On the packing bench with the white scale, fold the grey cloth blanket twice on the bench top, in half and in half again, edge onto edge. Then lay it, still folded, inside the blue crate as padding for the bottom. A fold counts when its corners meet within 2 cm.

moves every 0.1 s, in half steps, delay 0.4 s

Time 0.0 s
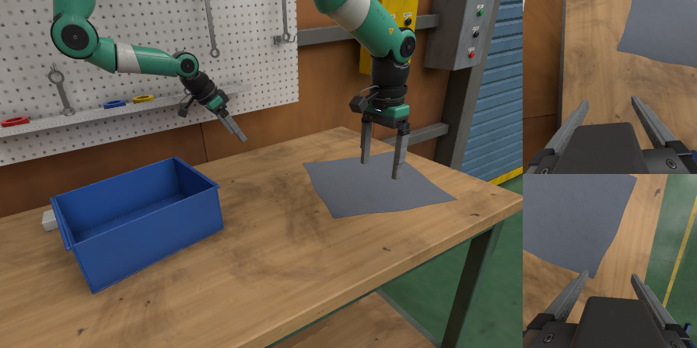C527 R557579404500600500545500411080e519475384 L475578473543588522545500411080e398501434

hold
B502499500
B509496500
B518491499
B528486499
B536482499
B543479498
B548476498
B553474498
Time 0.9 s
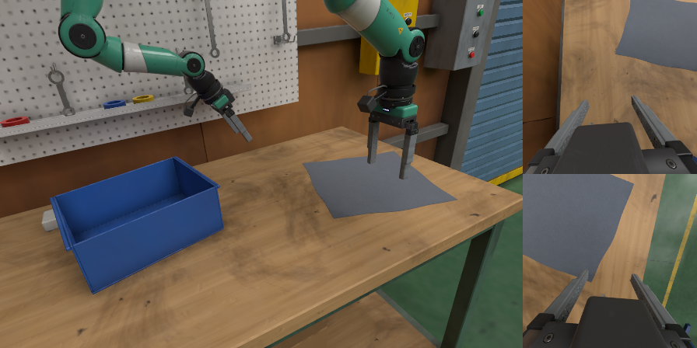C527 R565580404500600500545500411080e527475384 L483578473543588522545500411080e406501434

B558472498
B560470498
B561470498
B560470497
B559471497
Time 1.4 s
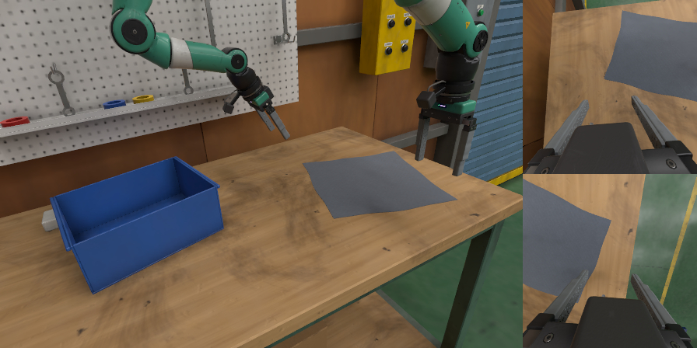C527 R599580404500600500544500410080e557475384 L517578473543588521544500410080e436501435

B556472498
B552475498
B546478498
B539481499
B531484499
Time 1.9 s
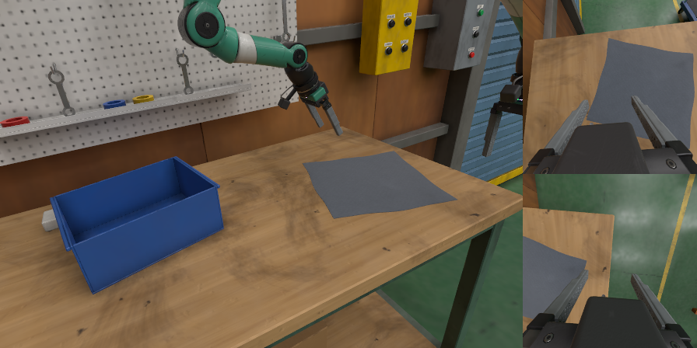C527 R632579403500600500544500410080e593475383 L551578472544588521544500410080e473501435

B523488499
B515493499
hold
hold
hold
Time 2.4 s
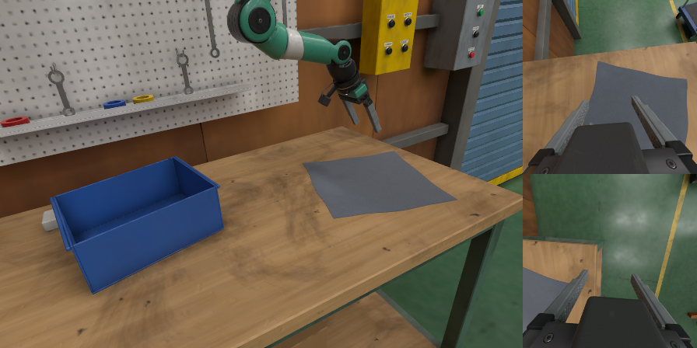C527 R654579402500600500543500410080e615475383 L573578472544588521543500410080e495501435

hold
hold
hold
R497502503500498500500
R489510515503494499500
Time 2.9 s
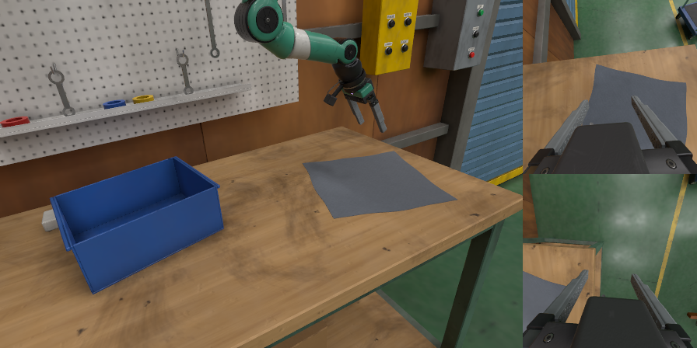C527 R655579402500600500543500410080e616475383 L574578472544588521543500410080e497501435

R469524536505482497500
R442542561508468496500e450540519
R410558582510456495500e424558522
R379568594513444492500e402572517
R354574596516434490500e387574506
R330574584518428489500e376576487
R313570566520424490500e370574466
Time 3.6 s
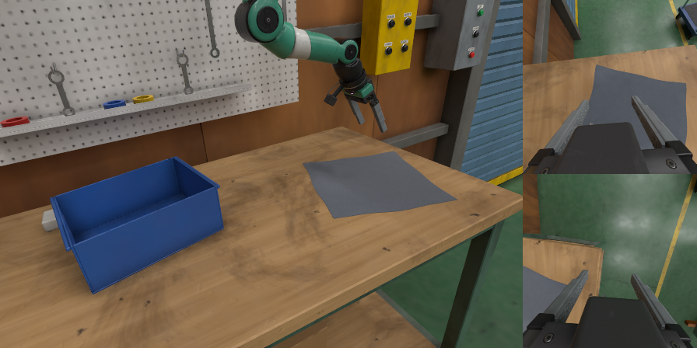C527 R649585409501600503555502416080e609481386 L575578472544588521543500410080e497501435

R306560540521424492500
R310548515521424492500
R326536492521430492500
R350524477519438493500
R380514470516448497500
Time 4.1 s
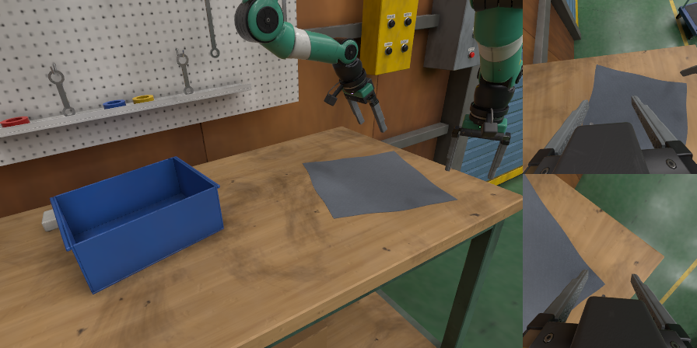C527 R613601428504599516590504457080e581497383 L575578472543588521543500410080e497501435

R411506471511460497500
R442502479509474499500
R470500488506486500500
hold
hold
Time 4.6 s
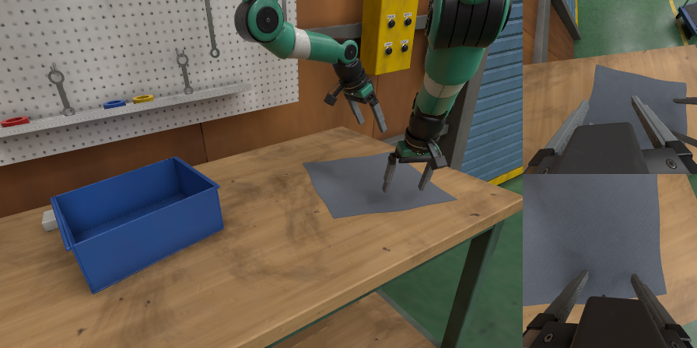C527 R578607425498595530600501505080e565504366 L575578472543588521543500410080e497501435

hold
R502478513511500497471 L493520502508516509471
R505454525521500494500 L487540502513532519500
R505434529528500492500 L482552505519548525500
R506430527525500493500 L481550507522554528500
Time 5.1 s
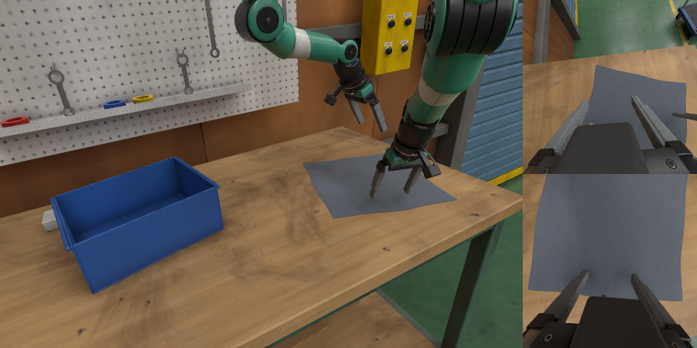C527 R572607423496594533599500514080e564505362 L575578472544588521543500410080e497501435

R503438522518500497500 L482544509524558529500
R502452520 L488538511524560531500
R501472515501498504500 L493530515526564531500
R499490510491498508500 L496524518526566531500
R499506504484500510500 L500518521526568531500
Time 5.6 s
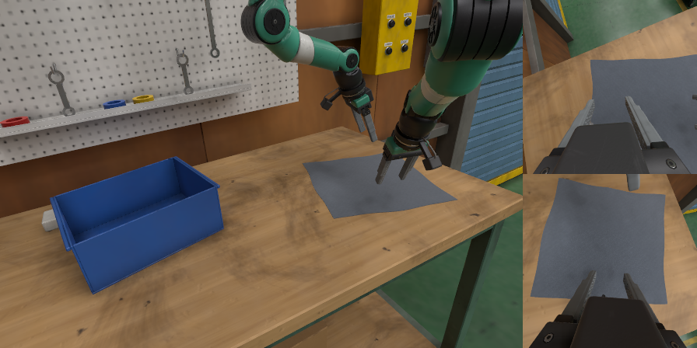C527 R574595429500588548599493513051e561505351 L571588473534592520508519402051e502502437

R498516499480500510500 L501516523523566533500
R496526492475500511500 L503516524522566535500
R495532488475500511500 L503520522520568536500
R496536486481500507500 L498526520516566537500
R497538484486500504500 L494530517512562535500
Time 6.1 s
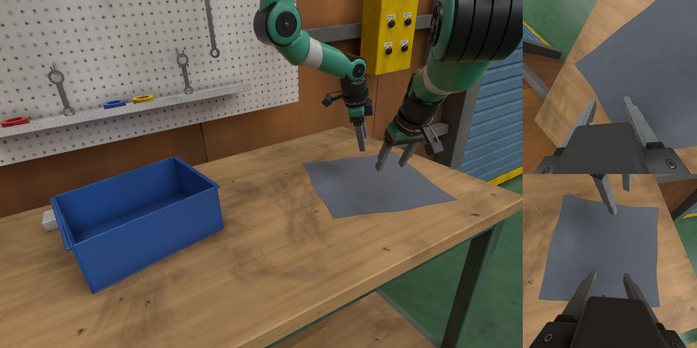C527 R573592431495590543599498514051e562505355 L570594477524594524458532415051e509504441

R495538482494500500500 L487534513505558535500
R496540480499500496500 L482538509501556536500
R497540476505500491500 L478540503497554535500
R499536477507500490500 L475536500496548532500
R499522483 L482524498497532522500
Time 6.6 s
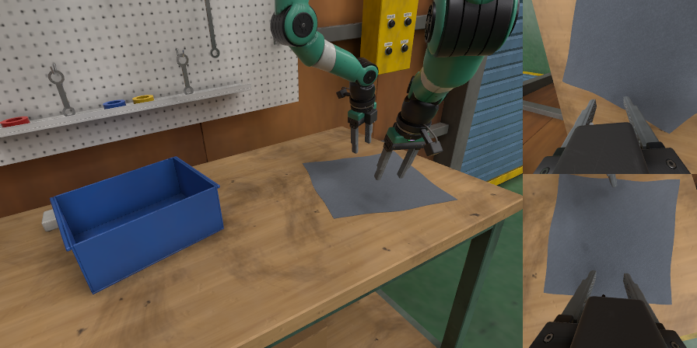C527 R573600428490595529599506513051e565505363 L570600481510596527415523453051e519505446

hold
hold
hold
R500500500
R498504499 L497504501
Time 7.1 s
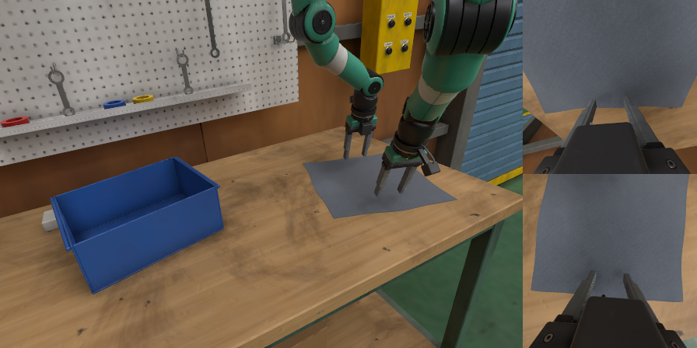C527 R572607423495595532599501513051e564505363 L565607482497597525401500486051e528504450

R498508499 L496508501498500499500
R496512499 L496512501
R496512499501502498500 L496512501
R497512497 L496512501
R499512497 L496512499
R500512500 L498512499
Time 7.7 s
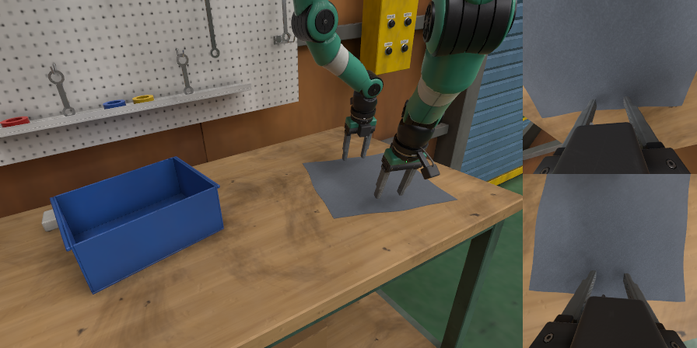C527 R572608423495595532599501513051e564505364 L565608482497597524401500486051e529504450

R502512501 L500512500
R500514500 L500514500
R500500500 L500500500
R499500497 L498500499
hold
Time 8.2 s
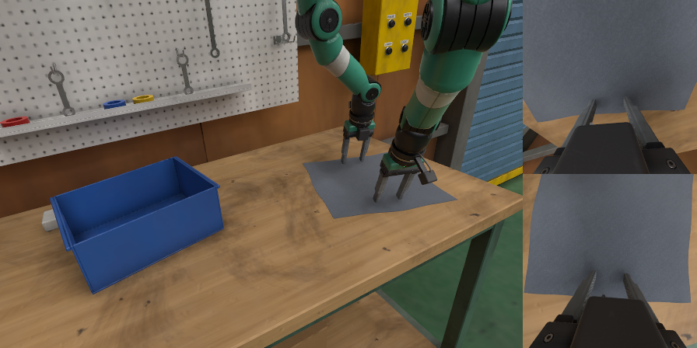C527 R572611423496594533599500513051e565504367 L564611482497597524401500486051e532504451

hold
hold
hold
hold
hold
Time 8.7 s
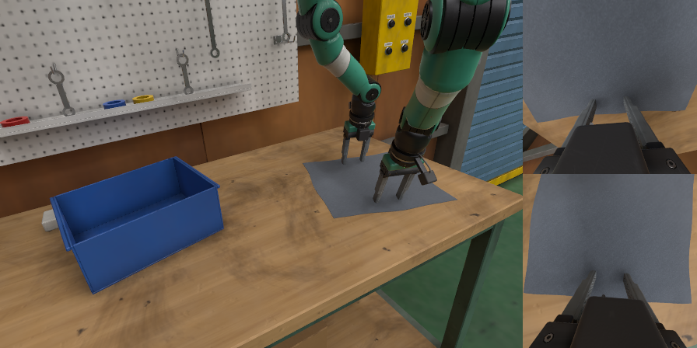C527 R571611423496594533599500513051e565504367 L564611482497597524401500487051e531504451

R498502499 L498502499
R500504500 L498504499
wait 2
R498504499500500500490 L498504499500500500490
R498504499500500500490 L498504499500500500490
R498504499500500500490 L498504499500500500490
R499504497500500500490 L498502499500500500490
R499502497500500500490 L498502499500500500490
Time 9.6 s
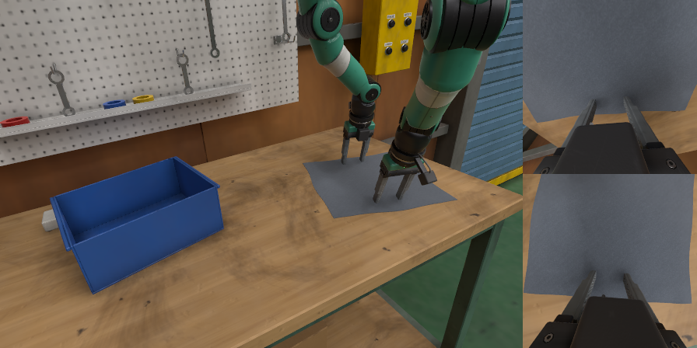C527 R571611423496594533599500513047e565504367 L564611482497597524401500487050e532504451

R499504497500500500490 L498502499500500500490
R501504498500500500490 L498504499500500500490
R501504498500500500490 L498504499500500500490
R499502497500500500491 L498502499500500500490
R499504497498500499494 L498502499500500500494
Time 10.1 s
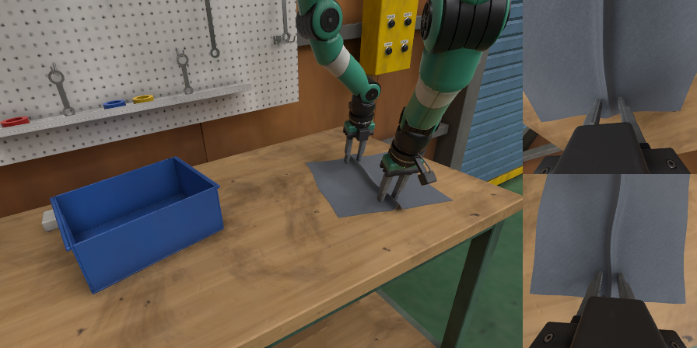C527 R571611423496594533599500513021e565504367 L564611482497597524401500487022e531504451

L498504499500500500495
R498504499499500502495
hold
hold
L498502499
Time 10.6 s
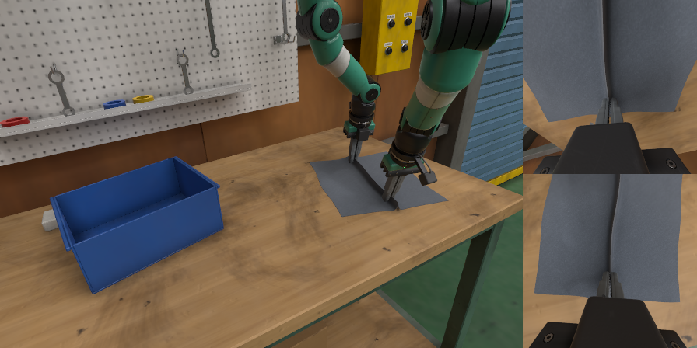C527 R572611423496594533599499513002e565504367 L564611482497597524401500487003e531504451

R497502497
hold
R498504499 L498504499
R498504499498500499500
hold
hold
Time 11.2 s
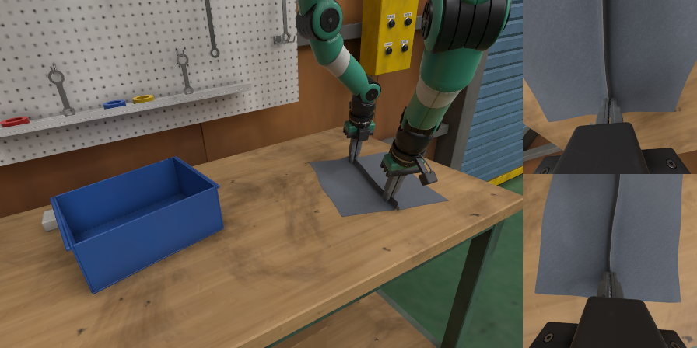C527 R571611423496594533599500513002e565504367 L564611482497597524401500487003e531504451

hold
L498502499
R499502497
hold
R498504499 L498504499
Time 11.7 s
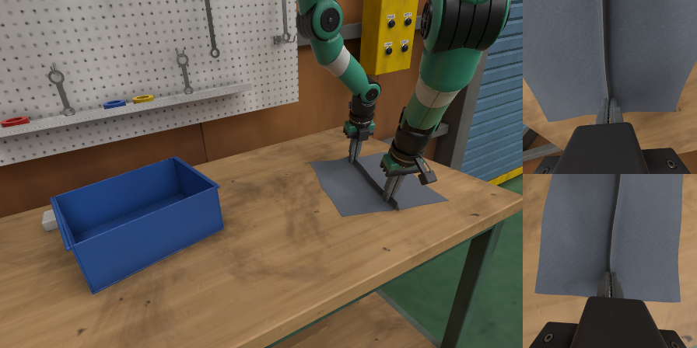C527 R571611423496594533599500513002e565504367 L564611482497597524401500487003e531504451

hold
hold
hold
hold
L498502499
R499502497
hold
R498504499 L498504499
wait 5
R499502497 L498502499
hold
R498504499
L498504499
hold
hold
hold
hold
R499502497
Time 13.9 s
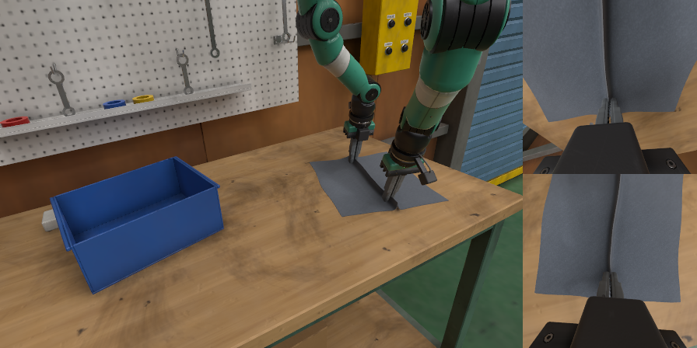C527 R571611423496594533599500513002e565504367 L564611482497597524401500487003e531504451

hold
R498504499 L498502499
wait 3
R504478499502500494500 L504476499501500490500
R513450500502500486500 L513450500502500480500
R521426500502500480500 L519426500503502470500
R532416504504500476500 L530416503505502466500
R542412505506500475500 L540410507507500465500
R549414505507502473500 L549412505507500466500
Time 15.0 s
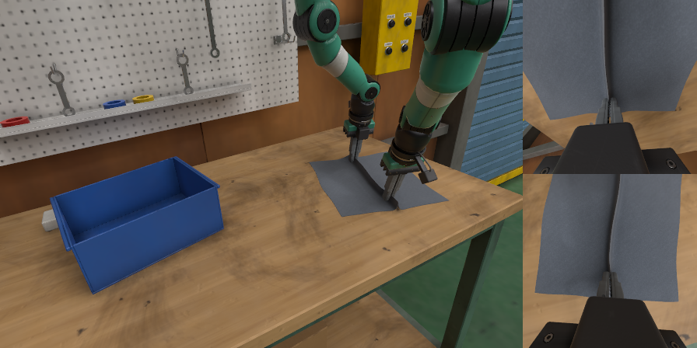C527 R572608423499594533599497513002e564505362 L565607482502597525401506486003e525505448

R557418506507502471500 L556418508506500468500
R566424509507500471500 L566426509503500470500
R577430510507500471500 L576430512503500472500
R584436512509500471500 L584436512504500474500
R580446511509500473500 L582446512505500478500
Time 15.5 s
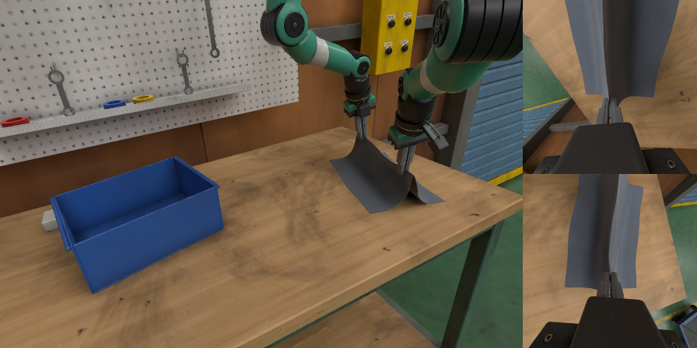C527 R583587424519591537596475512002e561505348 L575586483529591528406533488003e509504441

R554468507 L554468507
R527486502
L504498501
hold
hold
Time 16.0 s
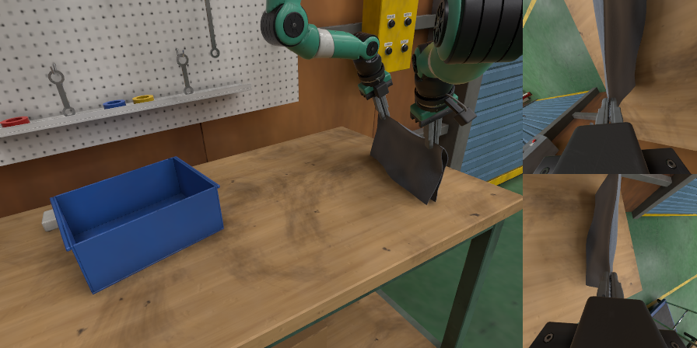C527 R598575426534584542590458511002e559504345 L591575485543585531413548489003e511505442

hold
hold
hold
hold
hold
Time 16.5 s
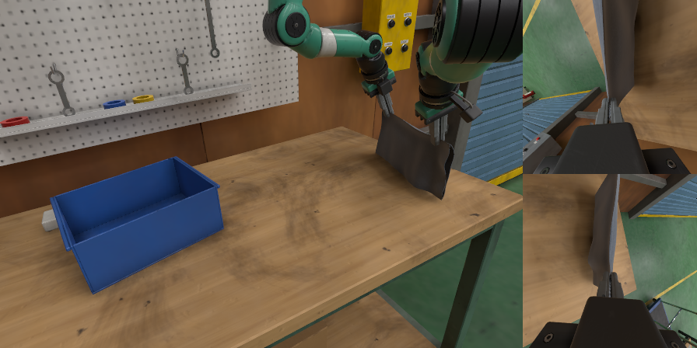C527 R599575426534584542590458511002e559504346 L591575485543585531413548489003e512505442

hold
R472518497499500496500 L472516495498500499500
R441534494497500495500 L444534492
R421550491496500494500 L423550490499500497500
R421554491497500497500 L423556492
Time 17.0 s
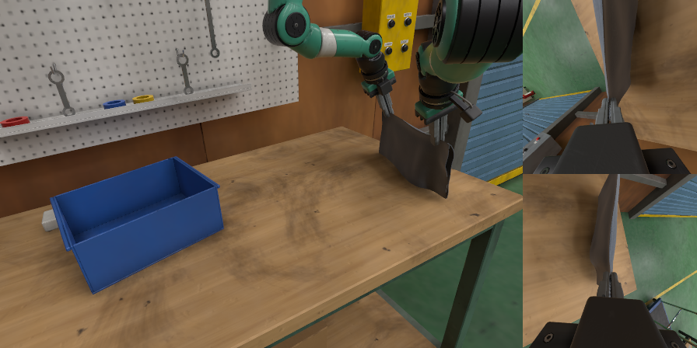C527 R599575426534584542590458511002e559504346 L591575485543585531413548489003e512505442

R423562492496500499500 L423562492500500500500
R423568490496502501500 L423568490501500504500
R423572490497502503500 L423572490500500506500
R426572489496502505500 L425572491500500506500
R426572489495502509500 L426570489499498508500
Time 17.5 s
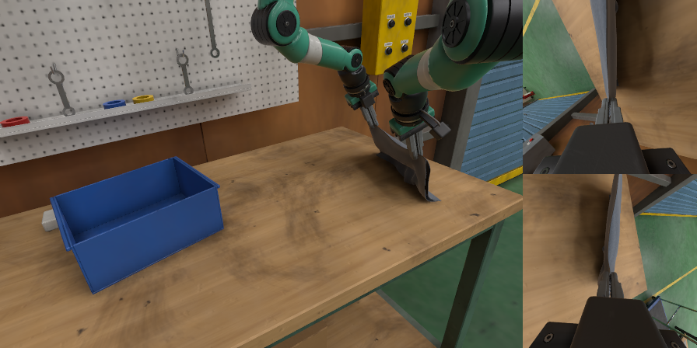C527 R582587425538584539588454512002e563504347 L574587483544585530413548489003e505503436

R427568491494502511500 L430566490500498513500
R434560491494502513500 L434558491500500515500
R440550491494500513500 L439548493500500515500
R446538491493502515500 L446536493499500516500
R452528493493502515500 L453528495501498517500
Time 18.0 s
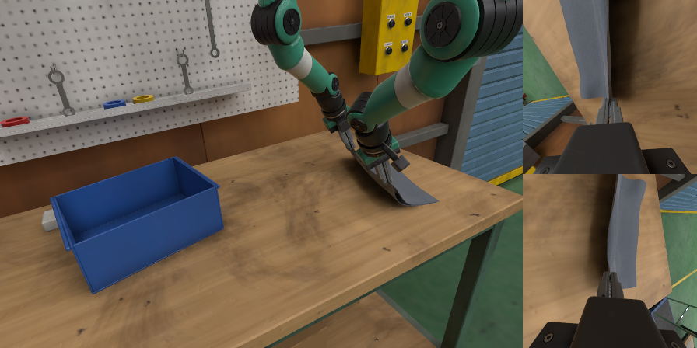C527 R565603422535586537590458512002e560505360 L558603481537588530410542488003e507503433

R470516497 L469516498
R486508498
L496502501499500502500
hold
hold
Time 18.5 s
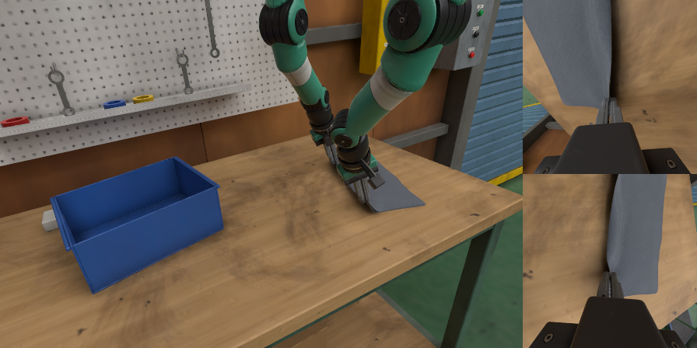C527 R555610421528590533593467512002e553503371 L548610480528591530406533488003e510503433

R494498498498500508516 L494498498498500506515
R488498498496500513528 L486498498496502511528
R484498497494500517500 L480498498495502515500
R482498498494500517521 L479498500494500517525
R482498498494502519500 L480498498496500520500
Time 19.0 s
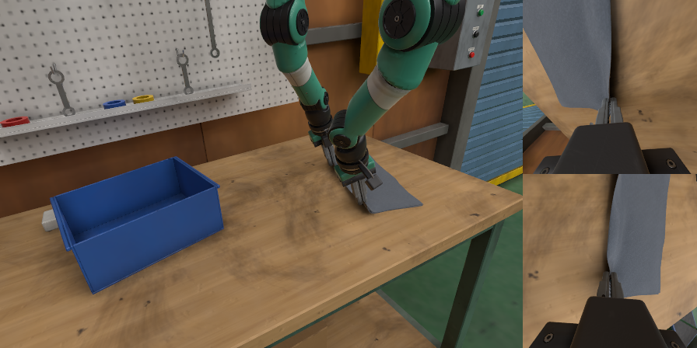C527 R554610421526591533594468512002e554503371 L547610480527592530406531488003e510503433

R480500498495502522500 L480500498496500520500
R480502498495500523500 L479502500496500524500
R480506498496500524500 L479506500496500526500
R483506501496500524500 L482506498496500524500
R486506498496500520500 L484506499496500520500
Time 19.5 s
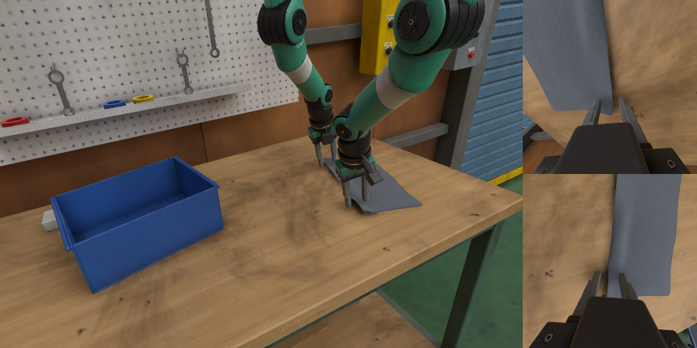C527 R550610420513595528598483513034e557504367 L543610479514596526402518488033e509503433

R490502499498500514500 L490502499
R492498499498500508503 L494498500498500506503
R494484500 L494484498
R492466499499500502506 L492466498501500498504
R490442497 L490442497500500494500
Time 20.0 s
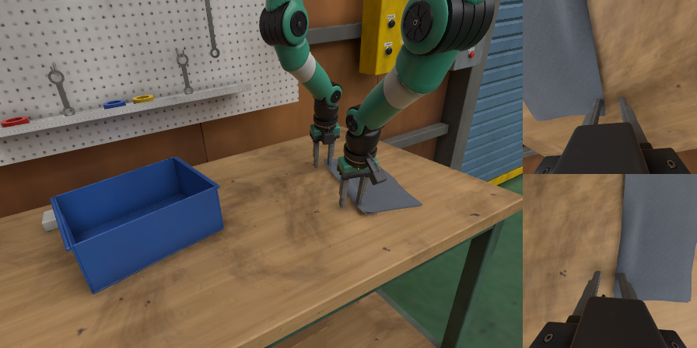C527 R546611420497597525599499513034e559504366 L539611479499597523401502487033e511504438

R489428496 L488428498501500492500
R492444498 L492444499
R496472501 L496472501
hold
hold
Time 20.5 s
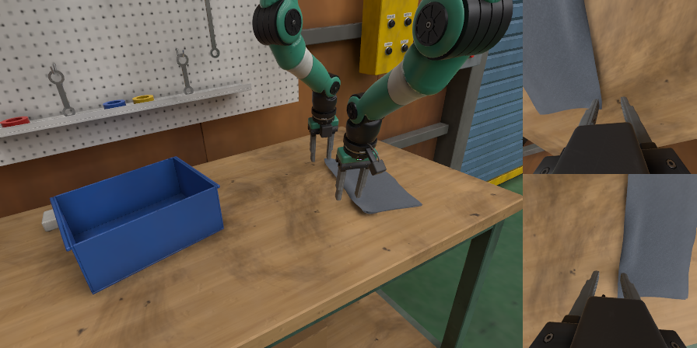C527 R544600419496597525599501513040e562505358 L537600478501597523401504487040e505502431

R500500500
hold
B501499504
B502499512
B504498522
B506496530
L501500498 B508495538
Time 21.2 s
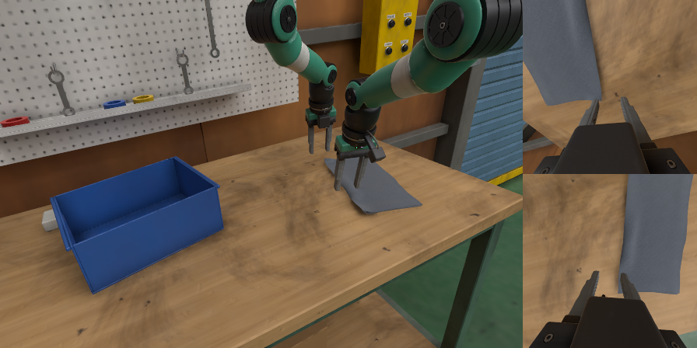C527 R544598419496597525599501513040e563505356 L536598479502597523401505487040e504501428

B509495546
B510494553
B511493559
L500500500 B513493565
B514493570
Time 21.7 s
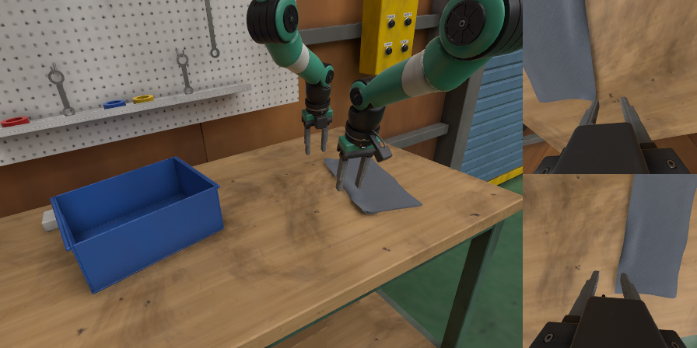C527 R545598419493597524597501524040e572505359 L532598477499597523403505477040e504501423

B515492575
B515491578
B516491580
B516492581
B516492582
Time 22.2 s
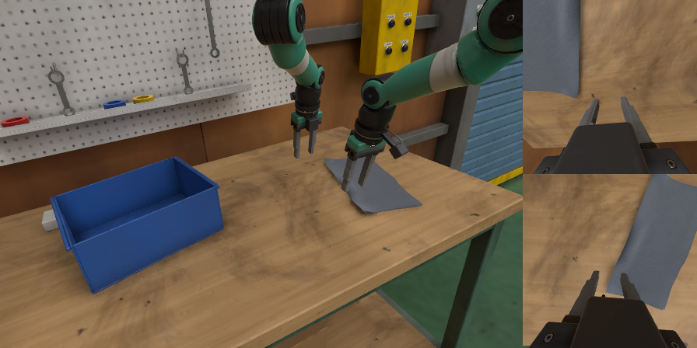C527 R549598420487597521587501549040e590505368 L520598472493597522413505451040e508501413

B516491582
B516491580
B515492577
B515492574
B514492570
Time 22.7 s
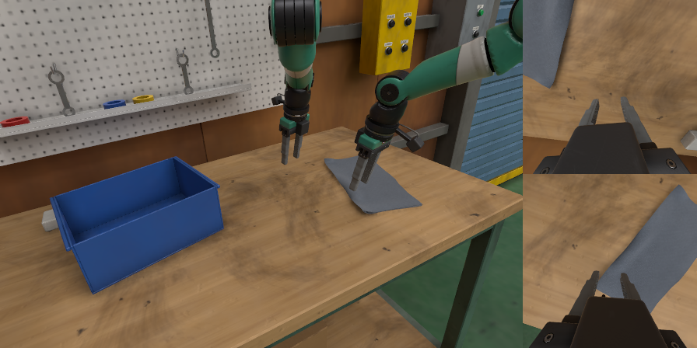C527 R552598422482597517571501571040e607505384 L510598464488597519429505429040e516501402

B513493565
B511494559
B510494552
B508495544
B507496537
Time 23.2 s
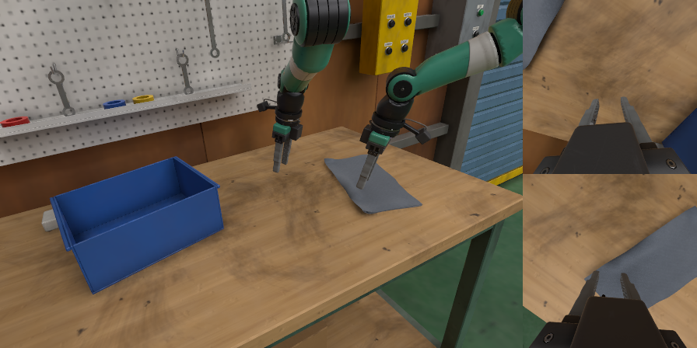C527 R555598424478597511548501588040e618505403 L503598453483597515452505412040e526501396

B506497529
B504497521
B502498512
hold
hold
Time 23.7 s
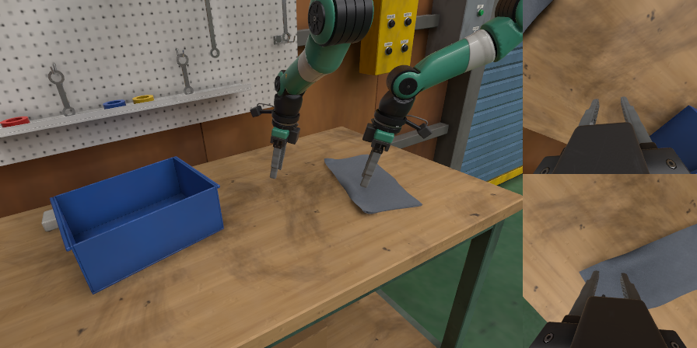C527 R556598426476597507532501595040e622505415 L500598445480597512468505405040e532501393

hold
hold
R514506521503484497511 L530506503502502494511
R529510541508470494500 L561510507504502487500
R542508553506466494500 L587510509505496477500
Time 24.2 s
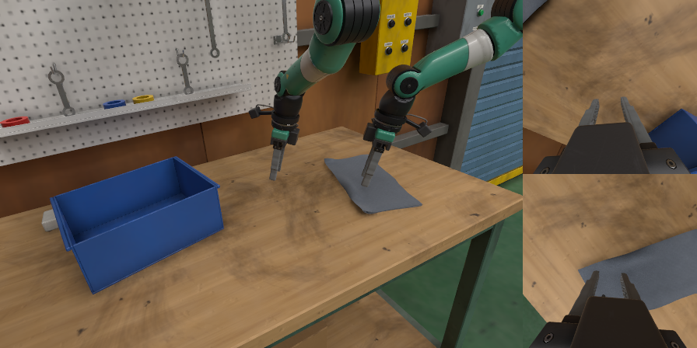C527 R557598426476597506529501596040e622505417 L500598444480597511471505404040e532501393

R544502554501472498500 L599502511508486469500
R540494553494484506500 L610492519508472461500
R532486550489494515500 L616482525507464452500
R526484550489498520500 L617480529504462449500
R524486550494498519500 L615484527497464451500
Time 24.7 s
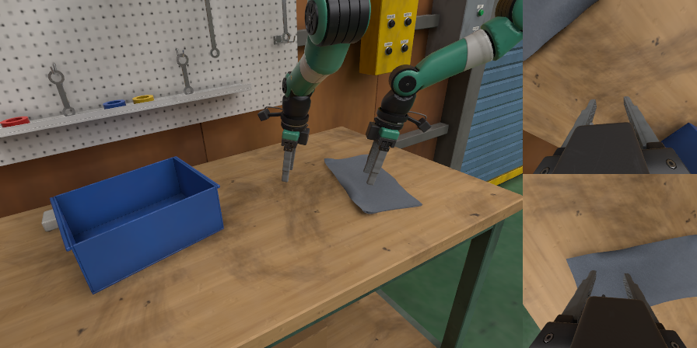C527 R563599434477597504511498599051e625505416 L513599445491599514474511404051e527501390

R532502552501492515500 L611500521488470458500
R540518551508484509500 L606518511481478467500
R547534544510474501500 L592534500478490478500
R546540534510470495500 L575540490476498488500
R531530521508478494500 L547530490483502494500
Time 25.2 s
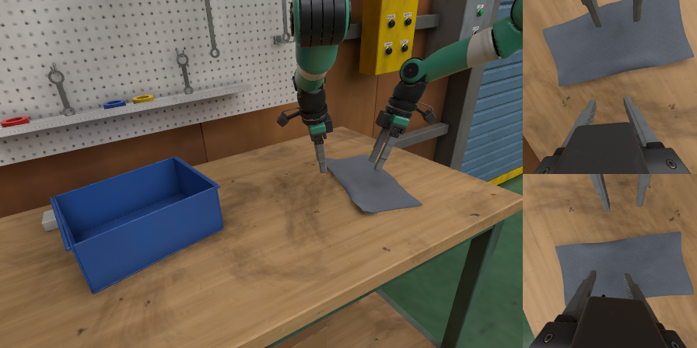C527 R571597447464593496505506600051e627505412 L541597451523596515508513401051e520501392

R516514509506488496500
hold
hold
hold
R501514498 L501514498
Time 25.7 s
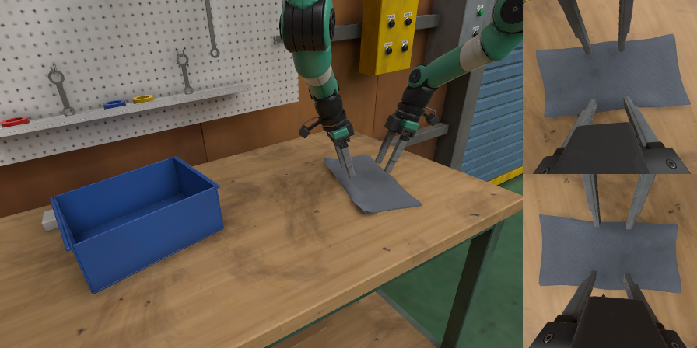C527 R578603453466594496489500599051e623505416 L553603450529596504511500401051e519504405

R499526497 L501526498499498502500
R499532497500498500500 L501534498
R499528497 L501530498499498502500
R501522498 L501522498
R501516498 L500514500
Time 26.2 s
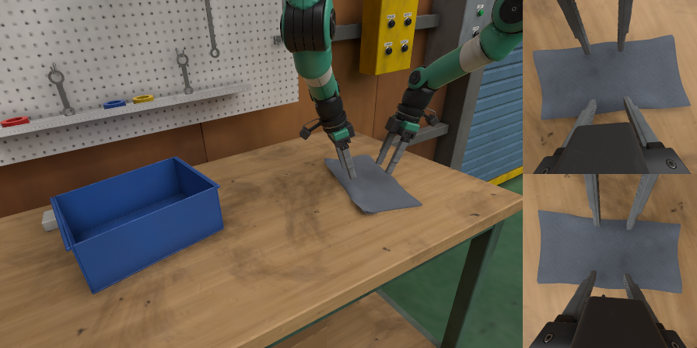C527 R578606453466594496489500599051e622505418 L553606449529596503511500401051e519504406

R500510500 L500510500
R500508500 L500510500
hold
hold
hold
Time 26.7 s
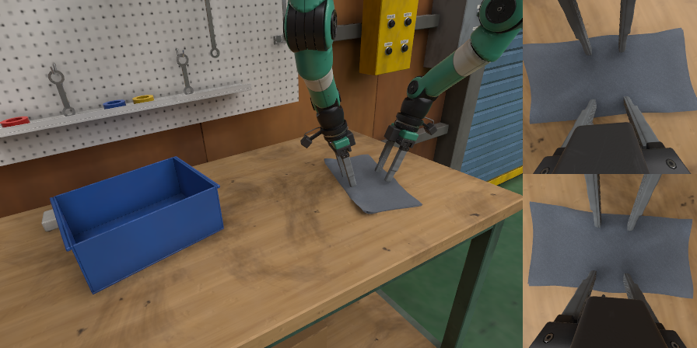C527 R578611452467594496488500599051e619505422 L553611449528596503512500401051e521505410

hold
R501504498
R501506498 L501504498
R498506499 L501506498
L501508498
R499508497
hold
R501506498500500500490 L501506498500500500490
R501506498500500500490 L501506498500500500490
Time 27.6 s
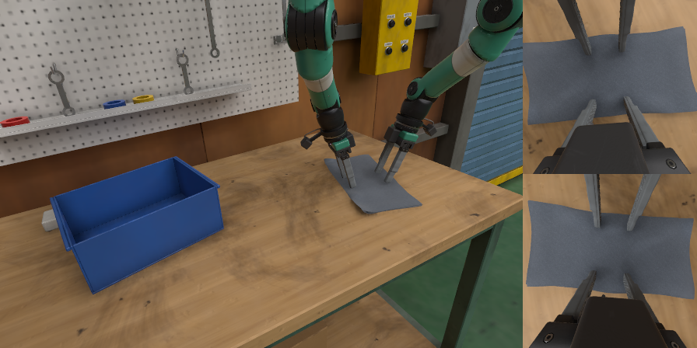C527 R578611452466594496488500599051e619505423 L553611449529596503512500401051e521505411

R501506498500500500490 L501506498500500500490
R501506498500500500490 L501506498498500499490
R501506496500500500490 L501506498498500499490
R501508496500500500490 L501506496500500500490
R501508496500500500490 L501508496500500500490
R501506496498500499490 L500508494499500502490
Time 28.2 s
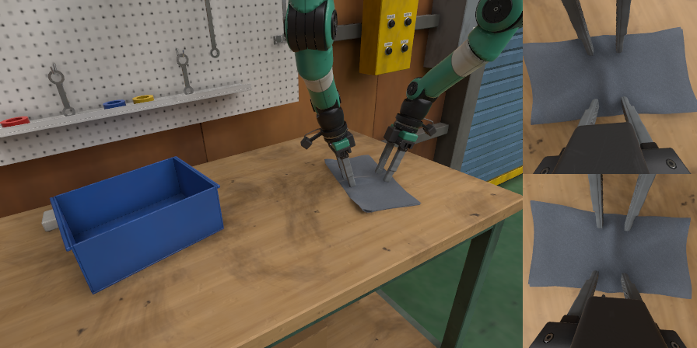C527 R578611453466594496488500599041e619505423 L553611450529596504512500401035e521505411

R502506494499500497490 L500506494497500501490
R502508494501500498490 L498508493497500501492
R502508494501500498491 L498508493498500499493
R504508495500500500493 L499508496500500500495
R504508495498500499495
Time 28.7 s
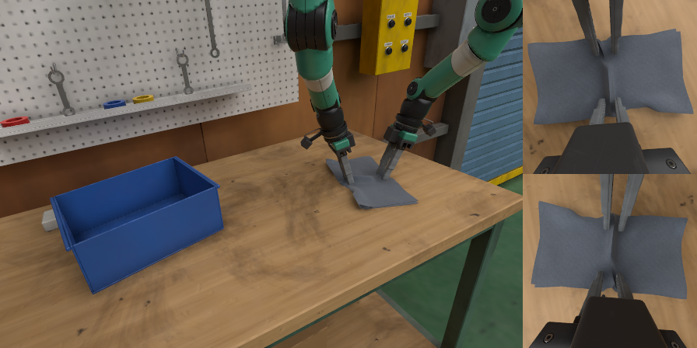C527 R577611453466594496488500599019e618505424 L554611450529596504512500401015e521505412

hold
hold
hold
hold
hold
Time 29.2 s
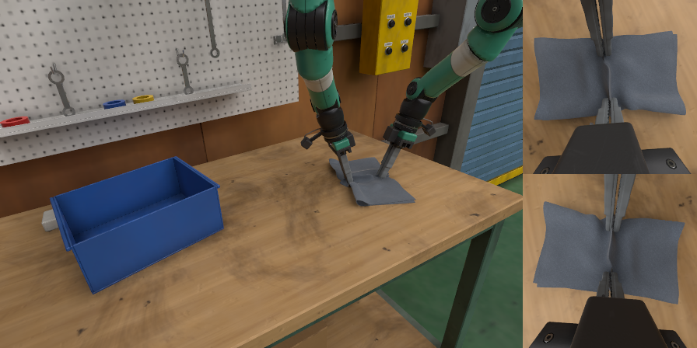C527 R577611453465594496488500599003e618505424 L554611450529596504512500401003e521505412

hold
hold
R505510491
hold
R505508491
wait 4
R505510491
hold
hold
R505508491
hold
hold
hold
R505510491
hold
hold
R505508491
hold
hold
hold
R505510491
hold
hold
hold
R505508491 L499510496
hold
L497508495
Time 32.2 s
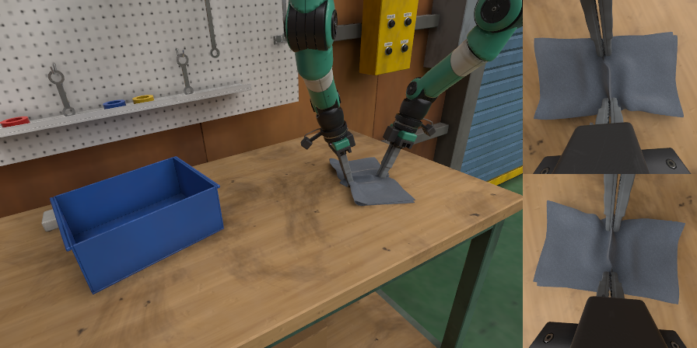C527 R577611453465594496489500599003e618505424 L554611450529596503512500401003e521505412

hold
hold
R505510491
hold
hold
R504502493 L499500496
R504494495 L499492497
R503480499 L497480501
R501470504 L496470505
R501476504 L498476506
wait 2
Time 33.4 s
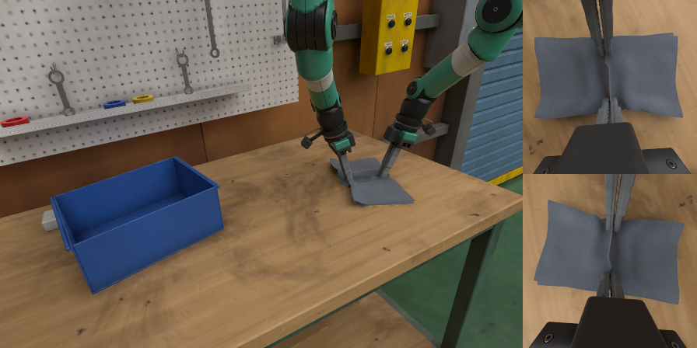C527 R577610452466594496488500599003e619505422 L554610450529596503512500401003e521505410

hold
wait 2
R499480508513498500500 L498480506512500502500
R500458515525498502500 L498458514524500504500
R498444520533500502500 L496442520532500506500
R497442528535500503500 L495440530534500505500
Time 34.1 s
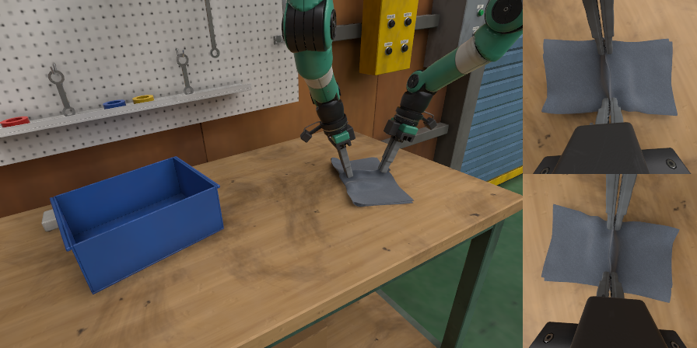C527 R577606453466594496488500599003e621505419 L553606450529596503512500401003e520505408

R496442539537500503500 L494442538536500505500
R495442541537500503500 L493444542536500505500
R496444545535502503500 L494446544536498505500
R494446551535502503500 L493446548534498505500
R494448559537502503500 L492448556534500505500
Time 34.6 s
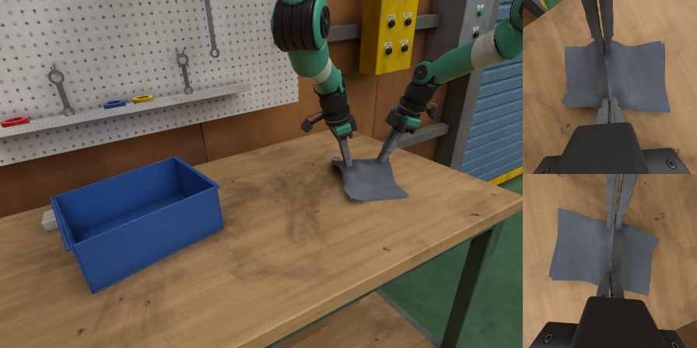C527 R577596458465593514488481597003e629504408 L553596455526594522512519403003e513502397

R492450565537500503500 L490450564534500505500
R491452573535500501500 L489452574536500505500
R491454579535502501500 L489452580536498505500
R491454587535502503500 L488454589536498505500
R491458587535502503500 L489458587534498507500
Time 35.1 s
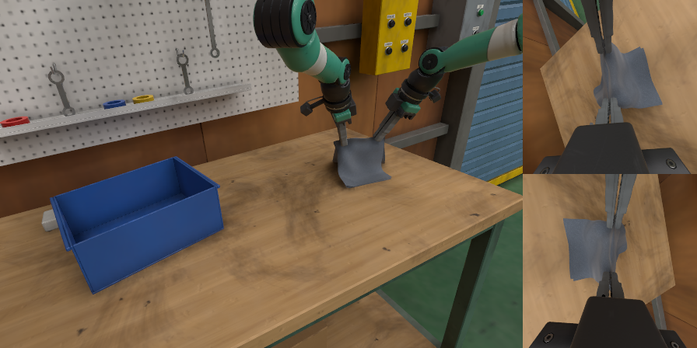C527 R576584469463584539489454588003e634503404 L551584466522586546511545411003e508500393

R494470563525502502500 L490472562
L495486530512500502500
hold
L498500499
R500502500500500500500
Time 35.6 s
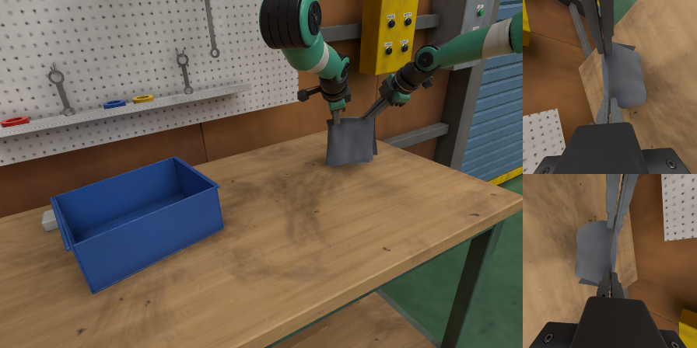C527 R573573488462569561491431572003e630504407 L549573485518571568509568427003e512502395

hold
hold
R502500501
hold
hold
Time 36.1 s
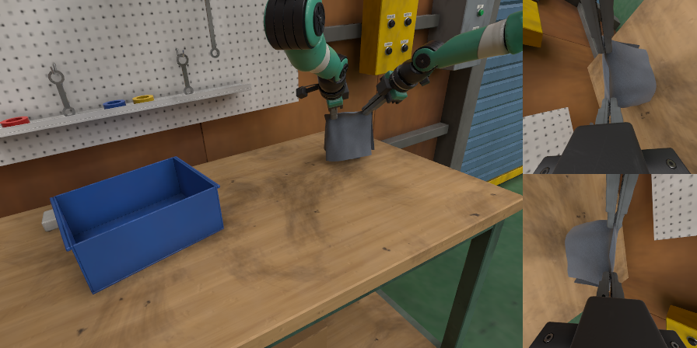C527 R573572489462568562491430571003e630504407 L549572486518569570509569428003e512502395

hold
hold
hold
hold
hold
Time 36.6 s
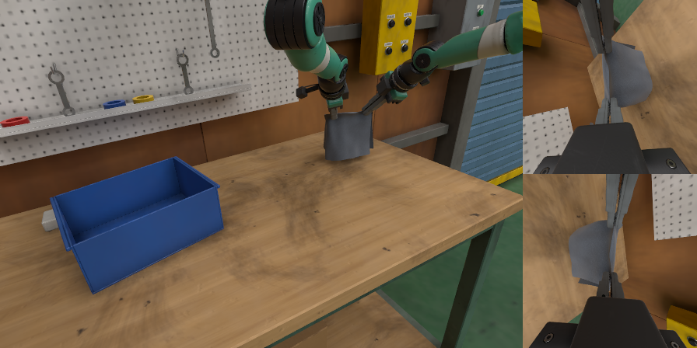C527 R573572489462568562491430571003e630504407 L549572486518570569509569428003e512502395

hold
hold
hold
hold
hold
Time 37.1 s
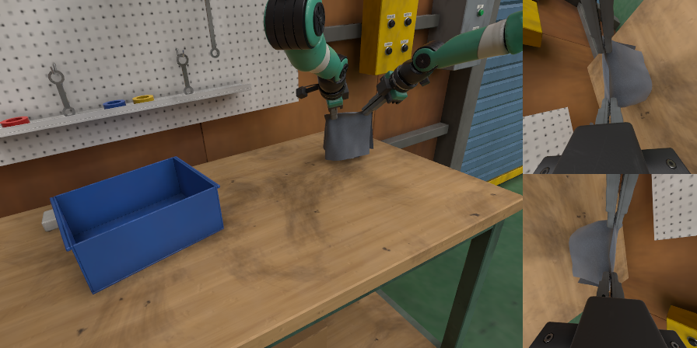C527 R573572489462568562491430571003e630504407 L549572486518570569509569428003e512502395

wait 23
R498500499 L498498499499500502500
R493496489494508504500 L491492495498506506500
R487492481489514509500 L484484491496512511500
R481490473485520514500 L481476488495516515500
R478490470484520516500 L479474487494518519500
R476492465484522518500 L478474484493520521500
R472492464483522520500 L476476484495522522500
R468494462483522522500 L472476483496524524500
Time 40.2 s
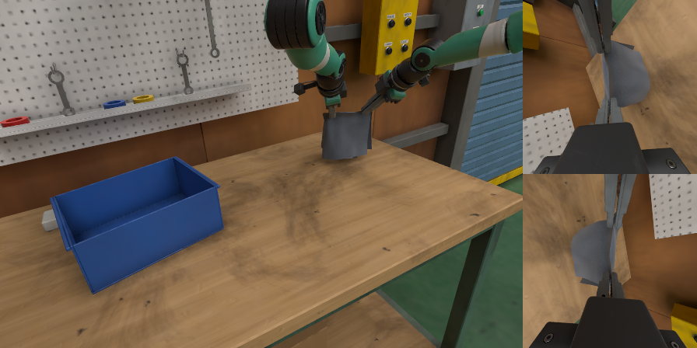C527 R571571486463570561499434575003e632504407 L546570485518572567500568427003e513501393

R464496461482524524500 L470476482498524525500
R462498461483524526500 L469476484498524527500
R458498459485524527500 L468478483500524527500
R454500460487522527500 L466480483502524528500
R450502459486522529500 L464482482503526530500
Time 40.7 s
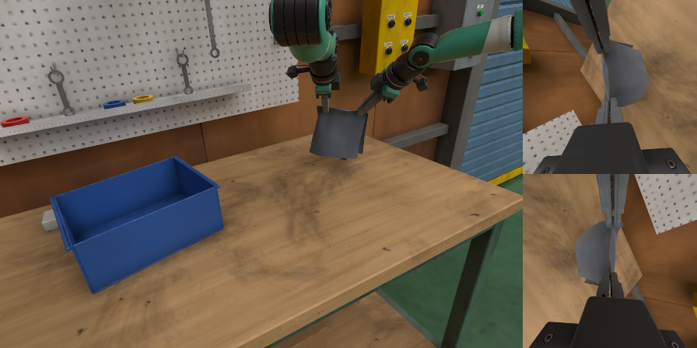C527 R565570478462572558523446581003e634504408 L541564481516578561476563426003e515499387

R449504463488524530500 L464484482503526530500
R447504464490524530500 L465484485505526531500
R443504467492522531500 L463484484505524529500
R443506467494522532500 L463486486505524529500
R442506471494520532500 L462486488503524530500
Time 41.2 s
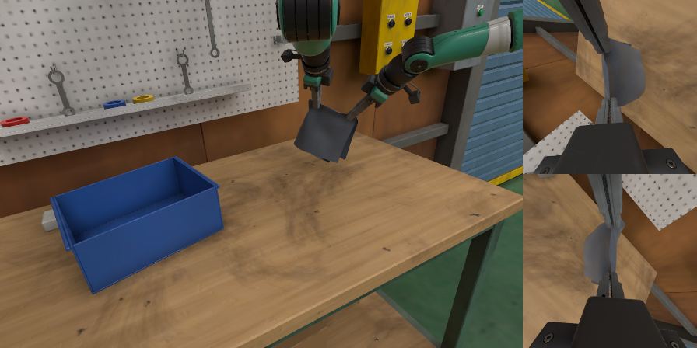C527 R554570469457569559548462579003e633504413 L533560477510580559449555434003e517497382

R441506475496520532500 L463488490503522530500
R441506481497520530500 L465490491503520530500
R440506483498518531500 L465492493501518530500
R441506487499518529500 L466492495501516530500
R444508490500516527500 L467492498499514529500
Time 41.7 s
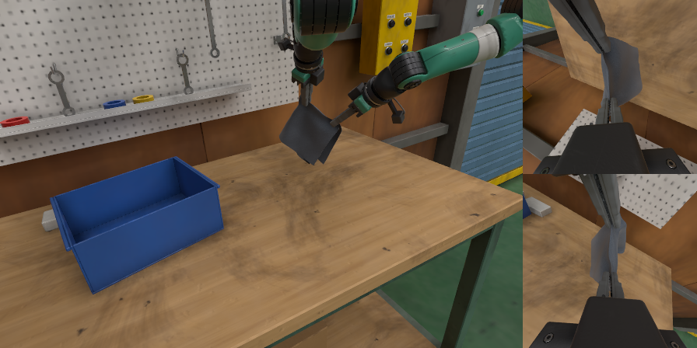C527 R540571462452559565570481569003e624505417 L524556474501580560424540449003e522495377

R447508494500516525500 L469494498499512529500
R453508495501512523500 L471496499500510527500
R467504498501508515500 L481498500500506519500
hold
hold
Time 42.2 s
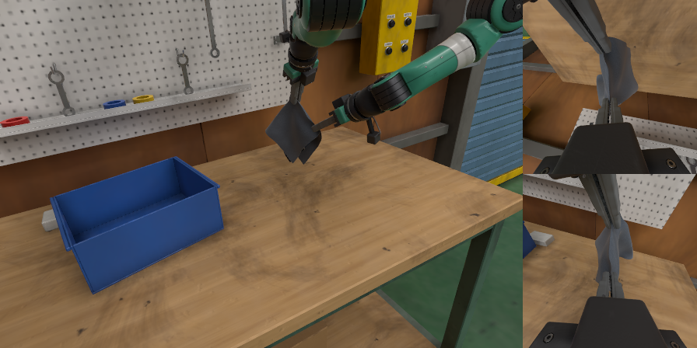C527 R528572460449549571580496560003e606503416 L517555473491579561412523458003e523494376

L500500500
hold
hold
hold
hold
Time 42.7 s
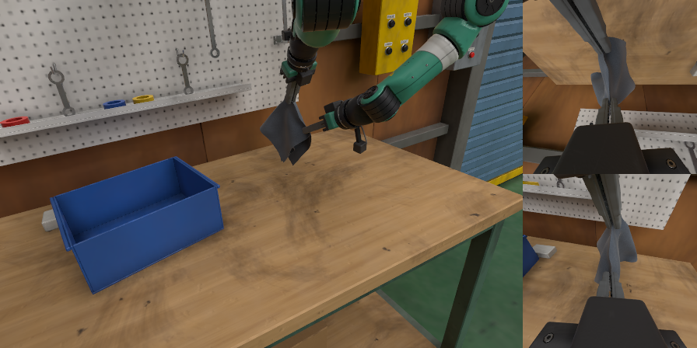C527 R524573459448544573582501557003e597501415 L515555473486578561410515460003e521494375

hold
hold
hold
hold
hold
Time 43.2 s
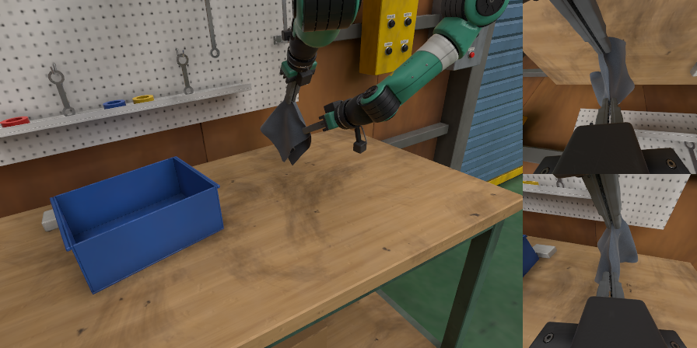C527 R524573459448545573582501557003e597501415 L514555473486578561410516460003e521494375

hold
hold
hold
hold
hold
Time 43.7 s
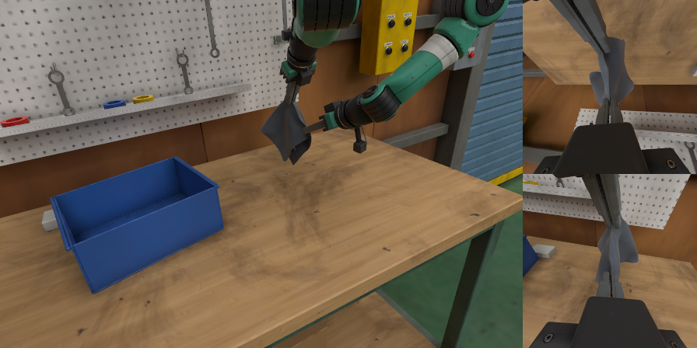C527 R524573459448545573582501557003e597501415 L514555473486578561410516460003e521494375

hold
hold
hold
hold
hold
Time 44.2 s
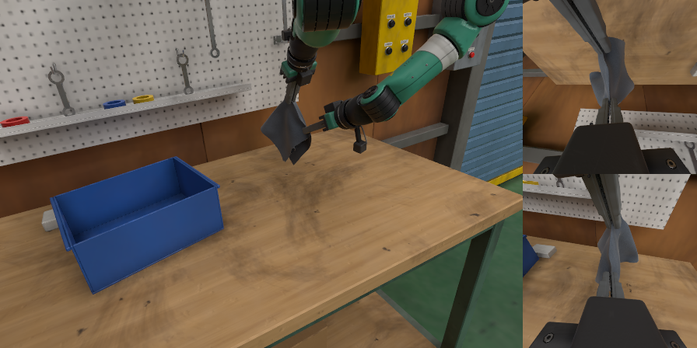C527 R524573459448545573582501557003e597501415 L514555473486578561410516460003e521494375

hold
R500500500500500500540
R500500500500500500540
R500500500500500500540
R500500500500500500540
R500500500500500500540
R500500500500500500540
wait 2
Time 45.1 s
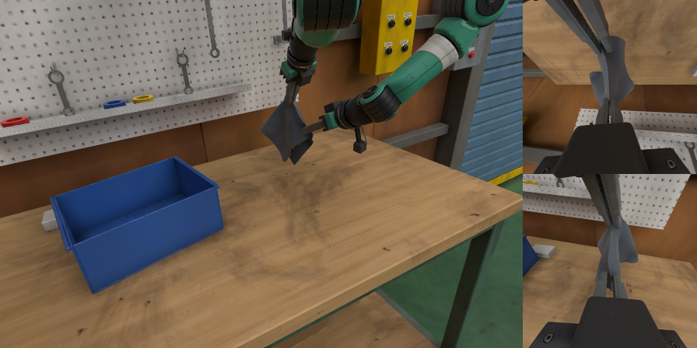C527 R524573459448545573582501557024e597501415 L514555473486578561410516460003e521494375

hold
hold
hold
hold
hold
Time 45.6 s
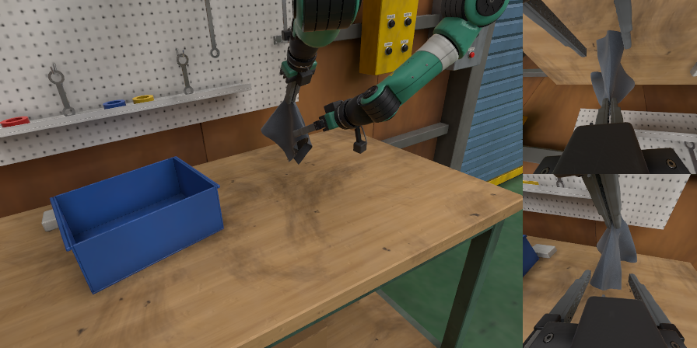C527 R524573459448545573582501557071e597501415 L514555473486578561410516460003e521494375

hold
hold
hold
hold
hold
R496504501492508498481
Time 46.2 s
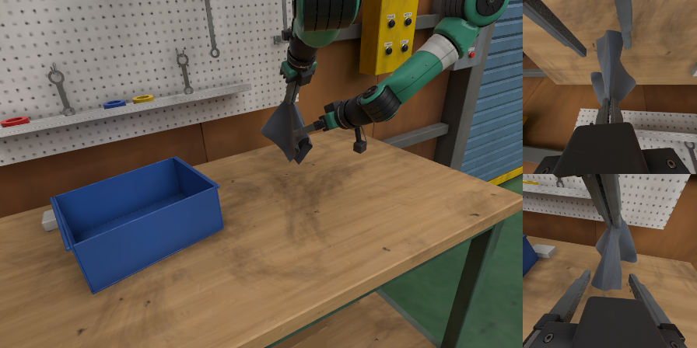C527 R524573459448545573582501557071e597501415 L514555473486578561410516460003e521494375

R490508499485516493500
R484510497480520489500
R484512497478520489500
R486512498476520488500
R487510500478520489500
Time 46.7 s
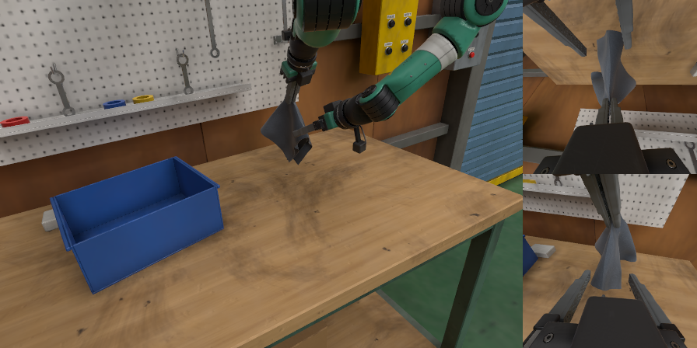C527 R523573459452548573584502554059e594500415 L514555473486578561410516460003e521494375

R492508499486514491500
hold
hold
hold
hold
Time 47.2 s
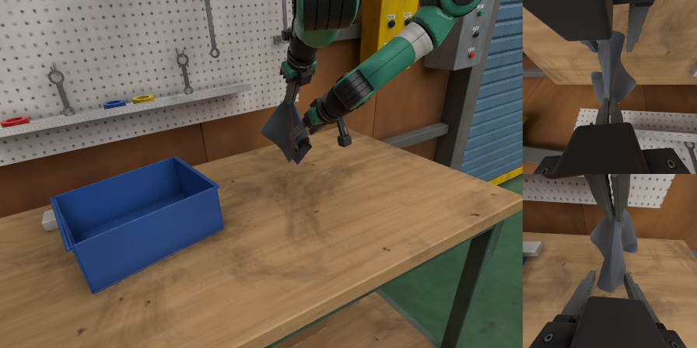C527 R520576459468563571592502540052e583494415 L514555473486578561410515460003e521494375

hold
hold
hold
R498496499500500500492
R497494497500500500481
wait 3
R500500500500500500490
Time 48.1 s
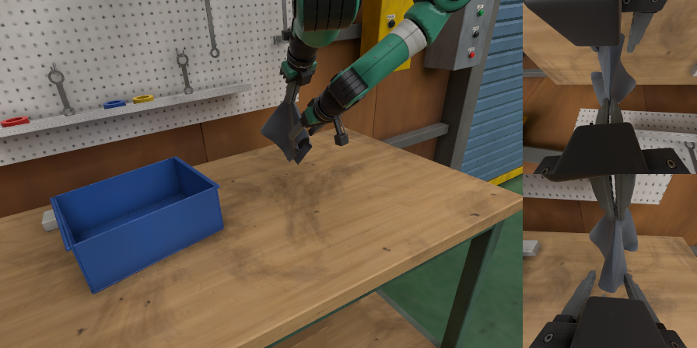C527 R520575459469564570592502539045e583494415 L515555473486578561410516460003e521494375

hold
R500500500500500500497
hold
R500500500500500500490
hold
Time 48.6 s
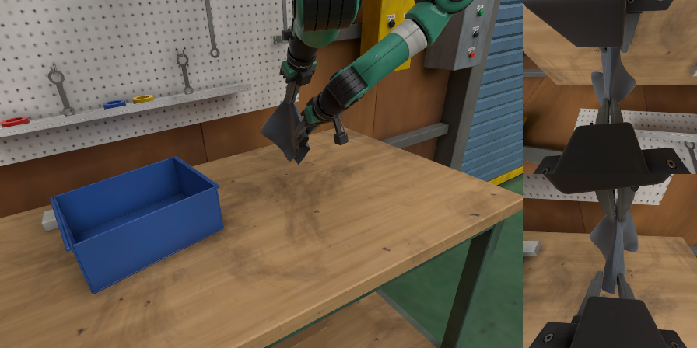C527 R520575458469564570592502539023e583494415 L514555473486578561410516460003e521494375

hold
hold
R500498500500500500495
R500498500500500500495
R500500500
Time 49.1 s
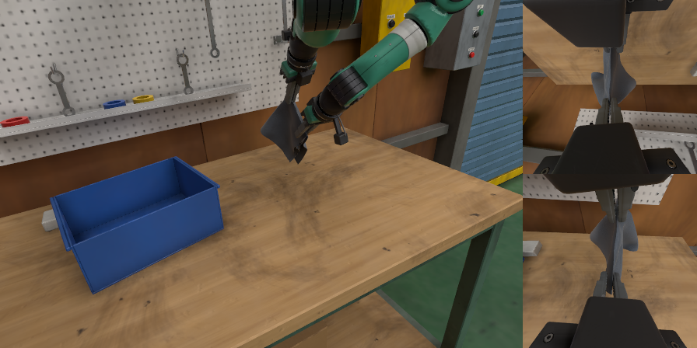C527 R520575458469564570592502539010e583494415 L514555473486578561410516460003e521494375

hold
hold
R500500500500500500490
hold
hold
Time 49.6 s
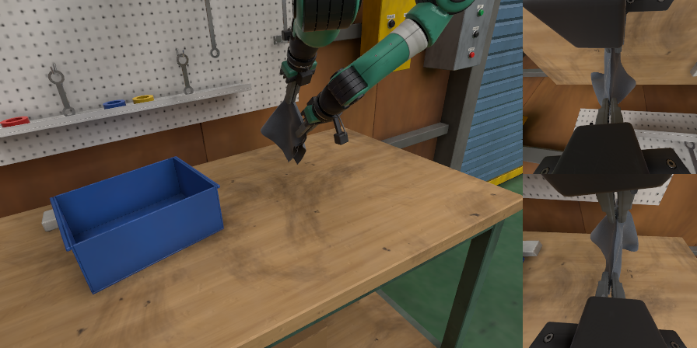C527 R520575458469564570592502539005e583494415 L515555473486578561410516460003e521494375

hold
hold
hold
hold
R505502510497490497500 L499502508500496494500
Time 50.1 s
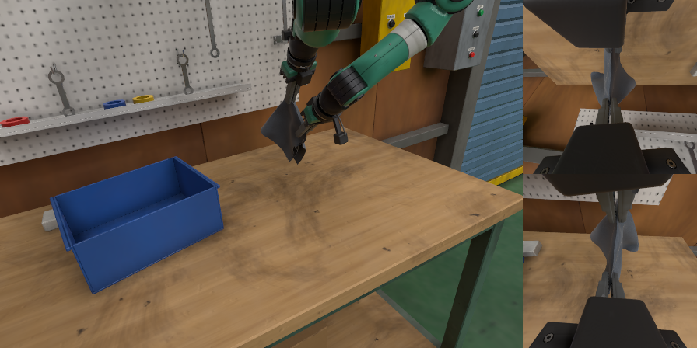C527 R520575458469564570592502539004e583494415 L514555473486578561410516460003e521494375

R513500519496480494500 L499502516499492489500
R521500526494472494500 L501504523501488484500
R525498527494468492500 L501504523502486482500
R531498529495468488500 L505506523502484480500
R536498531497468484500 L512508523502484480500
R545496531500468481500 L519508521503482478500
R555496530501468477500 L527510519504480476500
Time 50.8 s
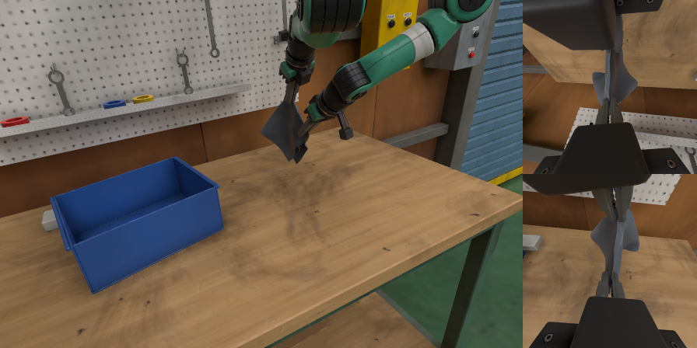C527 R522575462463567564587500550004e597501419 L515555476489579561413522455003e525496379

R566496530506472475500 L537510514502480473500
R573496528509474471500 L546510513502480473500
R578496525514476469500 L554510509501478471500
R581496524517478468500 L557510506501478471500
R581496524519482466500 L558512504499480470500
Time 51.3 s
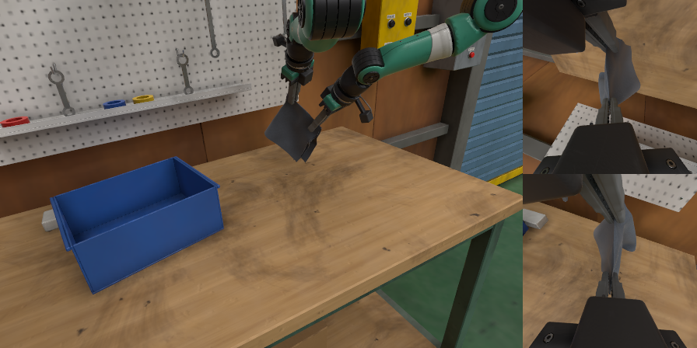C527 R532575469459574553571490570004e612504420 L518557480494579561426538445003e523498383

R579496523521482467500 L558512502499482470500
R574494524523482468500 L556512503501482471500
R570494525523482468500 L552514502501482471500
R563494527522484469500 L547514503503482470500
R557494527522484471500 L543514503503482470500
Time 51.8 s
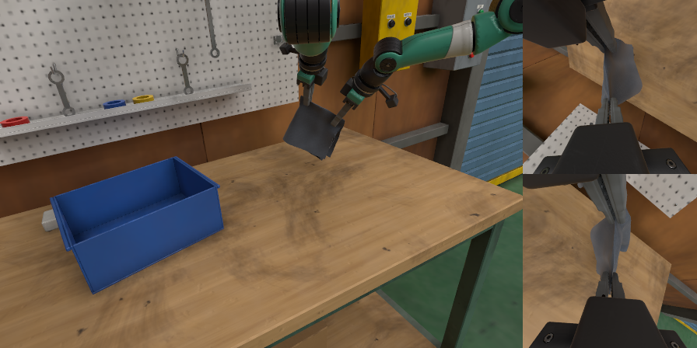C527 R552574475469577555551464578004e623505417 L532560482503579562448554434003e515499387

R548494528522482471500 L538514506505482470500
R541496528522482471500 L532516506507482471500
R534496530521482473500 L525518508509482471500
R528496530521482473500 L521518507511482472500
R521496532519482475500 L516518509512484475500
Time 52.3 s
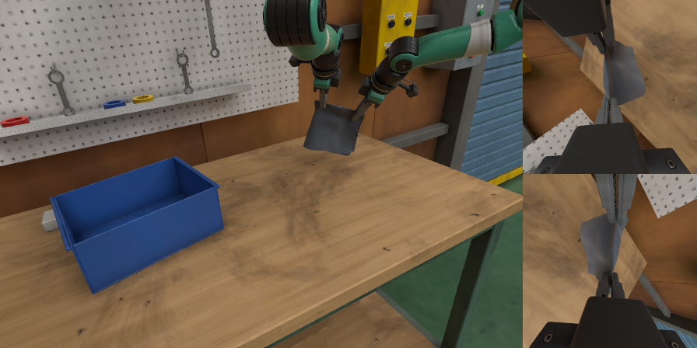C527 R566572480479573565528441576004e629505414 L543563483512576564472565429003e511500390

R515498530518482476500 L514518509514484477500
R512498529517484478500 L510518509514484477500
R508500526517486480500 L510516507513486479500
R505500518511490487500 L506510506509490486500
hold
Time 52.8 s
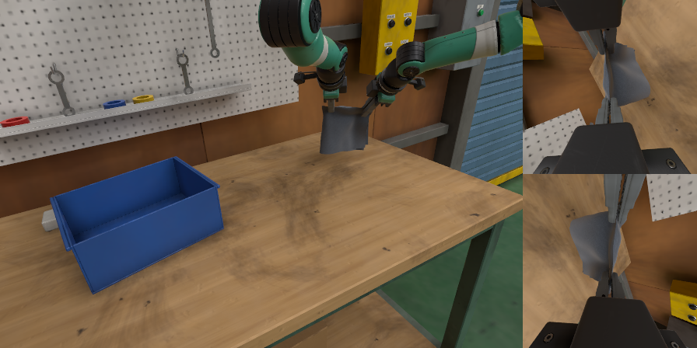C527 R572572488483567573504427568004e629505413 L547567485517566573496574433003e510500392

hold
hold
hold
hold
hold
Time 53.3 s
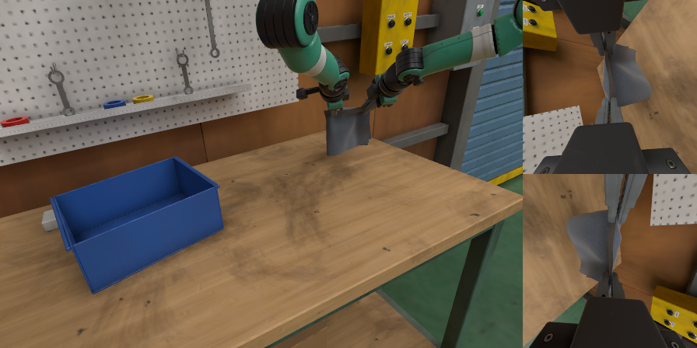C527 R573572491484563576493422562004e628505413 L549570486518560578507578438003e509501394

hold
hold
hold
hold
hold
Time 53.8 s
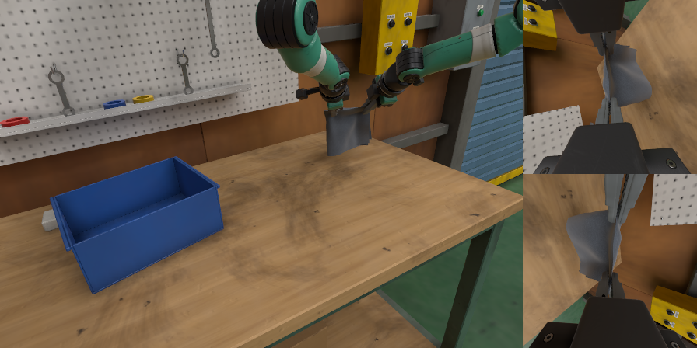C527 R573572491484563576493422562004e628505413 L549570486518560578507578438003e509501394

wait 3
R503522472503498499500 L503526470498500499500
R506546443 L507550439498498499500
R509566421 L509568419498498499500
R509570421499498502500 L511568421496498499500
R510572423497498501500 L510570423492500498500
R510574423494498500500 L511574421486500498500
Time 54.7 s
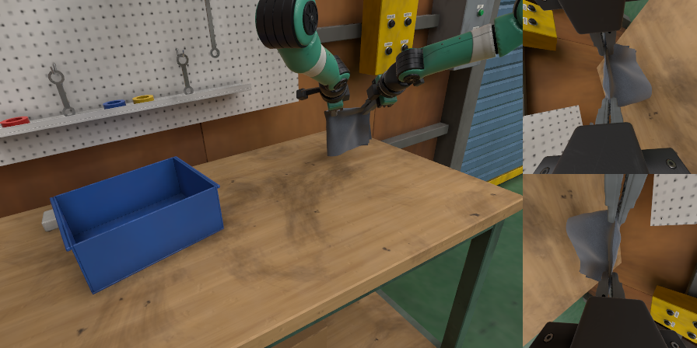C527 R573574488484562577492422562004e629505414 L549572484518561577507577437003e506501396

R509576425490498499500 L510576423480500498500
R509574427487498500500 L509576425473498498500
R510570430482500498500 L509572427467498498500
R509564434476500496500 L508568429463498497500
R508556437472500495500 L507560433463498497500
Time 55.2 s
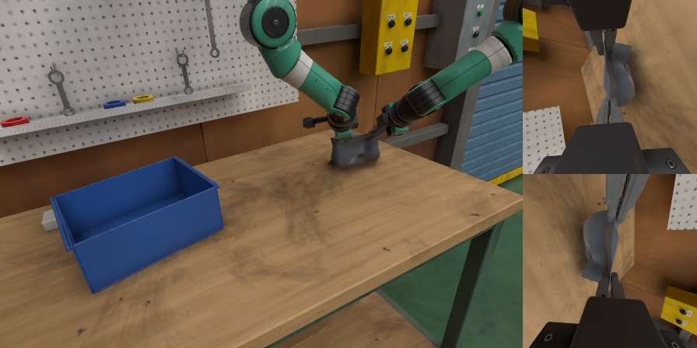C527 R576591469482563576492422563004e624505417 L551590464518565573508573432003e502502412

R506546441470500495500 L508550437466498495500
R507536446470502495500 L506540443468500496500
R505528451470500495500 L505530451472500497500
R504518468 L504518468482500498500
R503508484488500498500 L504508482490500499500
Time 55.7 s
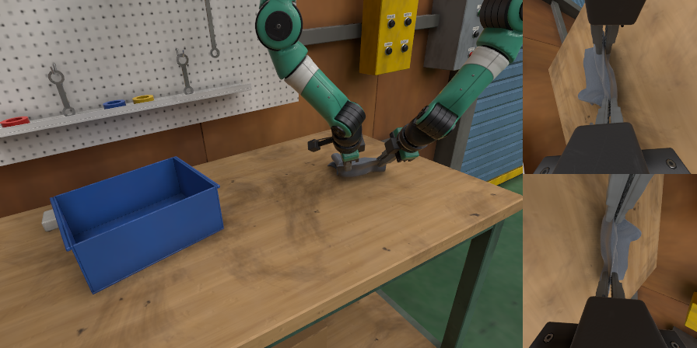C527 R577604455483573566491432573004e616505416 L553603450519580557511556418003e508504416

R502506494
hold
hold
hold
hold
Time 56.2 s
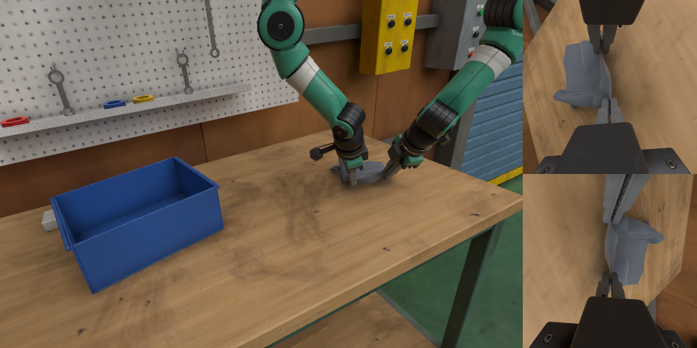C527 R578608448485582555490444582005e619505417 L554608442521587545511543411003e507503416

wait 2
L499504497495500503513
L499502497491500503524
L499500497489500503500
L498496499489500501518
L500488500487496500500
L502478501488490498500
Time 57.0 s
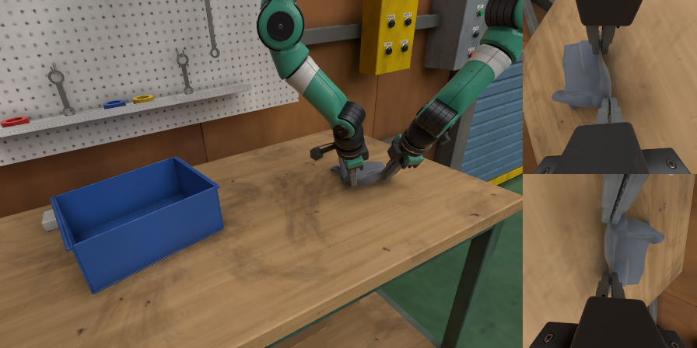C527 R578608448485583554490444582005e620505417 L554608442520588542511541409014e507503415

L503462499487480496500
L501450498485470493504
L501448498483464493500
L501456498485460493500
L500472500487460494500
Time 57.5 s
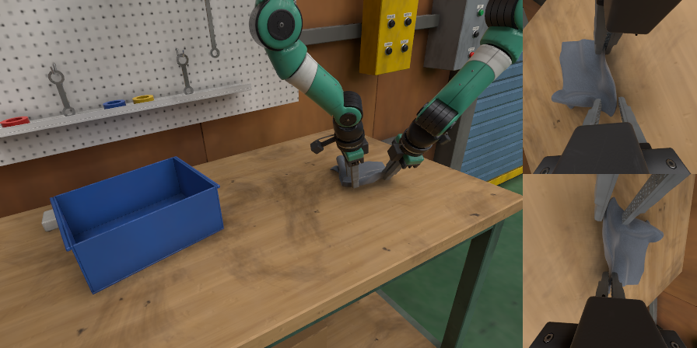C527 R578608448485582554490444582005e620505417 L554603442518592534519531407036e503502410

L499484502490462493503
L499492504490464493500
L500494506490464491500
L499494508490464491500
L501494511492466491500
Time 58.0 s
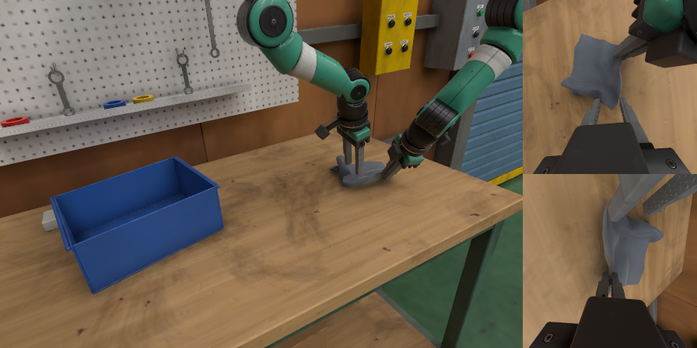C527 R578608448485583554490444582005e620505417 L554596442514595529545520413039e500501406

L500496513492466491500
L501496515493466489503
L500496519495464490500
L500496521495464490500
L499498523495464490500
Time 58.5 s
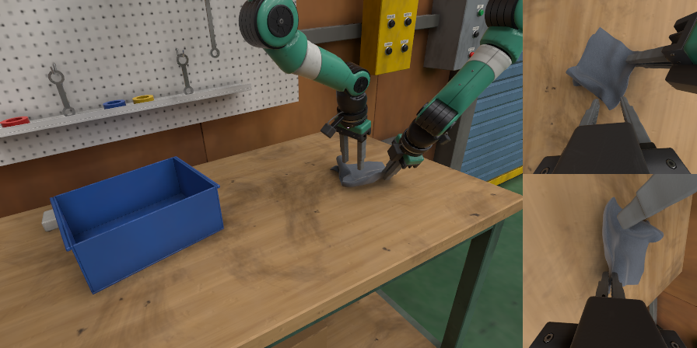C527 R578608448485583554490444582005e620505417 L554594445513596526571509430039e502501403

L499498523497464491500
L500498525497464491500
L500498527499464491500
L500498532499464491500
L500498534499464491503
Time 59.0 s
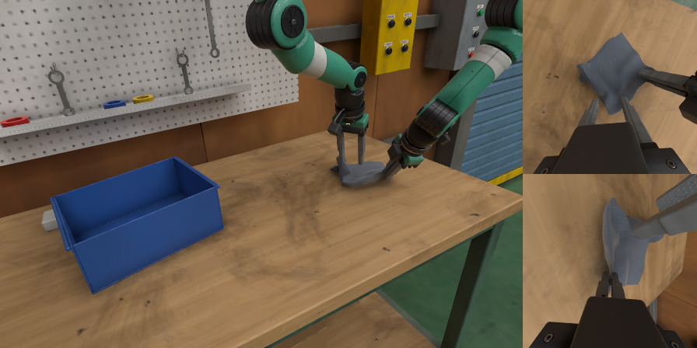C527 R578608448485582554490444582005e620505417 L554594449514596526587501450042e506502401

L499498535501462492500
L499498535501462492500
L500498538502462492500
L500498538502462492500
L500498540502462492500
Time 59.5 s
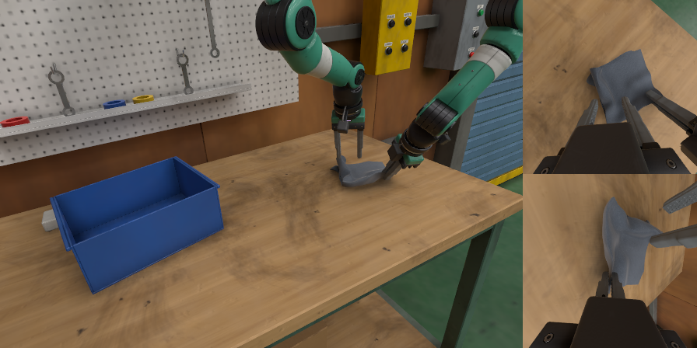C527 R578608448485582554490444582005e620505417 L554593458513595529598493480045e510503402

L500500538502464494500
L500500527501476496500
L500500513
hold
hold
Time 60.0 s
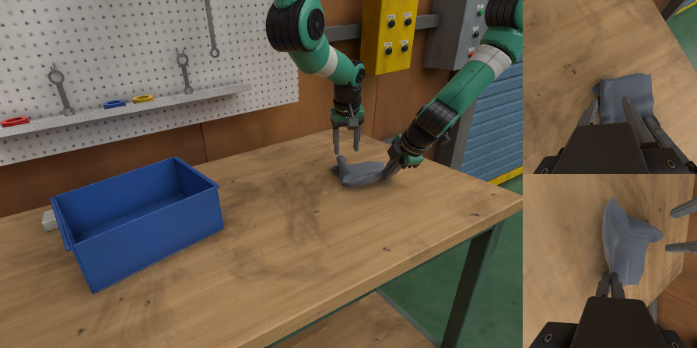C527 R578608448485582555490444582005e620505417 L554593467509594533599487509045e514504405

L495512503490502499497
L492524504482502498500
L491532508480502498500
L494532506486502498500
L496534505
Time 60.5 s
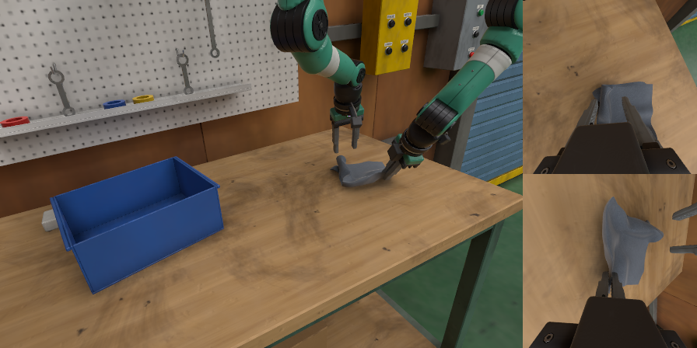C527 R578608448485582554490444582005e620505417 L553594468509595531598487512045e516504406

L499536504
L501534504499500502500
L499528502499500502493
L500518500
hold
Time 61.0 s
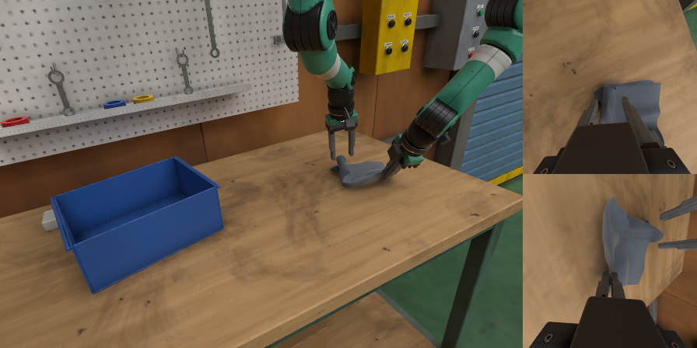C527 R578608448485583554490444582005e620505417 L552601469511597523598486512042e521505413

hold
L500500500500500500495
hold
L500502500500500500492
hold
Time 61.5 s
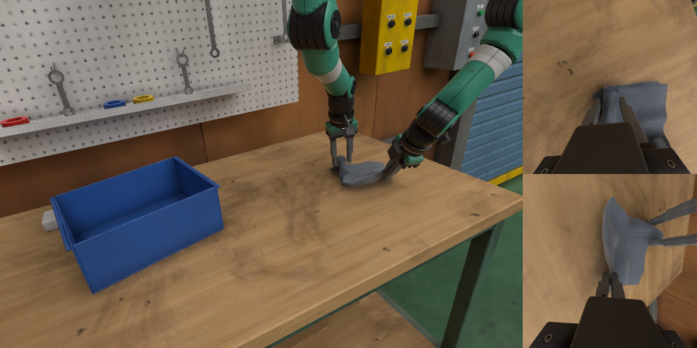C527 R578608448485583554490444582005e620505417 L552605470510597523598487512035e523505416

L501502498500500500490
L501500498501500498500
L501500498501500498494
L498500499501500498494
hold
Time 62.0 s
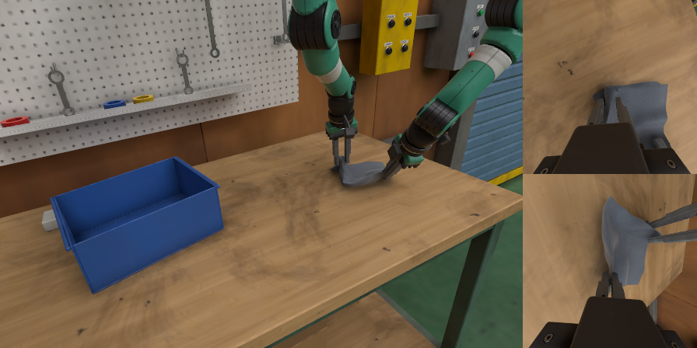C527 R578608448485583554490444582005e620505417 L552605470510597523598487512012e523505416

hold
hold
hold
L497502495499498489500
L494504492500494479500
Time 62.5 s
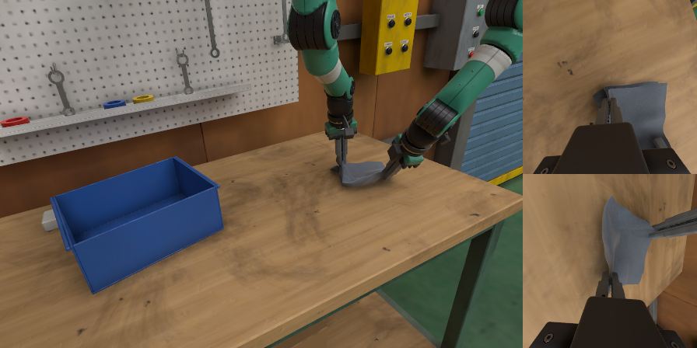C527 R578608448485583554490444582005e620505417 L552605470511597523598486512003e523505416

L493504489501492471500
L492504491503492472500
L490504491505492472500
L490504493505492472500
L492504491506492475500
L492506491506492475500
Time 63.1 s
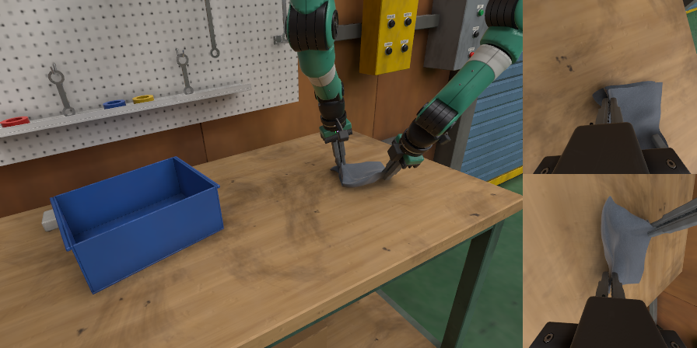C527 R578608448485583554490444582005e620505417 L551606468526593524594469516003e522505413

L492506491505494477500
L491504495505494477500
L495502496505496485500
hold
hold
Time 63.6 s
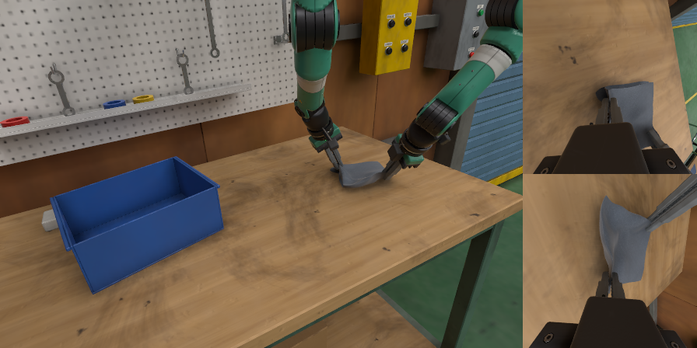C527 R578608448485583554490444582005e620505417 L549607466543585530584450520003e523505412

hold
hold
hold
hold
R501502496492500498500 L499500497
R501496496486500498500 L500500494
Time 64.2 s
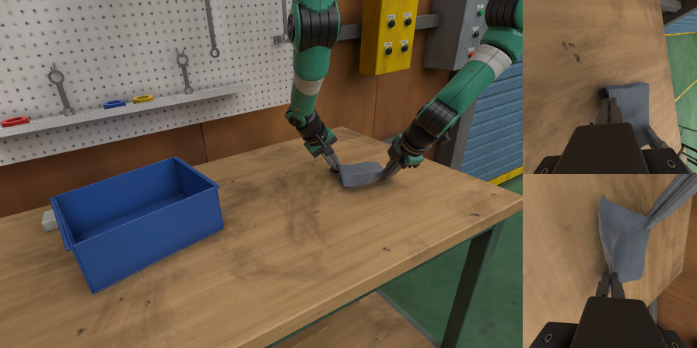C527 R578608448485583554490444582005e620505417 L548608466547582532582446520003e523505414

R502494492482500496500 L501500490
R503494490484500499500 L502502488
R501496490485500500500 L502500488
R502498488486500498500 L502500488
R502500488488500498500 L502500488
R502500488492500499500 L501502490
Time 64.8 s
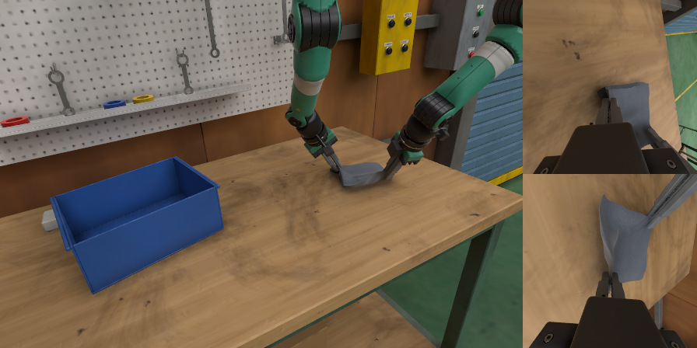C527 R579607447486587547489452587004e625505417 L549608464547582532582446520003e523505412

hold
hold
R501500498498500499500
hold
hold
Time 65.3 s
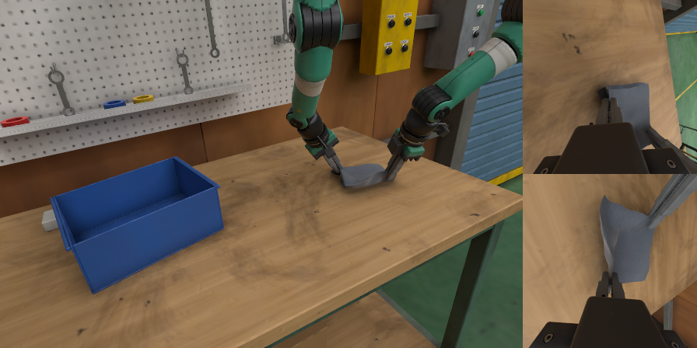C527 R579606444487591540489458590004e627505417 L549608462547582532582446520003e523505411

R500502500 L497500497493502515510
L495498496486506529521
L494496498483506539500
L491496501485506539524
L489496503488504536500
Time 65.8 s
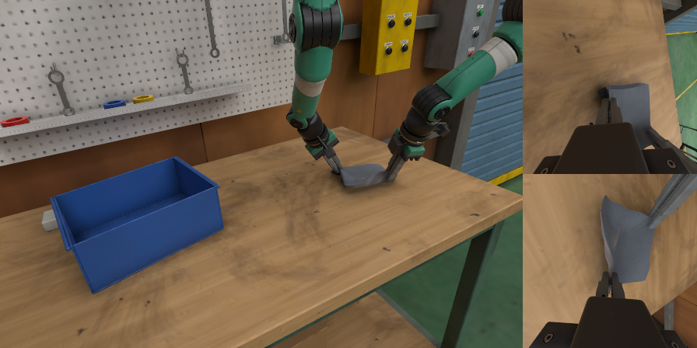C527 R579606444487591540489459590004e628505417 L549608462545584531583448520003e523505410

L487498502490506532500
L487498500491506529500
L487500500491506527500
L486506498494506525500
L484512497496508524503
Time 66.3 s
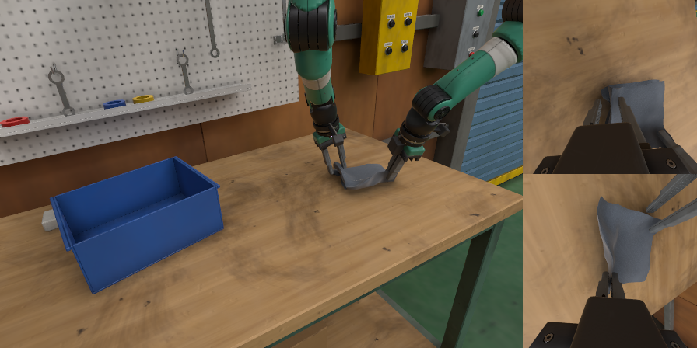C527 R579606444487591540489459590004e628505417 L547607462520596519595476520031e521505409

L484514497498508520500
L487516496497508516500
L490512497499506510500
L494504498
R501502498 L499484502504508499500
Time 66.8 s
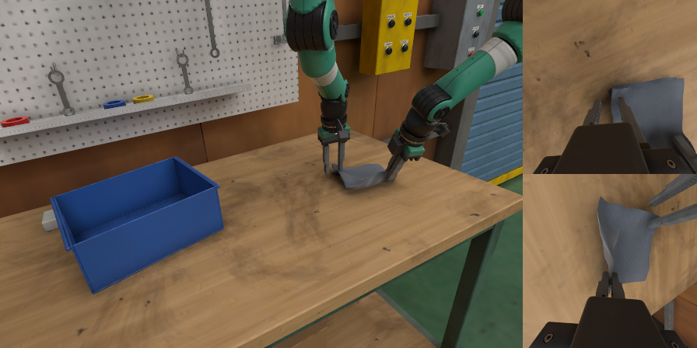C527 R579606444487591540489459590004e627505417 L544608462502599515599496515034e522505414

R501502496 L503466505508516496494
R500502494500500500500 L506450508512526495500
R500504494 L507444511514532494491
R500504494 L511454510512534495500
R500506494502500501500 L514472509507534498497
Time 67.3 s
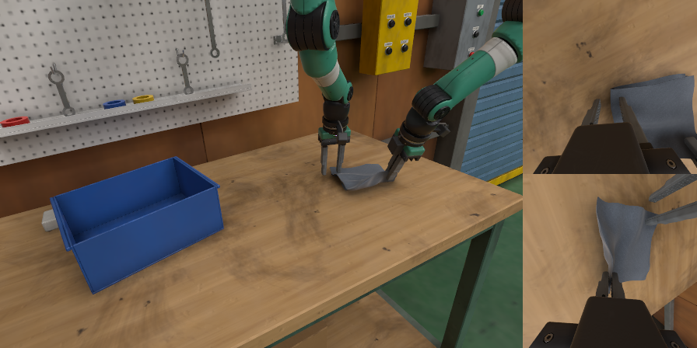C527 R579606444487591540489459590004e628505417 L543607462500599516600499508034e521505412

R502506494 L518486510504534499500
R502506494 L520492511504534501497
R502508492 L524494512504536501500
R502510492 L527496513504536501496
R502510492499500497500 L527496513504536501500
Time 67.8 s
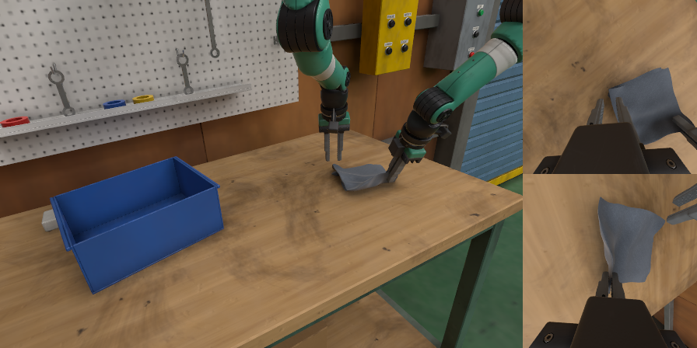C527 R579607443486590542489457590004e627505417 L546598464508597522598497480019e518504405

R503512490 L529496514504536501497
R503514490 L529496514503538503500
R502514492 L532496512503538503500
R502514492 L533496515503538503500
L531498514504536501497
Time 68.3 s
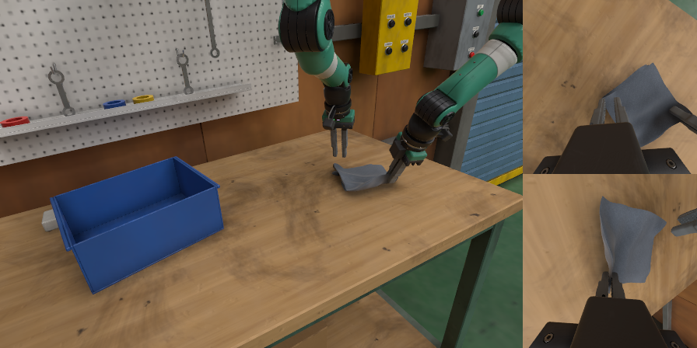C527 R579608442487589543489456589005e625505417 L551597467512597523589499455012e519505408

R502512494 L531500514504536501500
L532500512504536501500
L532500512504538501500
L530502510504538499500
L531508508504536499500
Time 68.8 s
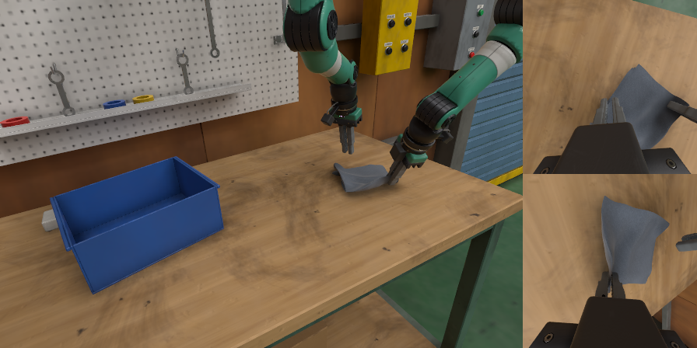C527 R579608441487589543488455589006e624505417 L558597470517596521572502431008e521505413

L532510506503536499503
R503510497496500501500 L534514507503536499503
L534516505503536499492
L537518503504536499500
L537518503504536499500
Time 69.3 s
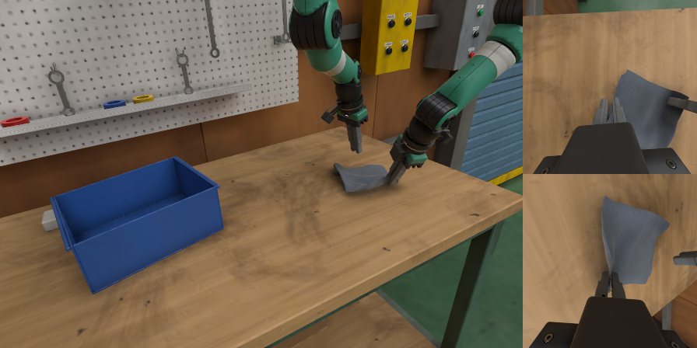C527 R579608441487589543489455589006e624505417 L567598473523596518547505412008e525505419

L537520503503536499500
L535520503503534499500
L525514502501524498500
hold
L503502499
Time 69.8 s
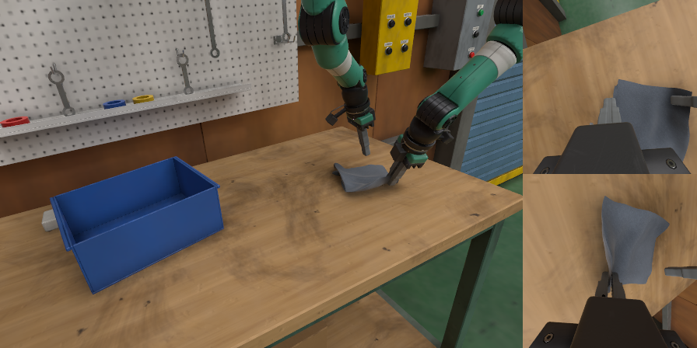C527 R579608441486589543489455589006e624505417 L575603474528595513520508402000e531504427

hold
hold
L501512498
R503508497 L503526499
L503532499
R503506497 L498524499
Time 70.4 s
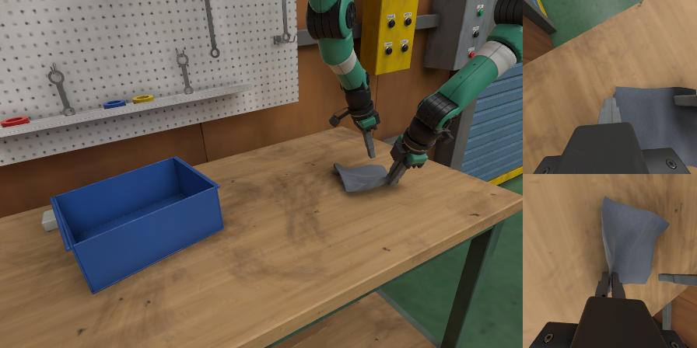C527 R579609441486589543489455589006e624505417 L577604474530595511512508401000e534502432

L494514498
Le516488522
R502508494 L499502497
hold
hold
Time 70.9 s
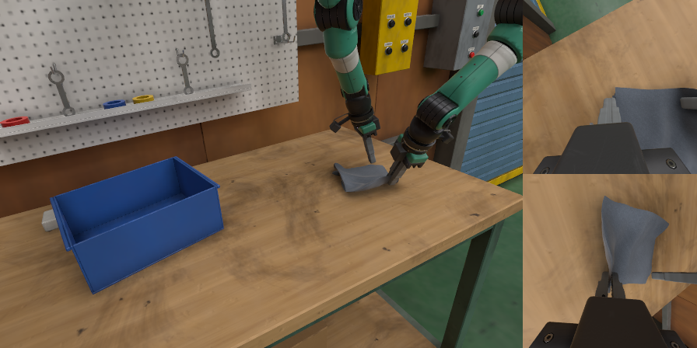C527 R579608441486589543489455589005e625505417 L577609474530595511512508401000e541497442

hold
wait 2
L501500498502500501500
Le497504491
L499500496
hold
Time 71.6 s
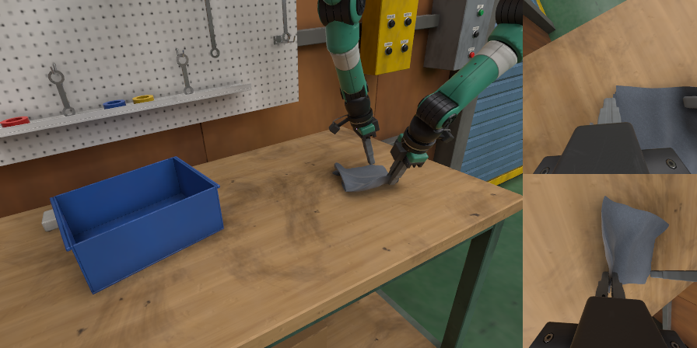C527 R579608441486589543489455589005e625505417 L577609474530595511512508401000e542497444

hold
hold
hold
L498500499497500501500
hold
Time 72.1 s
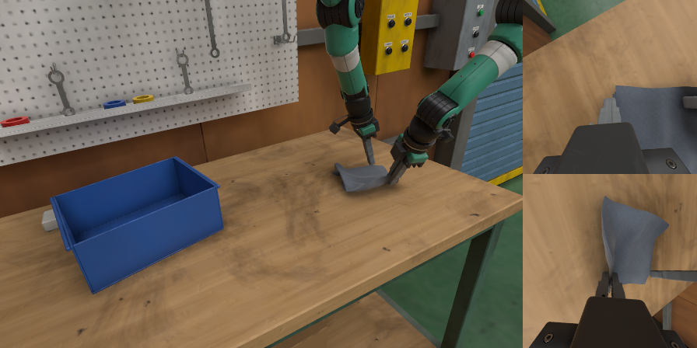C527 R579608441486589543489455589005e625505417 L577609474529595512512509401000e541498441

hold
hold
Le504496506
hold
L501502498
L503502497501500498500e504498506
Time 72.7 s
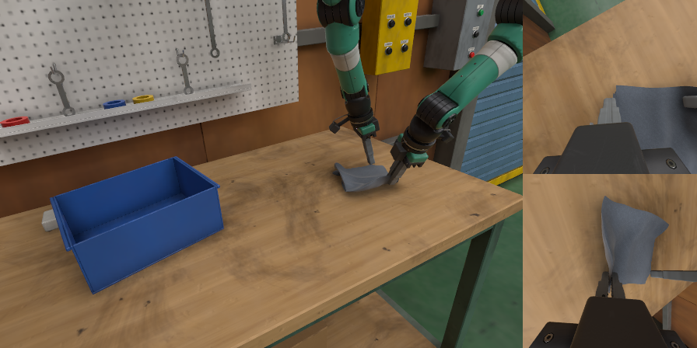C527 R579608441486589543489455589005e625505417 L577609474529595511512508401000e542497443

L503502499e503500503
Le491510489
Le483518476
Le481520473
Le486516479
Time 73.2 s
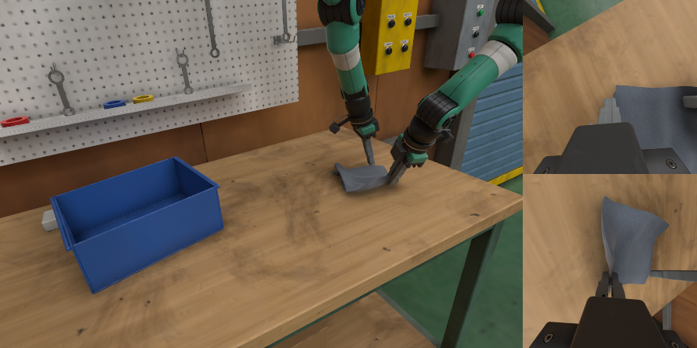C527 R579608441486589543489455589005e625505417 L577610474529595511512508401000e542497444

Le489514482
hold
Le490512486
hold
Le492514487
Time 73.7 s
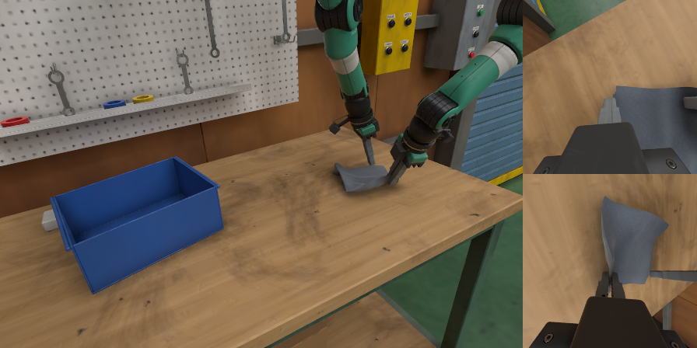C527 R579608441486589543489455589005e626506417 L577610474530595511512508401000e539500439

hold
Le493512489
hold
Le494510492
hold
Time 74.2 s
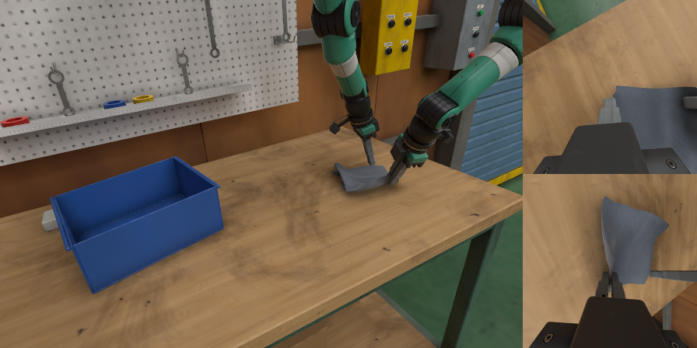C527 R579608441486589543489456589005e627507417 L577610474530595511512508401000e537503436

hold
hold
hold
hold
hold
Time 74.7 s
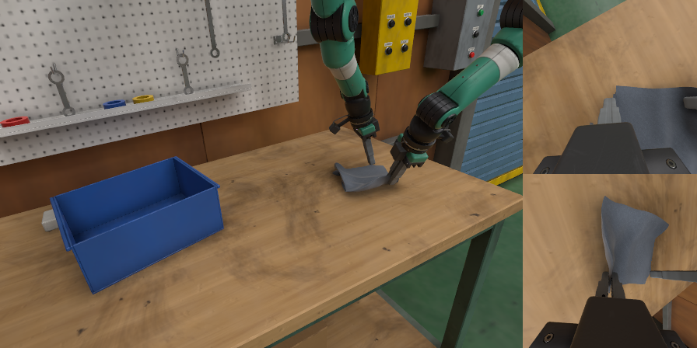C527 R579608441486589543489455589005e628508418 L577610474530595511512508401000e536504435

L501502498502500501500
L501504496510500501500
L501508496514500502500
L501506496512500502500
L501506498
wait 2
L501502496
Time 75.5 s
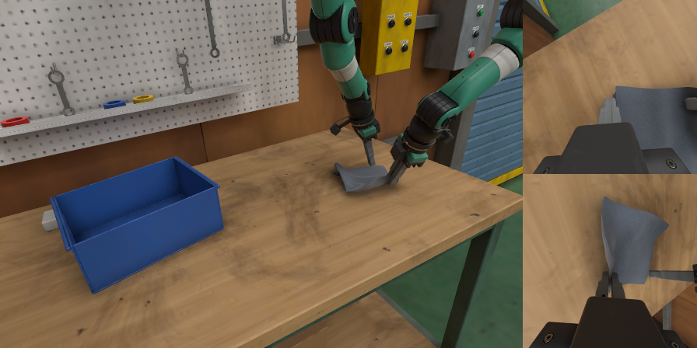C527 R579608441486589543489456589005e628508418 L577610474529594517512514402000e536505433

L502502492
L504502489
L505502485
L506502483
L506502483
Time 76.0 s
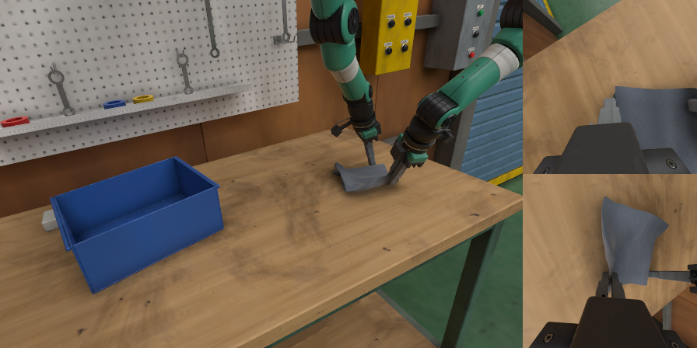C527 R579608441486589543489455589005e628508418 L578610474529594518512515402000e536505432

L505504485
L504504489
hold
hold
hold
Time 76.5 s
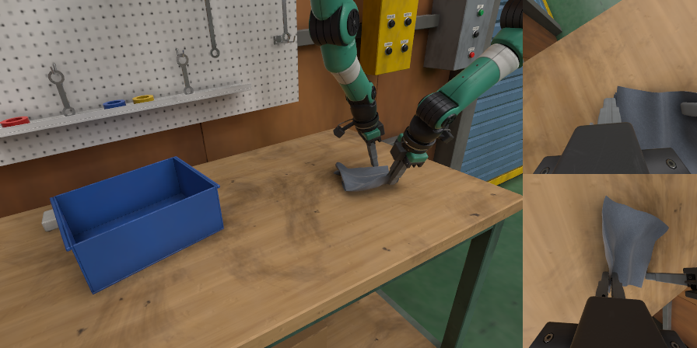C527 R579608441486589543489456589005e628508418 L579610471529594518512516402000e536505430

L498502493
L499502491
L499504489
L499504489
L499504489
L500504487
hold
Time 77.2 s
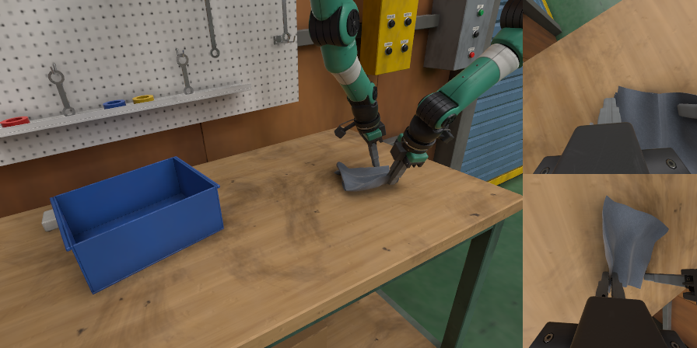C527 R579608441486589543489456589005e628508418 L580610470529594518512516402000e535506429

L499504491
hold
hold
R504506495 L496492494497500497500
R504504495 L494482492496502492500
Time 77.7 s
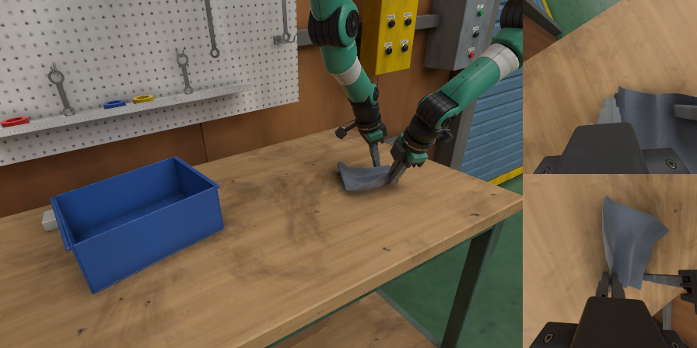C527 R579608441486589543489456589005e628508418 L580610469529594519512516402000e535506428

R504504495 L494476494494502487500
R504502495496502499513 L496480492493502483500
R503502497 L492488485490502480500
R503502499497500501523 L489496475486502477500
R500500506496498505500 L487500475486502479500
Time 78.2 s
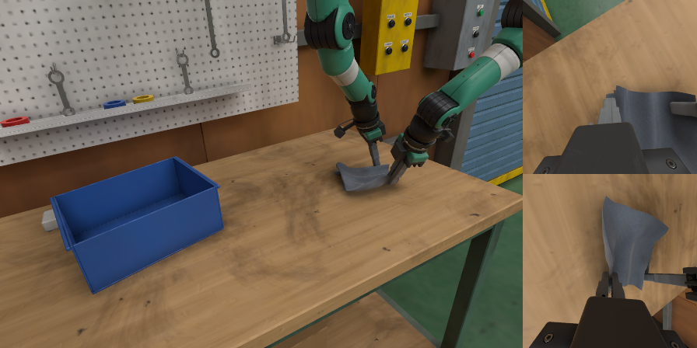C527 R579608441486589542489456589004e629508418 L579607468534593516512512401000e531507425

R501498509496496507510 L492504480491502482500
R501496511495494509500 L496514486493500489500
R500496513494494511510 L498520493
R500498513492494512500 L499518497499500497500
R501498511490494511510 L499512497
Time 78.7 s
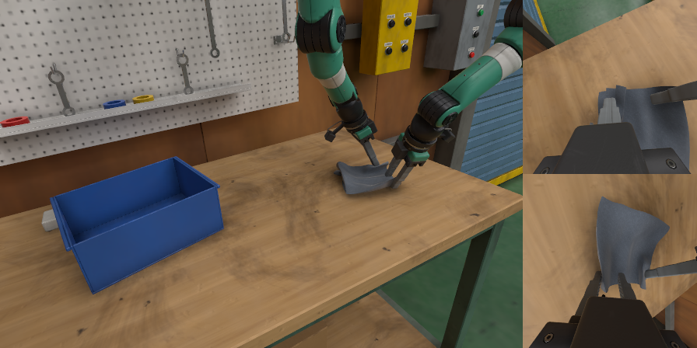C527 R580608441483590540489458590040e631508417 L577607463548588507512502401000e527508423

R499500508484494510500 L499506497
R501502509480496510500
R501506511476496509500
R498504512478496510500
R495502509485496508500
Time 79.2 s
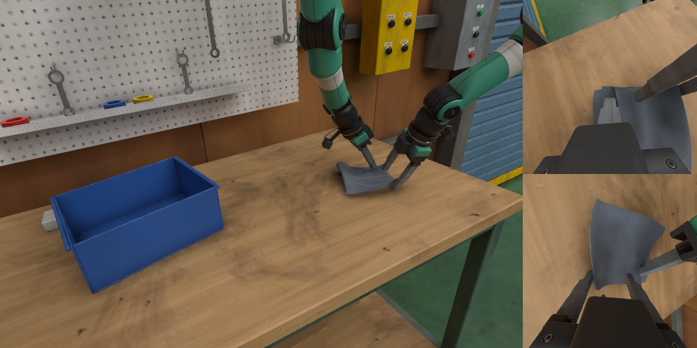C527 R580607443475591532488464593060e636507414 L577610463550587506512500401000e529507427

hold
hold
R500500500500500500500
hold
hold
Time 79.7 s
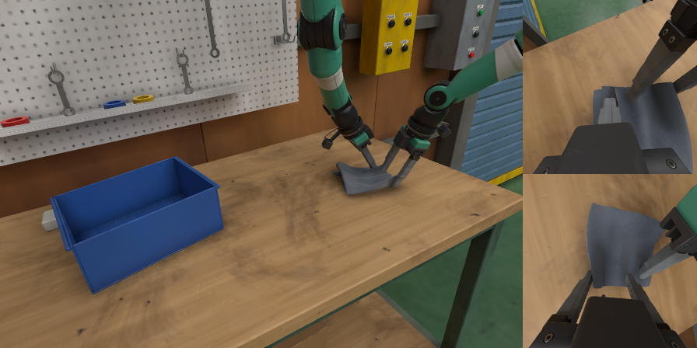C527 R579608445469593518488477597060e634507409 L577610463549587506512500401000e529507427

L499498502
L500496506
L501494511500498500500
L501494517
L501494523503500505500
L502496532506500508500
L503496537509500511500
L501496536509500511500
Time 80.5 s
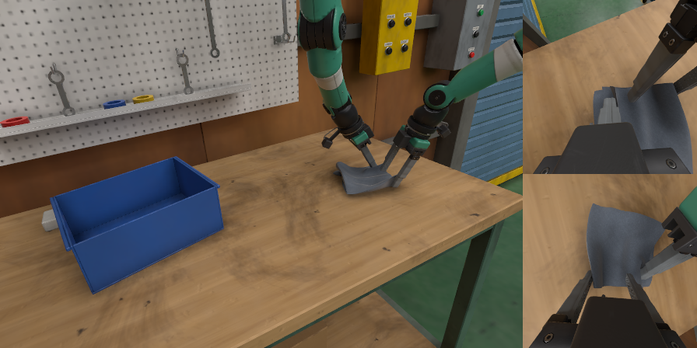C527 R579608445469593518488477597060e634507409 L577609464549587506512500401000e529507428

L500496532509500511500
L502494528507498511500
L501494521506498513500
L501492517506498513500
L500494513
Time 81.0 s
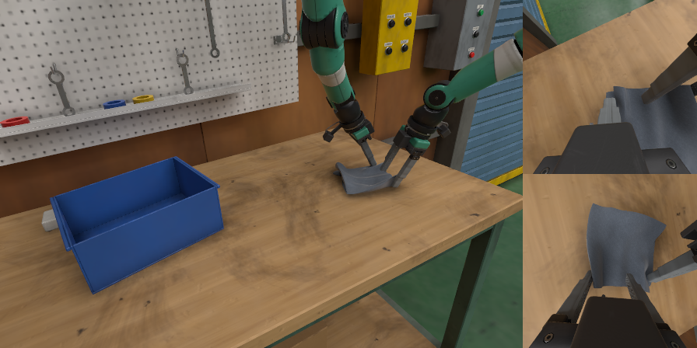C527 R579608445469593518488477597060e634507409 L577608471543589511512506401000e531506430

hold
hold
hold
hold
hold
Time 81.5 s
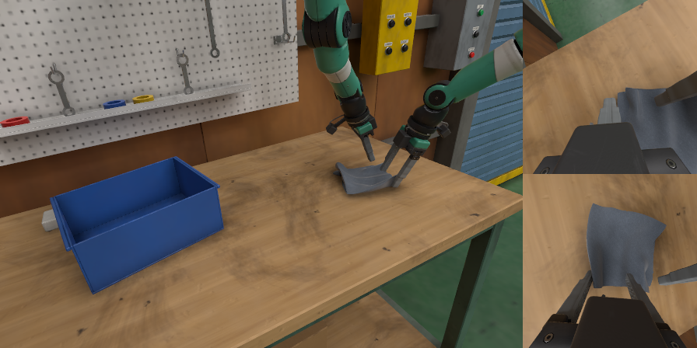C527 R579608445469593518488477597060e634507409 L577607475536592515513512401000e532506430

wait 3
R502502494503500503490 L502486494494502498500
R502500488508498509487 L502474486489502496500
R503500484510498509500 L506470475485502495500
R503500484510498509486 L510476463483502494500
R502500486508498507500 L517482449480500491500
R500500485506498506500 L520488437478500491500
R500500485507500504500 L521500435478500491500
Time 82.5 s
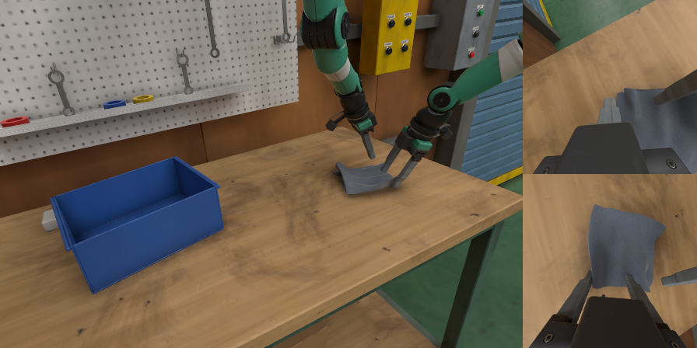C527 R580608444465591521488473596047e636506408 L577603473538592510512506401000e530507427

R502500486507500504500 L519512441480500491500
R501498492 L514524456483500493500
L511530472489500496500
L508532488492500498500
R501500498 L506530496
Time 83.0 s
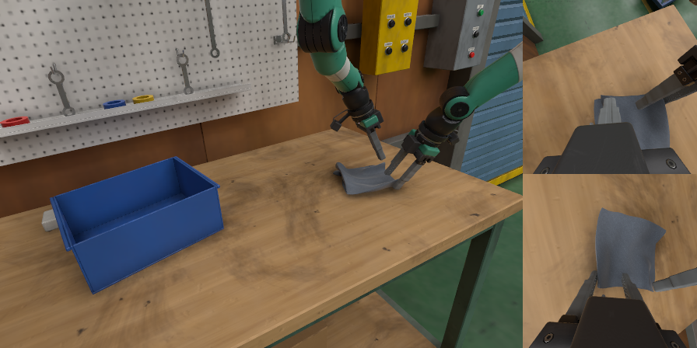C527 R580608440461588527489466593044e640506410 L582602459544590494512488401000e529507424

L501522509502500501500e520494530
L500512521507500504500
L497506528513500506500
L496504532516500509500
L495502534518500510500
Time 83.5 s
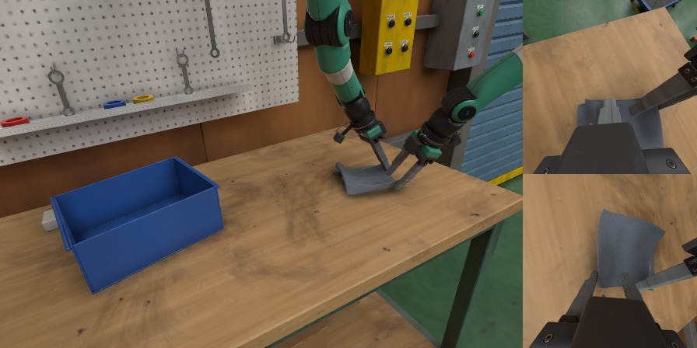C527 R580608440460588527489466593044e641506411 L583609458545589491512484402000e534505432

L496502532515502511500
L498502527514502509500
L498504518512500508500
L499506508511500506500
L499506504509500505500
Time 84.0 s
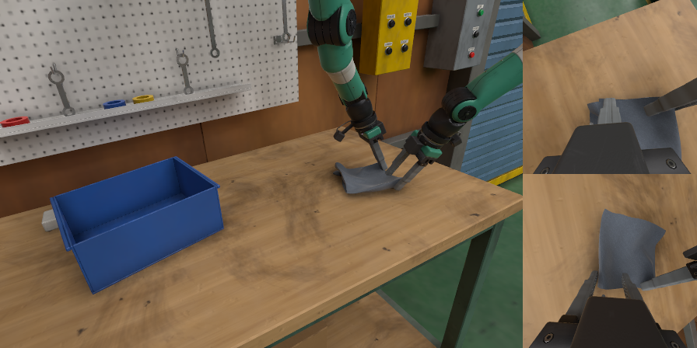C527 R580608440460588527489466593044e641506411 L583609464539592501512496401000e535506432

L499504502
hold
L499494502
L496484505
L493470508502500501500
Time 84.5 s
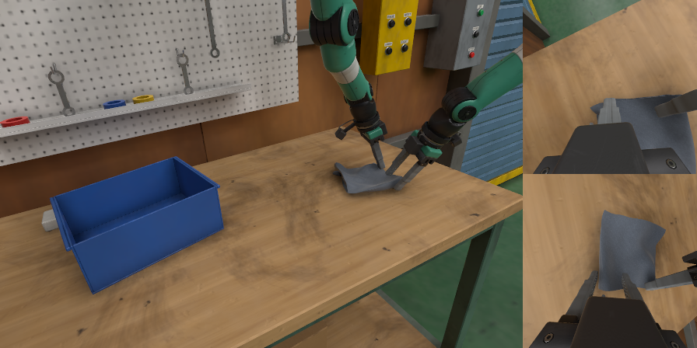C527 R580608440460588527489466593044e641506411 L582610467535593508511504401000e536505432

L490460511
L491468508502500501500
hold
hold
hold
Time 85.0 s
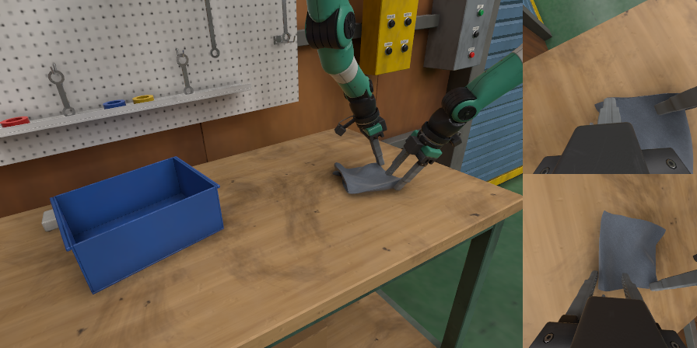C527 R580608440460588527489466593044e641506411 L581604468535593509511505401000e532507427

L500502513508498502500
L500504525513498506500
L501506530517498507500
L501508523515498507500
L501512515513498504500
L501518509509500505500
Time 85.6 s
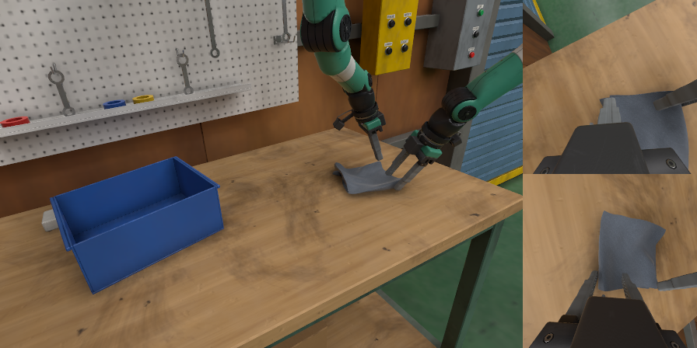C527 R580608440460588527489466593044e641506411 L581604470534593511512508401000e531507426

L501524504507500504500
L499526502
L497520501
hold
hold
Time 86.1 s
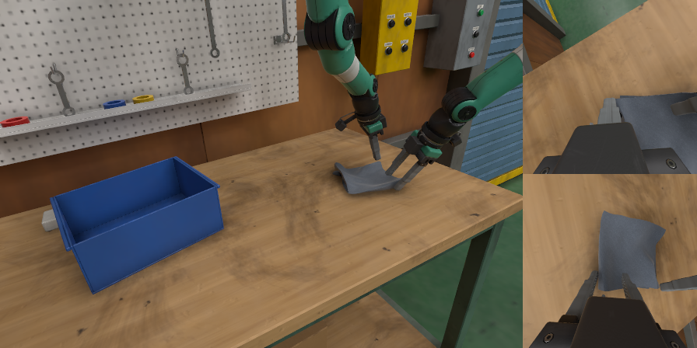C527 R580608440460588527489466593044e641506411 L581607474529593521512518402000e534506428

hold
hold
L502500501
hold
L502502501
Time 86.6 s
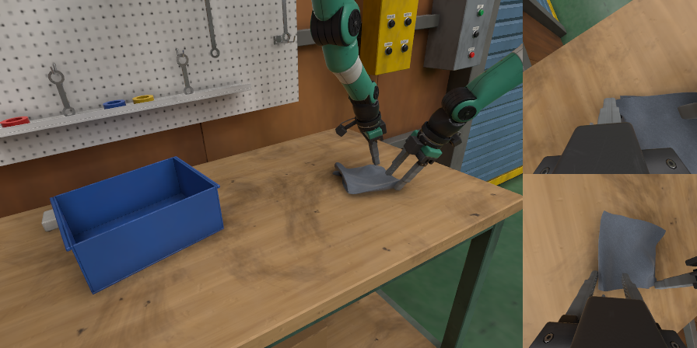C527 R580608440460588527489466593044e641506411 L581610474529593522512519403000e537506431

hold
L503502499
L504502495
L504502493
L505502491
L504502489
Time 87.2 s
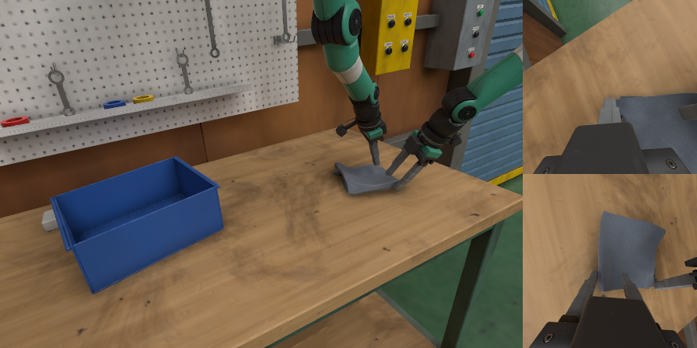C527 R580608440460588527489466593044e641506411 L581610474529593522512519403000e537505431

L506502489
L503504490
L504502493
L502502494
hold
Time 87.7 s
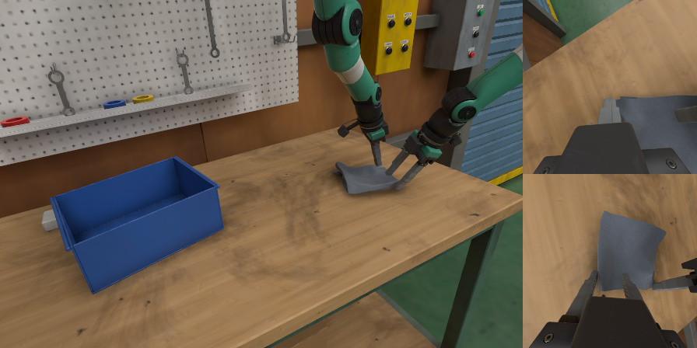C527 R580608440460588527489466593044e641506411 L582610472529593522512519403000e537505430

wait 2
L499502496
L500502494
L501502492
L501504492
L499504489
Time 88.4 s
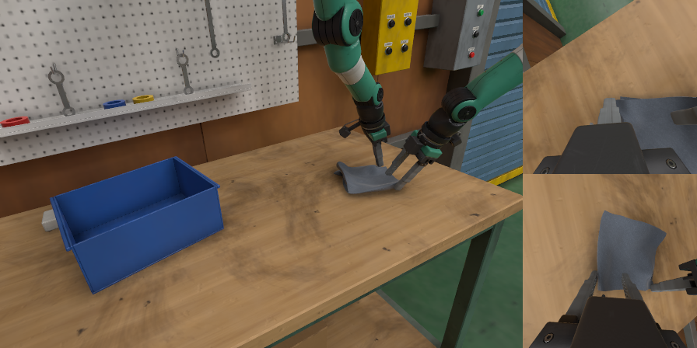C527 R580608440460588527489466593044e641506411 L583610472529593522512519403000e537506430

L500504487
L500504487
L499504489
L499504491
hold
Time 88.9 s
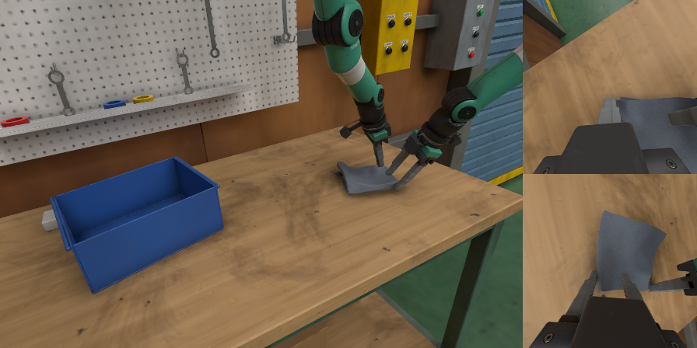C527 R580608440460588527489466593044e641506411 L583610470529593522512520403000e537506429

hold
hold
L499494497
L497486497499502502500
L498478499
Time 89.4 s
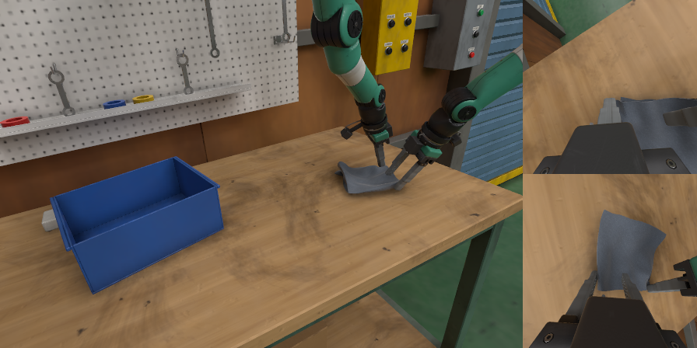C527 R580608440460588527489466593044e641506411 L584610469529593522512520403000e537506428

L497474503498502499500
L496472505497500497500
L494470506495500496500
L494470506491502495500
L494470506490502493500
L494480504
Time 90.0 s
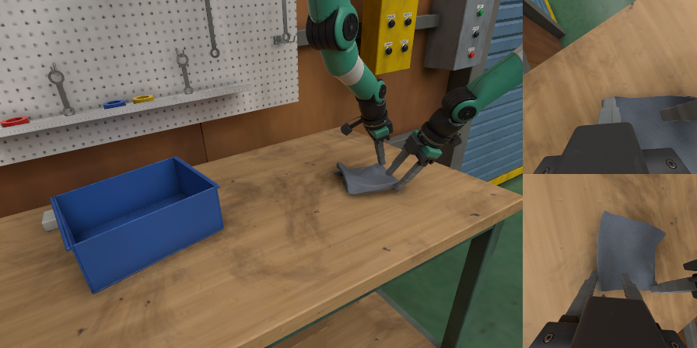C527 R580608440460588527489466593044e641506411 L583606469529593521511519402000e532507424

hold
L499498502
hold
hold
R499502502494500494496 L480492491500498500510
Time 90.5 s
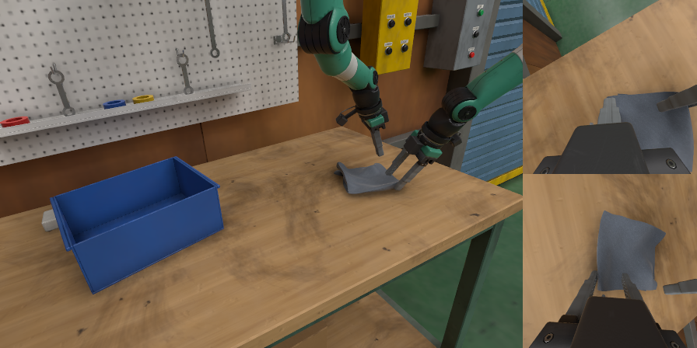C527 R580608440460588527489466593044e641506411 L581600470533593516511513401000e529508422

R499506502487502489491 L459482483501498498513
R496506499483502488500 L444478471503498499500
R497506497483502488490 L445480468503500499515
R499504496487502489500 L448482464504500499500
R499502496490502493490 L450486461504500499510
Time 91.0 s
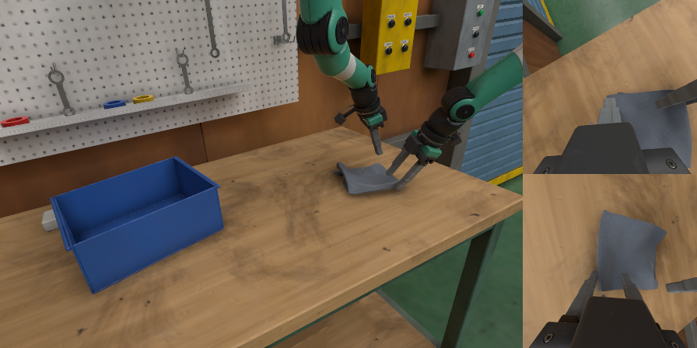C527 R580608440463590524488470595036e640506410 L578599469533593516512513402005e526508419

R499502496494502494500 L450488452506500500500
R500504494496502494492 L451490444508500501509
R501504492497500495500 L451490436510500503500
R504506489497500497495 L455492431511498504505
R504506487499500497495 L463494440510500503500
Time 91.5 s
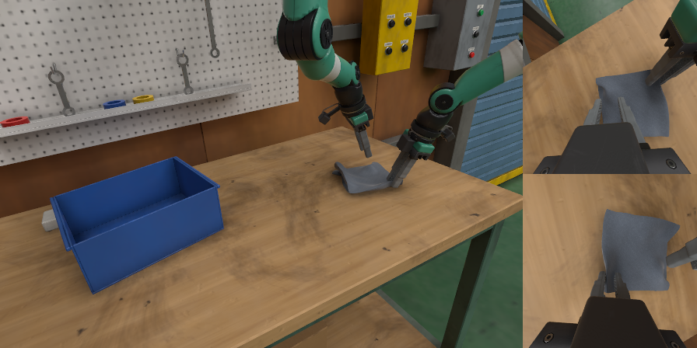C527 R580609439470594515488481597016e636507410 L566594461533592519512516402030e516508405

R506508487 L473496453508500502500
R506508489 L487498475
R505508491 L495500488
hold
hold
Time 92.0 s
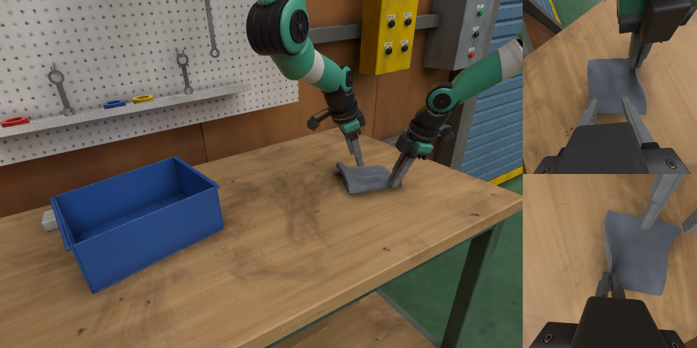C527 R579609438472595514488482598005e636507411 L557593447531591526512523404044e503503393

hold
R505500497501500503500
R503492497502500507500
R502486501505498510500
R498482506507498511500
R499480508507498511500
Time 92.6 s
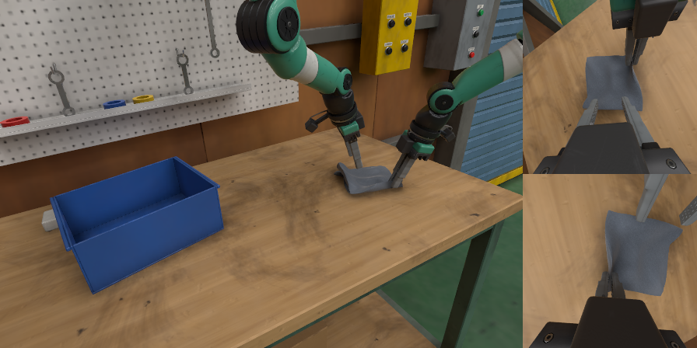C527 R580609437471595515488481597005e637507411 L556593446531591527512524404044e501502393

R497478510507498511500
R497478510506496513500
R496476513506496513500
R497476516506498513500
R497478516507498511500
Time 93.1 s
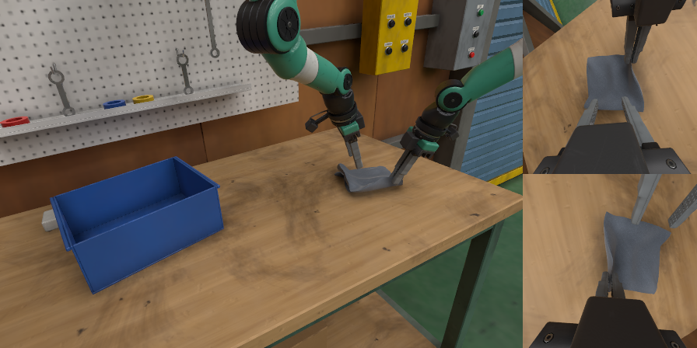C527 R580605438465592518488476596005e642506408 L556593446531591527512524404044e501502393

R498484512504498508500
hold
hold
hold
hold
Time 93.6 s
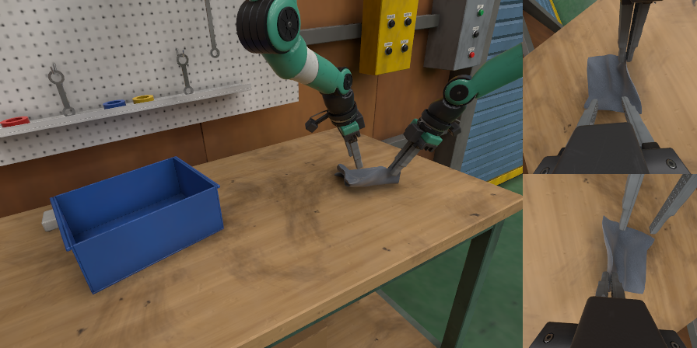C527 R579600441456587521488471595005e644504403 L556593446531591527512524404044e501502393

L502502482499500504500
L503504463499498508500
L504508455499498508500
L505512459500498506500
L505522466
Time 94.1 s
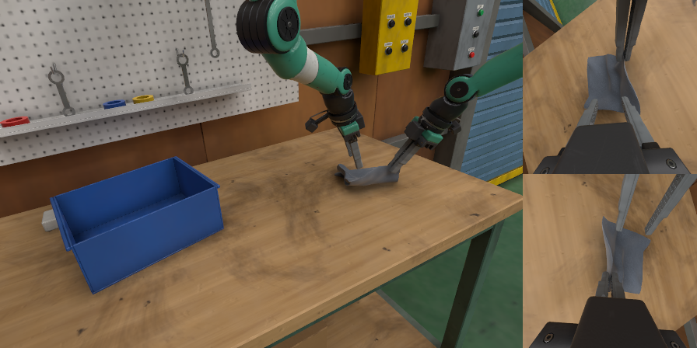C527 R579599441455587521488471595005e643504402 L556593446531591527512524404044e500502394

L505532472500500500496
L504538480
L502538486500500500486
L500532494
L501524498
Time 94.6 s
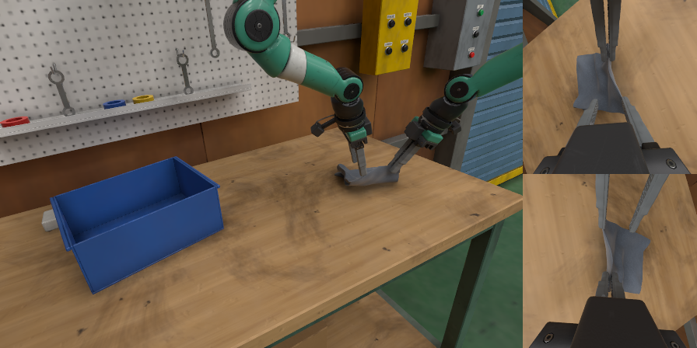C527 R579599441455587521488471595005e643504402 L557596437526593527512525404044e494503408

L498514499
hold
L500502500
L500500500500500500483
hold
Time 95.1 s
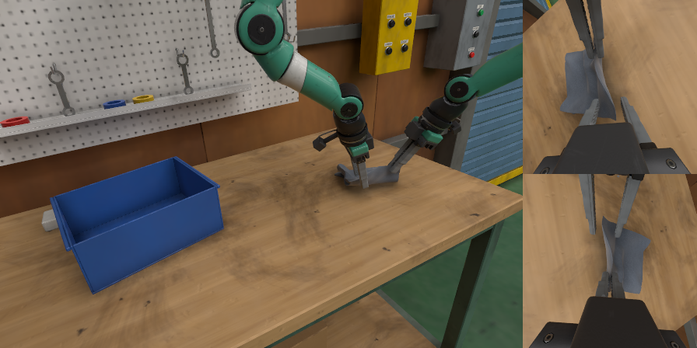C527 R579599441455587521488471595005e643504402 L557603435526593527512525404030e497504411

L500502500500500500495
L500502500500500500494
hold
L500500500500500500507
L500500500500500500495
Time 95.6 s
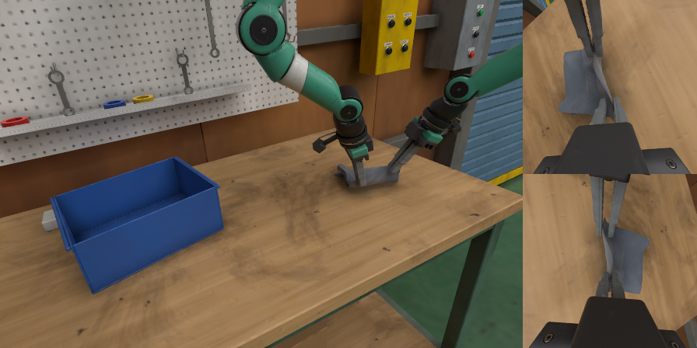C527 R579599441455587521488471595005e643504402 L557603435526593527512525404011e498504411

hold
hold
hold
hold
hold
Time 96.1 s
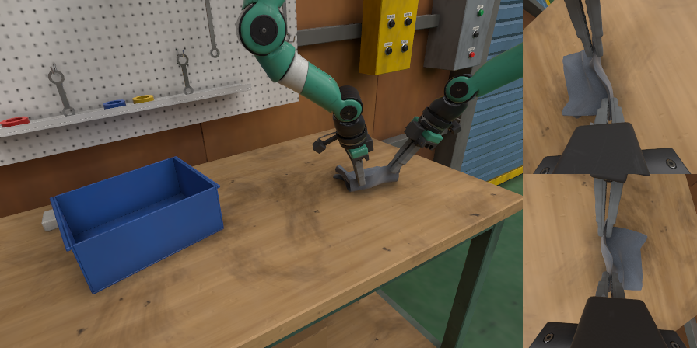C527 R579599441455587521488471595005e643504402 L557604435526593527512525404009e498504411

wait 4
R502488513515502499500 L496482518508500502500
R500474525528502498500 L493462534515498505500
R497462537538502500500 L490450549522498509500
R493456546539504502500 L490446558524498510500
R492454556537504503500 L489446566525498508500
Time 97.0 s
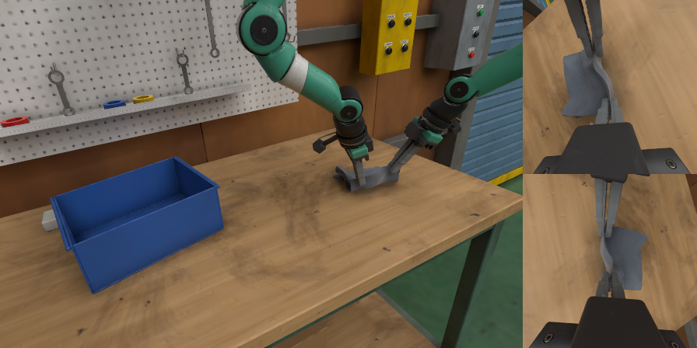C527 R579599442456586526488466593005e644504403 L557602436526592529512527404004e497504411

R493454561535504503500 L491448568525496508500
R494458565530504499500 L489450572525496508500
R494458570525504500500 L488452576525496508500
R493458573521504499500 L487454580523498507500
R492458577519504500500 L488456584523498507500
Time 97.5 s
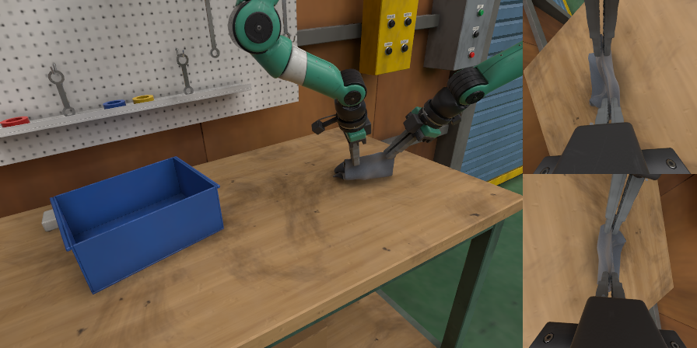C527 R578589453456576549490442581005e650503409 L555590450519587545511544411004e495503407

R491460585519504500500 L488458589521496507500
R491460592517504499500 L489458593521496507500
R491460600515504499500 L487458599521496507500
R489458606513504498500 L488460603519496506500
R487460611511504497500 L486462609519496506500
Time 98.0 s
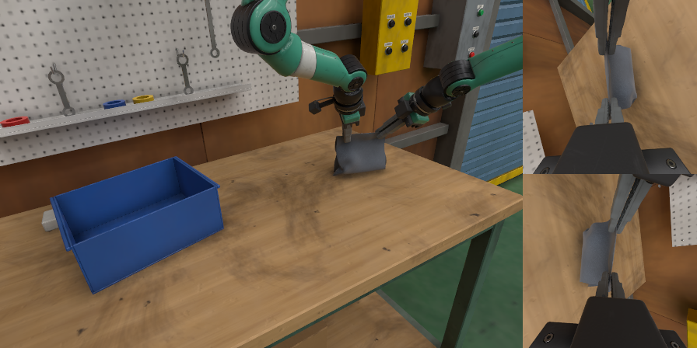C527 R576581468458568560491431572004e644504403 L553581466514580558510557419004e500503400

R489462612 L488464610517496506500
R492472584 L491474581513498504500
R497484543503500499500 L495486542
hold
R500500500
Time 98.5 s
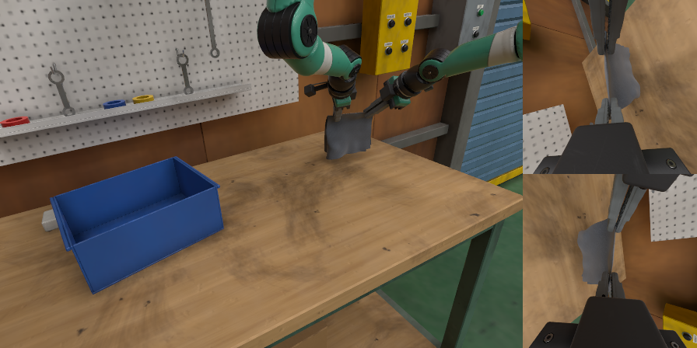C527 R573572492460563567493425566004e631507406 L550572489508572569509569428004e512506400

hold
hold
hold
hold
hold
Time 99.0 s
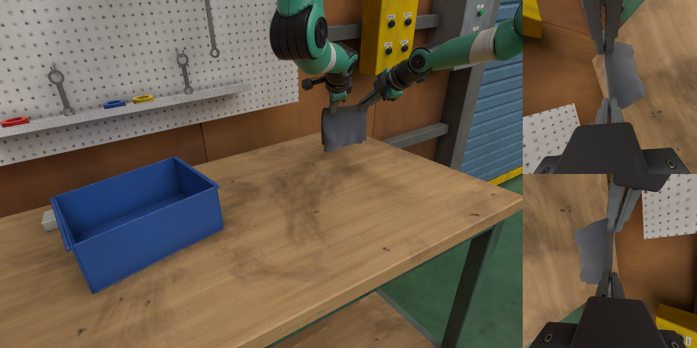C527 R573570497461562568492424565004e628508408 L549570495507570571509571430004e514507402

hold
hold
hold
hold
hold
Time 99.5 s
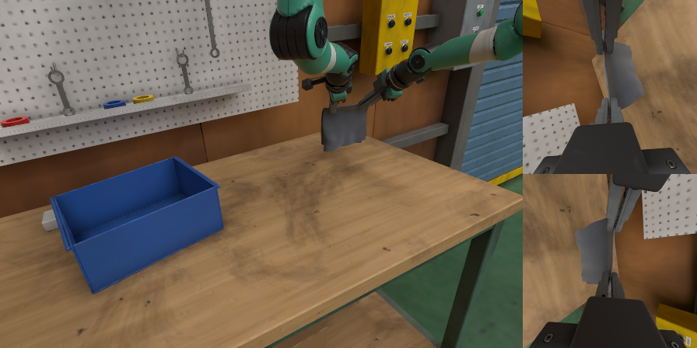C527 R572570497461562568492424565004e628508408 L549570495507570571509571430004e514507402

hold
hold
hold
hold
hold
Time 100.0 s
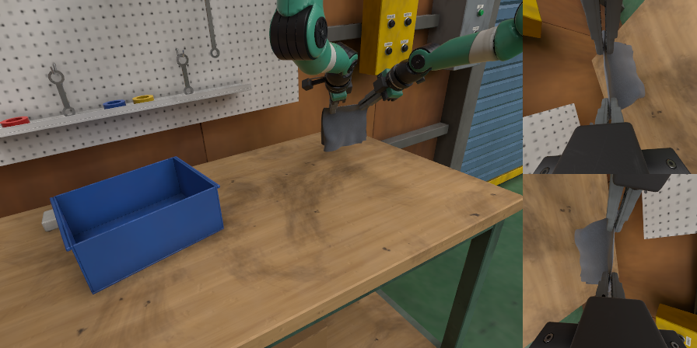C527 R572570497461562568492424565004e628508408 L549570495507570571509571430004e514507402

hold
hold
hold
hold
hold
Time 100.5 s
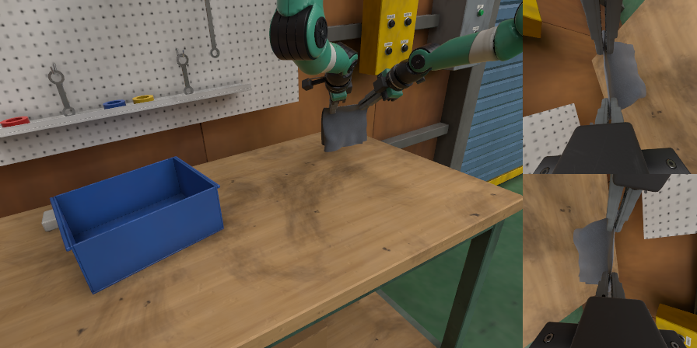C527 R572570497461562568492424565004e628508408 L549570495507570571509571430004e514507402

hold
hold
hold
hold
hold
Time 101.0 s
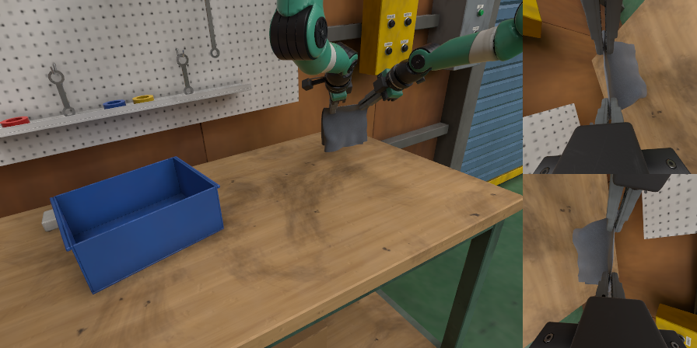C527 R572570497461562568492424565004e628508408 L549570495507570571509571430004e514507402

hold
hold
hold
hold
hold
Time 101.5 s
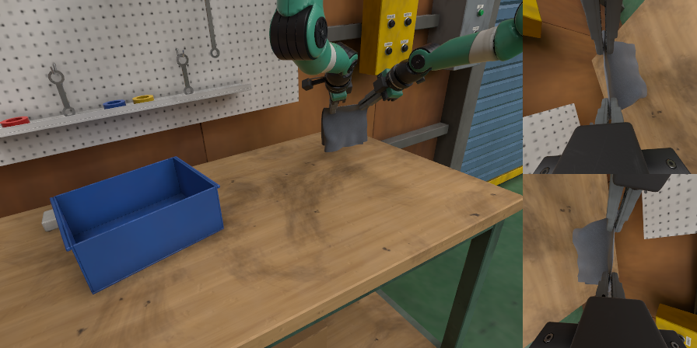C527 R572570497461562568492424565004e628508408 L549570495507570571509571430004e514507402

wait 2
R504520474502500501500 L504520474508498502500
R508538448504500499500 L506540447513498504500
R511554428504500499500 L510554430514500502500
R509554432 L509554432510502501500
R509560434 L508558435
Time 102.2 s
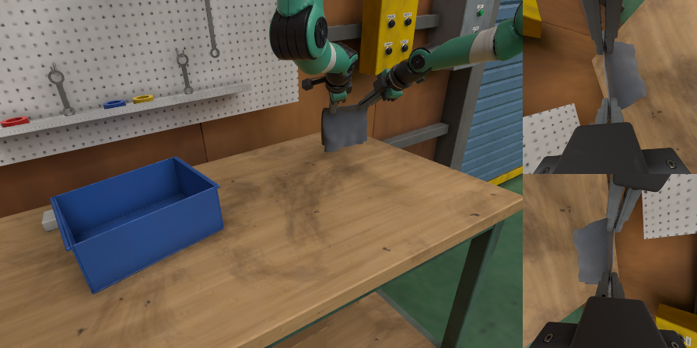C527 R573570497461562568492424565004e628508408 L549570495507570571509571430004e514507402

R509566434 L508564435
R507570433 L508570435496500499500
R506574435497500501500 L507576433494500498500
R506576435491500501500 L507578433490500499500
R506576437484500499500 L506578435485500500500
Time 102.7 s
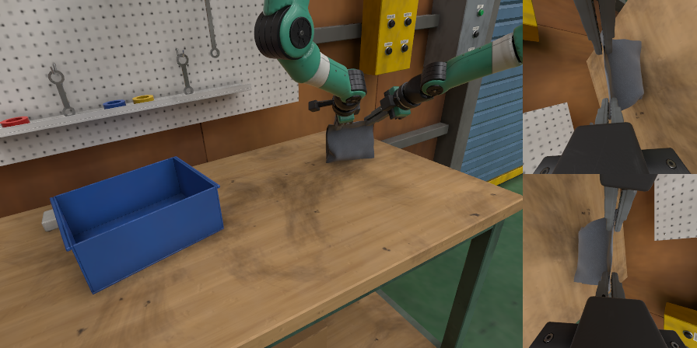C527 R575584481461561569492423563004e634507407 L552584478506564577507577436004e508507406

R507570439480500498500 L507570439482498498500
R508560444482500498500 L504560442480498498500
R508546448486500498500 L505546445480498498500
R507534454 L506536449481500500500
R505522464494500498500 L506524462485500500500
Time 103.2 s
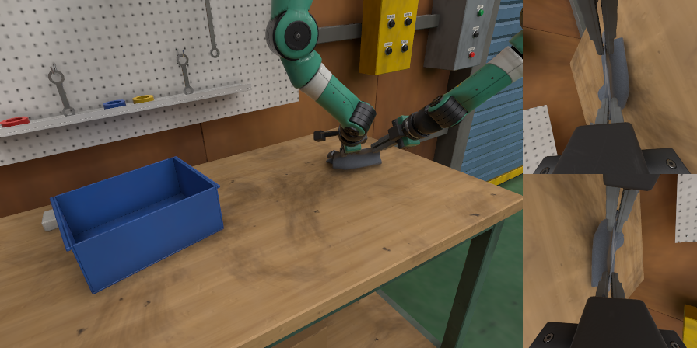C527 R576599467461565566492427567004e630508414 L553599465507568573508573432004e515508414

L502512480
hold
R501502498
hold
hold
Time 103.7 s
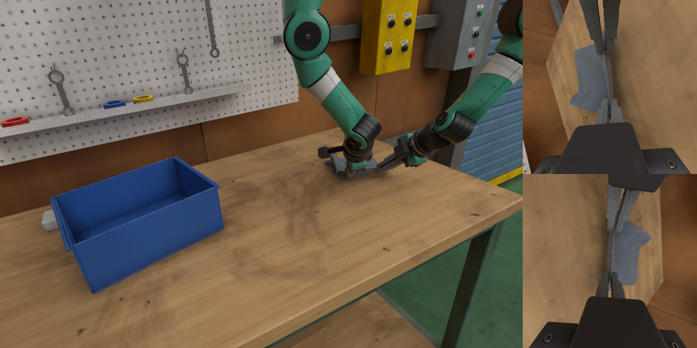C527 R578608457462570560491432573004e626508417 L554608454508576565509564424004e519508415

R503500484488500498500 L501502484490500499500
R505500470478500497500 L502500469482500498500
R505498459473500498500 L503500459476500496500
R505498459473500498500 L503500459476500496500
R504498461473500498500 L502500461478500497500
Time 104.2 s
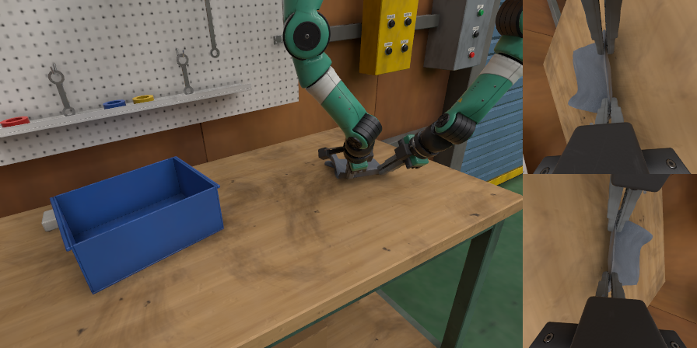C527 R578608455462573557491436576004e627508417 L555608453508578562510561422004e518508415

R505500464476500496500 L503500463478500497500
R505500466480500498500 L503500465480500498500
R503500470482500498510 L502500469482500498500
R502498480488498498505 L500502479
R501498492494500500513
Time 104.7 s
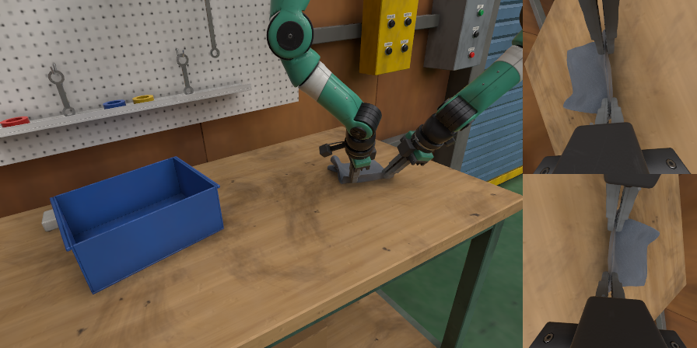C527 R579607448464583543490451586004e637507415 L555607445510586550511549413004e511508416

R500498500 L499502496
R499496504
hold
hold
hold
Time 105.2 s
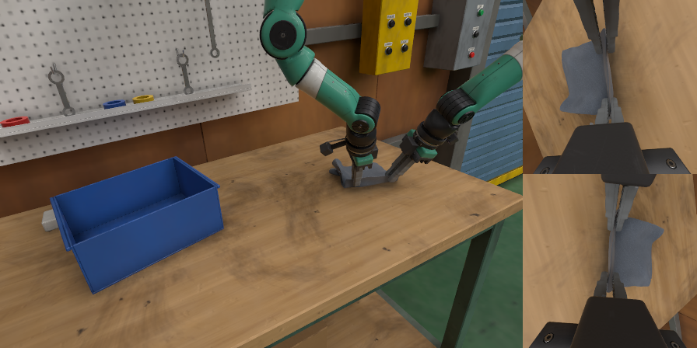C527 R579607444464586536489458590017e639507414 L556607441510590543511542410004e508507416

L500502500498500499500
hold
hold
hold
R501494498494498498508
R502486494490498497506
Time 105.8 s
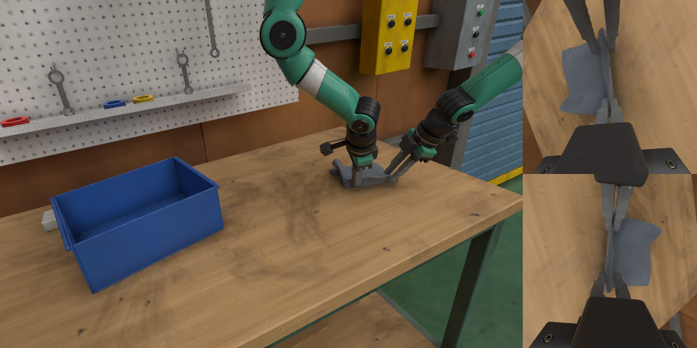C527 R579607444464586536489458590017e640506413 L556607441511590543511542410004e508507416

R502472494488500498500
R502462492490500499494
R501460496493500496500
R502462507498502493491
R498472539504504489500
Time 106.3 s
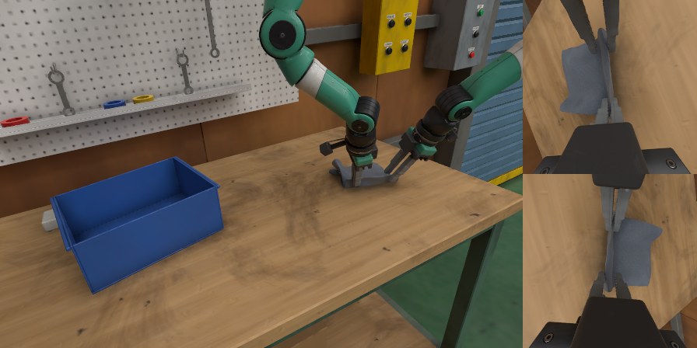C527 R579605444465588533488461592025e642506411 L556607441511590543511542410004e508507416

R492482569507506485497
R487494592506508481500
R486504601505510478495
R487516607503510478500
R485524606499508477500
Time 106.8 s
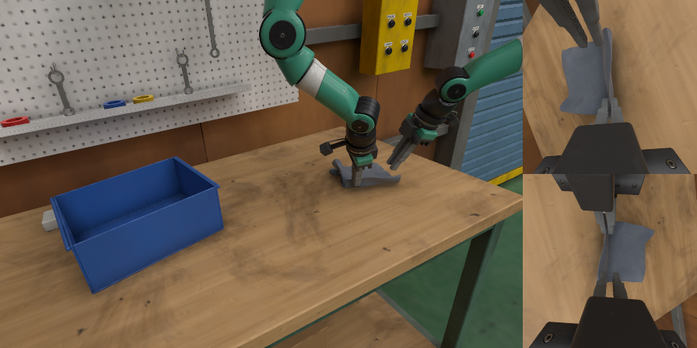C527 R580597447470590531488465593005e642506408 L556607441511590543511542410004e508507416

R488530597496508480500
R488532584495506482500
R490536570496504486500
R492536558497504489500
R495526536
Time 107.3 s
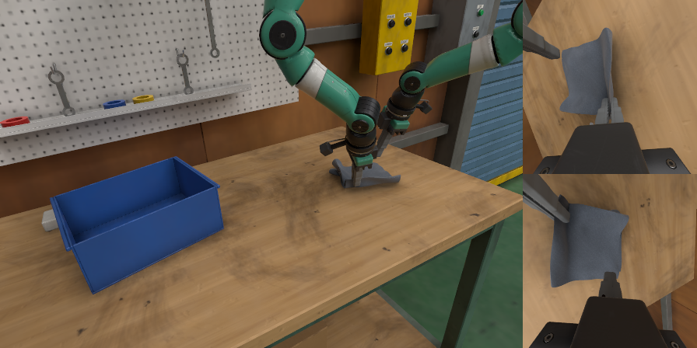C527 R576601472488594533488466593000e621509418 L556607441510590543511542410004e508507416

hold
hold
hold
hold
R497510497
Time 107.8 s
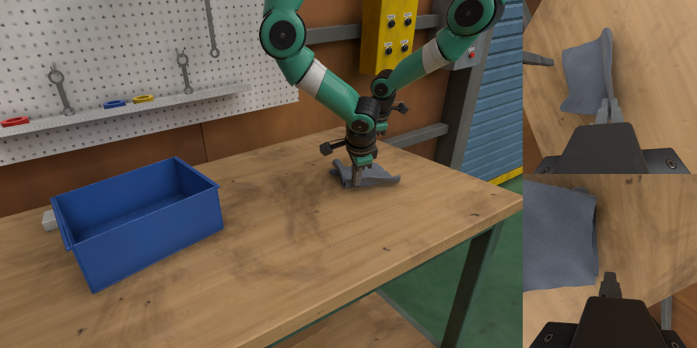C527 R574607483496595531488469594000e606505433 L556607441511590543511542410004e508507416

R494520494498500499500
R490524493
R490518491
R493512489
R497506489
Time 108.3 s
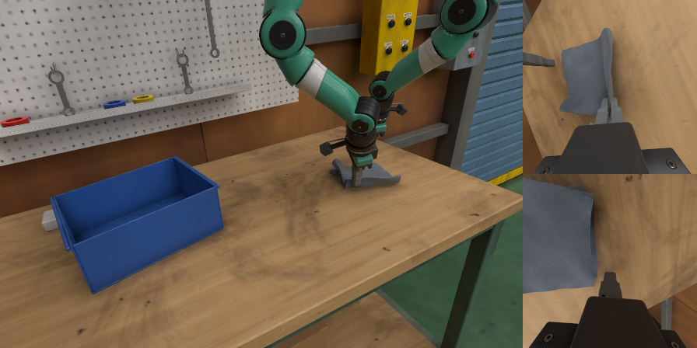C527 R574609483496595531488469594000e604504435 L556607441510590543511542410004e508507416

R504502489
R507502483
R513502479
R515502480
R516502478
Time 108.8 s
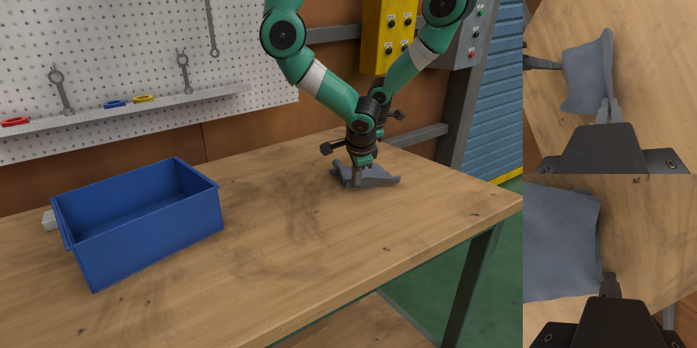C527 R573611481497595531488469594000e599502439 L556607441511590543511542410004e508507416

R513502479
hold
hold
hold
hold
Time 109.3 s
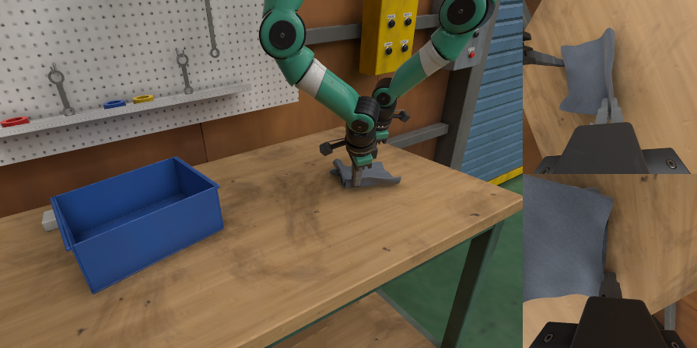C527 R575611477496595531488469594000e605505432 L556607441511590543511542410004e508507416

R502500501
R501500504
R501498509
R500496515
R499488516
R498478514
R502462507501500504500
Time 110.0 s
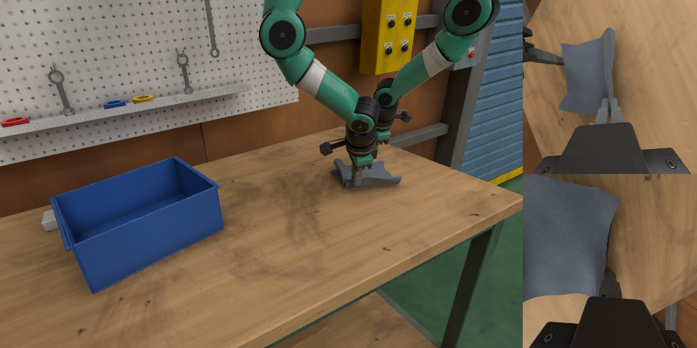C527 R575611477497595530488470595000e606505432 L556607441511590543511542410004e508507416

R503452499499498508500
R504462495
R503480499
R500494500
hold
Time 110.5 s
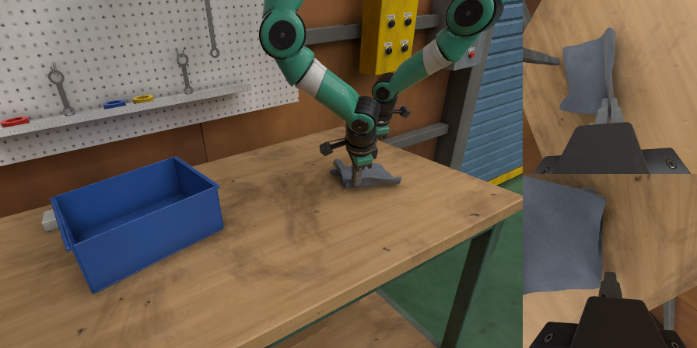C527 R575606480495595530489469595000e612507428 L556607441511590543511542410004e508507416

hold
R503486465496498507510
R508474431491494514512
R511472407488494519500
R510478404487494521509
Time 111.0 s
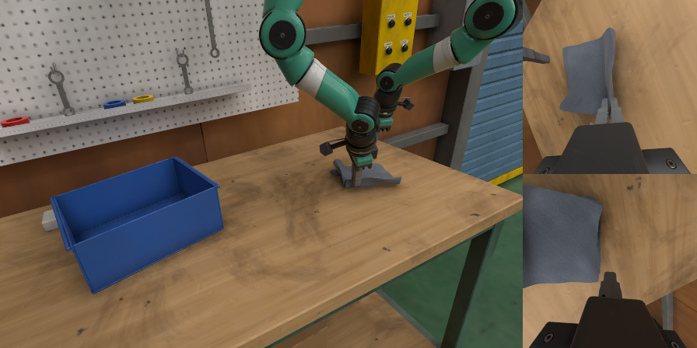C527 R576602479493595530488469595000e614508425 L556607441511590543511542410004e508507416

R510488402486494518500
R512496399484494518507
R510502404484496516500
R509508413485498514504
R507518427486498512500
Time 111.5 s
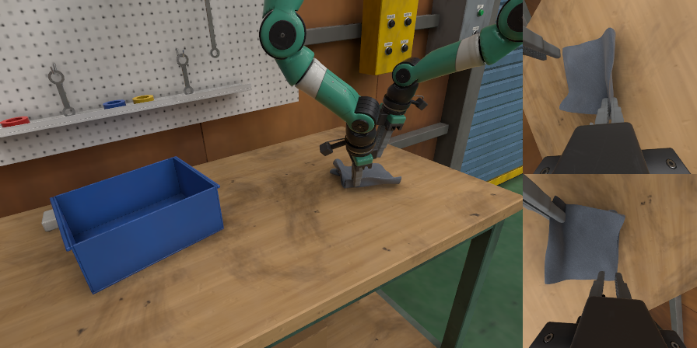C527 R577598463481596522488475596021e628508411 L556607441511590543511542410004e508507416

R504530442488498511500
R503538463489498507500
R500540481
R499532496496500501500
R500524500496500501495
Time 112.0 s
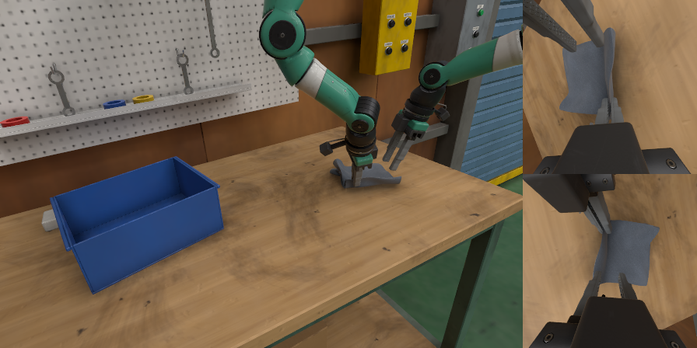C527 R580600442470595510488485598032e637506405 L556607441511590543511542410004e508507416

R500514506
R499508510498500499490
R498502514
R498500514500500500495
R500500513
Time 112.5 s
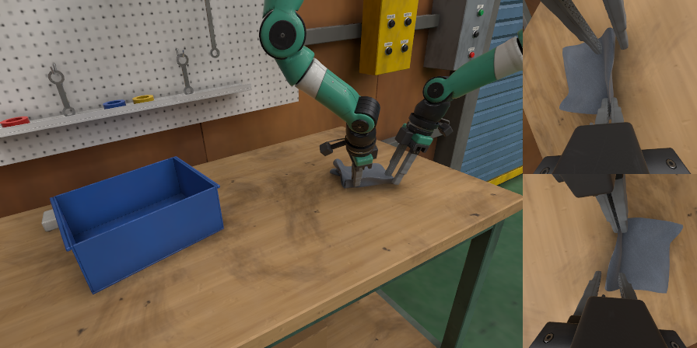C527 R580607440468594506488489599032e633507407 L556607441511590543511542410004e508507416

R501502511
hold
hold
hold
R499502502
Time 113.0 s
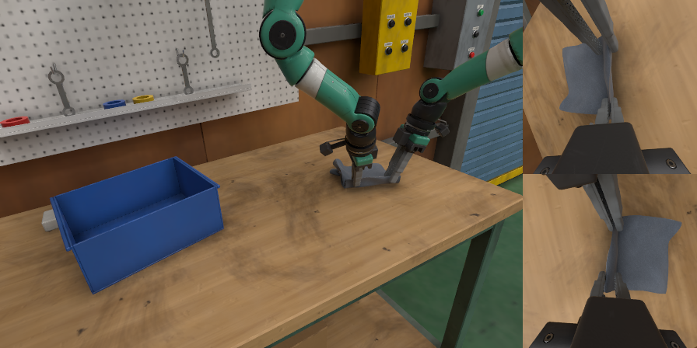C527 R579608443468594506488490599017e631508408 L556607441511590543511542410004e508507416

R499504504500500500492
R499504502500500500492
R500504500500500500492
hold
R500502500501500498495
R500502500
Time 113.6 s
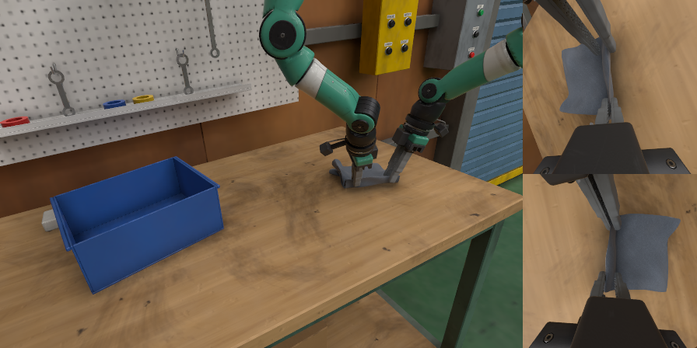C527 R579608444468594506488490599008e630508409 L556607441511590543511542410004e508507416

hold
hold
hold
hold
hold
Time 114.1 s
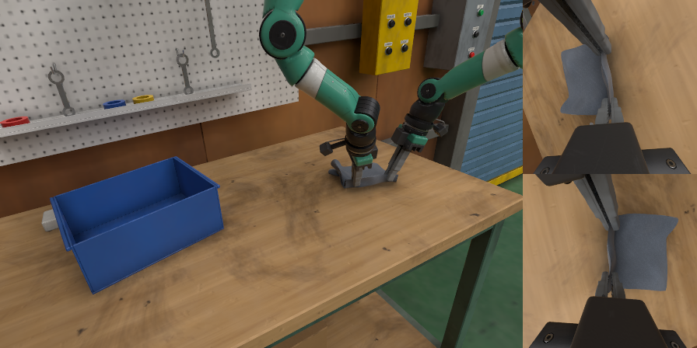C527 R579608444468595507488489599006e630508409 L556607441511590543511542410004e508507416

hold
R501480504510500501500 L500478506498500499500
R500452515523500501500 L499456516497502497500
R497436522531500502500 L498440527497502495500
R494432532533502502500 L495440534500502494500
R495436536533502502500 L495442541
R495440541533502502500 L494444544
R493444546533502502500 L495446549504500499500
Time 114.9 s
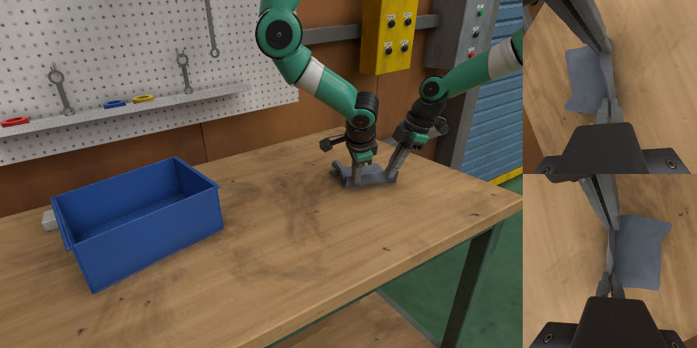C527 R579603446468594514488481597005e636507406 L556603442512590541511540409004e502506413

R495446549531502502500 L494450551
R494450553529502501500 L493454554506500500500
R494454557528502503500 L494456559508500501500
R494458565527502502500 L491458566511500504500
R494460572527502502500 L491460575517498506500
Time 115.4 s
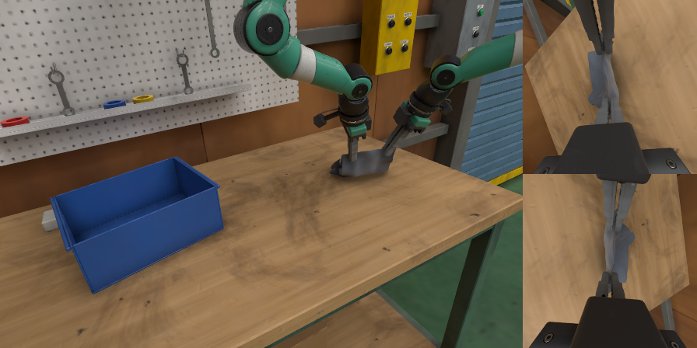C527 R578589454467587537489457590004e644505405 L555590452514590541511540409004e498504403

R491460579525502500500 L489462580523498507500
R491462585525502500500 L489462587529498507500
R488464595525502502500 L488464595534498507500
R489468599523502501500 L487466599536498505500
R489470606521502500500 L487468605539500504500
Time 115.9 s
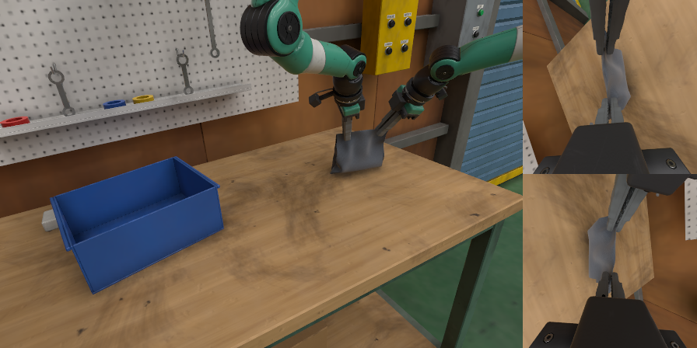C527 R576578470467576556491438578004e641505404 L553579468512585551510550414004e504504398

R488472603519502500500 L486472601538500506500
R493480573515502500500 L492480571528500505500
hold
L499496508
R500500500
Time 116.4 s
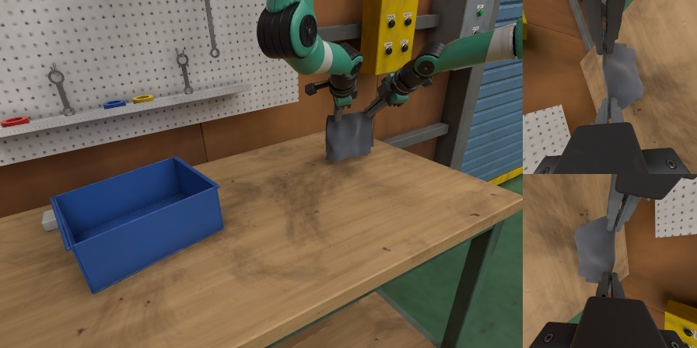C527 R573571493467565568492426567004e630508408 L550572491508569572508571430004e512506400

hold
hold
hold
hold
hold
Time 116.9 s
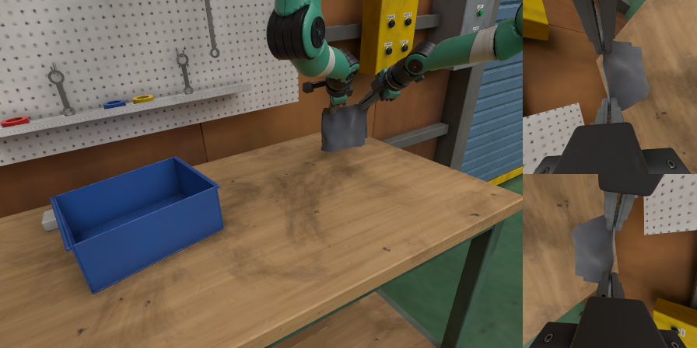C527 R573570497467563571492424564004e629508409 L549570495507565576507576435004e513507402

hold
hold
hold
hold
hold
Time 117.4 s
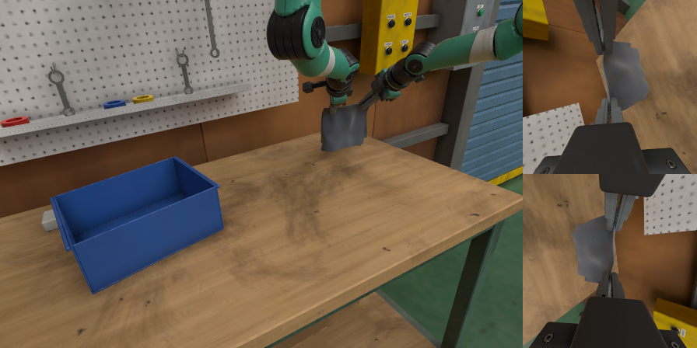C527 R573570497467563571492424564004e629508409 L549570495507565576507576435004e513507402

hold
hold
hold
hold
hold
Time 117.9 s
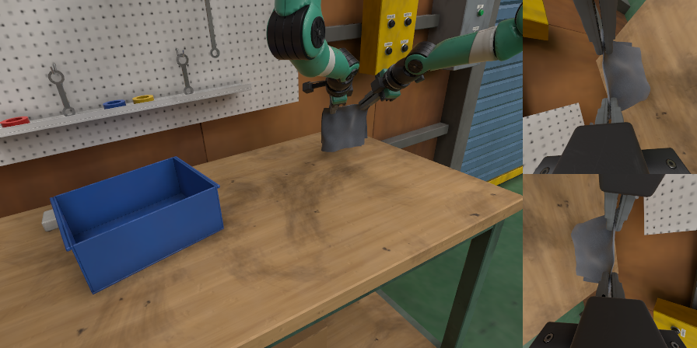C527 R573570497467563571492424564004e629508409 L549570495507565576507576435004e513507402

hold
hold
hold
hold
hold
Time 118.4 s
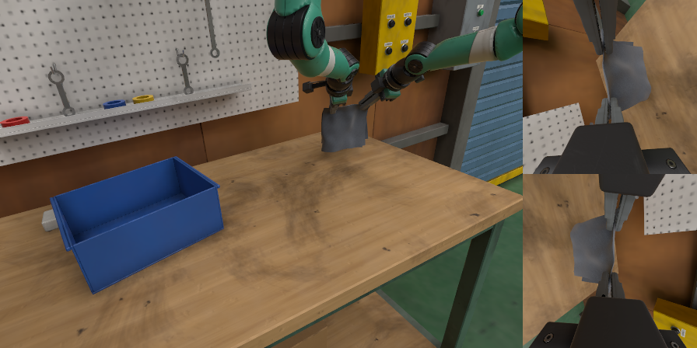C527 R573570497467563571492424564004e629508409 L549570495507565576507576435004e513507402

hold
hold
hold
hold
hold
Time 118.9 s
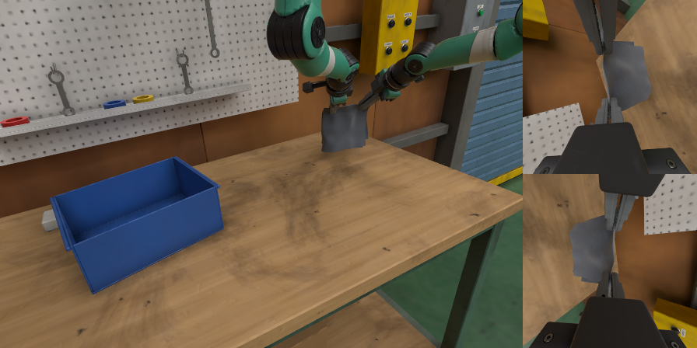C527 R573570497467563571492424564004e629508409 L549570495507565576507576435004e513507402

hold
hold
hold
hold
hold
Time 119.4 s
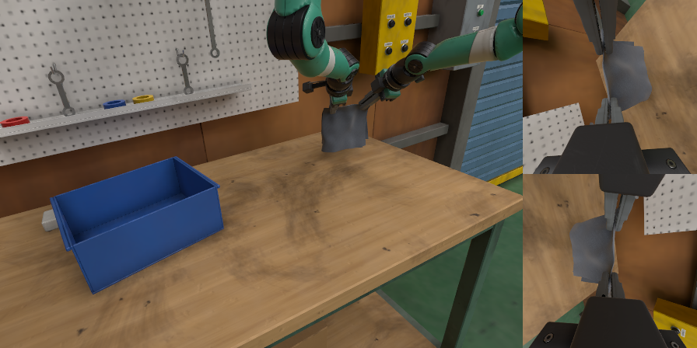C527 R573570497467563571492424564004e629508409 L549570495507565576507576435004e513507402

hold
hold
hold
hold
hold
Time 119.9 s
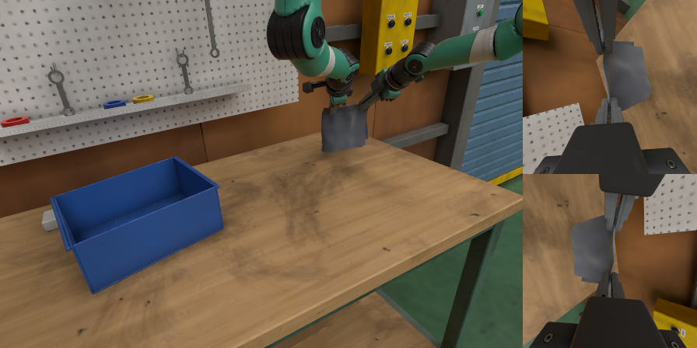C527 R573570497467563571492424564004e629508409 L549570495507565576507576435004e513507402

R504524468501496503500 L502524469504498499500
R508548437505494504500 L506550437506498500500
R511568413 L509568415506498500500
R509574413 L511572415
R510580417499498502500 L511578421498500499500
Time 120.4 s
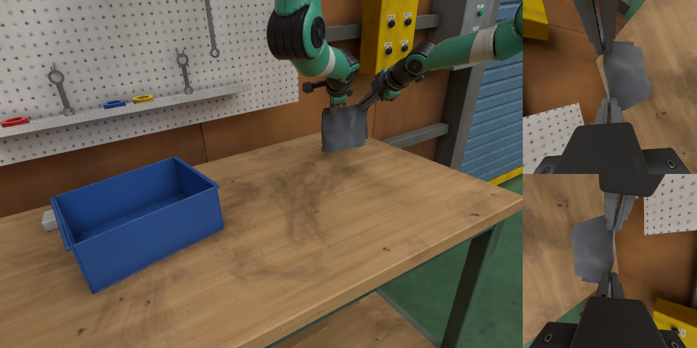C527 R573570497467562571493424564004e629508409 L549570495507565576508576435004e513507401

R509584419 L511584421492500499500
R508586423496498501500 L508586423488500498500
R507584425494498500500 L508586423484500499500
R507576427487500500500 L507580425478500497500
R509568427482500498500 L510570423473498498500
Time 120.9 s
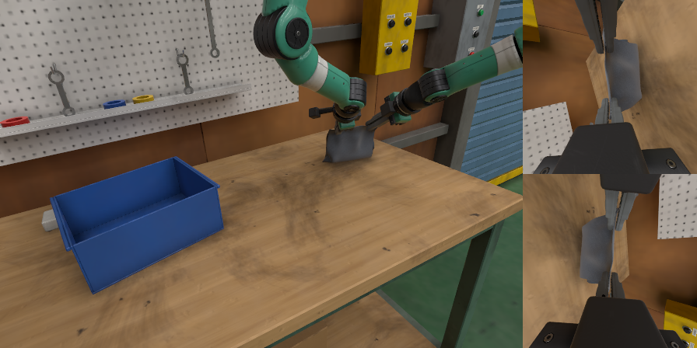C527 R575586479464561571492422562004e634507410 L551586477506562578508578437004e508507409

R511552428475500498500 L509552421468498496500
R511538426470502497500 L509538421465498497500
R510522430468502496500 L509522425465500497500
R508512435470500495500 L509512432468500496500
R508506442472498497500 L507504439468500496500
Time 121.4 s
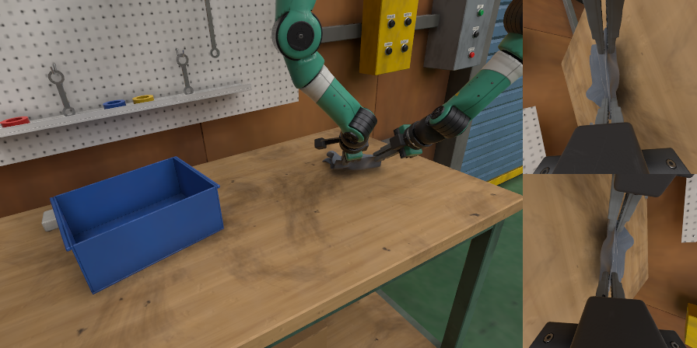C527 R577603462464566566491427568004e627508417 L553604460508572569509568428004e516508415

R506504449473500498500 L506502447470500497500
R502502467482500498500 L505502464480500498500
R501500484
L502502494496500499500
hold
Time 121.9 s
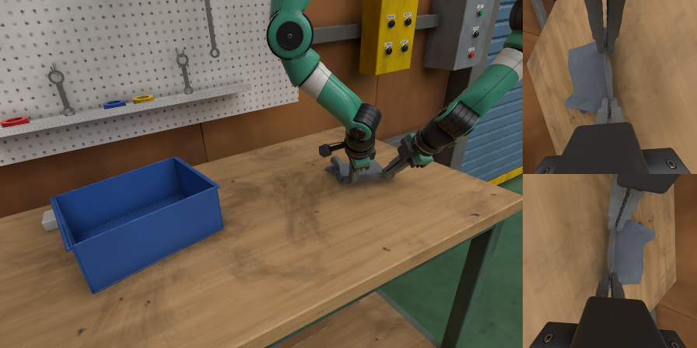C527 R579607446466581548490446583004e635507418 L555607443510587548511547412004e509507416

hold
hold
hold
R500500500498500499510
R499500502496500499512
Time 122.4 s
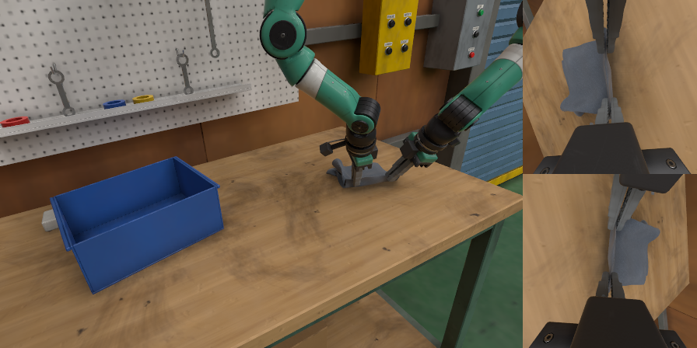C527 R579607444467583545489449585004e637507418 L556607441511589544511543410004e508507416

R499498502494500498500
R499496504494500500506
R501496504492500499500
R501494503490500499504
R501488496488500498500
R501478492488500498497
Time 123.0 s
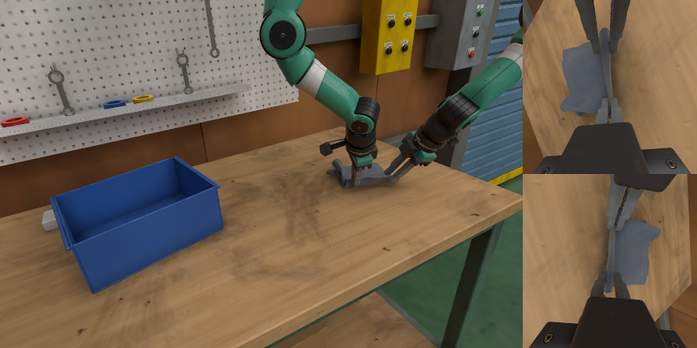C527 R579607444467584543489451587022e638507417 L556607441511589544511543410004e508507416

R501466492488502498500
R504460495490502497490
R506464502491502495500
R508474513492502491492
R511486545492504487500
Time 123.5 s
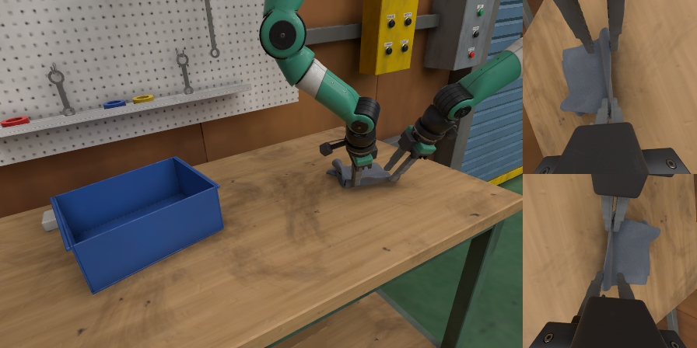C527 R579603444468588535489460591023e642506413 L556607441511589544511543410004e508507416

R511496577491506482500
R511508596492506479500
R514518599493506477494
R515530595495506475500
R515538589497508478500
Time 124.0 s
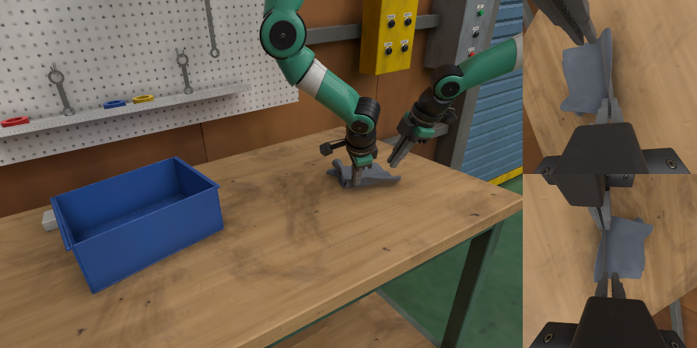C527 R581598453478593529489468594006e640506407 L556607441511589544511543410004e508507416

R510542575498506480500
R506540561499504485500
R501526536
R501512517
R501502503
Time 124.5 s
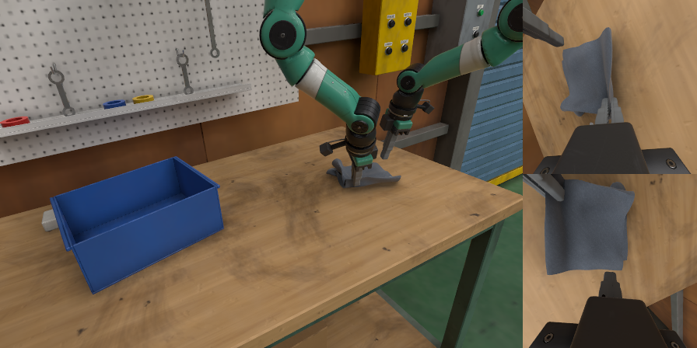C527 R584604471493596526489474596000e621509419 L556607441511589544511543411004e508507416

hold
hold
hold
R496508507
R491516514
R491518514
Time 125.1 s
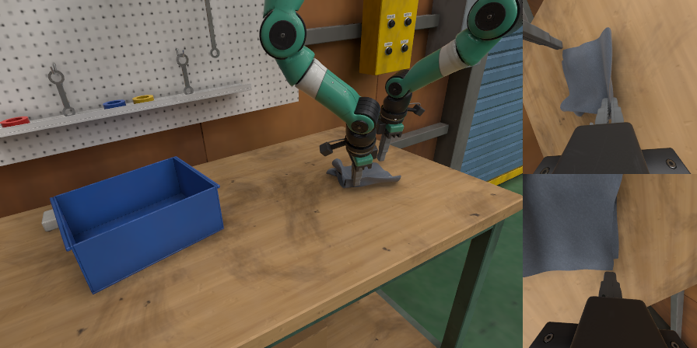C527 R584608476497597525488474596000e616508425 L556607441511589544511543410004e508507416

R495516509
R497510503
hold
R495502503
R492502506
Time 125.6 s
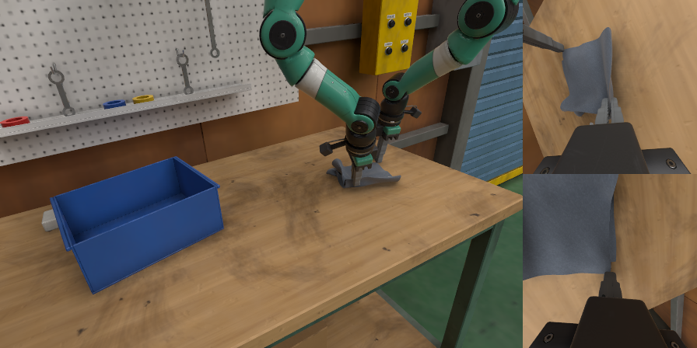C527 R583611478497597526488474596000e612507429 L556607441511589544511543410004e508507416

R487502508
R482502509
R482502509
R485502508
R490502505
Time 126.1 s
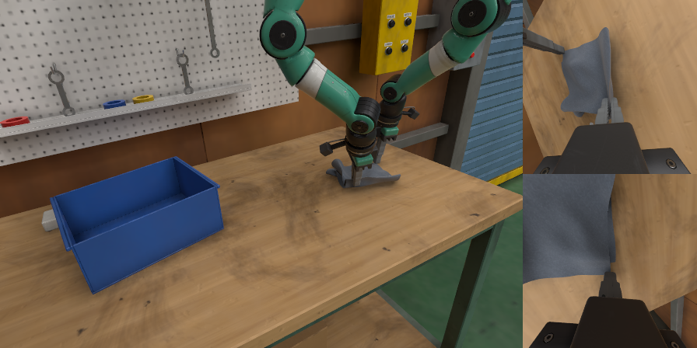C527 R582611479497597526488474596000e610506432 L556607441511589544511543410004e508507416

hold
hold
hold
R500496500 L500500500498500499510
R499490502 L499500502498500499512
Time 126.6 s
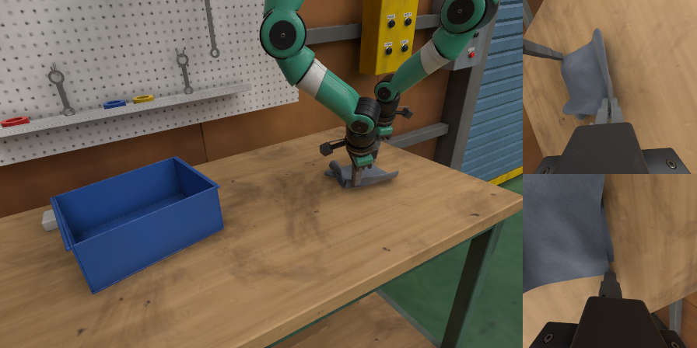C527 R578611481497597526488474596000e606505435 L556607441511589544511543410004e508507416

R496484505501500504500 L499498504496500501500
R493480510503498509500 L501496504496500501506
R489480513506496514500 L499494504494500500500
R486484517507494517500 L499492502492500499504
R486488517507494517500 L499486497487500496500
R485492514505494516500 L502476492485502495497
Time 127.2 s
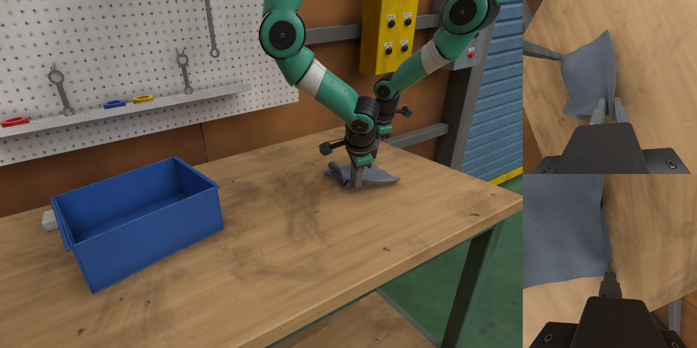C527 R578609482494596526489473596000e609506433 L556607442510590542511541409022e507507415

R484496512503494516500 L501466492482502492500
R484496512503496518500 L502458494482502490490
R484496510503496518500 L500460506489502490500
R485498508501496515500 L500466519495504490493
R490498505501496509500 L499478548501504490500
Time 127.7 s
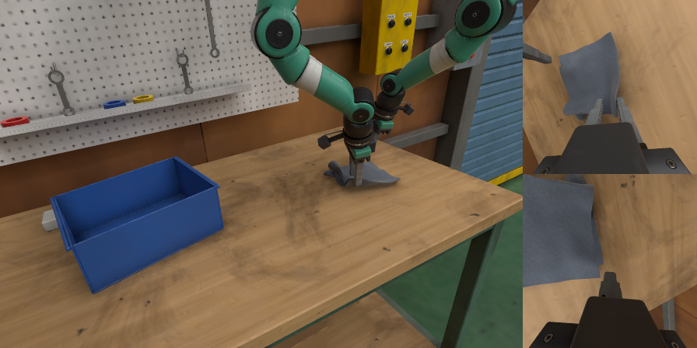C527 R575606485482594529488468594000e613507430 L556604441513593534511533406025e502506410

R494498504501498504500 L498488577507502492500
L498498592513502494500
L495504593514502494492
L493512588517504493500
L493518580516504495500
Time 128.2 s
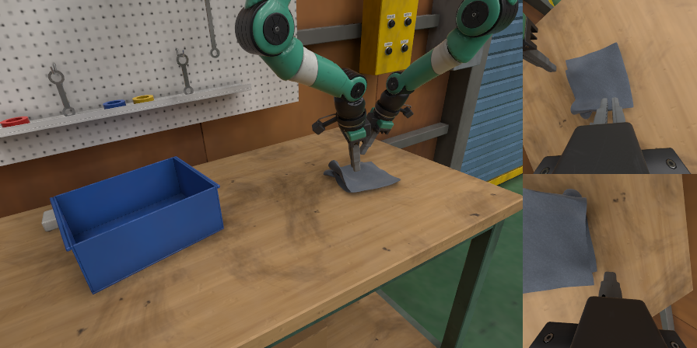C527 R572605487471591530489466593000e613507431 L555596446521594527512525404008e503504399

L495514555513502498500
hold
L498502506
hold
hold
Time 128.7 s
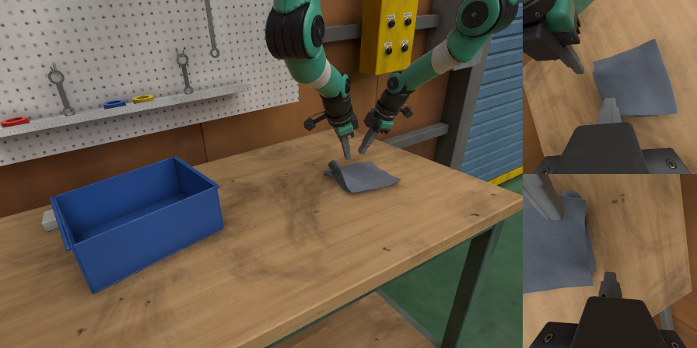C527 R572605487471591530489466593000e613507431 L555598466527589537511535407000e515507401

R491504489 L512514514
R483508476502500501500 L525526527498500499500
R479514472 L530536531
R483516476502500501500 L526536525
R488518486 L515536518
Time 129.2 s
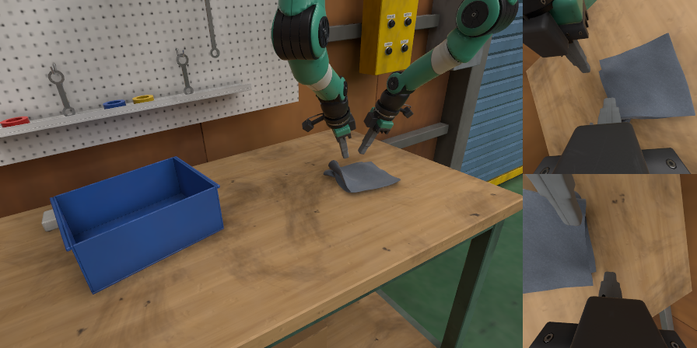C527 R572605487471591530489466593000e613507431 L554599467526589538511537408000e515507402

R492518491 L510532514
R497516497 L504526506
R498510499 L501518503
hold
R501504498
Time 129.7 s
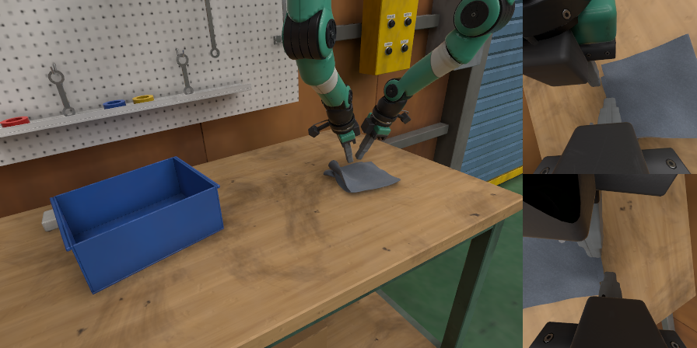C527 R568609482471590531489464593000e610506432 L560607473527589538511536407000e522509414

L501502498
hold
hold
L497502497
L493502496
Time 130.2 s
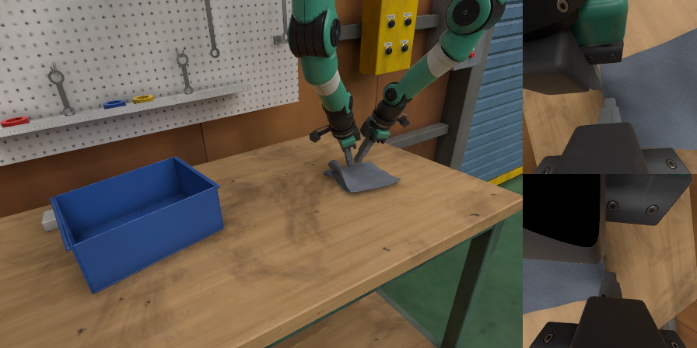C527 R568610482470590531489464593000e609505434 L560609474527589538511536407000e523508416

L489502496
L487502496
L485502495
L485502493
L483502493
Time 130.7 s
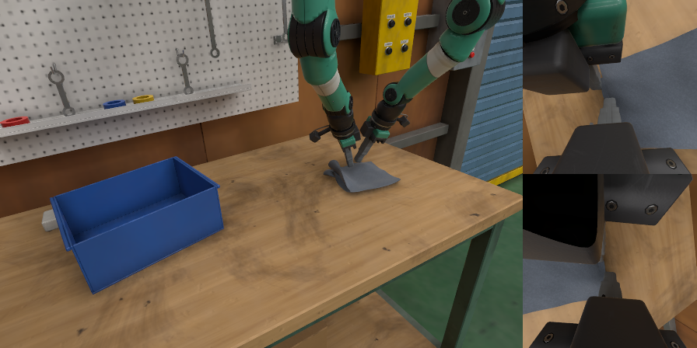C527 R568610482470590531489464593000e609505434 L560609474527589538511536407000e523509415

L483502494
L483502494
L487502496
L491502495
hold
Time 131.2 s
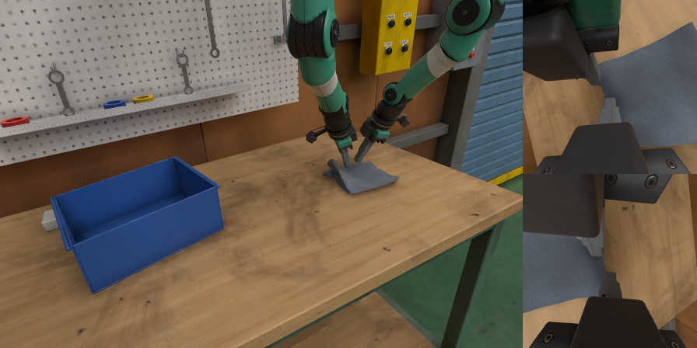C527 R568610482470590531489464593000e609505434 L557609473527589538511536407000e522509414

hold
hold
L492502498
L489502496
L485502495
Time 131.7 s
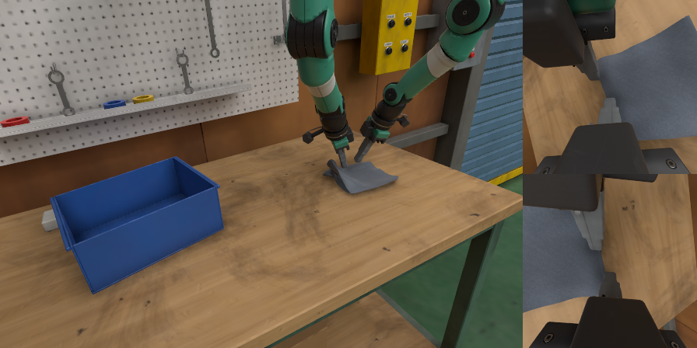C527 R568610482470590531489464593000e609505434 L555609473527589538511536407000e522509413

L485502495
L485502495
L485502495
hold
hold
hold
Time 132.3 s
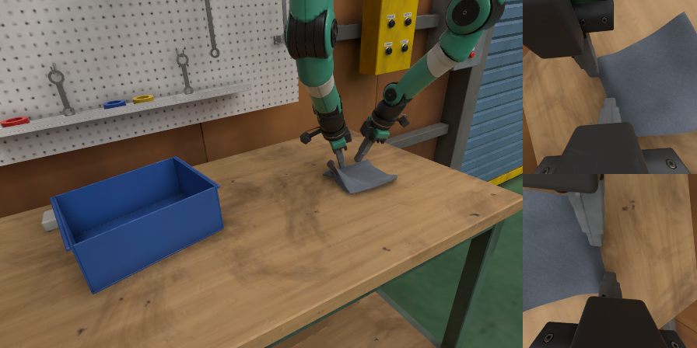C527 R568610482470590531489464593000e609505434 L553609472527589538511536407000e521508411

hold
hold
hold
hold
R502498501
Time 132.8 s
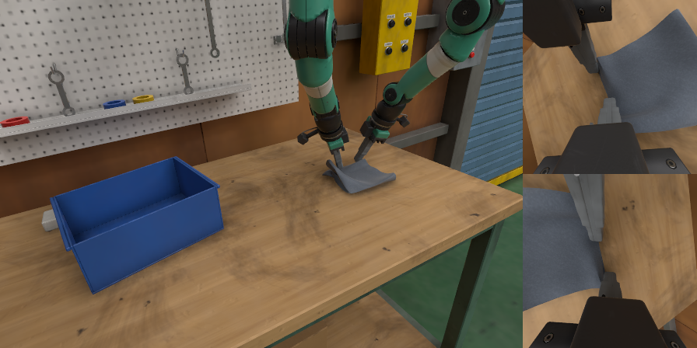C527 R568610482470590531489464593000e609505434 L552609472527589538511536407000e521508411

R501490504
R501482509
R501476511
R501476509
R502476507
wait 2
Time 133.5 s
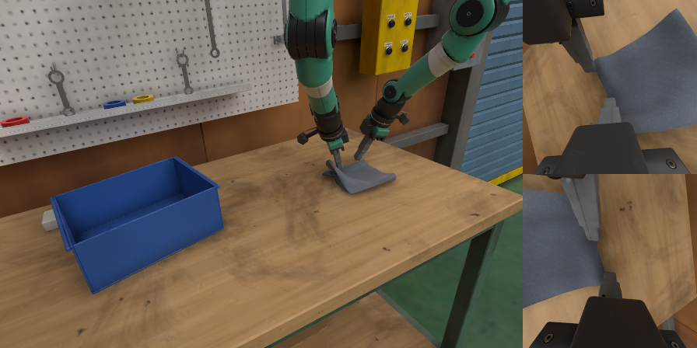C527 R568607483471590531489465593000e611506431 L551609472527589538511536407000e521508411

hold
hold
R492508480502498501500
R486518466
R486526466 L499502497
R488524479
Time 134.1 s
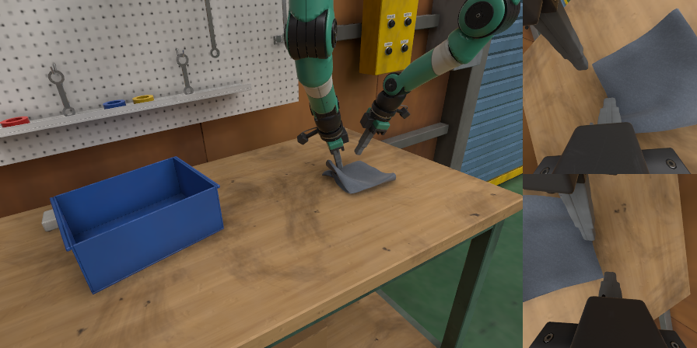C527 R568604484471590531489465593000e613507429 L551609472527589538511536407000e521508411

R493518489
R497512495 L501500498
R501506498 L497494495
L495486490
L488482486
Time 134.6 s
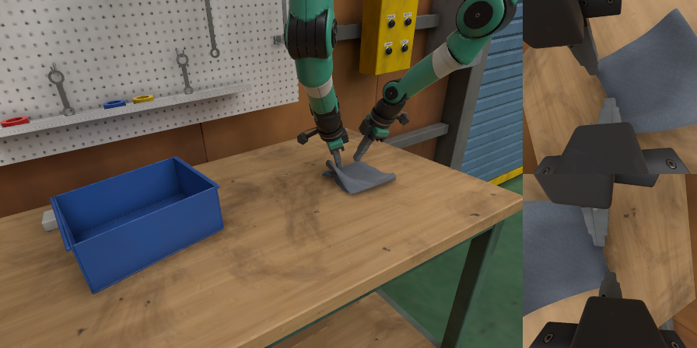C527 R565609478470590532488464592000e611507430 L551609472526589538511536407000e521508411

L480482483
L475490481
L471498480
L471504480
L472508483
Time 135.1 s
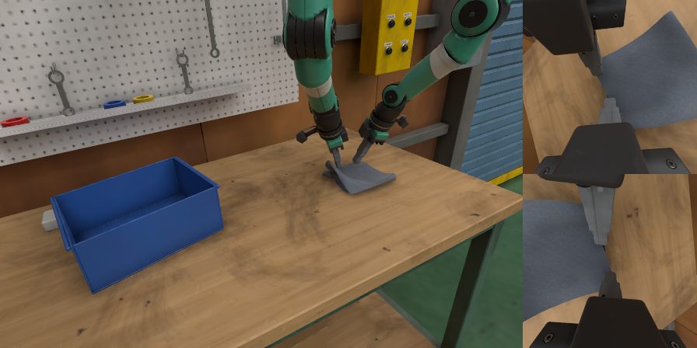C527 R565610478470590532488464592000e610506430 L550607470526589538511536407000e520508406

L473512485
L475514488
L483510493
hold
L498502499
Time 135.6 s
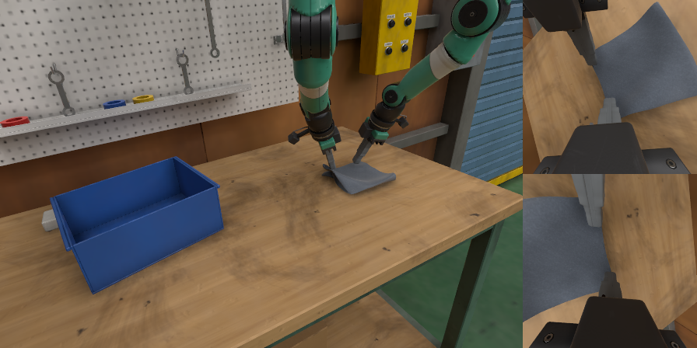C527 R565610478470590532488464592000e610506430 L543607465527589538511536407000e521507401

hold
hold
L499484497498498499500
R501498498 L498466493498498499510
R502482492498498499500 L500458485496496499506
R506464487496496499510 L507460479494494498517
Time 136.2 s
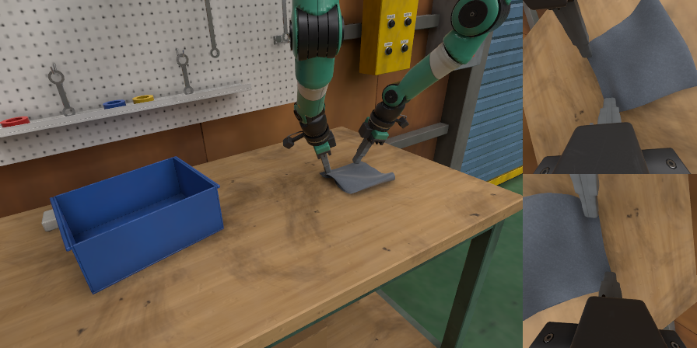C527 R565610478470590532488464592000e610506430 L541609464526589538511536407000e522507401

R513452473494490498509 L519462466492488498500
R519450456492486499525 L529466455490484499527
R526458433488480498500 L537476445488480498500
R533468418486478498529 L539486443489478496536
R534486414487476496500 L540498441489478496500
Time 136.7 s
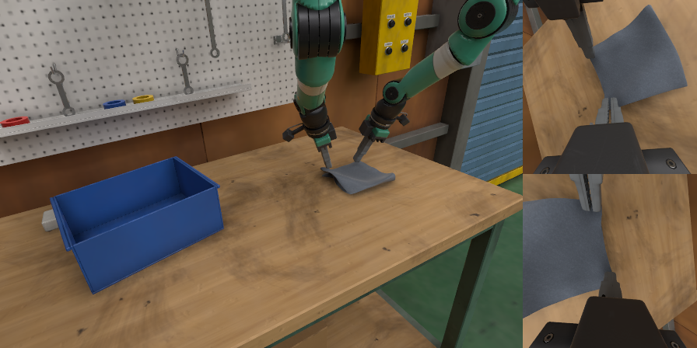C527 R566604476470591529486466593010e616508424 L542600461526590536516532407002e520505393

R534500414487478496538 L539508439489480494520
R533516416485480495500 L539520437487480494500
R531524422485482495500 L537528436487482494500
R522522446489488496500 L529524455491488495500
R510512474 L514512475494494498500
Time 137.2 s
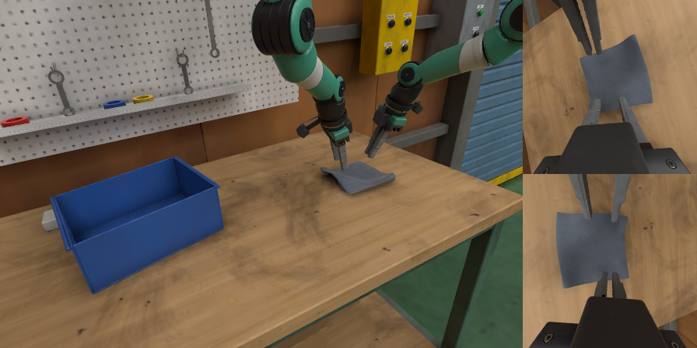C527 R573598459469594515470475592018e627508411 L550598448522592531530524408046e502503395

L505504491
hold
hold
R503518497496500499497
R505534491492500498494
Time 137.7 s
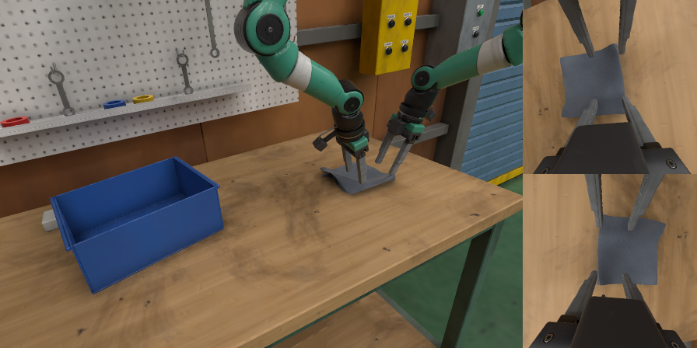C527 R578602448470595506462482591046e630508409 L555601439522593528539518410046e498504407

R504540493490500497500
R501534498490500497484
R499520504
R496506507498500499489
R497496510
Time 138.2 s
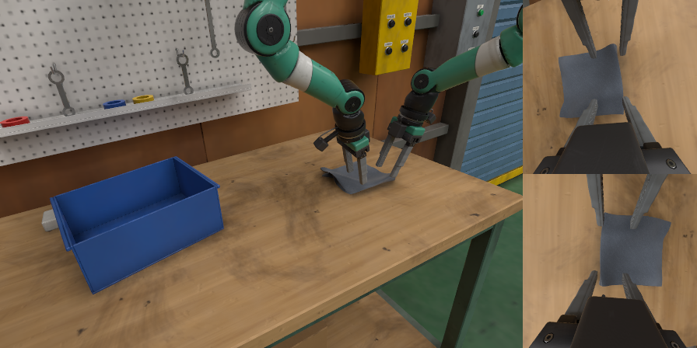C527 R578606447471596503462486591040e627508411 L556602439522594528539518410046e498504407

R497494510500498500491
R498494508
R496498505502500501495
hold
hold
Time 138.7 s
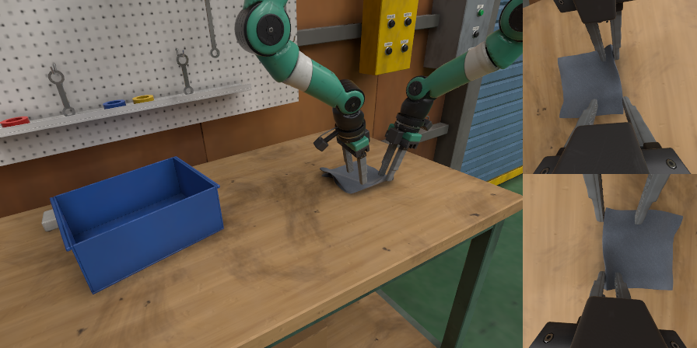C527 R578608449472596500461489591008e624508414 L556602439522594528539518409046e498504407

hold
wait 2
R498492506
R496484511
R494476517
R493474517
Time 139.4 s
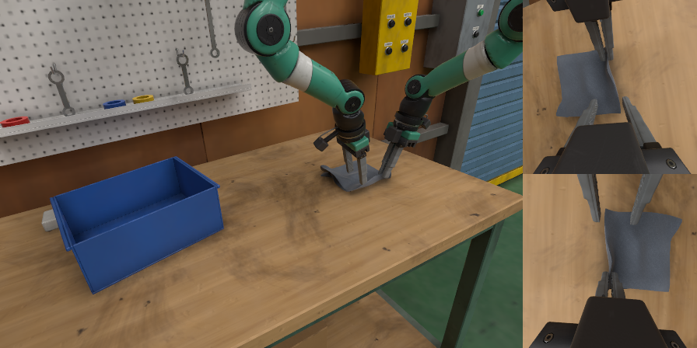C527 R577608449471596500461488591005e624508414 L556602439522594528539518409046e498504406

R494480513
hold
hold
hold
L499516504498500499490
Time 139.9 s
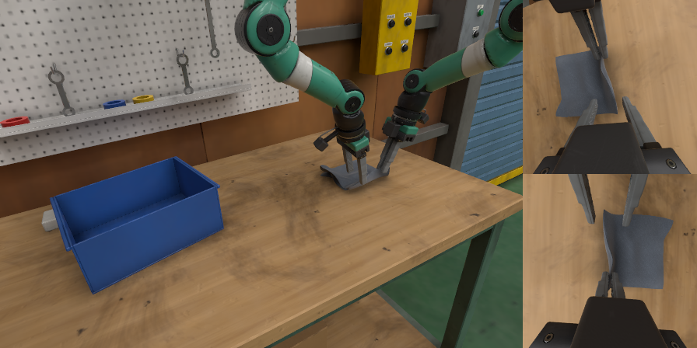C527 R576604452471596500461488591005e625508414 L556602439522594528539518409046e498504407

L499528508494500498481
L499532510
L499524510495500496483
L498514508
L498506506
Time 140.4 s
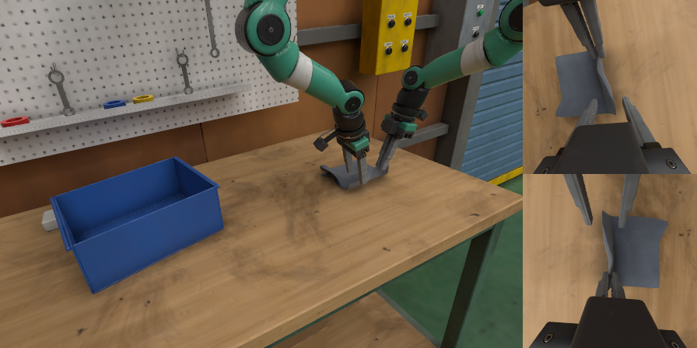C527 R576603452471596500461488591005e625508414 L555603439522594527539517409039e501505405

L499502504
hold
hold
L500500500500500500492
hold
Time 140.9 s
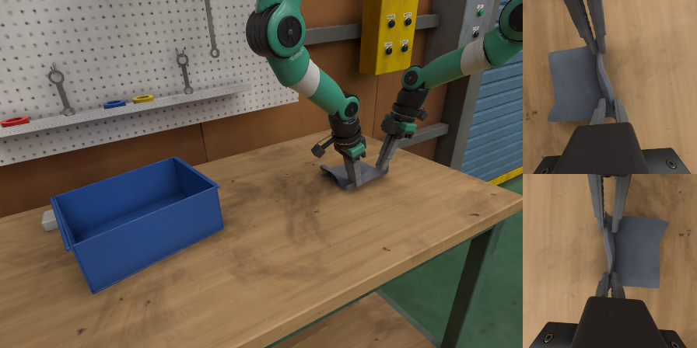C527 R576603452471596500461488591005e625508414 L555607441524594524539513409015e505506403

L499500502
L499500502500500500497
hold
hold
hold
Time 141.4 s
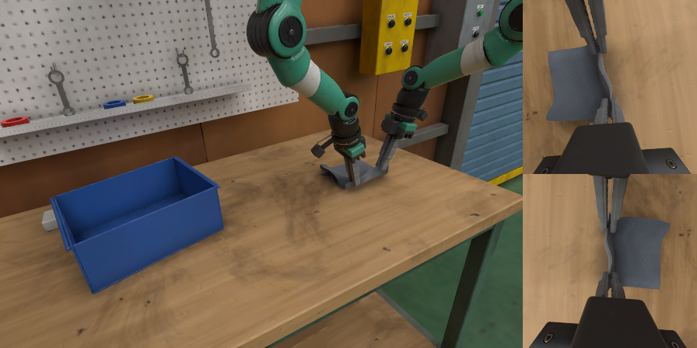C527 R576603452471596500461488591005e625508414 L555607441524594524539514409006e505506403

hold
hold
hold
hold
hold
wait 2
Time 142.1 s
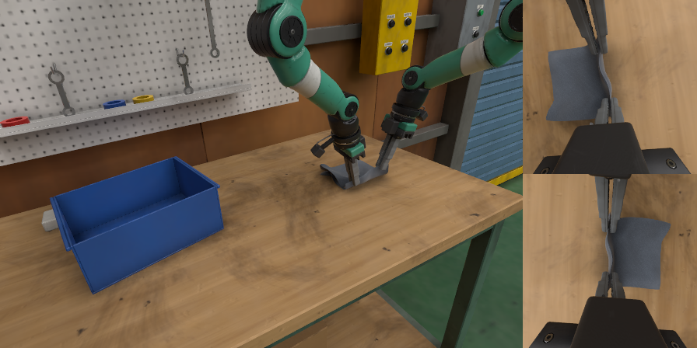C527 R576603452471596500461488591005e625508414 L555607442524594524539513409005e505506403

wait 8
L499494504
L496486507
L494480511
R500500500500500500516 L493480510
L496488507
hold
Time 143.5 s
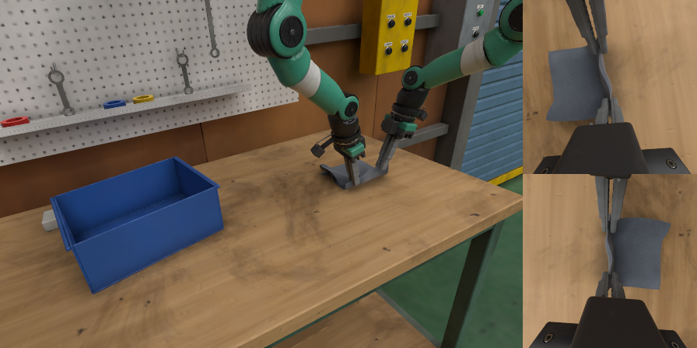C527 R576603452471596500461488591005e625508414 L555606442524594524539513409005e505505402

hold
R500502500
R500506500
R500512500
R500514500
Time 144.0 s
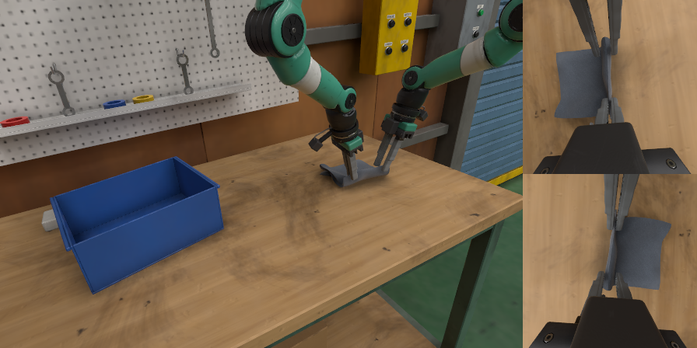C527 R576603452471596500461488591021e625508414 L554604443524594524538514409005e504505400

R500512500
R500508500
hold
hold
R500500500500500500490
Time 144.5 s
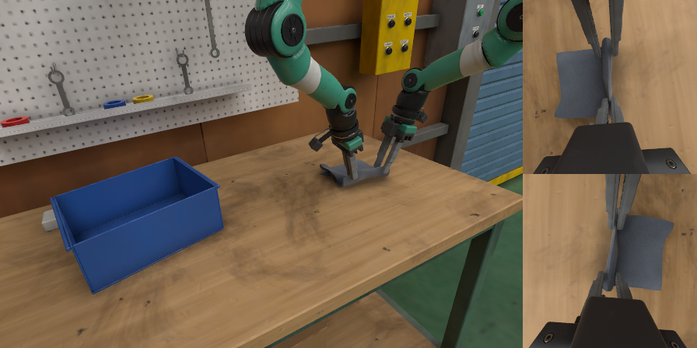C527 R576606452471596500461488591021e624509415 L554604443524594524539514409005e504505400

R500500500500500500490
R500500500500500500490
R500500500500500500492
R500500500500500500494
R500500500500500500494
hold
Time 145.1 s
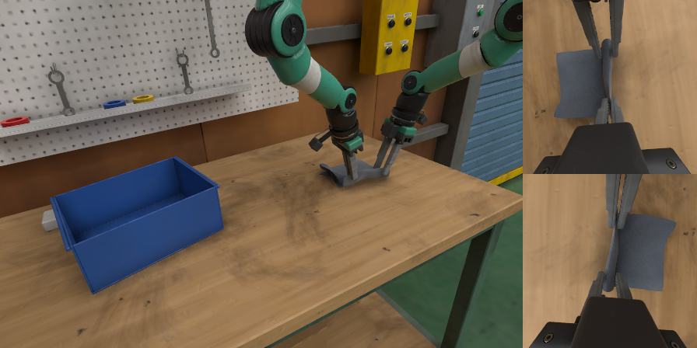C527 R576606452471596500461488591011e623509416 L554604443524594524539514409005e504505400

hold
hold
hold
hold
hold
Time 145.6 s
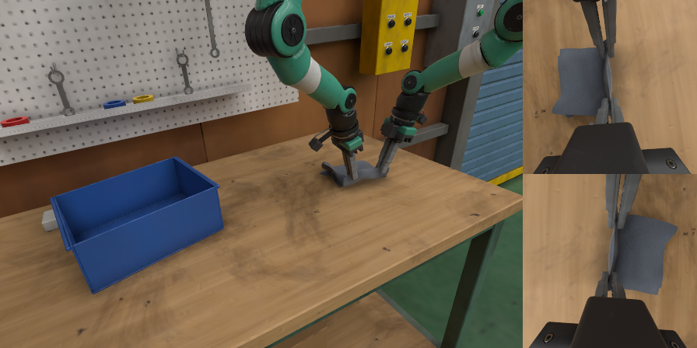C527 R576606452471596500461488591006e623509416 L554604443524594524539514409005e504505400

hold
hold
hold
hold
hold
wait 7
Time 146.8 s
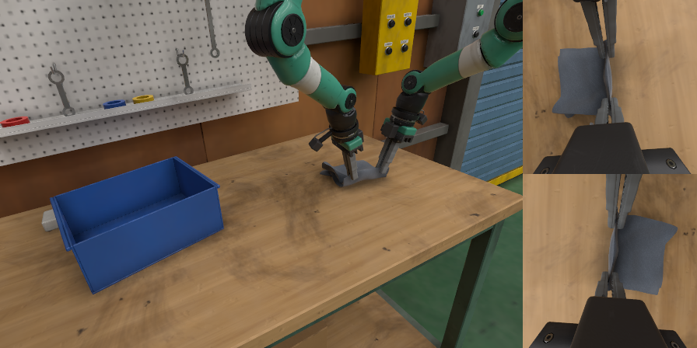C527 R576606452471596500461488591006e623509416 L554604444524594524539514409005e504505400

hold
hold
hold
hold
hold
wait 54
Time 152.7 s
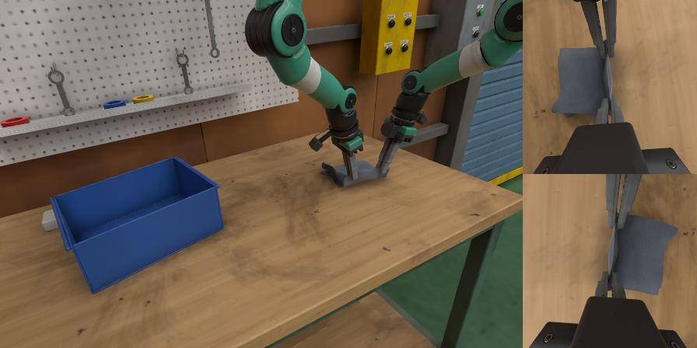C527 R576606452471596500461488591006e623509416 L554604443524594524539513409005e504505400

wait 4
R491474520510504503500 L490476524509502505500
R482446543519506506500 L480452548518506508500
R477428558526508510500 L475436565524508510500
R478428562526510510500 L471436570524508510500
R479430567527510509500 L472436573524510510500
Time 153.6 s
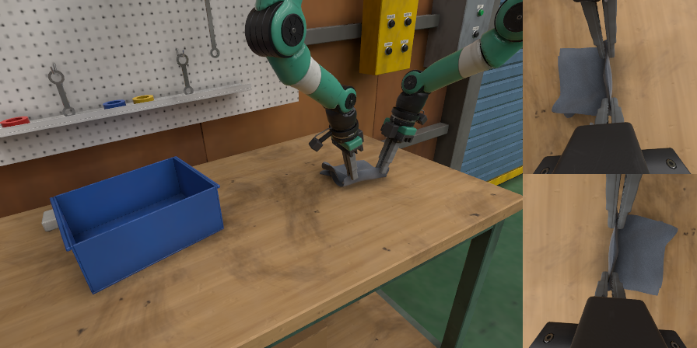C527 R576606453471596501461488591006e624509415 L554604444524594524539514409005e504505400

R476432568527512509500 L472438575524510510500
R476434568525512508500 L473440577524510510500
R478438569523512507500 L474444580524510510500
R479442573521512507500 L475444584522510509500
R480444575522512505500 L477444585521510507500
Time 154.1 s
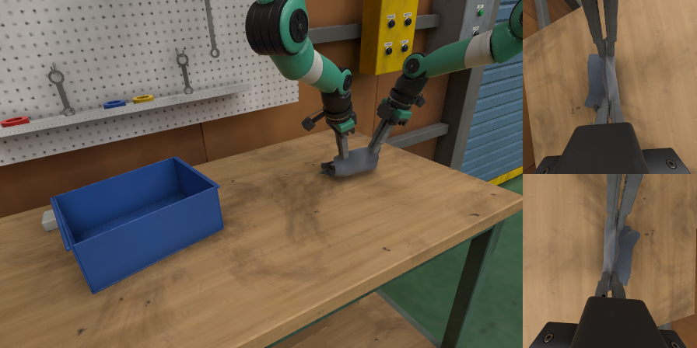C527 R571589467466591523470466589006e628508411 L548588460519590540530533410005e507503391

R481446578522512505500 L478446587522512505500
R483448579520512504500 L480448588520512504500
R484450581518514504500 L481450593520512504500
R486456577516514503500 L482454589517512506500
R491470554512510502500 L487468561511510504500
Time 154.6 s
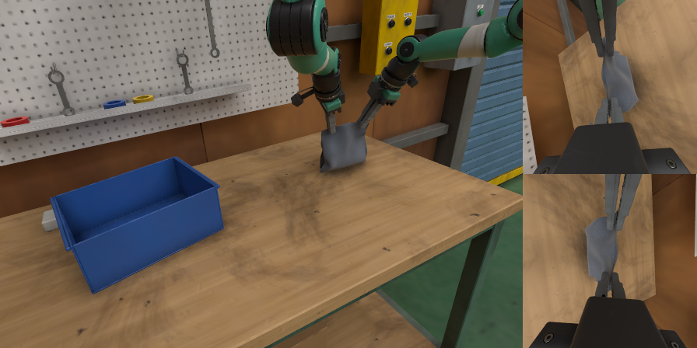C527 R566577482464585539479452585006e625508413 L543577476518584551521547415005e516504391

R496486526
hold
L500500500502500501500
hold
hold
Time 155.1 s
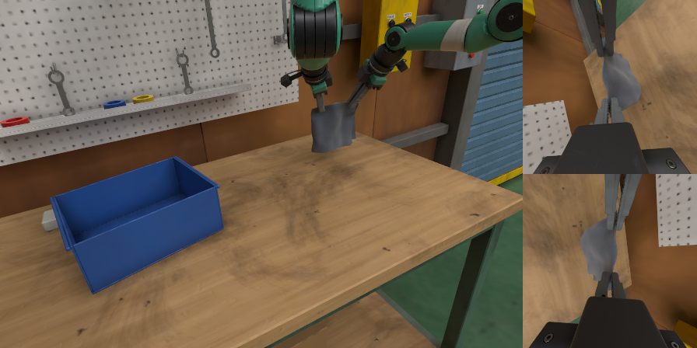C527 R563567498467579552488442580006e621509419 L540567494521578559512558420004e521507398

hold
hold
hold
hold
hold
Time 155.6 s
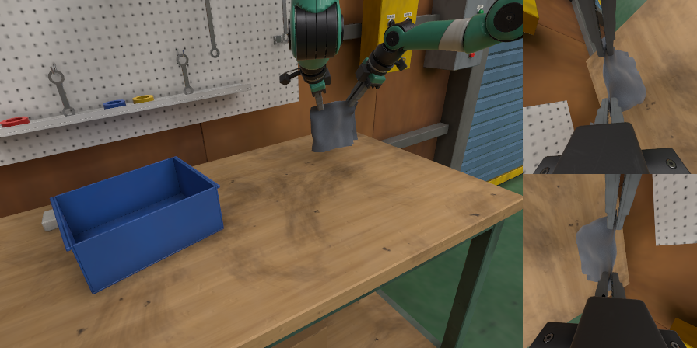C527 R563567498467578552488441580006e621509419 L540567494521577560512559420004e521507398

hold
hold
hold
hold
hold
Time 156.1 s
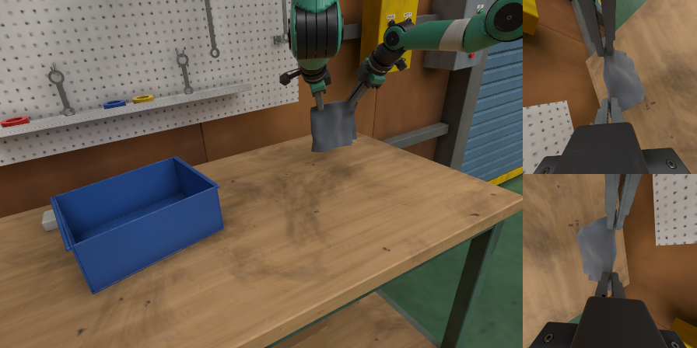C527 R563567498467578552488441580006e621509419 L540567494521577560512559420004e521507398

hold
hold
hold
hold
hold
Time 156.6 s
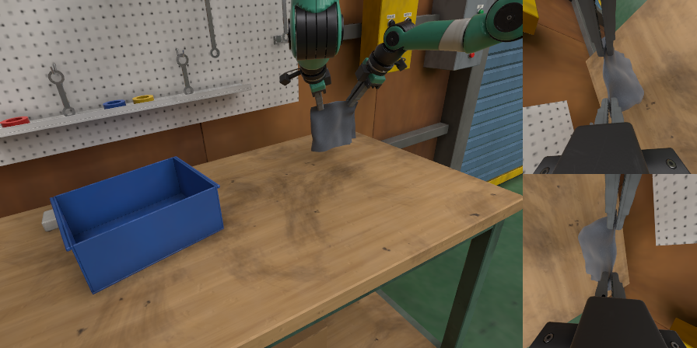C527 R563567498467578552488441580006e621509419 L540567494521577560512559420004e521507398

hold
hold
hold
hold
hold
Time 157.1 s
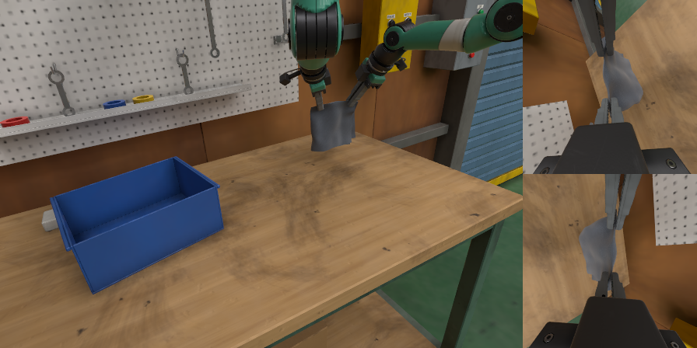C527 R563567498467578552488441580006e621509419 L540567494521577560512559420004e521507398

hold
hold
hold
hold
hold
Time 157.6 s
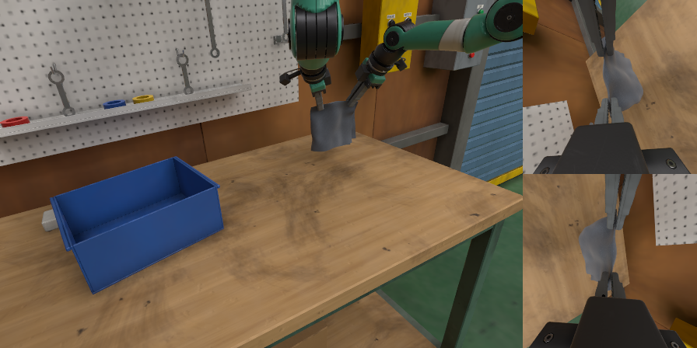C527 R563567498467578552488441580006e621509419 L540567494521577560512559420004e521507398

hold
hold
hold
R501520498506500502500 L501520498506500500500
R500540494512500502500 L502542492510500501500
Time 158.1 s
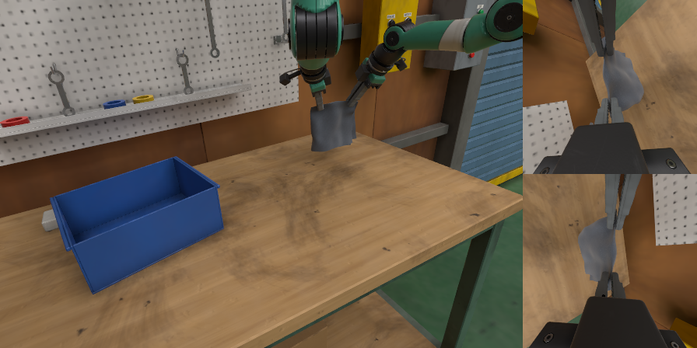C527 R563567498467578552488441580006e621509419 L540567494521577560512559420004e521507398

R503558478512500502500 L505560478512500502500
R506566462510500503490 L506566462
R510572438 L510572438506500502500
R513574422 L511576420
R514576412498500499500 L512578411498500499500
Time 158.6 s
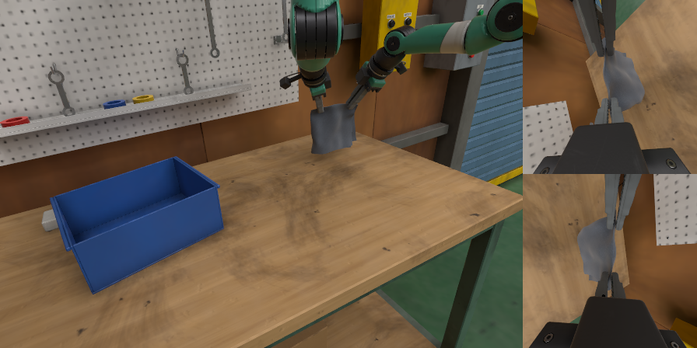C527 R563573497466575556488437577006e622509418 L540573493520575563512562423004e521506397

R513578414494500498500 L513576414492500498500
R512576416490500499500 L514574418482500496500
R511570420485500500500 L513570420476500496500
R510560430482500498500 L512560430472500497500
R508550442480500498500 L511548440472500497500
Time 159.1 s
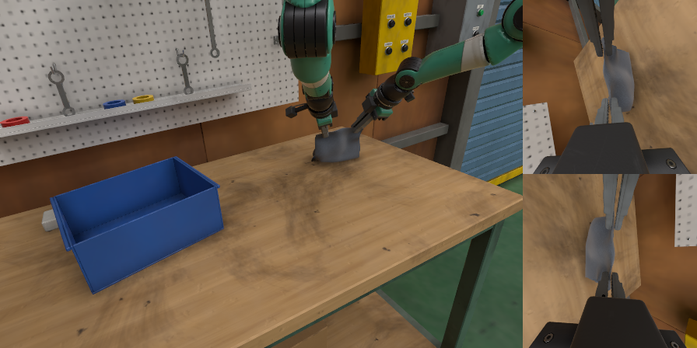C527 R566588482466574558488436576005e626508414 L542589478520574565512564424004e515505393

R507536458480500498500 L510534457474500496500
R505524470482500496500 L508524469482500496500
R502512482 L506512481
R501506492 L503506490496502499500
R501502498497500501500
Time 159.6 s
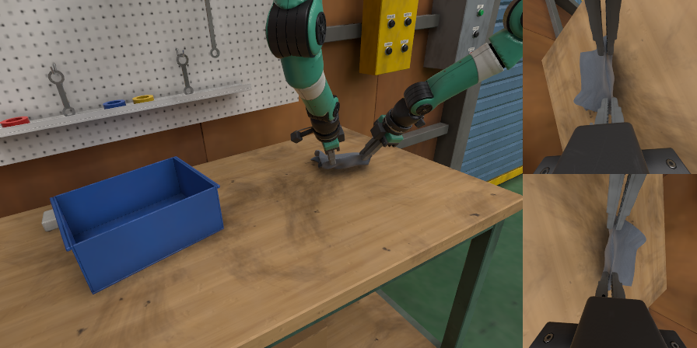C527 R568603466467581549487445583005e625508415 L544603462522584550513548413004e513505395

L500500500498500499500
R500500500
hold
hold
R499498504500500500510
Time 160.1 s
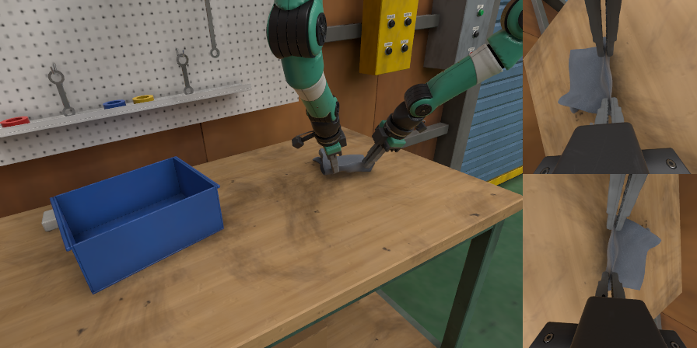C527 R568605463468584543487451586005e625508415 L545605459523586545514542410004e513505395

R498494506500500500514
R498492508
R500494506
hold
hold
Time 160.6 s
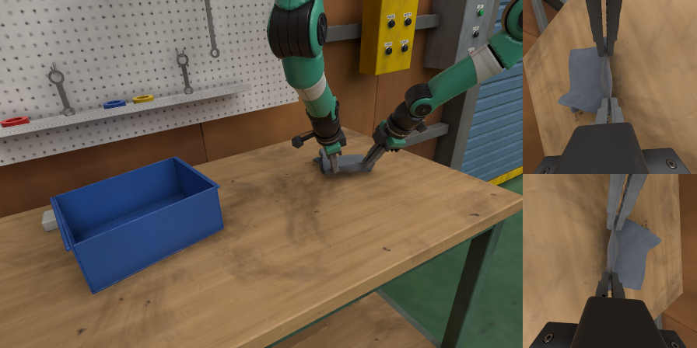C527 R568605463468584543487451586005e625508415 L545605459523587544514542410004e513505395

hold
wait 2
R502500501513500500500
R502500501525500502500
R501498498532500504500
R497496497532500506495
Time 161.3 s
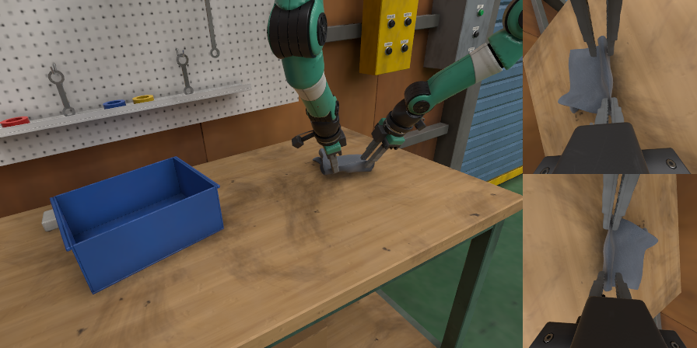C527 R568604464468584543487451586019e625508415 L545605459523587544514542410004e513505395

R495496496523500507500
R495500496511500504494
R499502496
R499504496500500500495
R501504496
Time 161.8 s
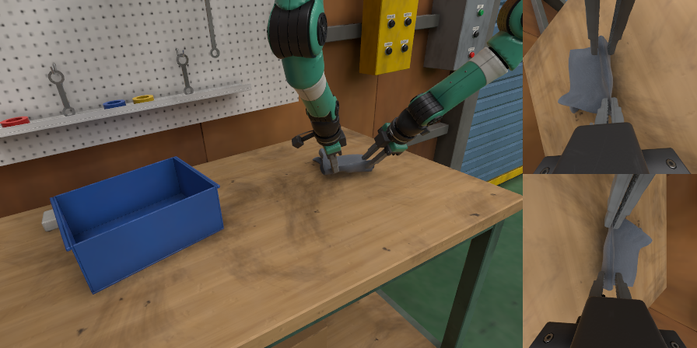C527 R569604464467574558488435575014e623509417 L545605459523587544514542410004e513505395

R501504496
hold
R501502498
hold
hold
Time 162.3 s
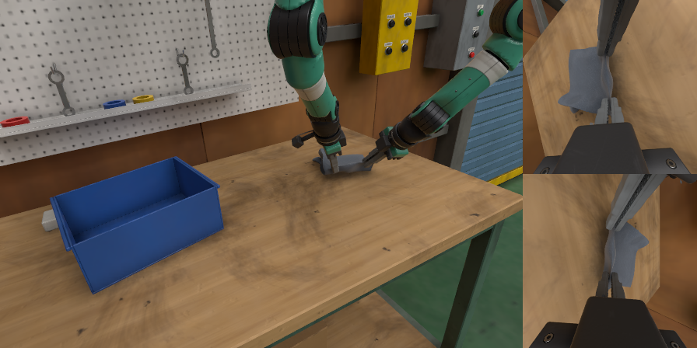C527 R568604463466572560489433573005e622509417 L545605459523587544514542410004e513505395

hold
hold
R495470530 L497468530508500502500
R491438560502500501500 L491434560516500503500
R487410580504500501500 L487412578520500504500
R488402576508500502500 L486406575522500505500
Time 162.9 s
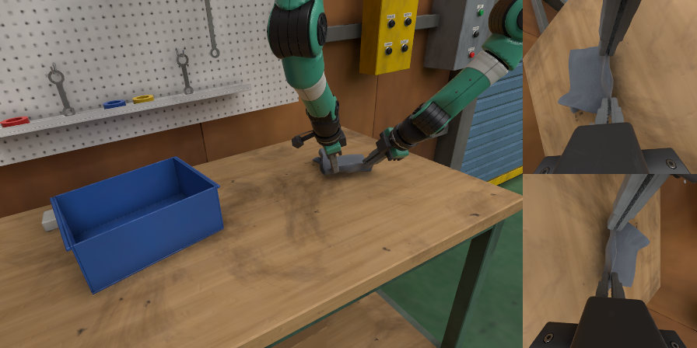C527 R568604462465572560488433573005e622509417 L545605459523587544514542410004e513505395

R489398566510500501500 L488402563522502505500
R493398554510500501500 L490400551520500504500
R495398542510500501500 L493398542520500502500
R496396532510500501500 L493396534518500502500
R496394526512500502500 L495392528518500502500
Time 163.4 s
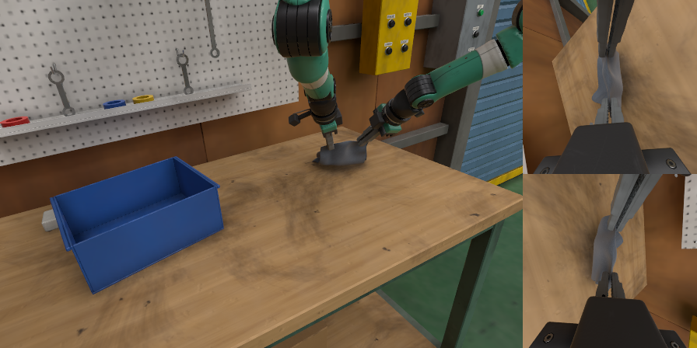C527 R566584478465570562489431571005e630508412 L543584475521580557512555418004e515504390

R497390522514500502500 L496390524518500504500
R498388520516500503500 L498388520516500503500
R499386516518500504500 L498386518516500501500
R498384514520498504500 L498384512515502500500
R497388510520498504500 L498390508515502500500
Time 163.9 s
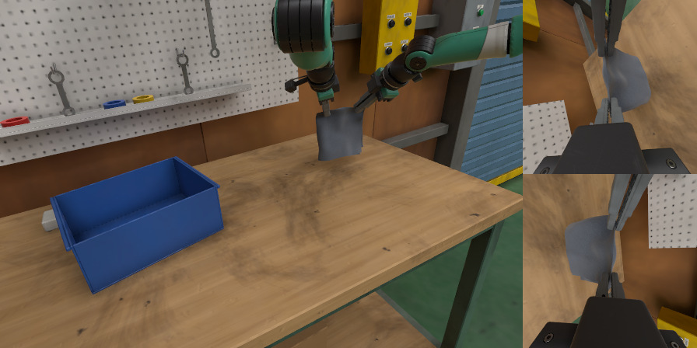C527 R565563485464565567490426566005e635507408 L542563481520573566511565425004e514501384

R499424504 L498422506
R499464502508500501500
hold
hold
R500500500
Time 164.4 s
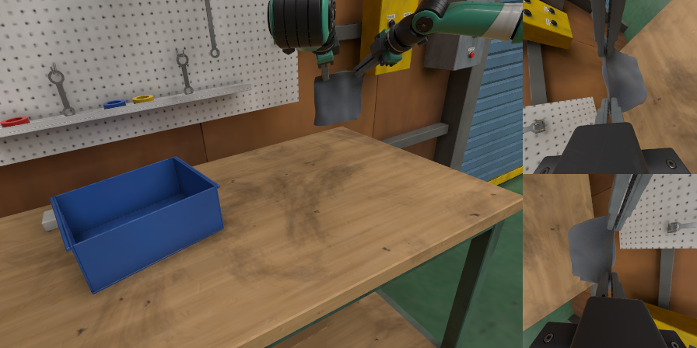C527 R565538487461555574492418556005e638506406 L541538484520565573510573432004e513499380

hold
hold
hold
hold
hold
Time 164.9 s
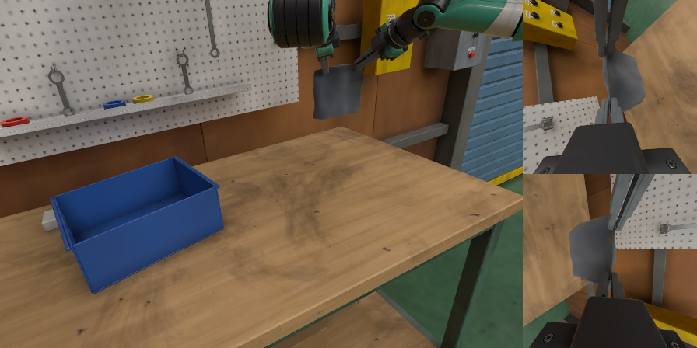C527 R565537487461554575492417555004e638506406 L541537484520565573510573432004e513499380

hold
hold
hold
hold
hold
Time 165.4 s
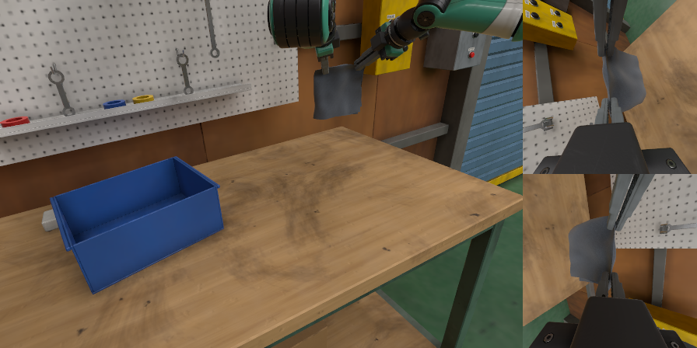C527 R565537487461554575492417555004e638506406 L541537484520565573510573432004e513499380

hold
hold
hold
hold
hold
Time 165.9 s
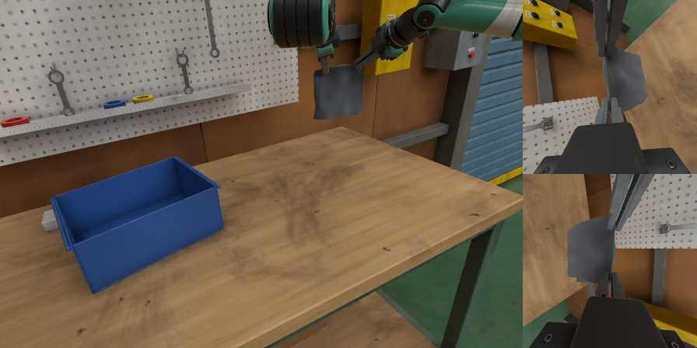C527 R565537487461554575492417555004e638506406 L541537484520565573510573432004e513499380

hold
hold
hold
hold
hold
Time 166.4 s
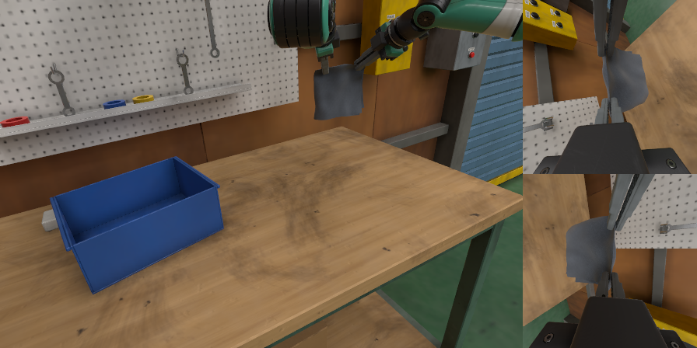C527 R565537487461554575492417555004e638506406 L541537484520565573510573432004e513499380

hold
hold
hold
R500496500 L500494500
R500482500e500482500 L500480500e498482499
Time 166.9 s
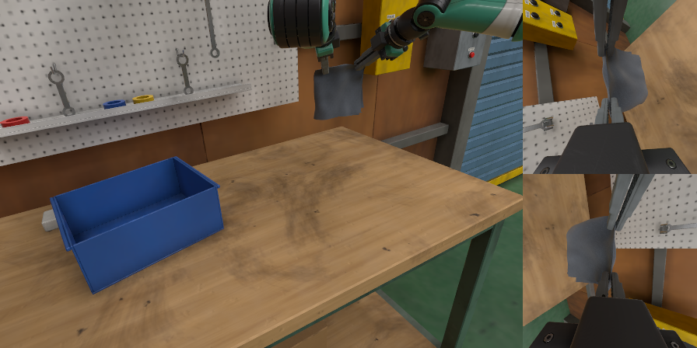C527 R565537487461554575492417555004e638506406 L541537484520565573510573432004e513499380

R500464500e500464500 L500464500e498464499
R500450500e500450500 L500452500e498450499
R500450500e500450500 L500450500e498448499
R500456500e500454500 L500458500e498452499
R500474500e500470500 L500474500e498468499
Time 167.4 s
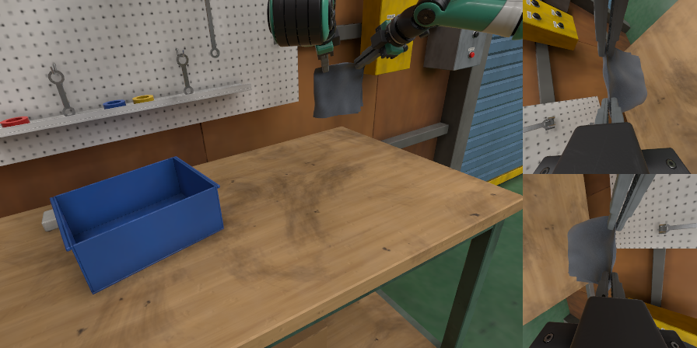C527 R565534487461554575492417555004e638503406 L541534484520565573510573432004e513497380

hold
hold
hold
hold
hold
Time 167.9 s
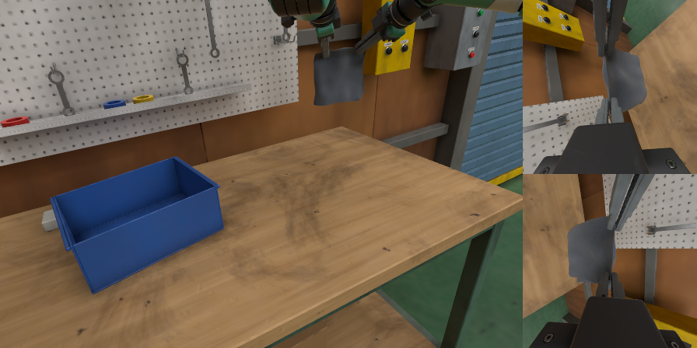C527 R565526487461554575492417555004e638495406 L541526484520565573510573432004e513488380

hold
B498502498
B495507495
B491511492
B487516488
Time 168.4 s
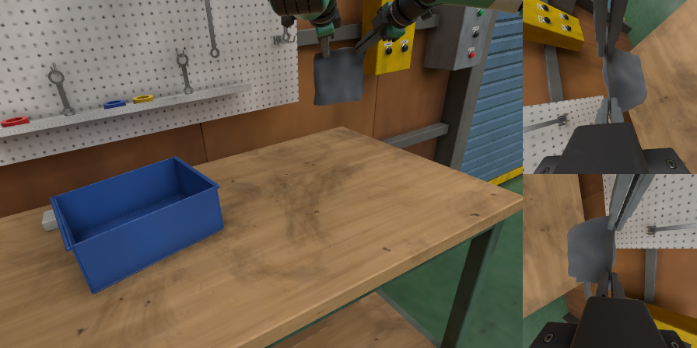C527 R565526487461554575492417555004e638495406 L541526484520565573510573432004e513488380

B484520485
B481524482
B478528479
B474532476
B471536473
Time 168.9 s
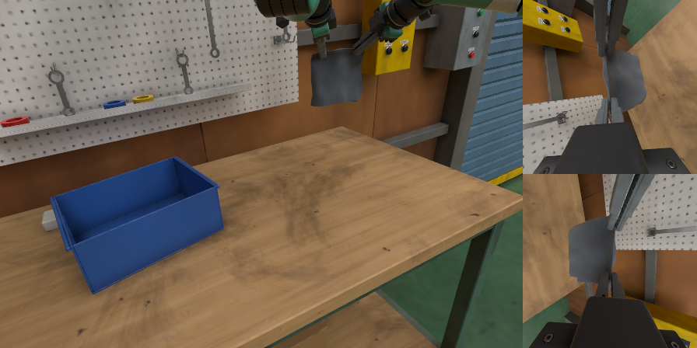C527 R560526481464554577494417555005e631495398 L536526479523565572507573432004e505488377

B469539471
B467542469
B465545466
B463548464
B461551462
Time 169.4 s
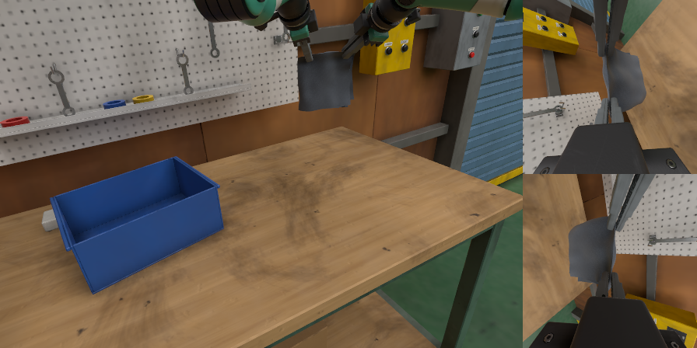C527 R549526468471554579499417556004e611495378 L525526468529565570501573432004e484488369

B459553461
B458555459
B457556458
B456557457
B456558457
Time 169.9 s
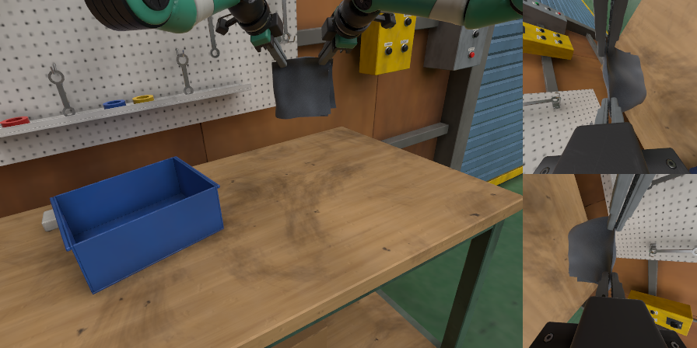C527 R529526451482554583506417555004e579495353 L506526454538565565492573432004e451488361

B456559457
B455559457
B455558457
B456558457
B457557457
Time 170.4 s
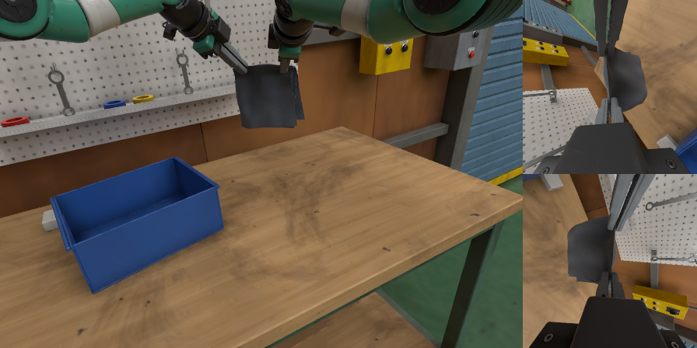C527 R504526434496554584515417554004e537495330 L481526441549565558481573435004e412488359

B457556458
B458554460
B460552462
B462549463
B464547465
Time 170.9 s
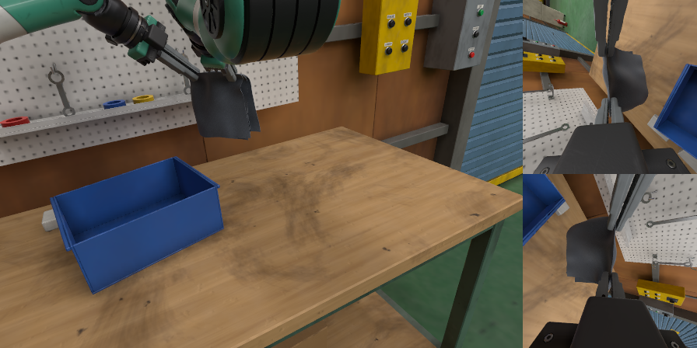C527 R476526422510554584524417550004e491495313 L455526432557565550470573439004e373488362

B465544467
B468541469
B470537472
B473534475
B476530477
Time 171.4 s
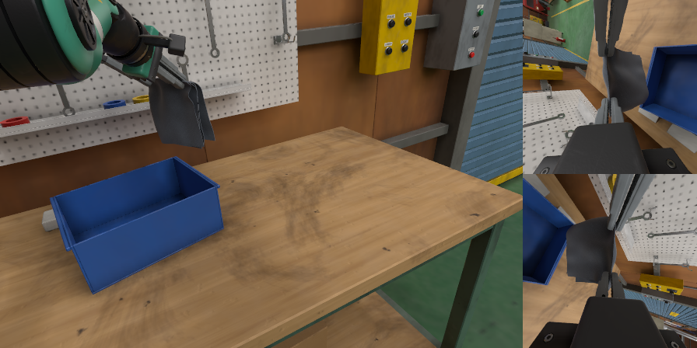C527 R448526415522554581531417546004e451495305 L429526428564565541462573444004e340488370

B479526480
B482522483
B486518486
B489514490
B492509493
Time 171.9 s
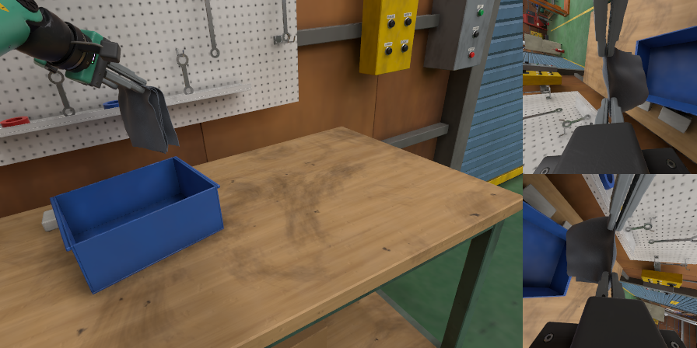C527 R433526412529554579535417543004e423495303 L415526427567565535457573447004e319488378

B496505496
hold
hold
hold
hold
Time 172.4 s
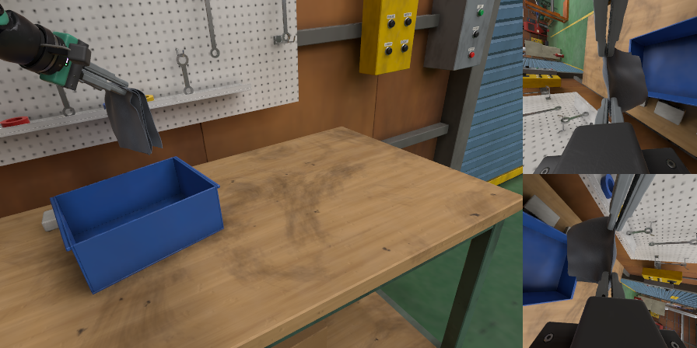C527 R426526412532554578536417542004e413495303 L409526427569565533455573449004e311488381

hold
hold
hold
hold
hold
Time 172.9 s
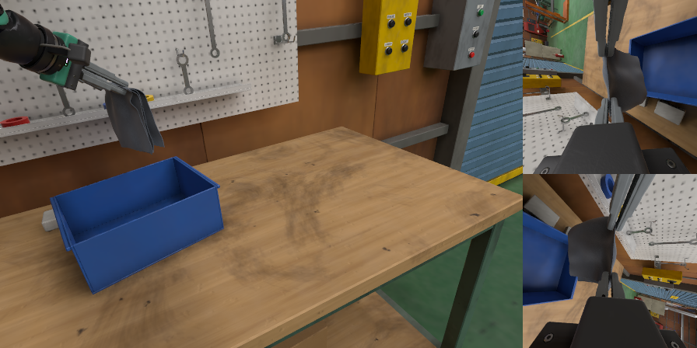C527 R426526412532554578536417542004e413495303 L409526427569565533455573449004e311488381

hold
hold
hold
hold
hold
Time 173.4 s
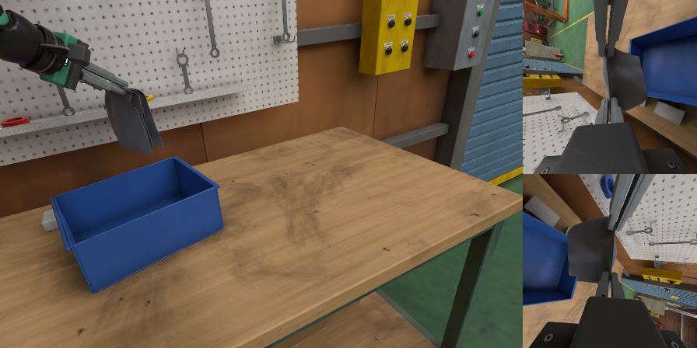C527 R426526412532554578536417542004e413495303 L409526427569565533455573449004e311488381

R522520478501516498500 L530520485499514502500
R541540457501530498500 L558538470496526505500
R552552450501536496500 L570552466496532507500
R546554460501530498500 L561554473496526507500
R534556479497520501500 L544558489494516506500
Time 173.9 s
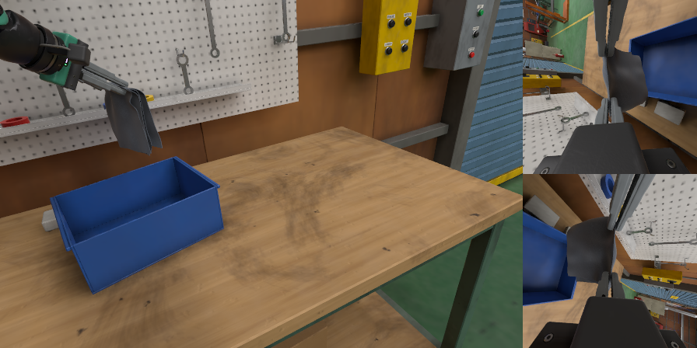C527 R428528410536553576538417540004e413495303 L411528426570566530453573450004e312489382

R527560496494510506500 L531560502493508508500
R519562506487504515500 L522562509493504508500
R517564512483502522500 L517562512493502508500
R515562513478500529500 L513562513493500510500
R515562513478500531500 L513562513493500510500
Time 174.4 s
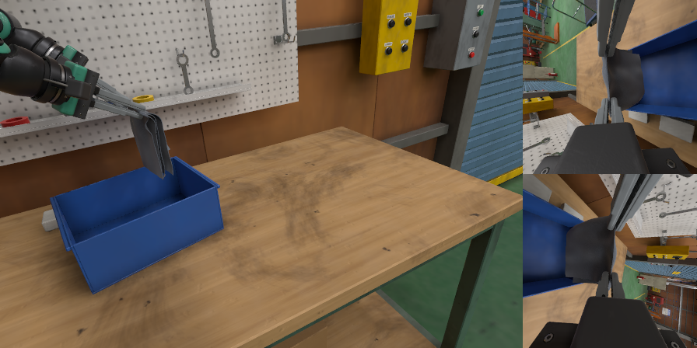C527 R437540404549554569544417534004e413495302 L423540422570570517442568455004e324494388

R515562513478500529500 L513562513493500510500
R515562513479500527500 L515560513493500510500
R515560513479500525500 L515560513492500512500
R517558514481500525500 L517558514492500512500
R517558512481500525500 L517558514492500512500
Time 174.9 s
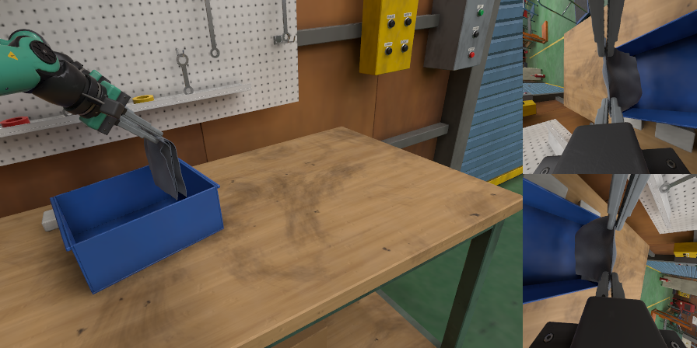C527 R441554406536573558560434545004e409497312 L426554425565575512437561452004e333496391

R517554512482500524500 L515554513492500512500
R512536508486500517500 L510538507
hold
L500504500499500502500
R498500499500500500500
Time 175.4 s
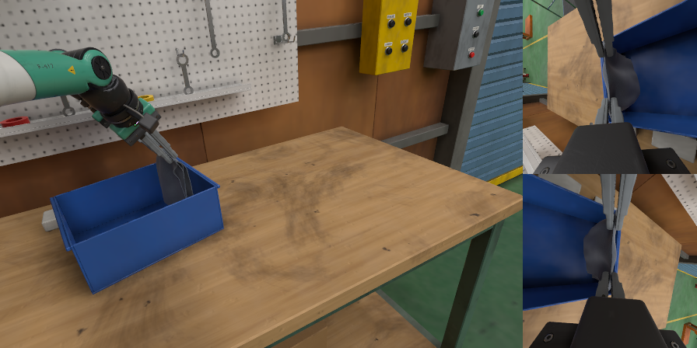C527 R445569410519587545571456554004e412497326 L430569428557582507432552448004e344497397

hold
L500500500
hold
hold
hold
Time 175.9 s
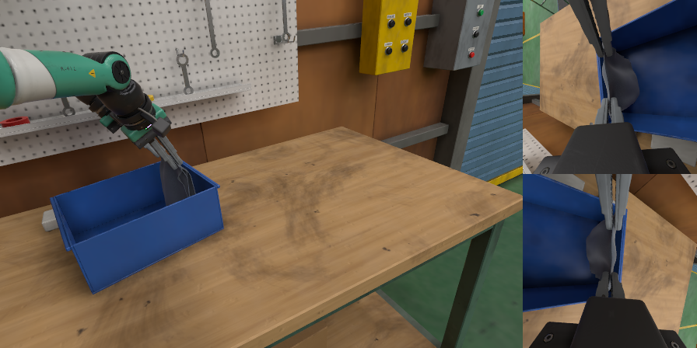C527 R445570410518588544572458555004e413497329 L431570429556583506432550447004e346497398

hold
hold
hold
hold
hold
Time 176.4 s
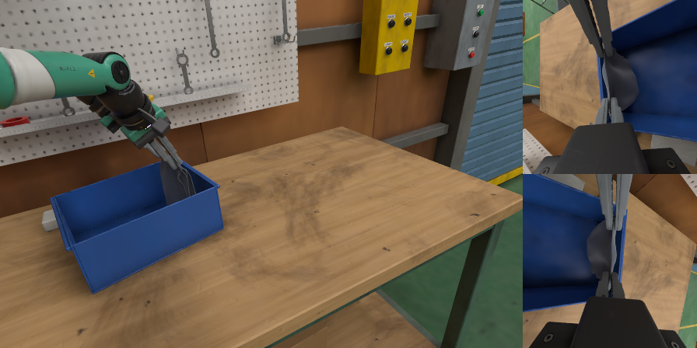C527 R445570410518588544572458555004e413497329 L431570429556583506432550447004e346497398

hold
hold
hold
hold
hold
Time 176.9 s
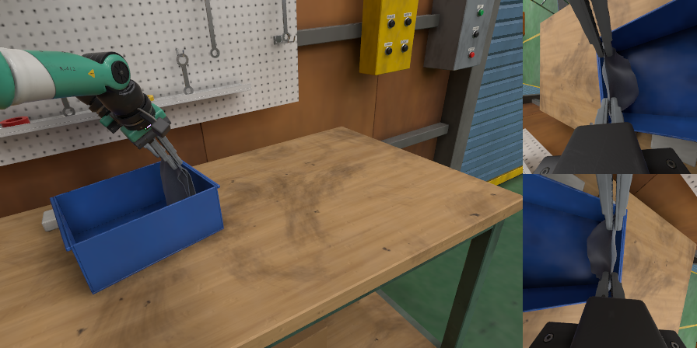C527 R445570410518588544572458555004e413497329 L431570429556583506432550447004e346497398

R489520490495498509500 L489520490496500505500
R477542480491498516500 L475542481492500512500
R465558472488498519500 L463558471489500515500
R456562467486500518500 L458562468487500515500
R448566460486500517500 L450568461487500515500
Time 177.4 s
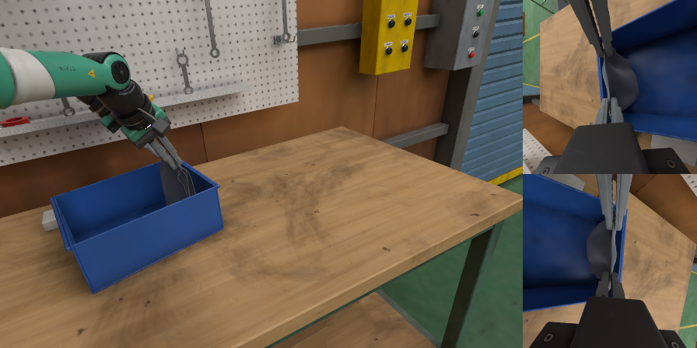C527 R444571410517589543572459556004e413497329 L430571428556583506431550447004e346497398

R441570454489500513500 L441572454486500517500
R436574450493500510500 L434574449488502517500
R433574447493500508500 L432572449488502517500
R434572449493500508500 L434570449488500517500
R438566451493500508500 L438566453488500517500
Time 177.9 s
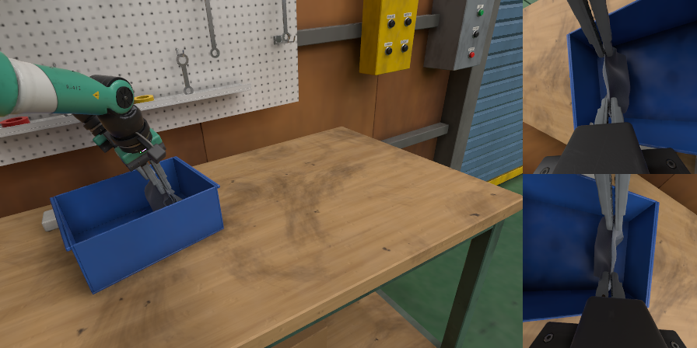C527 R434585402504594535577475559004e414497331 L420586420546589498426536443004e347497398

R446556458493500508500 L446556459486500517500
R455544464493500510500 L452544466486500517500
R464532474492500512500 L464532474486500517500
R471522478492500512500 L471522478488500517500
R483512488493500508500 L483512486492500512500
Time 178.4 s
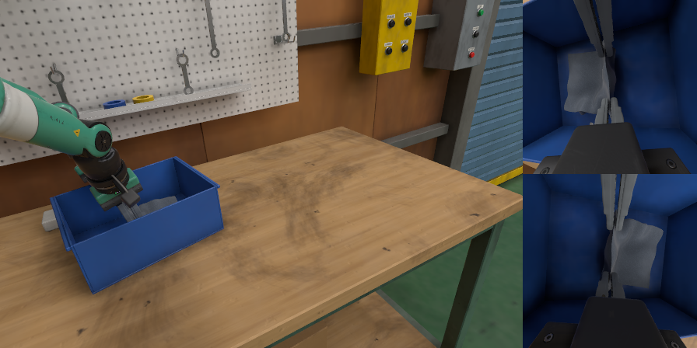C527 R420601390499595530578482560004e413497332 L406601409534593489422521440004e349497399

hold
hold
hold
hold
R495500496497500503513
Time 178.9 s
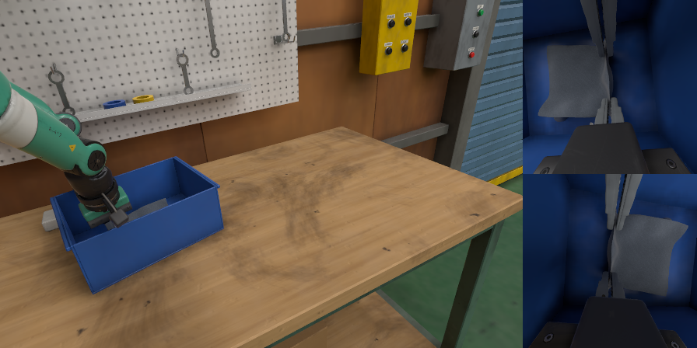C527 R414606386492597525579491561004e413496337 L400606405524595482421509439004e354496402

R490500493496500505524
R490498493496500507500
R494498494496500505509
R497492497497500501500
R500482500497500497500
R502460501497500491500
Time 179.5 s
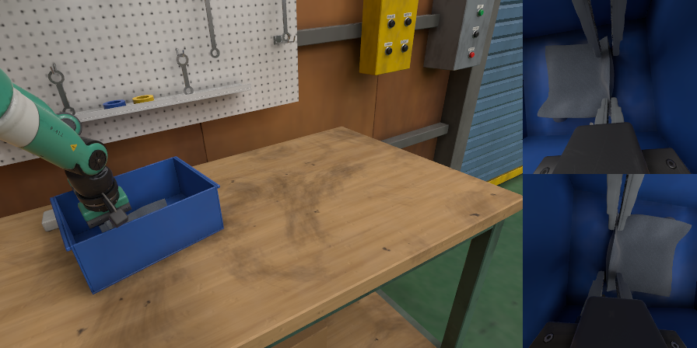C527 R413606385490597523579494561028e413496337 L400606405524595482421508439004e354496402

R507444504497500484500
R516444509496502480500
R525454521496502480492
R539466536498502480500
R552474548500502479482
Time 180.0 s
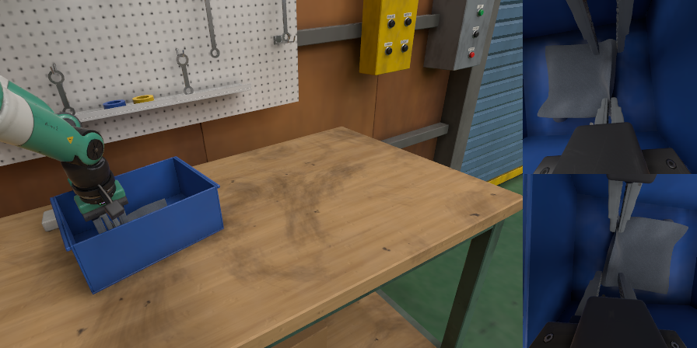C527 R413600385494598521579492561030e412497329 L400606405524595482421508439004e354496402

R564480561501504477500
R569486566501502477500
R551492550500502485500
hold
hold
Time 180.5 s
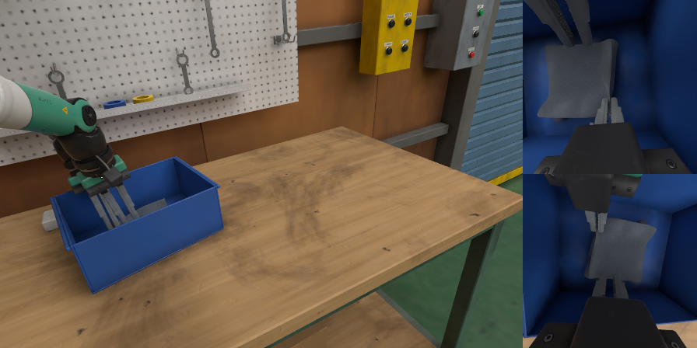C527 R424592395512597519578479559012e412497332 L400606405524595482421509439004e354496402

R500500500501500498500
hold
hold
R504500501500500500503 L495500496497500503513
R508500502501500498506 L492500493494500504524
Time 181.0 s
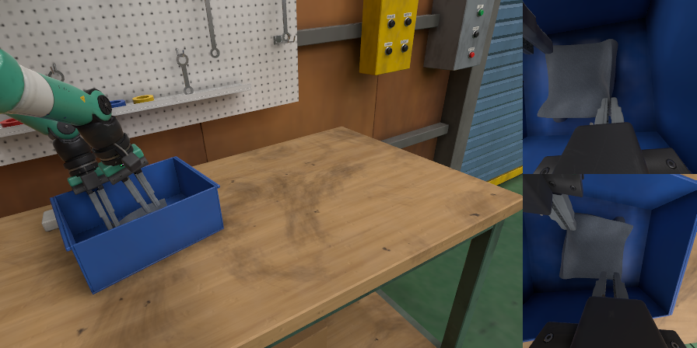C527 R429591400517597519577475559012e413495339 L400606405524595482421508439004e354496402

R517498507 L492500493
R522500509499502496507 L495498496497500503519
R531500514499502496500 L498492499499500502500
R537502516500502494507 L500482500504500499500
R548504522501502492500 L502462501512500495500
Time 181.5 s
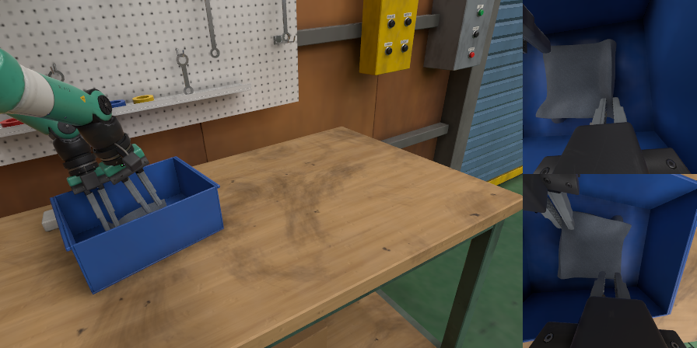C527 R431591401518596520576474559023e413495339 L399606404522595480421505439030e355496402

R551508523499502489500 L506444506517500493495
R548508522499502489500 L513440513523498493500
R536506518501502490500 L524450518525498493482
R525506512503502490500 L539462523529496495500
R516506509502500492500 L550470529531496495500
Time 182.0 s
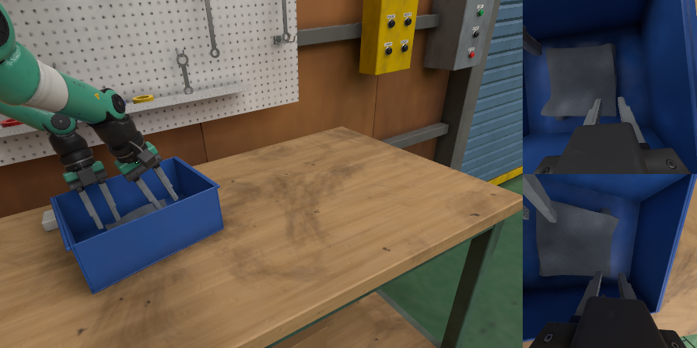C527 R441592405524595519576469558030e416493348 L399599405524596487421512440025e345497397

R509504505502500494500 L541480522522496497500
L522490511511498497500
hold
hold
hold
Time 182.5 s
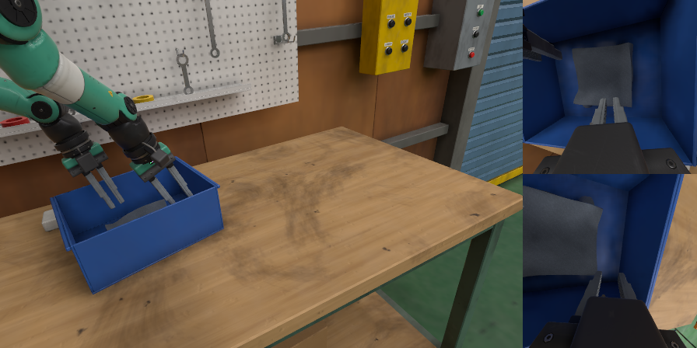C527 R445593407529593520574465557030e418489356 L407591409527596506423526441012e341497396

R494508487501498503503 L520504515503500499508
R485514476500498506507 L543506531503500497516
R481520467500498506500 L558508542506500496500
R479520466499498508503 L559508544506498496508
R479522466501498509500 L559508544505498497500
R481520469501498509500 L558506542505500497500
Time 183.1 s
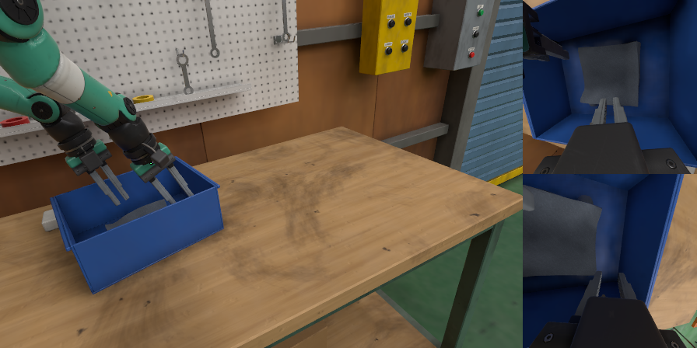C527 R445594406529593521574464557037e418490354 L409591411528596508424528442020e344497397

R488514479 L539504529
R493508489 L517502514503500499500
hold
hold
hold
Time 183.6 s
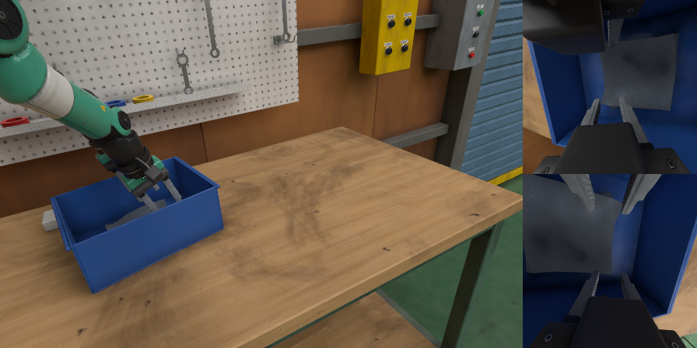C527 R440599399523595521575469558040e417493348 L423593421531594512425532442035e360496401

hold
R498500499 B501500501
R497500497 L497500497 B502500501
R494500494500502500500 L496500494 B504499502
R491500489 L493500489500502500500 B506499503
R490500486500502500500 L492500487 B507499505
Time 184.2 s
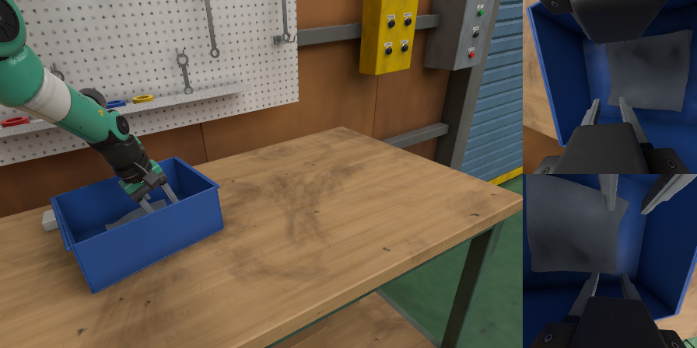C527 R440599398522595522575469558040e417493348 L424593422531594513425533442035e360496401

R486500485500502500500 L488500486 B508499505
R485500481500502500500 L487500483500504500500 B510498506
R484500478500504500500 L487500483 B512498507
R482500477 L483500480500504500500 B512498507
R478500476500504500500 L482500477500504500500 B513498508
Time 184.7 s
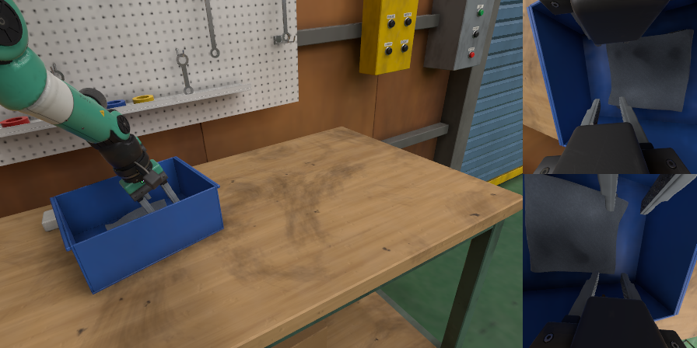C527 R440599398522595521575469558040e418494346 L424593422531594513425533442035e360496402

R477500474500504500500 L479500474500504500500 B514498509
R477500474500504500500 L481500475500504500500 B515498509
R474500471500504500500 L478500472500504500500 B516498509
R474500469500504500500 L479500472500504500500 B516497509
R474500471500504500500 L478500472500506500500 B516497510
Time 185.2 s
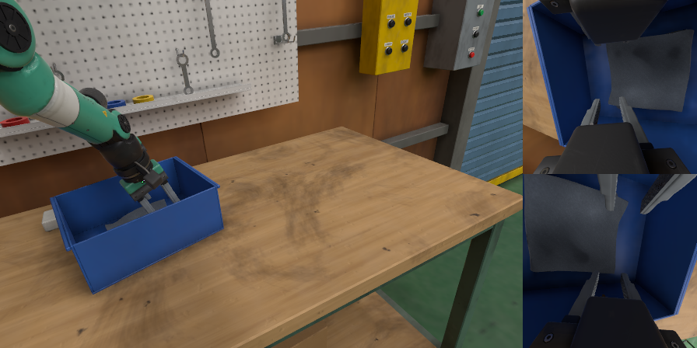C527 R440599399522595522575469558040e422496343 L424593422531594513425533442035e359497403

R474500469500504500500 L478500472 B516498510
R472500468500504500500 L477500474500504500500 B516498510
R474500471500504500500 L478502472500504500500 B516498510
R474502469499506502500 L479502472498506499500 B516497509
R475502473 L477500474 B515498509
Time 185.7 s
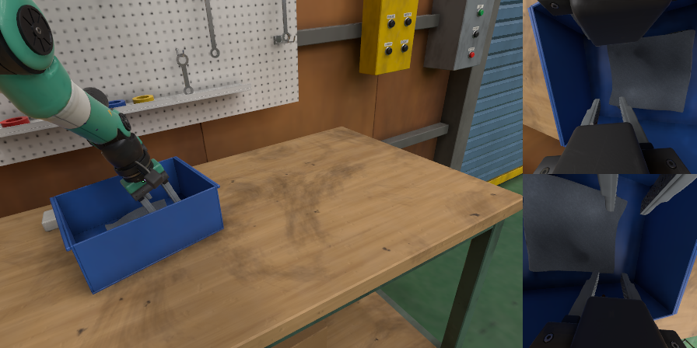C527 R440599399523595522575469558040e429497342 L424593422531594513425533442035e358497405

R476500471500504500500 L481500475500504500500 B514498509
R477500474500504500500 L479500474500504500500 B514498508
R481500475 L484500478500504500500 B513498507
R482500477499504502500 L485500481500504500500 B512498507
R481500479 L483500480 B510498507
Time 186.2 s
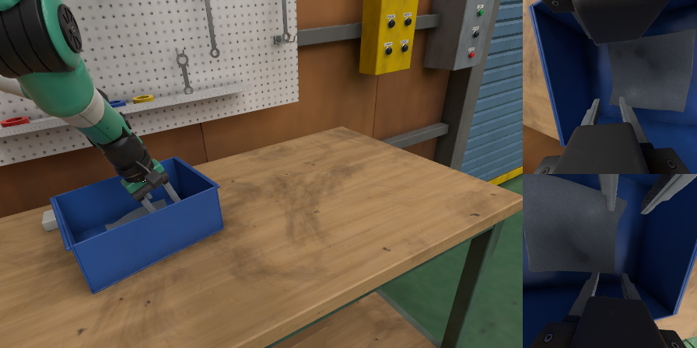C527 R440599399523595522575469558040e437497344 L424593422531594513425533442035e358497408

R485500482500502500500 L488500484500504500500 B509499506
R486502485500502500500 L488500486 B507499504
R489500490 L490500491 B506499503
R493500489 L493500489 B505499503
R496500494
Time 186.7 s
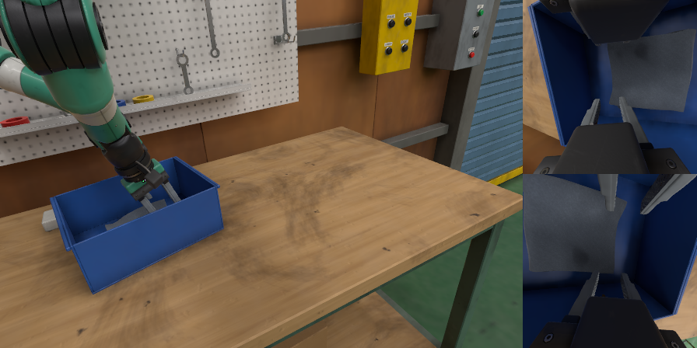C527 R440599398522595522575469558040e444497346 L425593422531594513425533442035e358497411

hold
hold
hold
hold
R500506500 L500506500
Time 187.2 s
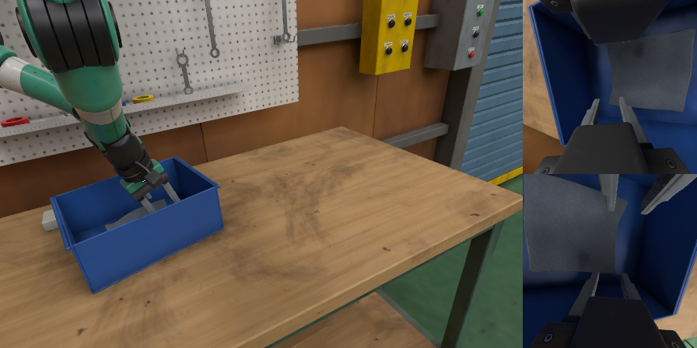C527 R440599398522595522575469558040e446497347 L424593422531594513425533442035e358497413

R500514500e500516500 L500514500e500516500
R500520500e501522498 L500520500e498522499
R500516500e501520496 L500516500e496520499
hold
hold
R500500500 L500500500
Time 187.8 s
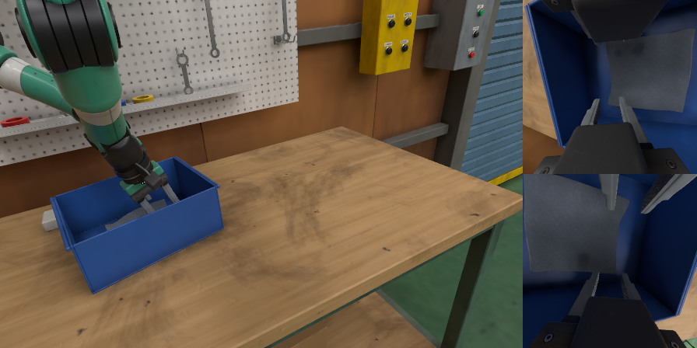C527 R440601398522595522575469558040e446499347 L424595422531594513425533442035e358499413

hold
hold
R506506500489502509500
R513512500479502520500
R516516503475502526500
R516516503477500524500
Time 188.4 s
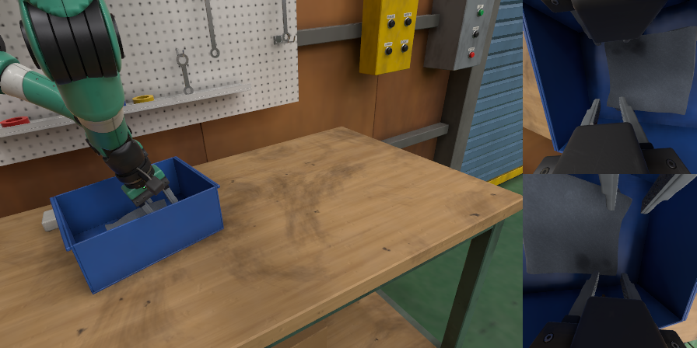C527 R440602398522595521575470558040e446500347 L424596422531594513425533442035e358500413

R512518502483500522500
R511518499486500517500
R507518498487500513500
R504518499491500510500
R503512499
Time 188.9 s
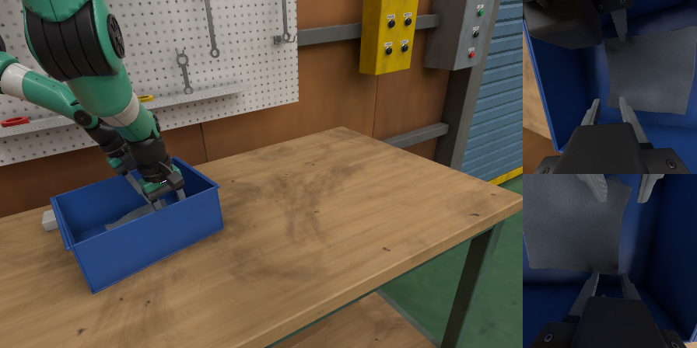C527 R443606398506600505579492561040e444500353 L424596422531594513425533442035e358500413

R503506499497500501500
hold
hold
hold
hold
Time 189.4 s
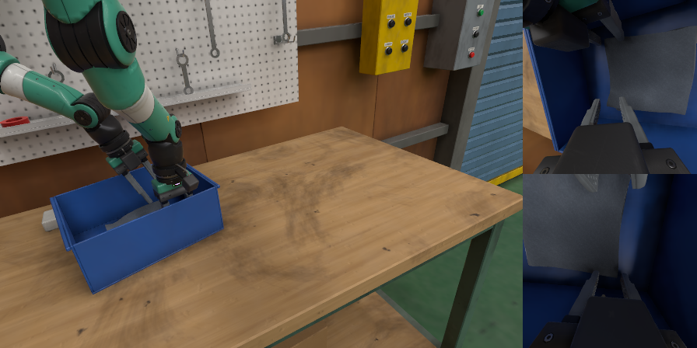C527 R444609398499600499579502561040e445499361 L424596422531594513425533442035e358500413

R499502502
R497506501
R497508501
hold
R500506500
hold
R500506500
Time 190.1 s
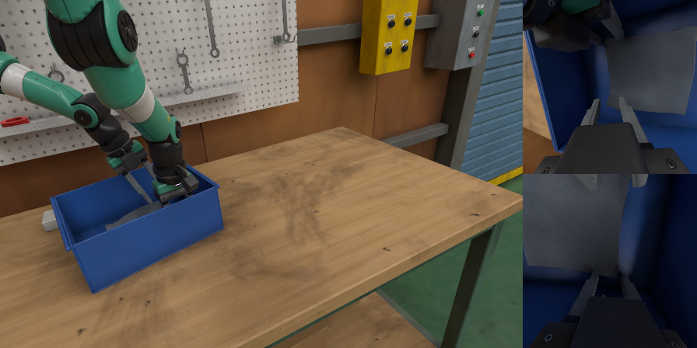C527 R444610398499600499579502561040e445499362 L424596422531594513425533442035e358500413

R500500500
hold
hold
hold
hold
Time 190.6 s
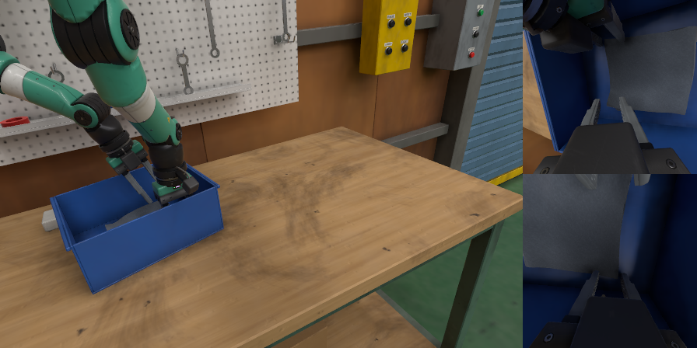C527 R444610398499600499579502561040e445499364 L424596422531594513425533442035e358500413

hold
R498502499500500500493
R498502499500500500486
R495502496
R495502496500500500490
R494502494500500500490
R494502494500500500493
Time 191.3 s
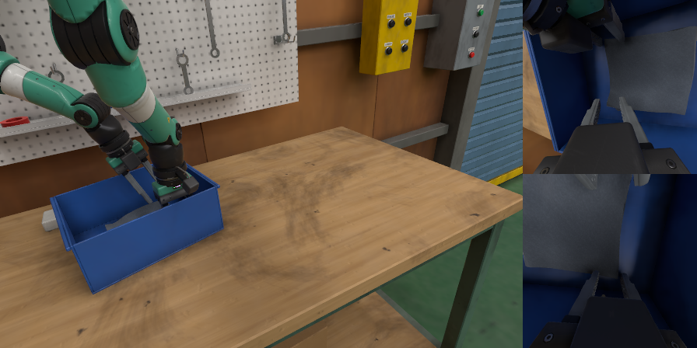C527 R444610398499600499579502561026e445499364 L424596422531594513425533442035e358500413

R492502491
R492502491500500500497
R490502491
R492502493500500500495
R492502493
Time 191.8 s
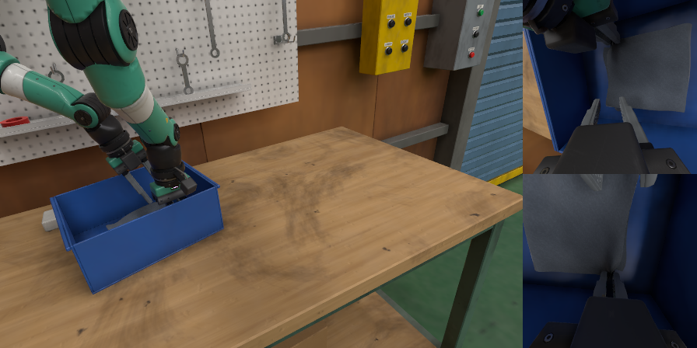C527 R443610397498600499579502561009e444499362 L424596422531594513425533442035e358500413

R492502491
hold
hold
hold
R499496497
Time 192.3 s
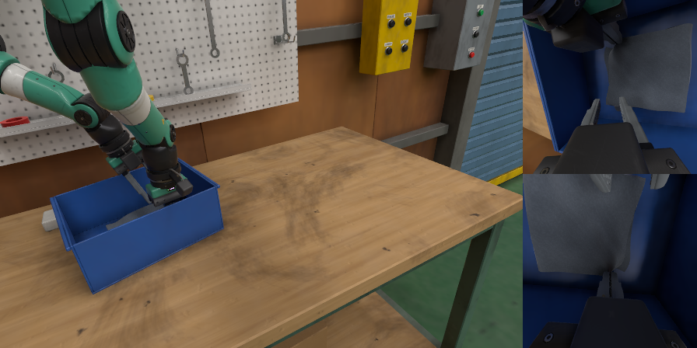C527 R441610396498600499579502561001e444500361 L424596422531594513425533442035e358500413

R498490499
R497488501
R497488503
hold
R499496502
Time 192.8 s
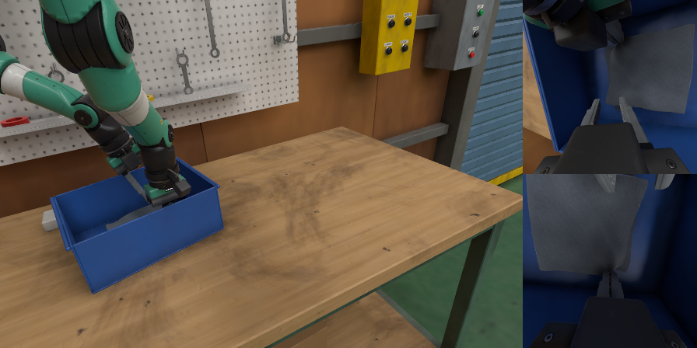C527 R440609396498600499579502561001e444500359 L424596422531594513425533442035e358500413

hold
hold
hold
R494500504
R489502509
R485502514
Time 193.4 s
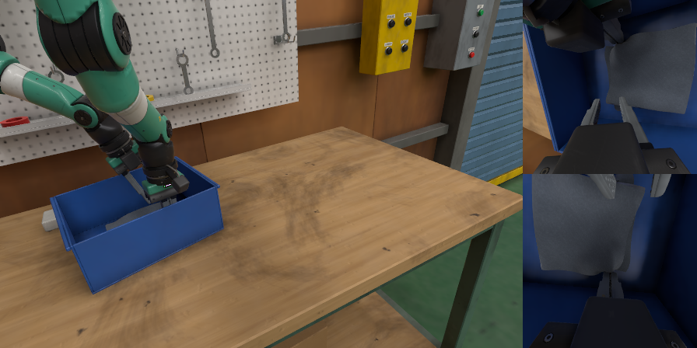C527 R440608396498600499579502561001e444500358 L424596422531594513425533442035e358500413

R484502516
R490500511
hold
hold
hold
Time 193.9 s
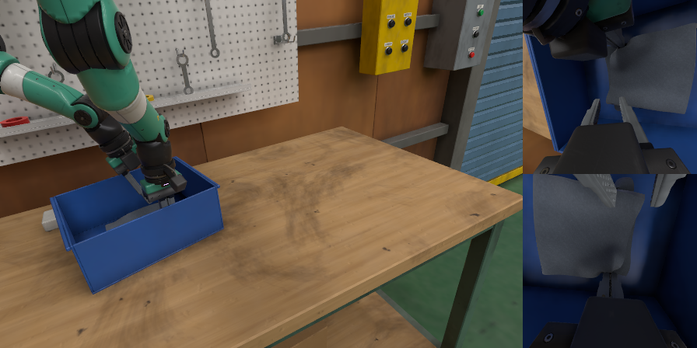C527 R437608399499600499579502561001e443499361 L424596422531594513425533442035e358500413

R500502500
R500504500
R500504500
R500504500
R500504500
R500504500
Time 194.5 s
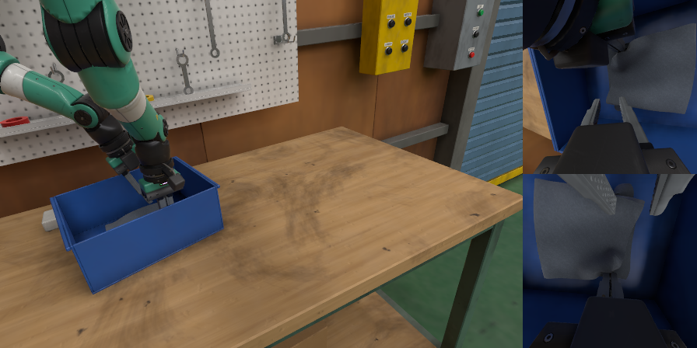C527 R437609399498600499579502561001e443499362 L424596422531594513425533442035e358500413

R500504500
R500504500
R499504502
R500504500
R500506500
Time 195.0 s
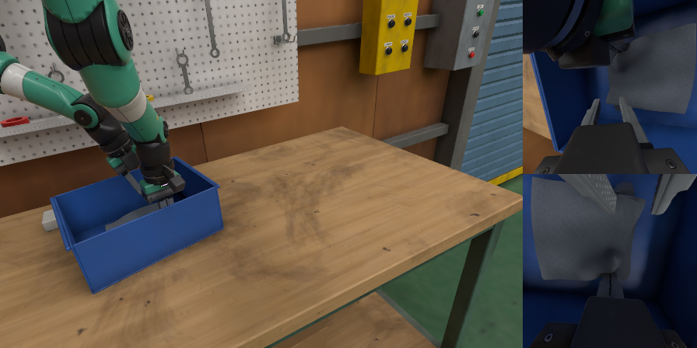C527 R437609399498600499579502561001e443499363 L424596422531594513425533442035e358500413

hold
R500500500
hold
hold
hold
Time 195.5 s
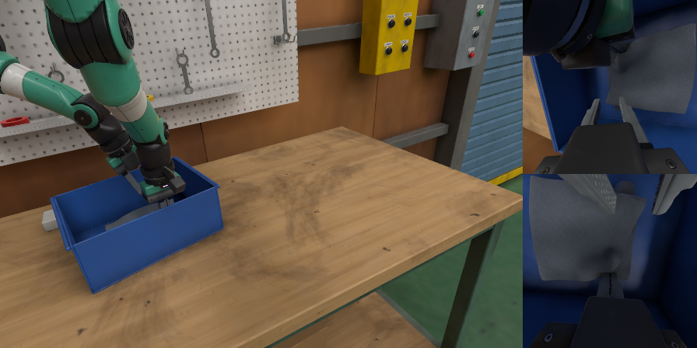C527 R437610399498600499579502561001e443499365 L424596422531594513425533442035e358500413

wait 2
L507508492494502500486
R500502500 L513518485489502503476
L518524483486502504500
R500504500 L516526484486502506472
L511528487485502508500
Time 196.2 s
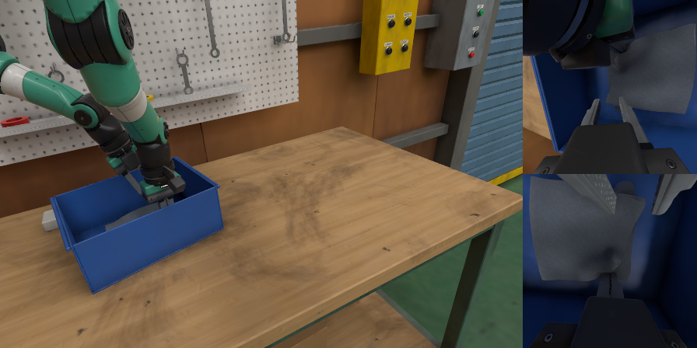C527 R437610399498600499579502561001e443499364 L424597422531594512425532442035e358500413

L509530490484502510465
L506532496486502510500
L503532497488502511500
L501522498491500508500
hold
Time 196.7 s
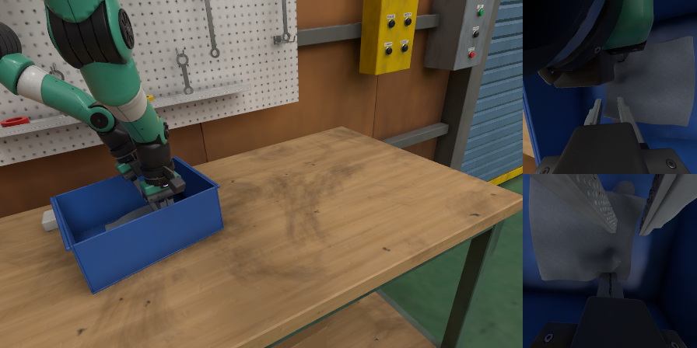C527 R437610399498600499579502561001e443499365 L428603418526596501423522440014e368500413

hold
hold
hold
L499502502
L499504502
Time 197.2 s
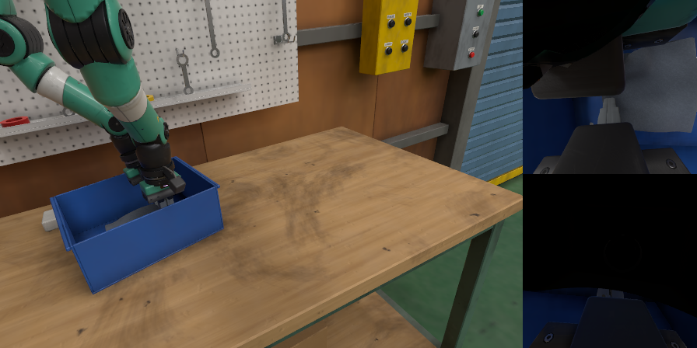C527 R437610399498600499579502561001e443499365 L428607418522597495422514439000e377500415

L500506500
hold
L500504500
hold
L499504502
L500504500
L500504500
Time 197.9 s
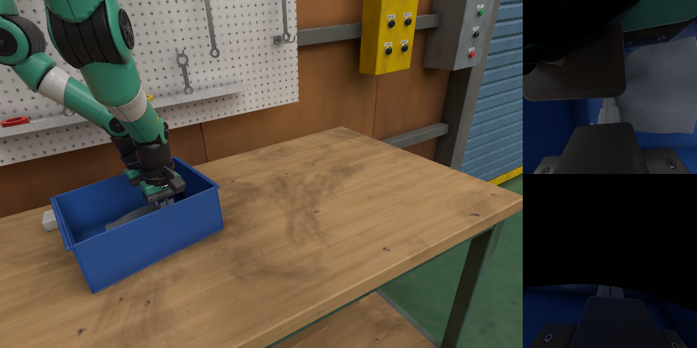C527 R437610399498600499579502561001e443499365 L428608418522597495422514439000e378500415

L498504499
L499504502
R500500500 L500500500
hold
hold
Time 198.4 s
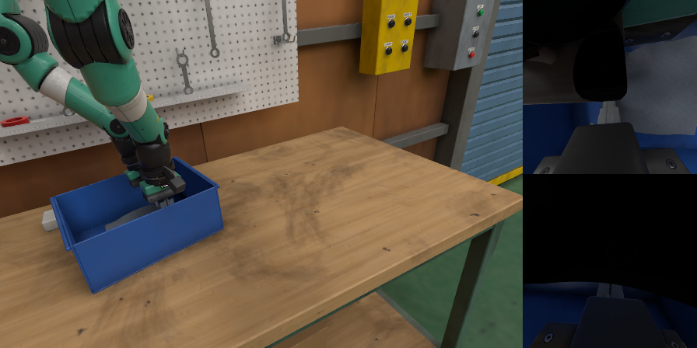C527 R437610399498600499579502561001e443499365 L428609418522597495422514439000e380499415

hold
hold
hold
R500502500
R500504500
hold
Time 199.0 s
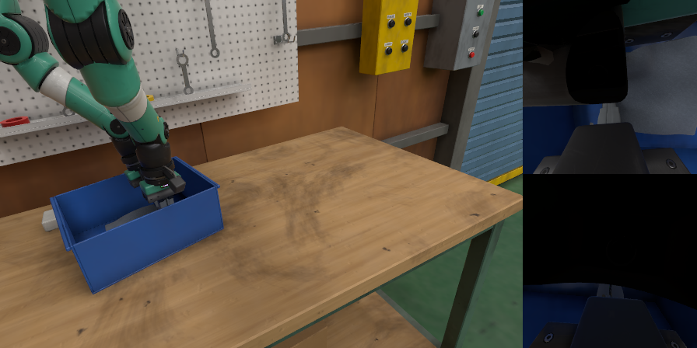C527 R437610399498600499579502561001e443499364 L428609418522598495422514439000e379499415

R500504500
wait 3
L496500505502500501500
L493502510503500503500
L489502515505500504500
L488504519505500504500
L484504522505500504500
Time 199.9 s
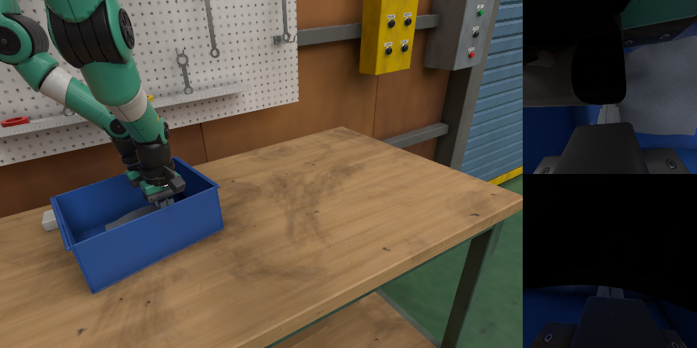C527 R437610399498600499579502561001e443499365 L428609418521598495422514440000e379499415

L484504522506500506500
L482504524506500506500
L482504524506498506500
L479504527507498504500
L479504527507500504500
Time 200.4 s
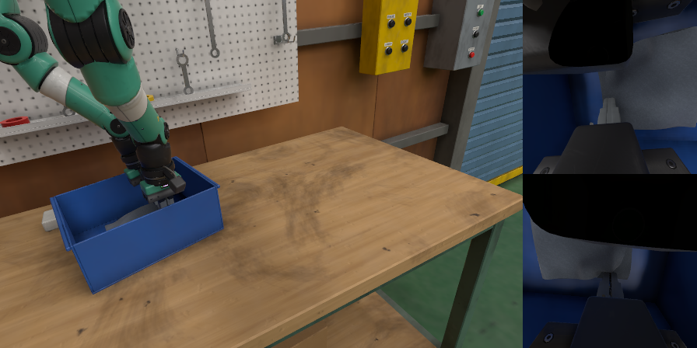C527 R437610400498600499579502561001e443499365 L426609422518598499421514440000e379499415

L476504530508500507500
L474504529508500507500
L478504522
L486502512
L492502506
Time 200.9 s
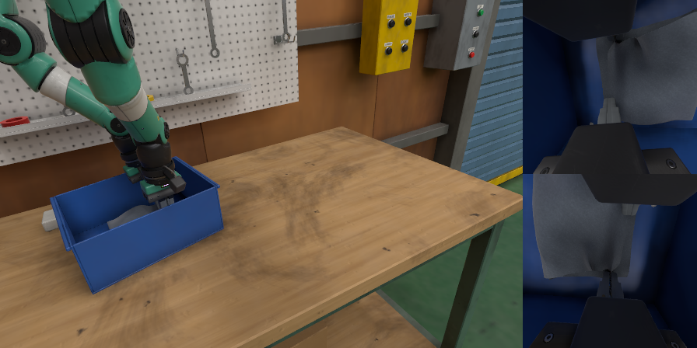C527 R437610400498600500579502561001e442499365 L423609427515599503421514440000e378500416

hold
hold
hold
hold
R502500492496500499510 L498498499
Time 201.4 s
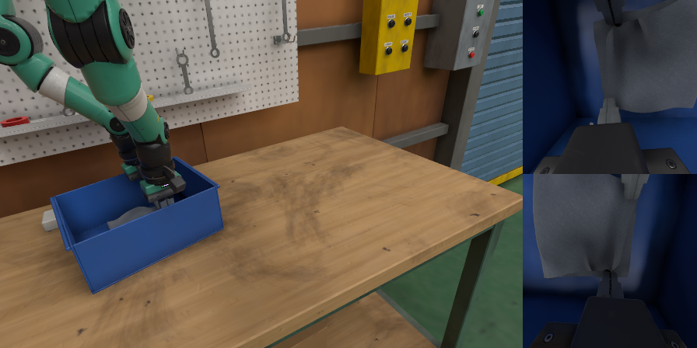C527 R437610400498600500579502561001e442499365 L420610431514599505421514440000e376500416

R504496495496500499514 L498494499
R507496498 L498488499
R508494502499500497518 L501482498503500499500
R507494504501500496500 L503476499504500495500
R507494504 L501472496502500492510
R504490506506500494500 L502470494503500490508
R502484507511500491504 L503468490503500490515
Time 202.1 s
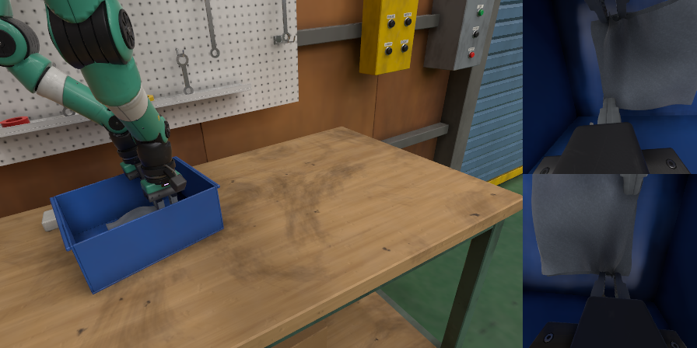C527 R438609400499600498579502561026e443499365 L420608430514599506421514440000e374500415

R500476506517500487500 L502468486506500489500
R500472506519500485506 L503468484506500487520
R499470508520500483500 L501470484508500488500
R499472510518500483509 L502472482507500490514
R500472513518500483500 L502474480507500490500
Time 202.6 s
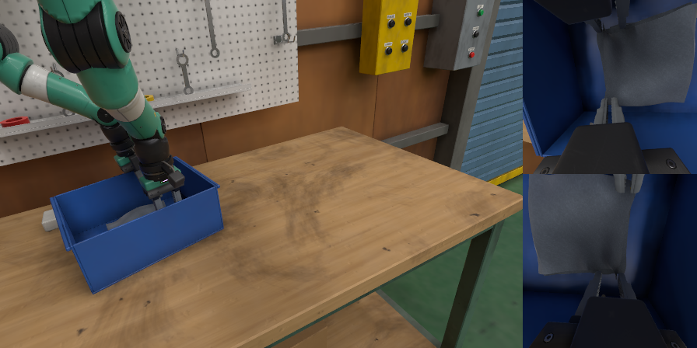C527 R439605401506600506579492561035e443500358 L420600428521597509423522441019e363500412

R500474515516500484500 L504476480507500492500
R499482510512500489500 L502484486
R500492506 L502492494
hold
hold
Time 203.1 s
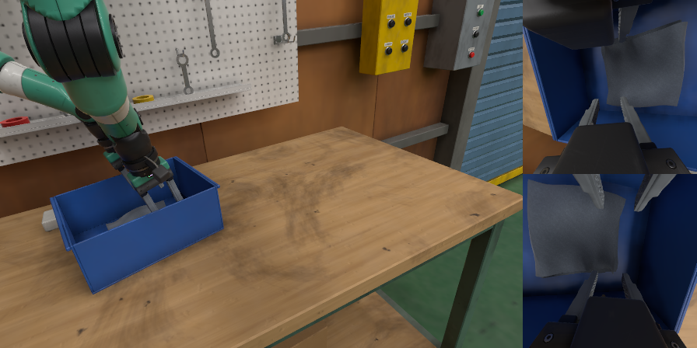C527 R439600403518597519577475559045e445500349 L421594424528595514425531442040e354499412

hold
R486508479492498504510
R473516460486496510517
R465520451483496513500
R469522454482496515500
R476522465483498513500
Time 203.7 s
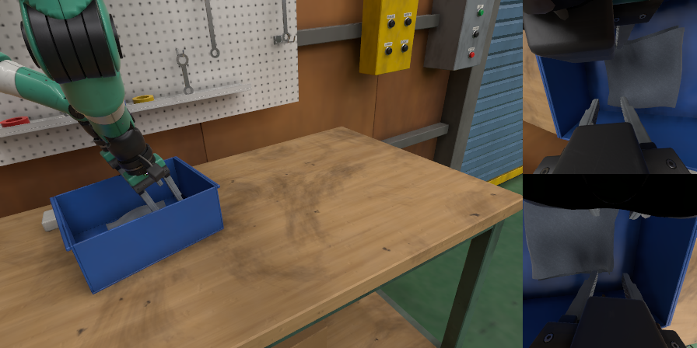C527 R438599403519596520576472558045e445500348 L421593424529595515425532442040e354499412

R481524473485498514500
R486524479487498513500
R487524481487498513500
R490526484488500511500
R493524489488500511500
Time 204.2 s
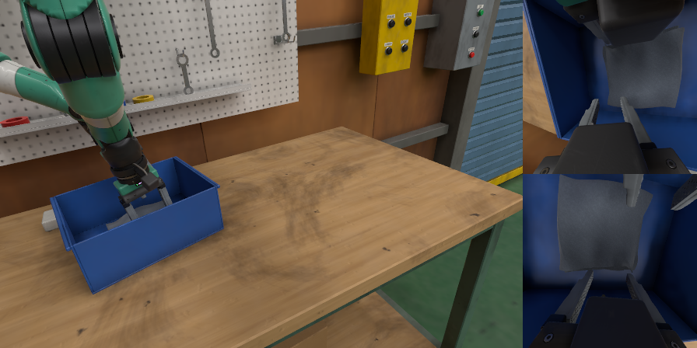C527 R432604394509599508577488563062e444500349 L421593424529595515425532442040e354499412

R497516495
hold
hold
hold
hold
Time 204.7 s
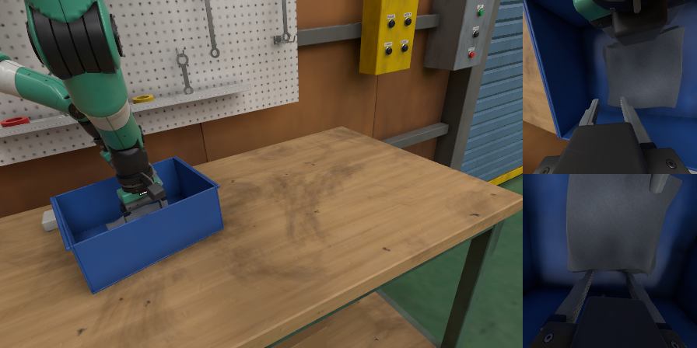C527 R430609391500600499577501564062e442500355 L421593424529595515425532442040e354499412

R499502502
R499504502
R497504501
R498504499
R500504500
R500504500
R500504500
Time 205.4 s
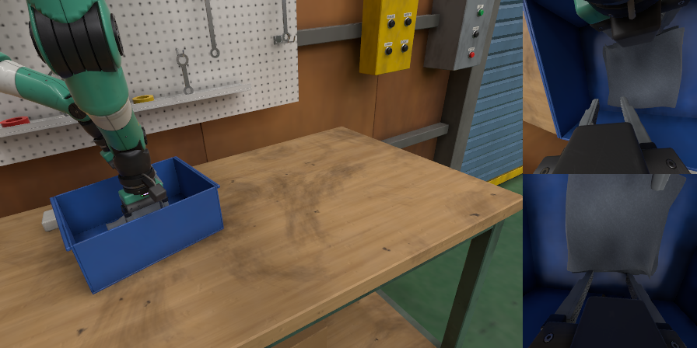C527 R430610391500600499577501564062e442500356 L421593424529595515425532442040e354499412

R500506500
hold
R500500500
hold
hold
hold
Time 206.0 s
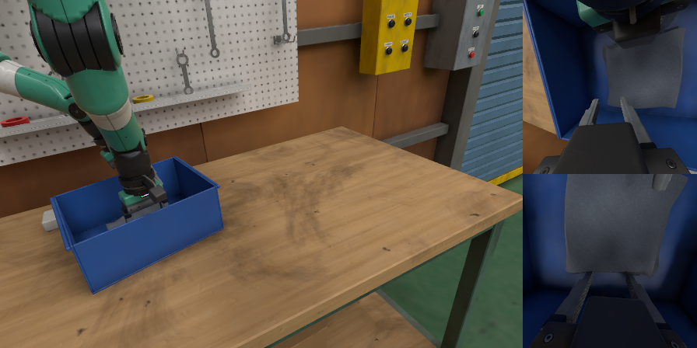C527 R430610391500600499577500564062e442500357 L421593424529595515425532442040e354499412

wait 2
R500498500
R501498498
R501498496
R503498497
R503500497
hold
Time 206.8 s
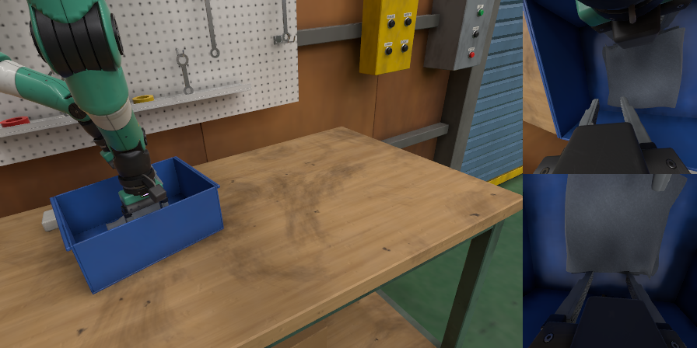C527 R430610391500600499577501564062e442500356 L421593424529595515425532442040e354499412

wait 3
R499500502
R497502501
hold
R500504500
hold
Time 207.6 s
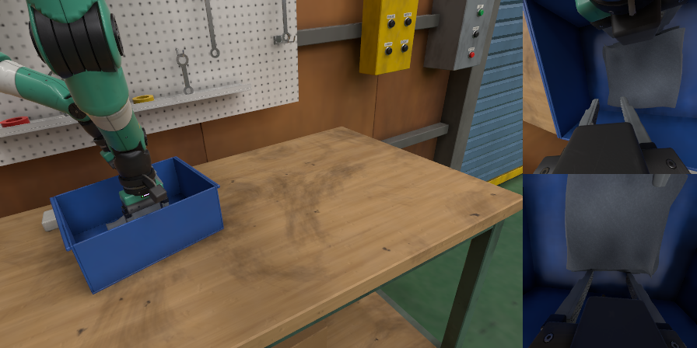C527 R430610391500600499577501564062e442500356 L421593424529595515425532442040e354499412

R499504502
hold
R500504500
hold
R500500500
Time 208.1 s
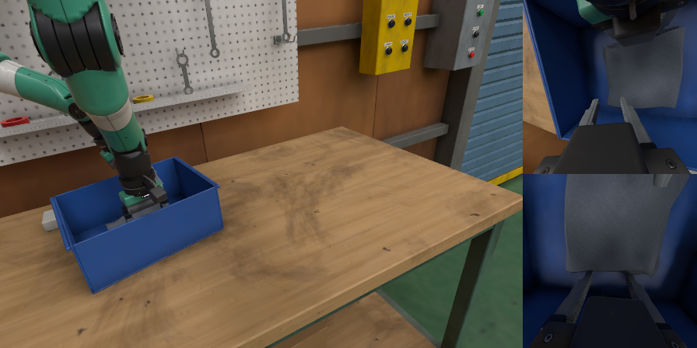C527 R430610391500600499577501564062e442500357 L421593424529595515425532442040e354499412

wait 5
R501502498
R501504498
hold
hold
R501504498
hold
hold
R501504498499500502504
R502504501499500502508
R504504501
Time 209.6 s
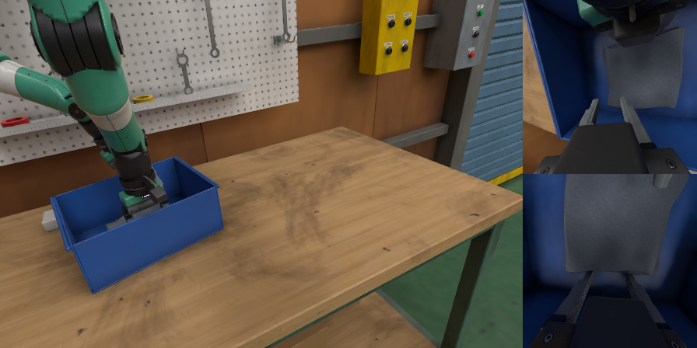C527 R430611391500600499577501564062e442500357 L421593424529595515425532442040e354499412

R506504502498500499505
R506504502
R506504502498500499503
R506504502
R506504502500500500503
R506504502
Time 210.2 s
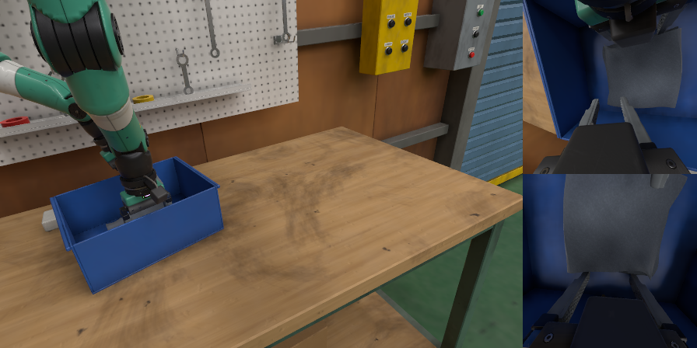C527 R430611391500600499577501564074e442500357 L421593424529595515425532442040e354499412

R506504502
hold
hold
hold
R503500499
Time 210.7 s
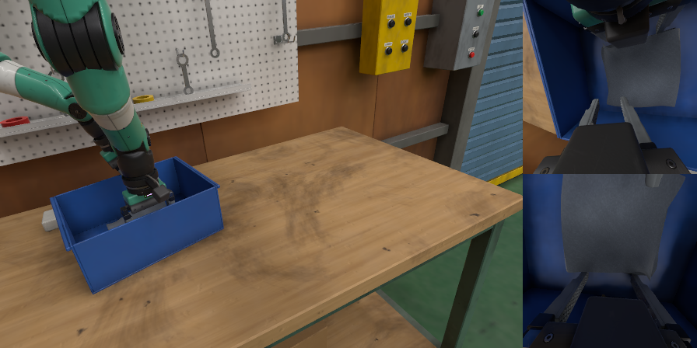C527 R431611392500600500577500564079e442500358 L421593424529595515425532442040e354499412

R503494499498500499497
R504484501501500496500
R503476503507502492490
R505468510514502488497
R509464518520502483500
R515464532521502481500
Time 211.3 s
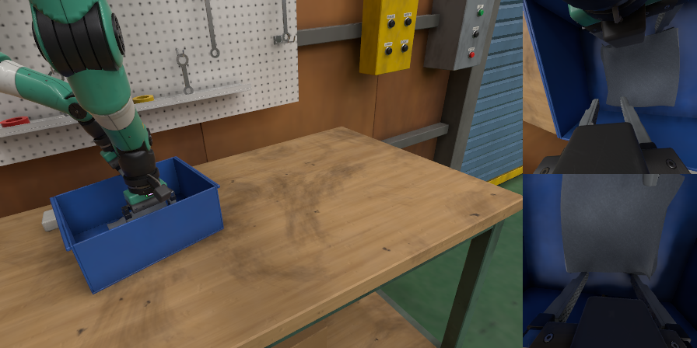C527 R432610392500600499577501564080e442500356 L421593424529595515425532442040e354499412

R521468540521504481489
R529472553520504483500
R532476557518502485500
R524484543514502490500
R512492523
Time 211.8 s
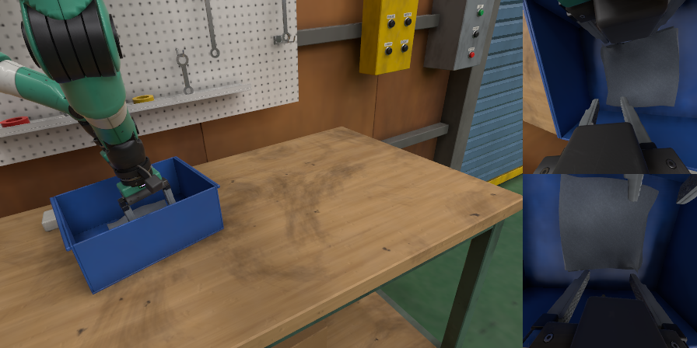C527 R434602397513598513577482561073e445500348 L421593424529595515425532442040e354499412

hold
hold
hold
hold
hold
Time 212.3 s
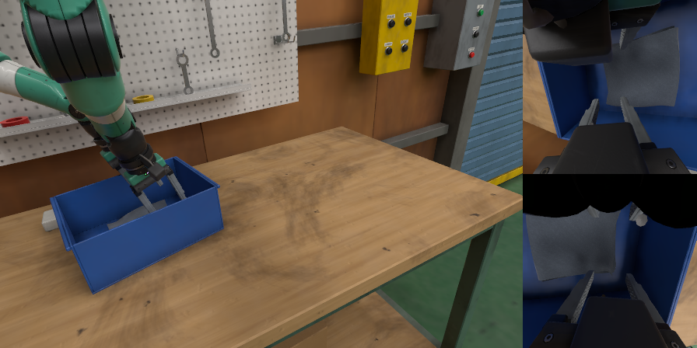C527 R439599405520596521576471558060e445500349 L421593424529595515425532442040e354499412

R505508497492500504478
R509514497489500509461
R513518500486500512500
R513518498485500514460
R511518499486500512500
R509518497487500513486
R508518496488500511500
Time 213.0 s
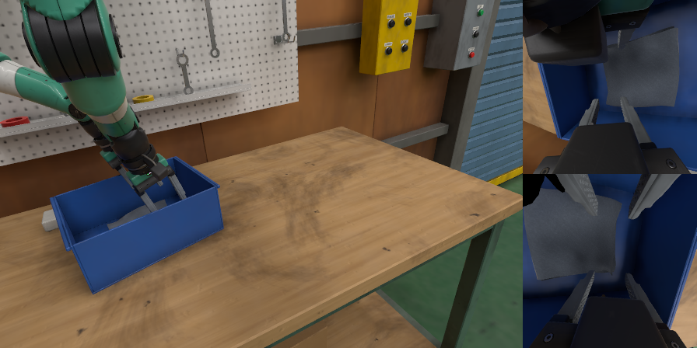C527 R440600405517597517577476559043e444500351 L421593424529595515425532442040e354499412

R505518497488500511495
R504520499488500511500
R503520499488500511500
R503514497
hold
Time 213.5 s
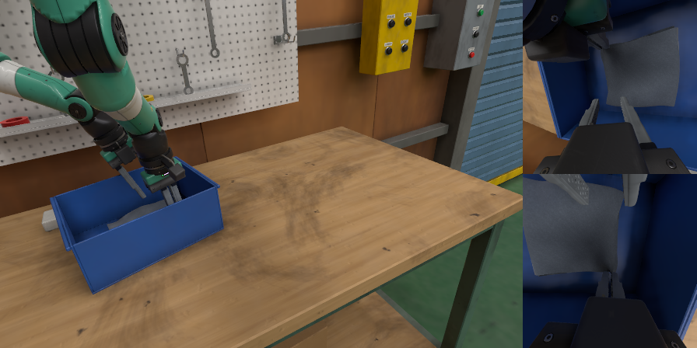C527 R442604404507600507579491561000e443500359 L421593424529595515425532442040e354499412

hold
hold
hold
R500502500
R500506500
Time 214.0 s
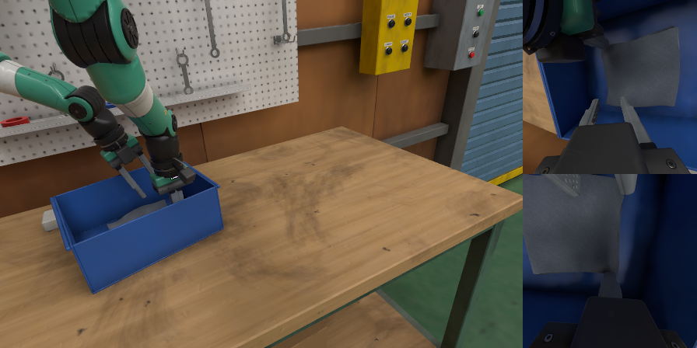C527 R443608404501600501579499561000e444499365 L421593424529595515425532442040e354499412

R500508500
R499508502
R500508500
R500506500
R500506500
hold
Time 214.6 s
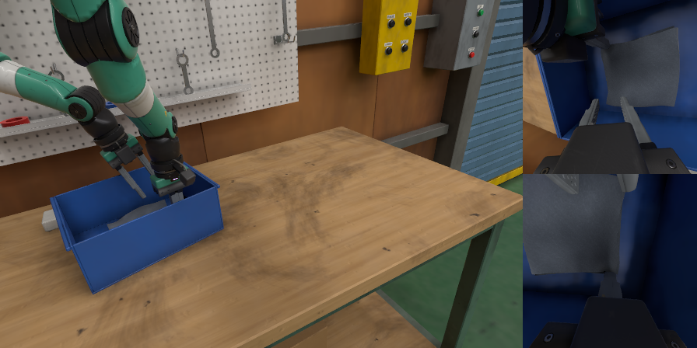C527 R443609404501600501579499561000e444498367 L421593424529595515425532442040e354499412

R500504500
R500504500
R500506500
R500500500
hold
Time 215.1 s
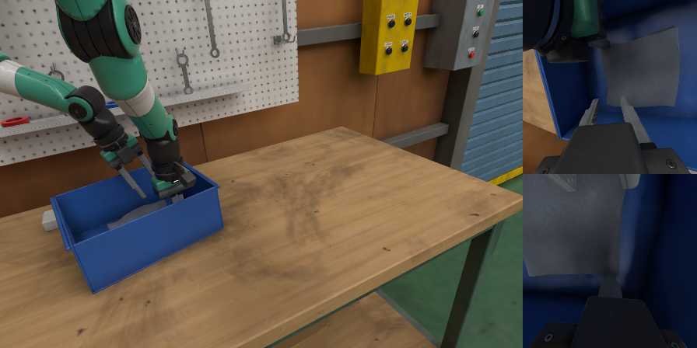C527 R443610404501600501579499561000e444498370 L421593424529595515425532442040e354499412

hold
hold
hold
hold
R500494500500502500500
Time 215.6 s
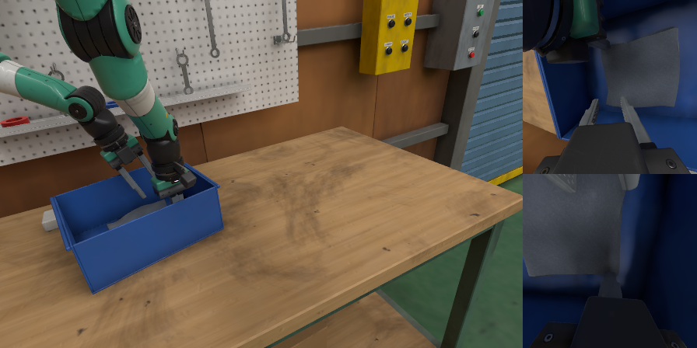C527 R443610404501600500579499561000e444498370 L421593424529595515425532442040e354499412

R500484500503502497510
R500474500507502492507
R497468501513500487519
R496464505518500483500
R494464506521500480540
R491464510524500478531
R486468512524498483500
R489480509516498488500
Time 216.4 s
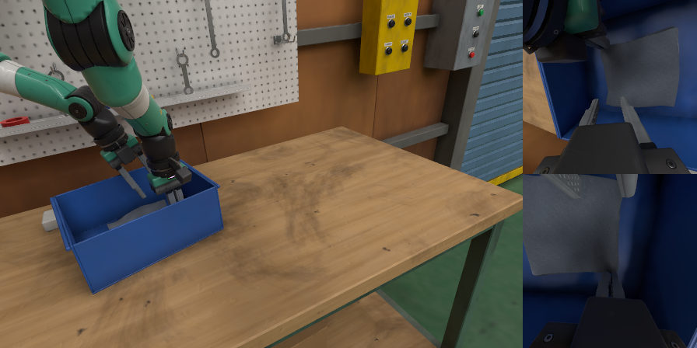C527 R442604404508599507579489560019e443500357 L421593424529595515425532442040e354499412

R494490504
R499498502503500499500
hold
hold
R501504503494486498500 L503486503504500493500
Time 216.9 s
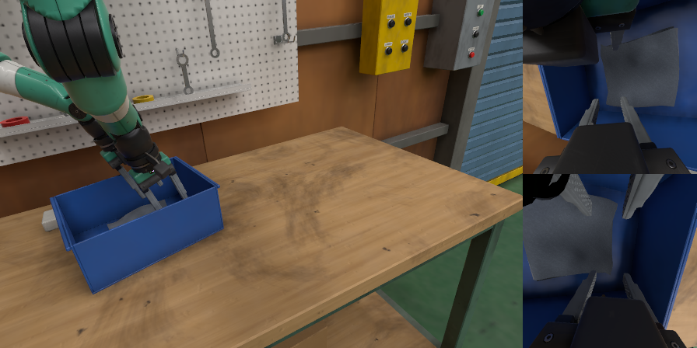C527 R440598406520596521576472558050e444500349 L421593424529595515425532442040e354499412

R503506505490470499500 L508470507508500488500
R504508508486460498500 L510462509509502484500
R504508506486458498500 L511462510510502482500
R504510506486458498500 L510466509509502484500
R504508506488458498500 L510466507509500484500
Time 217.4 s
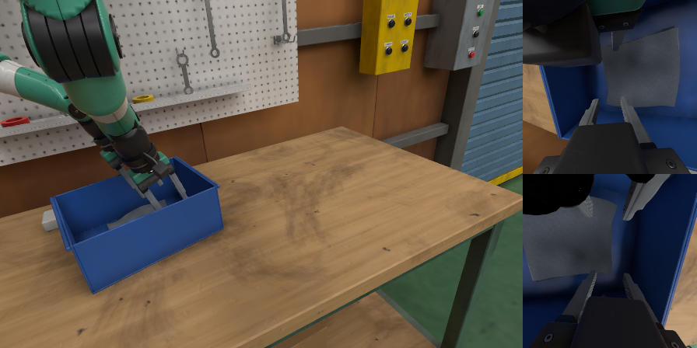C527 R441599407519596520571472565050e444500350 L422590424532593517426536443040e352499413

R506508506488458498500 L510470507509500486500
R504508506488456498500 L510472507508502488500
R504508506489456501500 L508478509505502491500
R504506506489456501500 L508480507505500491500
R506506506491458501500 L508482507504500493500
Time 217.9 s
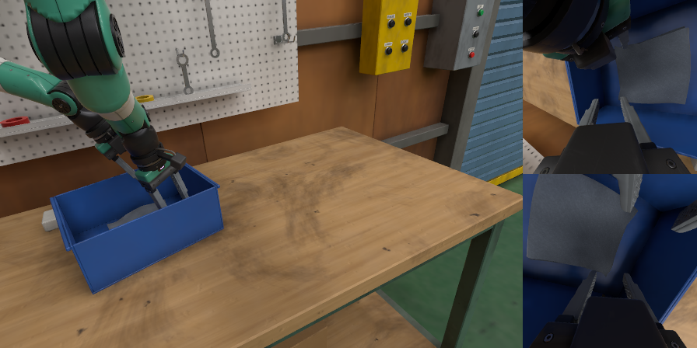C527 R442601408515598516548479585050e443500354 L424583426543588523430548446040e345497414

R506506508492456499500 L508482507504500493500
R504508506492456499500 L508484507504500493500
R504506506492456499500 L506484506
R504506506493458502500 L506486506502502494500
R505506504493458502500 L506486506502502494500
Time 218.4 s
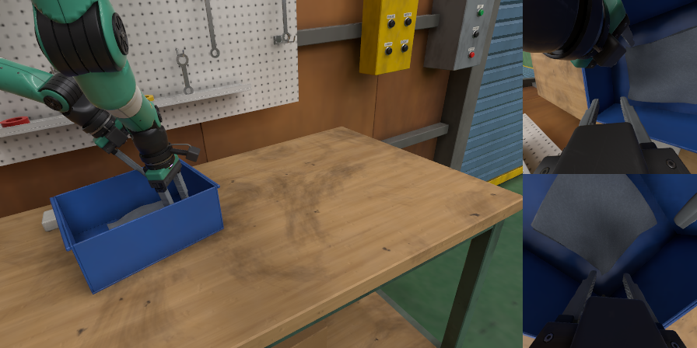C527 R443602409509599512513487598050e443500358 L426578428549583526434555449040e343496415

R506506508493456502500 L506490506
R506506508494456500500 L504492506503500497500
R506506506496456501500 L504494506
R504504506495460503500 L503494505
R503502503497472501500
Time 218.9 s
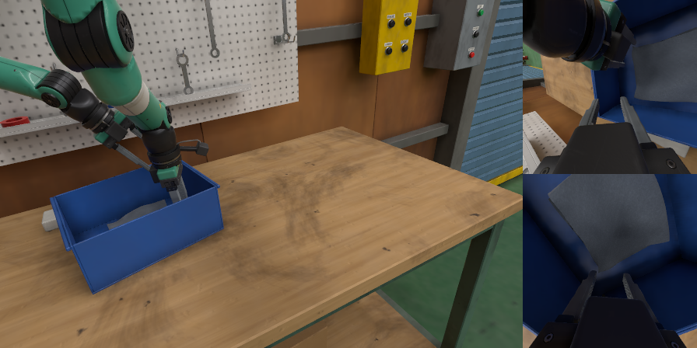C527 R444604411505600508482493598050e444499363 L427575429553580528436559451040e341496414

hold
hold
hold
L502500501
R498500499500500500475 L500500500498500499508
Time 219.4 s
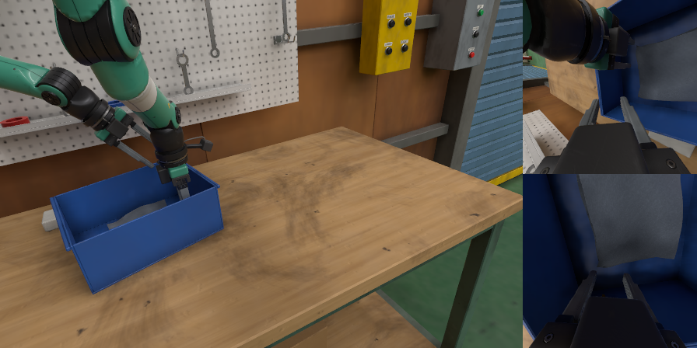C527 R445605412502600506454495589050e444498367 L428573430553580528436560451040e341496414

R490502493497500501500 L500498500497502497500
R481502488497500501460 L500494500495504496516
R476502484495500503473 L499492502495506496500
R478502483495500503479 L499490502495506496508
R481502488 L499490502495506496500
R485502489497500501500 L499490502496506494508
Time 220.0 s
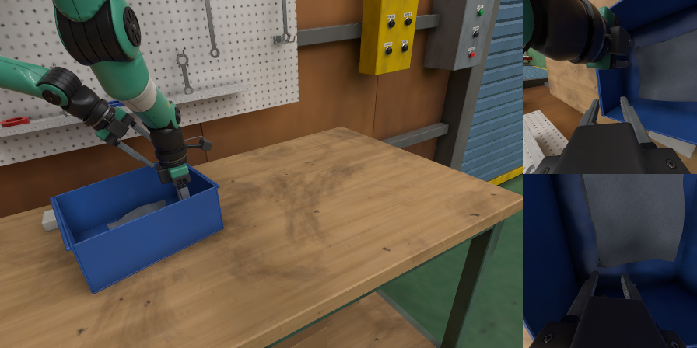C527 R443605411502600505454496589021e444498367 L428573430555579527437560451056e340495413

R488504492496500501500 L499492502494506494500
R490506493 L497492501493506496508
R493508496496500501500 L499490502493504496500
R496508494 L500490500495504496500
R498506499497500501500 L500494500497504497500
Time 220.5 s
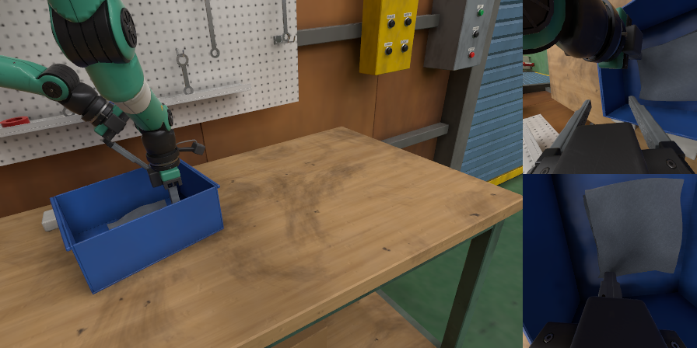C527 R439605408501600503454498589000e443498366 L428571430558579521436560452072e338494407

L500498500
hold
hold
hold
R500502500
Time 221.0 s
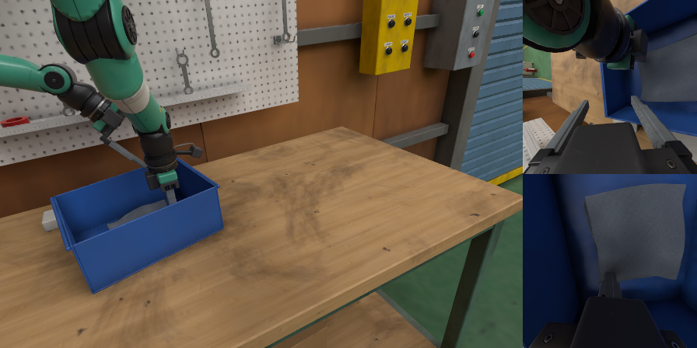C527 R438607407500600500454500589000e442497370 L428569431561578516436560451080e339494402

R500508500
R500510500
R499510502
R500508500
R500506500
R500504500
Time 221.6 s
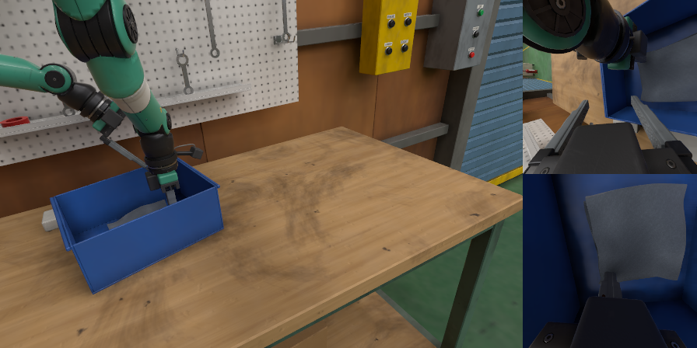C527 R438608407500600500454500589000e442497372 L428569431561578516436560451080e339494402

R500504500
hold
R500504500
hold
R500500500
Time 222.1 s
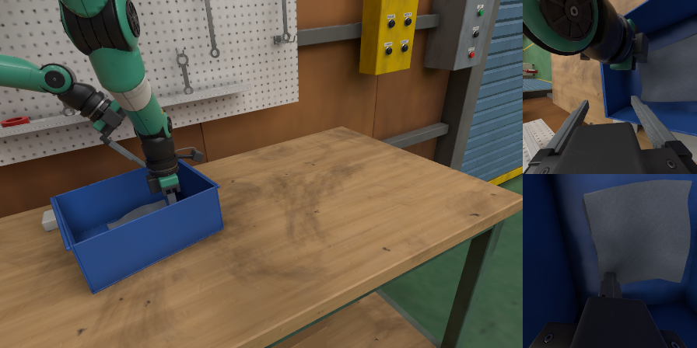C527 R438610407500600500454500589000e441495377 L428569431561578516436560451080e339494402

hold
hold
hold
hold
hold
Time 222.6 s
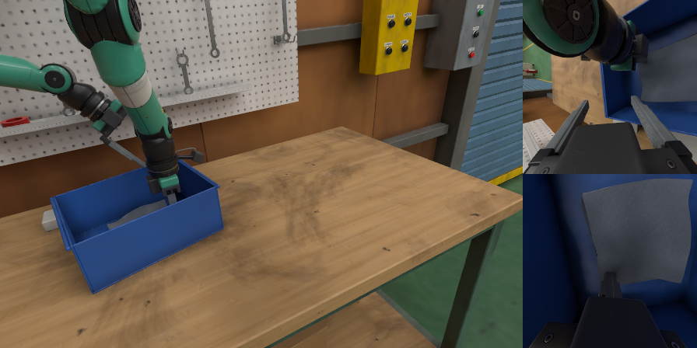C527 R438610407500600500454500589000e441495378 L428569431561578516436560451080e339494402

R500496500502500501500
R500490500504500501500
R500480500506500500500
R500470500510500501510
R500458500518500502508
R500446500528500503519
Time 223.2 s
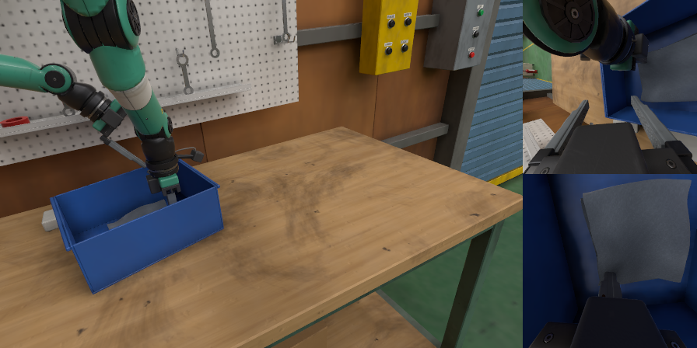C527 R438609407499600501454499589000e442496374 L428569431561578515436560451080e339494402

R497434501537498503500
R497424501541496503531
R497418501539496502500
R498416499535496503530
R499418497531496502500
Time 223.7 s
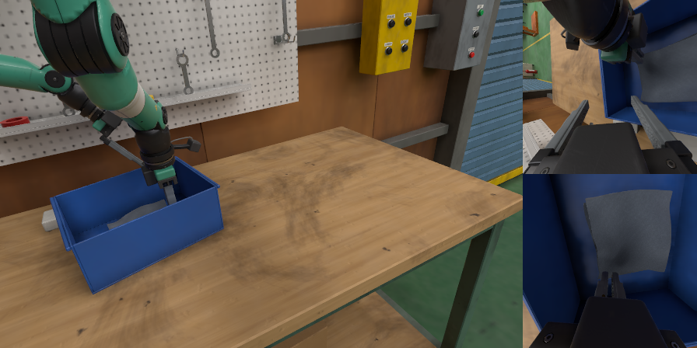C527 R438599408498599517454484587010e444500350 L428569431561578515436560451080e339494402

R501418496529494501517
R501420496527494500500
R503422499523494499512
R503424499520496498500
R503430499518496497500
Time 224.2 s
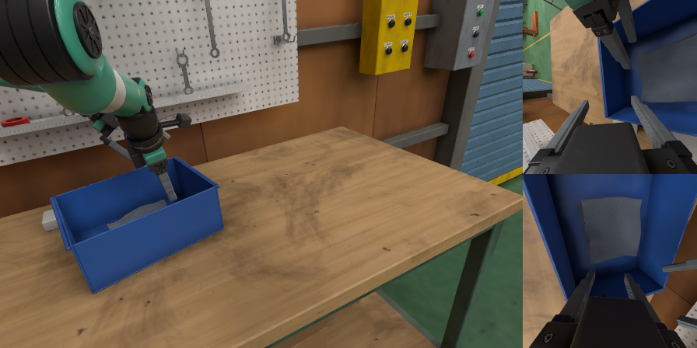C527 R438580407496591542451462578068e447497327 L428569431561578515436560451080e339494402

R501452498513498498500
hold
hold
hold
hold
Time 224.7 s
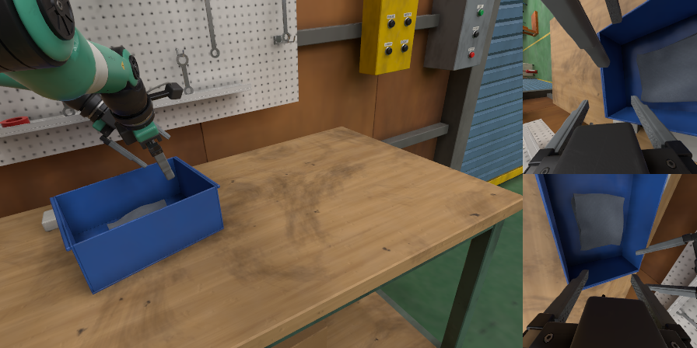C527 R438564406495583555448451570080e449492316 L428569431561578515436560451080e339494402

hold
hold
hold
hold
hold
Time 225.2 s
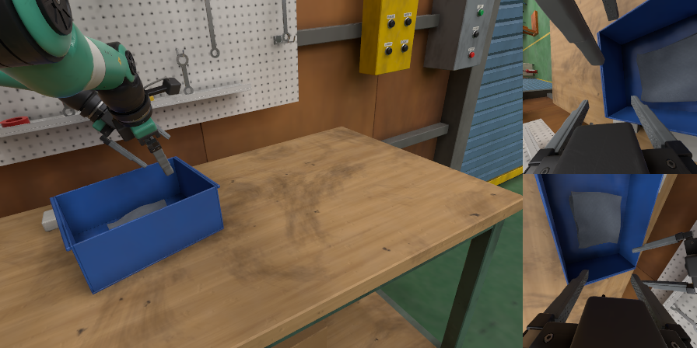C527 R438563407495583556448450569080e450492315 L428569431561578516436560451080e339494402

hold
hold
hold
hold
hold
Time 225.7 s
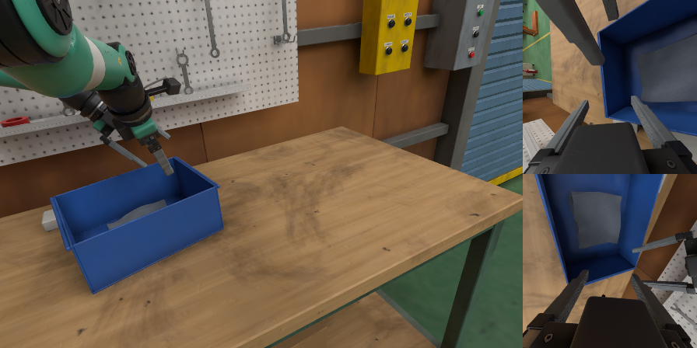C527 R438563407495583556448450569080e450492315 L428569431561578516436560451080e339494402

done
